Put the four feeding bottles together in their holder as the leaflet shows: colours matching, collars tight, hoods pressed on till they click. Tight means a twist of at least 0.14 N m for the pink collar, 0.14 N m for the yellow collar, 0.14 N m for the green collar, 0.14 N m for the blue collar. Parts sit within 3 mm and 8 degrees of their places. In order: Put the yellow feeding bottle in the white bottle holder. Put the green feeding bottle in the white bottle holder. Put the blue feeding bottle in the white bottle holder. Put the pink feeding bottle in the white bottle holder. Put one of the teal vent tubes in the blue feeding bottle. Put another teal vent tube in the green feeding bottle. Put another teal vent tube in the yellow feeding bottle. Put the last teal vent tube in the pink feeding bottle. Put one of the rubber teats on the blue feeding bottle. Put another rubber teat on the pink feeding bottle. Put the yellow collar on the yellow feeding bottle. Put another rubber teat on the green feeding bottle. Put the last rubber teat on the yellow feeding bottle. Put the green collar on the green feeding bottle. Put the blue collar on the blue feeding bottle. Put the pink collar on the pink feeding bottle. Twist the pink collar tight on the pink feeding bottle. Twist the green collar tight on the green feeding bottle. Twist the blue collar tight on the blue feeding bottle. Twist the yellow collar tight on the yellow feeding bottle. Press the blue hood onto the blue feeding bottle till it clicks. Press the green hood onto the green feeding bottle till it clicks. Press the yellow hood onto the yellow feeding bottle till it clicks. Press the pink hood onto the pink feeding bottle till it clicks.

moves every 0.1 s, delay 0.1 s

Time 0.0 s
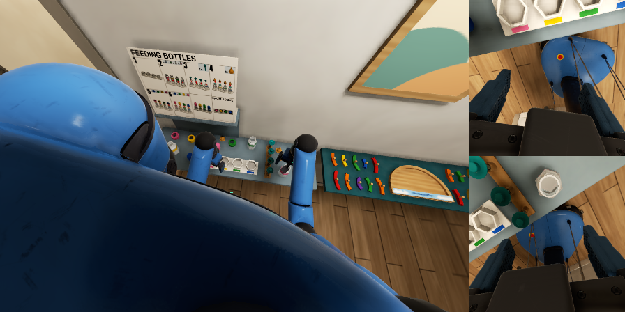C565 R564683321500600500585500447094e554646245 L473682324500600500585500447094e453647250

hold
B500502505
B501506517
B501512533
B502518547
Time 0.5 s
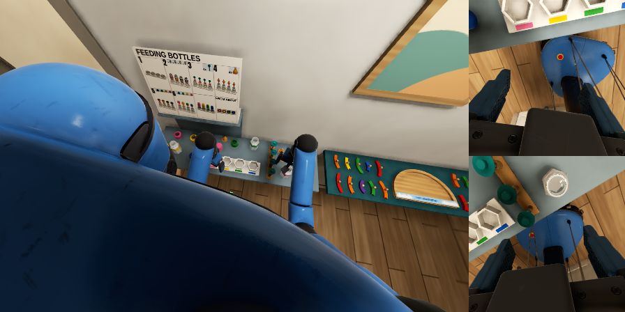C565 R563683322500600500585500447094e554646245 L472682325500600500585500447094e452647251

B502522558
B502524565
B501525568
B501524564
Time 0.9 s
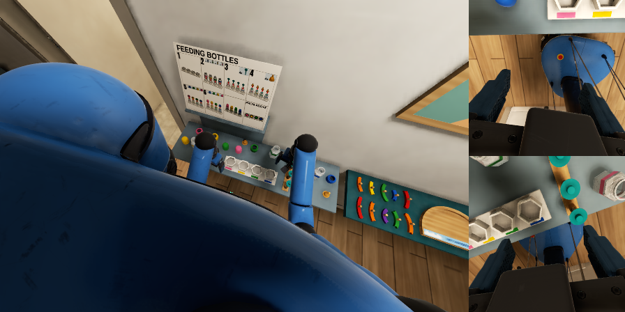C565 R564683321500600500585500447094e555646244 L473683324500600500585500447094e453647249

B501521558
B501516546
B501511531
B501505515
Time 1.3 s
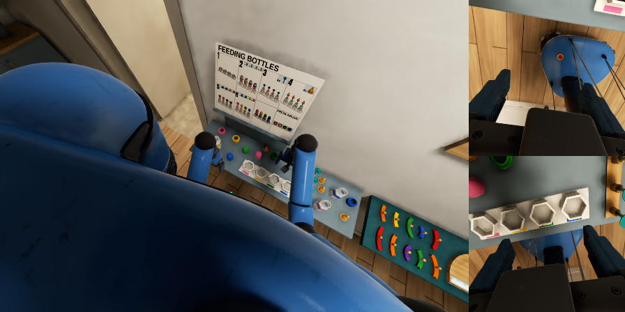C565 R564682321500600500585499447094e555646245 L473683324500600500585500447094e454647250

hold
hold
hold
hold
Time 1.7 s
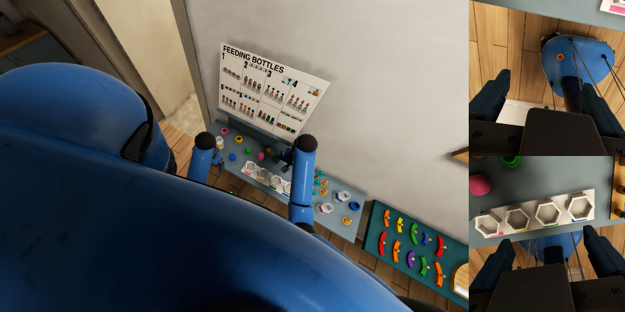C565 R564683321500600500585500447094e554646245 L472682324500600500585500447094e452647250

hold
hold
hold
hold
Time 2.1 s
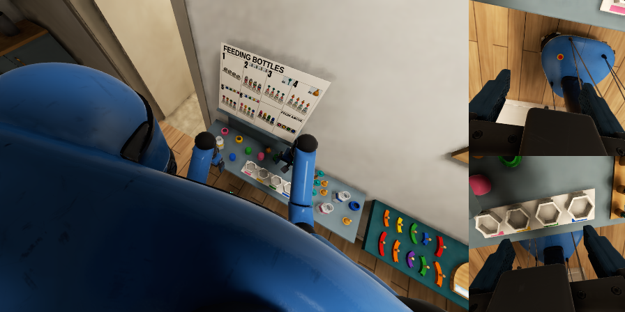C565 R564683321500600500585500447094e555646245 L473683324500600500585500447094e453647250

hold
R506506495502495499495 L502504513500505500500
R511513492503489498489 L503510528500510500500
R519519497504485498500 L502515539500513500500
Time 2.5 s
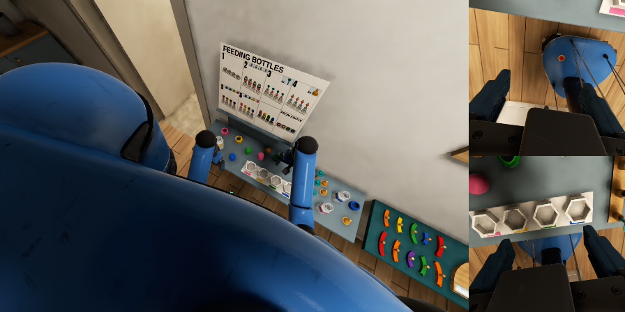C565 R566684320501600502588500452094e554647244 L473684329500600500582500443094e453647253

R528521506505483498483 L500517544500515500500
R535521515505483498500 L497519545500516500500
R539520522505483498494 L494520544501516499491
R541520526506483499500 L492519544501516499500
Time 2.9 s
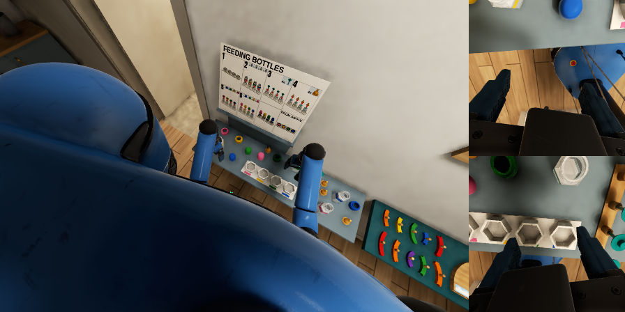C565 R579694324502600509597500476071e557647241 L473692347501600500567499426094e458650268

R539518527506484499497 L490518544501516500480
R532514522505487499500 L490517544501517501500
R522510516503491499500 L491515542501516501488
R511505508502495499500 L493510533500513501500
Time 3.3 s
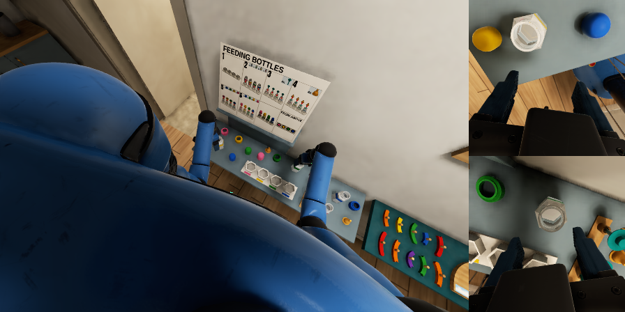C565 R595702334500599517600500499068e564643251 L468701369501600500544500410068e461649289

R504500502 L495506523500509501500
L497503512
L499500503501501500500
hold
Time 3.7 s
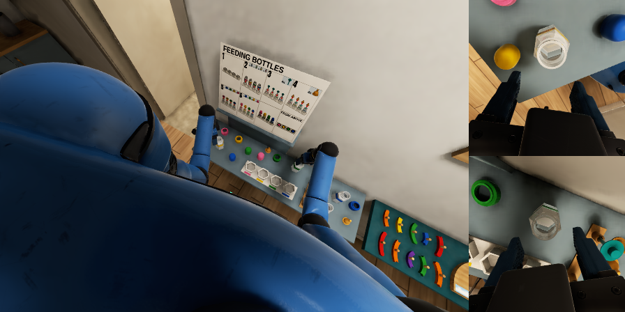C565 R596702335500598517600500500068e565643251 L467703375500600500536500407068e461648296

hold
R499514503 L506513502
R499527506 L513526504500499500500
R499532507 L516531506
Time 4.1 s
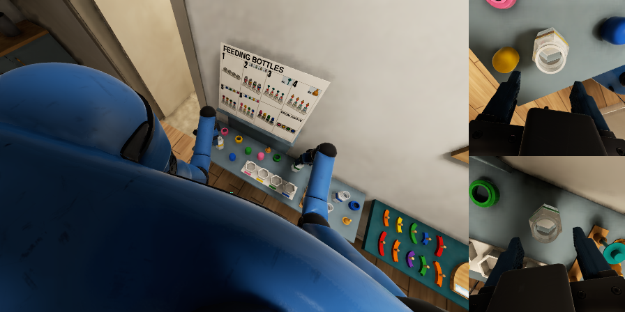C565 R595706336500598517600500500068e565643252 L469706376500600500536500407068e461648296

R500531506 L515530507
R500525504 L512524505
R500516502 L508515502
R500507501 L504507501
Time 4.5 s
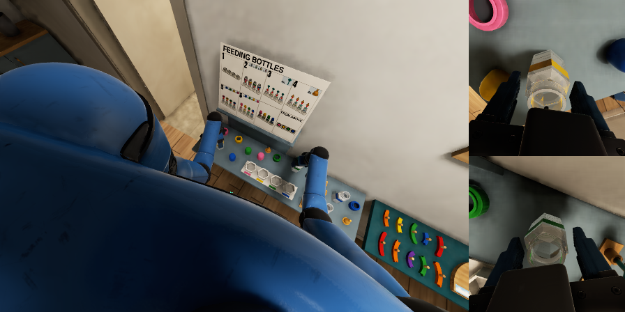C565 R595718338500599517600500500068e566641255 L474718378500600500537500407068e463647300

hold
hold
R500499500500500500471 L500499499500500500471
hold
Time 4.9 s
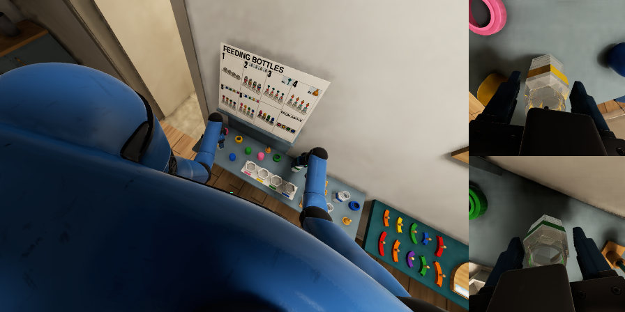C565 R595719338500598518600500500068e567640257 L475719378500600500537500407068e463646301

R500500500 L500500500
hold
hold
hold
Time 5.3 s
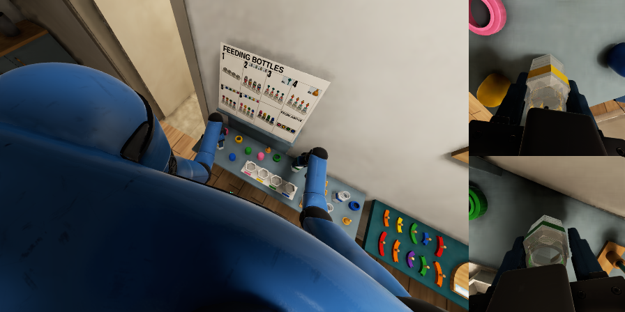C565 R595719338500598518600500500050e566640256 L475719378500600500537500407049e463646300

hold
hold
R500497500 L500497500
R500483500 L500483500
R500469500 L500469500
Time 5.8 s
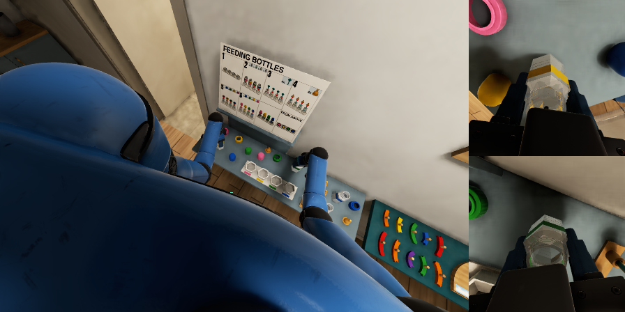C565 R595718338500598517600500500049e566640256 L475718378500600500537500407049e463646300

R500467499 L500467499
R500473499 L500473499
R500485500 L500485500
L500495501
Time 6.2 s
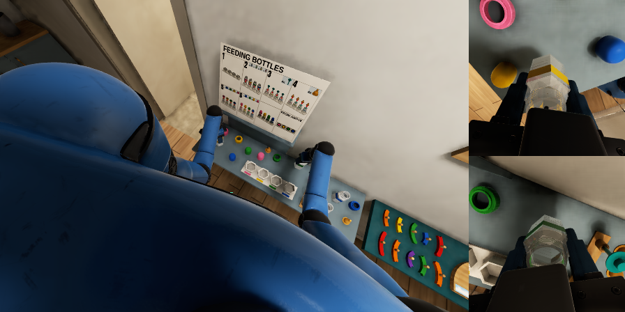C565 R595705339500598518600500500049e566642254 L475705379500600500537500407049e463647299

hold
R500500500
L502499498
L513496489
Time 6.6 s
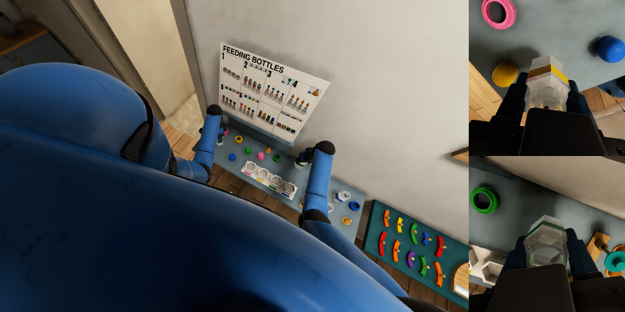C565 R595705338500598517600500500049e565642254 L475705378500600500537500407049e463647299

L525493480500499500500
L535492473500498500500
L541493469500498500500
L543496467500498500500
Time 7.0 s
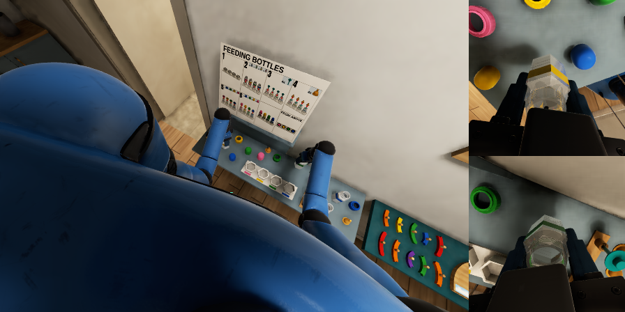C565 R595705338500598517600500500049e566642254 L490702367499600501539501408049e465649291

L543499467500498499500
L543502468499498499500
L543504468499498499500
L543505468500498499500
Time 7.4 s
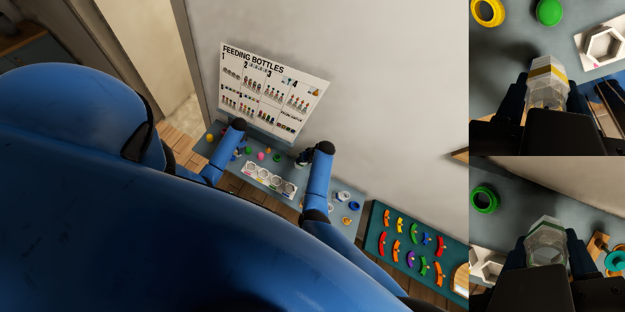C565 R595705338500598517600500500049e566642254 L509703353500600500542500409049e466649286

L544506467500498499500
L543507467499498500500
L543506468499498500500
L543506468500498499500
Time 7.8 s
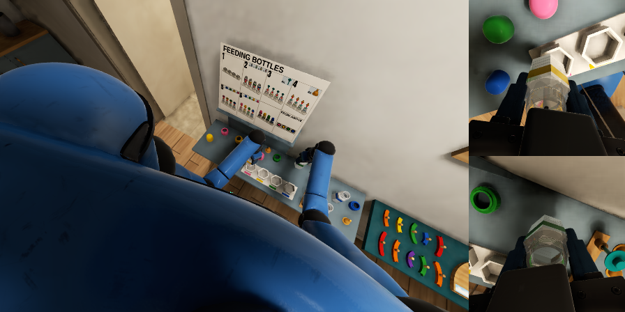C565 R595705338500598517600500500049e565642254 L528705339499600500545501411049e470649284

L541506470500498499500
L532507475
L523506483499499499500
L512503492
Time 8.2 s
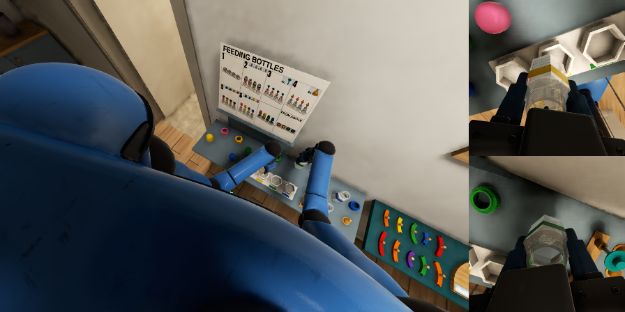C565 R595705338500598518600500500049e565642254 L542708328500600500547500412049e475648285

L504501497
hold
hold
L499505501
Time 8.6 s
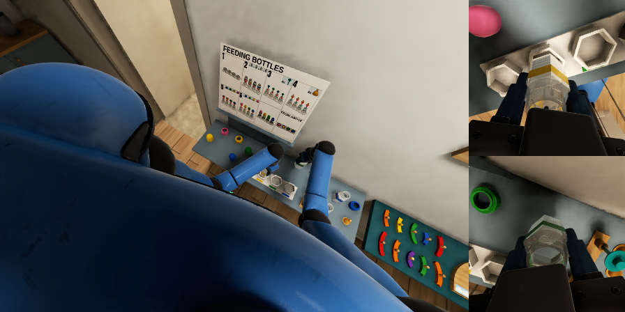C565 R595705338500598517600500500049e566642254 L543709327500600500547500412049e475648285

L499512501500499500500
L500516500
L500516500
L500513500
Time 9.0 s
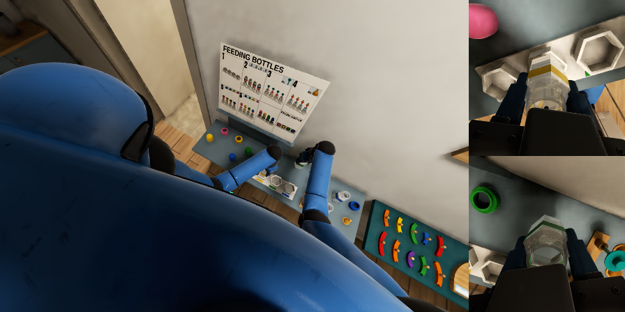C565 R595705338500598518600500500049e565642254 L543714327500600500548500412049e475648285

L500509500
hold
hold
hold
L500500499500500500514
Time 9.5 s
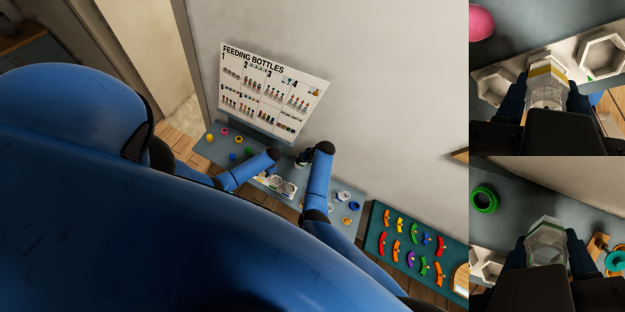C565 R595705338500598518600500500049e565642254 L543717327500600500548500412049e476648285

L500500500500500500511
hold
hold
hold
hold
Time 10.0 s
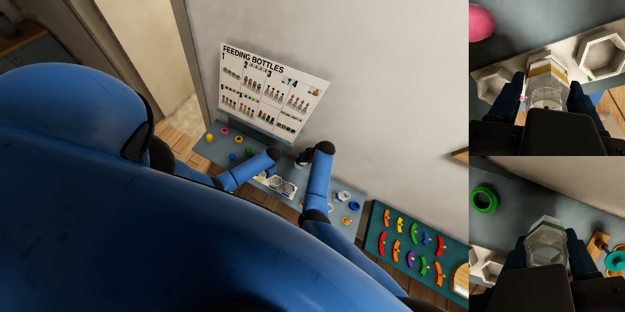C565 R595705338500598518600500500049e565642254 L543717327500600500548500412060e476648285

R498499499 L499497499
R489500493 L499484499
R477501486500501500500 L499470501
R468501480 L493464504500500501503
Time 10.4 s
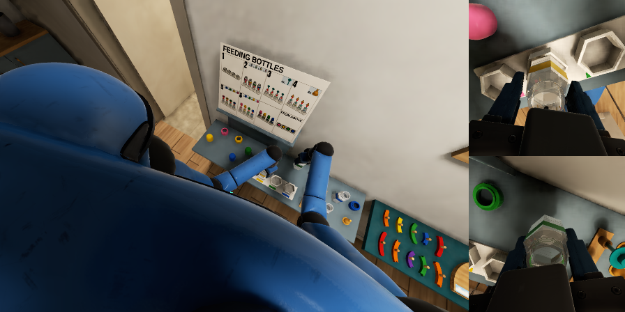C565 R590705335500598517600500500049e562644250 L543711327501600500548500412060e475648284

R463502476 L485464509500500501497
R461503475500501500500 L474468518
R461503475 L464475525500500500494
R462503476500501501500 L457484530500500500505
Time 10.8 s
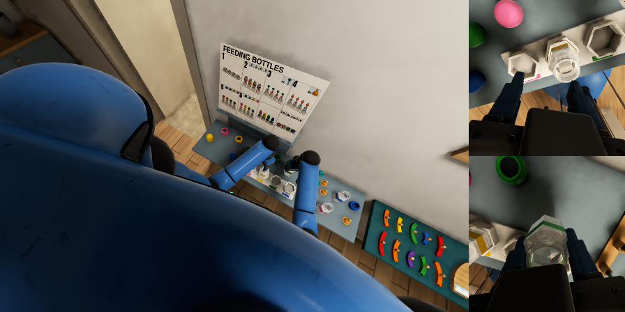C565 R576706326501598518600499498049e557647240 L535698333500600500548500412054e473649285

R464503478 L455492531
R472503483 L455498531
R482504489 L454502532500500501495
R492503495 L454505532
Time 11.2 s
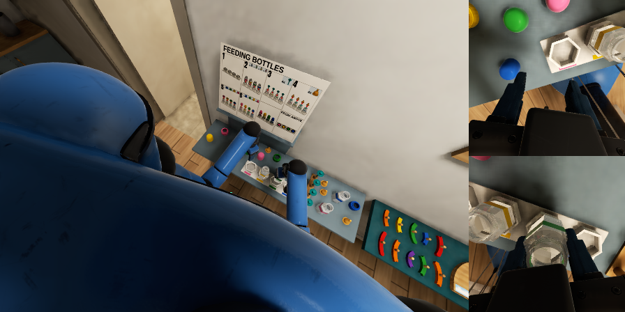C565 R562708317501598518600500498049e552650227 L513695349501600499548499412055e467650285

R498501498 L455506532501500501493
L455506533
R500500500 L456506531
L464505524
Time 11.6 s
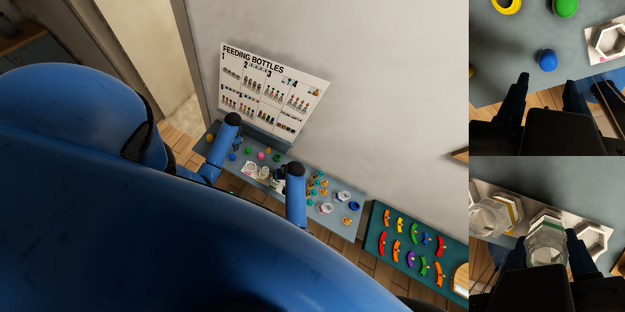C565 R561708317500598518600500498049e552650227 L496697361500600500548500412048e465649287

L474503518
L486502509
L496500503500500500503
hold
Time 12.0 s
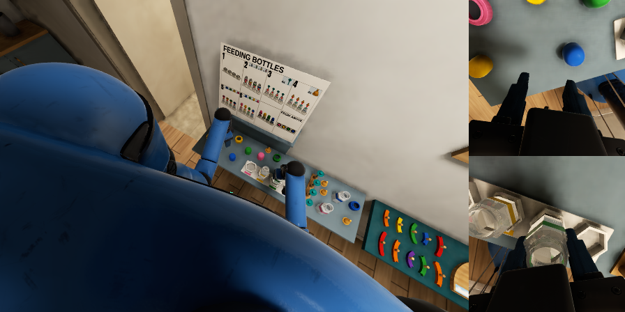C565 R561708317500598518600500498049e552650227 L486698367500600500547500412048e464649291

hold
L499500500500500500495
hold
hold
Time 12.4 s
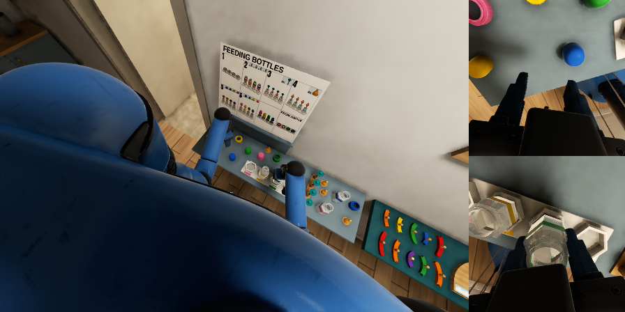C565 R561708317500598518600500498049e552650227 L486698367500600500547500412049e464649291

hold
hold
R500506499
R500512498500501500500
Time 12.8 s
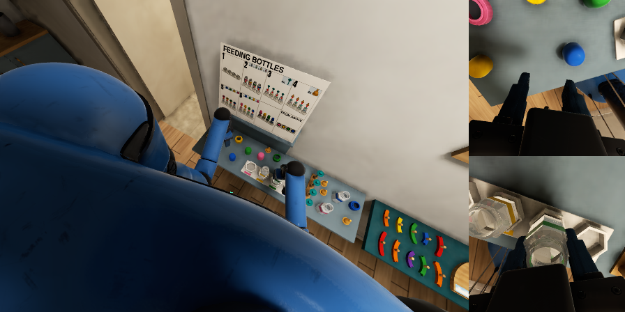C565 R561709317500598518600500498049e552650227 L486698367500600500548500412046e464649291

R500516499
R500517500
R500513500
R500509500
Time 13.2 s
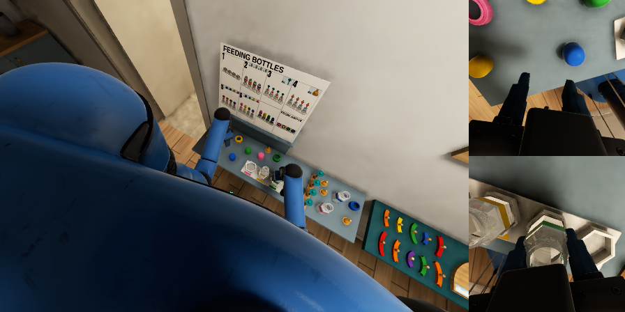C565 R561716316500598518600500497049e552650227 L486698367500600500548500412046e464649291

hold
hold
R500500500500500500514
R500500500500500500511
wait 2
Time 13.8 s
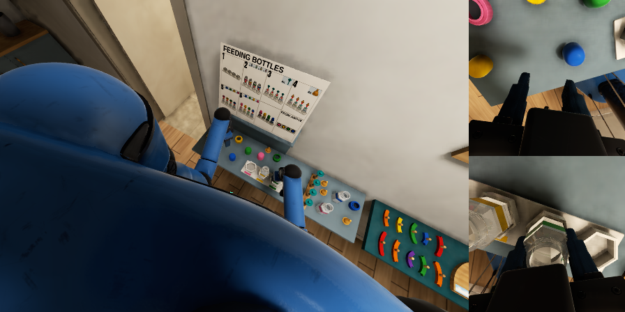C565 R561717316501598518600500497049e552650227 L486698367500600500548500412046e464649291

hold
hold
R500498499
R500485498
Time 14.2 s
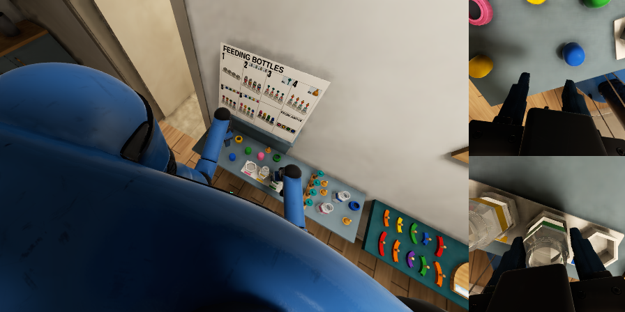C565 R561717316500598518600500497060e552650227 L486698367500600500548500412046e464649291

R500471497
R501466496
R506469495
R522480493498501500500
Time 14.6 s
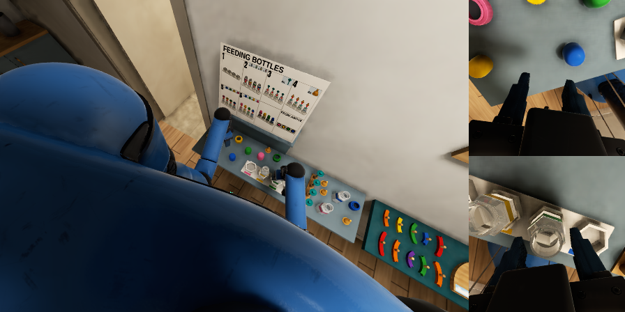C565 R561705315500598518600500497060e552650225 L486698367500600500548500412046e464649291

R538493489497502500505
R548499487497502500500 L501500500
R552500487497502500503
R553500486497503500500
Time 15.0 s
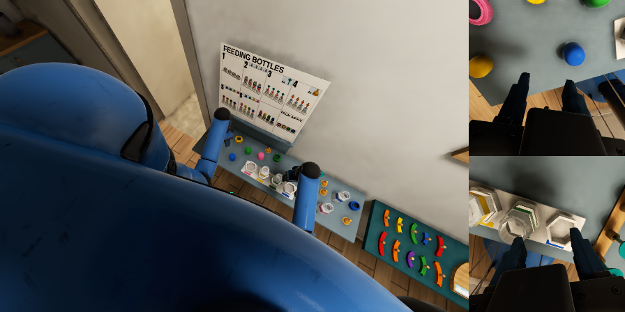C565 R576702311501599515600500495060e553650225 L486698367501600500548500412046e464649291

R553500485496503499500
R552500486496503499500
R552499486497502500500
R553500486497502500500
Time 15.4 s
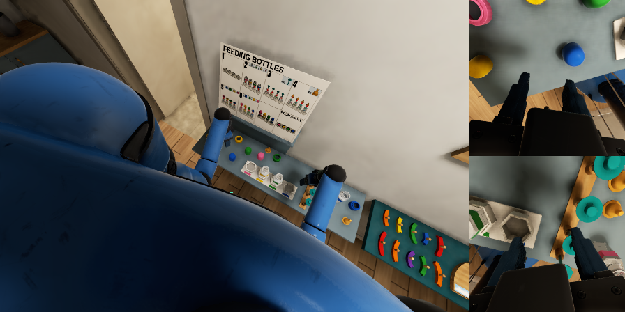C565 R601702304500600509600500490063e560649231 L486698367501600500547500412046e464649291

R553500486496503500503
R553500486496503499500
R553500486497503499504
R552500486497503500500
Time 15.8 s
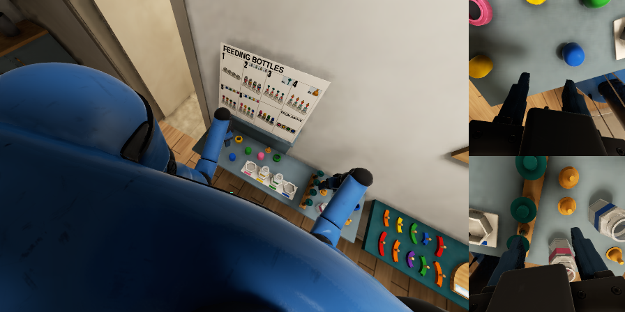C565 R624702297500600504599500486067e571646238 L486698367500600500548500412046e464649291

R550499486497502500500
R540499489497502500500
R528499492
R515499496
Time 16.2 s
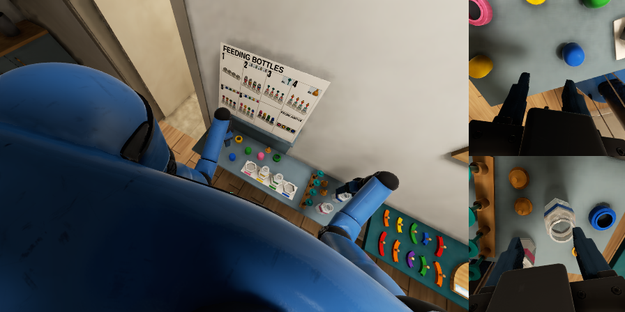C565 R644702292499600500599501483067e582641242 L486698367500600500548500412046e464649291

hold
hold
hold
hold
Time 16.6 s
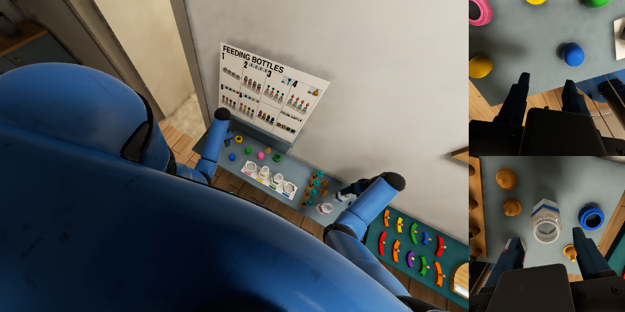C565 R646702291500600500599500483067e583641243 L486698367500600500548500412046e464649291

hold
R500514500
R500527500500501500500
R500532500
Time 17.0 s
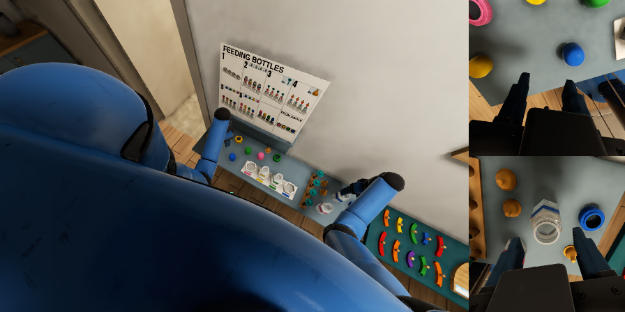C565 R646704292500600500599500483067e583641243 L486698367500600500548500412046e464649291

R500531501
R500525500
R500516500
R500507500
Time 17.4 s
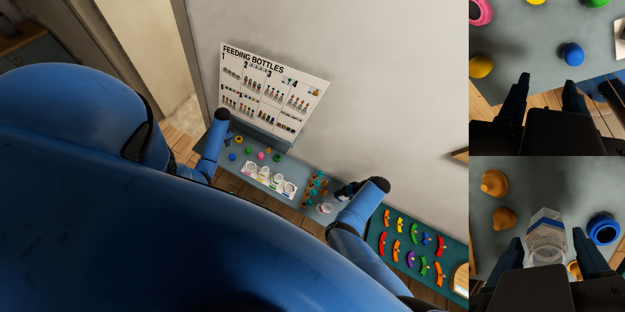C565 R646718292500600500598500482067e585639244 L486698367500600500548500412046e464649291

hold
hold
R500500500500500500472
R500500500
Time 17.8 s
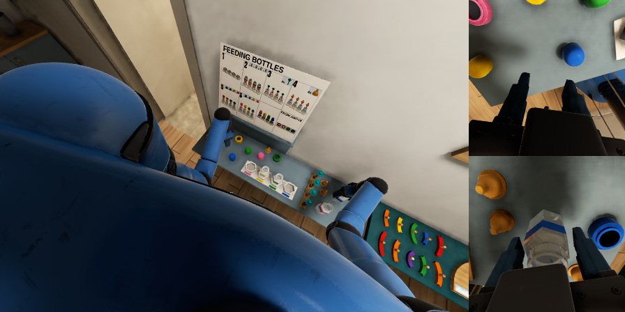C565 R646720292500600500598500482067e585639244 L486698367500600500548500412046e464649291

hold
hold
hold
hold
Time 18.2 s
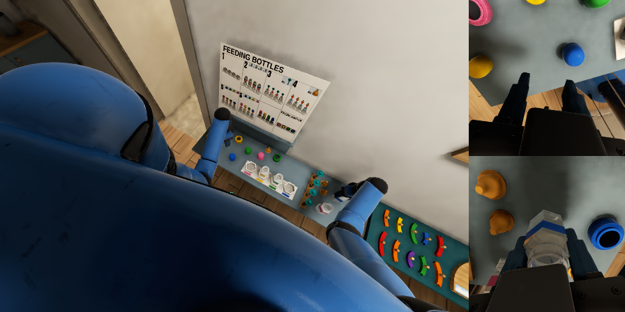C565 R646720292500600500598500482049e585639244 L486698367500600500548500412046e464649291

R500497500
R500483500
R500469500
R500467499
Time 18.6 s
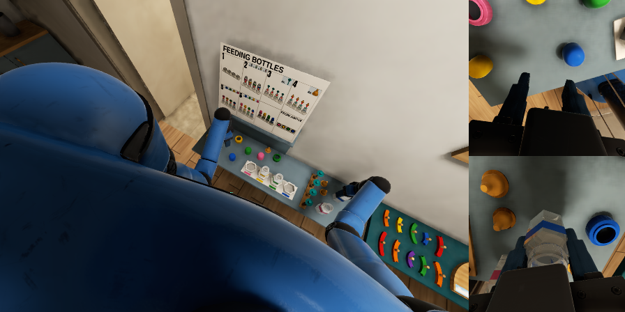C565 R646715292500600500598500482049e585640244 L486698367500600500548500412046e464649291

R499473499
R499485500
R500495500
hold
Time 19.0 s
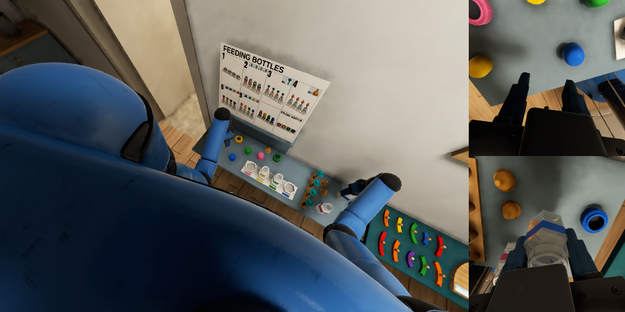C565 R646705292500600500598500482049e583641243 L486698367500600500548500412046e464649291

hold
R489491505
R476481511
R465476514501500499500
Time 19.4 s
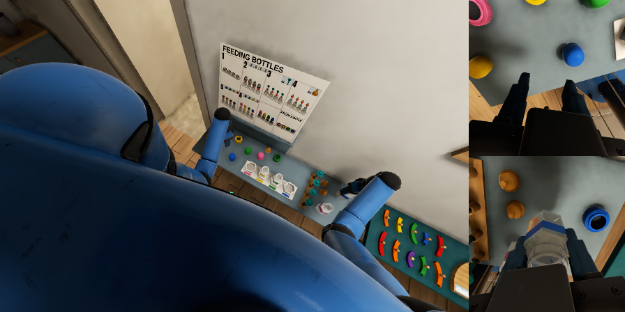C565 R643703293500600500598500482049e582641243 L486698367500600500548500412046e464649291

R459476515
R454480514500499501500
R452484512500497501500
R451488510500497501500
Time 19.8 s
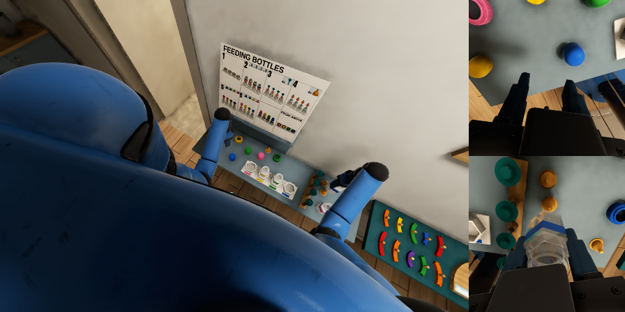C565 R622692300501600501599499484049e570646240 L486698367500600500548500412046e464649291

R450491509500497501500
R449496508500496501500
R449502507500495501500
R450511505500495501500
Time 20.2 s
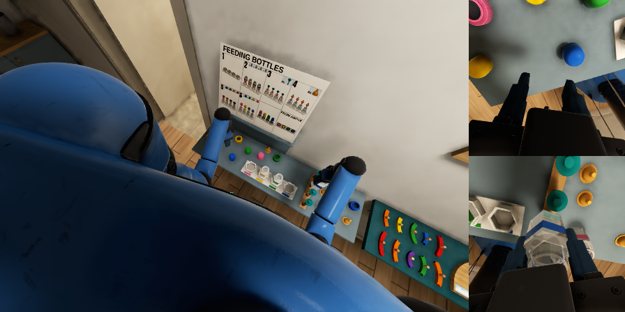C565 R603690303501600501599500488049e563648237 L486698367500600500548500412046e464649291

R454521504500496501500
R461530503500496501500
R468535501500496500500
R477532500500497500500
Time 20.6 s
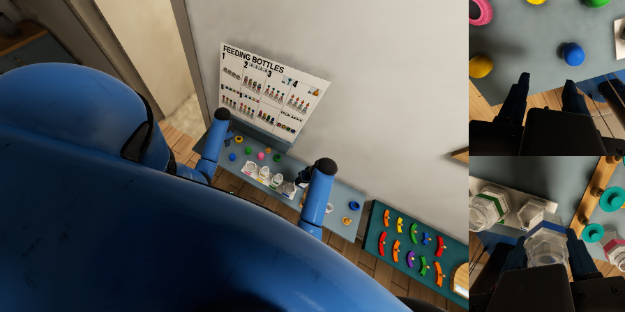C565 R583702305500600500600500496049e555649230 L486698367500600500548500412046e464649291

R486524500
R493512499500499501500
hold
R500500500500500500500
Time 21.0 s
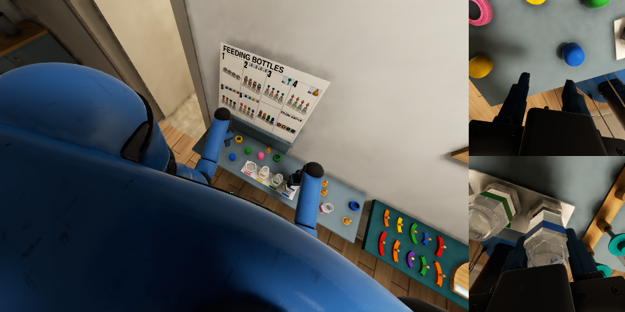C565 R579709305500600500600500497049e554650229 L486698367500600500548500412046e464649291

hold
R500500500
R500505500
R500512500
R500516500
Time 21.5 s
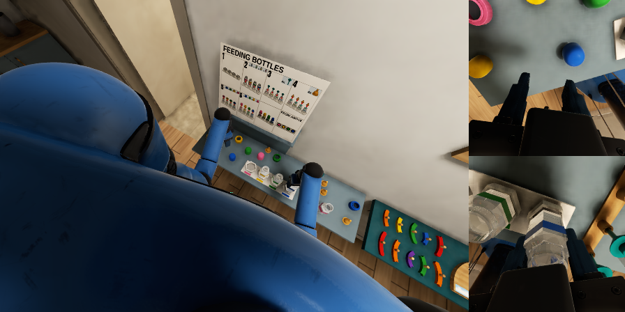C565 R579711305500600500600500497049e554650229 L486698367500600500548500412046e464649291

R500517500
R500513500
R500508500
R500504500
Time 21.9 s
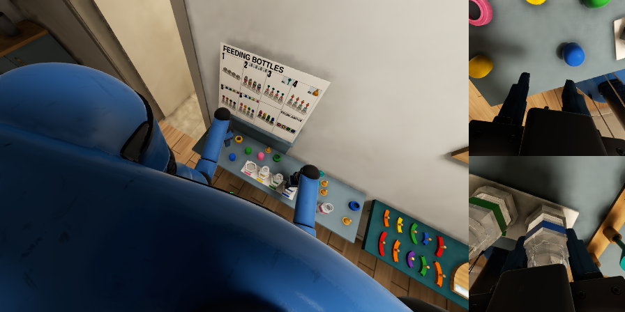C565 R579717305500600500600500497049e555650229 L486698367500600500548500412046e464649291

hold
hold
R500500500500500500515
R500500500500500500511
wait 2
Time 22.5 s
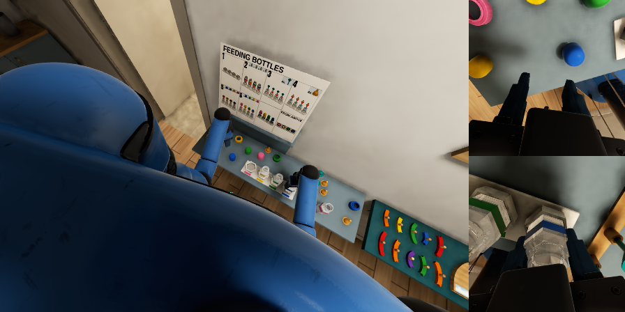C565 R579718305500600500600500497049e555650229 L486698367500600500548500412046e464649291

hold
hold
R500492499
R500477500
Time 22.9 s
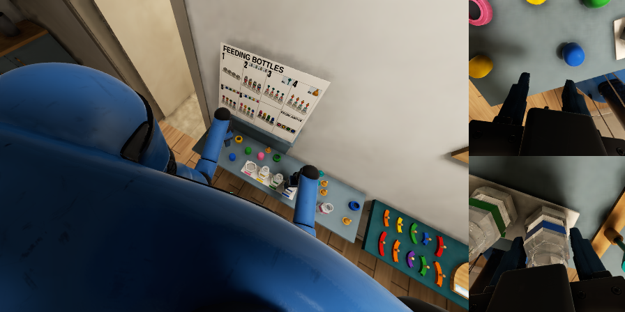C565 R579717305500600500600500497060e555650229 L486698367500600500548500412046e464649291

R503466498500502500500
R508463494500505500500
R516468488500509500505
R525476482499515500500
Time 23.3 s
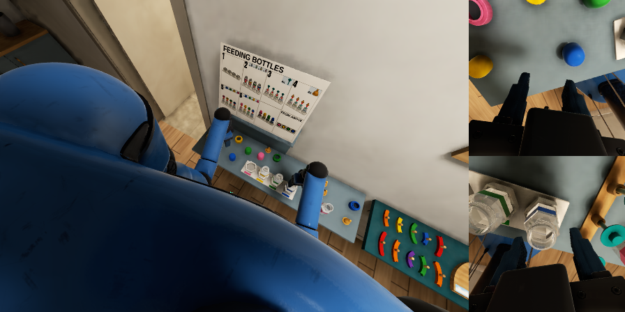C565 R583702302500600501599500490060e555650227 L486698367500600500548500412046e464649291

R531485479499518500503
R532492478500519500500
R531497477500519500500
R532499477499519500500
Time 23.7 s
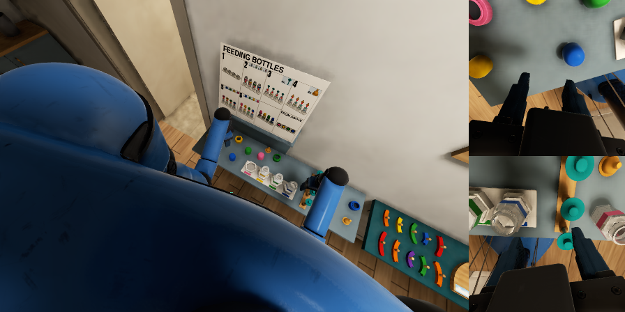C565 R596697293500600501593501462063e555650225 L486698367500600500548500412046e464649291

R532500478499518499503
R532502478499518499500
R531505478500519500504
R531508479500519500500
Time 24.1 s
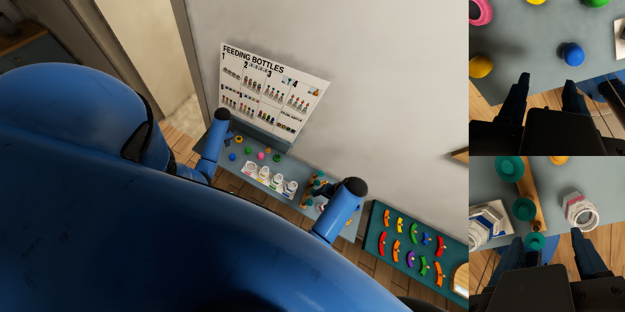C565 R610698283499600500578501438067e557650224 L486698367501600500548500412046e464649291

R527509481499516499500
R521509485499512499500
R513506491500507499500
R505502496500503500500
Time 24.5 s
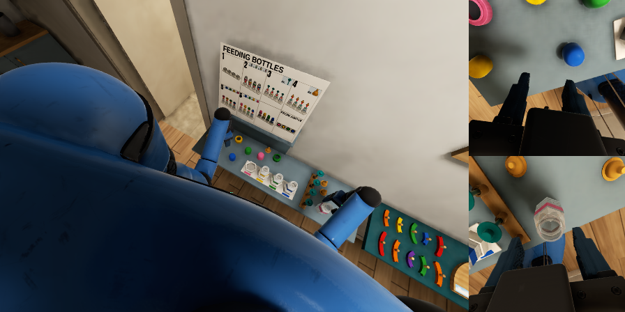C565 R619702276500600500565500424067e559650225 L486698367500600500548500412046e464649291

R501500499500501500504
hold
hold
hold
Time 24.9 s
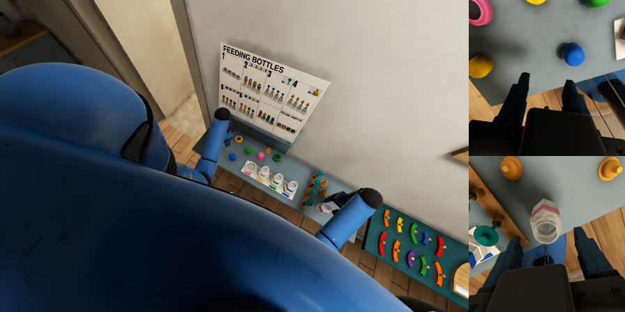C565 R620702276500600500564500423071e559650225 L486698367500600500548500412046e464649291

R500500500500500500497
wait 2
R499513500
R499527501
R500532500
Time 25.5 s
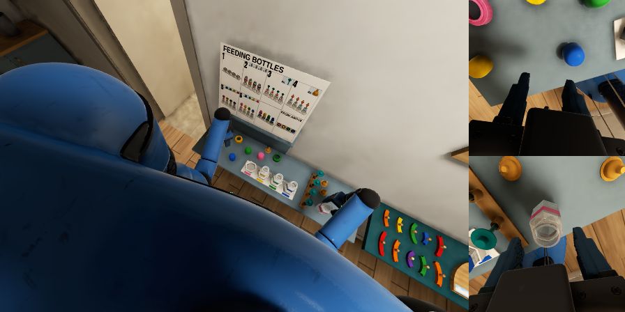C565 R620708276500600500564500423068e559650225 L486698367500600500548500412046e464649291

R501530500
R500524500
R499516500
R499508500
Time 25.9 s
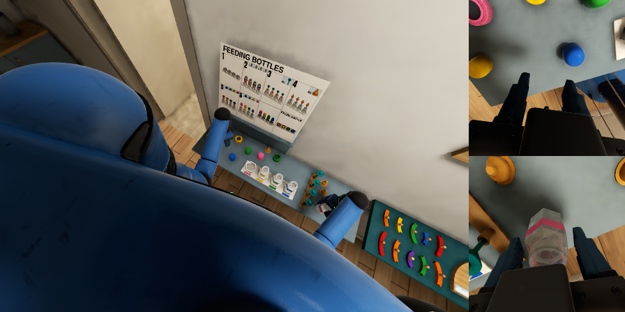C565 R620718276499600500564500423068e559650225 L486698367500600500548500412046e464649291

hold
hold
R500500499500500500471
hold
hold
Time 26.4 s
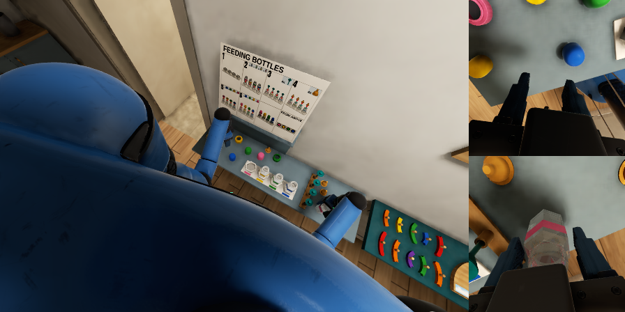C565 R620720276500600500564500423067e559650225 L486698367500600500548500412046e464649291

hold
hold
hold
R500497500
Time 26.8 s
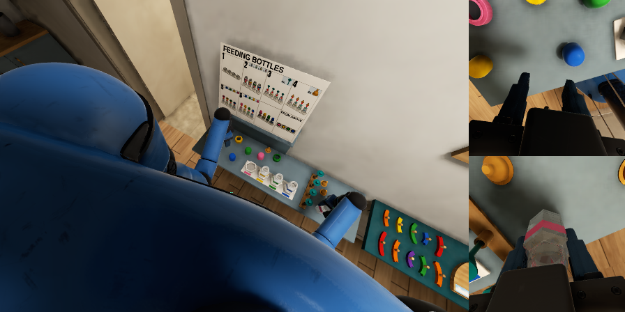C565 R620720276500600500564500423049e559650225 L486698367500600500548500412046e464649291

R500483500
R500469500
R500467500
R500473500
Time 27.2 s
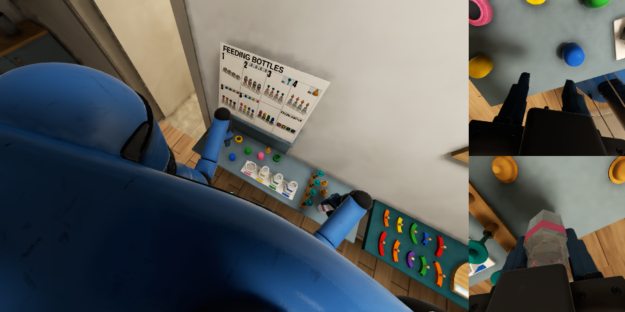C565 R620711276500600500564500423049e559650225 L486698367500600500548500412046e464649291

R500485500
R500495500
hold
hold
R494486505500504499500
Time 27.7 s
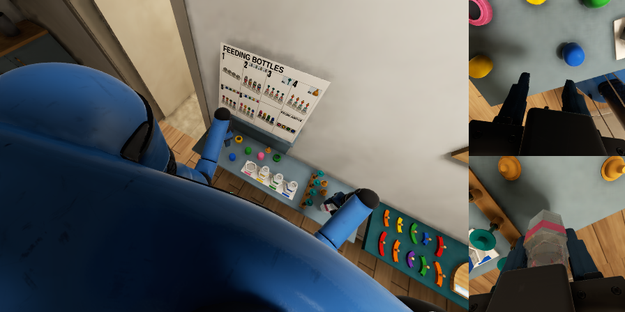C565 R620705276500600500564500423049e559650225 L486698367500600500548500412046e464649291

R487472510501509499500
R478466515501511499500
R470468519500511499500
R463476521500509500500
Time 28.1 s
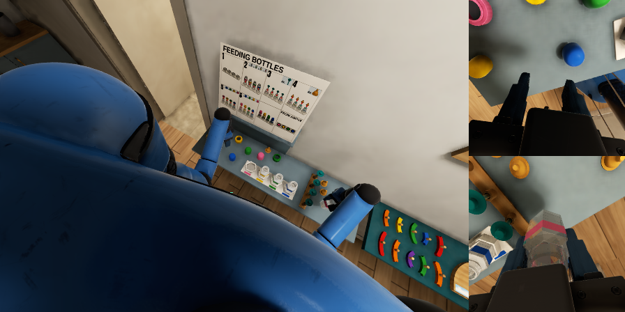C565 R613694282502600501554499416049e557650225 L486698367500600500548500412046e464649291

R458485523500505501500
R456493524500502501500
R455497524
R454499523
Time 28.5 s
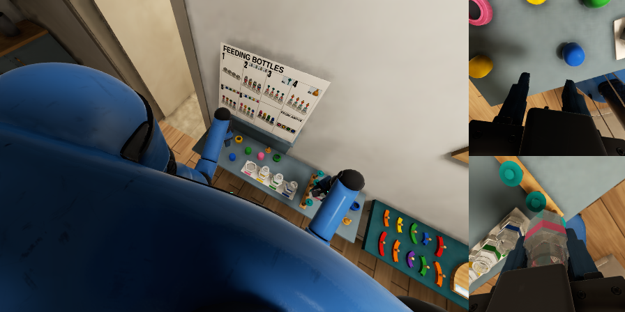C565 R594688292502600500548499412049e555650225 L486698367500600500548500412046e464649291

R453499523
R453499524501500500500
R453500524
R454500524
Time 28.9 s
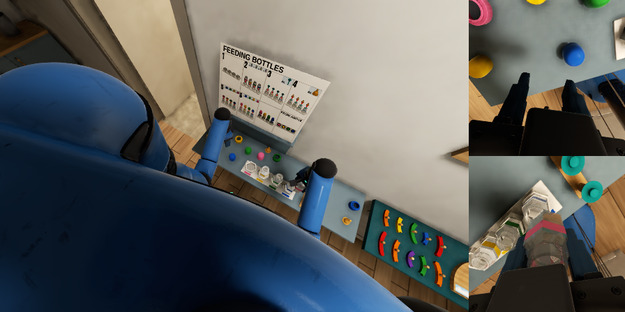C565 R577687301503600500548499412049e553650227 L486698367500600500548500412046e464649291

R454500524
R453499524
R453499524
R454499524
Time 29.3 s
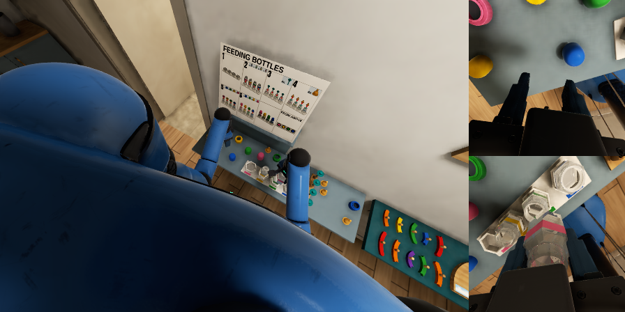C565 R556687311503600501547499412049e552649234 L486698367500600500548500412046e464649291

R454500525
R454501525
R455504526
R461513527500500501500
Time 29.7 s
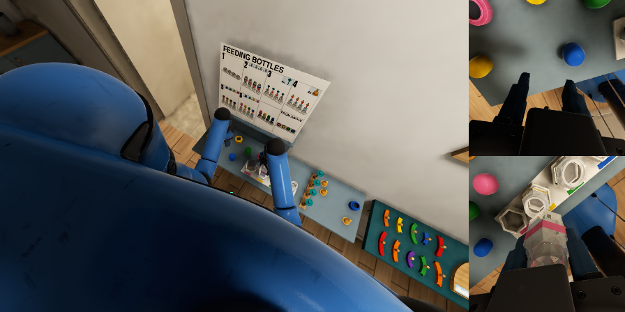C565 R536687322503600501547499412049e547646245 L486698367500600500548500412046e464649291

R470524528500500502500
R484535526
R498540522500500502500
R504535516
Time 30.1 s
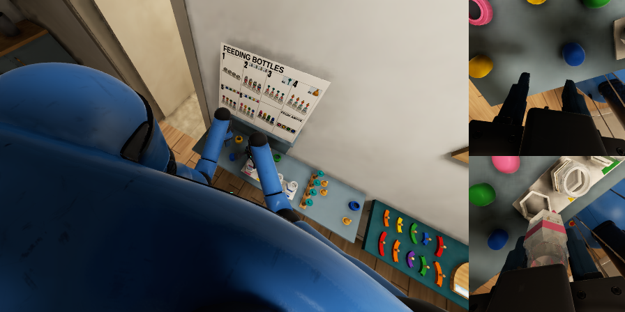C565 R523697333502600500547499412049e542641256 L486698367500600500548500412046e464649291

R504525510
R503514504
hold
hold
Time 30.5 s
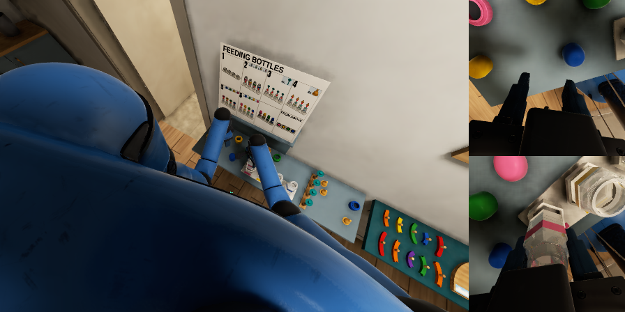C565 R524709338500600500547500412049e541639261 L486698367500600500548500412046e464649291

hold
R500506500
R500512500
R500516500
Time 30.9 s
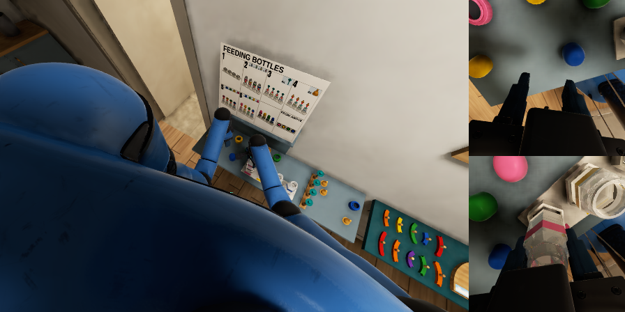C565 R524711338500600500547500412049e541639262 L486698367500600500548500412046e464649291

R500517500
R500513500
R500508500
R500504500
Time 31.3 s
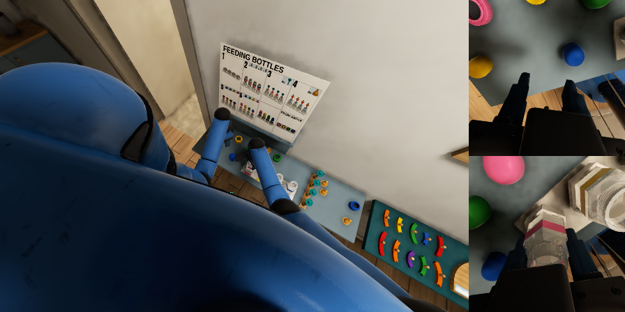C565 R524717338500600500547500412049e541638263 L486698367500600500548500412046e464649291

hold
hold
R500500499500500500514
R500500499500500500511
hold
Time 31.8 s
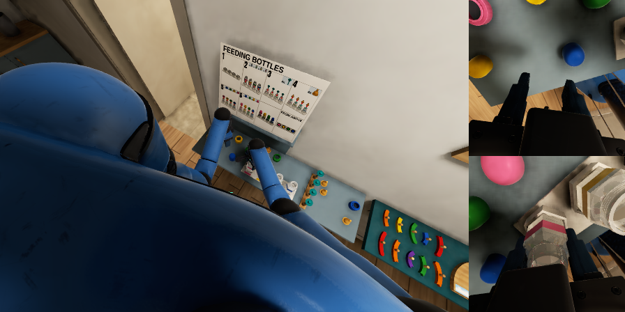C565 R524718338500600500547500412049e541638263 L486698367500600500548500412046e464649291

hold
hold
hold
R500492500
R500477500
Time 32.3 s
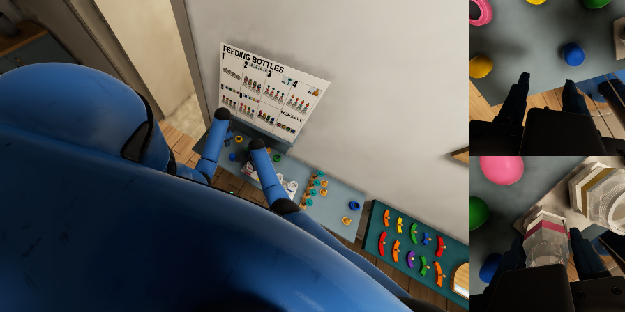C565 R524718338500600500547500412060e541638263 L486698367500600500548500412046e464649291

R503466499
R509462498500499499500
R521467492501497497503
R536476485503496494500
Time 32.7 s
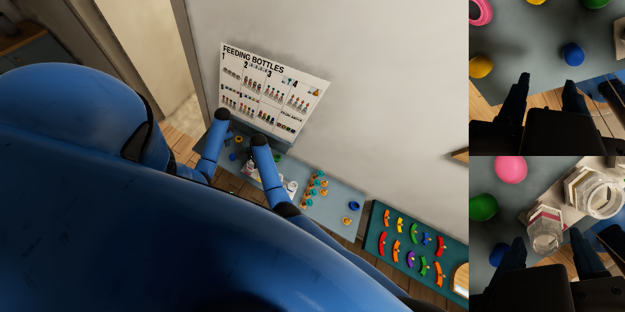C565 R527703338501600501549500413060e543641258 L486698367500600500548500412046e464649291

R546486478504496493494
R549493474503495494500
R549499473502493495487
R548502474502491496500
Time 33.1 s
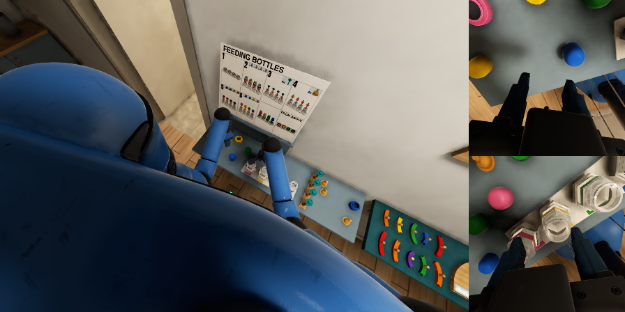C565 R547697328509599507555500417063e549647243 L486698367500600500548500412046e464649291

R547504474501491498483
R547504473500490498500
R547504474500490498496
R547504474501490499500
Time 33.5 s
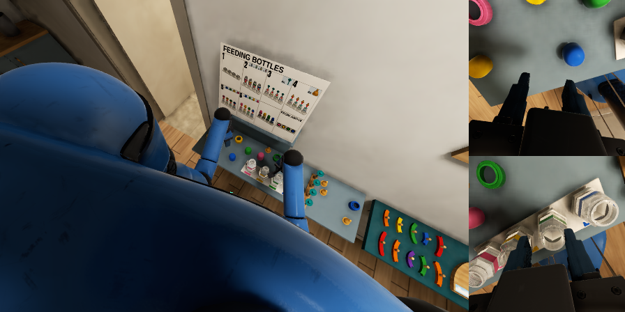C565 R565698318511599509565500424046e552649233 L486698367501600500548500412046e464649291

R547504473501490499496
R547504474500490498500
R546504474500490499496
R546504474501490499500
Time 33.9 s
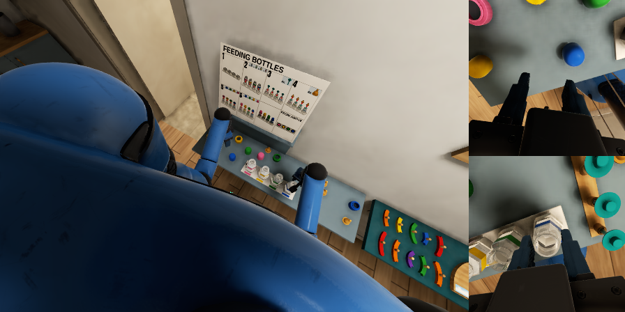C565 R585700306510599512576500435038e553650224 L486698367500600500548500412046e464649291

R540504478500491498500
R531503483500493498500
R519501490500496499500
R508500496
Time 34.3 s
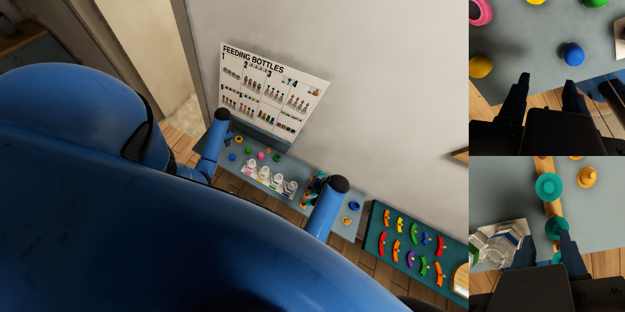C565 R602702297509598515584500446034e553650221 L486698367500600500548500412046e464649291

R501500499500500500503
hold
hold
R500499500500500499497
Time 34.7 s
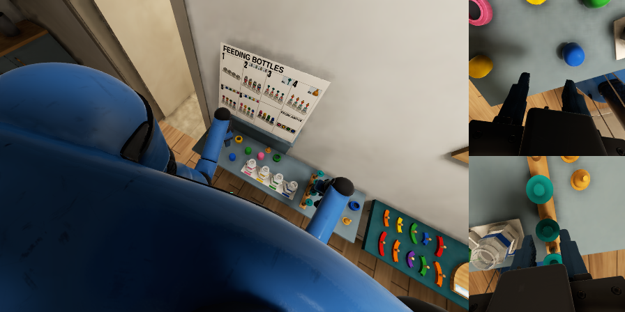C565 R604702295509598515585500447037e553650221 L486698367500600500548500412046e464649291

hold
R500500500
hold
hold
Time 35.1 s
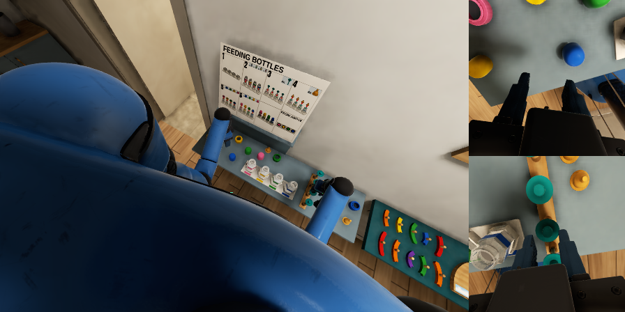C565 R604702296510598515585499447032e553650221 L486698367500600500548500412046e464649291

hold
R501509501
R503518503500500501500
R503518503
R502513502
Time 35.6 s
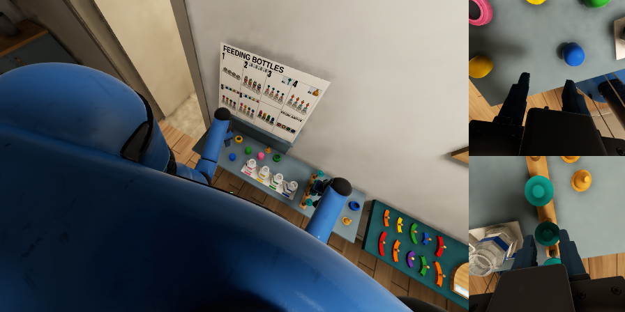C565 R605706296509599515585500447032e554650222 L486698367500600500548500412046e464649291

R500507501
hold
hold
R500499499500500500476
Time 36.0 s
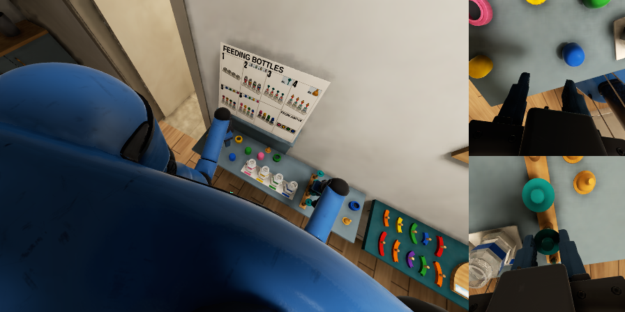C565 R605710297509599515585500447032e554650223 L486698367500600500548500412046e464649291

hold
R500500500
hold
hold
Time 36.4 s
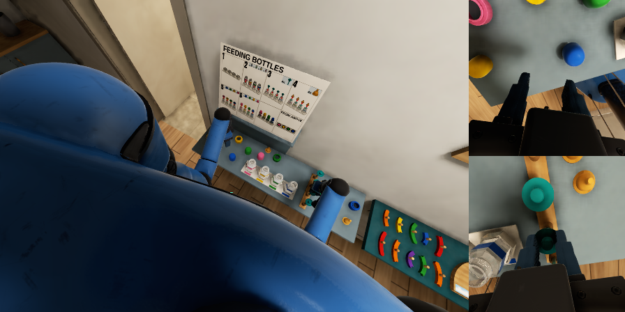C565 R605710297509599515585500447015e554650223 L486698367500600500548500412046e464649291

hold
R500498500
R500488500
R500477500
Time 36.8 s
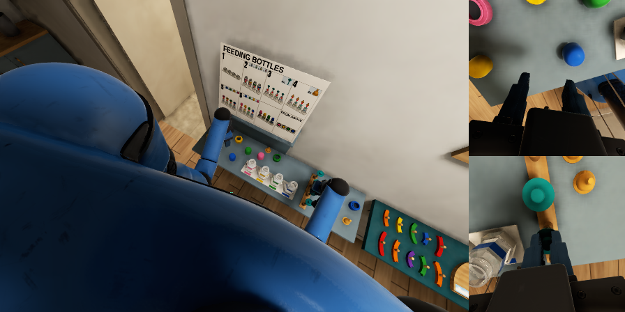C565 R605707297509598515585500447014e554650223 L486698367500600500548500412046e464649291

R500469500
R500465500
R500468500
R500476500
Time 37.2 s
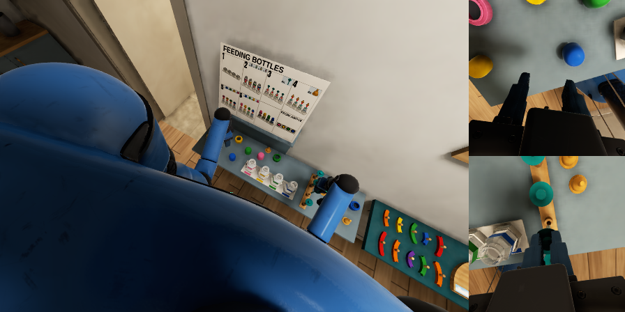C565 R605695297509598515585500447014e555650223 L486698367500600500548500412046e464649291

R500487500
hold
hold
hold
R486491504
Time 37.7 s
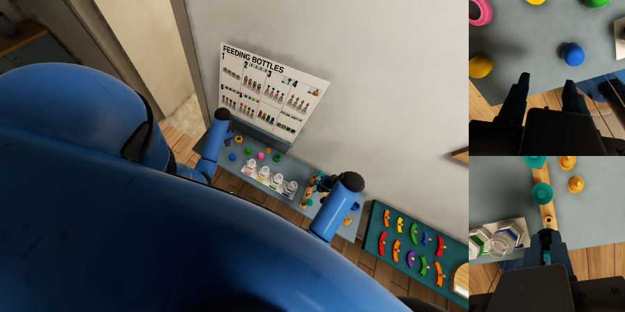C565 R605690297509599515585500447014e555650224 L486698367500600500548500412046e464649291

R472482509
R461479513499500500500
R456481515
R456493515
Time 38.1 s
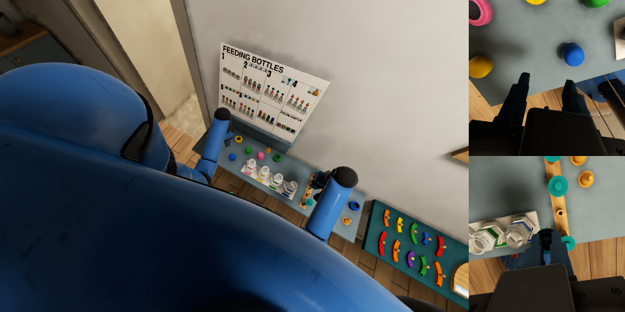C565 R592683301510599514585499447014e554650225 L486698367500600500548500412046e464649291

R461510513
R477527507
R493538502
R499539500
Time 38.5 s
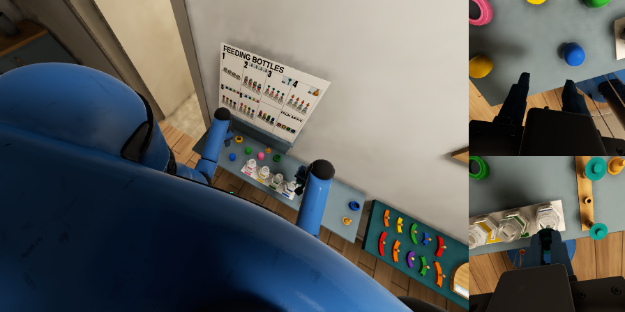C565 R579689306509599514585499447014e553650222 L486698367500600500548500412046e464649291

R500534499
R500525499
R500516499
R500508500
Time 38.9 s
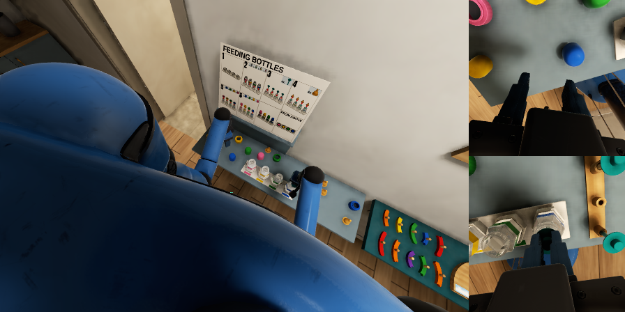C565 R579702306509599514585500447014e552650221 L486698367500600500548500412046e464649291

hold
hold
R500500499500500500515
R500500499500500500513
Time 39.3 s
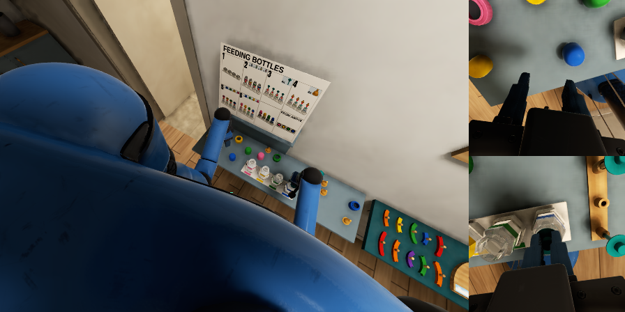C565 R579704306509599514585500447014e552650221 L486698367500600500548500412046e464649291

hold
hold
hold
hold
R501498500
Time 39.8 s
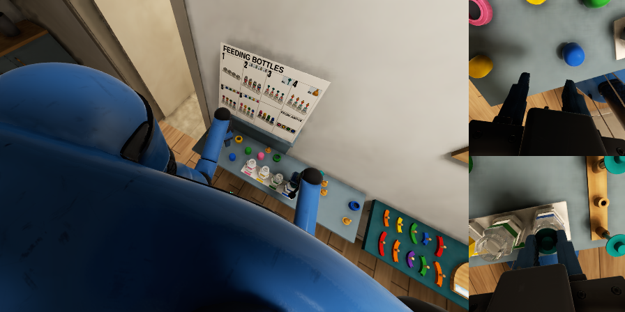C565 R579704305509599514585500447027e552650220 L486698367500600500548500412046e464649291

R503487495500501500500
R508476488500503500503
R518478475500506500500
R526487465500509500505
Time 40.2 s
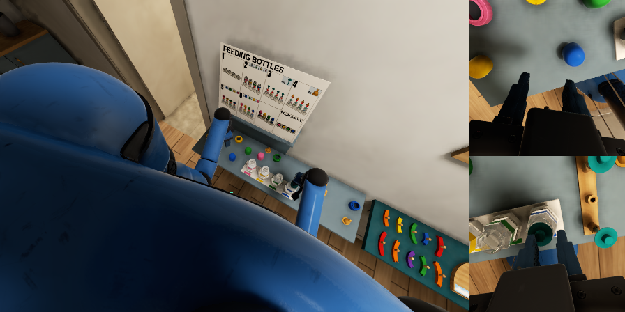C565 R583696299510599514582500443030e551650217 L486698367500600500548500412046e464649291

R529500461500511500500
R528511463500510500500
R521517471500507499500
R513516482500505499500
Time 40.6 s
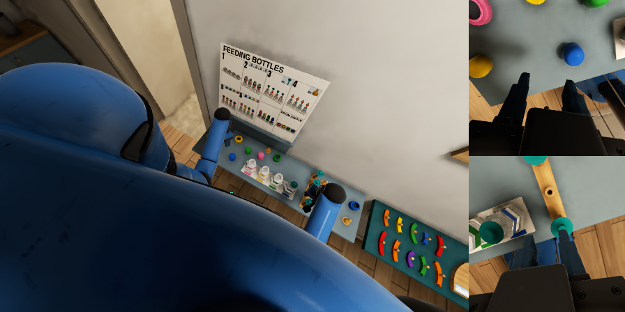C565 R594698286511599513574501433032e547650211 L486698367500600500548500412046e464649291

R507510492
hold
hold
hold
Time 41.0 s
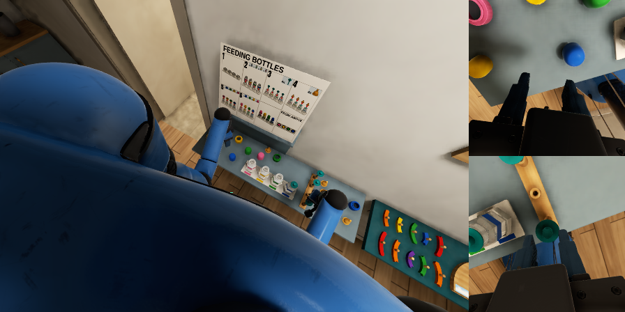C565 R596702282512598513572500431032e545650209 L486698367500600500548500412046e464649291

R501509500
R502518502
R502518502
R501513502
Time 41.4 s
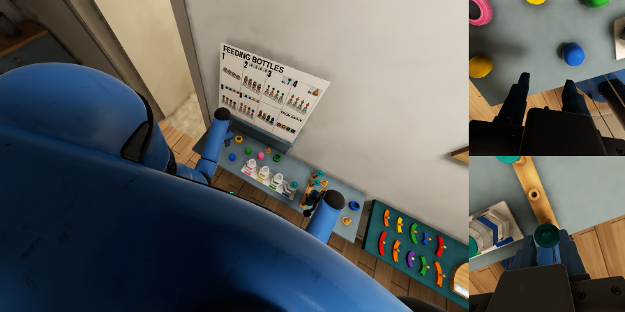C565 R597707283512598513572500431032e545650209 L486698367500600500547500412046e464649291

R501507501
R500502500
hold
R500500500500500500476
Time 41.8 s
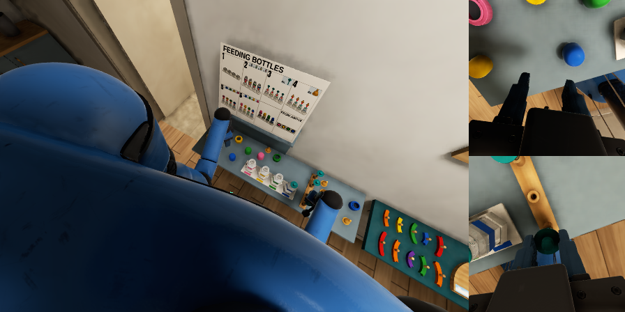C565 R597710283512598513572500431032e545650210 L486698367500600500548500412046e464649291

R500500500
hold
hold
hold
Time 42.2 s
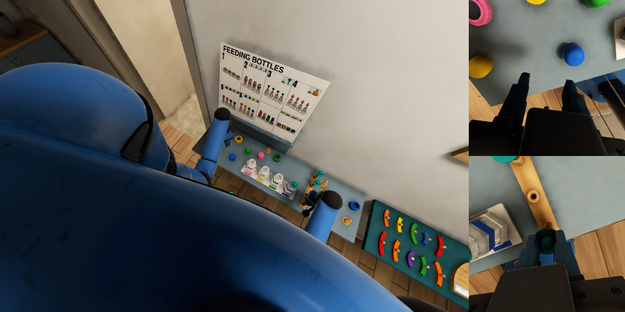C565 R597710283512598513572500431017e545650210 L486698367500600500548500412046e464649291

hold
R500497500
R500488500
R500477500
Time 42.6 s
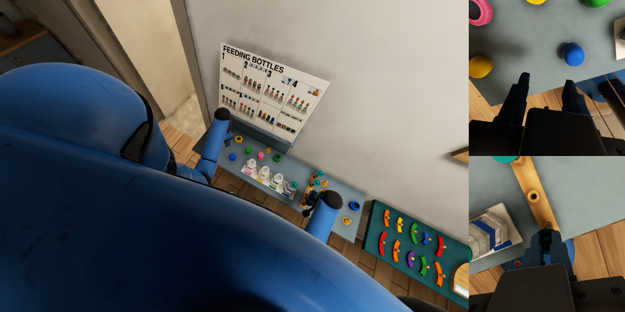C565 R597709283512598513572500431014e545650210 L486698367500600500548500412046e464649291

R500468500
R500465500
R500469500
R500476500
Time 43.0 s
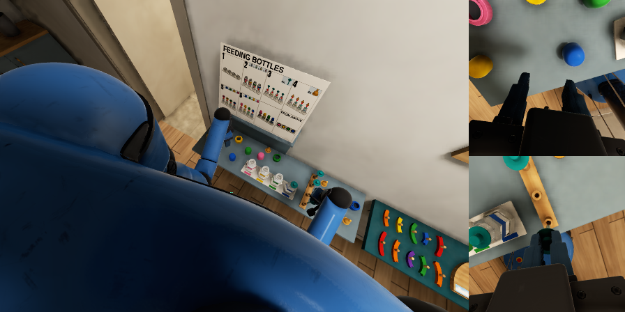C565 R597693283512598513572500431014e546650211 L486698367500600500548500412046e464649291

R500487500
R500496500
hold
hold
R490490509
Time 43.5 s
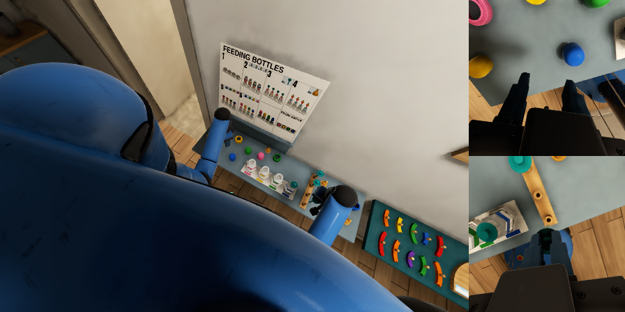C565 R597690283512598513572500431014e547650211 L486698367500600500548500412046e464649291

R480479518
R473473525
R468473530
R464478533499500501500
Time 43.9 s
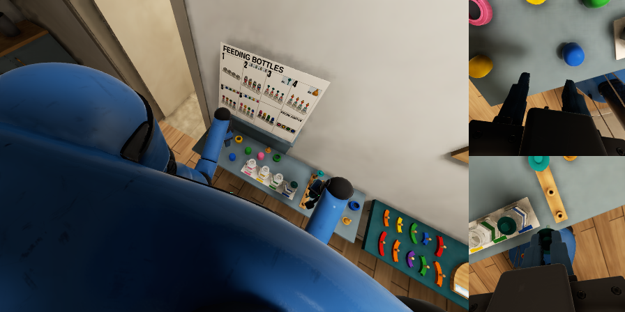C565 R588681292513598513572499431014e551650217 L486698367500600500548500412046e464649291

R462486534
R462499535
R462510535
R465518532
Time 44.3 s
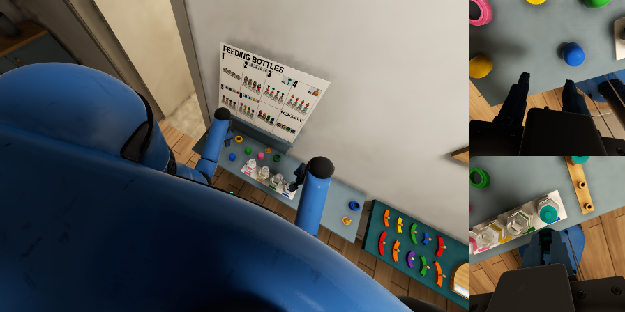C565 R574677305512599511572499431014e552650226 L486698367500600500548500412046e464649291

R470524527
R482533516
R494539506
R500539500
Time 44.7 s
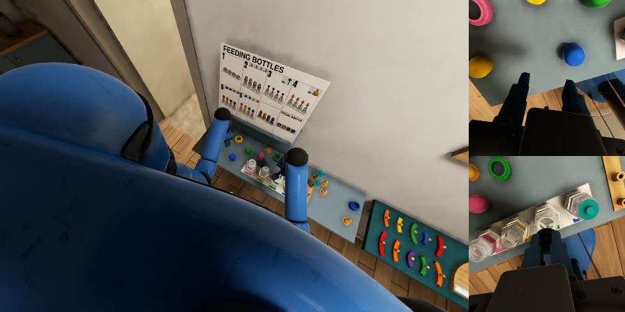C565 R561690316512599511572499431014e552649231 L486698367500600500548500412046e464649291

R501534499
R500525499
R500516499
R500508500
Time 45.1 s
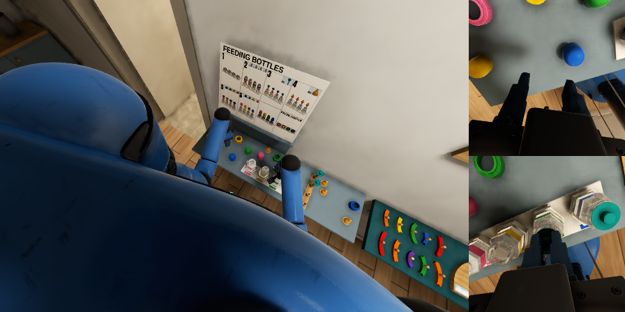C565 R561703317512599512572500431014e551650230 L486698367500600500548500412046e464649291

hold
hold
R500500499500500500514
R500500499500500500513
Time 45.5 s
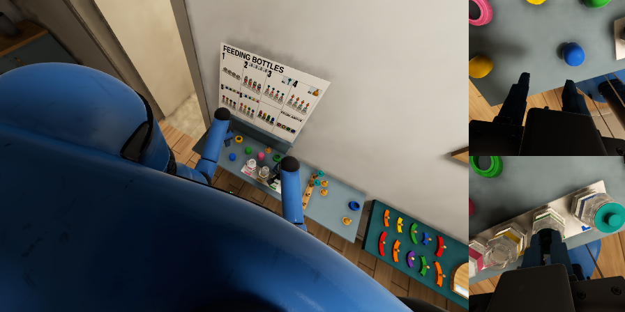C565 R561704316512599512572500431014e551650230 L486698367500600500548500412046e464649291

R500500500
hold
hold
hold
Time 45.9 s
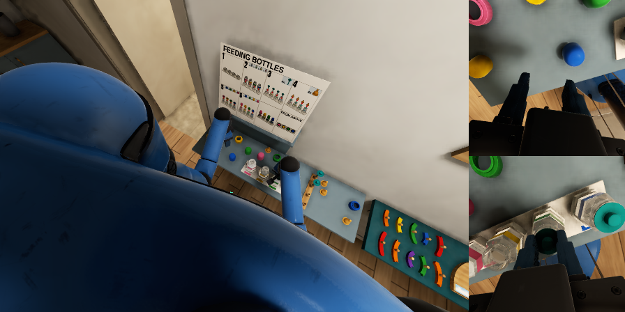C565 R561704316512599512572499431027e551650230 L486698367500600500548500412046e464649291

R501497500
R506486498500499501500
R514474497499498501500
R528472495498497502504
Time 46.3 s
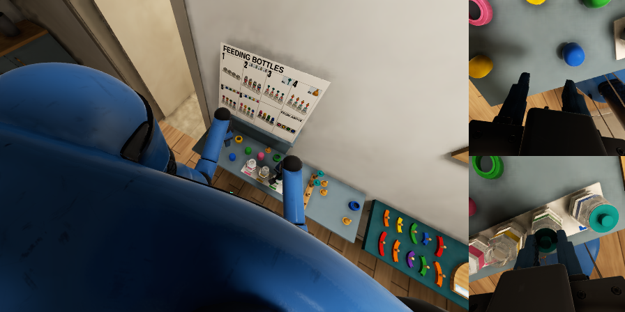C565 R564698316511599511573500432027e552650230 L486698367500600500548500412046e464649291

R540477495497496502500
R548489494496495503500
R551501494496494503500
R552510493496494502500
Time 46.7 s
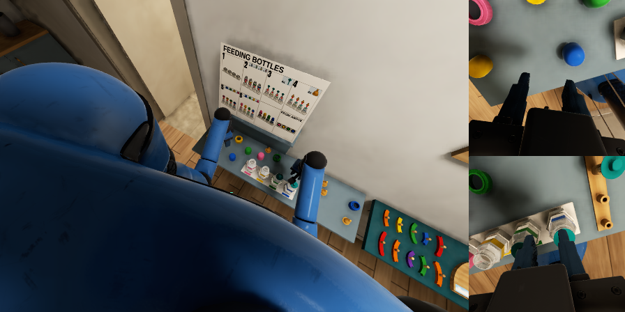C565 R581692314506600508577500437031e555649233 L486698367501600500548500412046e464649291

R550515493496494502500
R549517493496494502500
R547516494496494502500
R538513495497496501504
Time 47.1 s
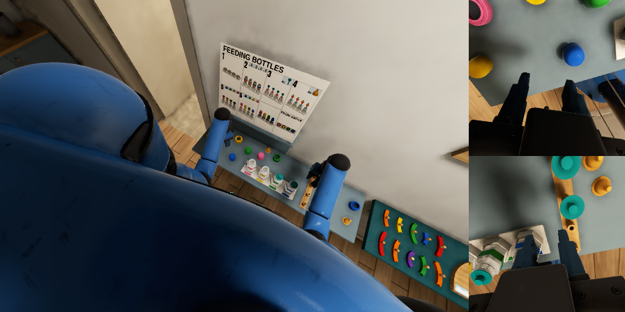C565 R605700310501600502584500445031e564646241 L486698367500600500548500412046e464649291

R527509496498497500500
R514505498
hold
R500499500500500500497
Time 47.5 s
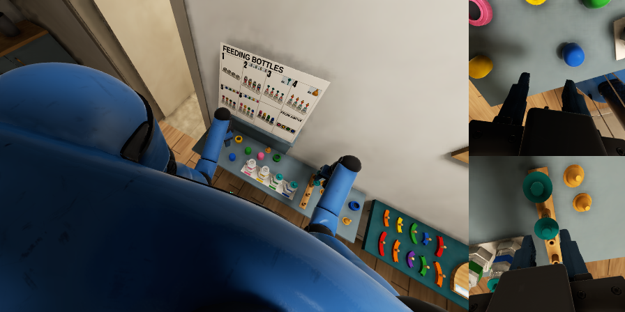C565 R613702309500600500585500447035e568645243 L486698367500600500548500412046e464649291

hold
hold
hold
hold
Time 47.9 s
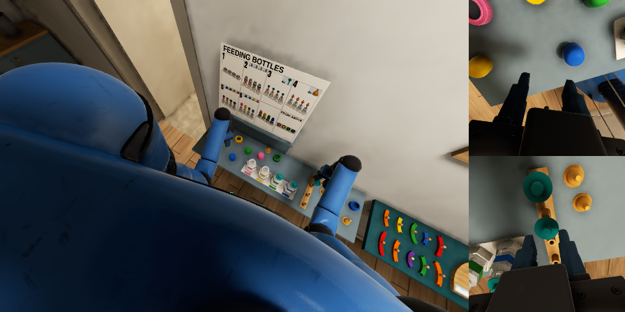C565 R613702309500600500585500448032e568645243 L486698367500600500548500412046e464649291

hold
R499509500
R499518500
R500518501
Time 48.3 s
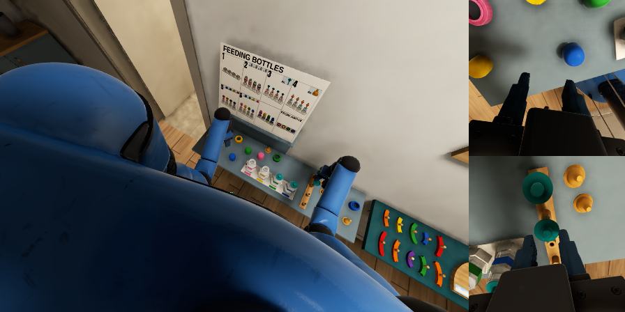C565 R613706309500600500585500448032e568645243 L486698367500600500548500412046e464649291

R501513501
R500507500
hold
hold
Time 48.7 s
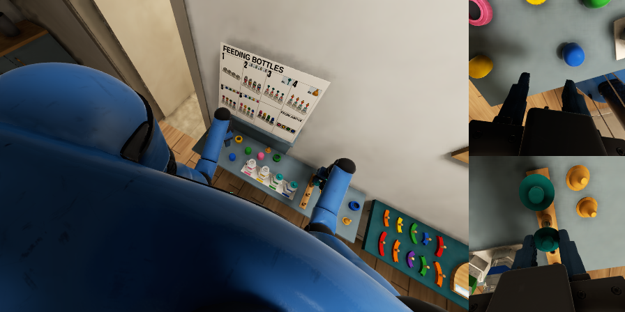C565 R613710309500600500585500448032e568645243 L486698367500600500548500412046e464649291

R500500500500500499476
R500500500
hold
hold
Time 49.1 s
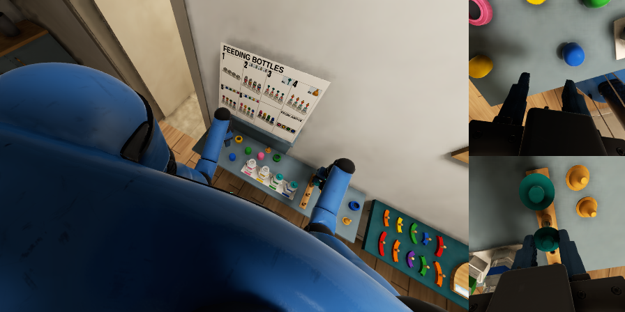C565 R613710309501600500585499448024e568645243 L486698367500600500548500412046e464649291

hold
hold
R500498499
R500488500
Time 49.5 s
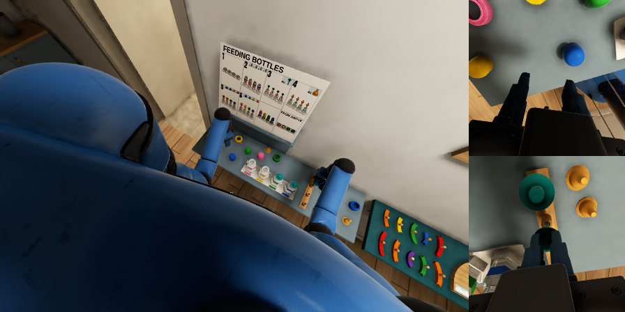C565 R613710309501600500585499448014e568645243 L486698367500600500548500412046e464649291

R500477500
R500468500
R500465500
R500468500
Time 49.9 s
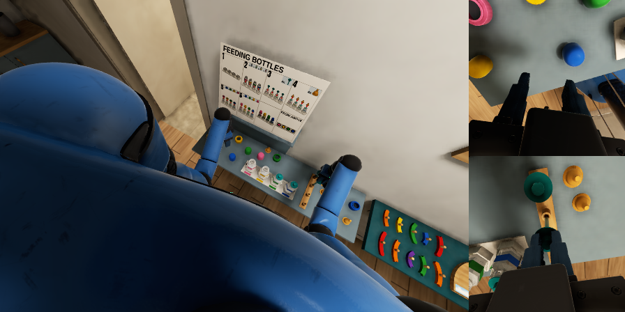C565 R613697309501600500585499448014e568645243 L486698367500600500548500412046e464649291

R500475500
R500487500
hold
hold
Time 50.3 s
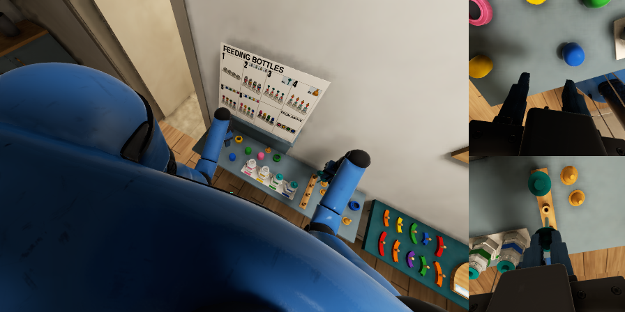C565 R613691309501600500585499448014e569645244 L486698367500600500548500412046e464649291

R486495505501500500500
R470489510502500499500
R459485514502500499500
R454484516502500499500
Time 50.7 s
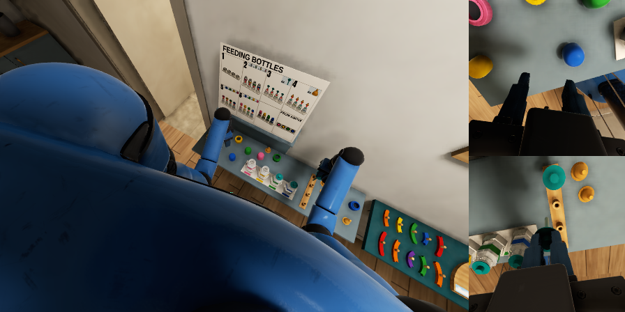C565 R602687313502600502585499447014e564646243 L486698367500600500548500412046e464649291

R453484516502501499500
R453484516503501499500
R453485516503500499500
R452487514503500499500
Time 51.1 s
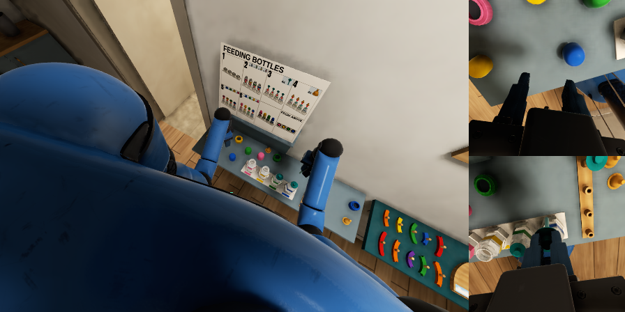C565 R584680320504600505585499447014e560646244 L486698367500600500548500412046e464649291

R450491512503500499500
R449497509503500499500
R448504507501500501500
R449510506497500503500
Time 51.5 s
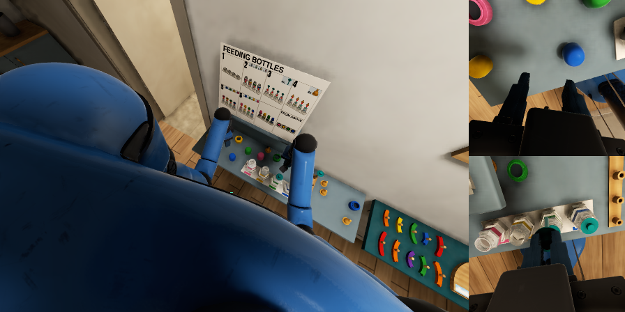C565 R562678324507599509584499447014e553646244 L486698367500600500548500412046e464649291

R454517506494499505500
R462523506492499506500
R478532504
R494538502498500502500
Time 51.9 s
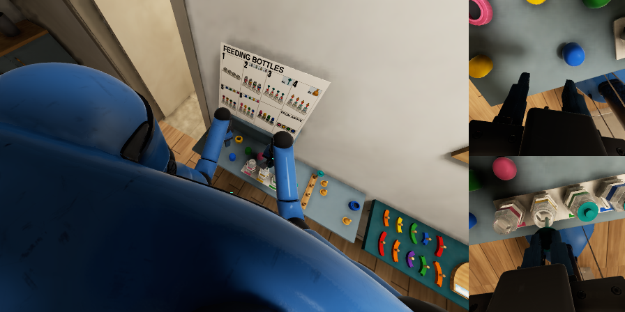C565 R543686327501600500585500447014e549645249 L486698367500600500548500412046e464649291

R500537499
R501531499
R501523499
R501515500
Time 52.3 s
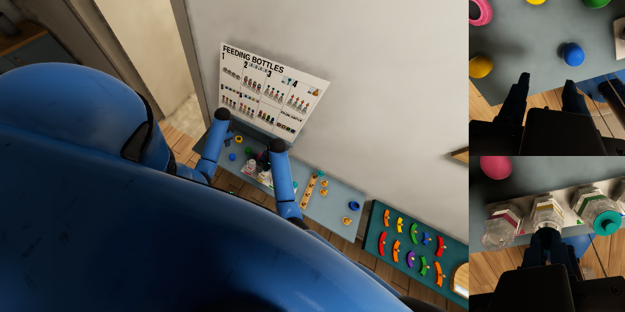C565 R542703327499600499585500447014e549645248 L486698367500600500548500412046e464649291

R500507500
R500502500
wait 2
R500500500500500500514
R500500500500500500513
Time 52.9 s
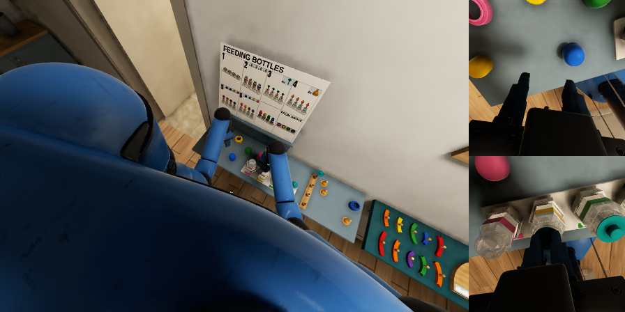C565 R543704327499600499585500447014e549645248 L486698367500600500548500412046e464649291

hold
hold
hold
hold
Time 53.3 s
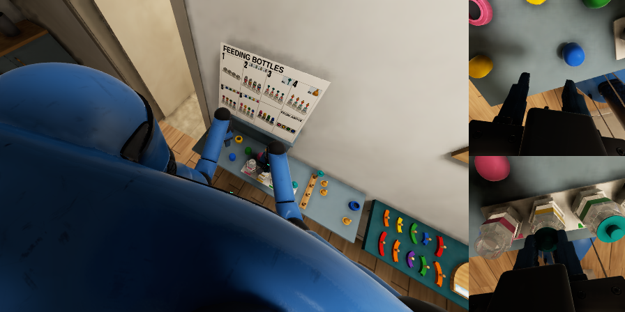C565 R543704327499600499585500447027e549645248 L486698367500600500548500412046e464649291

R501493500501500499500
R502480500502500499500
R511476497503499498500
R527483493
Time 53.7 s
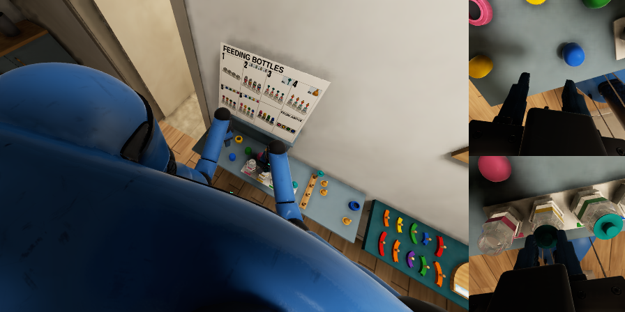C565 R544699327501600502585500447027e549646246 L486698367500600500548500412046e464649291

R540492490501500499504
R547497489
R549500488500499500500
R549501489
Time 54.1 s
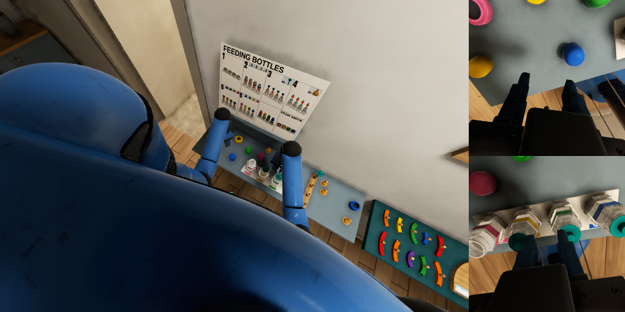C565 R559696323502600503585500448031e553647242 L486698367501600500548500412046e464649291

R548502488
R548501488499499499500
R548501488
R549501489
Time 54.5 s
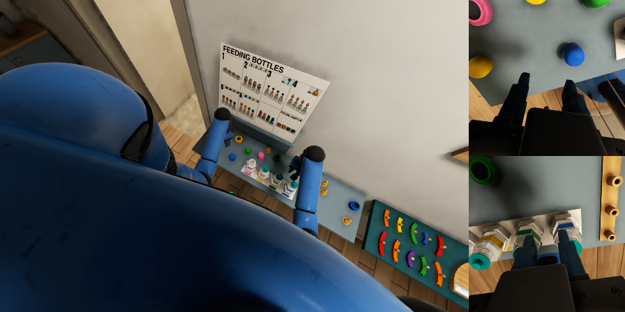C565 R580696318501600503586500449031e557647240 L486698367500600500548500412046e464649291

R549502490499500500500
R550503492
R548506498499500500504
R545510506499501500500
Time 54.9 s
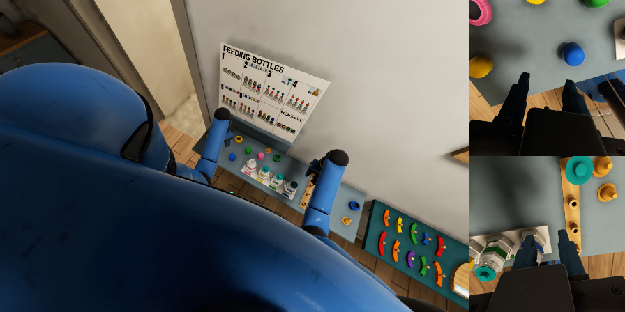C565 R602697314501600502586500450031e564646242 L486698367500600500548500412046e464649291

R536512512499502500500
R524511514499502500500
R513507512499501500497
hold
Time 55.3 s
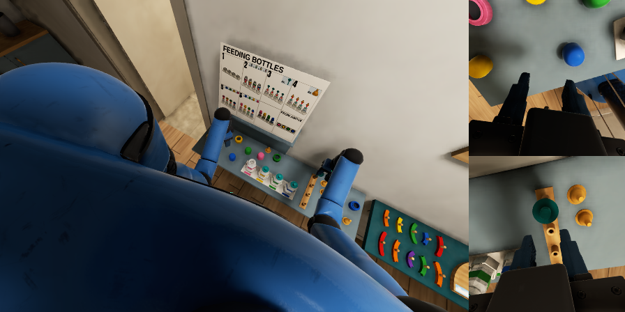C565 R618703318500600500585500448035e574640253 L486698367500600500548500412046e464649291

R500500501
hold
hold
hold
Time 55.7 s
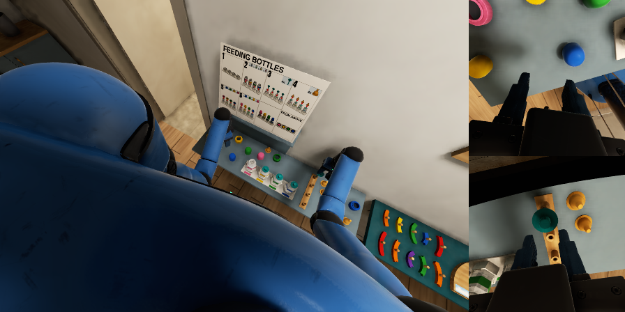C565 R619703319500600500585500448032e575640253 L486698367500600500548500412046e464649291

hold
hold
R502508504
R505516508
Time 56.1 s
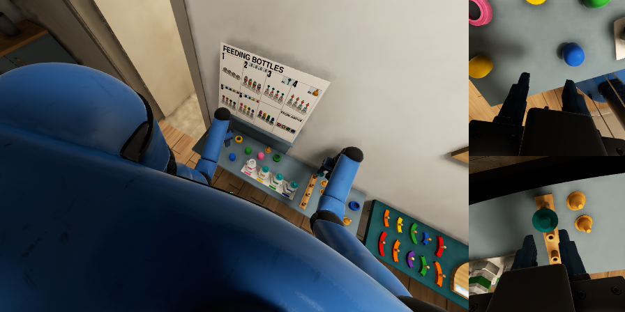C565 R619703319500600500585500448032e575640254 L486698367500600500548500412046e464649291

R505516508
R504512506
R502506503
hold
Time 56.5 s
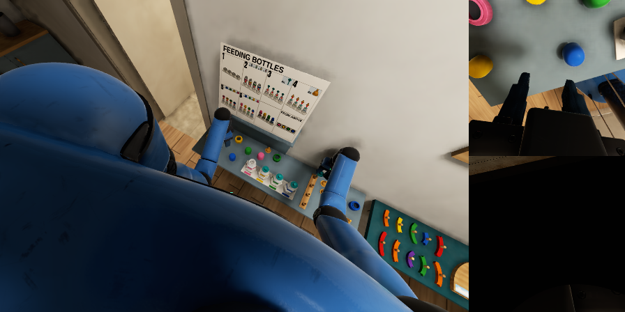C565 R621710322500600500585500448032e577637257 L486698367500600500548500412046e464649291

hold
R500500500500500500476
R500500500
hold
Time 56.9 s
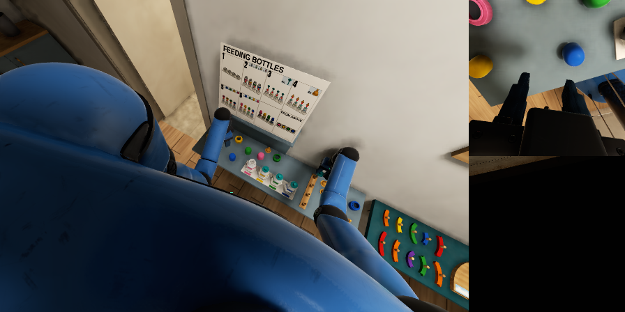C565 R621710323500600500585500448032e577637257 L486698367500600500548500412046e464649291

hold
hold
hold
hold
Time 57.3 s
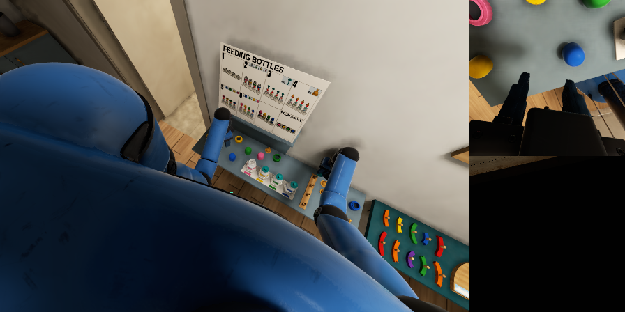C565 R621710322500600500585500448015e577637257 L486698367500600500548500412046e464649291

hold
R500498500
R500488500
R500477500
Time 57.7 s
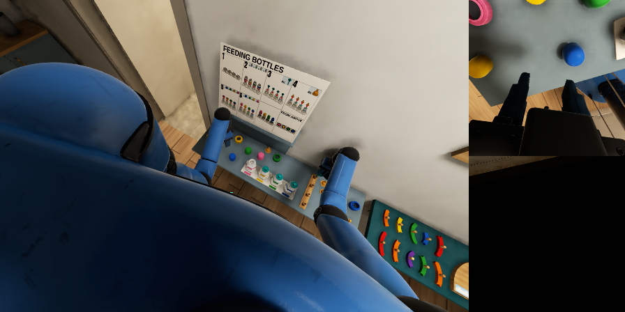C565 R621709322500600500585500448014e577637257 L486698367500600500548500412046e464649291

R500469500
R500465499
R499468499
R500476500
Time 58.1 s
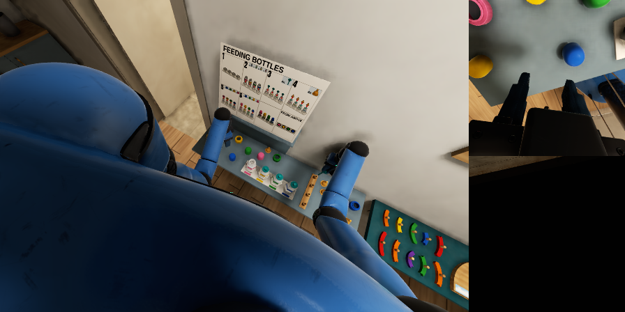C565 R621694322500600500585500448014e577638256 L486698367500600500548500412046e464649291

R500487501
R500496500
hold
hold
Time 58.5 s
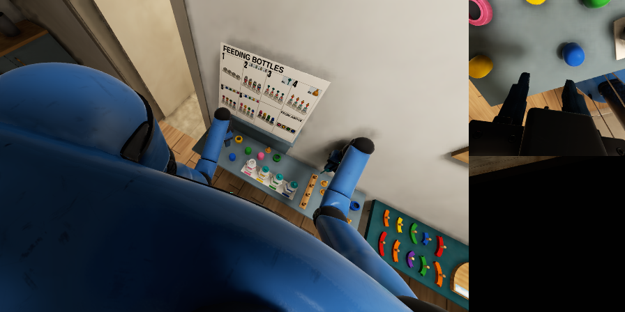C565 R621691322500600500585500448014e577638256 L486698367500600500548500412046e464649291

R484495501502500499500
R467490503503500498500
R456488503503500498500
R450487503503500498500
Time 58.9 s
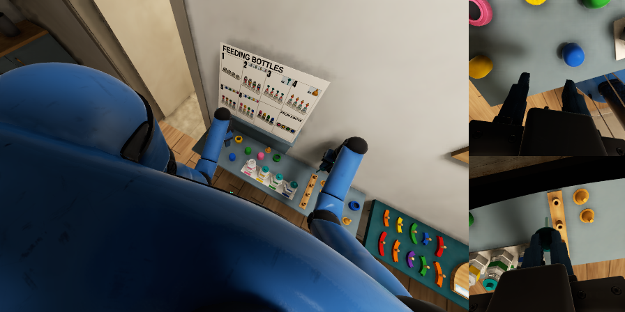C565 R611688323502600503585500448014e572640254 L486698367500600500548500412046e464649291

R448486504503500498500
R449486504504500498500
R449487504504500499500
R448487504504500499500
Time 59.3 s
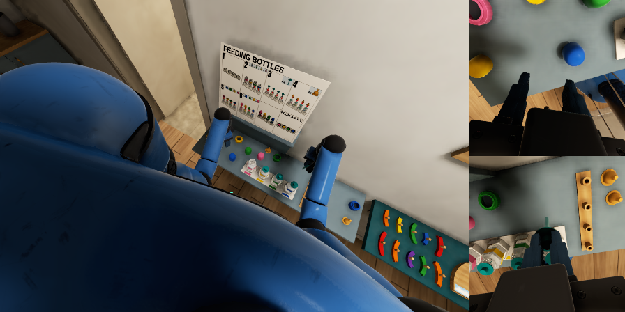C565 R586681325506599509585500447014e560645247 L486698367500600500548500412046e464649291

R448487504503500498500
R448488503503500498500
R447490503
R447494503501501501500
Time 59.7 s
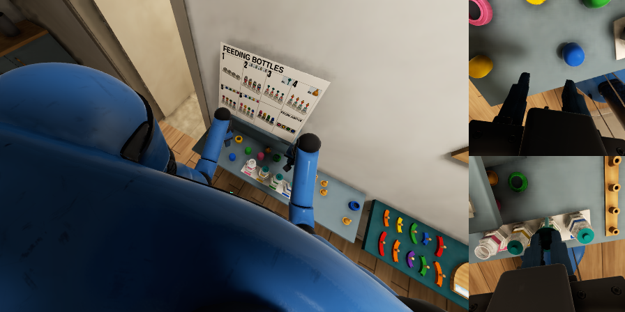C565 R566676327509599513585499447014e554646245 L486698367500600500548500412046e464649291

R447500506499501502500
R448506510496501503500
R450511515494500504500
R452515519493499505500
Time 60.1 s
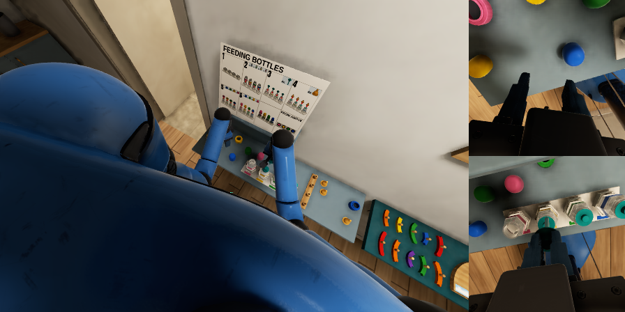C565 R540678331506599508584499446014e547644251 L486698367500600500548500412046e464649291

R456517520493499505500
R463520519494499505500
R478529511
R493537504
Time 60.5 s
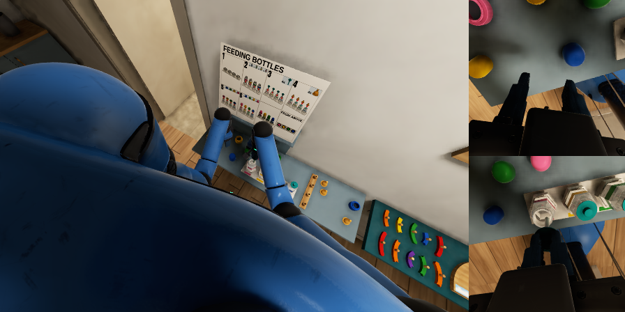C565 R525686338501600500585499447014e542639260 L486698367500600500548500412046e464649291

R501538500500500501500
R502533499
R501525500
R501516500
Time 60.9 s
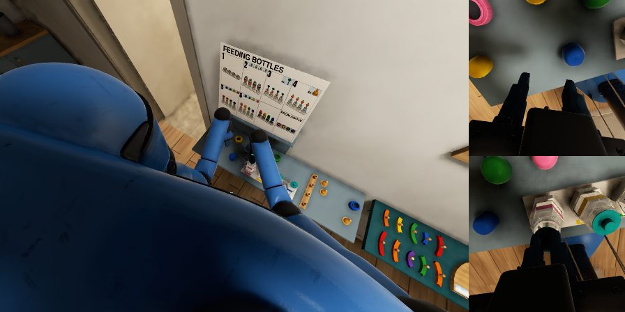C565 R524701338500600499585500447014e541639261 L486698367500600500548500412046e464649291

R500507500
R500502499
hold
hold
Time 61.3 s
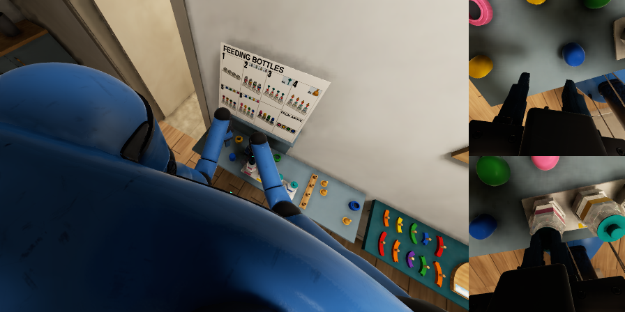C565 R524704338500600499585500447014e542639261 L486698367500600500548500412046e464649291

R500500500500500500514
R500500500500500500513
hold
hold
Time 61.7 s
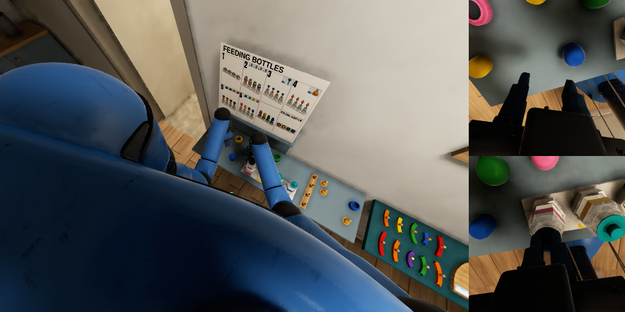C565 R524704338500600499585500447025e542639261 L486698367500600500548500412046e464649291

hold
hold
R503492502502500499500 L508501497501498499500
R509478504505500497500 L521503492503494496500
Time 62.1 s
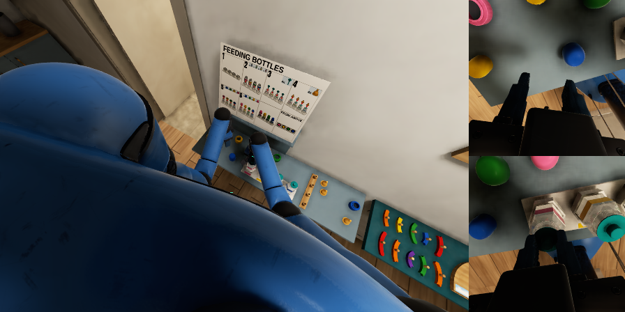C565 R525704338500600500585500447027e542639261 L487698367501600500548500412046e464649291

R520472503508501495500 L534506487505491492500
R534475500511501493504 L543507484507489490500
R544486493510501494500 L548508485508488490500
R547501483505500496500 L550510489508488490500
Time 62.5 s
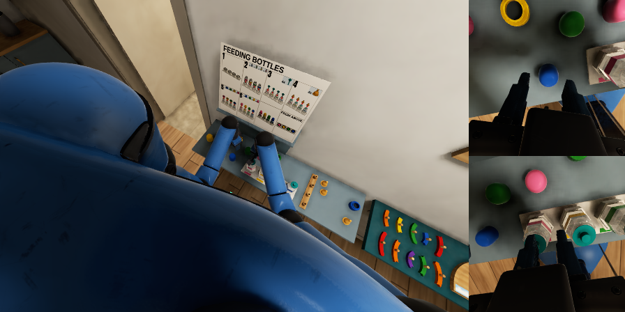C565 R538693338508599514584501446027e546644251 L505702361513599511562501422046e463650283

R549511478501500499506 L551512494508488491500
R550514478499500500500 L551513500508488491500
R550513480498500501500 L551514505508489492500
R549513480497500501500 L550515509507490493500
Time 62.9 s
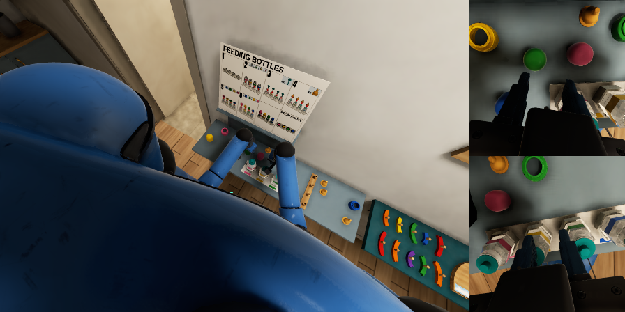C565 R557698330509599515585500447033e550647243 L524707360521595524574501432046e464650281

R549513480497500501504 L549515512508491493500
R549513480497500501500 L548514512508491494500
R550513479497500501500 L542512510507492495500
R550512479497500501500 L532509508505494496500
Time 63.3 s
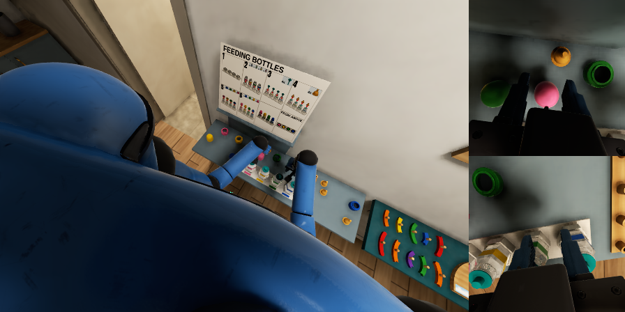C565 R582704320506599510585500447037e556648237 L548714365525589538583501445046e475648289

R550512480497500501504 L520505505504497497500
R549512480497500501500
R549512480497500501500 L501500500
R549511480497500501500
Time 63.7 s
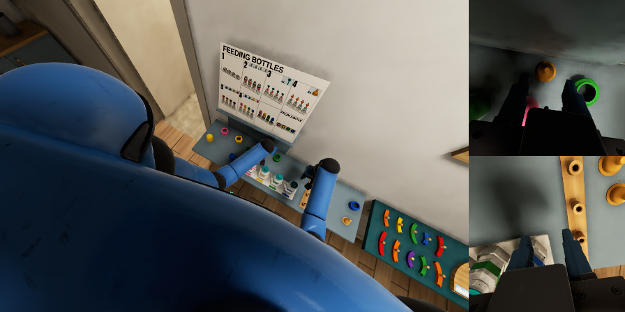C565 R601709312503600506585501447041e560648237 L553715366526587542585500447046e478647290

R550512480497500501504 L500500500
R550512480497500501500
R544510483497500501500
R533507487498500500500
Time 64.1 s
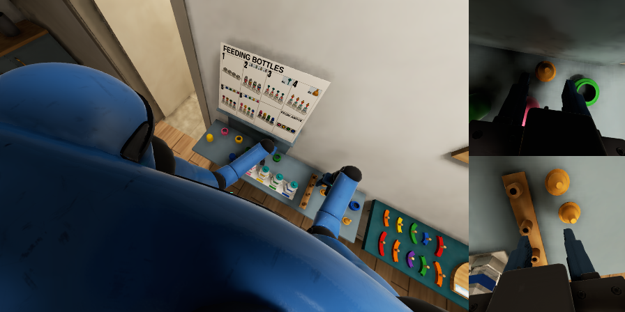C565 R625715302500600502585501447045e572644242 L553716366526587542585500447046e478647291

R520504492498500500500
R508501497
R501499499500500499504
hold
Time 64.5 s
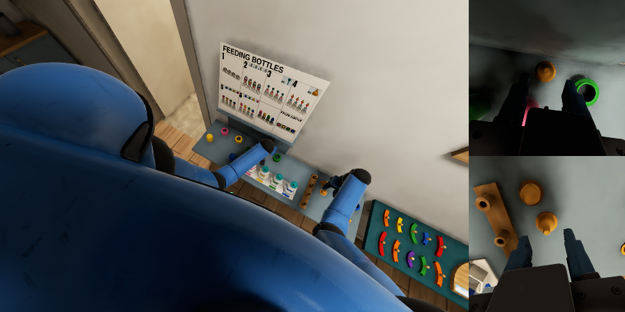C565 R630716300500600500585500447045e576643244 L553716366526587542585500447046e478647291

R500500500
hold
R500500500500500500504
R500500500500500500497
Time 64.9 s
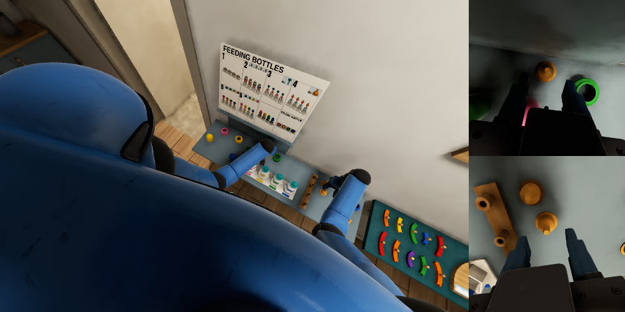C565 R630716300500600500585500447049e575643243 L553716366526587542585500447046e478647291

hold
hold
hold
hold
R500510501 L503510505
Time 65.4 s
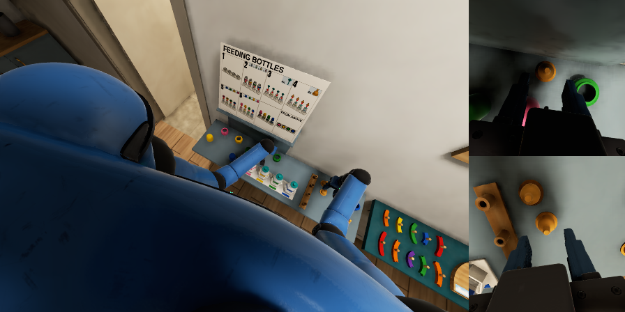C565 R630716300500600500585500447046e575643243 L553716366526587542585500447046e478647291

R500521501 L506520510500499500500
R500525501 L507524513
R500524500 L507523512
R500519500 L505518509
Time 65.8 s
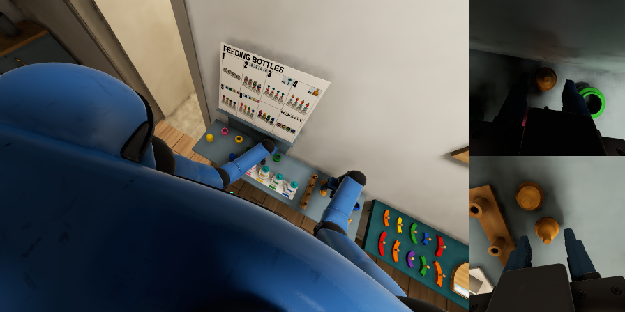C565 R630725300500600500585500447046e577642246 L555724370526587542585500448046e485644297

R500512500 L503511505
R499506499 L501505502
hold
hold
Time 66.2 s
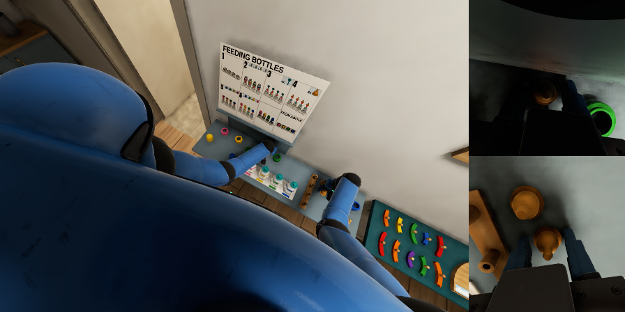C565 R630730300500600500585500447046e578641247 L557729372526587542585500448046e488642300

R500499500500500500473 L500499500500500500473
L500500500
hold
hold
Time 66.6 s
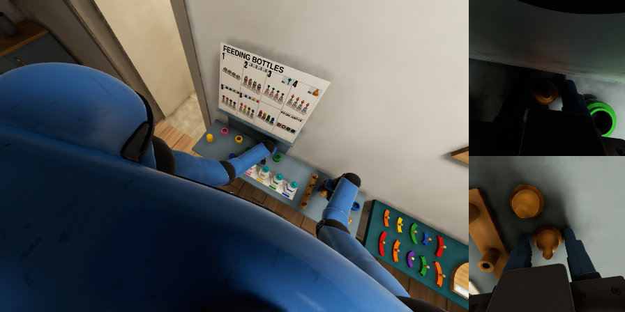C565 R630730300500600500585500447041e578641247 L557729372526587542585500448046e488642300

hold
hold
R500497500 L499497499
R500484500 L497486495
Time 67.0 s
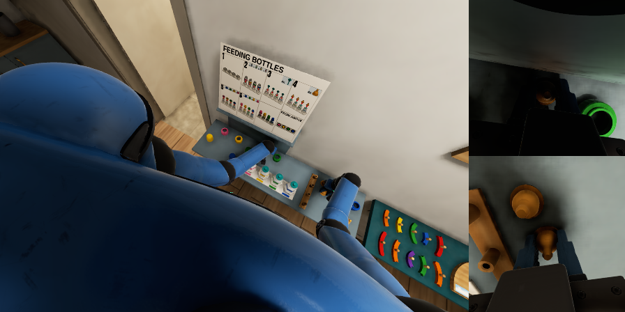C565 R630730300500600500585500447027e578641247 L557729372526587542585500448028e488642300

R500471499 L494475490
R499468499 L492473487
R499473499 L492478488
R499485500 L496488493
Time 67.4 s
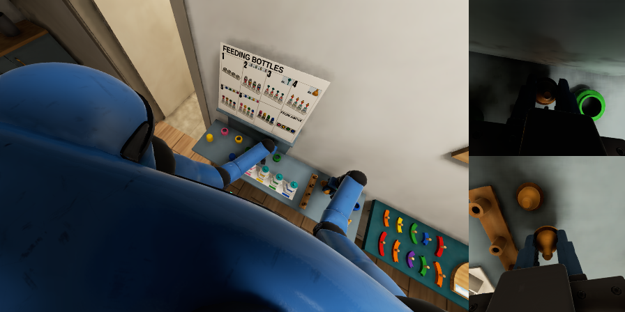C565 R630720300501600500585500447027e576643244 L554720369526587542585500448028e481646294

L499497498
hold
hold
hold
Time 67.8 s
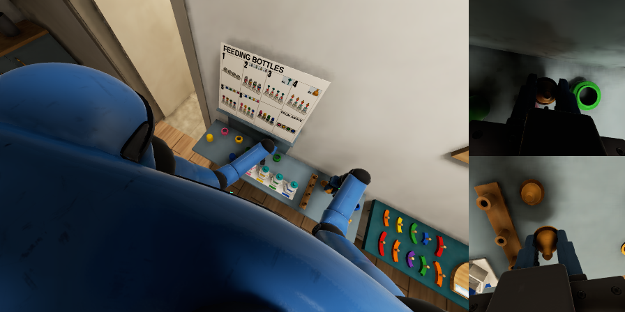C565 R630716300500600500585500447027e575643243 L553717367526587542585500448028e479647291

R500499499
hold
R500499499
hold
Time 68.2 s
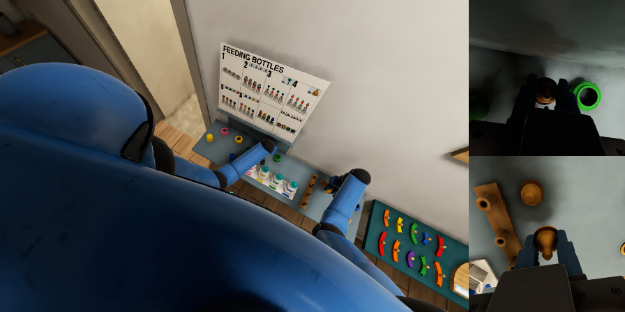C565 R630716300500600500585500447027e575643243 L553717367526587542585500448028e479647292

hold
R486493501 L493488491
R472485502 L486476482
R461480503 L480468475
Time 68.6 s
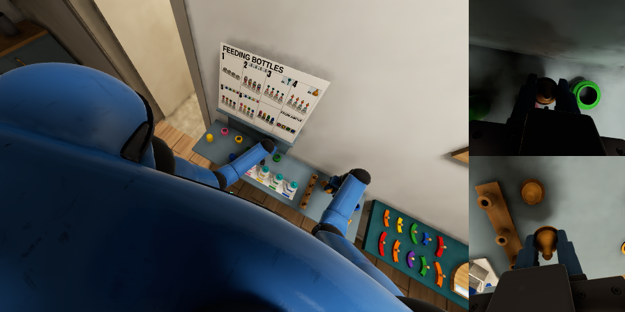C565 R627715300500600500585500447027e573644242 L552715365525587542585500448028e477647290

R455478503 L476465471
R454478503 L473467470
R455478504 L470472469
R455480505 L466482469
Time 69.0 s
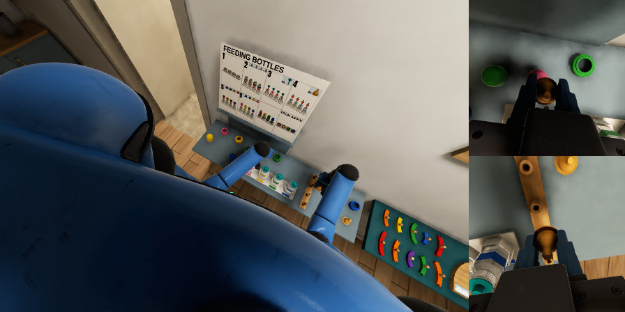C565 R608704302501600500585499447027e562648235 L541699352526587543585500448028e461650276

R454482504 L465491471500500500500
R452487504 L471502478
R454492504 L480510485
R465502503 L490513493
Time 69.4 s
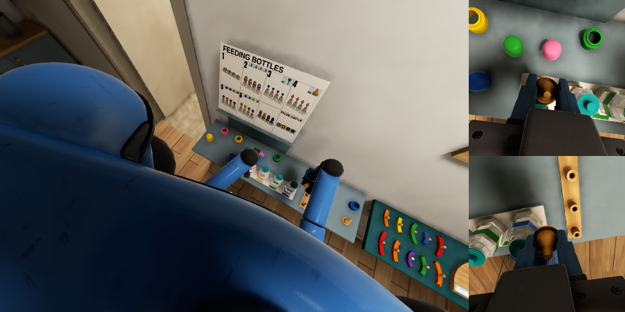C565 R587698304501600500585499447027e556649230 L527697341526587542585500448028e448649266

R479512503 L498513498
R491515502 L501508500
R498512500
R500507499
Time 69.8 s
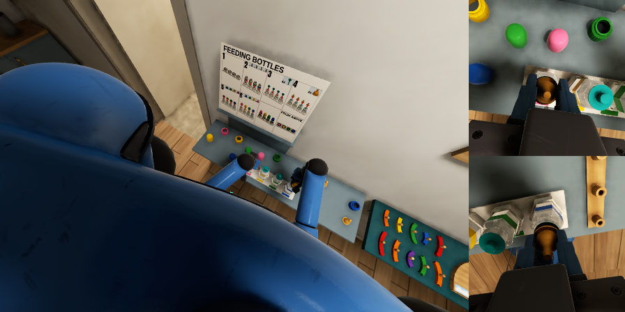C565 R579702305501600500585499447027e554650229 L526702340526587542585500448028e447649265

hold
hold
hold
hold
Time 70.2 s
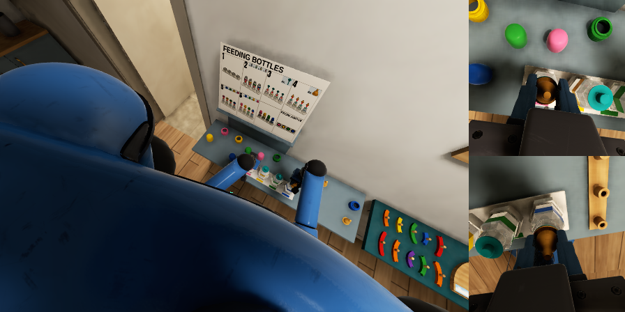C565 R579703305500600500585500447027e555650229 L526701340526587542585500448028e448649266

hold
R501500501 L501500501
R500500502
R500500501
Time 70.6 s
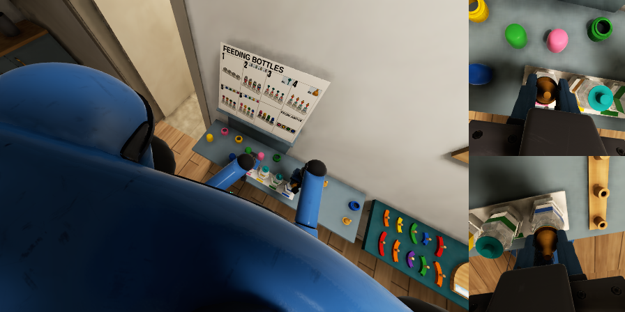C565 R579703305500600500585500447027e554650229 L526702340526587542585500448028e448649266

L500500500
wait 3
R500500500500500500514 L500500500500500500515
L500500500500500499513
hold
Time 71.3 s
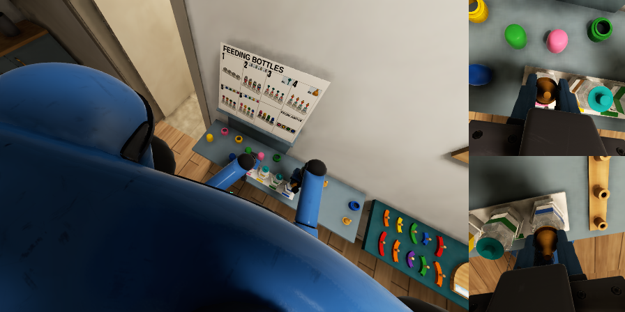C565 R579703305500600500585500447027e555650229 L526702340526587542585500448028e448649266

L500499500500500500500
hold
L500500500
R500492500 L498493498
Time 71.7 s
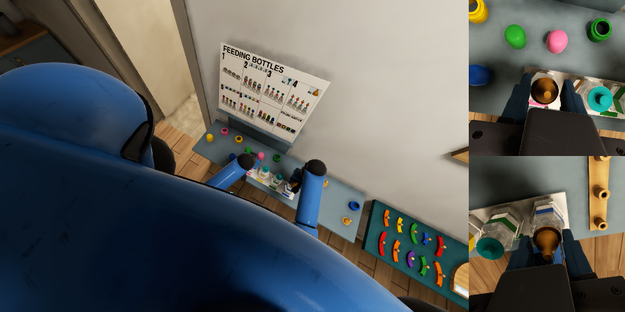C565 R579703305500600500585500447041e555650229 L526702340526587542585500448041e448649265

R500478500 L496481494
R507470501502501499500 L494474497500500500503
R521472502505502497500 L491474506
R536484503507504495505 L488481520500500500508
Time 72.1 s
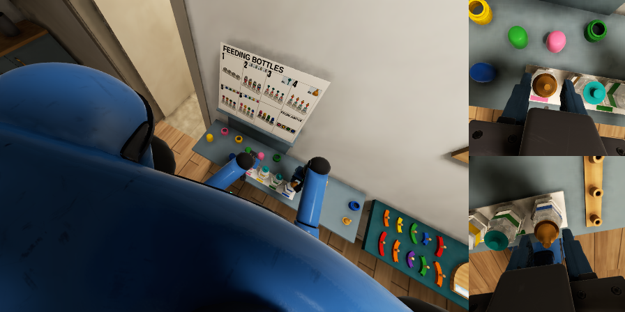C565 R580695305501600501585500447041e555649230 L524695339527587542585500448041e446649264

R546500504508505494500 L486493535
R550513506509506494500 L485506542500500501504
R548523506509506493500 L485517542
R545528505509505492500 L485524539500500500504
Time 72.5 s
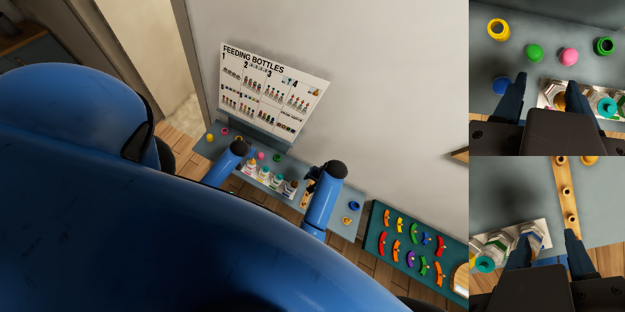C565 R598694307509599513581500441046e557649230 L518691352526587542585500447053e452650266

R543529504509505493500 L484528536
R543529504508505493500 L485530535500500501504
R543529504508505492500 L486531535
R537527503507504493500 L487531535500499500504
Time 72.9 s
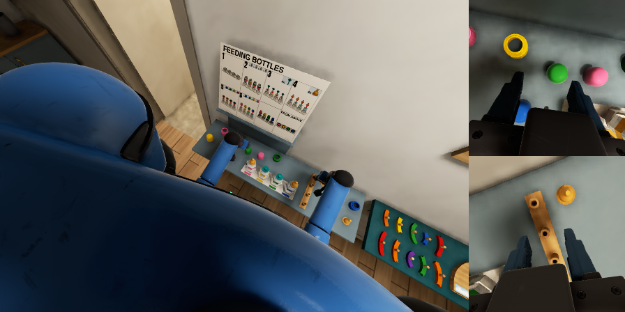C565 R618706309520595524576500435046e560649230 L512703369526587541585500447061e459650274

R528520503505503495500 L487530534
R517512502504502497500 L488526529
R506505500502501498500 L491519521
R501500499 L494511512
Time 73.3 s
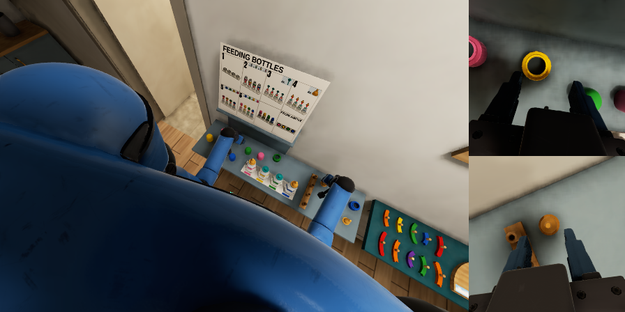C565 R631716310529591530572500431046e563648232 L506717384526587541585499448065e463649287

L497504504
L499501500501500500505
hold
L501500500
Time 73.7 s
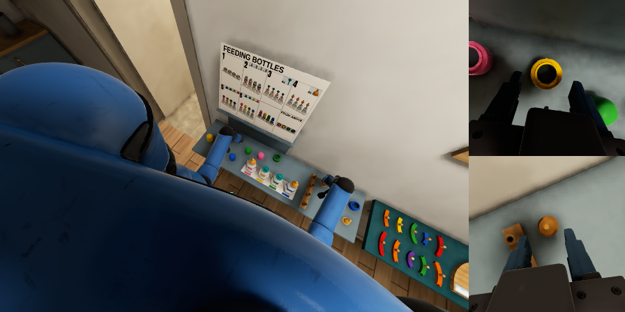C565 R631715310529591530572500431046e563648232 L505719387526587542585500448065e464649288

hold
L500499500500500500505
L500499500500500500497
R500500500
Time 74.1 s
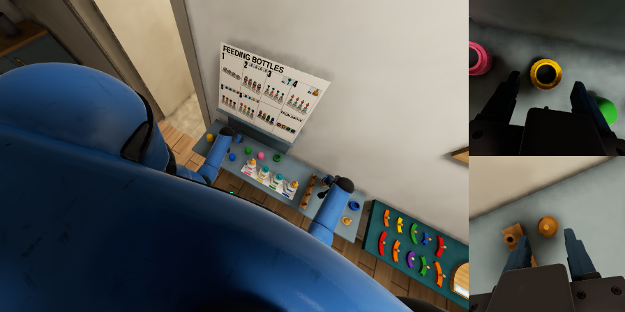C565 R631716310529591530572500431046e563648232 L505719387526587542585500448070e464649288

L500500500
L500500500500500500507
hold
R502505502 L501504502
R505515505 L503512506
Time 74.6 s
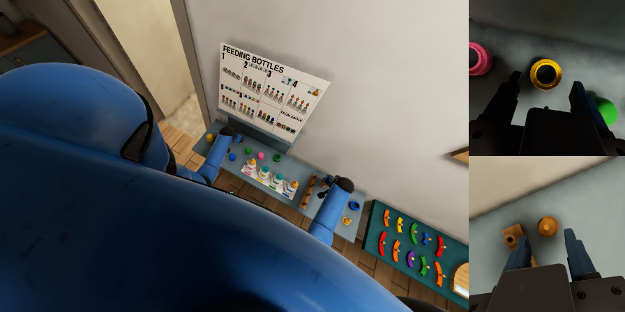C565 R631716310529591530572500431046e563648232 L505719387526587542585500448067e464649288

R508522508 L505518509
R508524509 L506519510
R507521507 L505516509
R505515505 L503512506
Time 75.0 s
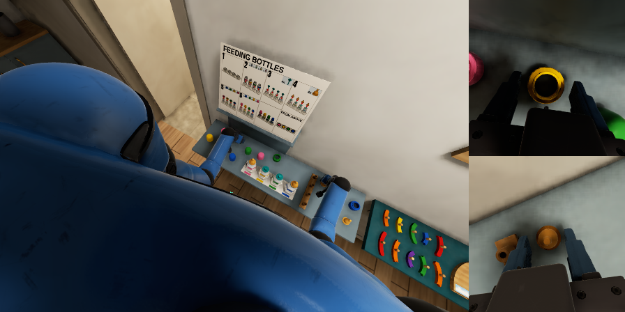C565 R635727314529591530572500431046e569646238 L507727391526587542585500448067e467647296

R502508502 L502507503
R500502500
hold
R500499500500500500472 L499499500500500500473
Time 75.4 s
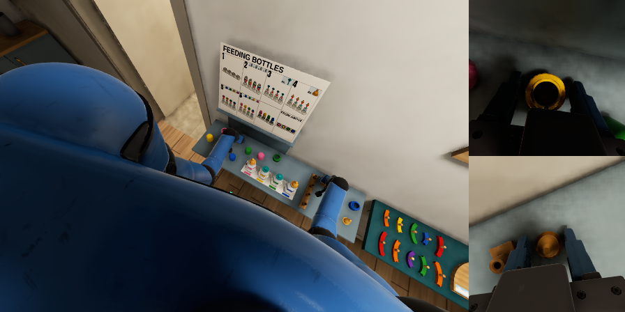C565 R635729315529591530572500431046e570645240 L508729392526587542585500448067e468647298

hold
L500500500
hold
R500500500
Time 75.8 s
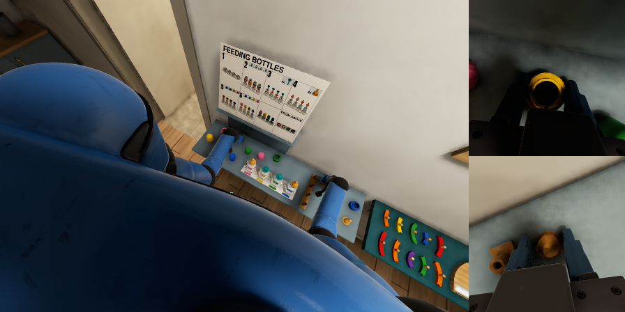C565 R635729315529591530572500431035e570645240 L508729392526587542585500448050e468647298

hold
R500497500 L500497500
R500484500 L500484500
R500471500 L500471500
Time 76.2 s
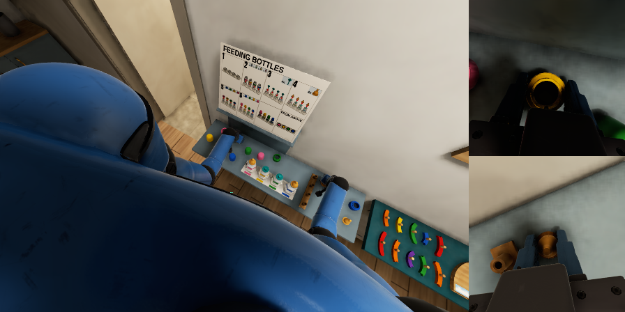C565 R635726315529591530572500431027e569646239 L508726392526587542585500448050e467647296

R500469499 L500469499
R500474499 L500474499
R500485500 L500485500
hold
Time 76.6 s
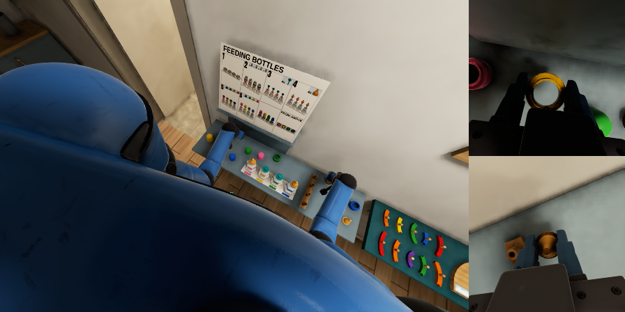C565 R636715315529591530572500431027e567647237 L508716392526587542585500448050e466648294

R500500501
hold
R497499500
R486495501
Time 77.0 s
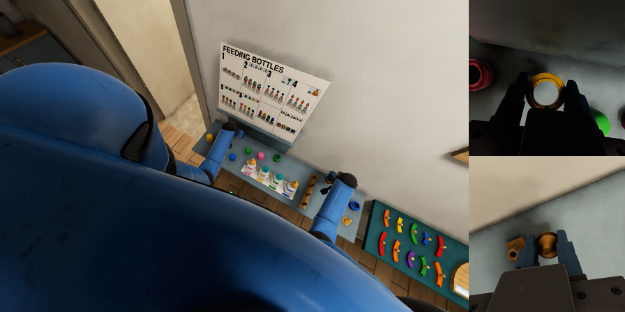C565 R635715315529591530572500431027e567647237 L508716392526587542585500448050e466648293

R472492503501498500500
R460489504501497500500
R454487505500497500500
R452485507500496500500
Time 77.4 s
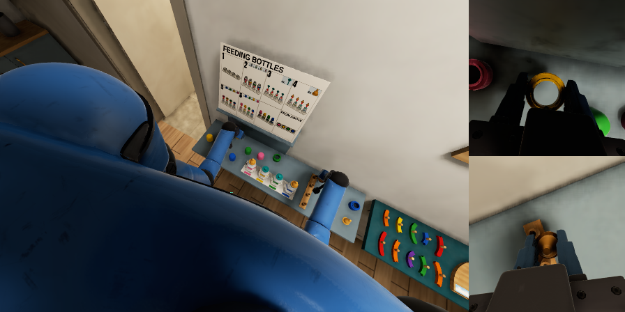C565 R619710317529590532574500433027e559649231 L508716392526587542585500448050e466648294

R453484508500495500500
R455481509500493500500
R456479509500492501500
R454481506500493501500
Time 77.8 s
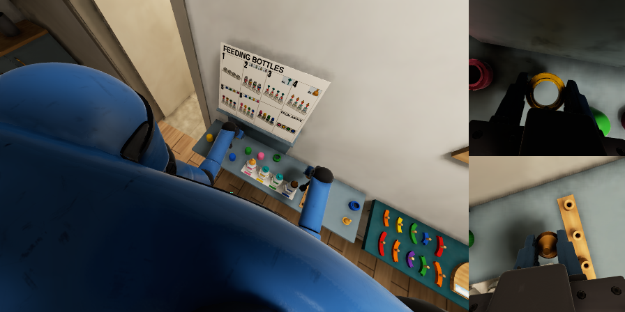C565 R601703320526590534580499440027e555650227 L508716392526587542585500448050e466648294

R452485502500494501500
R451490499500496500500
R450494495499497500500
R451496493
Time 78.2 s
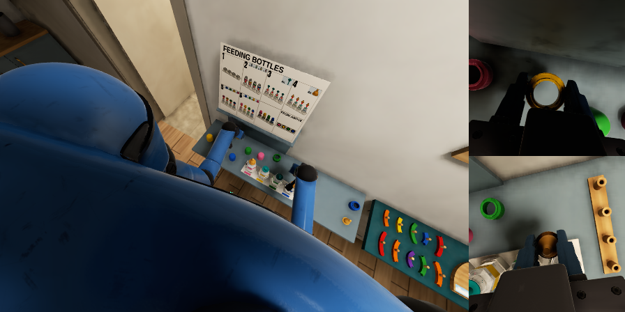C565 R577697320524590535584499446027e551650220 L508716392526587542585500448050e466648294

R455498494500499501500
R467504496
R480511497500499501500
R491513498
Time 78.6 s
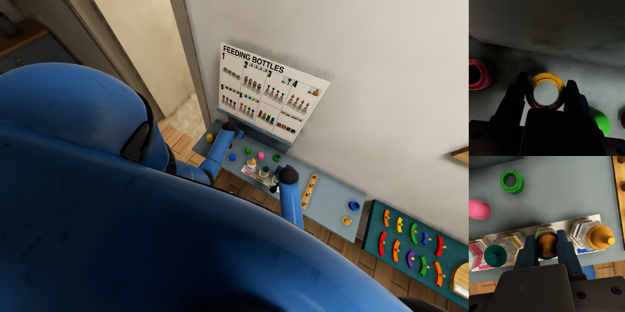C565 R563698318523591536585499447027e551650218 L508716392526587542585500448050e466648294

R497512500
R500507500
hold
hold
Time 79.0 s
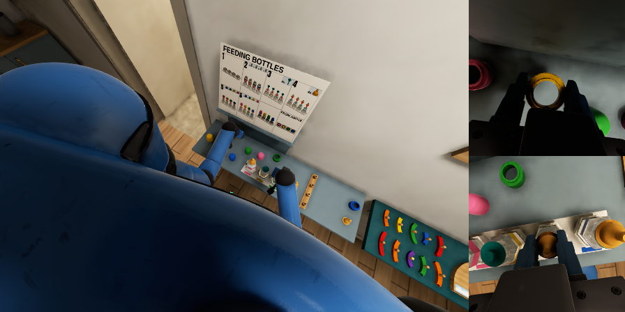C565 R562702318522591536585500447027e551650217 L508716392526587542585500448050e466648294

R500500500500500500514
hold
hold
hold
R500497499
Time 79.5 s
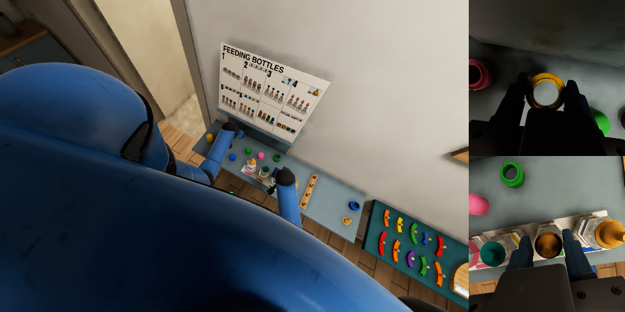C565 R562702318522591536585500447041e551650217 L508716392526587542585500448050e466648294

R498485497
R498473493
R509473486498500501500
R524480480497500502500
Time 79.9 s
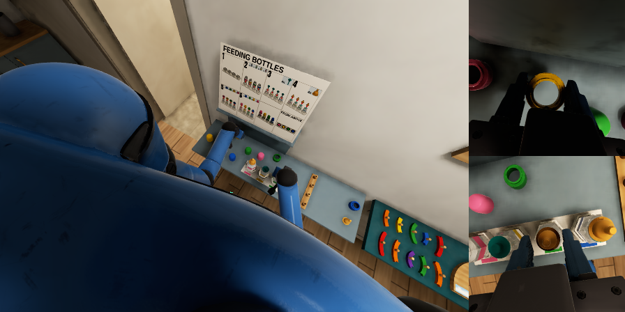C565 R563693314522591535585500447041e551650214 L508716392526587542585500448050e466648293

R537487477496500502500
R544493474495500503504
R547499472494501503500
R547504473494501503500
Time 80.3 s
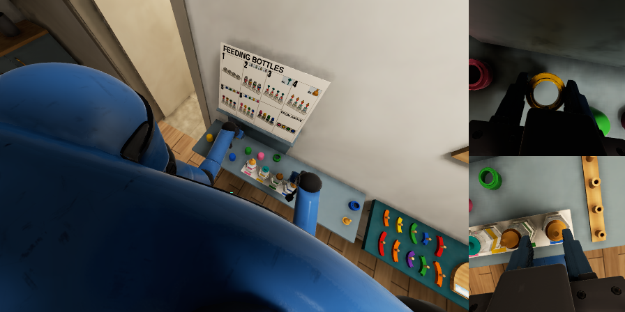C565 R578689305518594530585501447041e550650211 L508716392526587542585500448050e466648294

R547509473494500503500
R547513473494500503505
R546517473494500502500
R545519473494500502497
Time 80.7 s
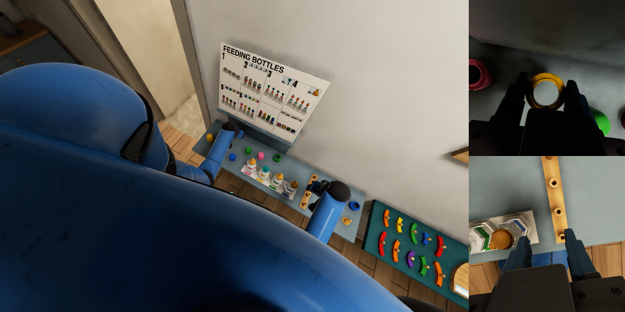C565 R601695291512597521585501448046e549650214 L508716392526587542585500448050e466648294

R545519473494500503500
R545519474495501503500
R545519474495501502508
R545519474494500502500
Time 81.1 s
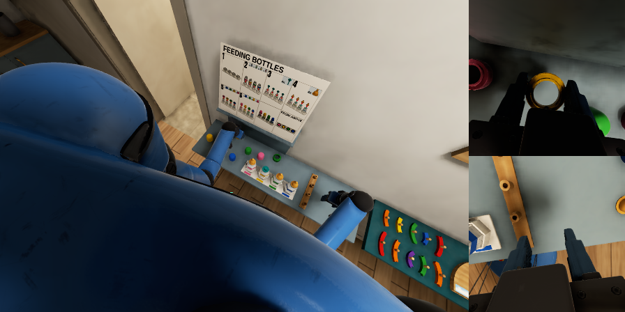C565 R621703279507599513585501447043e555650221 L508716392526587542585500448050e466648294

R546519474494500502500
R546519473494500502500
R545519473494500503500
R543518475494500503500
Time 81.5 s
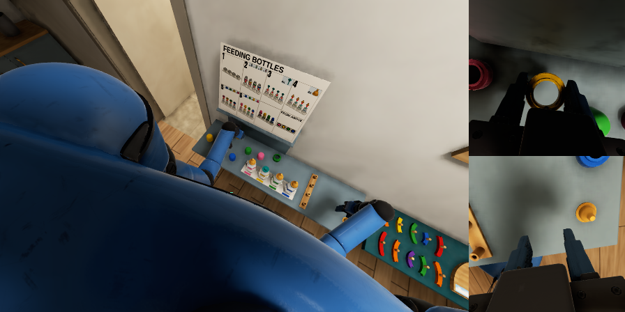C565 R640712268502600505585501447044e568648227 L508716392526587542585500448050e466648294

R536514480495500502505
R525509485497500501500
R513504492498500500497
hold
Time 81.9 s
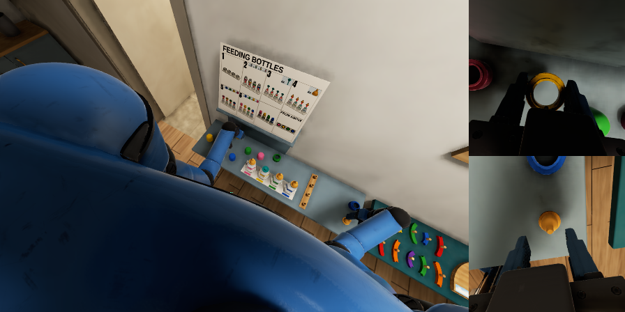C565 R651716261499600500585501447049e579645230 L508716392526587542585500448050e466648294

R500499500
R499500500500500499507
hold
hold
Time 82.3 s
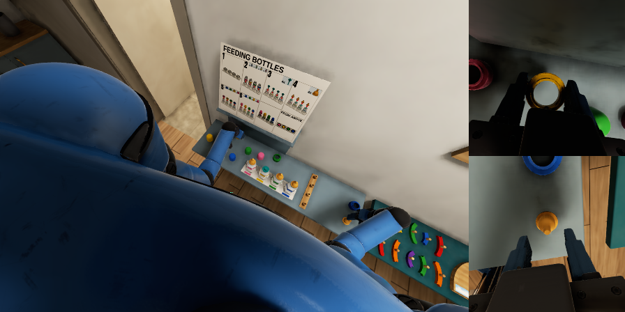C565 R652716261500600500585500447046e579645230 L508716392526587542585500448050e466648294

hold
hold
hold
R500510500
R500521500
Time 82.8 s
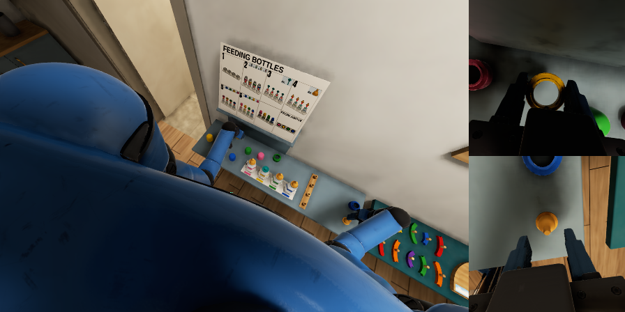C565 R652717261501600500585500447046e579645230 L508716392526587542585500448050e466648294

R500525500
R500524500
R500519500
R500512500
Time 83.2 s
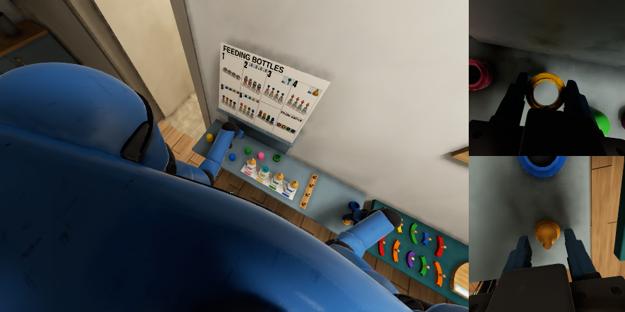C565 R652728261500600500585500447046e582644231 L508716392526587542585500448050e466648294

R500506500
hold
hold
R500500500500500500472
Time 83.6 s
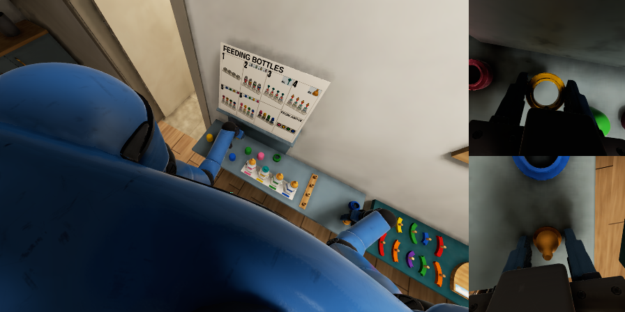C565 R652730261500600500585500447046e583644232 L508716392526587542585500448050e466648294

hold
hold
R500499500
hold
hold
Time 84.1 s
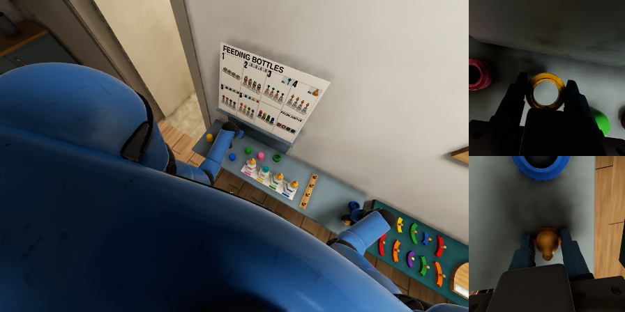C565 R652730261500600500585500447028e583644232 L508716392526587542585500448050e466648294

R500497500
R500484500
R499471499
R499469499
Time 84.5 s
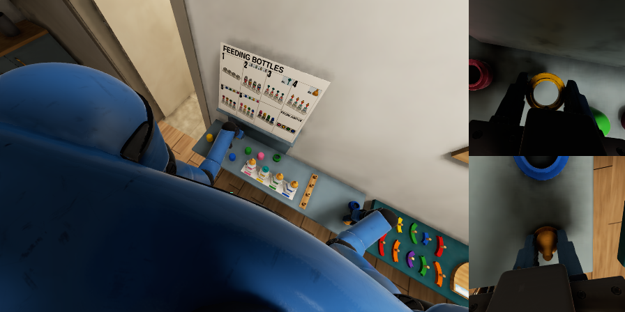C565 R652725261500600500585500447028e580645230 L508716392526587542585500448050e466648294

R500474500
R500485500
R500495500
hold
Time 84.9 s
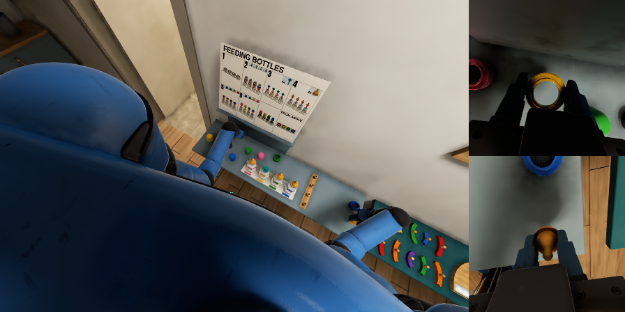C565 R652716261500600500585500447028e579645230 L508716392526587542585500448050e466648294

hold
R485496506
R468491512
R457489517
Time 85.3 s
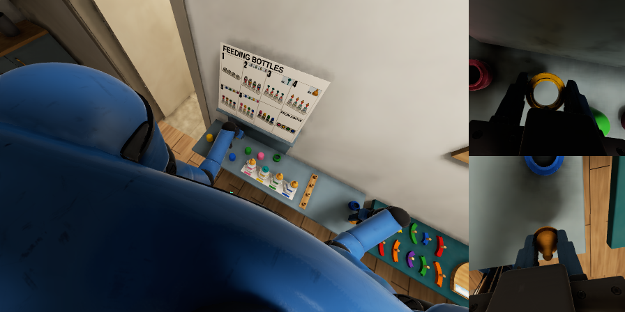C565 R647715263500600500585500447028e573647229 L508716392526587542585500448050e466648294

R452488519
R450488519
R450488519501501501500
R450488519
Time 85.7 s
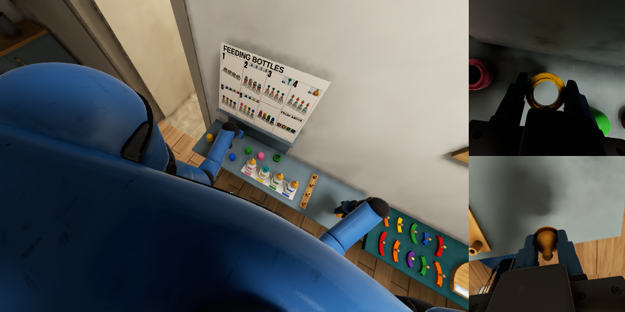C565 R627710271501600500585499447028e560650224 L508716392526587542585500448050e466648294

R450489520
R450488520
R450488519
R449488519
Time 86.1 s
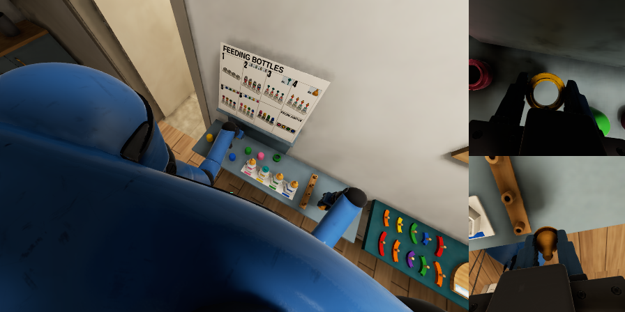C565 R605704280501600500585499447028e551650219 L508716392526587542585500448050e466648294

R450488520
R450488520501500500500
R450488520
R451489522501501501500
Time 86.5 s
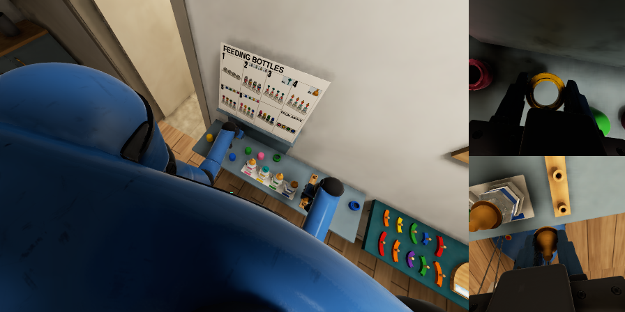C565 R583699288502600501585499447028e550650215 L508716392526587542585500448050e466648294

R451489525
R452491528500502501500
R455494531500503500500
R459497536
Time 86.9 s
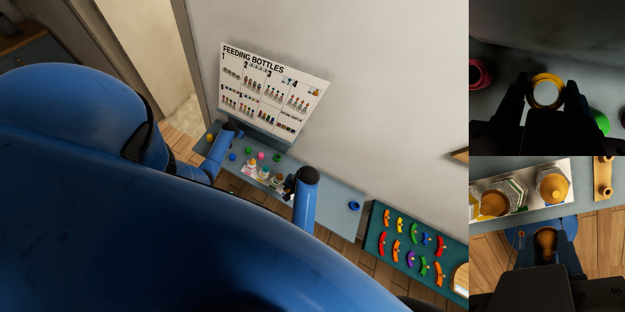C565 R562695299502600501583499444028e551650222 L508716392526587542585500448050e466648294

R463500540501501501500
R468503545500500501500
R474506547500498501500
R482511540500496501500
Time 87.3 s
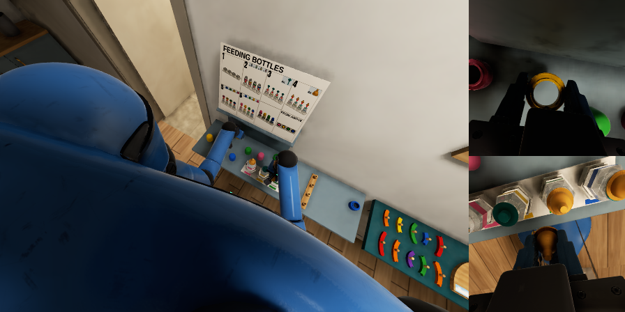C565 R548695315502600501582499443028e550649235 L508716392526587542585500448050e466648294

R490516528500497501500
R495516515500498501500
R499513505
R500507500
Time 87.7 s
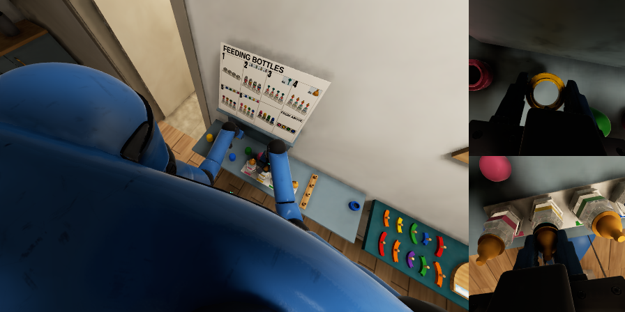C565 R543701327501600500585499447028e549645247 L508716392526587542585500448050e466648293

hold
R500500500
hold
R500500501500500500514
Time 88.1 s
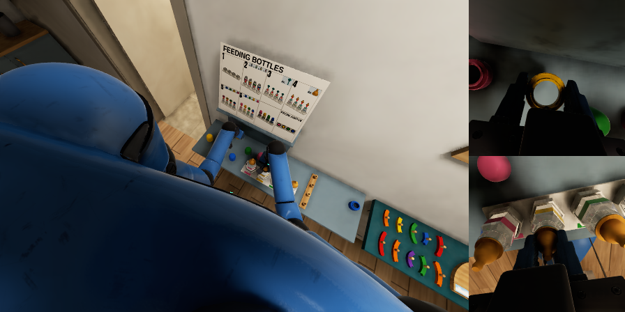C565 R543703327501600500585500447028e549645248 L508716392526587542585500448050e466648294

R500500500500500500513
hold
hold
R500498500
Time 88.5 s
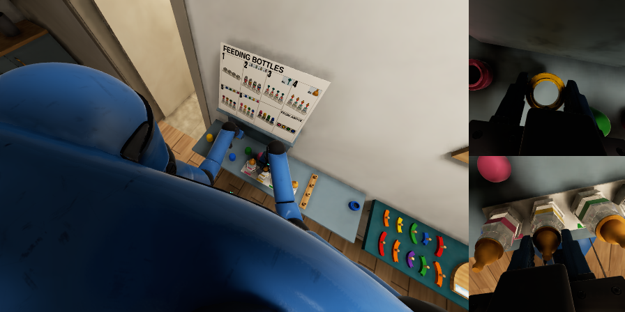C565 R543703327501600500585500447041e549645247 L508716392526587542585500448050e466648294

R500487500
R501476501
R504481504502499499500
R508494507504498497509
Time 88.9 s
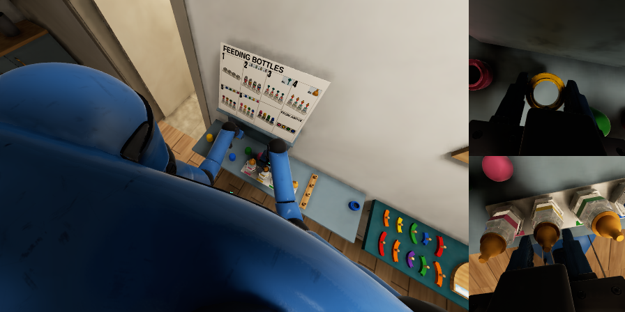C565 R543697328501600501585500448041e549645248 L508716392526587542585500448050e466648294

R516511513508496495500
R522524519511494494516
R526531523513493494500
R527533524514492494518
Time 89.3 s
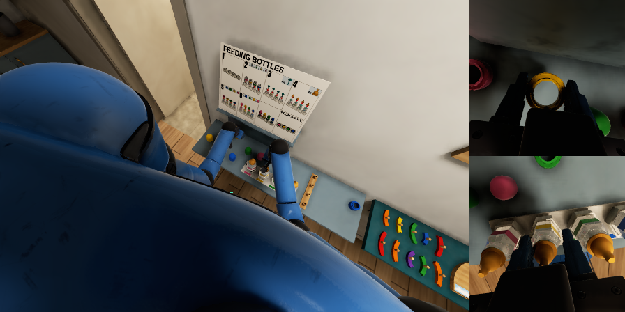C565 R551703335507599514589500454053e550646246 L508716392526587542585500448050e466648294

R526533523514492493500
R525531522514493494503
R520524518512495496500
R514516512508497497500
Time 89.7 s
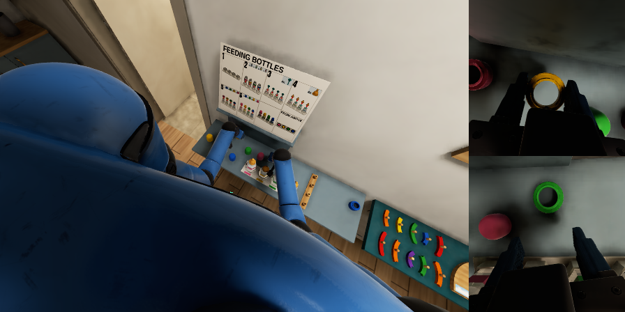C565 R561716344513594532593500463067e552646246 L508716392526587542585500448050e466648293

R507508506505498498500
hold
hold
R500500500
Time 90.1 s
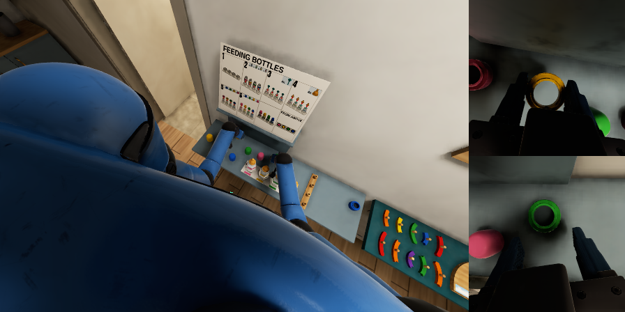C565 R565720347514591540594500466067e552646246 L508716392526587542585500448050e466648293

hold
R501501501
R503507508
R505514515
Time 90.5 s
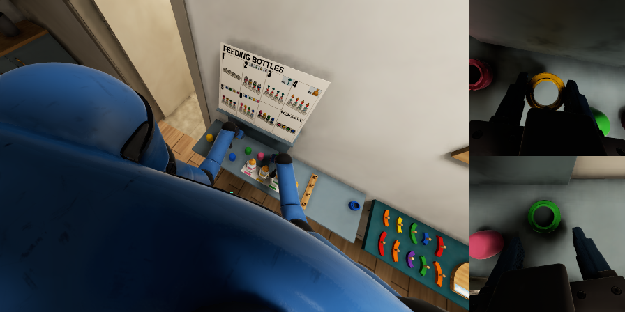C565 R565722348514591540594500466067e553645249 L508716392526587542585500448050e466648294

R506517519
R506517518
R505513514
R503508509
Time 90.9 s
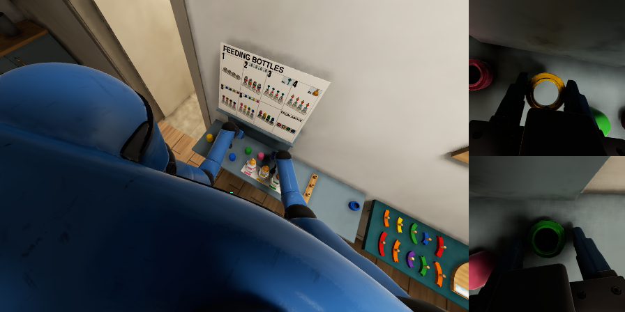C565 R567728355514591540594500466067e554641258 L508716392526587542585500448050e466648293

hold
R501500500
hold
R500499500500500500473
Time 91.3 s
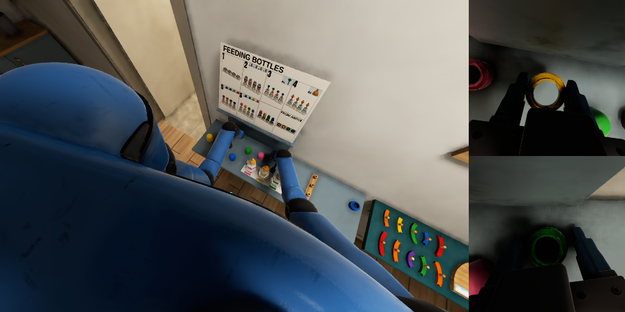C565 R568730357514591540594500466067e555638264 L508716392526587542585500448050e466648294

hold
hold
hold
hold
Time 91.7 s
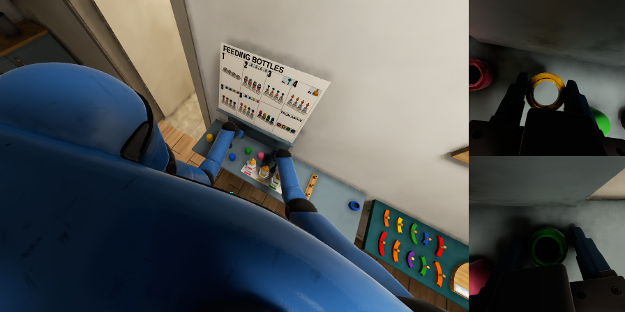C565 R568730357514591540594500466056e554638263 L508716392526587542585500448050e466648293

hold
R500500500
hold
R500498499
R498486494
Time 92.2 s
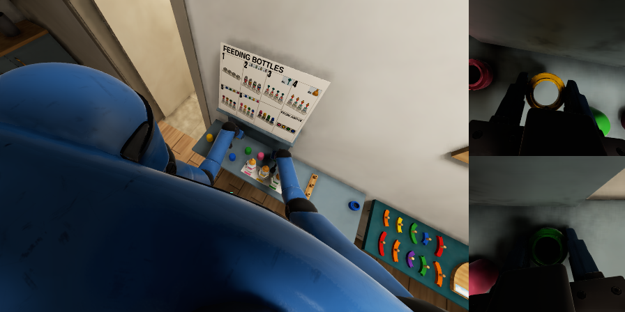C565 R568729357514591540594500466050e554638263 L508716392526587542585500448050e466648294

R496475489
R495473486
R495478486
R497488492
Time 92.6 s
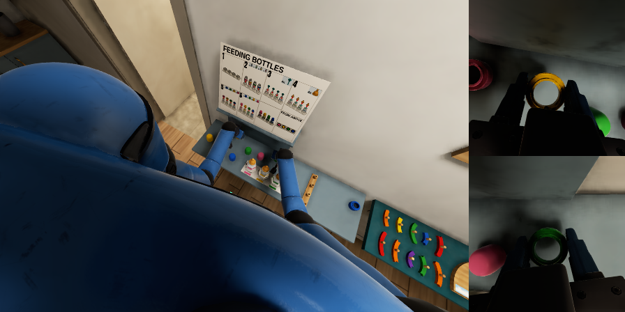C565 R566719352514591540594500466050e553644251 L508716392526587542585500448050e466648294

R499497498
hold
hold
R499487491500498500500
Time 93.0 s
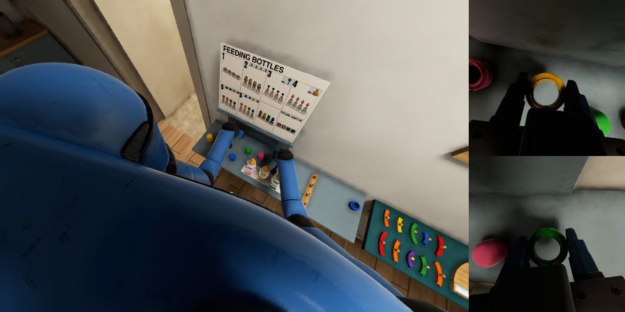C565 R566718351514591540594500466050e553644250 L508716392526587542585500448050e466648293

R498474480500496500500
R497466472499495500500
R496461469499495500500
R496459468499494500500
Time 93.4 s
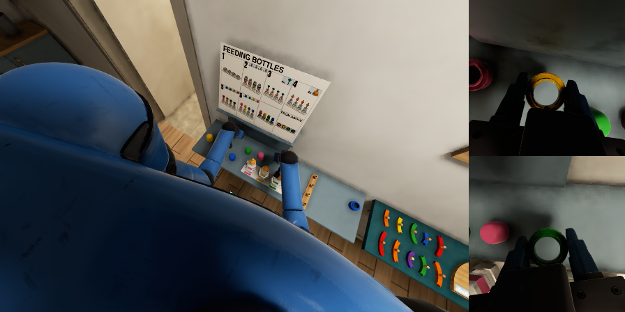C565 R565704341512591540596500472050e552648237 L508716392526587542585500448050e466648294

R496461468499494500500
R496466466500494500500
R495476465500494500500
R494497466500494500500
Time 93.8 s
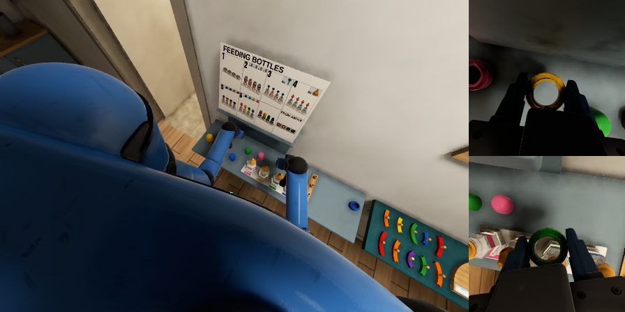C565 R563690328508591541598500480050e552650226 L508716392526587542585500448050e466648293

R494517471500495500500
R496526482500497500500
R499524494
R500514500
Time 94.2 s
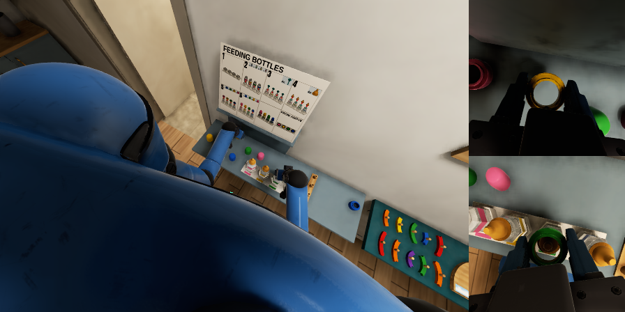C565 R561697318506591542599500486050e551650215 L508715392526587542585500448050e466648294

R500504501
hold
hold
hold
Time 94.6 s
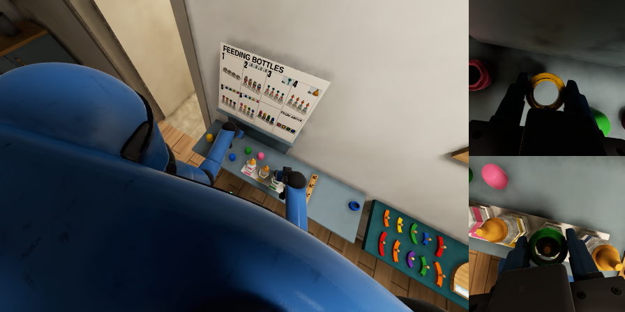C565 R561699318506591542599500486050e551650214 L508716392526587542585500448050e466648293

hold
hold
hold
R499499499
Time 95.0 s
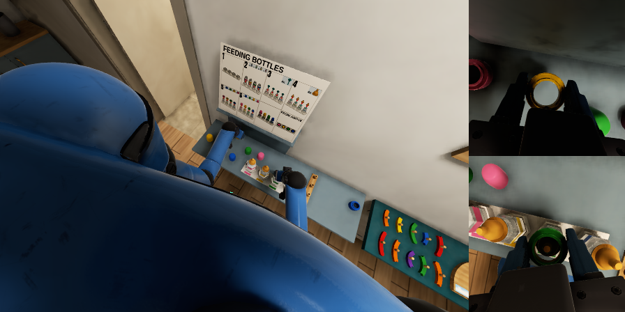C565 R561699318506591542599500486050e551650214 L508716392526587542585500448050e466648294

hold
R500500499
hold
R500504500
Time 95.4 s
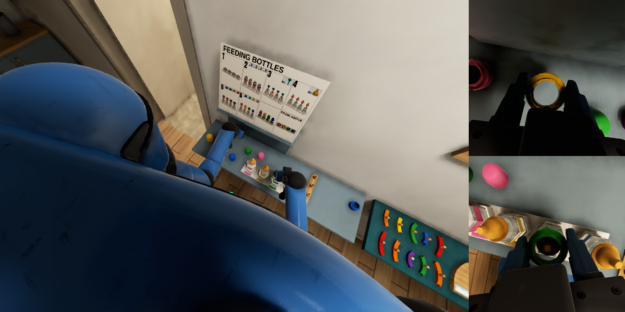C565 R561699318506591542599500486050e551650214 L508716392526587542585500448050e466648294

R500510500
R500513500
R500512500
R500507500
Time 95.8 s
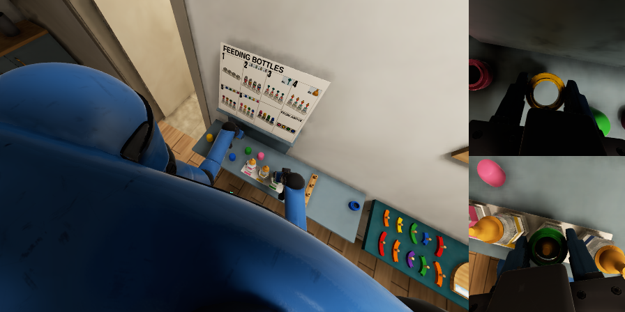C565 R561704318506591542599500486050e551650213 L508716392526587542585500448050e466648293

R500503500
hold
hold
R500501499500500500514
R500501499500500500511
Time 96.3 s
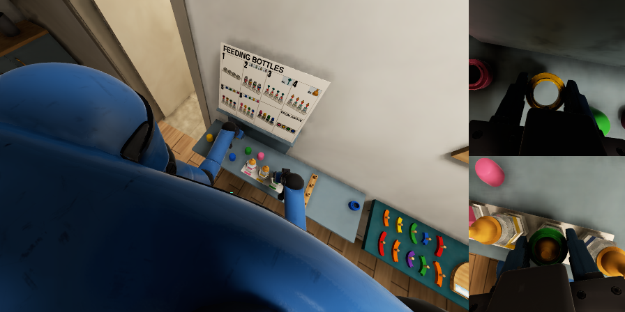C565 R561705318506591542599500486050e551650214 L508716392526587542585500448050e466648294

hold
hold
hold
hold
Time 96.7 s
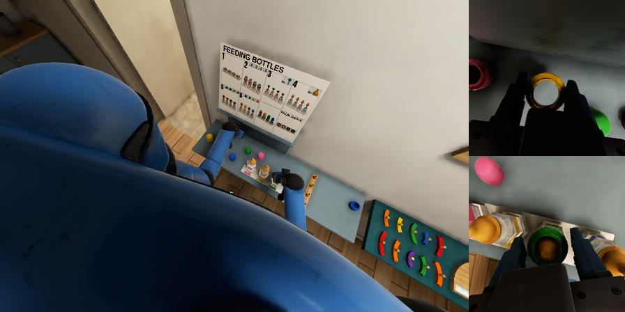C565 R561705318506591542599500486061e551650213 L508716392526587542585500448050e466648294

R500497500 L501498498
R500485500 L506492489
R501471500 L513486478
R503465499 L519480469501500500500
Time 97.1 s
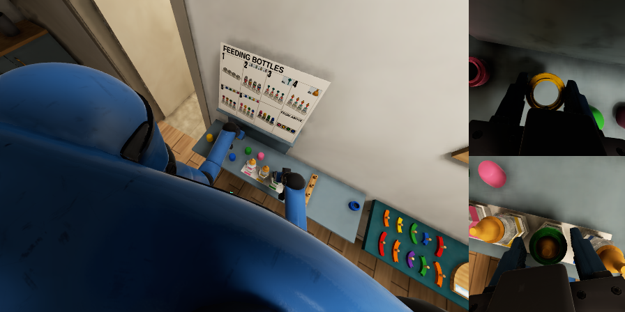C565 R561698317506591542599500486061e551650213 L511712387526587542585500448050e465649289

R508466497500502500500 L522477464
R524474491501507500500 L523476462501500499500
R540484486501512500504 L523476463
R548492483501514500500 L523476463501500499500
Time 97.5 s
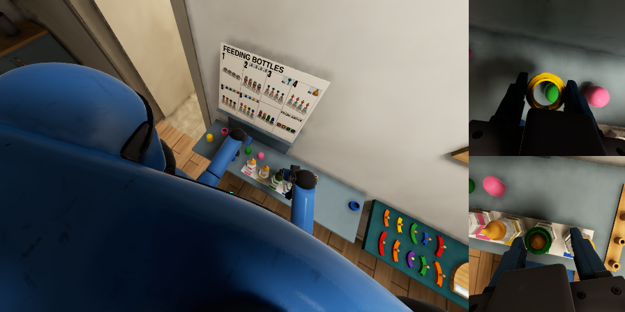C565 R571687314510590542597501477061e550650213 L520702371526586544585500448050e462650278

R551497481502515499500 L523476463
R552504481502516499500 L523477463
R552509481501516499503 L523478462501500499500
R551515481501515498500 L523480461
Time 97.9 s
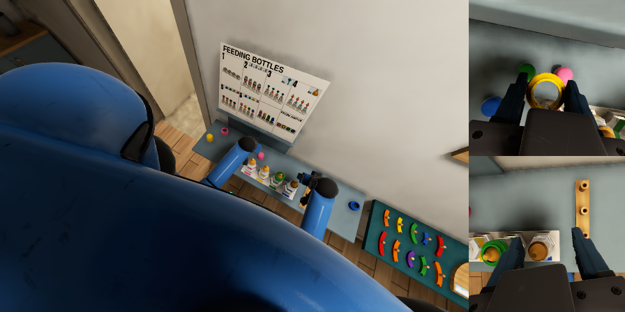C565 R594688306520589541589501455065e548650211 L530691354527585545586500448050e457650273

R549519481501514498500 L523483460
R549521481501514498500 L524493459498501501500
R549522482501515498500 L523505459497501502500
R548522482501515499500 L519515465497501501500
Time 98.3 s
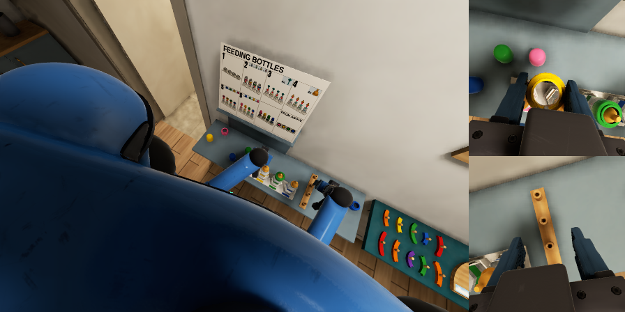C565 R615697298530588537578500437064e548650214 L540688336526586544585501448050e456650273

R548522482501514499505 L514522474497501501500
R548522482501514498500 L507525485
R548522482501515498500 L502522495
R548522481501515498500 L500513500
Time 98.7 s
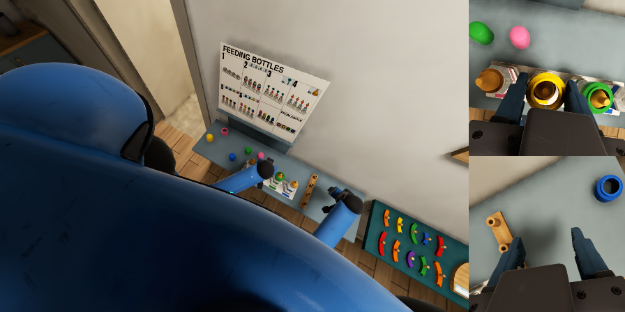C565 R636706290538587532562501422069e553650219 L544698329526587542585500447050e455650273

R548522481501514498500
R548522481500514498500
R545521481500514498500
R536516485500511498500
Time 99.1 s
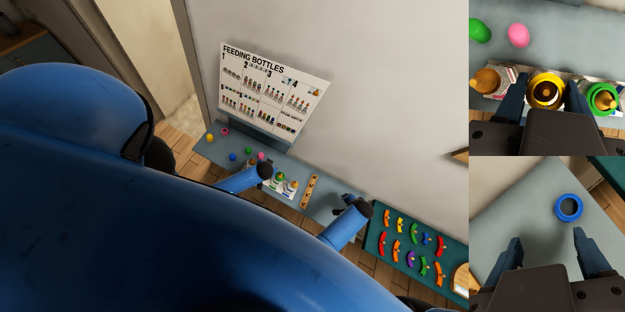C565 R654715283545586525547500412069e560650224 L544699329526587542585500447050e455650273

R526511490500508499503
R513506495500505499500
R504502498
hold
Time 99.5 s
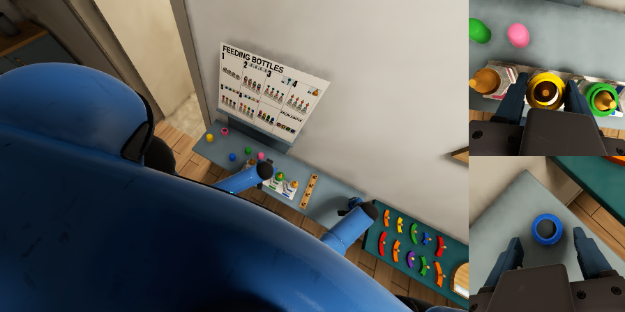C565 R663719279549585520538500407072e568648228 L544699329526587542585500447050e455650273

R499500500500500500495
R499500500
hold
R500500500500500500505
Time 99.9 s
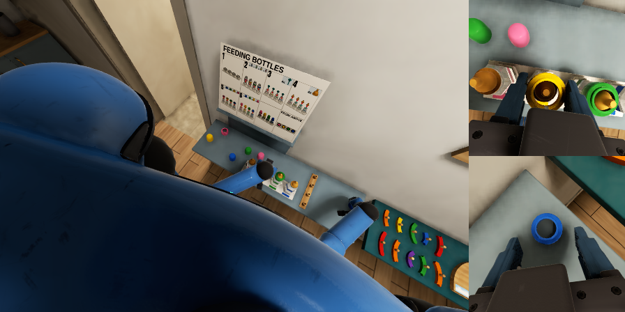C565 R663719279549585520538500407072e568648228 L544699329526587542585500447050e455650273

hold
hold
R505508502 L500507500
R510516504 L500513499
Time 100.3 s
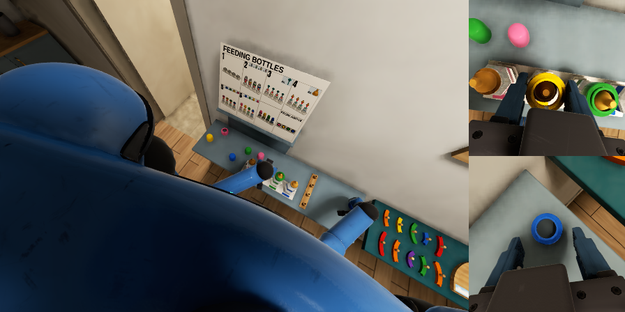C565 R664719279549585520538500407067e568648228 L544699329526587542585500447050e455650273

R512519505 L501513500
R511518504 L501510500
R508514503 L500506499
R505509502
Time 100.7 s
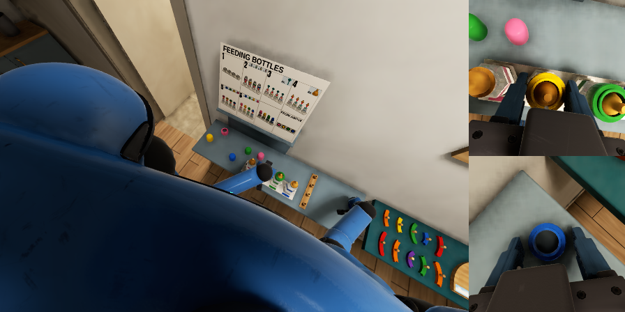C565 R668728281549585520538500407067e575646232 L544704329526587542585500447050e455650273

R503504501
hold
hold
R499500500500500500473
hold
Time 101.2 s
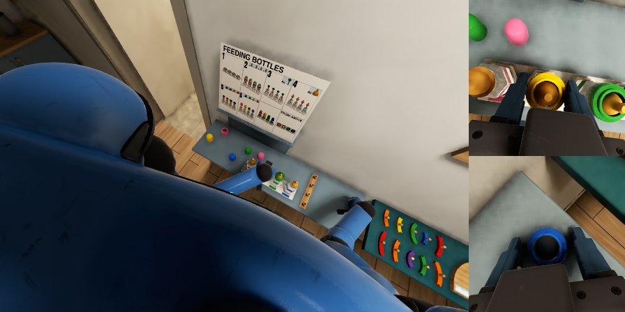C565 R670729281549585520538500407067e579645234 L544704329526587542585500447050e455650273

R500499500
hold
hold
hold
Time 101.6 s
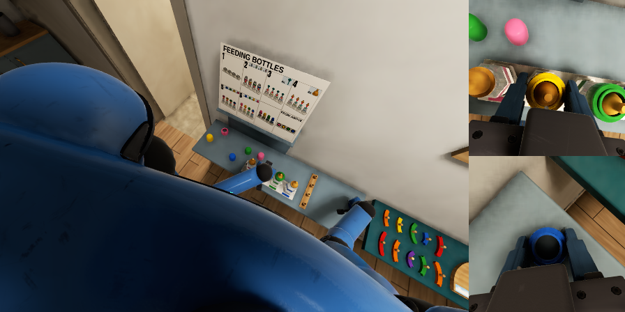C565 R670729281549585520538500407049e578645234 L544704329526587542585500447050e455650273

R500498500
R500484500
R500471500
R500469500
R500474500
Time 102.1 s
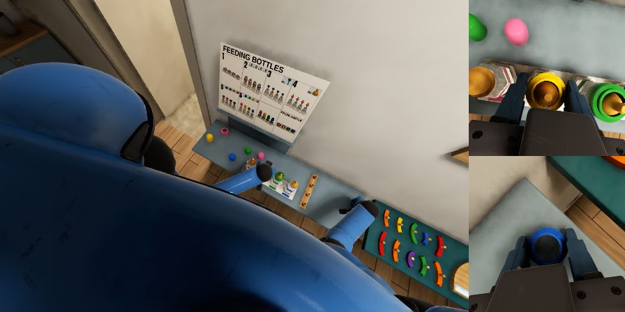C565 R670723281549585520538500407049e575646232 L544704329526587542585500447050e455650273

R500485500
R500496500
L500501500499500500500
hold
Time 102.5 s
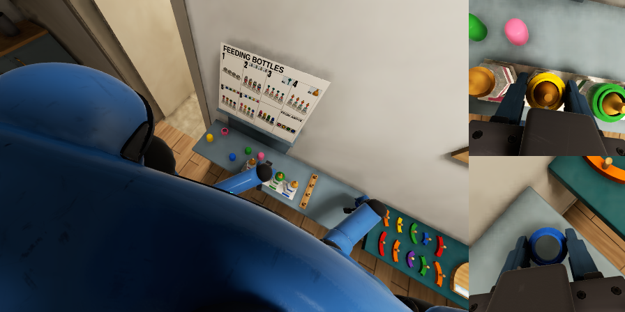C565 R670716281549585520538500407049e574647231 L544704329526587542585500447050e455650273

hold
L500501499500500500514
L500501499500500500511
hold
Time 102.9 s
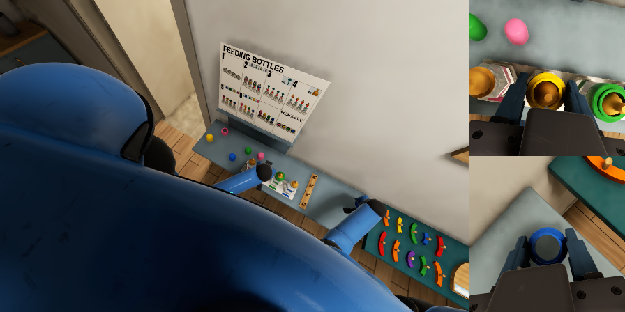C565 R670716281549585520538500407049e574647231 L544704329526587542585500447050e455650273

hold
L500501500
hold
R497498500 L500497500
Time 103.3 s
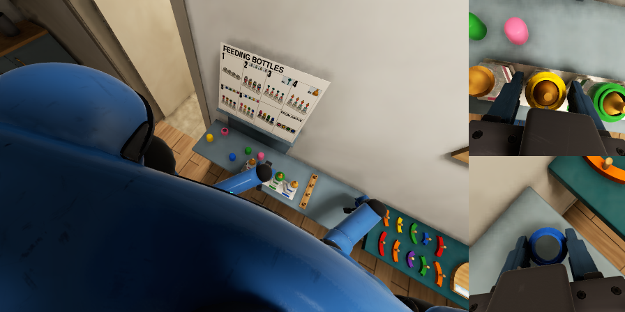C565 R670716281549585520538500407049e573647231 L544705329526587542585500447061e455650273

R485493504 L500484500
R471487508 L499471500
R461482510 L498467501
R455480511 L495471505500499500500
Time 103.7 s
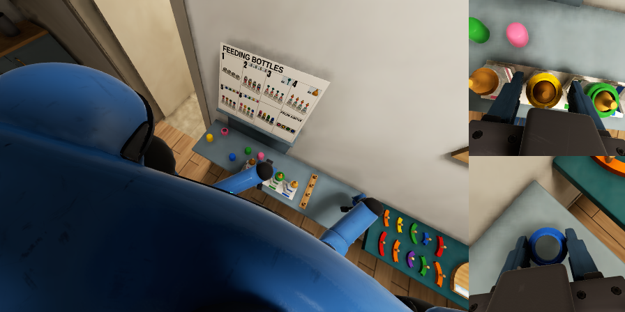C565 R663713283549585520538500407049e568648229 L544698329526587542585500447061e455650273

R453479512 L487486516500497500500
R453479513 L477502527500495500504
R453479513 L471511535500494500500
R452479513 L467515539500494501500
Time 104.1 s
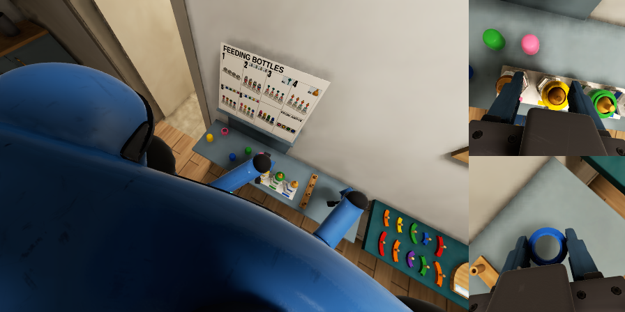C565 R640702289549585520537500407049e553650220 L537692338524587543588499452061e454650272

R452479513 L466516540500494501500
R452480512 L466516539501493500500
R453480512500501500500 L467516539501493500500
R453480513 L467516540501493500500
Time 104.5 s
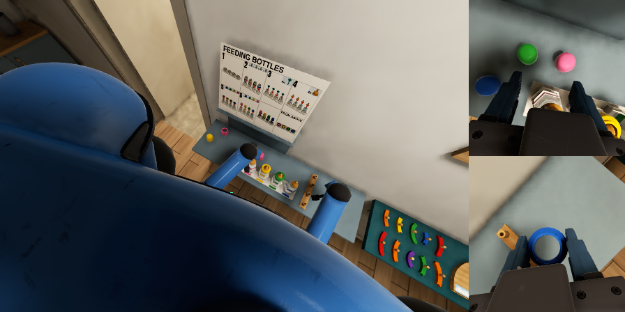C565 R619693294550585520537500407049e549650214 L522699355520587545592500461065e456650271

R452482514 L466516541501493500500
R451485514 L466516540500494500500
R450494515 L466516540500494500500
R451504516500499501500 L466516540501493501500
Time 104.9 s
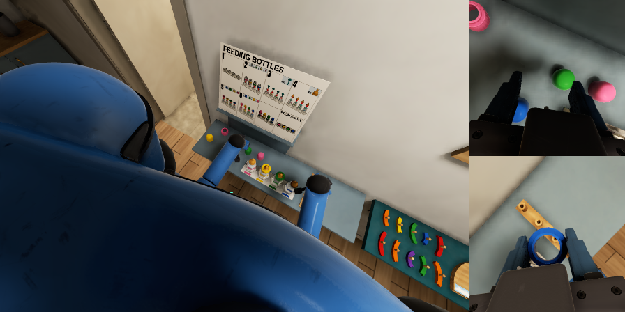C565 R601686299550584519537499407049e549650212 L509706370516587546595499468065e459650274

R457516515 L467516540501493501500
R466525512500499500500 L467516540500493501504
R481529507 L466515539500493500500
R494526503 L468514538501493500500
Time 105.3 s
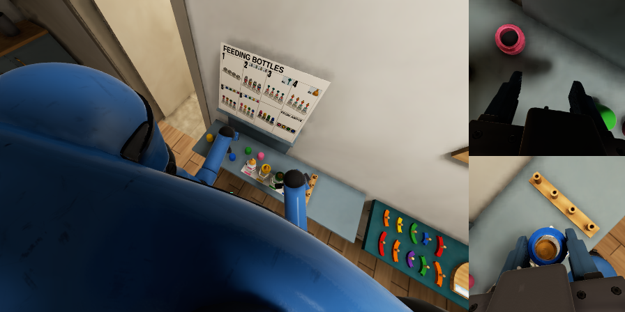C565 R581693305550584520537499407049e551650214 L492714390510587548598500479065e463649288

R499515500 L474512531501495501500
L482508522500496501500
L491503511500498500500
L497500503
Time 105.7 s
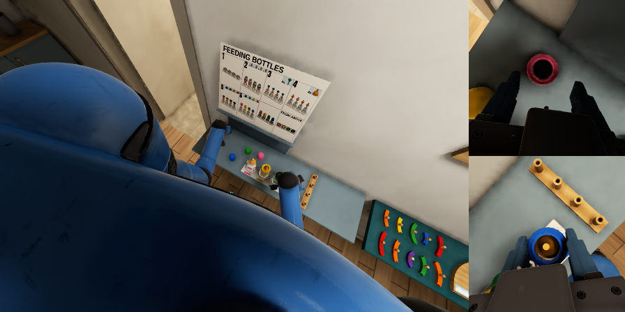C565 R581699305550584520538500407049e551650214 L482719402507587549599500486069e464647298

L500500499500500500503
hold
L500500500
L500500500500500500494
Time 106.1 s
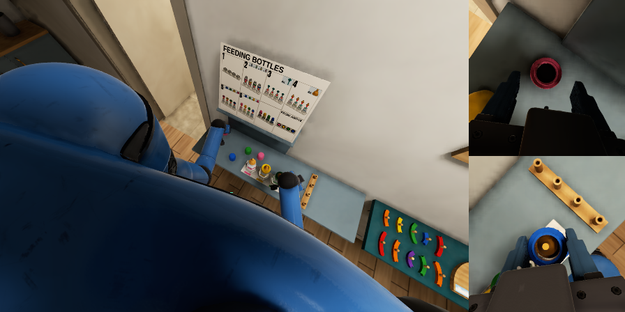C565 R581699306550584520538500407049e551650214 L482719402507587549599500486072e464647298

hold
hold
R500507500 L500508506500500500504
R501513500 L501516511
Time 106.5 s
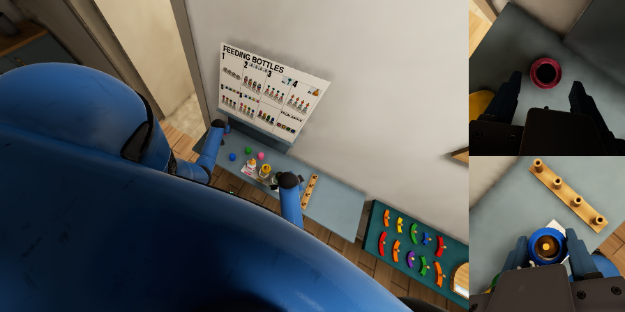C565 R581700306550584520538500407049e551650214 L482720403507587549599500486066e464647299

R501513501 L502519512
R500510501 L501518511
R500506500 L501514508
L501509505
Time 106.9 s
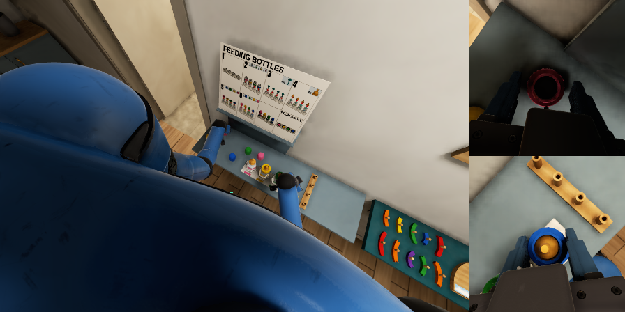C565 R581704306550584520538499407049e551650214 L483727408507587548599500486066e465645306

L501504502
hold
hold
L500500500500500500474
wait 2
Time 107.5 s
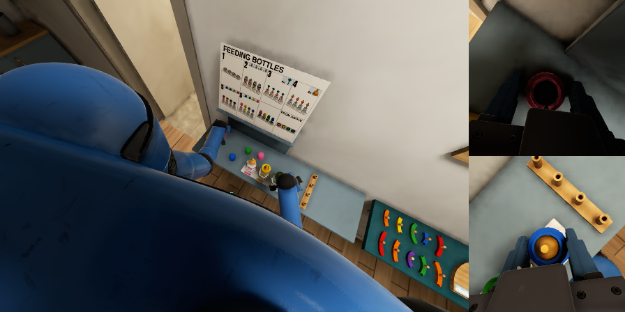C565 R581704306550584520538500407049e551650214 L483729409507587549599500486066e466643309

hold
hold
hold
L500493498
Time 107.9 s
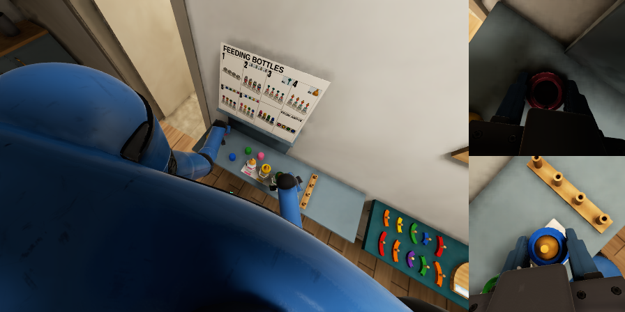C565 R581704306550584520538500407049e551650214 L483729409507587549599500486049e466643309

L499480492
L498473486
L498475485
L499483489
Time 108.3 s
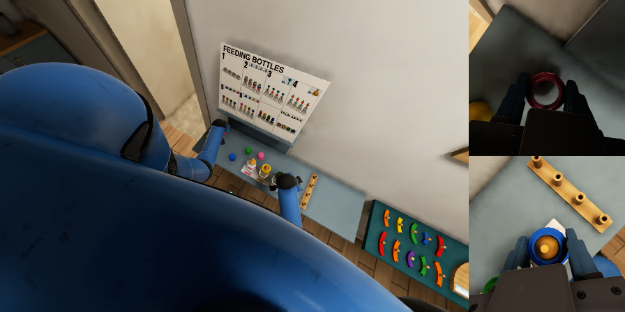C565 R581704306550584520538499407049e551650214 L482722405507587549599500486049e464646302

hold
L500499500
hold
hold
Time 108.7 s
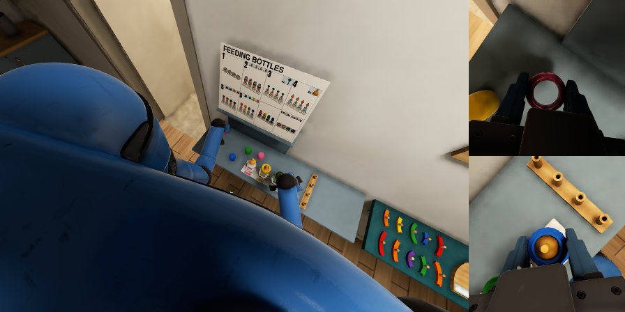C565 R581704306550584520538500407049e551650214 L482718402507587549599500486049e464647298

hold
R500502499500500501514
R500502500500500501512
hold
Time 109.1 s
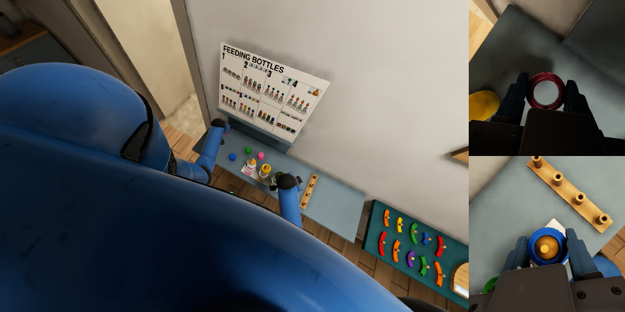C565 R581704306550584520538500407049e551650215 L482718403507587549599500486049e464647298

hold
hold
L500500500
R500491500 L504496494500501500500
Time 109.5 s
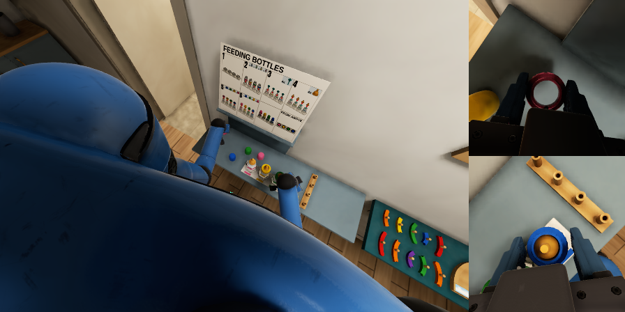C565 R581705306549585520538500407061e551650214 L482718402507587548599500486049e464647297

R500477499 L512488483501503500500
R500468499500499500500 L519481473501505500500
R499465500500498500500 L524477466500506500500
R497473502499495502500 L526475464500507500500
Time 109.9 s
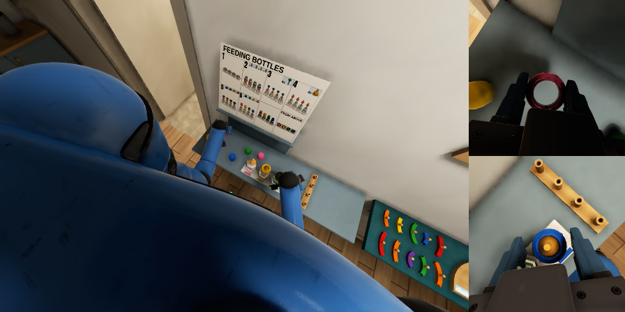C565 R581694306549585521539500408061e551650214 L488712394509587549598500481049e463649287

R494487504498490504500 L526474464500508500500
R491498506497486506500 L527474464500508500500
R490502507496484506500 L527475463499507500500
R490502506496484506500 L527475463499507500500
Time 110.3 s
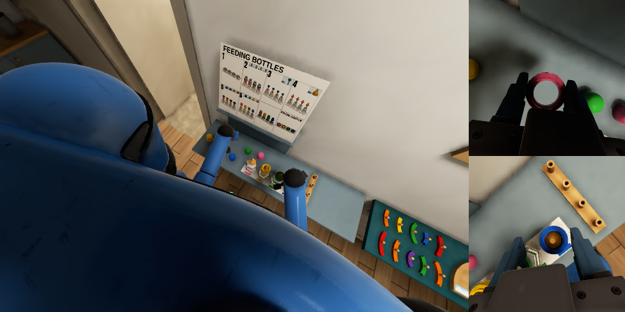C565 R578689307541588524551500414061e551650214 L498702380514587548596500472049e460650277

R490502505495484506500 L527475463500508500500
R490502505495484506500 L528478461500508499500
R490502505495484505500 L528482460500508499500
R490502505494484505500 L529488460500508500500
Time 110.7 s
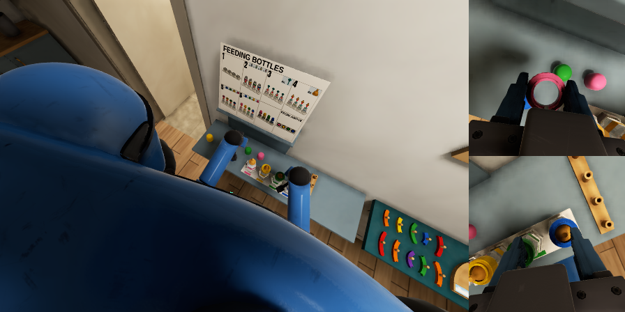C565 R573690310525593526573500431061e551650217 L511690361520587546592500460049e454650268

R491502505494484505500 L530497459499509500500
R491502505494484504504 L528507462499508500500
R491502505494484504500 L523516469500506500500
R491502504493484504500 L515522479500504499500
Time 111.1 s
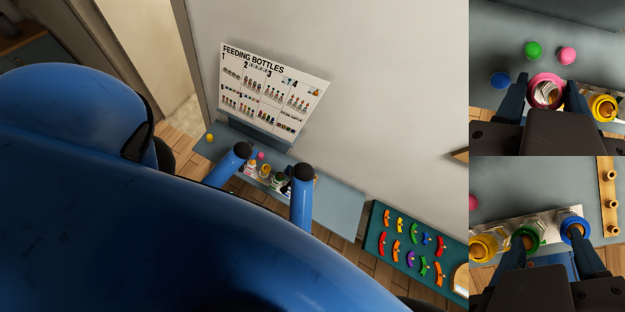C565 R569691313512597522587500451061e552650223 L523690344524587543587501450049e449649266

R491502503493484503500 L506524491
R491502504493484502497 L502518498
R491502504493484502500 L500508500
R491502504493484502500 L500502500
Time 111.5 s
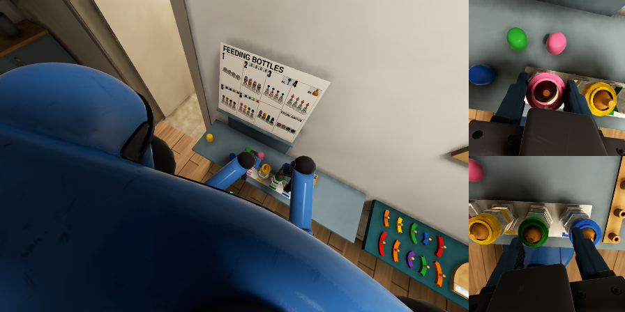C565 R566692314505599515596500471065e552650228 L526698340526587543585500448049e448649266

R492501503493484501508
R493503503493485501500
R493507503493486500500
R495515502495490500500
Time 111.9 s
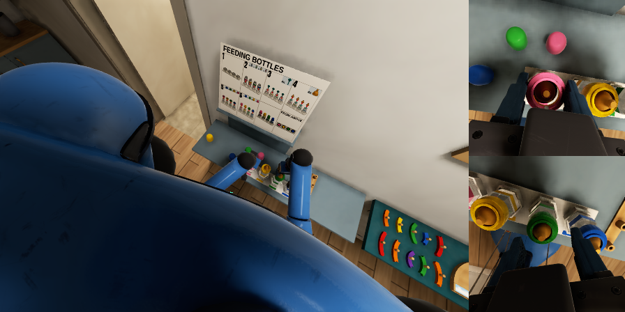C565 R562694316500600503600500498063e553648236 L526699340526587543585500448049e448649266

R498526501498496500500
R500530500
R500527499500500500503
R500518499
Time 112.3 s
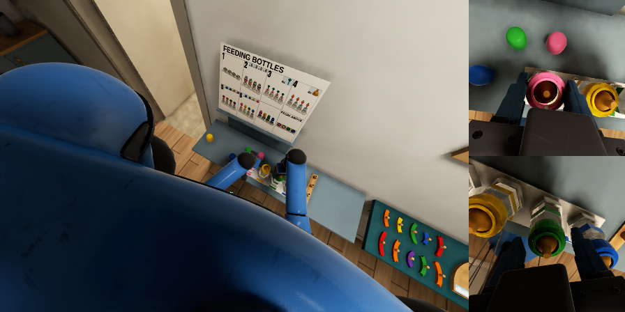C565 R561705316500600499600500505066e553648237 L526699340526587542585500448049e448649266

R500508500501500500495
hold
hold
R500499500500500500505
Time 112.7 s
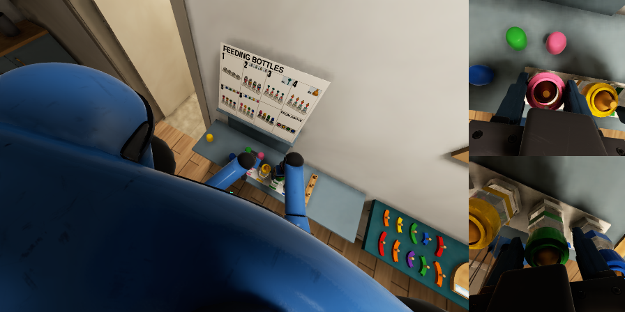C565 R561708316500600500600500505066e553648236 L526699340526587542585500448049e448649266

hold
hold
hold
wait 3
L500506500499501501500
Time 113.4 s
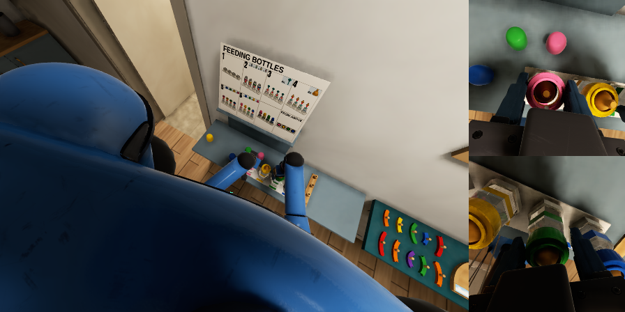C565 R561708316500600500600500505061e553648236 L526699340526587542585500448049e448649266

L500513500
L500513500
L499510499
L499505499
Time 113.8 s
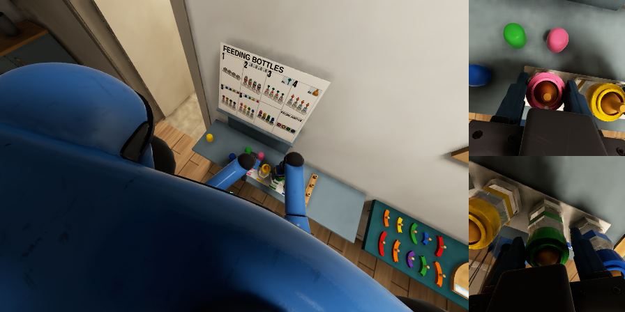C565 R561708316500600500600500505061e553648236 L526704340526587541585500447049e448649266

hold
L500501500
hold
L500501500500500500514
L500501500500500500512
hold
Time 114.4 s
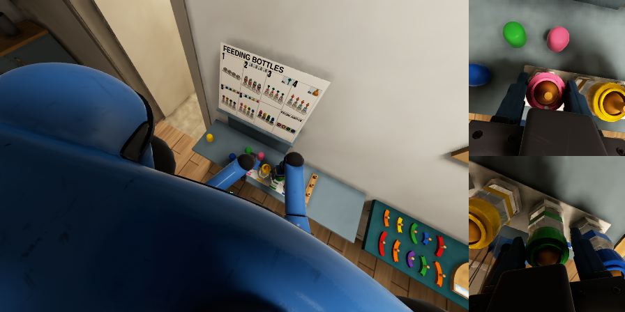C565 R561708316500600500600500505061e553648237 L526704340526587542585500447049e448649266

hold
hold
hold
L500500500499499500500
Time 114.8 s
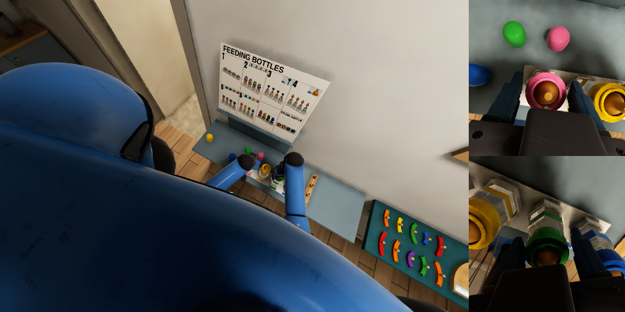C565 R561708316500600500600500505061e553648236 L526705340526587542585500447061e448649266

L499500500497497501500
L499501500496494503500
L499502499495492504500
L499502499494492503500
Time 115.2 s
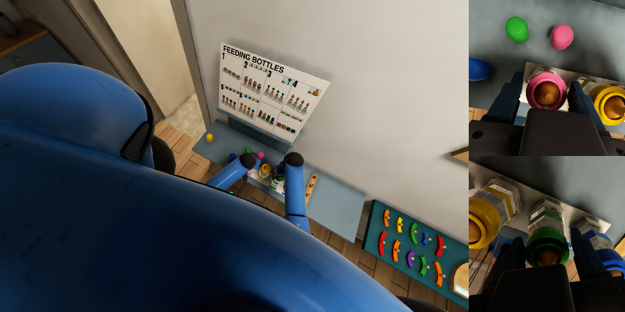C565 R561708316500600500600500505061e553648237 L526705340521590539588500453061e450650267

L499502500493492503500
L499501500493492503500
L499501499494492502500
L499502499494492502500
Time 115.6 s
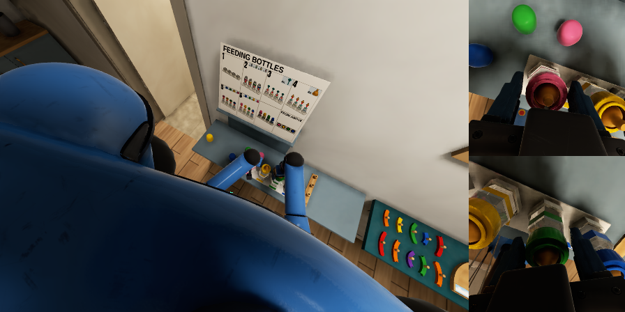C565 R561708316500600500600500505061e553648236 L525706340512594531594500466061e456650272

L499502499493492502500
L500501499493492502500
L500501499493492502500
L500501499494492502500
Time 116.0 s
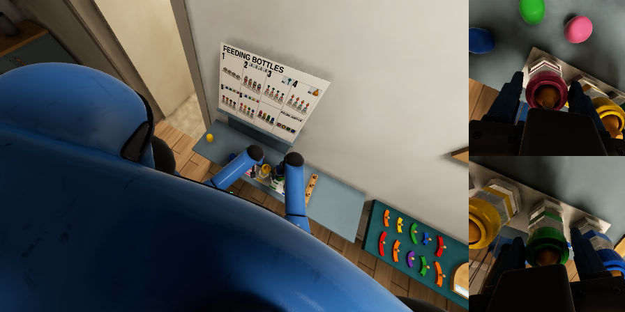C565 R561708316500600500600500505061e553648236 L525707339506597523597500476061e459650274

L499501499494492502500
L499501499493492501500
L500501499493492501500
L500502499493492501500
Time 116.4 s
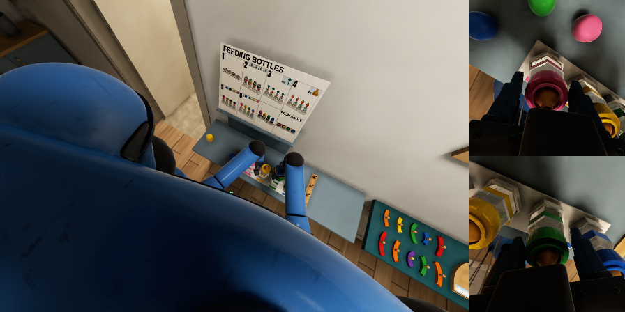C565 R561708316500600500600500505061e553648237 L525707339501599513599500490061e464650279

L500501499493492500500
L500501499493492500500
L501500499494493500500
L500500499495494500500
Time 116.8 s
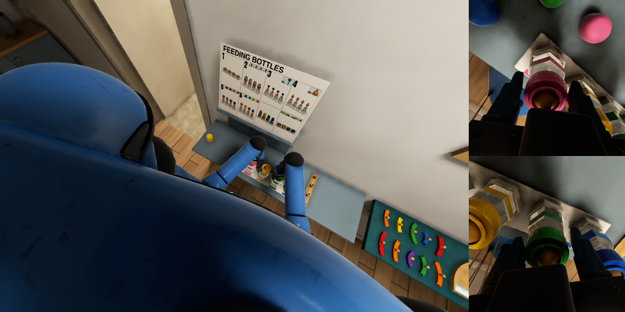C565 R561708316500600500600500505061e553648236 L525708339500600504600500500061e466650281

hold
hold
L500500500500500500500
hold
R500500500500497500496 L500500500500497500496
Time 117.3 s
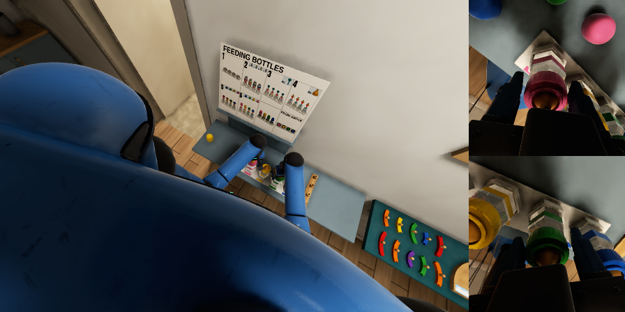C565 R561708316500600500600500505061e553648236 L525708339500600500600500505061e467650283

R500500500500479500500 L500500500500479500500
R500500500500460500500 L500500500500460500500
R500500500500453500506 L500500500500452500506
R500499500500452500500 L500500499500452500500
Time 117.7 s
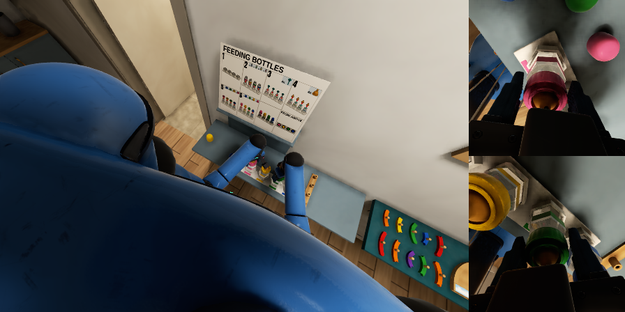C565 R561708316500600500586500552057e553648237 L525708339500600500585500552057e468650283

R500499500500451500500 L500499499500451500500
R500500500500451500500 L500499500500451500500
R500500500500450500500 L500500500500451500500
R500500500500450500500 L500500500500451500500
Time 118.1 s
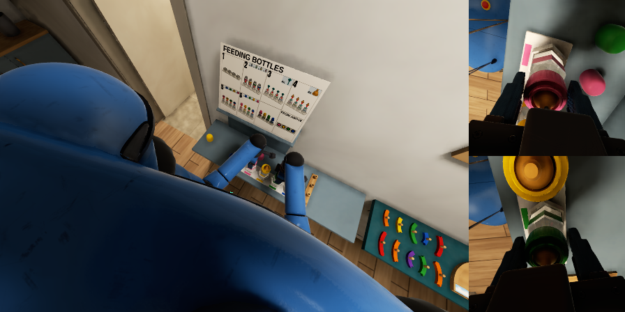C565 R561708316500600500527500596057e553648237 L525708338500600500527500596057e468650283

R500500500500451500500 L500500500501451500500
R500500500500453500486 L500500500501452500486
R500499500500461500500 L500500499500461500500
R500499500501472500500 L500499500500472500500
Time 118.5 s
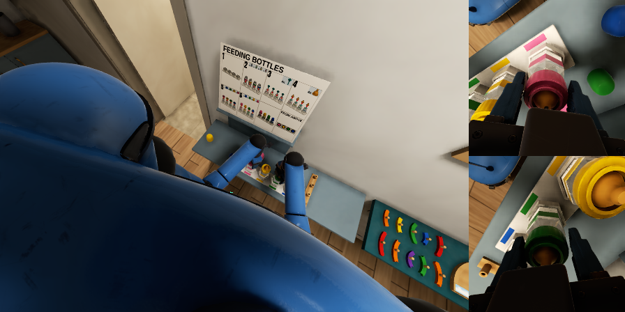C565 R561708316500600499465500594057e553648237 L525708338500600500465500594057e467650283

R500500500501486500500 L500499500500485500500
R500500499500496500500
hold
L500500500500500500492
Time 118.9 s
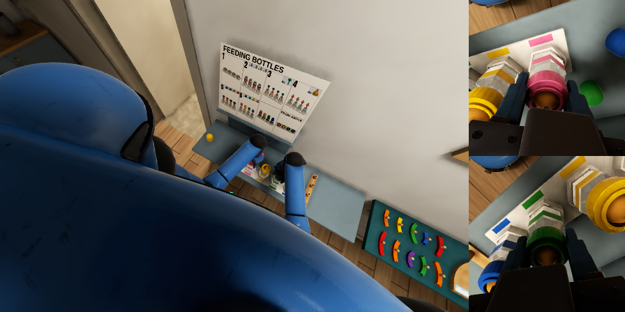C565 R561708316500600500448500586049e553648237 L525708338500600500448500585050e467650283

R500500500500500500493
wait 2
R500500500500523500500 L500499500500523500500
R500500500500546500500 L500500500500546500500
R500500499500553500500 L500500500500553500500
R500500500500553500500 L500500500500554500500
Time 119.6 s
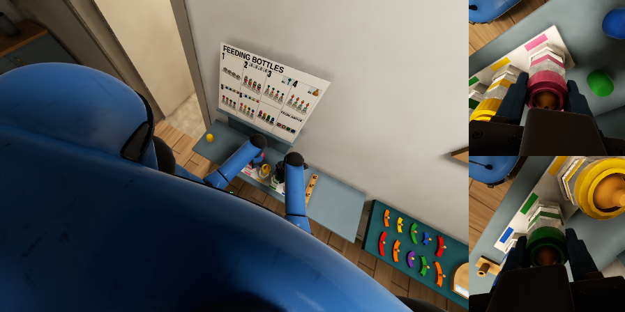C565 R561708316500600500480500598049e553648237 L525708338500600500480500598050e468650283

R500500500499554500500 L500500500500554500500
R500500500499554500500 L500500500500554500500
R500500500500554500500 L500500500500554500500
R500500500500554500500 L500500500500554500500
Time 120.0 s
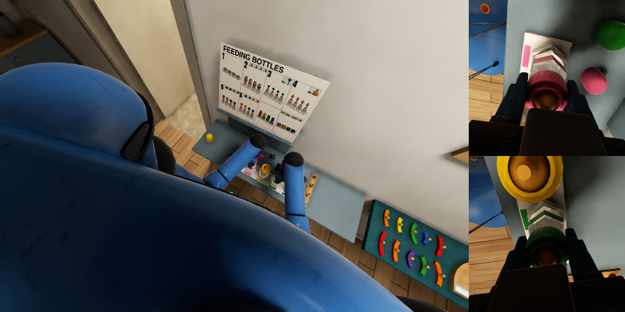C565 R561708316500600500558500582049e553648237 L525708338500600500558500582050e468650283

R500500500500554500500 L500500500500554500500
R500500500500554500500 L500500500500554500500
R500500500501554500500 L500500500500554500500
R500500500501554500500 L500500500500554500500
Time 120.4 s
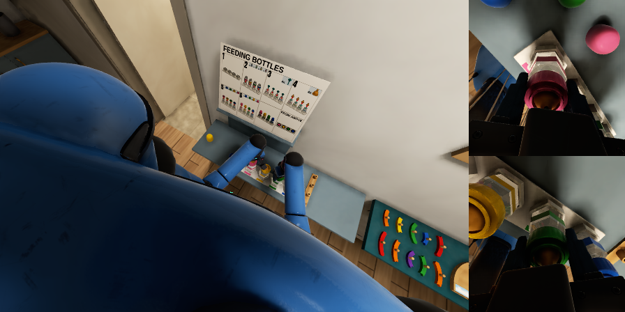C565 R561709316500600499600500503049e553648237 L525708338500600500600500503050e467650283

R500500500500554500500 L500500500500554500500
R500500501500554500500 L500500500500554500500
R500500501501553500500 L500500500500553500500
R500500500501554500500 L500500500500554500500
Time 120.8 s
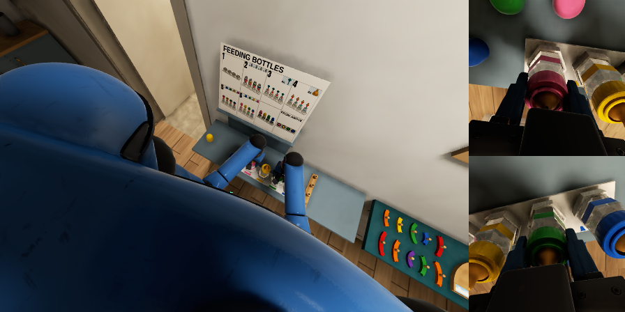C565 R561709316500600499577499436049e553648237 L525709338500600500577500436050e467650283

R501500500501554500500 L501500500500554500500
R501500501501554500500 L501500500500554500500
R500500501500554500500 L500500500500554500500
R500500501500554499500 L500500500500554500500
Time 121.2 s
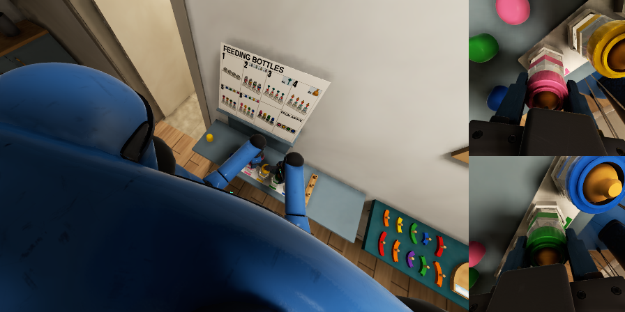C565 R561709316499600500496500400049e553648237 L525709338500600500495500400050e468650283

R501500500501554499500 L500500500500554500500
R501500500501553499500 L500500500500553500500
R501500500500554499500 L500500500500554500500
R501500500500552499514 L500500500500552500514
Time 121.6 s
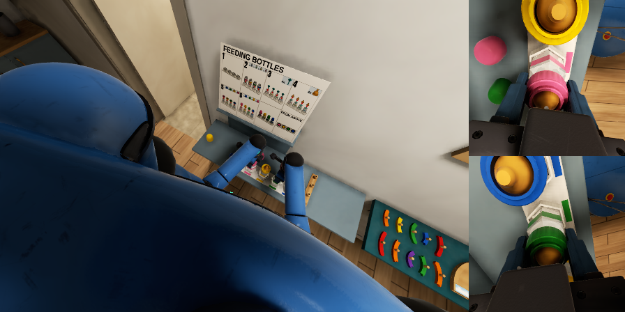C565 R561709316499600500431500427049e553648237 L525709338500600500431500428050e467650283

R501500500500542499508 L500500500500542500508
R501500500500531499500 L500500500500530500500
R501500500500517499500 L500500500500517500500
hold
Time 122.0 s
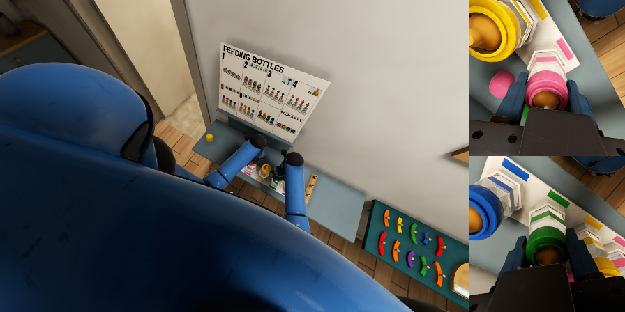C565 R561709316500600500401500487063e553648237 L525709338500600500401500486050e467650283

hold
hold
hold
hold
hold
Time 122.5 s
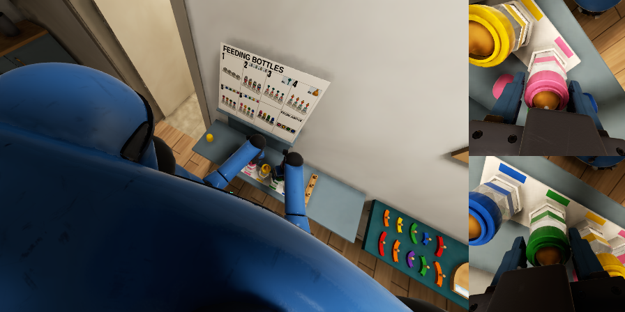C565 R561709316500600500401500488057e553648237 L525709338500600500401500488058e467650283

hold
L500499499
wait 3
R500500500500477500500 L500500500500477500500
R500500500500454500500 L500500500500454500500
R500499500500447500500 L500499500500447500500
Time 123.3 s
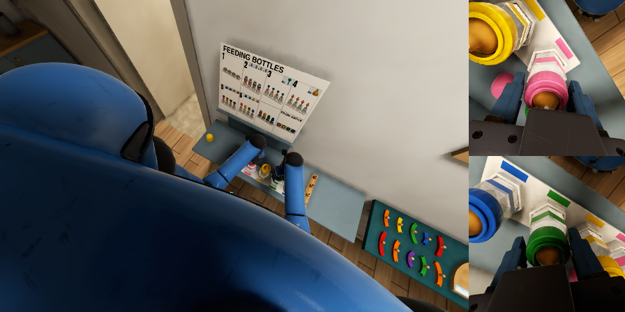C565 R561709316500600500406500465057e553648237 L525709338500600500406500465058e467650282

R500499499500447500500 L500499500500446500500
R500500499500446500500 L500500500500446500500
R500500500500446500500 L500500500500447500500
R500499500500446500500 L500499499500446500500
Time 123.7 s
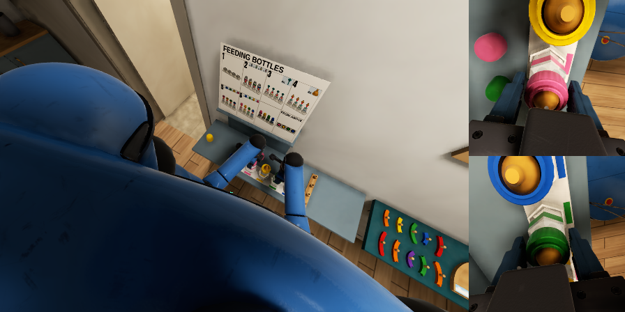C565 R561709316500600500462500408057e553648236 L525709338500600500462500408058e467650282

R500499500500446500500 L500499500500446500500
R499500500500446500500 L500500500500446500500
R499500500500446500500 L500500500500446500500
R500499500499446500500 L500499500500446500500
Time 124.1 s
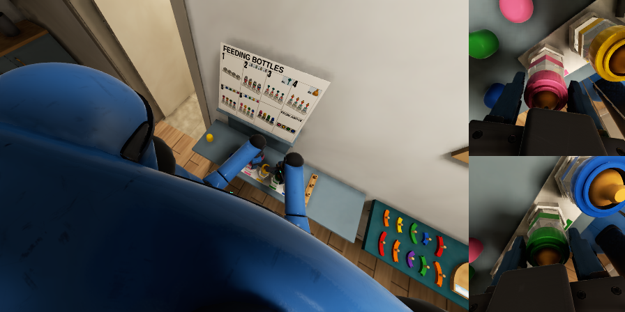C565 R561709316500600501532500405057e553648236 L525709338500600500532500405058e467650282

R500499500499447500500 L500499500500447500500
R500500500500447500500 L500499500500446500500
R500500500500446500500 L500500500500446500500
R500499500500446500500 L500500500500446500500
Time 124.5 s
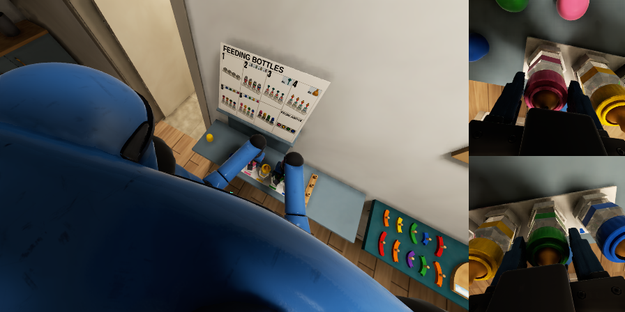C565 R561709316500600500595500468057e553648237 L525708338500600500595500469058e467650282

R500499500500446500500 L500499500500446500500
R500500499500446500500 L500499500500447500500
R500500499500446500500 L500500500500447500500
R500499500500446500500 L499500499500446500500
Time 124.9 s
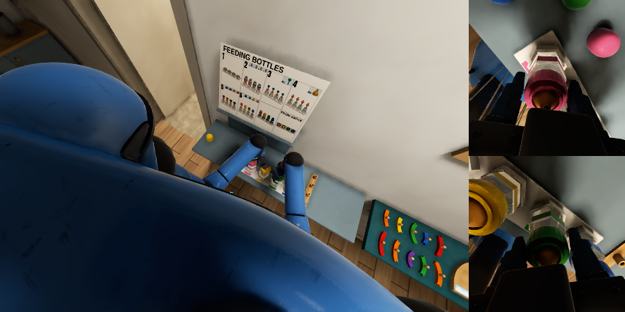C565 R561709316500600500588500548057e553648237 L525708338500600500588500548058e468650283

R500499500500446500500 L499499499500446500500
R500499500500446500500 L500499500501446500500
R500500500500447500500 L501500500501446500500
R500500500500447500500 L500500500500446500500
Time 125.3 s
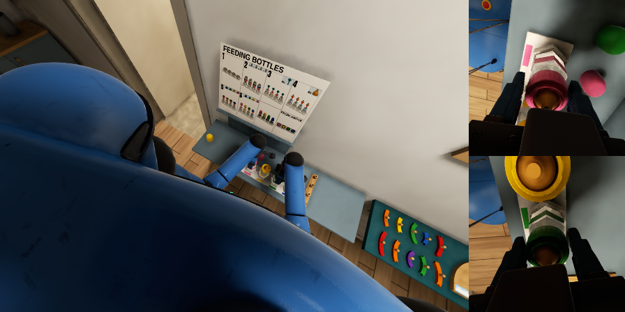C565 R561708316500600500524500597057e553648237 L525708338500600500525500597058e467650283

R500499500500448500486 L500499500500448500485
R500499500500457500500 L500499500500457500500
R500499500501469500500 L500500500500470500500
R500500500501484500500 L500500500500484500500
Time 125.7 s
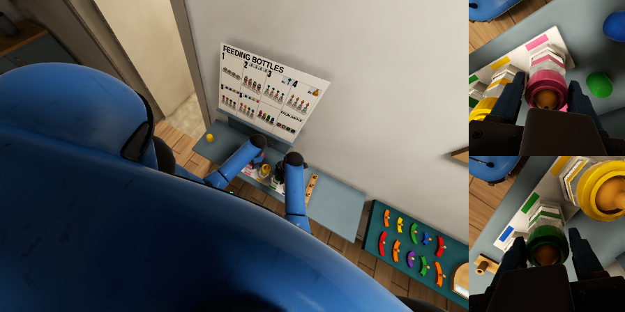C565 R561708316500600499461501592057e553648237 L525708338500600500461500592058e468650283

R500500500500495500500
hold
hold
hold
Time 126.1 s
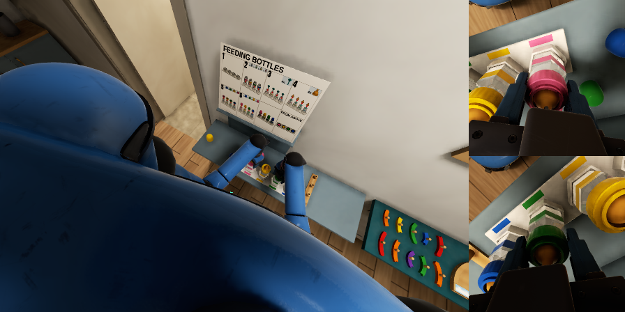C565 R561708316500600500448500585051e553648237 L525708338500600499448500586051e468650283

hold
R500500500500523500491 L500500500501523500500
R500500500500546500500 L500500500500545500500
R500500500500553500500 L500500500500553500500
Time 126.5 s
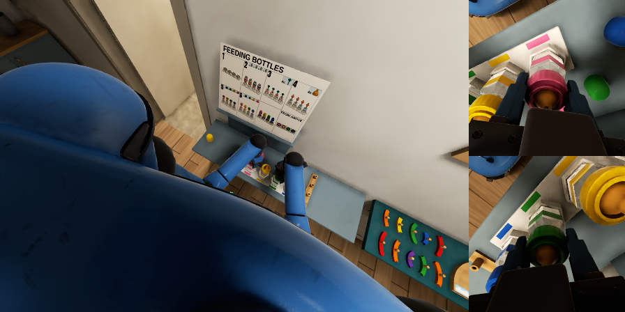C565 R561708316500600500470500595050e553648237 L525708338500600500470500595051e468650283

R500500500500554500500 L500500500500554499500
R500500500500554500500 L500500500500554499500
R500500500500554500500 L500500500500554500500
R500500500500554500500 L500500500500554500500
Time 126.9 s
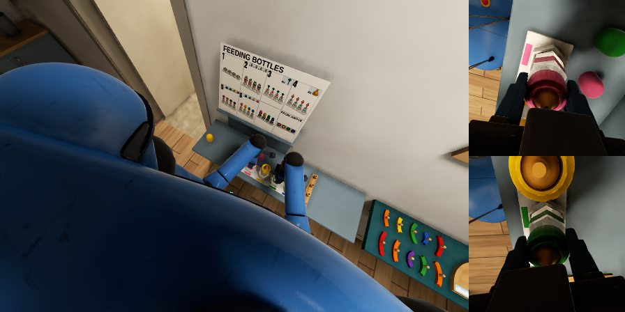C565 R561708316500600500558500581050e553648237 L525708338500600500558500581051e467650282

R500500500500554500500 L500500500499553500500
R500500500500553500500 L500500500499553500500
R500500500500553500500 L500500499500554500500
R500500501500554500500 L500500499500554500500
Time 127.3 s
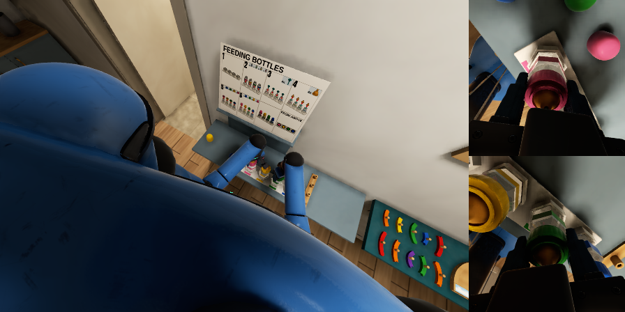C565 R561709316500600500597500524050e553648237 L525708338500600500597500524051e467650283

R500500501501554500500 L500500499499554500500
R500500500501554500500 L500500499499554500500
R500500500501554500500 L500500500499554500500
R501500501500554500500 L500500500500554500500
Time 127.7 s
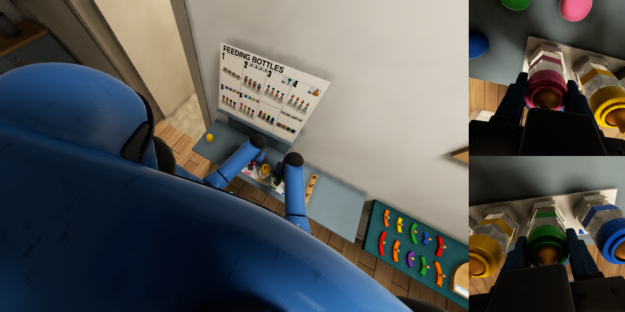C565 R561709316500600500577500436050e553648236 L525708338500600500577500436051e467650282

R501500501500554500500 L500500499500554500500
R500500500500554500500 L500500499500554500500
R500501500501554499500 L500500500499554500500
R500501500501554499500 L500500500499554500500
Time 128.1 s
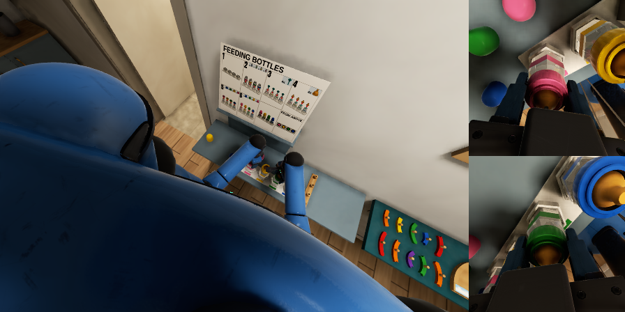C565 R561709316500600500516500401050e553648237 L525709338500600500516500401051e467650282

R501500500500554500500 L500500499500553500500
R501500500500554500500 L500500499500554500500
R501500500500554500500 L500500499500554501500
R500500500500554499500 L500500499500554501500
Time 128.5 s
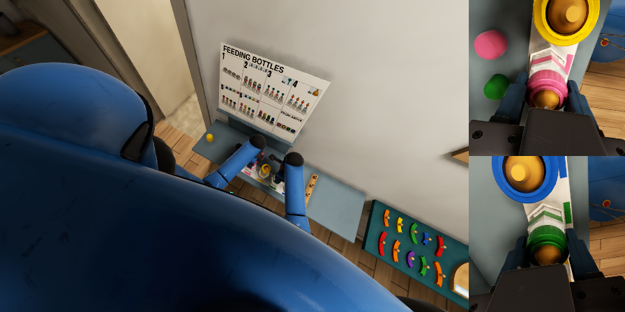C565 R561709316500600500439499421050e553648237 L525709338500600500439500421051e467650282

R500500500500552499514 L500500499499552500514
R500500500501542499507 L500500500499542500507
R501500500501530500500 L500500500500531500500
R501500500500516500500 L500500500500517500500
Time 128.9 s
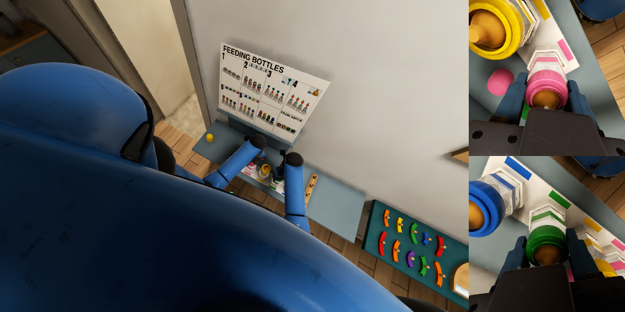C565 R561709316500600500402500479056e553648237 L525709338500600500402500479059e467650282

hold
hold
R499500500500500500500
hold
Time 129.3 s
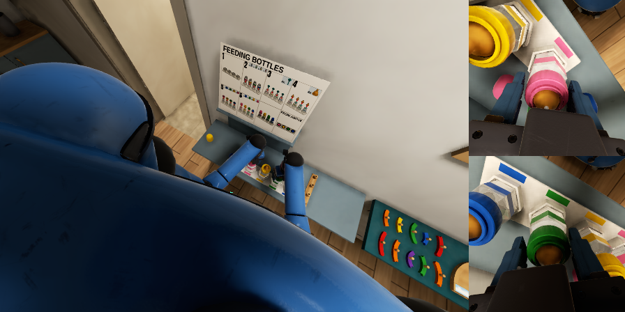C565 R561709316500600500401500488057e553648237 L525709338500600500401500489058e467650282

hold
hold
R500500500500477500500 L500499499500477500500
R500500500500454500500 L500499499500454500500
R500499500500447500500 L500500500500447500500
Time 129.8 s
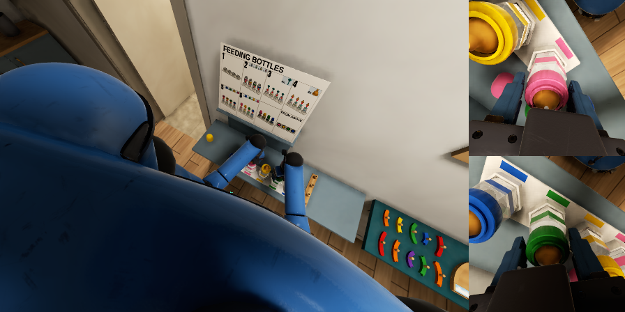C565 R561709316500600500403500474057e553648237 L525709338500600500403500474058e467650283

R500499500500447500500 L500500500500447500500
R500499499500446500500 L500499500500446500500
R500500499500446500500 L500499500500446500500
R500500500500446500500 L500500500500446500500
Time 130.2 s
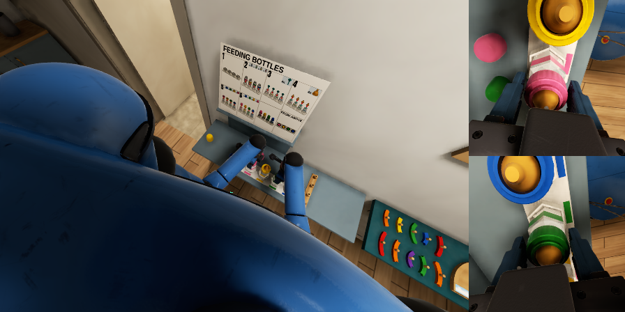C565 R561709316500600500452500412057e553648237 L525709338500600500452500412058e467650282

R500500500500446500500 L500500500500446500500
R500499500500446500500 L500500500500446500500
R500499500500446500500 L500499500500446500500
R500499500500446500500 L500499500500446500500
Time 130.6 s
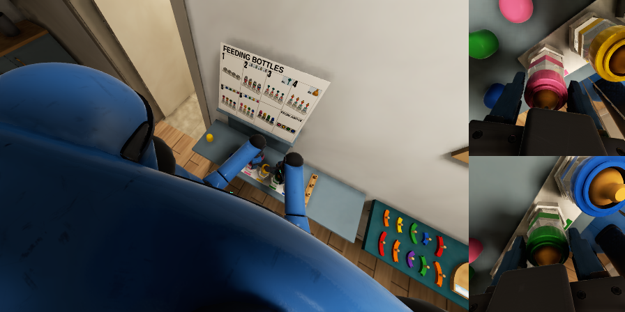C565 R561709316500600500532500405057e553648237 L525709338500600500532500405058e467650282

R500500500500446500500 L500499500500446500500
R500500500500446500500 L500500500500446500500
R500499500500446500500 L500500500500446500500
R500499500500447500500 L500499500500447500500
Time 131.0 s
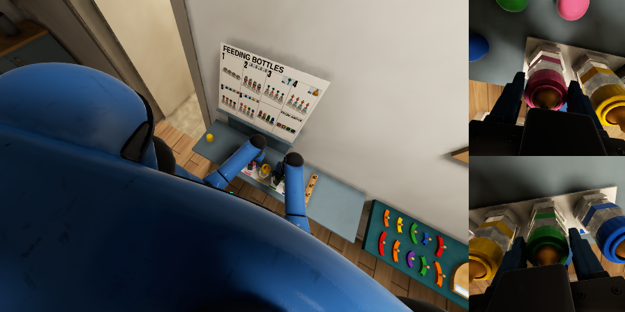C565 R561709316500600500595500469057e553648237 L525709338500600500595500469058e467650283

R500500500500447500500 L499499500500447500500
R500500500500446500500 L500499500500446500500
R500499500500446500500 L500500499500446500500
R500499500500446499500 L500500499500446500500
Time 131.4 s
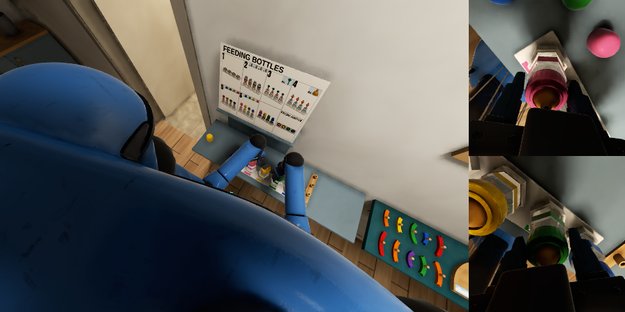C565 R561709316499600500588501548057e553648237 L525708338500600500588500548058e468650283

R500499500500446499500 L500500500500446500500
R500500499500446500500 L500499500500446500500
R500500500500446500500 L500499500501446500500
R500500500500446500500 L500500500501446500500
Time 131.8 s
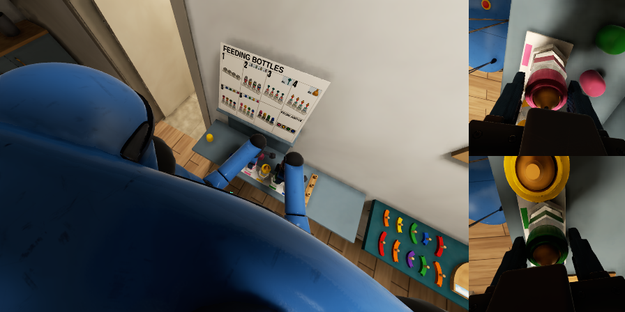C565 R561709316500600500524500597057e553648237 L525708338500600500524500597058e468650283

R500499500500448500486 L500500500500449500485
R500499500500458500500 L500499500500458500500
R500499500500470500500 L500499500500469500500
R500500500500484500500 L500500500500484500500
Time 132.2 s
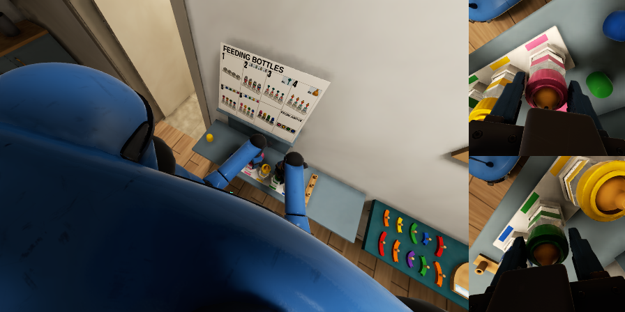C565 R561708316500600500456500590057e553648237 L525708338500600500456500590058e468650283

L500500500500495500500
hold
R500500499500500500500
R500500499500500500493
hold
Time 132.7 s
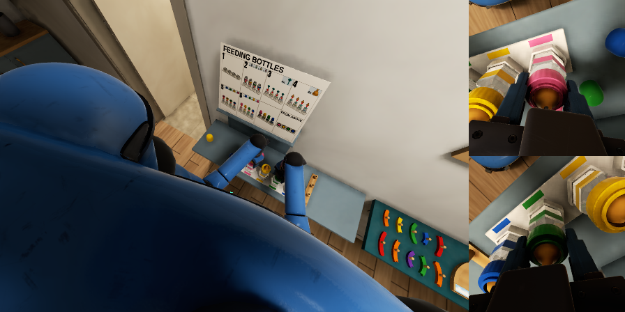C565 R561708316500600500448500586050e553648237 L525708338500600500448500586049e468650283

hold
R500500500500523500500 L500500499500523500500
R500500500500546500500 L500500499500545500500
R500500500500553500500 L500500500500553500500
R500500500500553500500 L500500500500554499500
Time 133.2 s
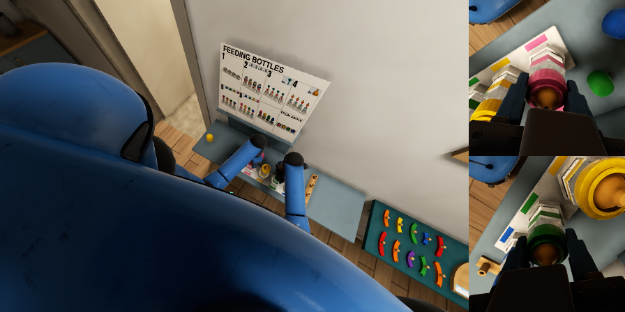C565 R561708316500600500490500599049e553648237 L525708338499600500490500599049e468650283

R500500500500554500500 L500500500500554499500
R500500500500554500500 L500500500500554500500
R500500500500554500500 L500500500500554500500
R500500500500554500500 L500500500499554500500
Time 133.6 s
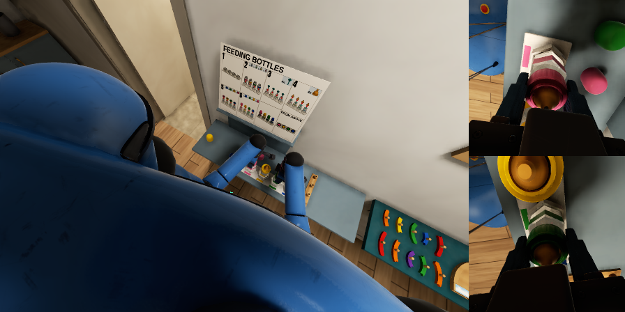C565 R561708316500600500558500582049e553648237 L525708338500600500558500582049e467650282

R500500501500554500500 L500500500499553500500
R500500501500554500500 L500500499500553500500
R500500501501554500500 L500500499500554500500
R500500500501553500500 L500500500499554500500
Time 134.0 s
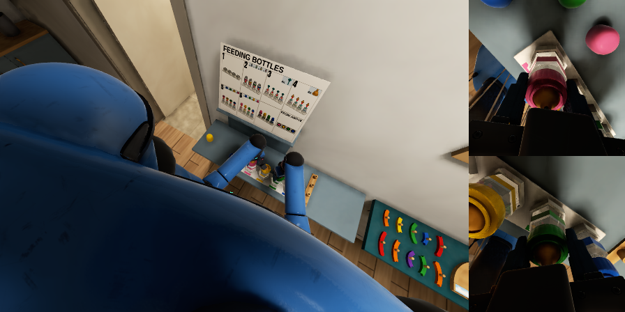C565 R561708316500600499599500513049e553648237 L525708338500600501599500513049e467650282

R500500501500553500500 L500500500499554500500
R501500501500554500500 L500500499500554500500
R501500500500554499500 L500500499500554500500
R500501500501554499500 L500500499499554501500
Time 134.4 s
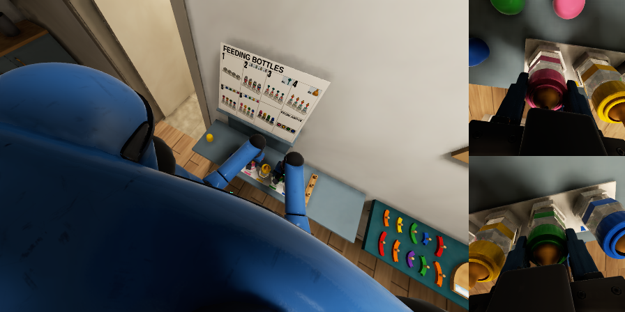C565 R561709316499600499570500429050e553648237 L525708338500600501570500429049e467650282

R501501500501554499500 L500500500499554501500
R501500500500554500500 L500500499500554500500
R501500500500554500500 L500500499500554500500
R500501500500554499500 L500500500500554500500
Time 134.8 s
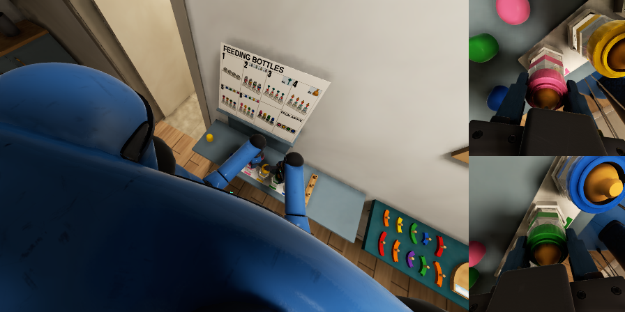C565 R561709316499600500506500400050e553648237 L525709338500600500506500400049e467650282

R500501500500554499500 L500500500499553500500
R501500500500554500500 L500500500500554501500
R501500500500554500500 L500500499500554501500
R500501500500552500514 L500500499500552500514
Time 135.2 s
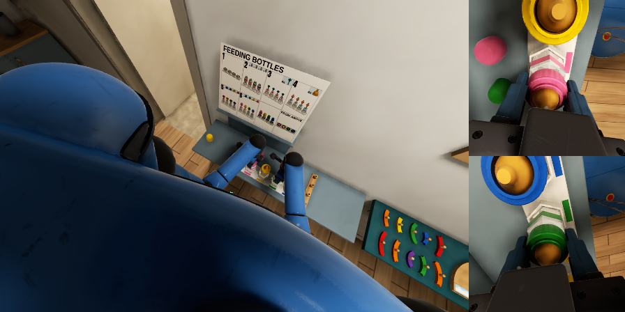C565 R561709316500600500431500428049e553648237 L525709338500600500431500428049e467650282

R500501499500542499508 L500500500500542500509
R500501499500530499500 L500500500499530500500
R500500500500516500500 L500500500499517500500
R500500500500505500500
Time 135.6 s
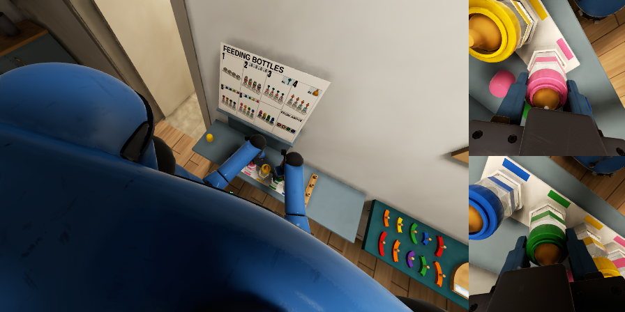C565 R561709316500600500401500486057e553648237 L525709338500600500401500486054e468650283

hold
hold
hold
hold
R500500500500478500500 L500500500500477500500
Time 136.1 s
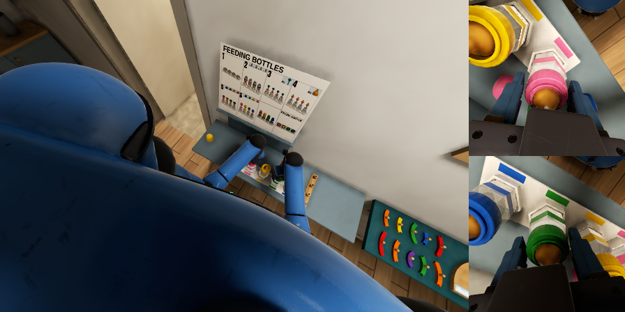C565 R561709316500600500401500488057e553648237 L525709338500600500401500488058e467650283

R500500500500455500500 L500500500500454500500
R500500500500447500500 L500499499500447500500
R500499499500446500500 L500499499500447501500
R500499499500446500500 L500500500500446501500
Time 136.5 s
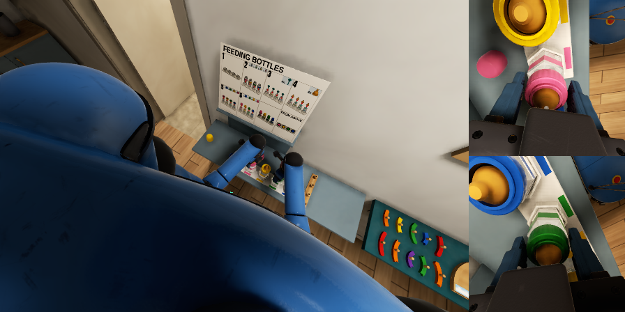C565 R561709316500600500435500424057e553648237 L525709338500600500435500424058e467650282

R500500500500446500500 L500500500500446500500
R500500500500446500500 L500499500500446500500
R500499500500446500500 L500499500500446500500
R500499500500446500500 L500499500501446500500
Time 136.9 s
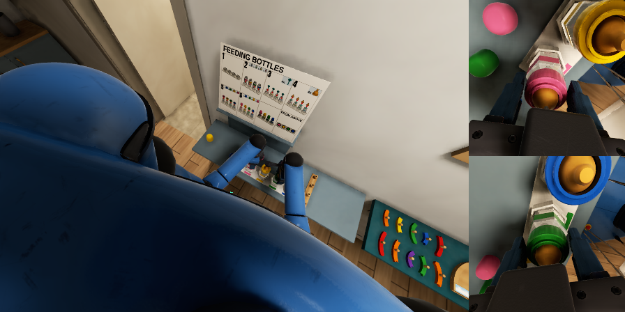C565 R561709316500600500512500401057e553648236 L525708338500600500512500401058e467650283

R500500500500446500500 L500500500500446500500
R500500500500446500500 L500500500500446500500
R500499500500447500500 L500499500500447500500
R500499500500446500500 L500499500500446500500
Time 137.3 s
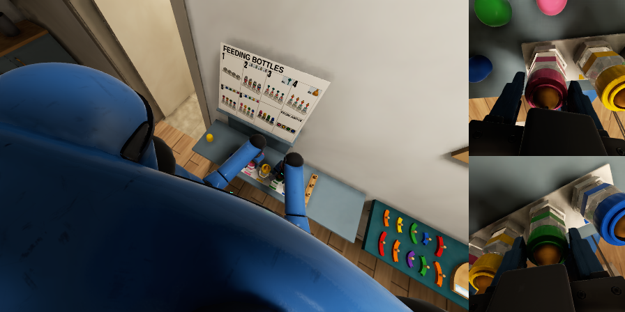C565 R561709316500600500581500441057e553648236 L525708338500600500581500441058e467650282

R500499500500446500500 L500500500500446500500
R500500500500446500500 L500500500500446500500
R500500500500446500500 L500499500500446500500
R500499499500447499500 L500499500500447500500
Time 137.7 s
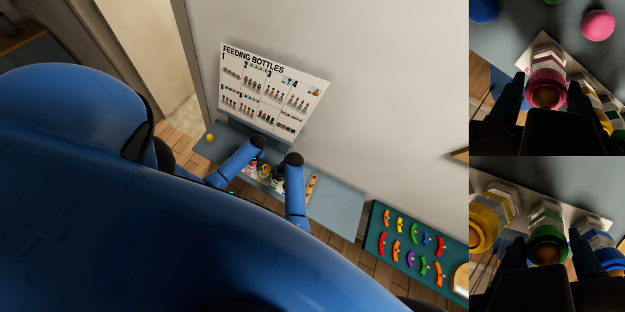C565 R561709316499600500598501520057e553648237 L525708338500600500598500520058e467650283

R500499499500447499500 L500499500500447500500
R500500500500446500500 L500500499500446500500
R500500500500446500500 L500500500500446500500
R500499500500446500500 L500500500500446500500
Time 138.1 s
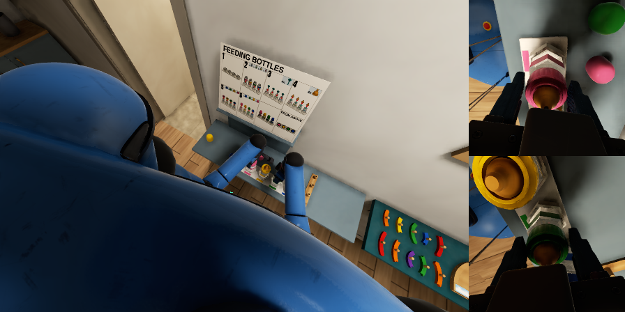C565 R561709316500600500561500579057e553648237 L525708338500600500561500579058e468650283

R500499500500446500500 L500499500501446500500
R500500500500446500500 L500499499501446500500
R500500500500448500486 L500499499500448500485
R500499500500458500500 L500500500500458500500
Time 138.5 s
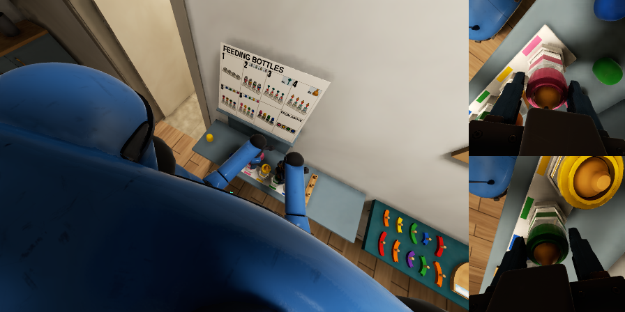C565 R561708316500600500474500597057e553648237 L525708338500600500475500597058e467650282

R500499500500470500500 L500500501500470500500
R500500500500484500500 L500499500500484500500
hold
R500500500501499500491
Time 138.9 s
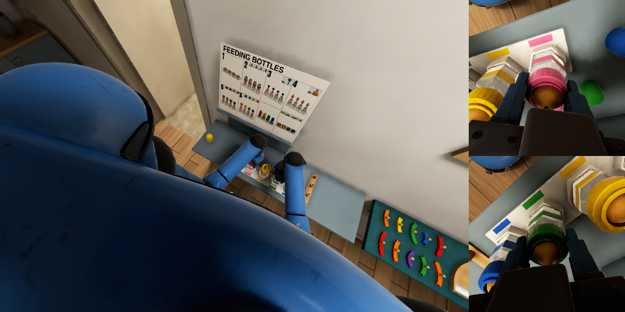C565 R561708316500600499448500586051e553648237 L525708338500600500448500586050e467650283

L500500500500500500492
hold
hold
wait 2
R500500500500523500500 L500499500500522500500
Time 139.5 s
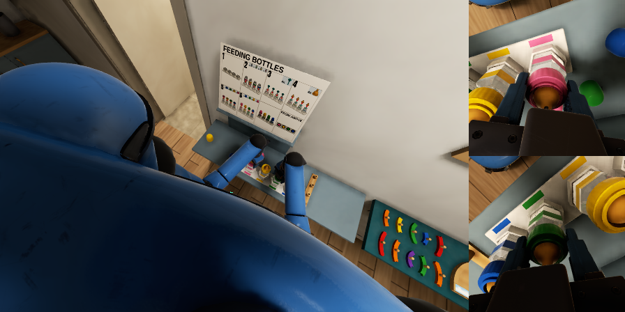C565 R561708316500600500448500585050e553648237 L525708338500600500448500586050e467650283

R500500500500545500500 L500500500500545500500
R500500500500552500500 L500500500500553500500
R500500500500553500500 L500500500500553500500
R500500500500553500500 L500500500500553500500
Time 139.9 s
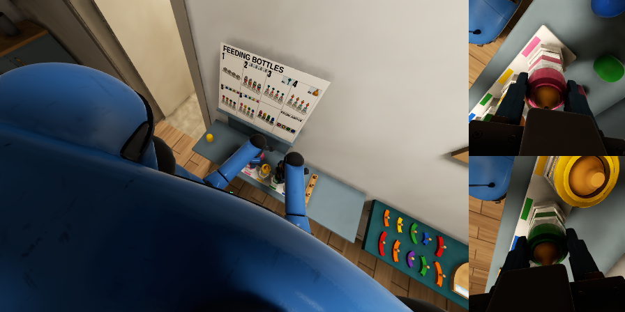C565 R561708316500600500509500600050e553648237 L525708338500600500509500600050e467650283

R500500500500553500500 L500500500500553500500
R500500500500553500500 L500500500500553500500
R500500500500553500500 L500500500500552500500
R500500500500553500500 L500500500499553500500
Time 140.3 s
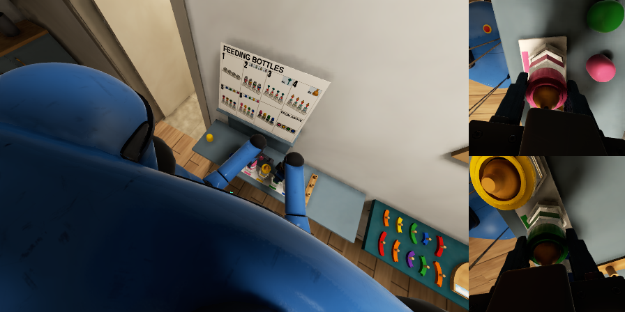C565 R561709316500600500578500562050e553648237 L525708338500600500578500562050e467650283

R500500501500553500500 L500500500499553500500
R500500501500553500500 L500500500500552500500
R500500500500552500500 L500500499500553500500
R500500500500553500500 L500500500500553500500
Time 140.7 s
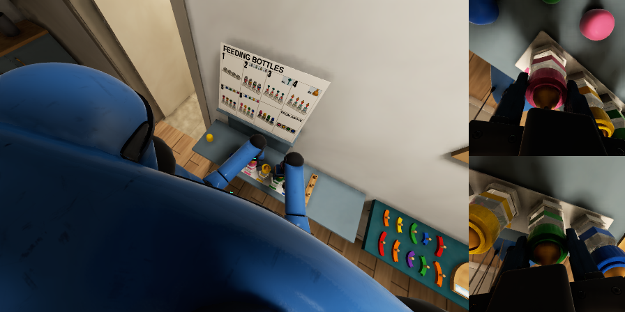C565 R561709316500600500599500486050e553648237 L525708338500600500599500487050e467650283

R500500500500553500500 L500500500499553500500
R501500500500553500500 L500500500499553500500
R501500500500553500500 L500500499500553500500
R500500500500552500500 L500500499500553500500
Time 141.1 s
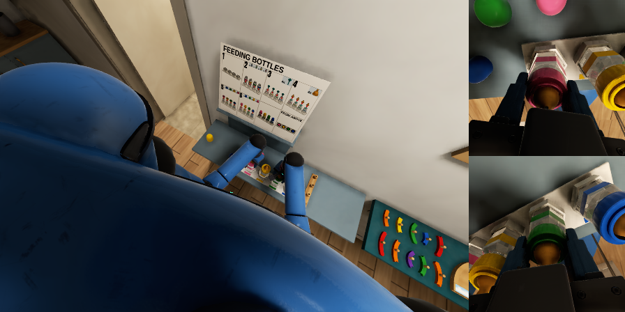C565 R561709316499600500550500414050e553648237 L525709338500600500550500414050e467650282

R500500500500552499500 L500500499500552500500
R500500500500553499500 L500500500499553500500
R501500500500552500500 L500500500499551500500
R501500500500542500500 L500500499500542500500
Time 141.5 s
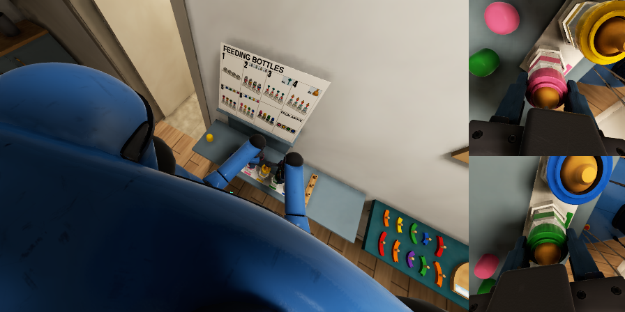C565 R561709316500600500483500401050e553648237 L525709338501600500483500401050e467650282

R501500500500531500500 L500500499500531501500
R500500500500518500500 L500500499500518501500
L500500499500507500500
R500500500501502500504
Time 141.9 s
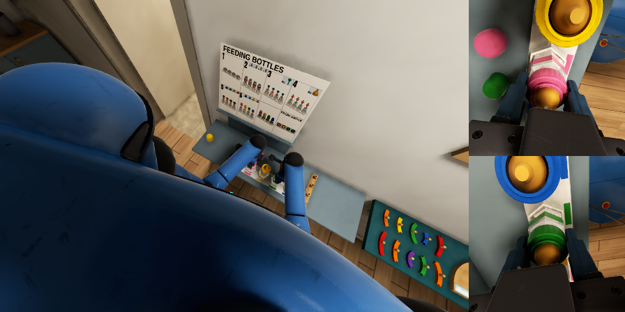C565 R561709316500600500449500414049e553648237 L525709338500600500449500414049e467650283

L500500500499501500504
R500500500500501500500
hold
L500500499500501500500
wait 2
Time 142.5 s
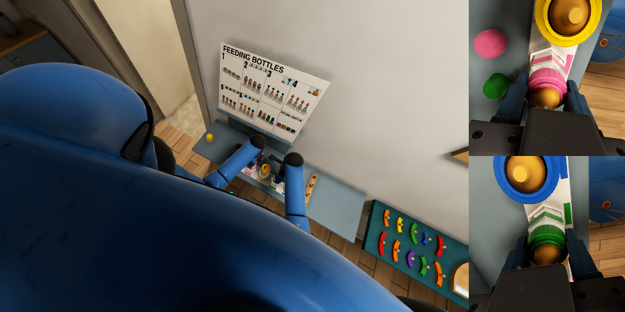C565 R561709316500600500448500415049e553648236 L525709338500600500448500414049e467650282

hold
R500500500500513500500 L500500500500514500500
R500500500500525500500 L500500500500526500500
R500500501500525500500 L500500499499525500500
R500500501500520500500 L500500499499519500500
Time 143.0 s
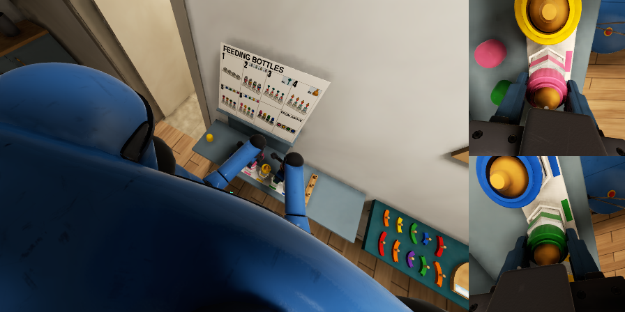C565 R561709316500600500429500430051e553648237 L525709338500600500428500431050e467650283

R500500501500512500490 L500500500500511500500
R500500500500505500490 L500500500500505500490
hold
hold
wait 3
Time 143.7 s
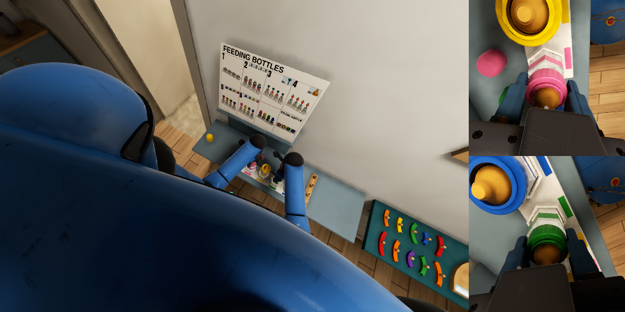C565 R561709316500600500423500437050e553648237 L525709338500600500422500437050e467650283

R500500500501502500514 L500500500500501500515
R500500500500502500512 L500500500500501500512
hold
hold
R500500500
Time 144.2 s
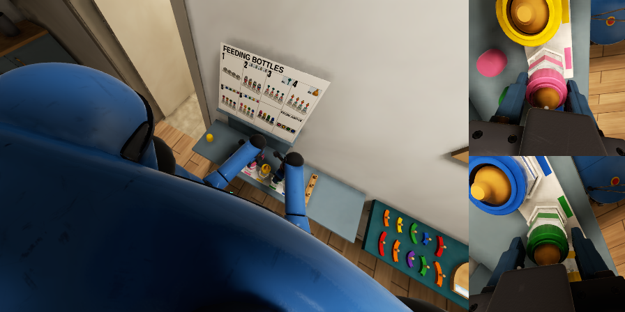C565 R561709316500600500422499438064e553648237 L525709338500600500422500437062e467650282

hold
R500500500501493500500 L500500500500494500500
R500500500501481500500 L500500500500481500500
R500500500500476500500 L500499500500476500500
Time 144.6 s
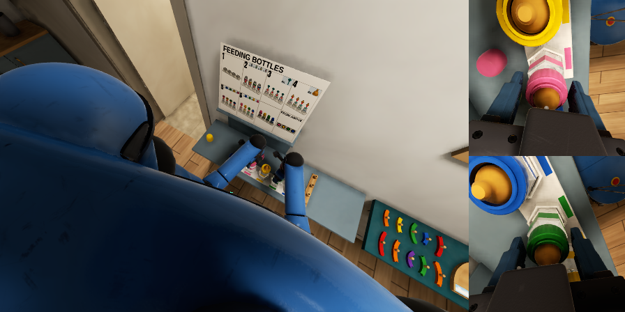C565 R561709316500600500424500434062e553648236 L525709338500600500424500435062e467650282

R500499500500479499500 L500499500500480500500
R506499496500487500500 L506500496500487500500
R518499489500495500500 L517499489500494500500
R528499483500499500500 L528499483
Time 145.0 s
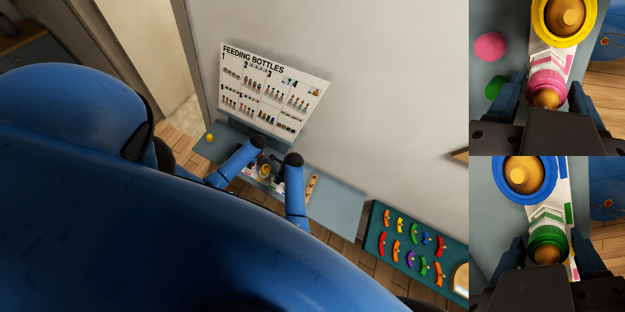C565 R563709315500600500448500415062e554649234 L527709337500600500447500415062e469650283

R534499479 L534499479
R532499480 L532498480
R525500484 L525498485
R515499491500488499495 L515499491500489500495
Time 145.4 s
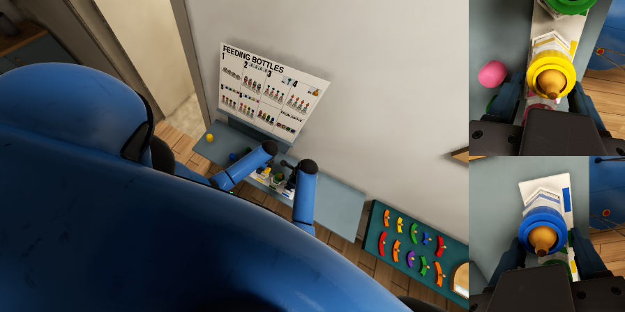C565 R575708308499600501448500415062e554649230 L539708330500600500448500415062e473649284

R505499496499468499500 L505500496500468500500
R500500500499454499500 L500500499500454499500
R499500501500450500505 L499500500500450499505
R500500500500450500500 L500500500500449500500
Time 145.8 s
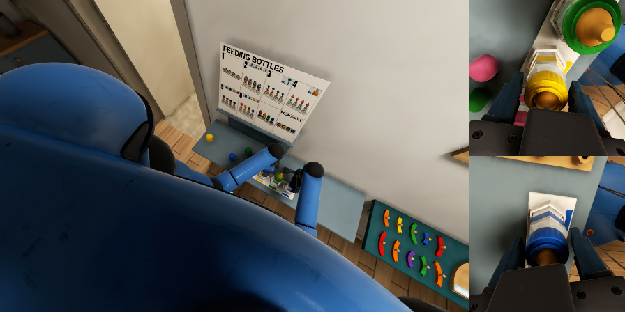C565 R579708305500600500497500400057e555650229 L543708327500600500496500400057e475648284

R500500499500450500500 L500500500500449500500
R500500499500449500500 L500499500500449500500
R500499500500449500500 L500499500500450500500
R500499500500449500500 L500500500500450500500
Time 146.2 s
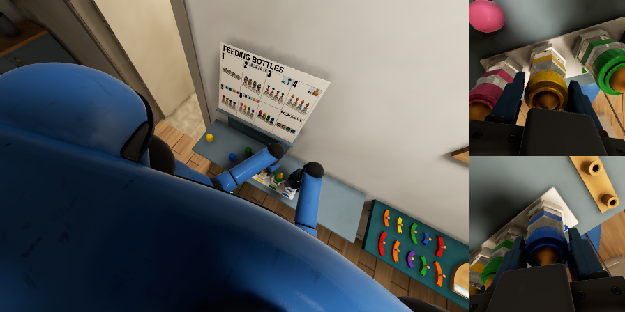C565 R579708305500600500567500426057e554650229 L543708327500600500568500426057e475648285

R500500500500450500500 L500500500500450500500
R500500500500450500500 L500500500500449500500
R500500500500449500500 L500500500500449500500
R500499500500449500500 L500500500500449500500
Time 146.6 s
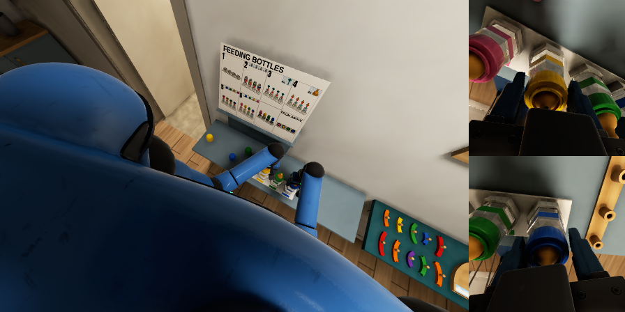C565 R579708305500600500600500494057e555650229 L543708327500600500600500494057e475648285

R500500500500449500500 L500499500500449500500
R500500500500449499500 L500499500501449500500
R500500500500449499500 L500500500501449500500
R499499500500449500500 L500500499500450499500
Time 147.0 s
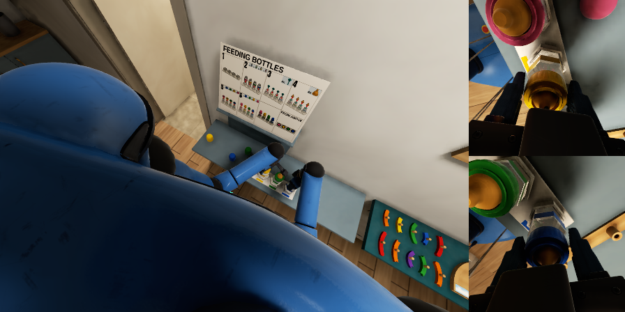C565 R579708305500600500575500566057e555650229 L543708327499600500575500566057e475648285

R500499500500450500500 L500500500500450499500
R500500500500450500500 L500500500500449500500
R500500500500449500500 L500500500500449500500
R500500500500455500486 L500499500500455500486
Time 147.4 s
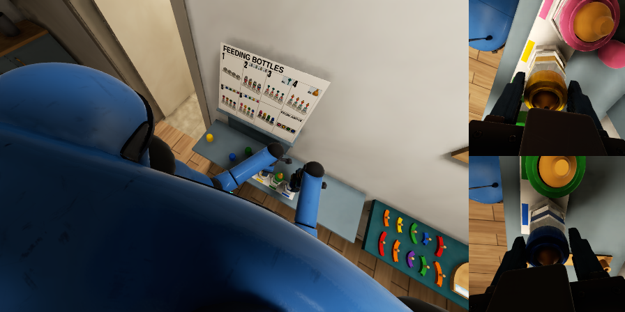C565 R579708305500600500508500600057e555650229 L543708327500600500508500600057e475648285

R500500500500465500500 L499499500500465500500
R500500499500478500500 L500500500500478500500
R500500499500491500500
R500500500
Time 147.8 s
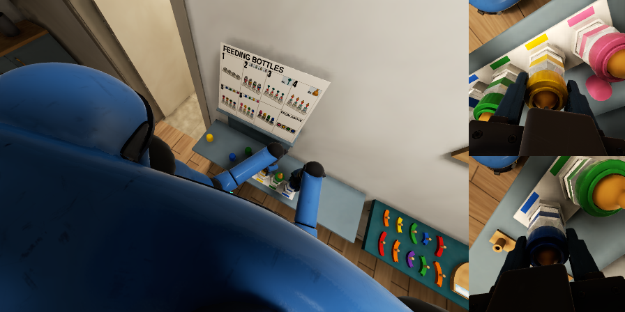C565 R579708305500600500463500593051e555650229 L543708327500600500464500593051e475648285

R500500500500500500491 L500500500500500500500
L500500500500500500491
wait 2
R500500500500523500500 L500500500500523500500
R500500500500546500500 L500500500500546500500
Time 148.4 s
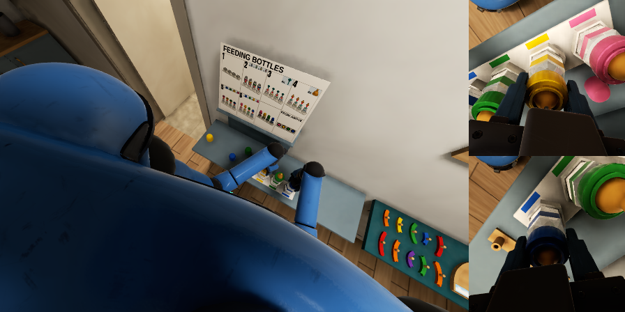C565 R579708305500600500476500597050e555650229 L543708327500600500477500597050e475648285

R500500500500554500500 L500500499500554500500
R500500500500554500500 L500500499500554500500
R500500500500555500500 L500500500500554500500
R500500500500555500500 L500501500499555500500
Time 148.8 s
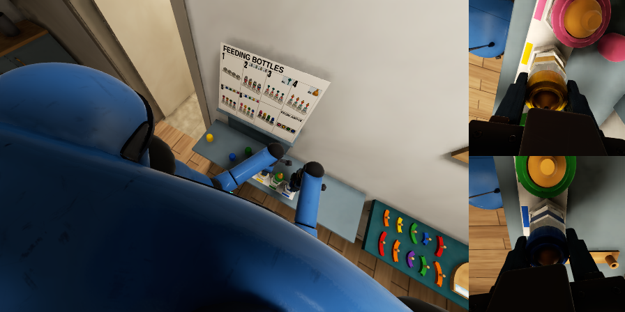C565 R579708305500600500556500583050e555650229 L543708327500600501555500583050e475648285

R500500500500555500500 L500501500499555500500
R500500501500554500500 L500500500500554500500
R500500501500554500500 L500500499500554500500
R501500501500554500500 L500500500500555500500
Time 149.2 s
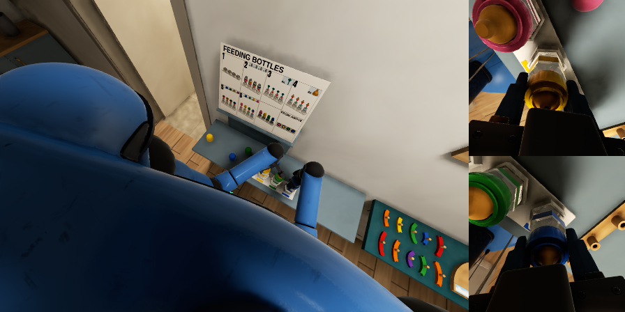C565 R579709305500600499599501515050e555650229 L543708327500600500599500515050e475648285

R501500500501555500500 L500501500500555500500
R501500500501555499500 L500501500500554500500
R501500501500555499500 L500500500500554500500
R501500501500554500500 L500501500500555501500
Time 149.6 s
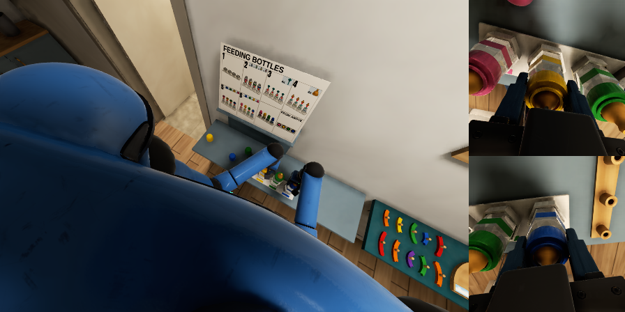C565 R579709305499600500578500437050e555650229 L543708327501600500578500437050e475648285

R501500500500554499500 L500501500500555501500
R501500500500555499500 L500501500500554500500
R501500500500555499500 L500501500500554500500
R501500500500555499500 L500500500500555500500
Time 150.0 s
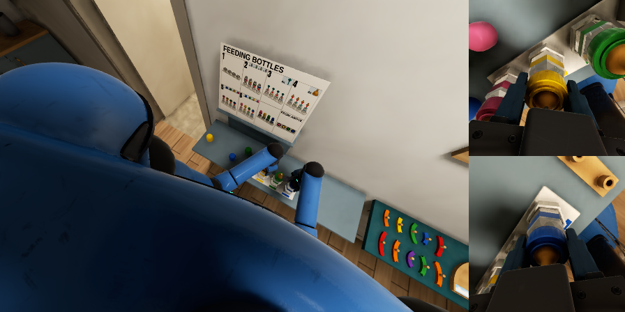C565 R579709305500600500505500400050e555650229 L543708327500600500506500400050e475648285

R501500500500554499500 L500500500500555500500
R501500500500554500500 L500501500500555500500
R501500500500555500500 L500501500500554500500
R500500500500555499500 L500500500500554500500
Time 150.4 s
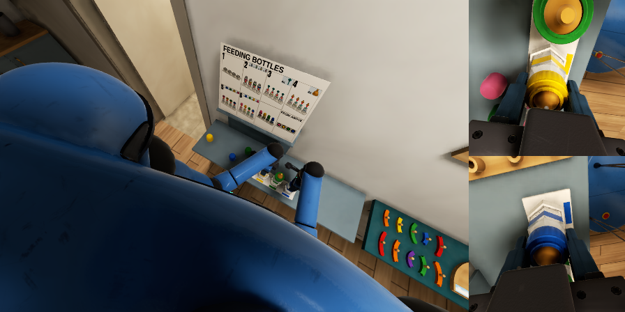C565 R579709305499600500438499422050e555650229 L543708327500600500438500422050e475648285

R500500500500554499500 L500501500500555500500
R500500500500552499514 L500501500500553500514
R501500500500543499507 L500501500500543500507
R501500500500531500500 L500500500500531500500
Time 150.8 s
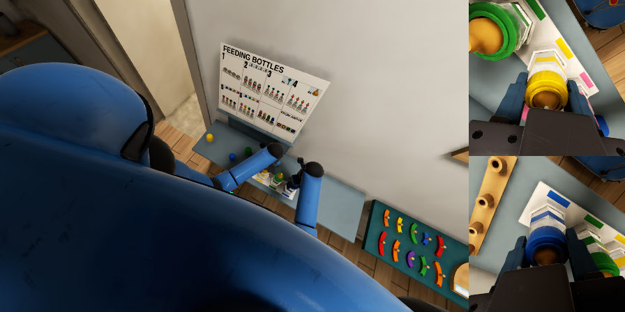C565 R579709305500600500400500496050e555650229 L543709327500600500400500496057e475648285

R501500500500517500500 L501500500500517500500
hold
hold
hold
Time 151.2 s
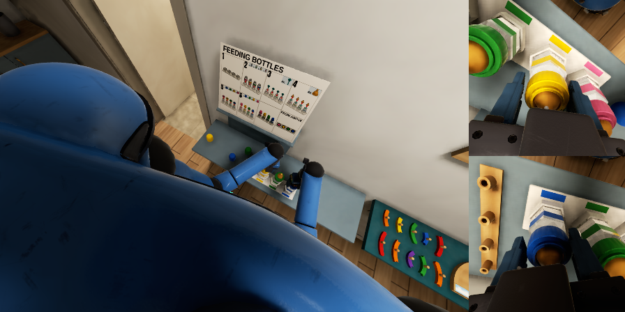C565 R579709305500600500401500511057e555650229 L543709327500600500401500512057e475648285

hold
hold
R500500500500477500500 L500500500500477500500
R500500500500454500500 L500500500500454500500
R500500500500447500500 L500499500500446500500
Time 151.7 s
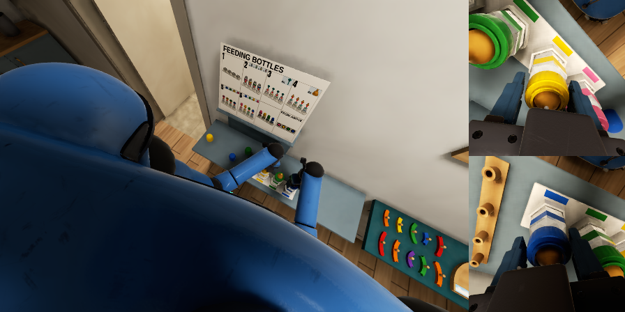C565 R579709305500600500401500487057e555650229 L543709327500600500401500487057e475648285

R499499500500446500500 L499499499500445500500
R499499500500445500500 L499500499500445500500
R500499499500445500500 L500500500500446500500
R500500499500445500500 L500499500500446500500
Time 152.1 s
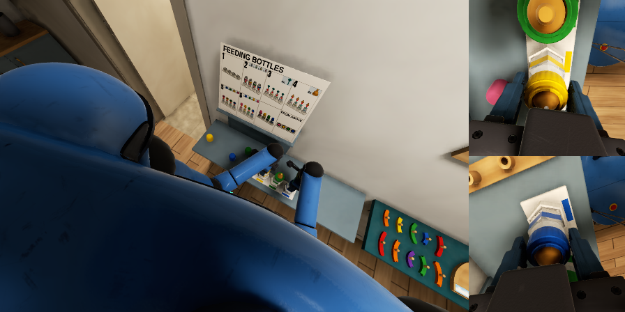C565 R579709305500600500452500412057e555650229 L543709327500600500451500413057e475648285

R500500500500446500500 L500499500500446500500
R500499500500446500500 L500500500500445500500
R500499500500446500500 L500500500500445500500
R500500500500445500500 L500499500500445500500
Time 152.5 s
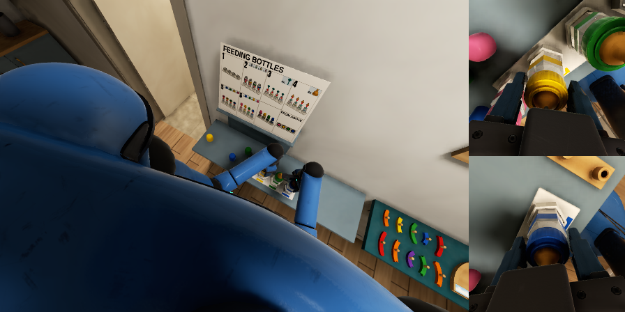C565 R579709305500600500531500405057e554650229 L543709327500600500532500405057e475648285

R500500500500445500500 L500499500500446500500
R500499500500445500500 L500499500500446500500
R500499500500446500500 L500500500500445500500
R500500500500446500500 L500500500500445500500
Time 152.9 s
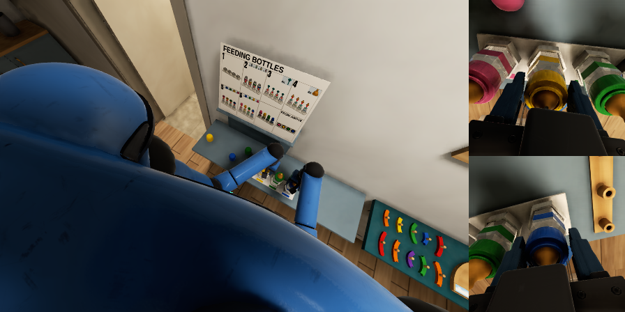C565 R579709305500600500587500451057e554650229 L543708327500600500587500450057e475648285

R500500500500446500500 L500500500500446500500
R500499500500445500500 L500499500500446500500
R500499500500445500500 L500499499500446500500
R500499500500446499500 L500499499500445500500
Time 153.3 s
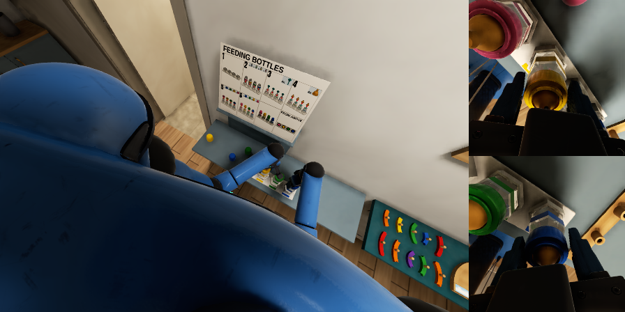C565 R579709305499600500595501531057e555650229 L543708327500600500595500531057e475648285

R500500500500446499500 L500500500500445500500
R500500500500445500500 L500500500500445500500
R500499500500445500500 L500499500500446500500
R500499499500445500500 L500499500500446500500
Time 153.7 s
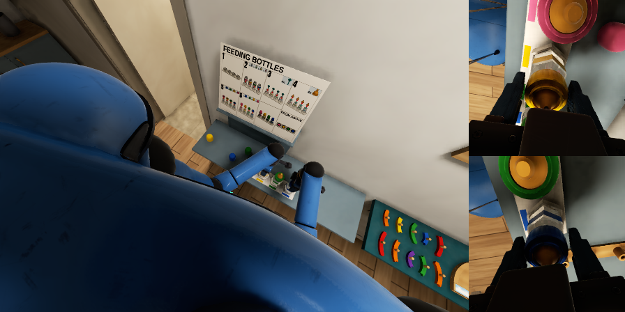C565 R579708305500600500531500595057e555650229 L543708327500600500532500595057e475648285

R499500499500448500486 L500499500501447500486
R500500500500457500500 L499500500501457500500
R500500500500469499500 L499500500500470500500
R500499500500484499500 L500500500500484500500
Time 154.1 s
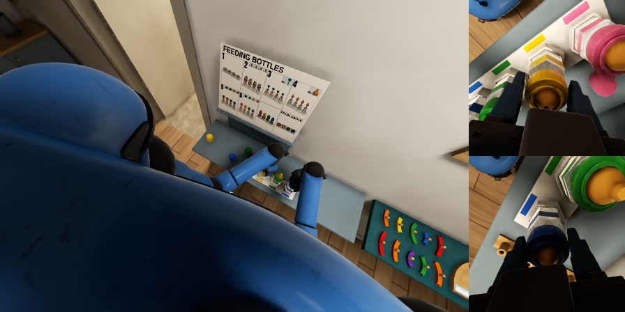C565 R579708305500600500467500594051e555650229 L543708327500600500468500595051e475648285

R500499500500495500500 L500499500500494500500
hold
R500500500500500500491 L500500500500501500492
L500500499500501500500
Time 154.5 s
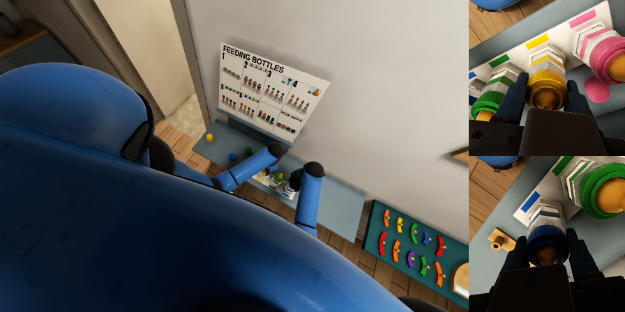C565 R579708305500600500463500593050e555650229 L543708327500600500463500593050e475648285

hold
hold
hold
R500499500500524500500 L500500500500523500500
R500500500500547500500 L500500500500546500500
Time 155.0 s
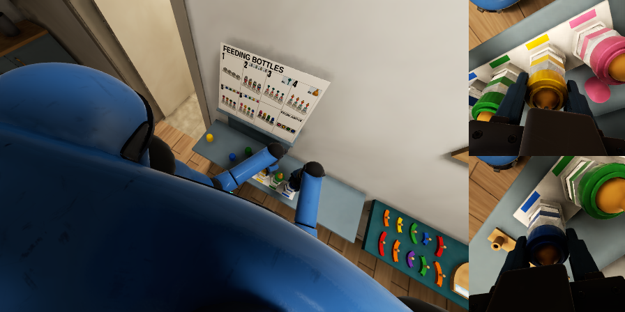C565 R579708305500600500463500593050e555650229 L543708327500600500463500593050e475648285

R500500500500553500500 L500500500500554500500
R500500500500554500500 L500500500500554500500
R500500500500555500500 L500500500499554500500
R500500500501555500500 L500500500499555500500
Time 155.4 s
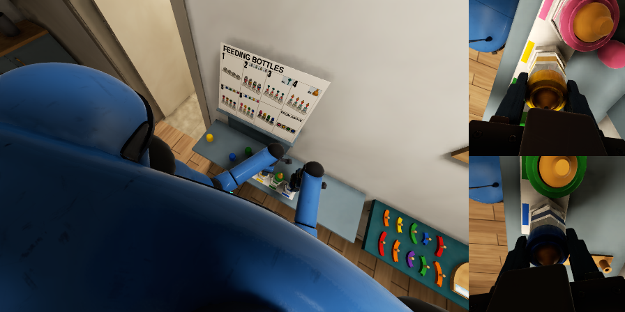C565 R579708305500600499547501588050e555650229 L543708327500600500547500588050e475648285

R500500500501554500500 L500500500500555500500
R500500501500554500500 L500500499500554500500
R500500501500555500500 L500500500499554500500
R500500501500555500500 L500500500499555500500
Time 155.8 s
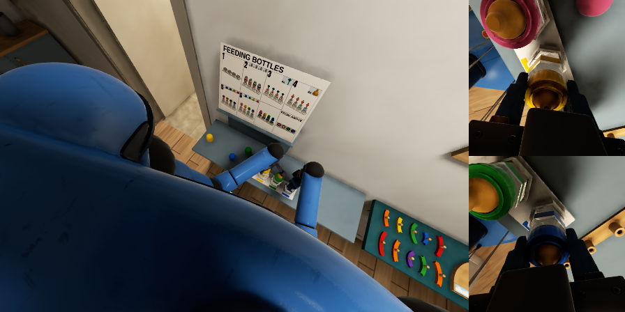C565 R579709305500600499594501535050e555650229 L543708327500600501594500535050e475648285

R500500500501555500500 L500500500499555500500
R500500500500554500500 L500500499500555500500
R500500499500554500504 L500500499500554500500
R500500500500555500500 L500500499500554500500
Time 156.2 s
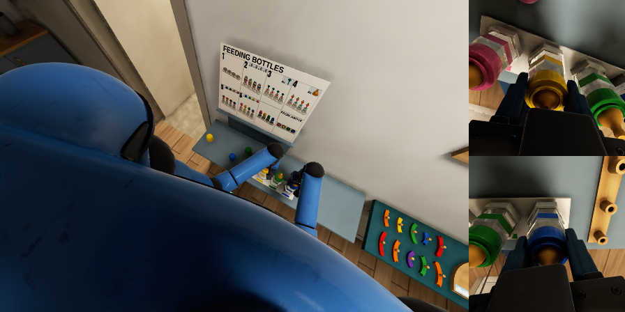C565 R579709305500600500589500454049e555650229 L543708327500600500589500454050e475648284

R500500500500555500500 L500500500499555500500
R500500500500554500500 L500500500499555500500
R500500500500554500500 L500500499500555500500
R500500500500555500500 L500500499500555500500
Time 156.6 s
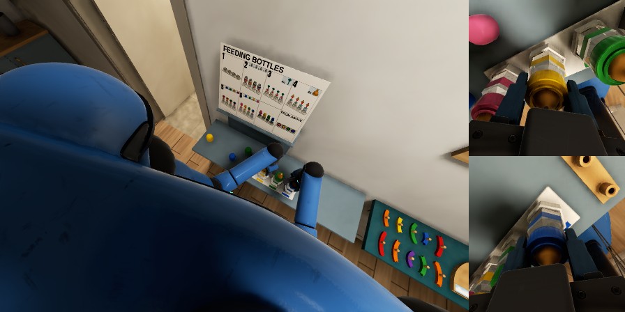C565 R579709305500600500516500401049e555650229 L543709327500600500516500401050e475648285

R500500500500555500500 L500500500500555500500
R500500500501555500500 L500500500500554500500
R500500500501555500500 L500500500500554500500
R500500500501554500500 L500500500500554500500
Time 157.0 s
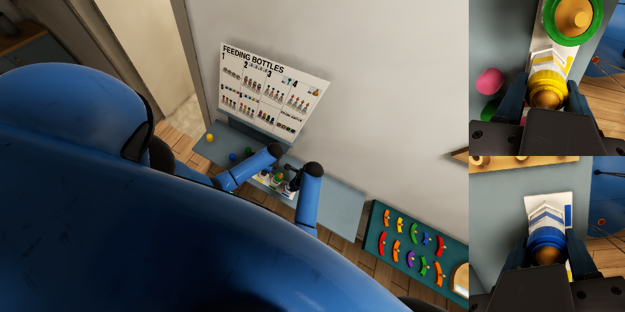C565 R579709305500600500446500416049e555650229 L543709327500600500446500416050e475648285

R500500501500555500500 L500500500500555500500
R500500501500553500514 L500500500500553500514
R501500501501543500508 L500500500500543500507
R501500500501530499500 L500500500500531500500
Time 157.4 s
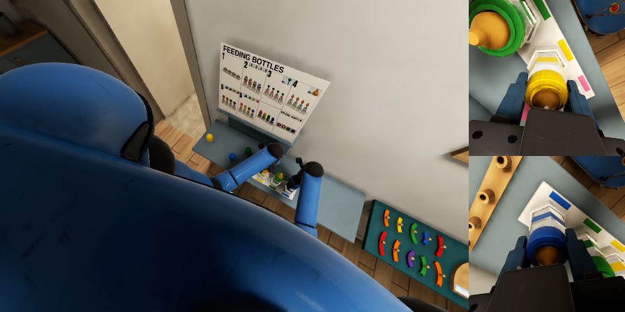C565 R579709305500600499400499490049e555650229 L543709327500600500401500490050e475648285

R501500500501516499500 L500500500500517500500
R500500500
R500500500500501500500
hold
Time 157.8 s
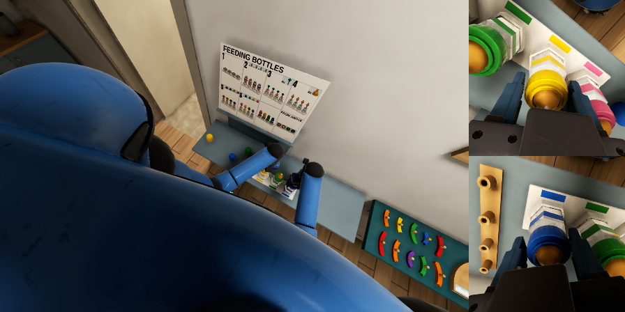C565 R579709305500600500401500511057e554650229 L543709327500600500401500512057e475648285

hold
hold
R499500500500477500500 L500500500500477500500
R499500500500454500500 L500499500500454500500
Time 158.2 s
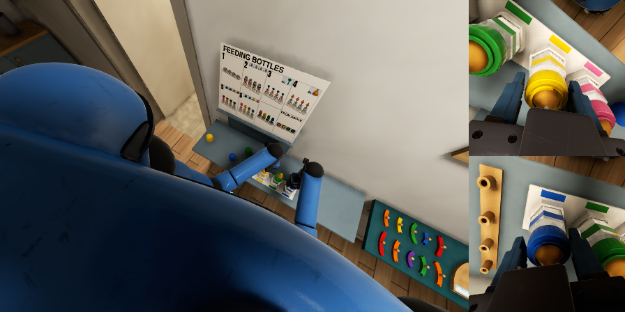C565 R579709305500600500400500507057e555650229 L543709327500600500400500507057e475648285

R500499500500446500500 L500499499500446500500
R500499500500445500500 L500500499500446500500
R500499500500445500500 L500500500500445500500
R500500500500446500500 L500499500500445500500
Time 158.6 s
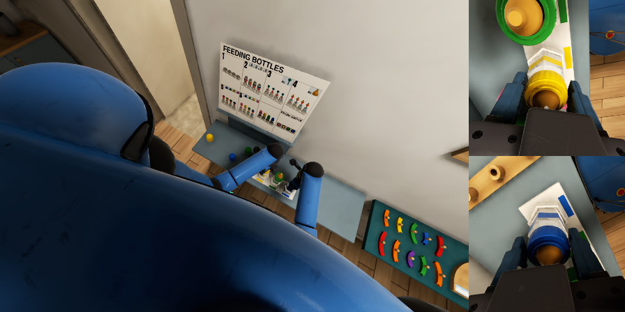C565 R579709305500600500427500432057e555650229 L543709327500600500427500432057e475648284

R500500500500446500500 L500499500500445500500
R500499499500445500500 L500500500500446500500
R500499499500445500500 L500500500500446500500
R500500500500446500500 L500499500500446500500
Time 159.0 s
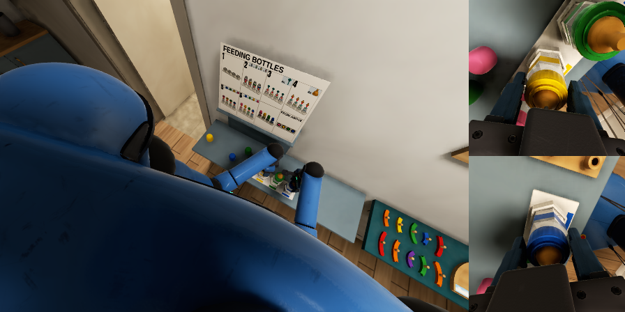C565 R579709305500600500501500400057e554650229 L543709327500600500501500400057e475648284

R500500500500446500500 L500499500500445500500
R500499500500445500500 L500499500500445500500
R500499500500445500500 L500500500500446500500
R500499500500446500500 L500500500500446500500
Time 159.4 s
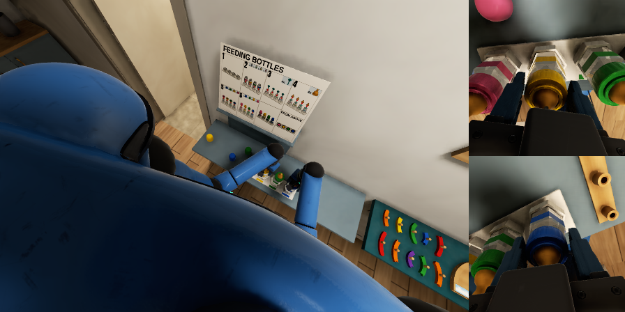C565 R579709305500600500575500434057e555650229 L543708327500600500575500433057e475648285

R500500500500446500500 L500499500500445500500
R500500500500445500500 L500499500500445500500
R500500500500445499500 L500500500500446500500
R500499500500445499500 L500500499500445500500
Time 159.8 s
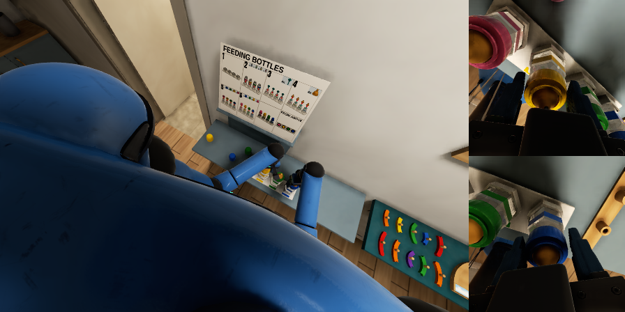C565 R579709305500600500598500521057e555650229 L543708327500600500598500520057e475648285

R500499499500446500500 L500499500500445500500
R500499500500446500500 L500499500500446500500
R499500500500446500500 L500499500500446500500
R500500500500445500500 L499500500501445500500
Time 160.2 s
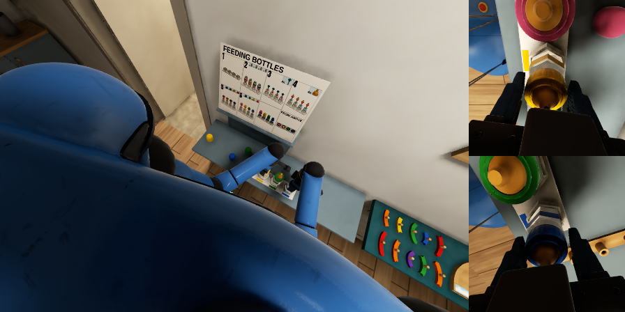C565 R579708305500600500559500581057e555650229 L543708327500600500559501581057e475648285

R500500500500445500500 L500500500501446500500
R500499500500448500486 L500499499500448500486
R500499499500458500500 L500499500500457500500
R500499500500469500500 L500500500500469500500
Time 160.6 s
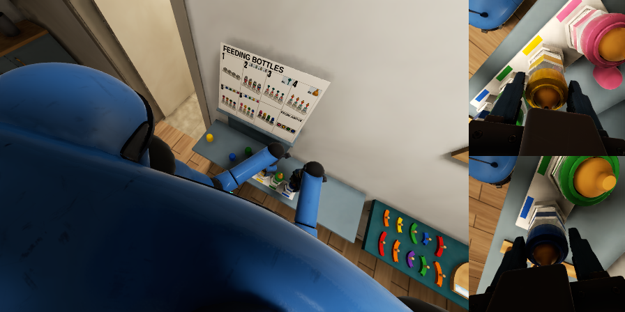C565 R579708305500600500484500599057e555650229 L543708327500600500484500599057e475648285

R500500500500483500500 L500500500500484500500
L500499500500495500500
hold
R500500500500500500492
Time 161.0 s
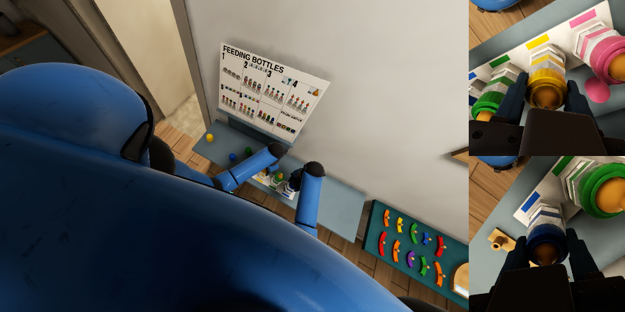C565 R579708305500600500463500593050e555650229 L543708327500600500463500593050e475648285

L500500500500500500491
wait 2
R500500500500524500500 L500500500500523500500
R500500500500547500500 L500500500500547500500
R500500500500554500500 L500500500500555499500
R500500500500554500500 L500500500500554499500
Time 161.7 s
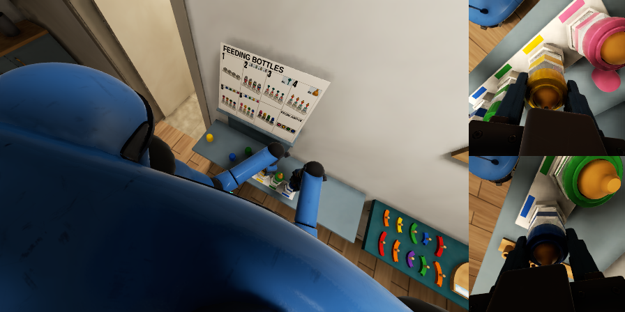C565 R579708305500600499497501600050e555650229 L543708327499600500497500600050e476648285

R500500500500555499500 L500500500500554500500
R500500500500555499500 L500500500500555500500
R500500501501554500500 L500500500500555500500
R500500501501554500500 L500500500500554500500
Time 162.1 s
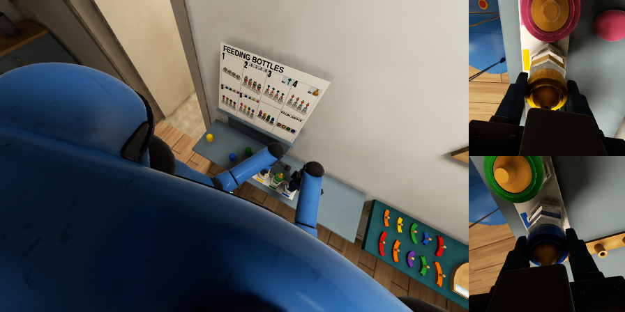C565 R579708305500600499572501569050e555650229 L543708327500600500572500570050e475648285

R500500501500555500500 L500500500500554500500
R501500501500555500500 L500500500500555500500
R501500501501554499500 L500500500499555500500
R501500501501554499500 L500500500499554500500
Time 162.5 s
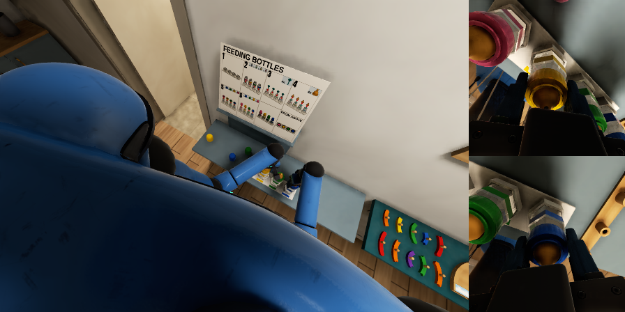C565 R579708305499600499599501483050e555650229 L543708327500600500599500483050e475648285

R501500501500555499500 L500500500500554500500
R501501500500555500500 L501500500500554500500
R501501500501554499500 L501500500500555500500
R501501500500554499500 L500500500500555500500
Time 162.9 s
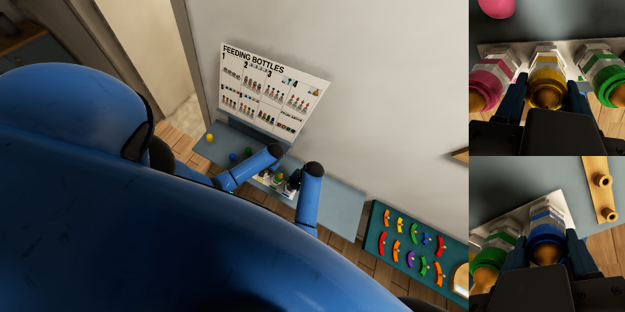C565 R579709305499600500554500416050e555650229 L543708327500600500555500416050e475648285

R501501500500555500500 L500500500499555500500
R501501500500555500500 L501500500499554500500
R501501500500554499500 L501500499500554500500
R501501500500554499500 L500500499500555500500
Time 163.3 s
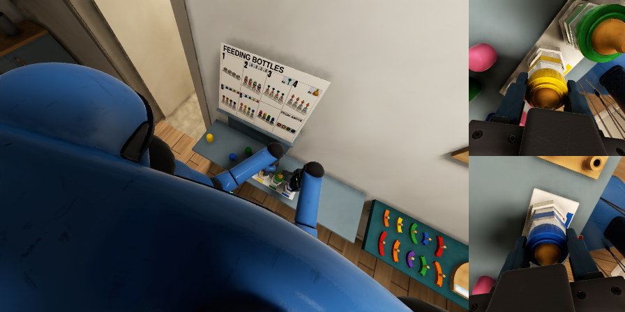C565 R579709305499600500485500401050e555650229 L543709327500600500485500401050e475648285

R501501500500555499500 L500500499500555500500
R501501500500555500500 L500500499500555500500
R501501499501555499500 L500500500499555500500
R501501499501553499515 L500500500499553500514
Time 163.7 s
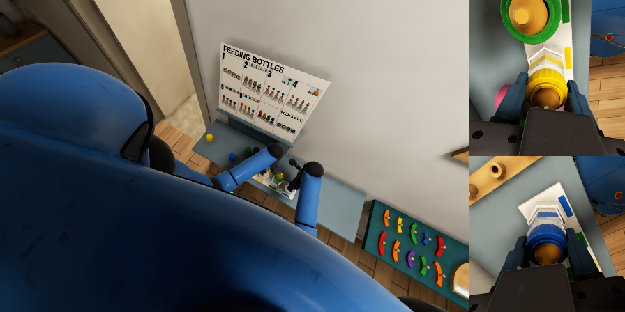C565 R579709305499600500412499453050e555650229 L543709327500600500411501454050e475648285

R501501500500543500507 L500500499500543500507
R501501500500531500500 L500500499500530500500
R500500500500517499500 L500500500500516501500
hold
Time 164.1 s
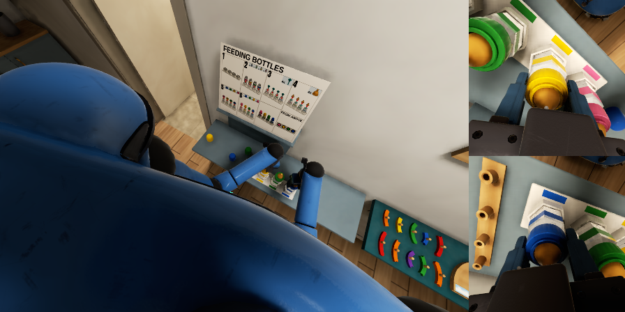C565 R579709305500600500400500510056e555650229 L543709327500600500400500509054e475648285

R500500500 L501500500500501500500
hold
hold
hold
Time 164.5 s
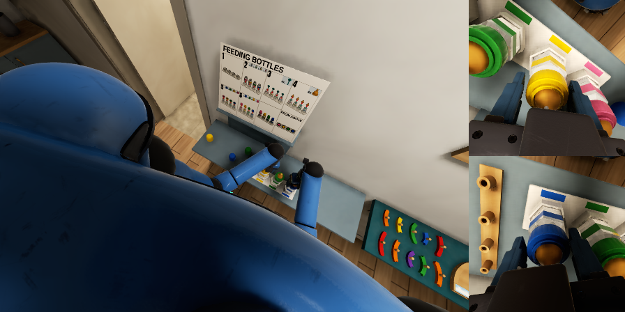C565 R579709305500600500401500511057e555650229 L543709327500600500401500512057e475648285

R500500499500477500500 L500499500500477500500
R500500500500454500500 L500499500500453500500
R500499500500446500500 L500499500500446500500
R500499500500445500500 L500500500500446500500
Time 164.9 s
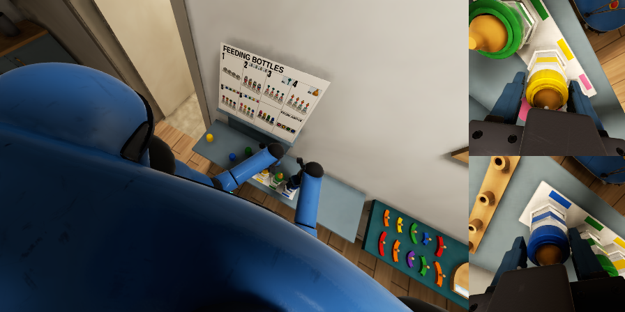C565 R579709305500600500409500458057e554650229 L543709327500600500409500458057e475648285

R500500500500445500500 L500500500500445500500
R500500500500446500500 L499499500500445500500
R500499500500446500500 L499499500500446500500
R500499500500445500500 L500500499500446500500
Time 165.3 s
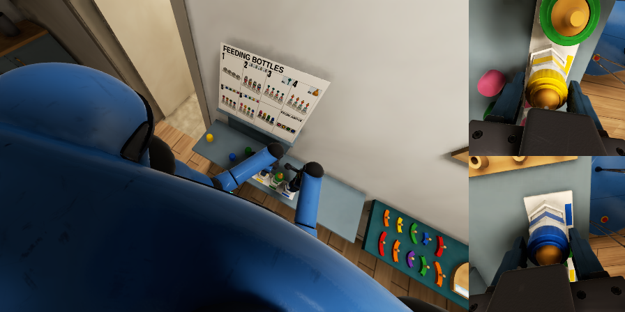C565 R579709305500600500471500404057e555650229 L543708327500600500471500404057e475648285

R500500500500446500500 L500500499500446500500
R500500500500446500500 L500499500500445500500
R500499500500445500500 L500499500500445500500
R500499500500445500500 L500500500500446500500
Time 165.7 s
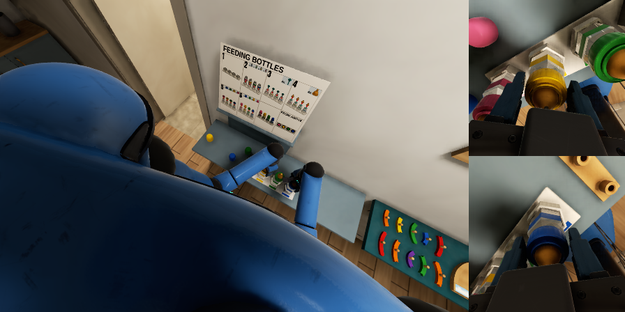C565 R579709305500600500551500414057e555650229 L543708327500600500551500414057e475648285

R500499500500446500500 L500500500500446500500
R500500499500446500500 L500499500500446500500
R500500499500446500500 L500499500500446500500
R499500500500446499500 L500500500500445500500
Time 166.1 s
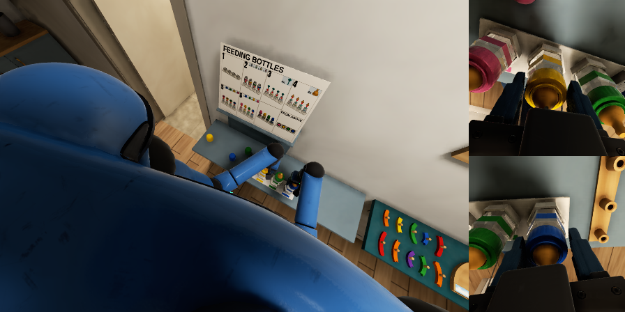C565 R579709305499600500595501470057e555650229 L543708327500600500595500469057e475648285

R500499500500446499500 L500500500500445500500
R500499500500445500500 L500499500500446500500
R500499500500445500500 L500499500500446500500
R500500500500446500500 L500500500500445500500
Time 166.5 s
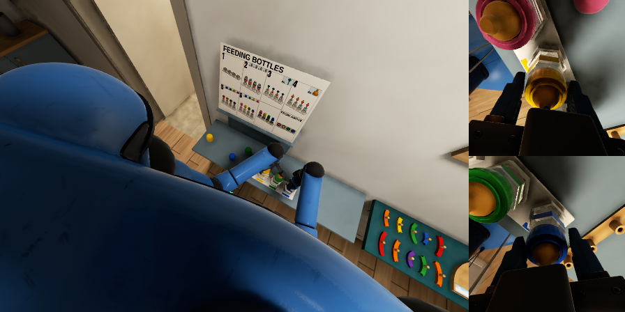C565 R579709305500600500587500550057e555650229 L543708327500600500587500550057e475648285

R500500500500446500500 L500500500500445500500
R500499500500445499500 L500499499500446500500
R500499499500445499500 L500499499500446500500
R499500499500448500486 L499500500500448500486
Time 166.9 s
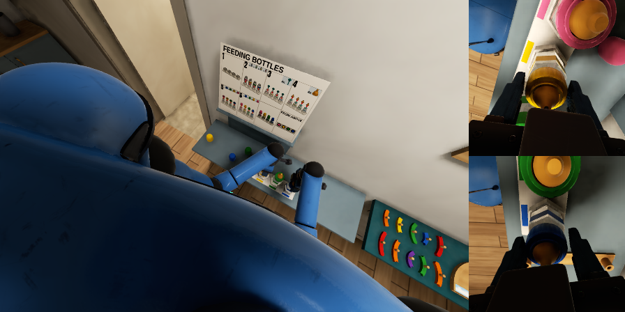C565 R579708305500600500521500598057e555650229 L543708327500600500522500598057e475648285

R500500500500457500500 L499500500500457500500
R500499500500469500500 L500499500500469500500
R500499500500484500500 L500499500500483500500
R500500500500495500500
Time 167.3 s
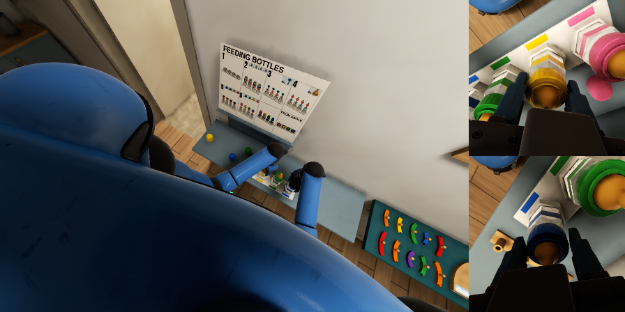C565 R579708305500600500465500594052e555650229 L543708327500600500465500594051e475648285

hold
hold
R500500500500500500491 L500500500500500500492
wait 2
R500500500500522500500 L500500500500522500500
R500500500500543500500 L500500500500543500500
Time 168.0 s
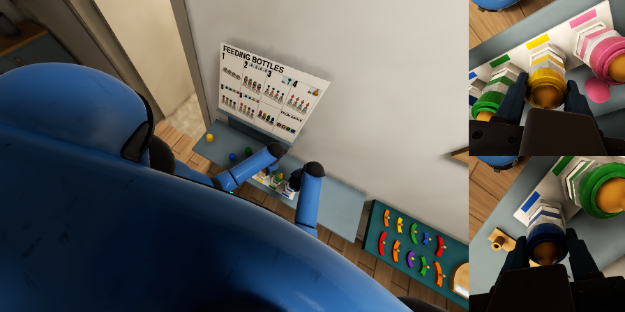C565 R579708305500600500467500594050e555650229 L543708327500600500467501594050e475648285

R500500500500550500500 L500500500500550500500
R500500500500550500500 L500500500500550500500
R500500500500550500500 L500500500500550500500
R500500500500551500500 L500500500500551500500
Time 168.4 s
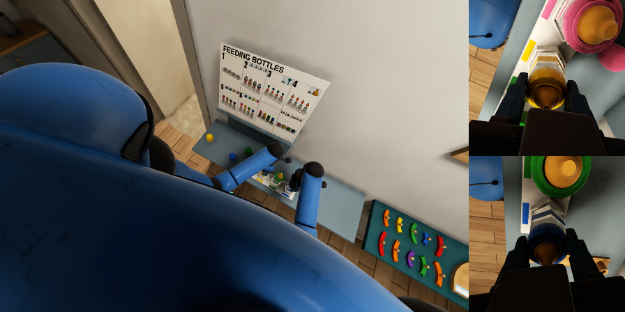C565 R579708305500600500541500591050e555650229 L543708327500600500541500591050e475648285

R500500501500551500500 L500500500500551500500
R500500501500550500500 L500500500500550500500
R500501501501550500500 L500500500500550500500
R500501501501551500500 L500500500500551500500
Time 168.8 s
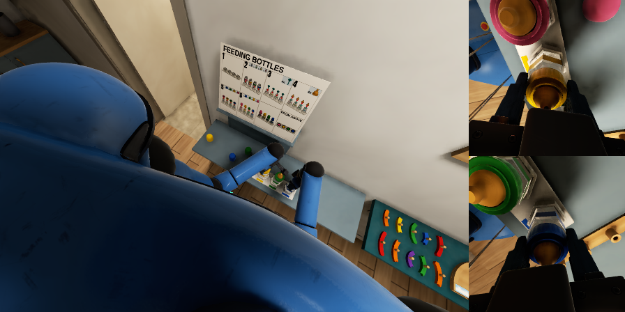C565 R579708305500600499589501546050e555650229 L543708327500600500589500546050e475648285

R500501501501551500500 L500500500500551500500
R501501501500550500500 L501500500500550500500
R501501501500551500500 L501500500499551500500
R501501501501551499500 L500500500499551500500
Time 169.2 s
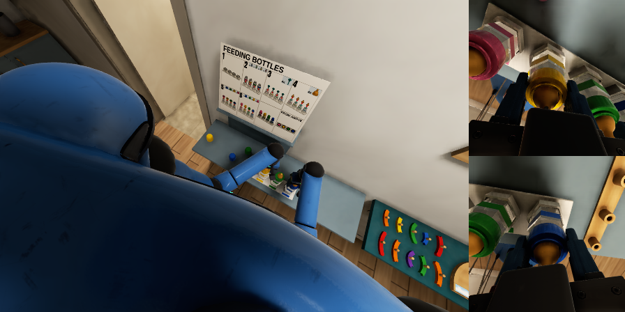C565 R579708305499600499592500462050e555650230 L543708327500600500592500462050e476648285

R501501501501551499500 L500500500500551500500
R501501500501550500500 L500500499500550500500
R501501500500550500500 L501500500499550500500
R501501500500551499500 L500500500499551500500
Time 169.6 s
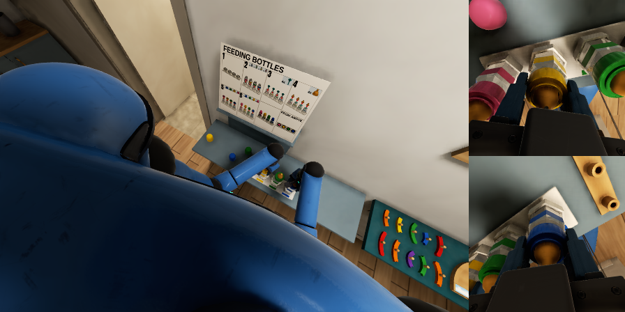C565 R579709305499600500548500412050e555650229 L543708327500600501548500412050e475648285

R501501500500551499500 L500500499500551500500
R501501500500549500500 L500500499500549500500
R501501500500540500500 L500500499499540500500
R501501500500529499500 L500500500499529500500
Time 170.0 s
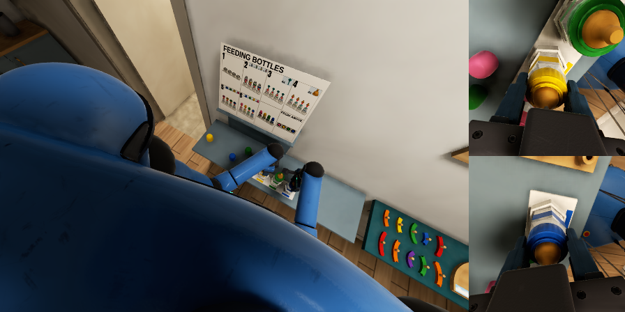C565 R579709305499600500474500403050e555650229 L543708327500600500475501403050e475648284

R501501500501516499500 L501500500500517500500
hold
hold
hold
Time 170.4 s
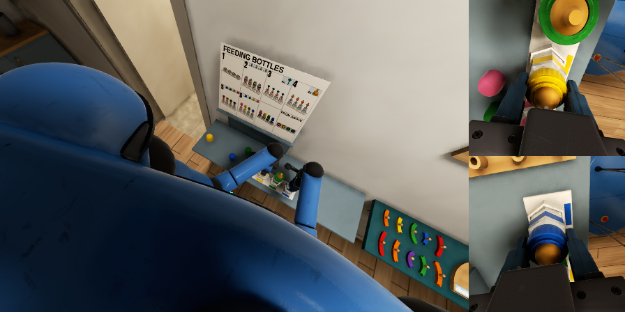C565 R579709305500600500451500413050e555650229 L543708327500600500451500413050e475648285

R500500500500502500514 L500500499500502500511
R500500500500502500511
hold
L500500500
hold
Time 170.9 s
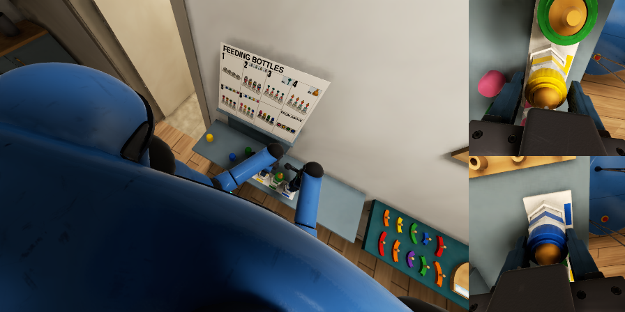C565 R579709305500600500450500413050e554650229 L543708327500600500450500413061e475648284

hold
R500493500 L500492500
R500479500 L500478500
R501470499 L498469501
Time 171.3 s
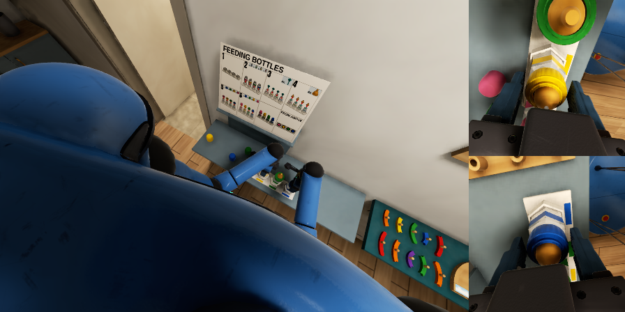C565 R579706305500600500449500414061e554650229 L543706327500600500449500414061e475648284

R503470497500499500500 L494468503500498500500
R511478490500497500503 L484473510500493500500
R522490480500494500500 L471482518500487501500
R531499472499491500506 L462491523499483501500
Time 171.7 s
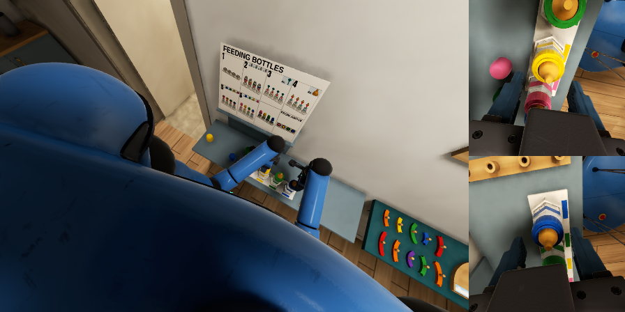C565 R581696303500600501451501413061e555650228 L540694329501600500453501411061e474649285

R535502468499490500500 L458497525500482500500
R537503467500490500503 L458505526500482500504
R537504467500490500500 L459513525500482501500
R537505466500490499503 L460522524500483501500
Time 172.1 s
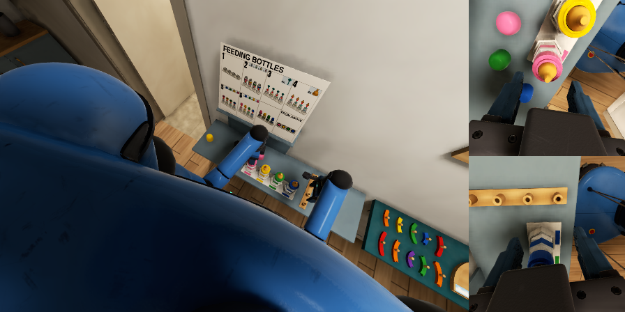C565 R596696290500600501464500407070e554650223 L522693340501600500478500402061e468650283

R537504467499490499500 L463530523501484500500
R532503472499491499500 L466534522501485500497
R525503479500493499500 L467535520500486501500
R515502487500496499500 L471531517500488501500
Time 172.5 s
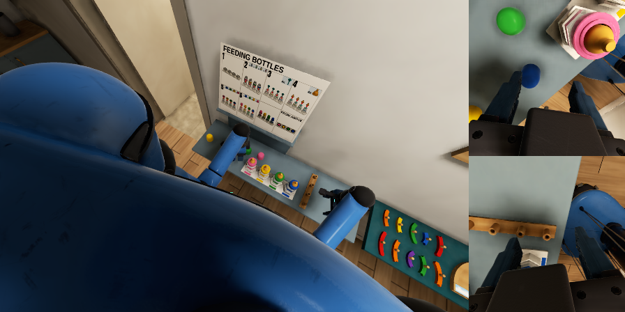C565 R612698275500600501479501402073e554650221 L504706351501600499505499400064e464650283

R506501494 L478524513501490500500
R502500499499500500505 L487515508501494500500
R500500500 L494507503
L499501501
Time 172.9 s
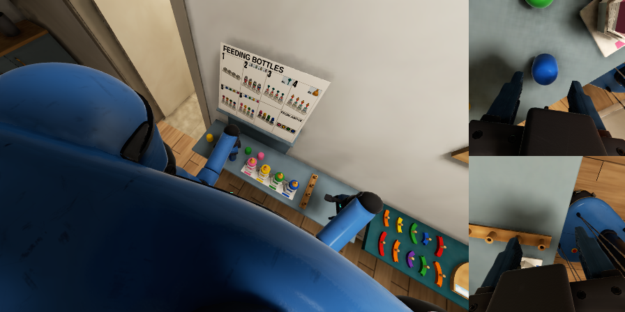C565 R615698272500600500481500402073e555650221 L496715356501600499517499402062e463650283

hold
R500499500500500500497
hold
hold
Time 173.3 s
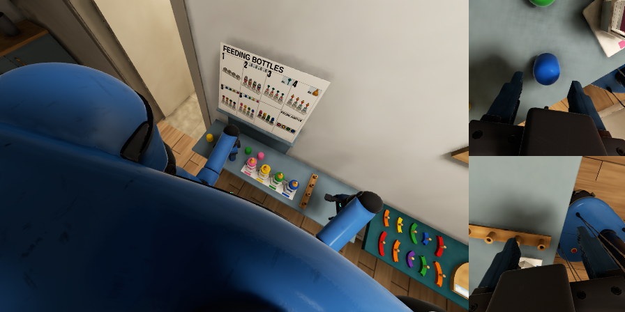C565 R615698272500600500481500402078e555650221 L496715356500600500517500402062e463650284

R500500500500500500507
hold
hold
L500512500
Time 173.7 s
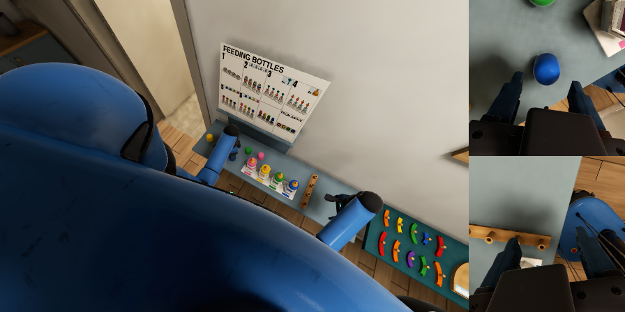C565 R615698272500600500481500402075e555650221 L496715356500600500517500402062e463650284

L500524500
L500527500
L500525500
L500520500
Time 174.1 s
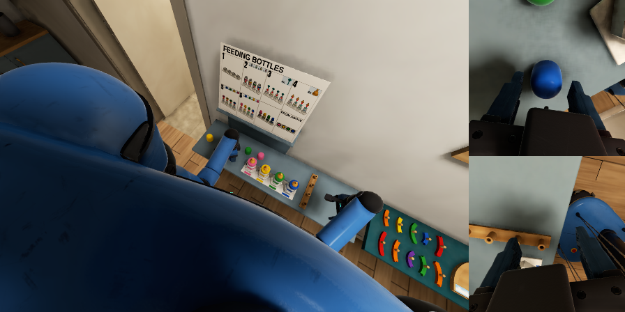C565 R615698272500600500481500402075e555650221 L496726356500600500517500402062e464650285

L500513500
L500507499
hold
hold
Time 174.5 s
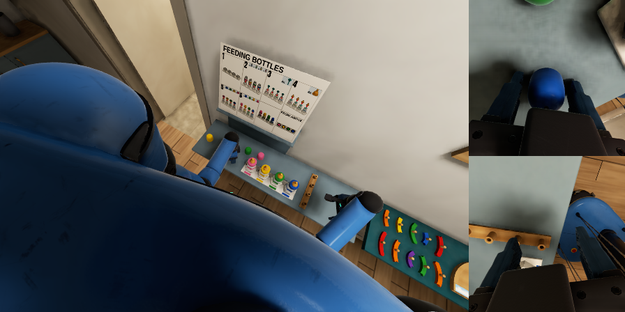C565 R615698272500600500481500402075e555650221 L496730356500600500517500402062e464649286

L500499500500500500473
hold
hold
hold
hold
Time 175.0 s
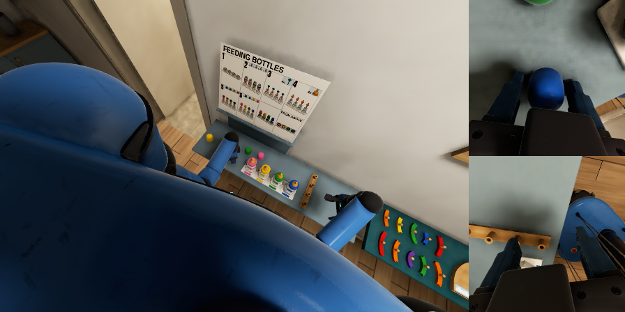C565 R615698272500600500481500402075e555650221 L496730356500600500517500402047e464649286

hold
L500497500
L500484500
L500471500
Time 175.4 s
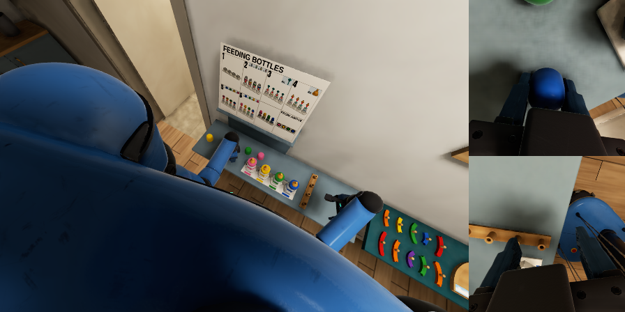C565 R615698272500600500481500402075e555650221 L496729356500600500517500402044e464650285

L500469500
L500474500
L500485500
hold
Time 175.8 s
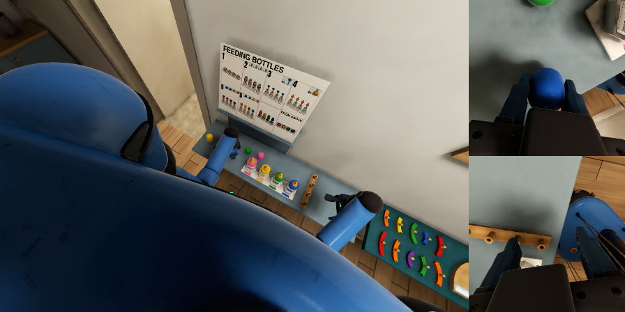C565 R615698272500600500481500402075e555650221 L496717357500600500517500402044e463650284

hold
hold
L507485496
L515470492501499499500
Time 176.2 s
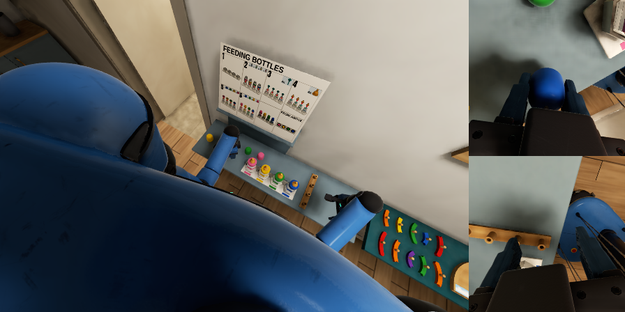C565 R615698272500600500481500402075e555650221 L496716356500600500518500402044e463650283

L520461490
L524457488500500498500
L529458486499499498500
L533462483499498498500
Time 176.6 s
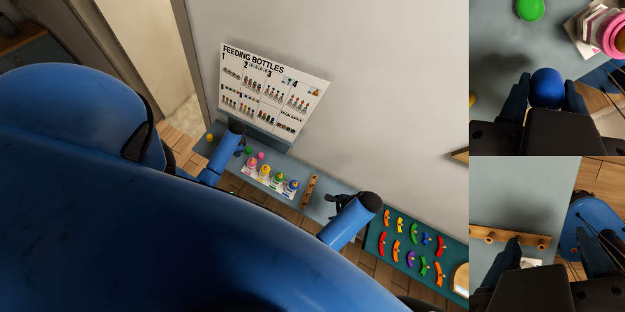C565 R615698272500600500481500402075e555650221 L506698352502600501518501402044e464650283

L538471480500496499500
L543480477500495499500
L545489474499494499500
L546497473499493500500
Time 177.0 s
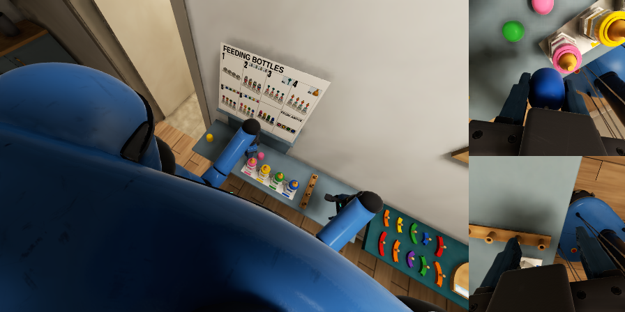C565 R615698272500600500481500402075e555650221 L523687342504600502525501403044e469649285

L547500473499492500500
L547501473500492499500
L547501473500492499500
L546501472499492500500
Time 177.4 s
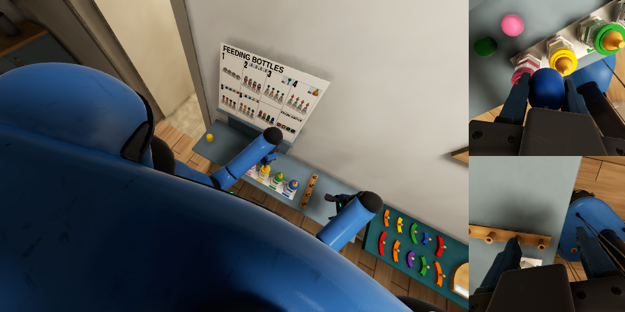C565 R615698272500600500481500402075e555650221 L543687330503600502536500407044e478648286

L546501471499492500500
L546502471499492500500
L545504470499492501500
L543505470498492502500
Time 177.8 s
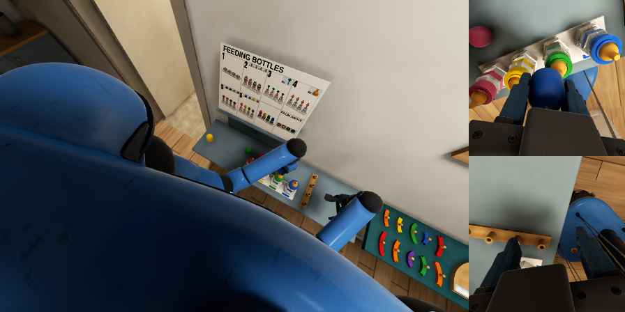C565 R615698272500600500481500402075e555650221 L561688319502600501546500411044e488645287

L539508471498492502500
L532512473498494502500
L519517483499496501500
L507520494
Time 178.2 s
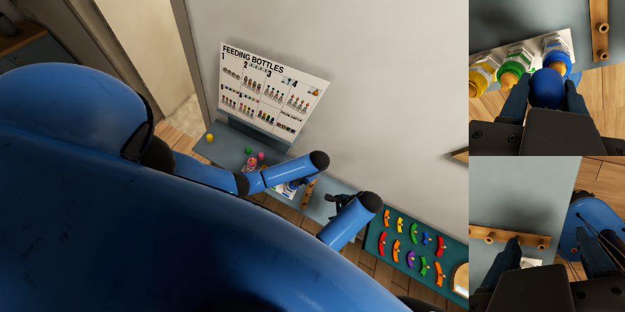C565 R615698272500600500481500402075e555650221 L577692306498600499555500417044e501639286

L500514499
hold
hold
hold
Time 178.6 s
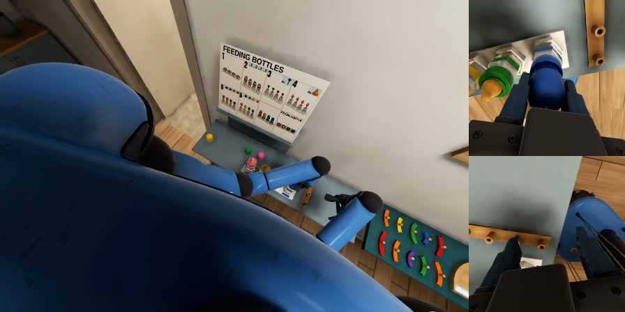C565 R615698272500600500481500402075e555650221 L579697305498600498557500418044e503639286

L500504500500500499500
L500509500
L500510501
L500507501
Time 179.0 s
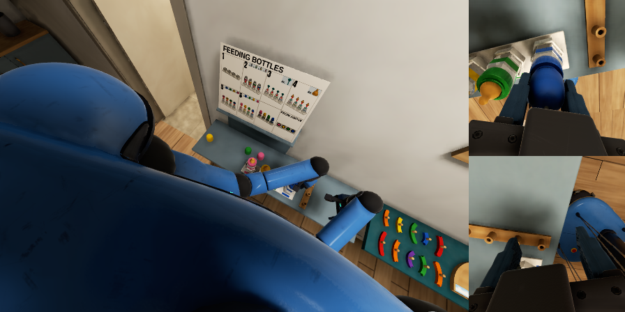C565 R615698272500600500481500402075e555650221 L579700305499600498557499418044e502639286

L500507500
L500507500
hold
L499504499500501500500
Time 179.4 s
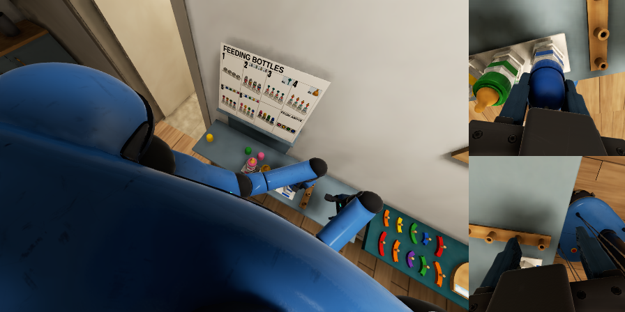C565 R615698272500600500481500402075e555650221 L579702305499600499557499418044e503639286

L499500499
L499495500499500500500
L500494500
hold
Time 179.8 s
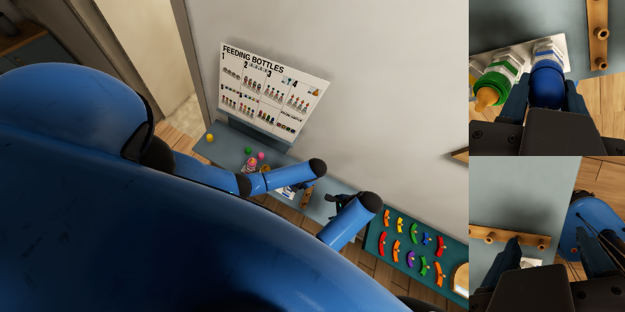C565 R615698272500600500481500402075e555650221 L579701305500600499556499417044e501639285

hold
hold
hold
hold
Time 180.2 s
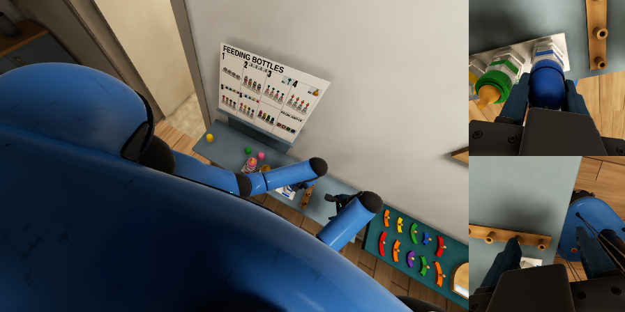C565 R615698272500600500481500402075e555650221 L579700305500600499556499417044e502639286

L500502499
L500504499500500500514
L500503499500500500512
hold
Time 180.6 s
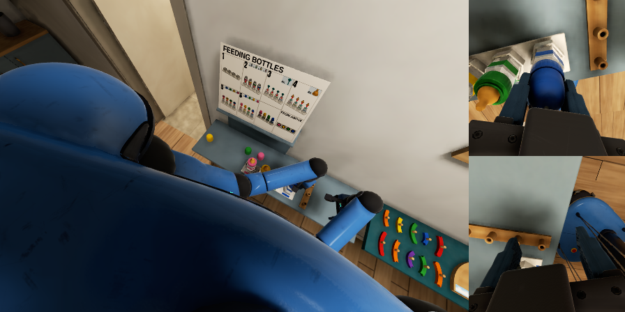C565 R615698272500600500481500402075e555650221 L579701305500600499557500418044e502639285

hold
L499497500
L500485501
L499472503
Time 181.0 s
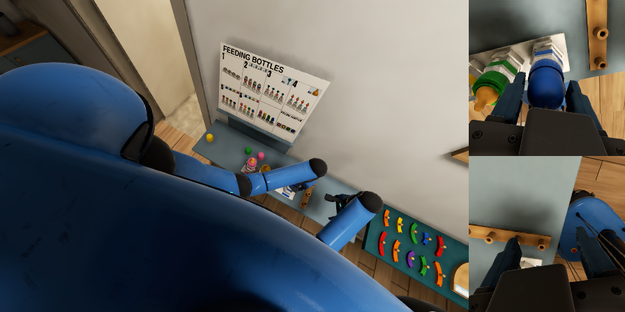C565 R615698272500600500481500402075e555650221 L579701305500600499556499417056e502639286

L494466511502497497500
L486468521504493494504
L479472531506489492500
L473478537508487492500
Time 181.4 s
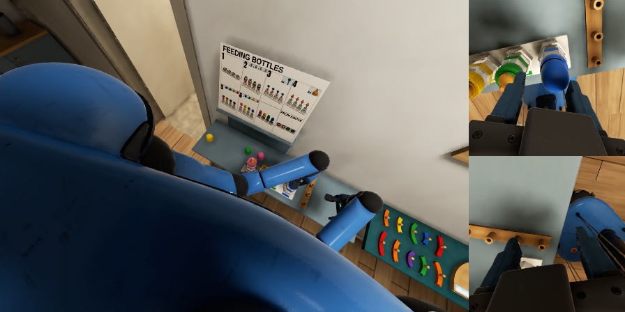C565 R615698272500600500481500402075e555650221 L575686311506600503562499422056e494642286

L467490536508486493500
L463504532507486494503
L462517529505489496500
L463525528504492498500
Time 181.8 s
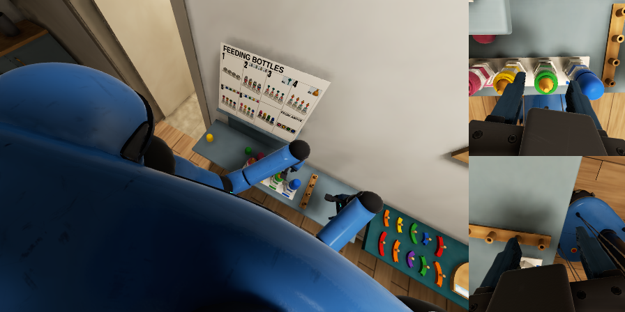C565 R615698272500600500481500402075e555650221 L561684326515598516577499436056e480647285

L465527529503494499500
L465527532502496499500
L466526533502497499500
L466525533503497499500
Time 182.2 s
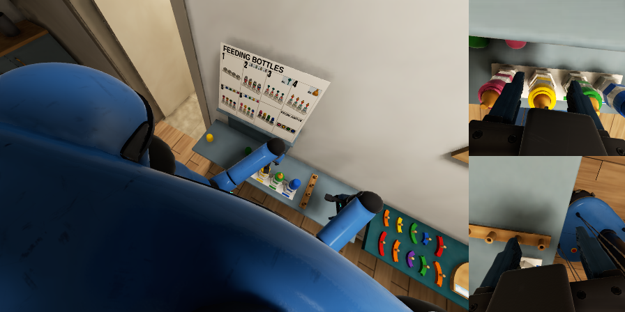C565 R615698272500600500481500402075e555650221 L545696340515597520581499442059e470649283

L466525533503498499500
L466526533502498499503
L467525534502497499500
L468524532
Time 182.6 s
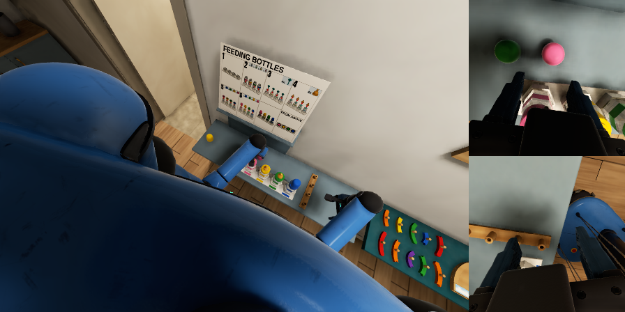C565 R615698272500600500481500402075e555650221 L532706353516596523583499445059e467650282

L475519526502498500500
L482513519
L491506510
hold
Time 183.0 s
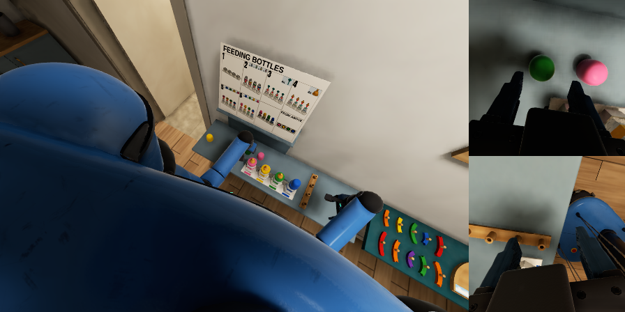C565 R615698272500600500481500402075e555650221 L520715365516595525585500447062e466650284

L500500500
hold
L500502500
L502511503
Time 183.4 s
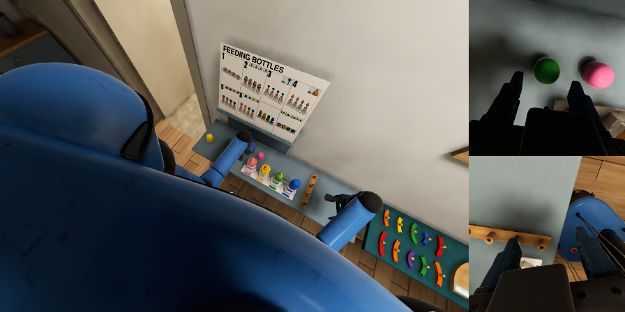C565 R615698272500600500481500402075e555650221 L520715365516595526585500447062e466650285

L503521505
L504526506
L504525507
L503519506
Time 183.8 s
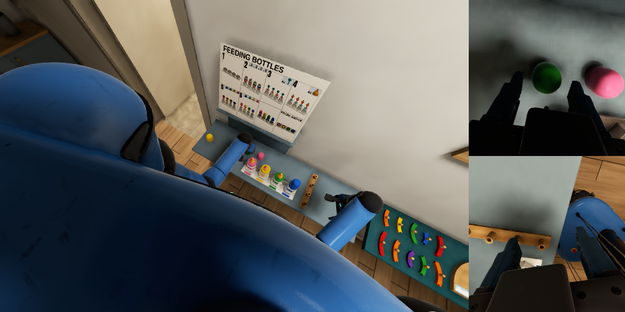C565 R615698272500600500481500402075e555650221 L522724368516595526585500447062e469649289

L502513504501499499500
L501507501
L500501500500500500500
hold
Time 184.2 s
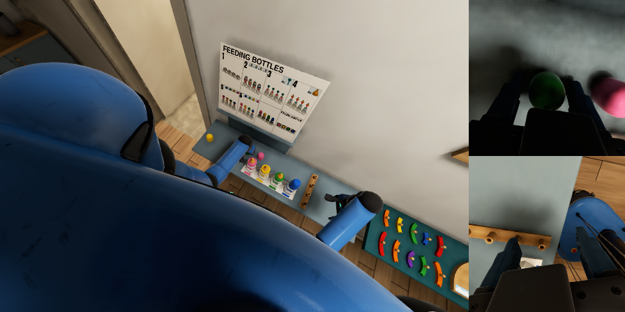C565 R615698272500600500481500402075e555650221 L522730369516595527585500448062e470648290

L500499500500500500473
hold
hold
hold
hold
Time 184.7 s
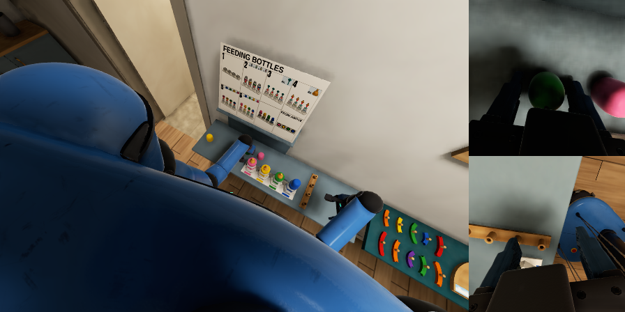C565 R615698272500600500481500402075e555650221 L522729369516595526585500448058e470648291

hold
hold
L500500500
L500497500
L500484500
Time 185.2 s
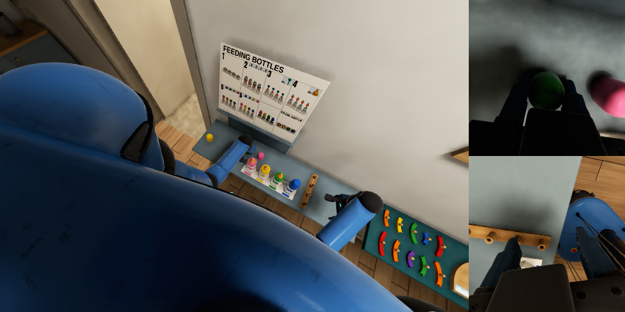C565 R615698272500600500481500402075e555650221 L522729369516595526585500448044e470648291

L500471500
L500469500
L500475500
L500485500
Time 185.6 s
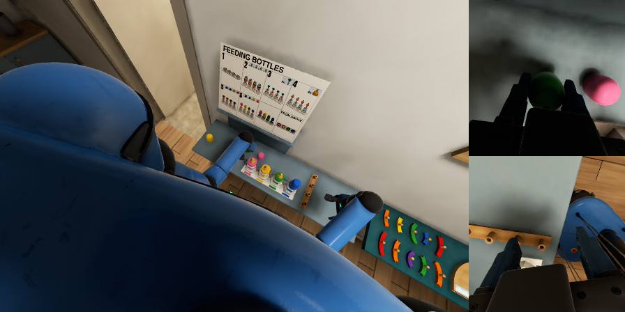C565 R615698272500600500481500402075e555650221 L522718369516595526585500448044e468649288

hold
L500500500
hold
L501498498
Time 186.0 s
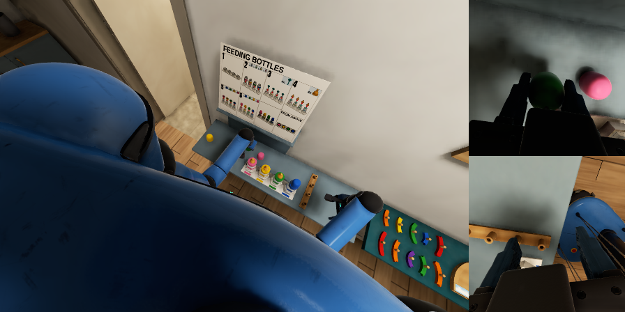C565 R615698272500600500481500402075e555650221 L522716369516595526585500448044e468649288

L508491490
L516482480
L522475472
L526472468501501499500
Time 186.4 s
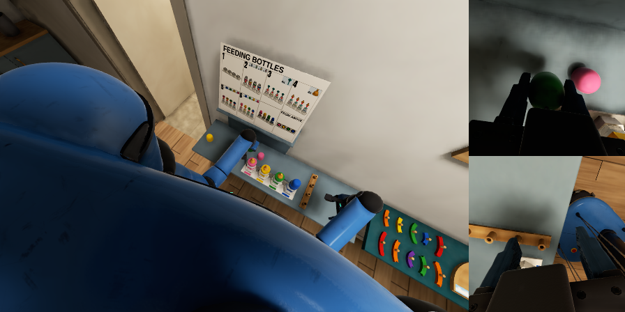C565 R615698272500600500481500402075e555650221 L527710363516595527585500448044e468649284

L527471466
L526471466
L526471467
L527471467
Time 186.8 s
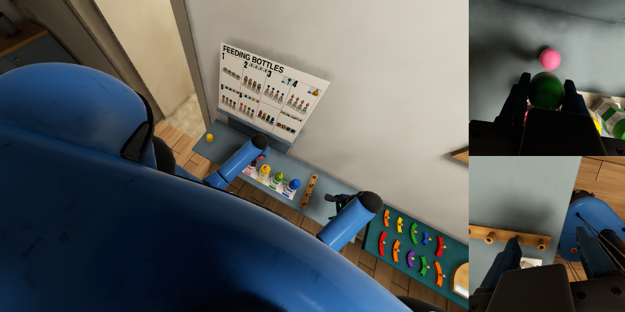C565 R615698272500600500481500402075e555650221 L537699350517595528585500447044e467650282

L528472466
L529475465
L529484463498500500500
L529495461497500501500
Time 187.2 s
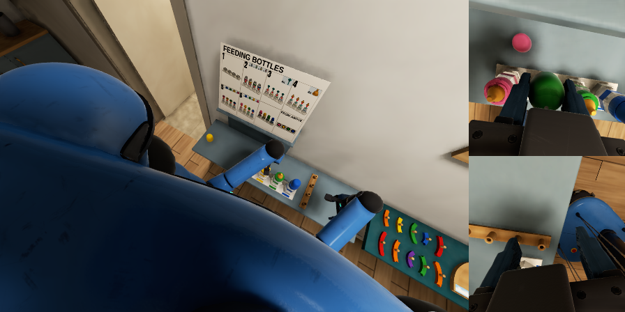C565 R615698272500600500481500402075e555650221 L549687335517595528585500447044e471649281

L527510463
L522522468500500500500
L513526480
L504523493
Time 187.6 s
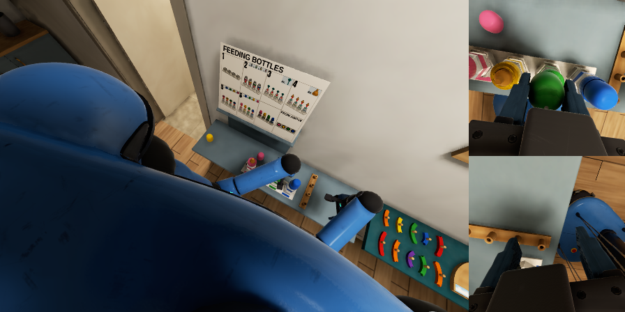C565 R615698272500600500481500402075e555650221 L561692318516595526585500447044e476649280

L500514499
hold
L499500501
hold
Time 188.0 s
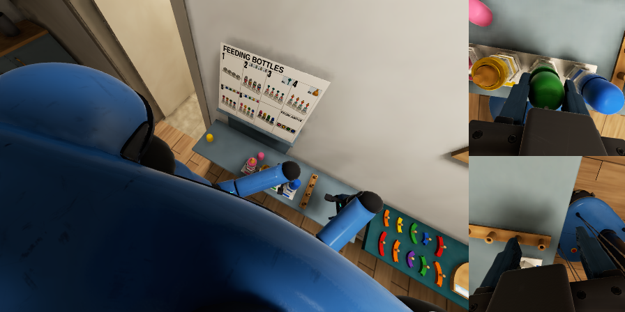C565 R615698272500600500481500402075e555650221 L562697317516595526585500447044e476649279

hold
hold
L500504500
L500508500
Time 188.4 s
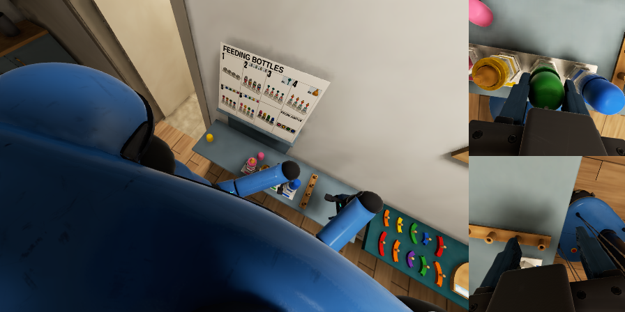C565 R615698272500600500481500402075e555650221 L562697317516595526585500447044e476649280

L500509500
L500508500
L500507500
L500506500
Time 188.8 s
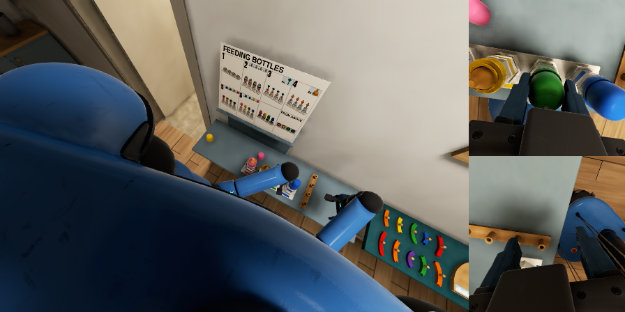C565 R615698272500600500481500402075e555650221 L562701317516595526585500447044e475649279

L500505500
hold
L500500500
L500496500
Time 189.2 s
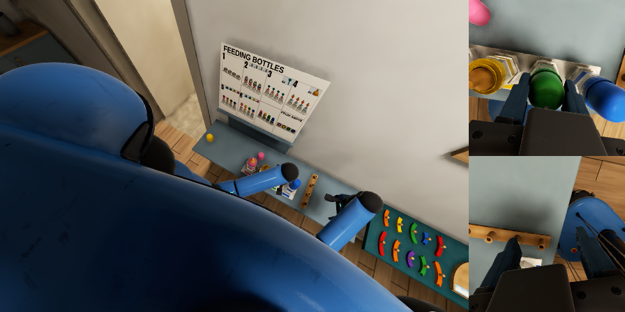C565 R615698272500600500481500402075e555650222 L562701318516595526585500447044e476649280

L500495500
hold
hold
L500498499
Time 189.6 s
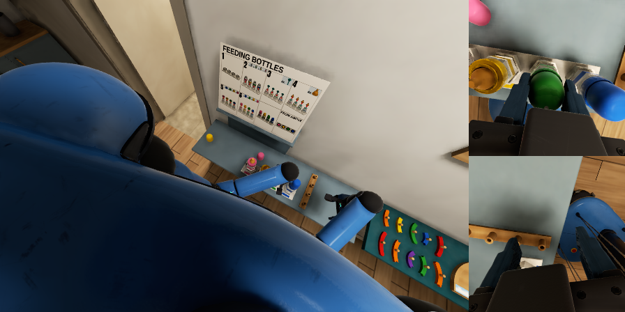C565 R615698272500600500481500402075e555650221 L561700317516595526585500447044e475649279

hold
hold
hold
L500502500
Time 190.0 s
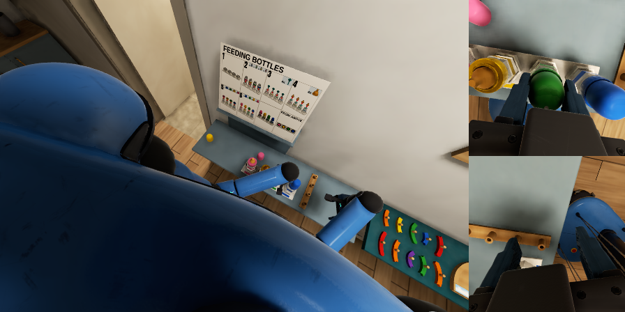C565 R615698272500600500481500402075e555650221 L562700317516595526585500447044e476649279

L500504500500500500514
L500503500500500500512
hold
L500500500
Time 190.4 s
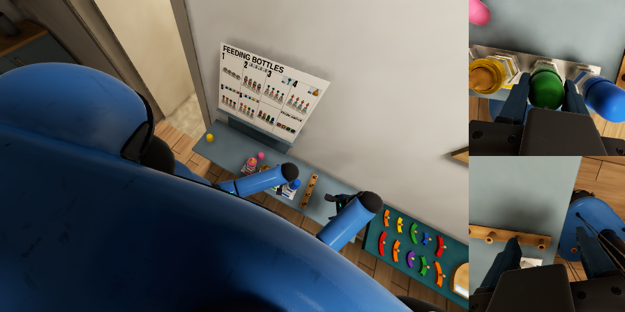C565 R615698272500600500481500402075e555650221 L562701317516595526585500447054e476649280

L500498500
L500486500
L498472500
L489465502499500501500
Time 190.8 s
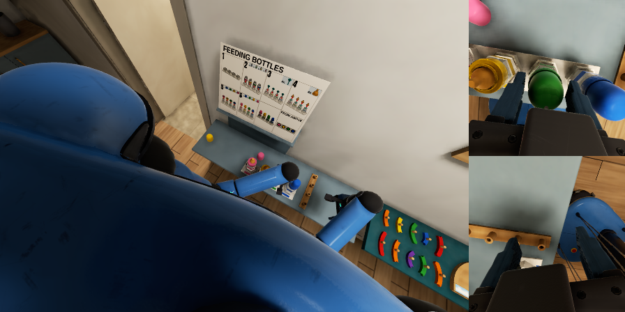C565 R615698272500600500481500402075e555650221 L562696317516595526585500447056e476649279

L479467505498500501500
L467473508497500502504
L457481512497500502500
L452492515498500502500
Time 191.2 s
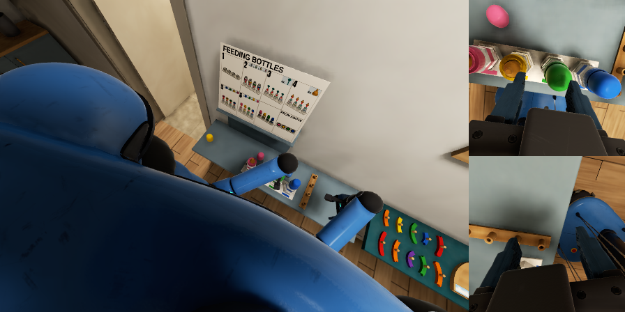C565 R615698272500600500481500402075e555650221 L551683320515596523585499447056e469650279

L451501517
L453508521499500501505
L456512525499500501503
L458514528
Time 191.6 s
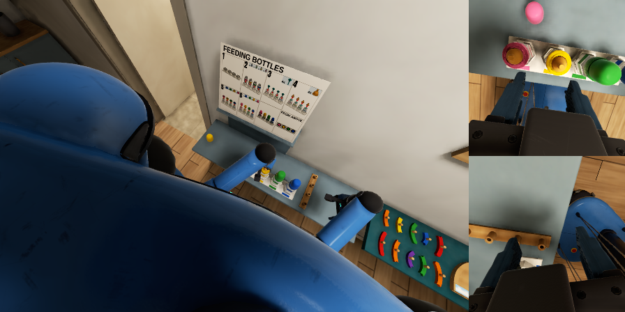C565 R615698272500600500481500402075e555650221 L530684329514597520585499447059e458650273

L460516530500500501500
L462516532499499501500
L462516532
L462516533500500501500
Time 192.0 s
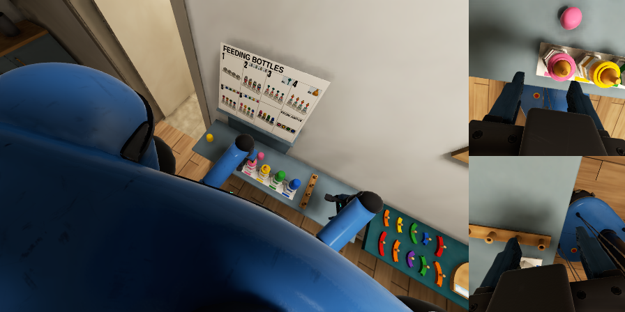C565 R615698272500600500481500402075e555650221 L515690340513597519585499447059e456650270

L462517533500500502500
L463516533
L462516533500500501505
L462516533499500501500
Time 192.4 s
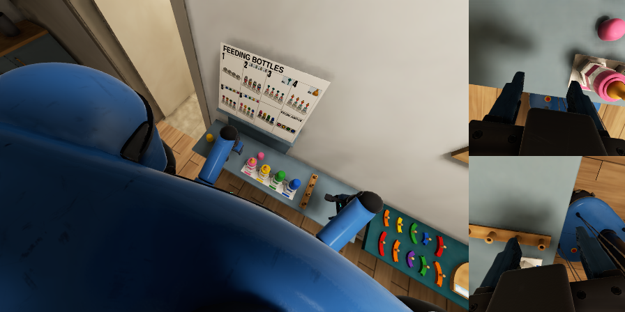C565 R615698272500600500481500402075e555650221 L496698356512598518585499447059e459650273

L462516533
L463516533
L463516533500500502497
L462516533499500502500
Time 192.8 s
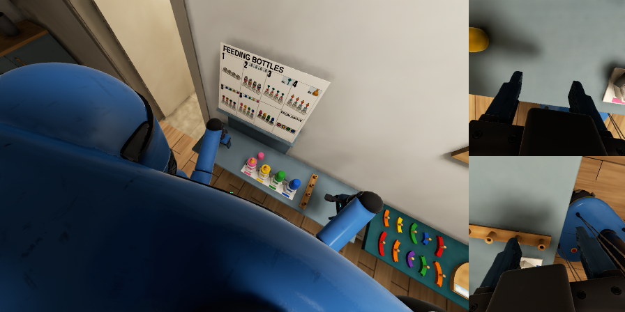C565 R615698272500600500481500402075e555650221 L480705371512598517585499447064e460650283

L462516533
L463516533500499501500
L465515531499499501500
L472511525
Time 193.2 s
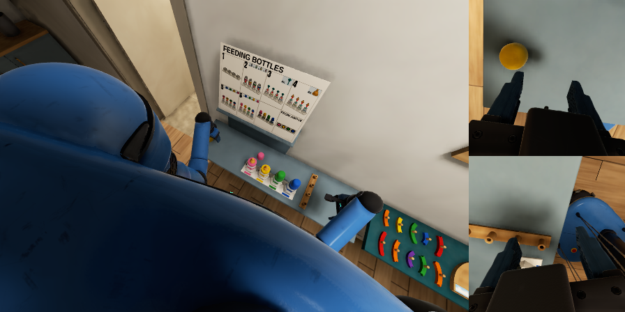C565 R615698272500600500481500402075e555650221 L465711383510598516585499447061e459648294

L479508518
L489504509
L497500503501500501504
hold
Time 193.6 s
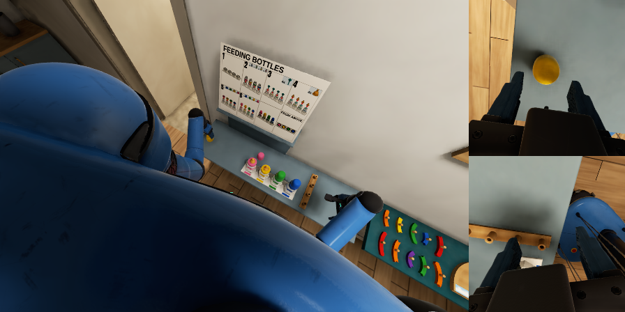C565 R615698272500600500481500402075e555650221 L456715391510598515585499448061e457646304

hold
hold
L500500500500500500497
hold
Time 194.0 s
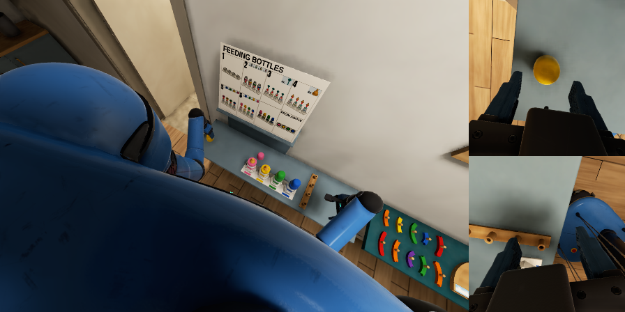C565 R615698272500600500481500402075e555650221 L456715392509598515585500448065e457646304

hold
hold
L501511501
L502523503
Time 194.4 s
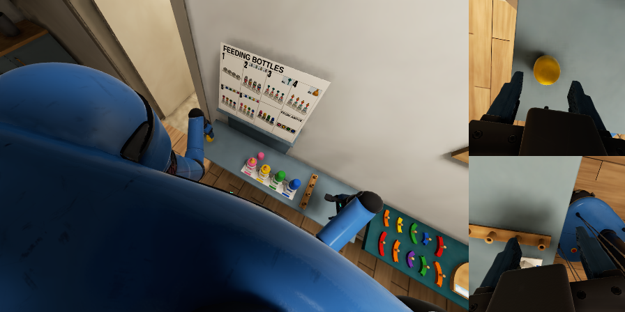C565 R615698272500600500481500402075e555650221 L456716392509598515585500448062e457645304

L503527504
L503525505
L502520503
L501513502500500500500
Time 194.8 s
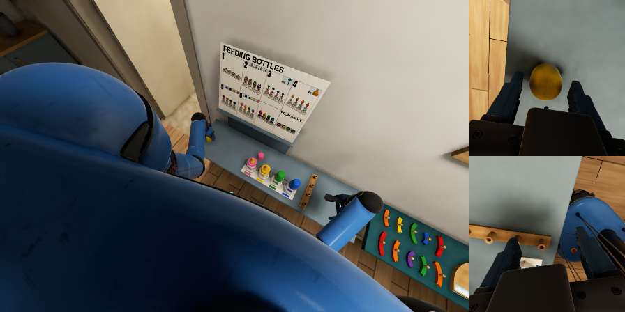C565 R615698272500600500481500402075e555650221 L457726393509598515585500447062e457644308

L500506500
hold
hold
L500500500500500500472
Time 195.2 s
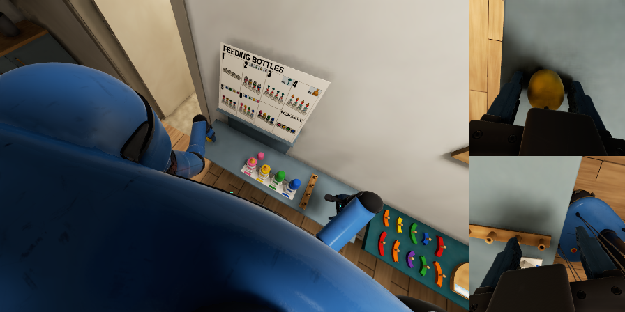C565 R615698272500600500481500402075e555650221 L458730394509598515585500447062e457643310

hold
hold
hold
hold
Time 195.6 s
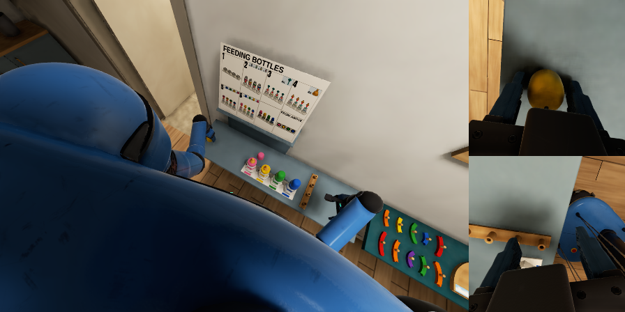C565 R615698272500600500481500402075e555650221 L458730393509598515585500447045e457643310

hold
L500497500
L500484500
L500471500
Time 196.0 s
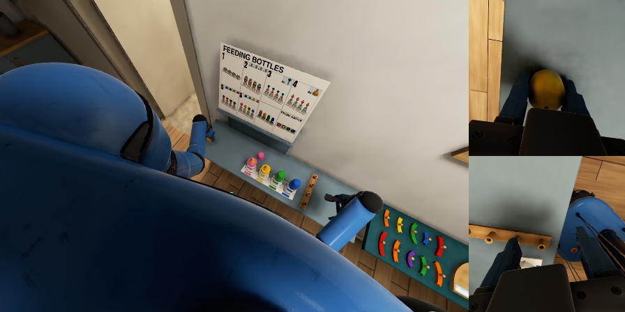C565 R615698272500600500481500402075e555650221 L458728393509598515585500447044e457644309

L500468499
L500474499
L500486500
L500496500
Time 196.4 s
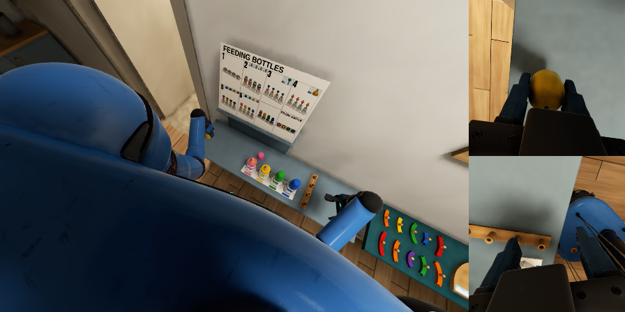C565 R615698272500600500481500402075e555650221 L458716394509598515585500447044e457645306

hold
hold
L512494491
L525487481
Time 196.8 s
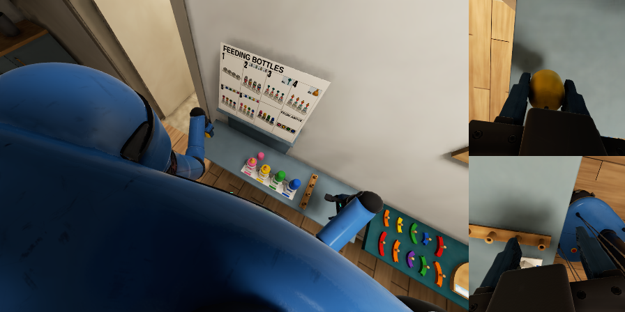C565 R615698272500600500481500402075e555650221 L458716393509598515585500447044e457645306

L534484474
L538482470
L540481469
L540481470
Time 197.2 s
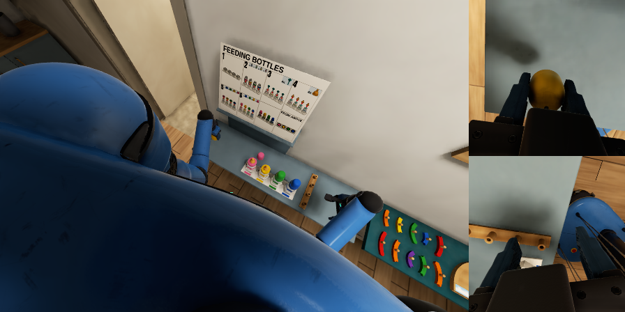C565 R615698272500600500481500402075e555650221 L471709383509598515585500448044e461648294

L540482470
L540482469
L541481469
L541481470
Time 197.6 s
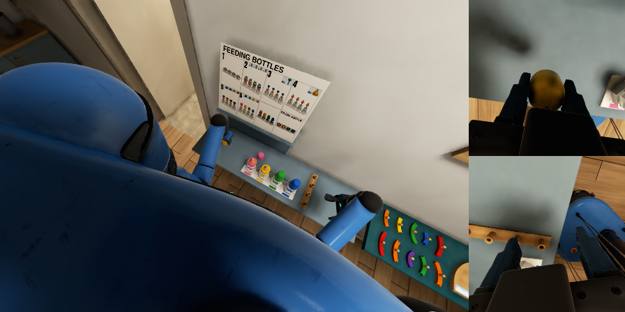C565 R615698272500600500481500402075e555650221 L489701369509598515585500448044e462650284

L541481469
L540482469
L541483470
L542485469
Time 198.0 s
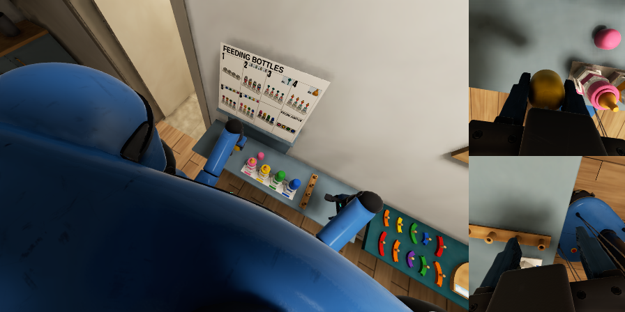C565 R615698272500600500481500402075e555650221 L508692354509598515585500448044e462650279

L542489469
L543493468
L544499468499500499500
L543504468
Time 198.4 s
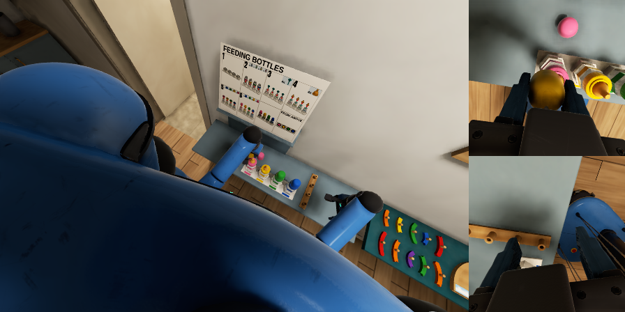C565 R615698272500600500481500402075e555650221 L527688340509598515585500448044e465650279

L540509470
L534513475
L521518485
L508520494
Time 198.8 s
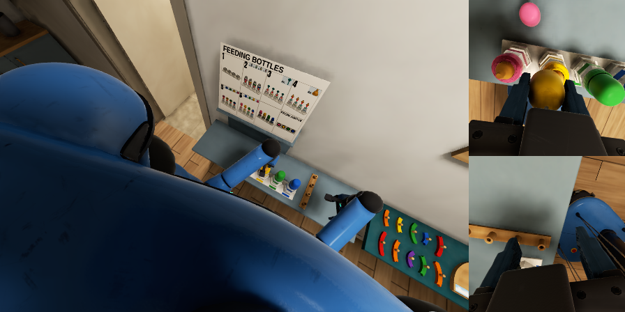C565 R615698272500600500481500402075e555650221 L541691329509598515585500448044e468650280

L501513499
L500505500
hold
hold
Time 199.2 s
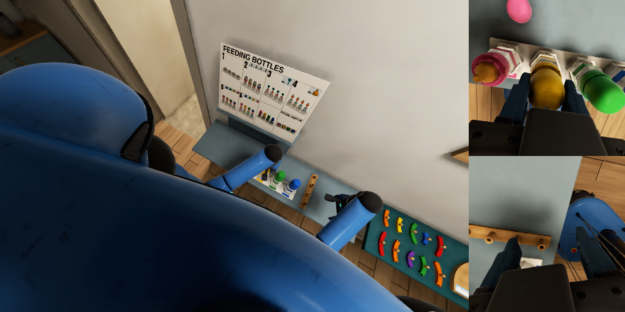C565 R615698272500600500481500402075e555650221 L543697328510598514585499448044e469650280

hold
L500499500
L500500500
L500501500502500499500
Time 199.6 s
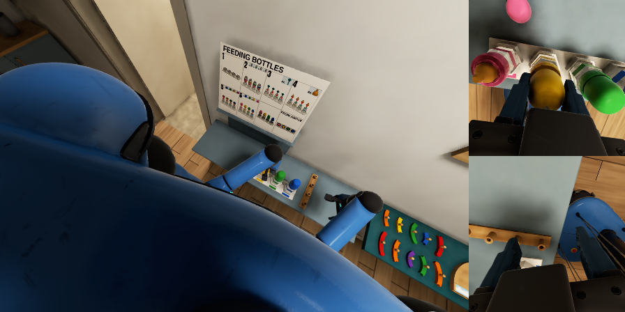C565 R615698272500600500481500402075e555650221 L543697328510598514585499448044e469650280

L500503500504500498500
L499504500504500498500
L499505500503500499500
L500507500
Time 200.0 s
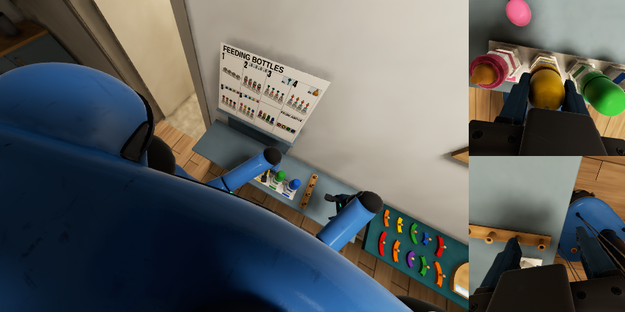C565 R615698272500600500481500402075e555650221 L543698328512598519585500448044e467650279

L500509500
L500509500
L500507500
hold
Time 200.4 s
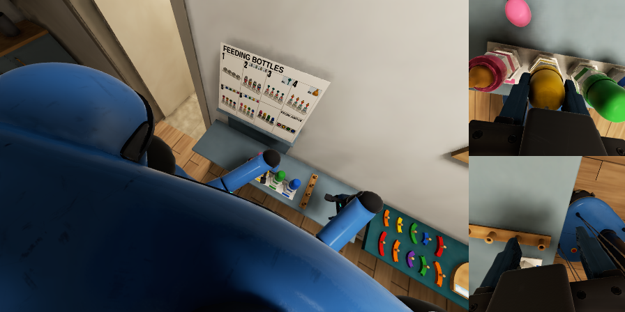C565 R615698272500600500481500402075e555650221 L543701328512597520585500448044e466650279

L500503500
L500497500
L500495500
L500496500
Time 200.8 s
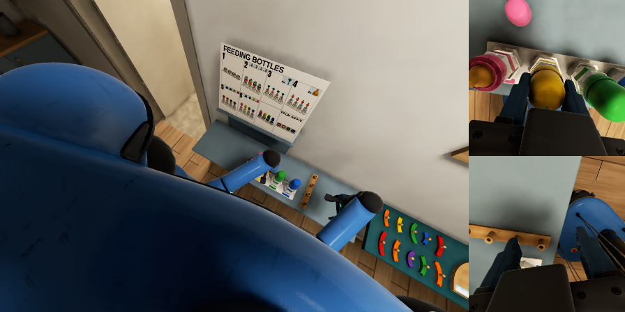C565 R615698272500600500481500402075e555650221 L543701328512597520585500448044e466650278

hold
hold
hold
L500499500
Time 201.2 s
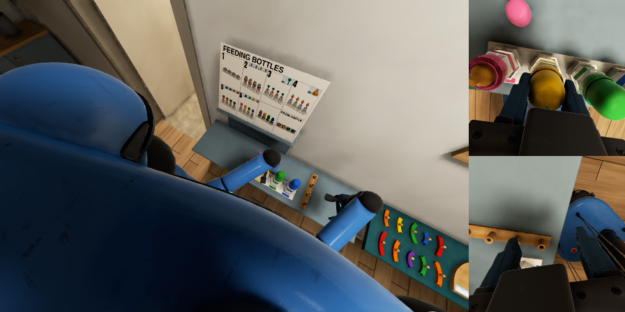C565 R615698272500600500481500402075e555650221 L543700328512597520585500448044e466650279

hold
L500501500
L500503500
L500504500500500500514
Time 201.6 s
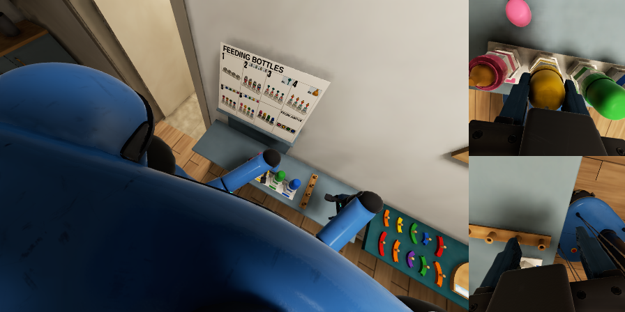C565 R615698272500600500481500402075e555650221 L543700328512597520585500448044e466650278

L500502500500500500512
hold
hold
hold
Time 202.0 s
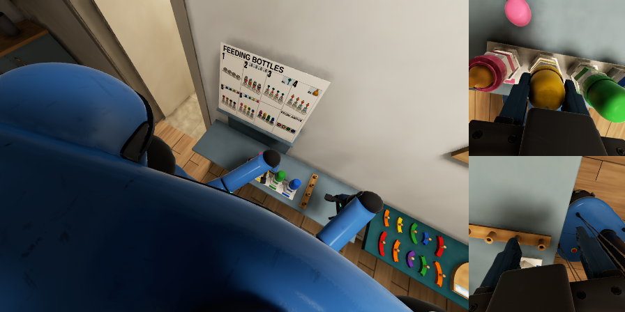C565 R615698272500600500481500402075e555650221 L543701328512597520585500448044e466650278

hold
L499492499
L498478498
L497472500502502499500
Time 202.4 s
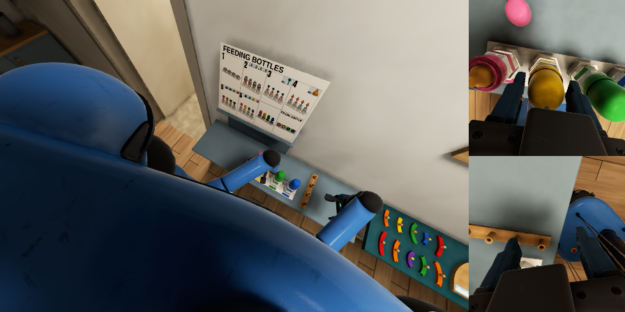C565 R615698272500600500481500402075e555650221 L543699328512597520585500448056e466650278

L495475506504506498500
L493483512506510496504
L492491516507513494500
L492495517508515493500
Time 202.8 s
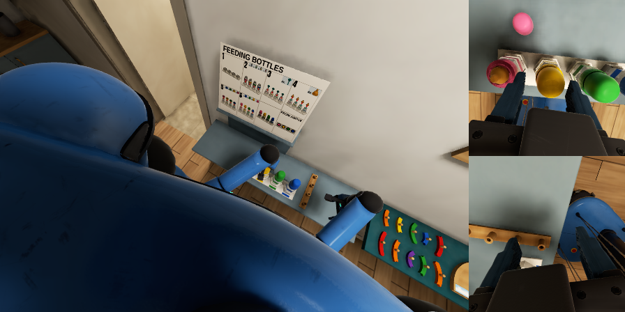C565 R615698272500600500481500402075e555650221 L541689331519595525579500438056e461650276

L491496518508515493500
L492496517507514493505
L493496517506515492500
L493496517506515491500
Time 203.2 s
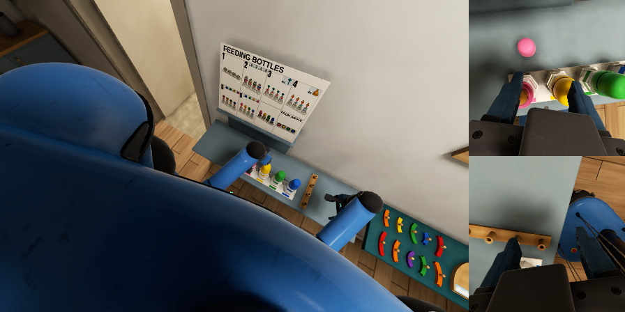C565 R615698272500600500481500402075e555650221 L537687339535589528563500422062e456650271

L492496517506514491500
L492497517506515491500
L492500518505515492500
L494507522504516492503
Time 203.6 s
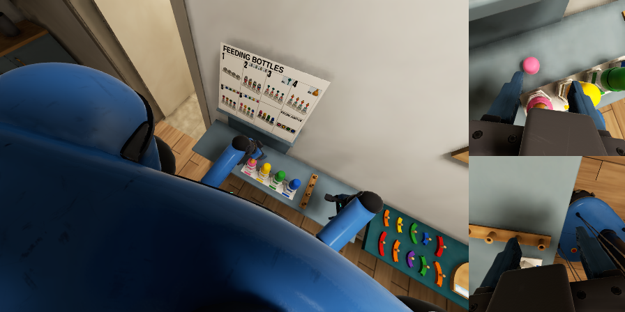C565 R615698272500600500481500402075e555650221 L534686347554581525543499410062e455650269

L497516526503517493500
L498524525502517495500
L498528519501517497500
L497530511501517497497
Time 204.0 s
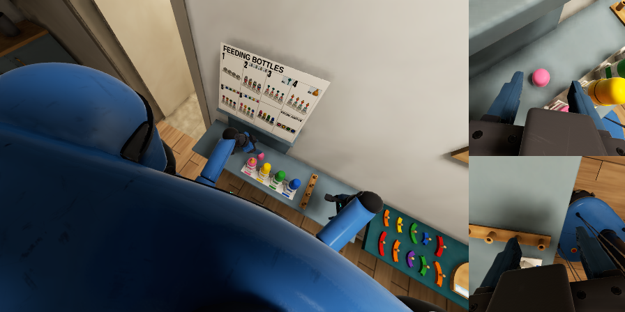C565 R615698272500600500481500402075e555650221 L532693356565575514522500402065e460650276

L496530505500518497500
L496529503500518497500
L497529503500518498500
L497526502500515498500
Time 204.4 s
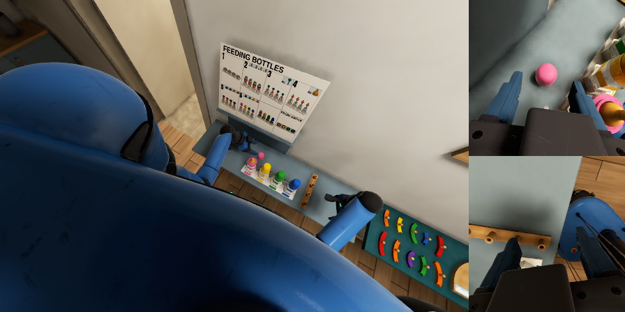C565 R615698272500600500481500402075e555650221 L531708360570571493491499400062e465649292

L497519501500511498500
L497511501500507499500
L499504500
hold
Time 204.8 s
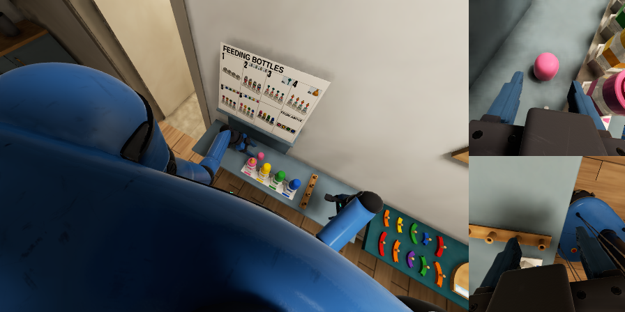C565 R615698272500600500481500402075e555650221 L530715360570569483476500403062e466647298

hold
L500499500
L506505500
L516515498
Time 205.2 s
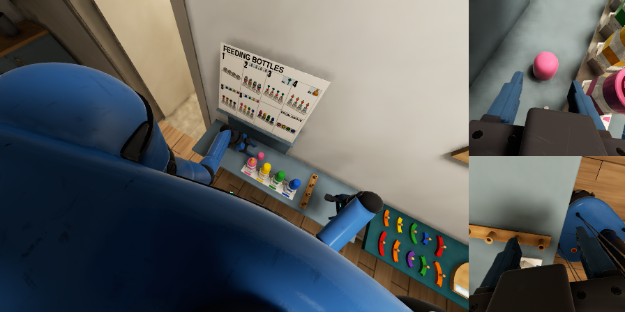C565 R615698272500600500481500402075e555650221 L530715360570569483476500403062e467647299

L523521496
L525524494
L522521495501500501500
L515515496
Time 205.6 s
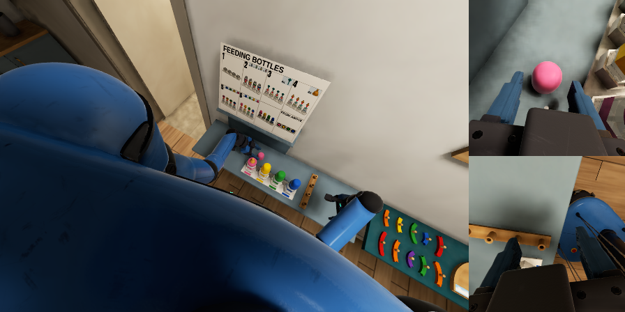C565 R615698272500600500481500402075e555650221 L540725358570569483476499403062e472644305

L509509498500500500500
hold
L500500500
hold
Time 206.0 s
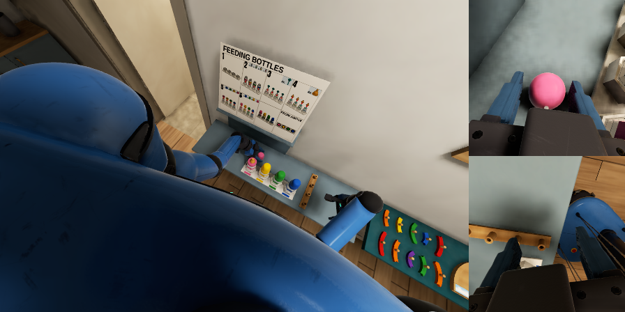C565 R615698272500600500481500402075e555650221 L544728357570569483476500403062e474643307

L500500500500500500473
L500500500
hold
hold
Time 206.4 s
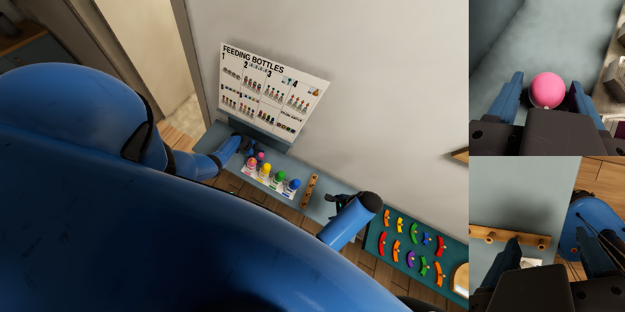C565 R615698272500600500481500402075e555650221 L544728357570569483476500403062e474643307

hold
hold
L496492500
L491479502
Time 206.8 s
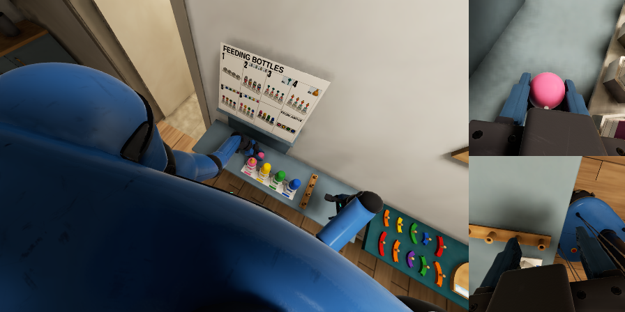C565 R615698272500600500481500402075e555650221 L543728357570569483476500403043e474644306

L487473503
L486475502
L489483502
hold
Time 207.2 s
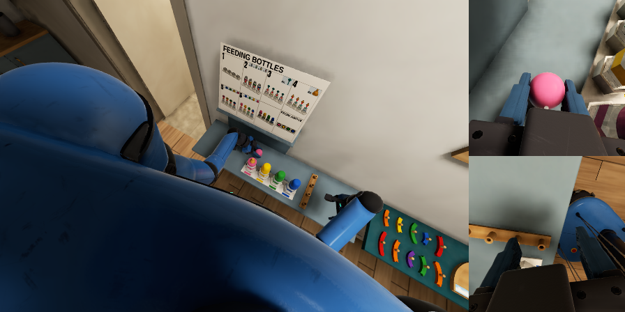C565 R615698272500600500481500402075e555650221 L539718359570570483476500403043e470646300

hold
hold
hold
L497483496500501500500
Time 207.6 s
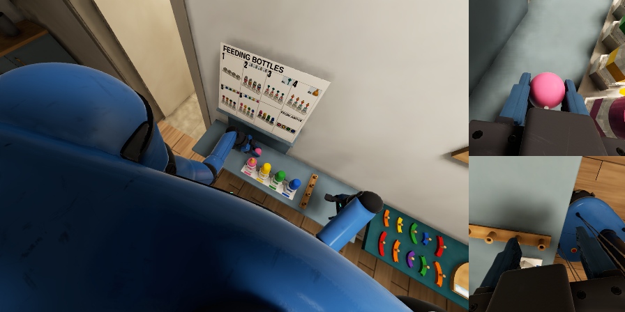C565 R615698272500600500481500402075e555650221 L537717359570569483476500403043e469646300

L494466491
L492456486500502500500
L490452482500503499500
L487454476500504500500
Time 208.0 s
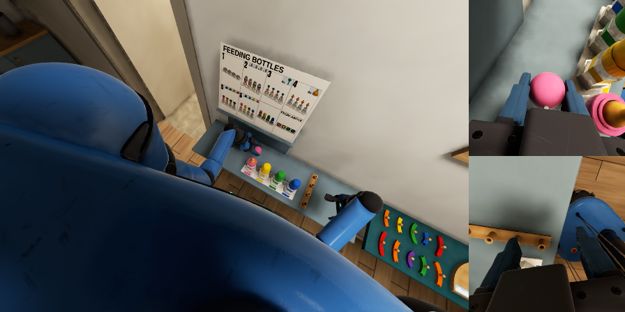C565 R615698272500600500481500402075e555650221 L535702355569570482474500403043e465649290

L485462470499506500500
L484480466499511500500
L485498466499515500500
L491513477499511500500
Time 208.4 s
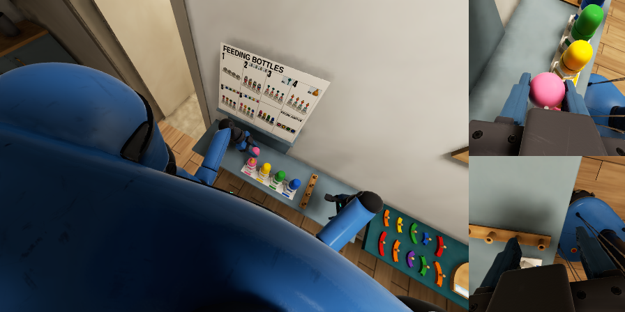C565 R615698272500600500481500402075e555650221 L529689344567570476466500406043e462650283

L496521491
L499515498
L500505500
hold
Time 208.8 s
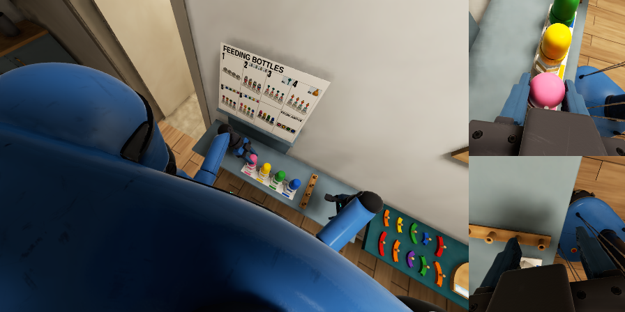C565 R615698272500600500481500402075e555650221 L526695337564570469457499410043e461650281

hold
L499504500
L499508500
L499509501501500499500
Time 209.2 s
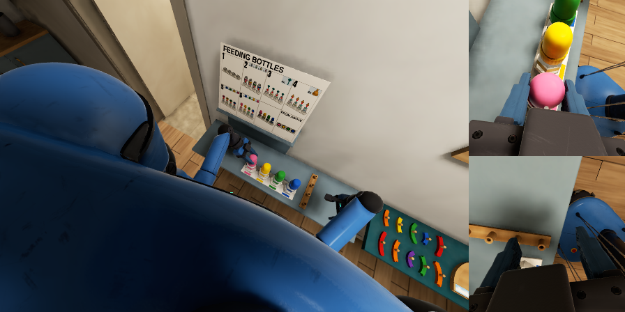C565 R615698272500600500481500402075e555650221 L526696338564570469457500410043e461650281

L499508501
L500507500500500500500
L500509500
L500509500
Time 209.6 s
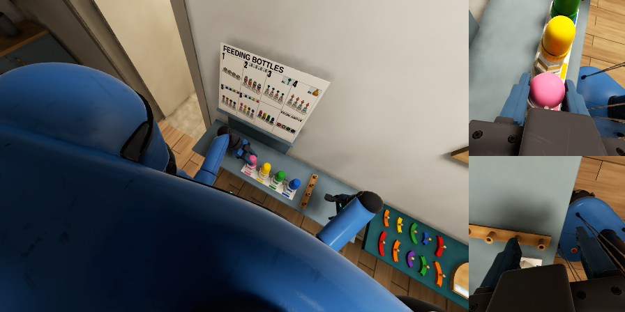C565 R615698272500600500481500402075e555650222 L526699338566569469456501410044e462650282

L500507500
L501502499
L501498499
L501497499
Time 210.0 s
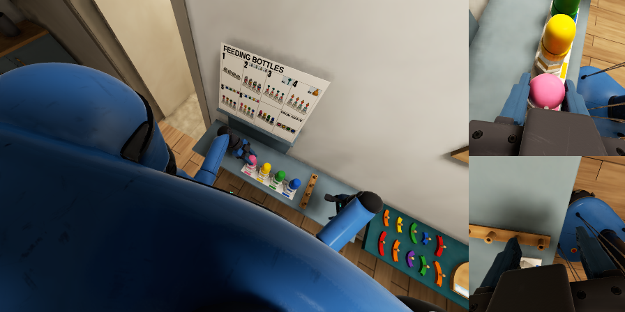C565 R615698273500600500481500402075e555650222 L526699338565569469457501410043e462650282

L500497500
hold
hold
L500499500501500502500
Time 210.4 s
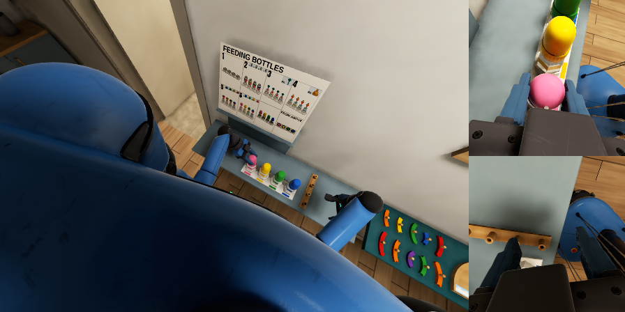C565 R615698272500600500481500402075e555650221 L526698338565570469457500410043e461650281

L500499500502500504500
L500498500503500505500
L500498500503500506500
L500498500503500506500
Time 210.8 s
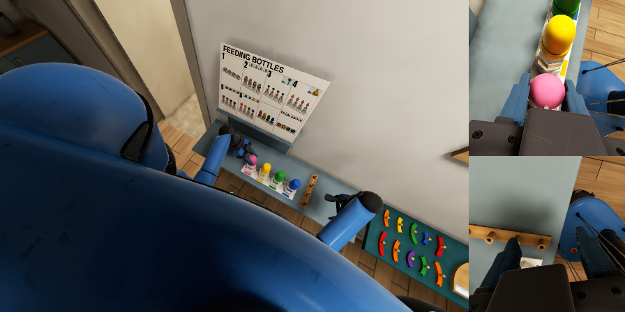C565 R615698272500600500481500402075e555650221 L526698338560575472457501410043e461650280

L500498500503500505500
L500498500503500505500
L500498500503500505500
L500498500503500505500
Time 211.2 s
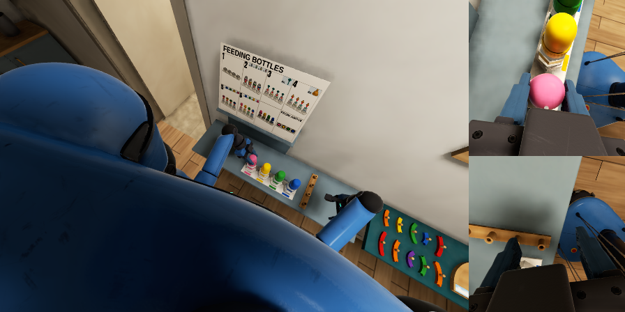C565 R615698272500600500481500402075e555650221 L526697338554581475457501410043e462650279

L500499500502500504500
L499503500501500503500
L500507500
L500509500
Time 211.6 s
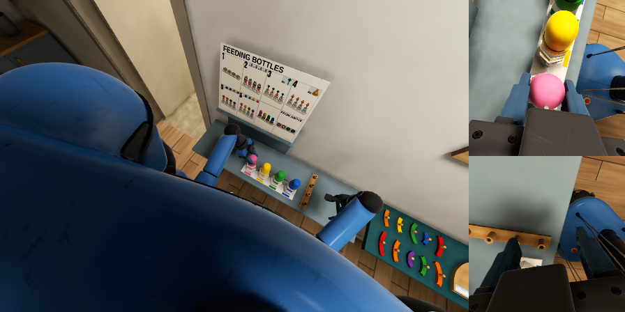C565 R615698272500600500481500402075e555650221 L526698338549584477457501410043e462650279

L500509500
L499512500
L500513500
L500511500
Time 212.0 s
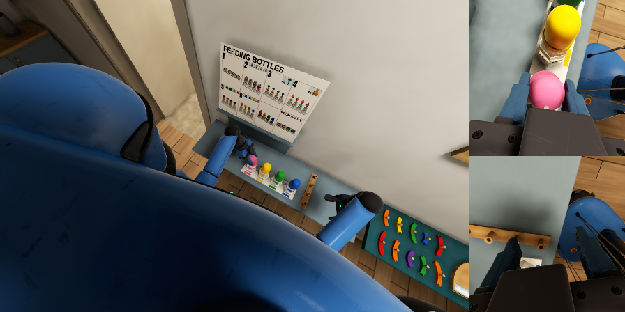C565 R615698273500600500481500402075e555650222 L526700339550583477456502410044e462650280

L500509499
L501503499
L501498499
L501497499
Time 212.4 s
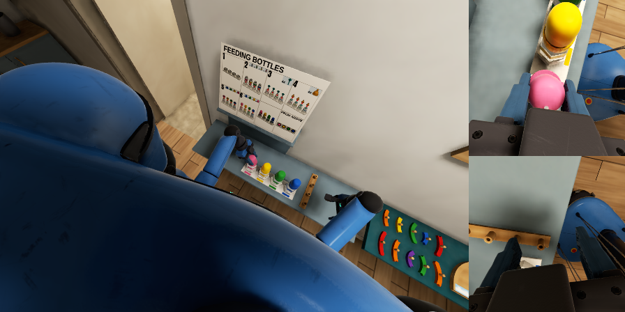C565 R615698273500600500481500402075e555650222 L526700339550584478457502410043e462650280

L501497499
hold
hold
hold
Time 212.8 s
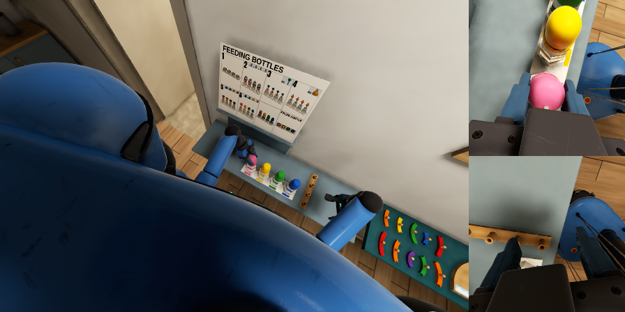C565 R615698272500600500481500402075e555650221 L526699338549584477457501410043e462650279

hold
L500500501
L500500501
hold
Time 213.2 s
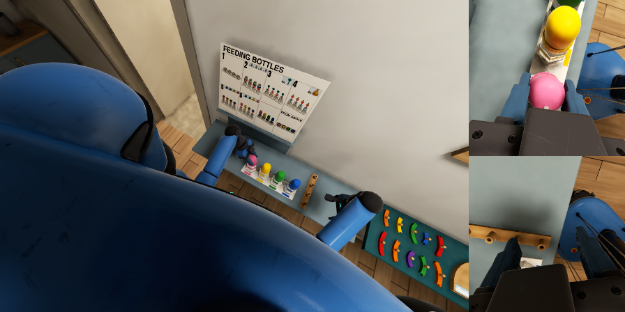C565 R615698272500600500481500402075e555650221 L526699338549584477457501410043e462650279

hold
L500498500501500501500
L501497500502500503500
L502498500503500506500
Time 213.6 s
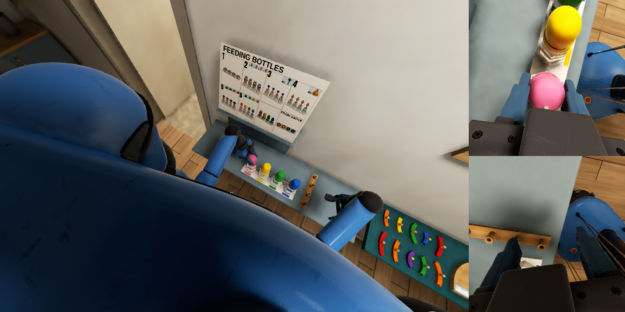C565 R615698272500600500481500402075e555650221 L526698338548585478457502410043e462650279

L502500500504500508500
L501500500503500505500
hold
hold
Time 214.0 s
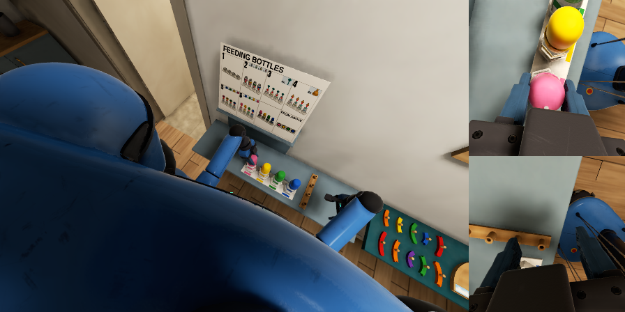C565 R615698272500600500481500402075e555650221 L527698338541589482456502410043e462650280

hold
hold
L500500499
hold
L500500499
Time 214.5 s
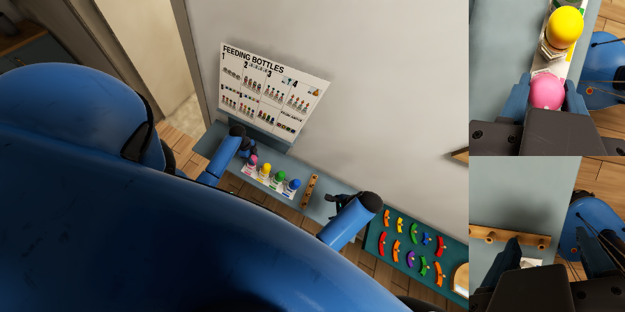C565 R615698272500600500481500402075e555650221 L527698338541589482456502410043e462650279

hold
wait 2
L500504500
L500509500
L500510500
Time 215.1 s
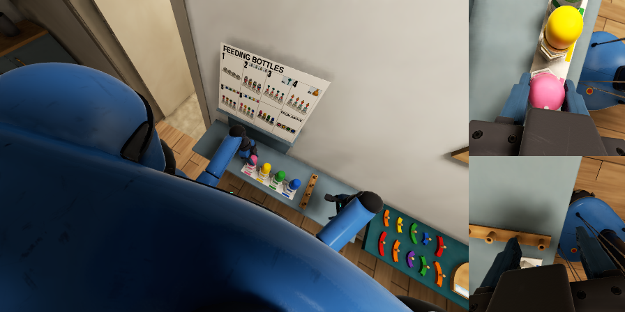C565 R615698272500600500481500402075e555650221 L527700338541589482456502410043e462650279

L500509500
hold
hold
hold
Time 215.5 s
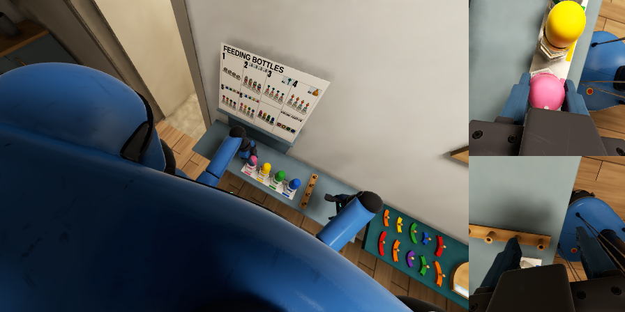C565 R615698273500600500481500402075e555650222 L527701339541589482456502410043e463650281

L500502500
L500497500
L500496500
hold
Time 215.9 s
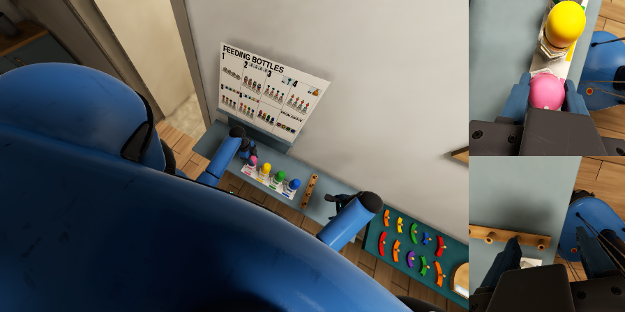C565 R615698272500600500481500402075e555650221 L526700337541589482456501410043e462650279

hold
hold
hold
hold
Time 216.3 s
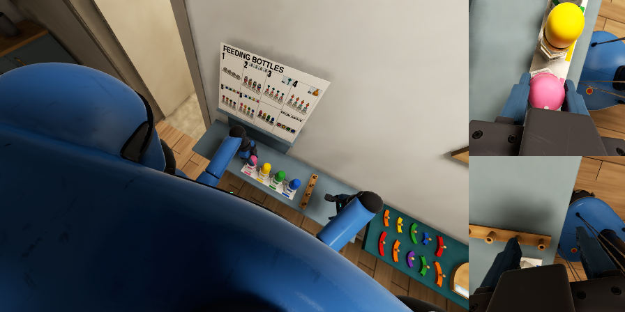C565 R615698272500600500481500402075e555650221 L527700338541589482456502410043e462650279

L501499501
hold
hold
hold
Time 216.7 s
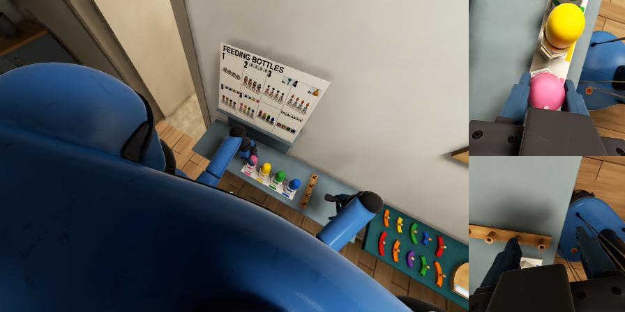C565 R615698272500600500481500402075e555650221 L527700338541589481456501410043e462650280

L500502501
L500504501501500500515
L500503501501500500513
hold
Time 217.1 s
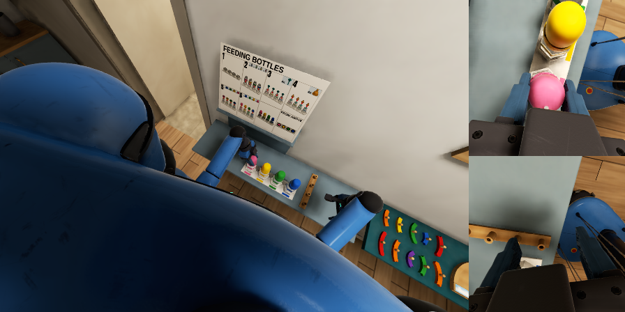C565 R615698272500600500481500402075e555650221 L527701338541590482456501410044e462650280

L500500500
L499498500
L494487502
L488475505500499500505
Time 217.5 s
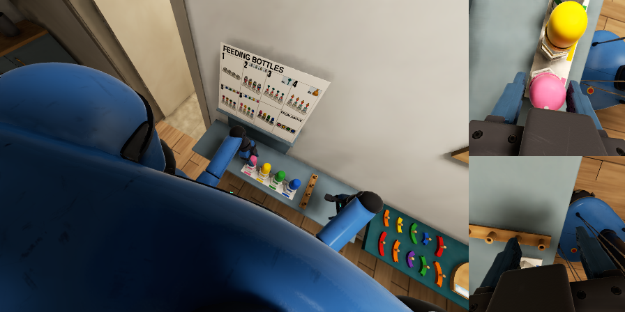C565 R615698272500600500481500402075e555650221 L526700338541590482456502410056e462650279

L482470505500496500500
L477469504499492500514
L473471502499488500500
L472474500499486501519
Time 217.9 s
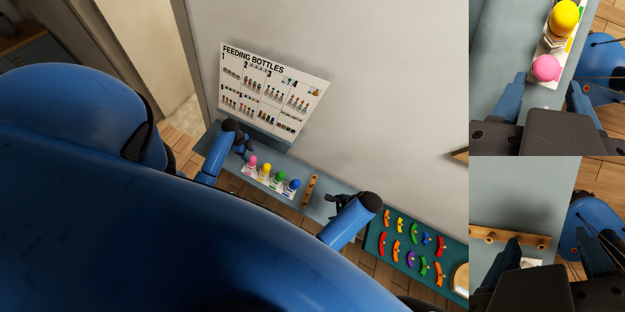C565 R615698272500600500481500402075e555650221 L518687340543589486465502406061e461650278

L477480499499487501500
L484486499499490500500
L492493500499495500500
hold
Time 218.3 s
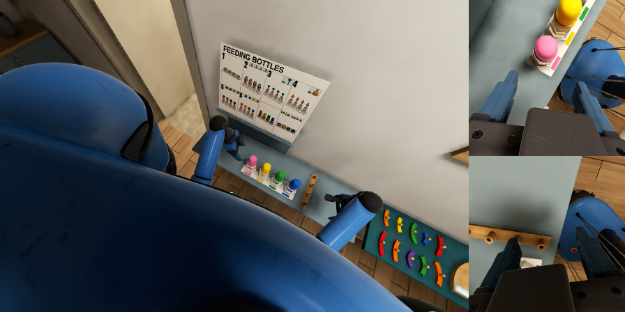C565 R615698272500600500481500402075e555650221 L509679340544589492481501402075e459650273

L500500500
hold
hold
hold
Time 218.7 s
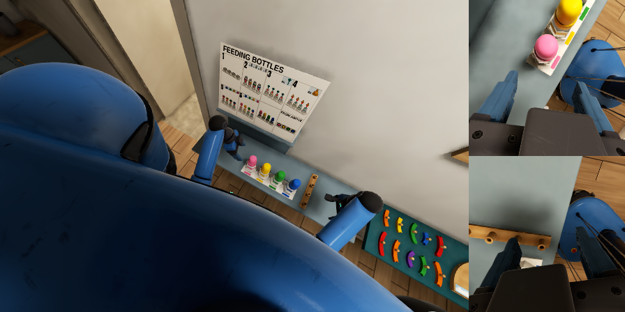C565 R615698272500600500481500402075e555650221 L508679340544590492481500402075e459650273

hold
hold
hold
hold
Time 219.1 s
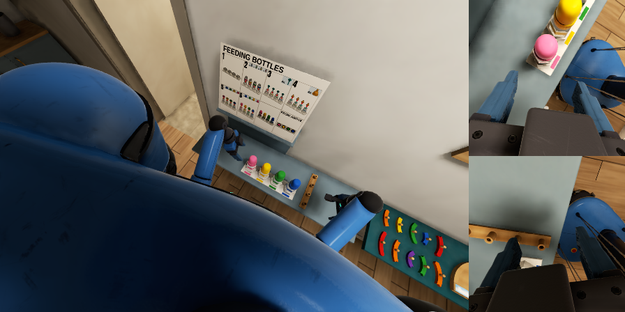C565 R615698272500600500481500402075e555650221 L508679340544590492481500402075e459650273

hold
hold
hold
hold
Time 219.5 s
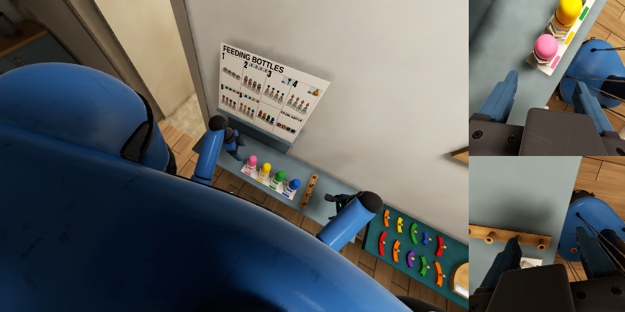C565 R615698272500600500481500402075e555650221 L508679340544590492481500402075e459650273

done
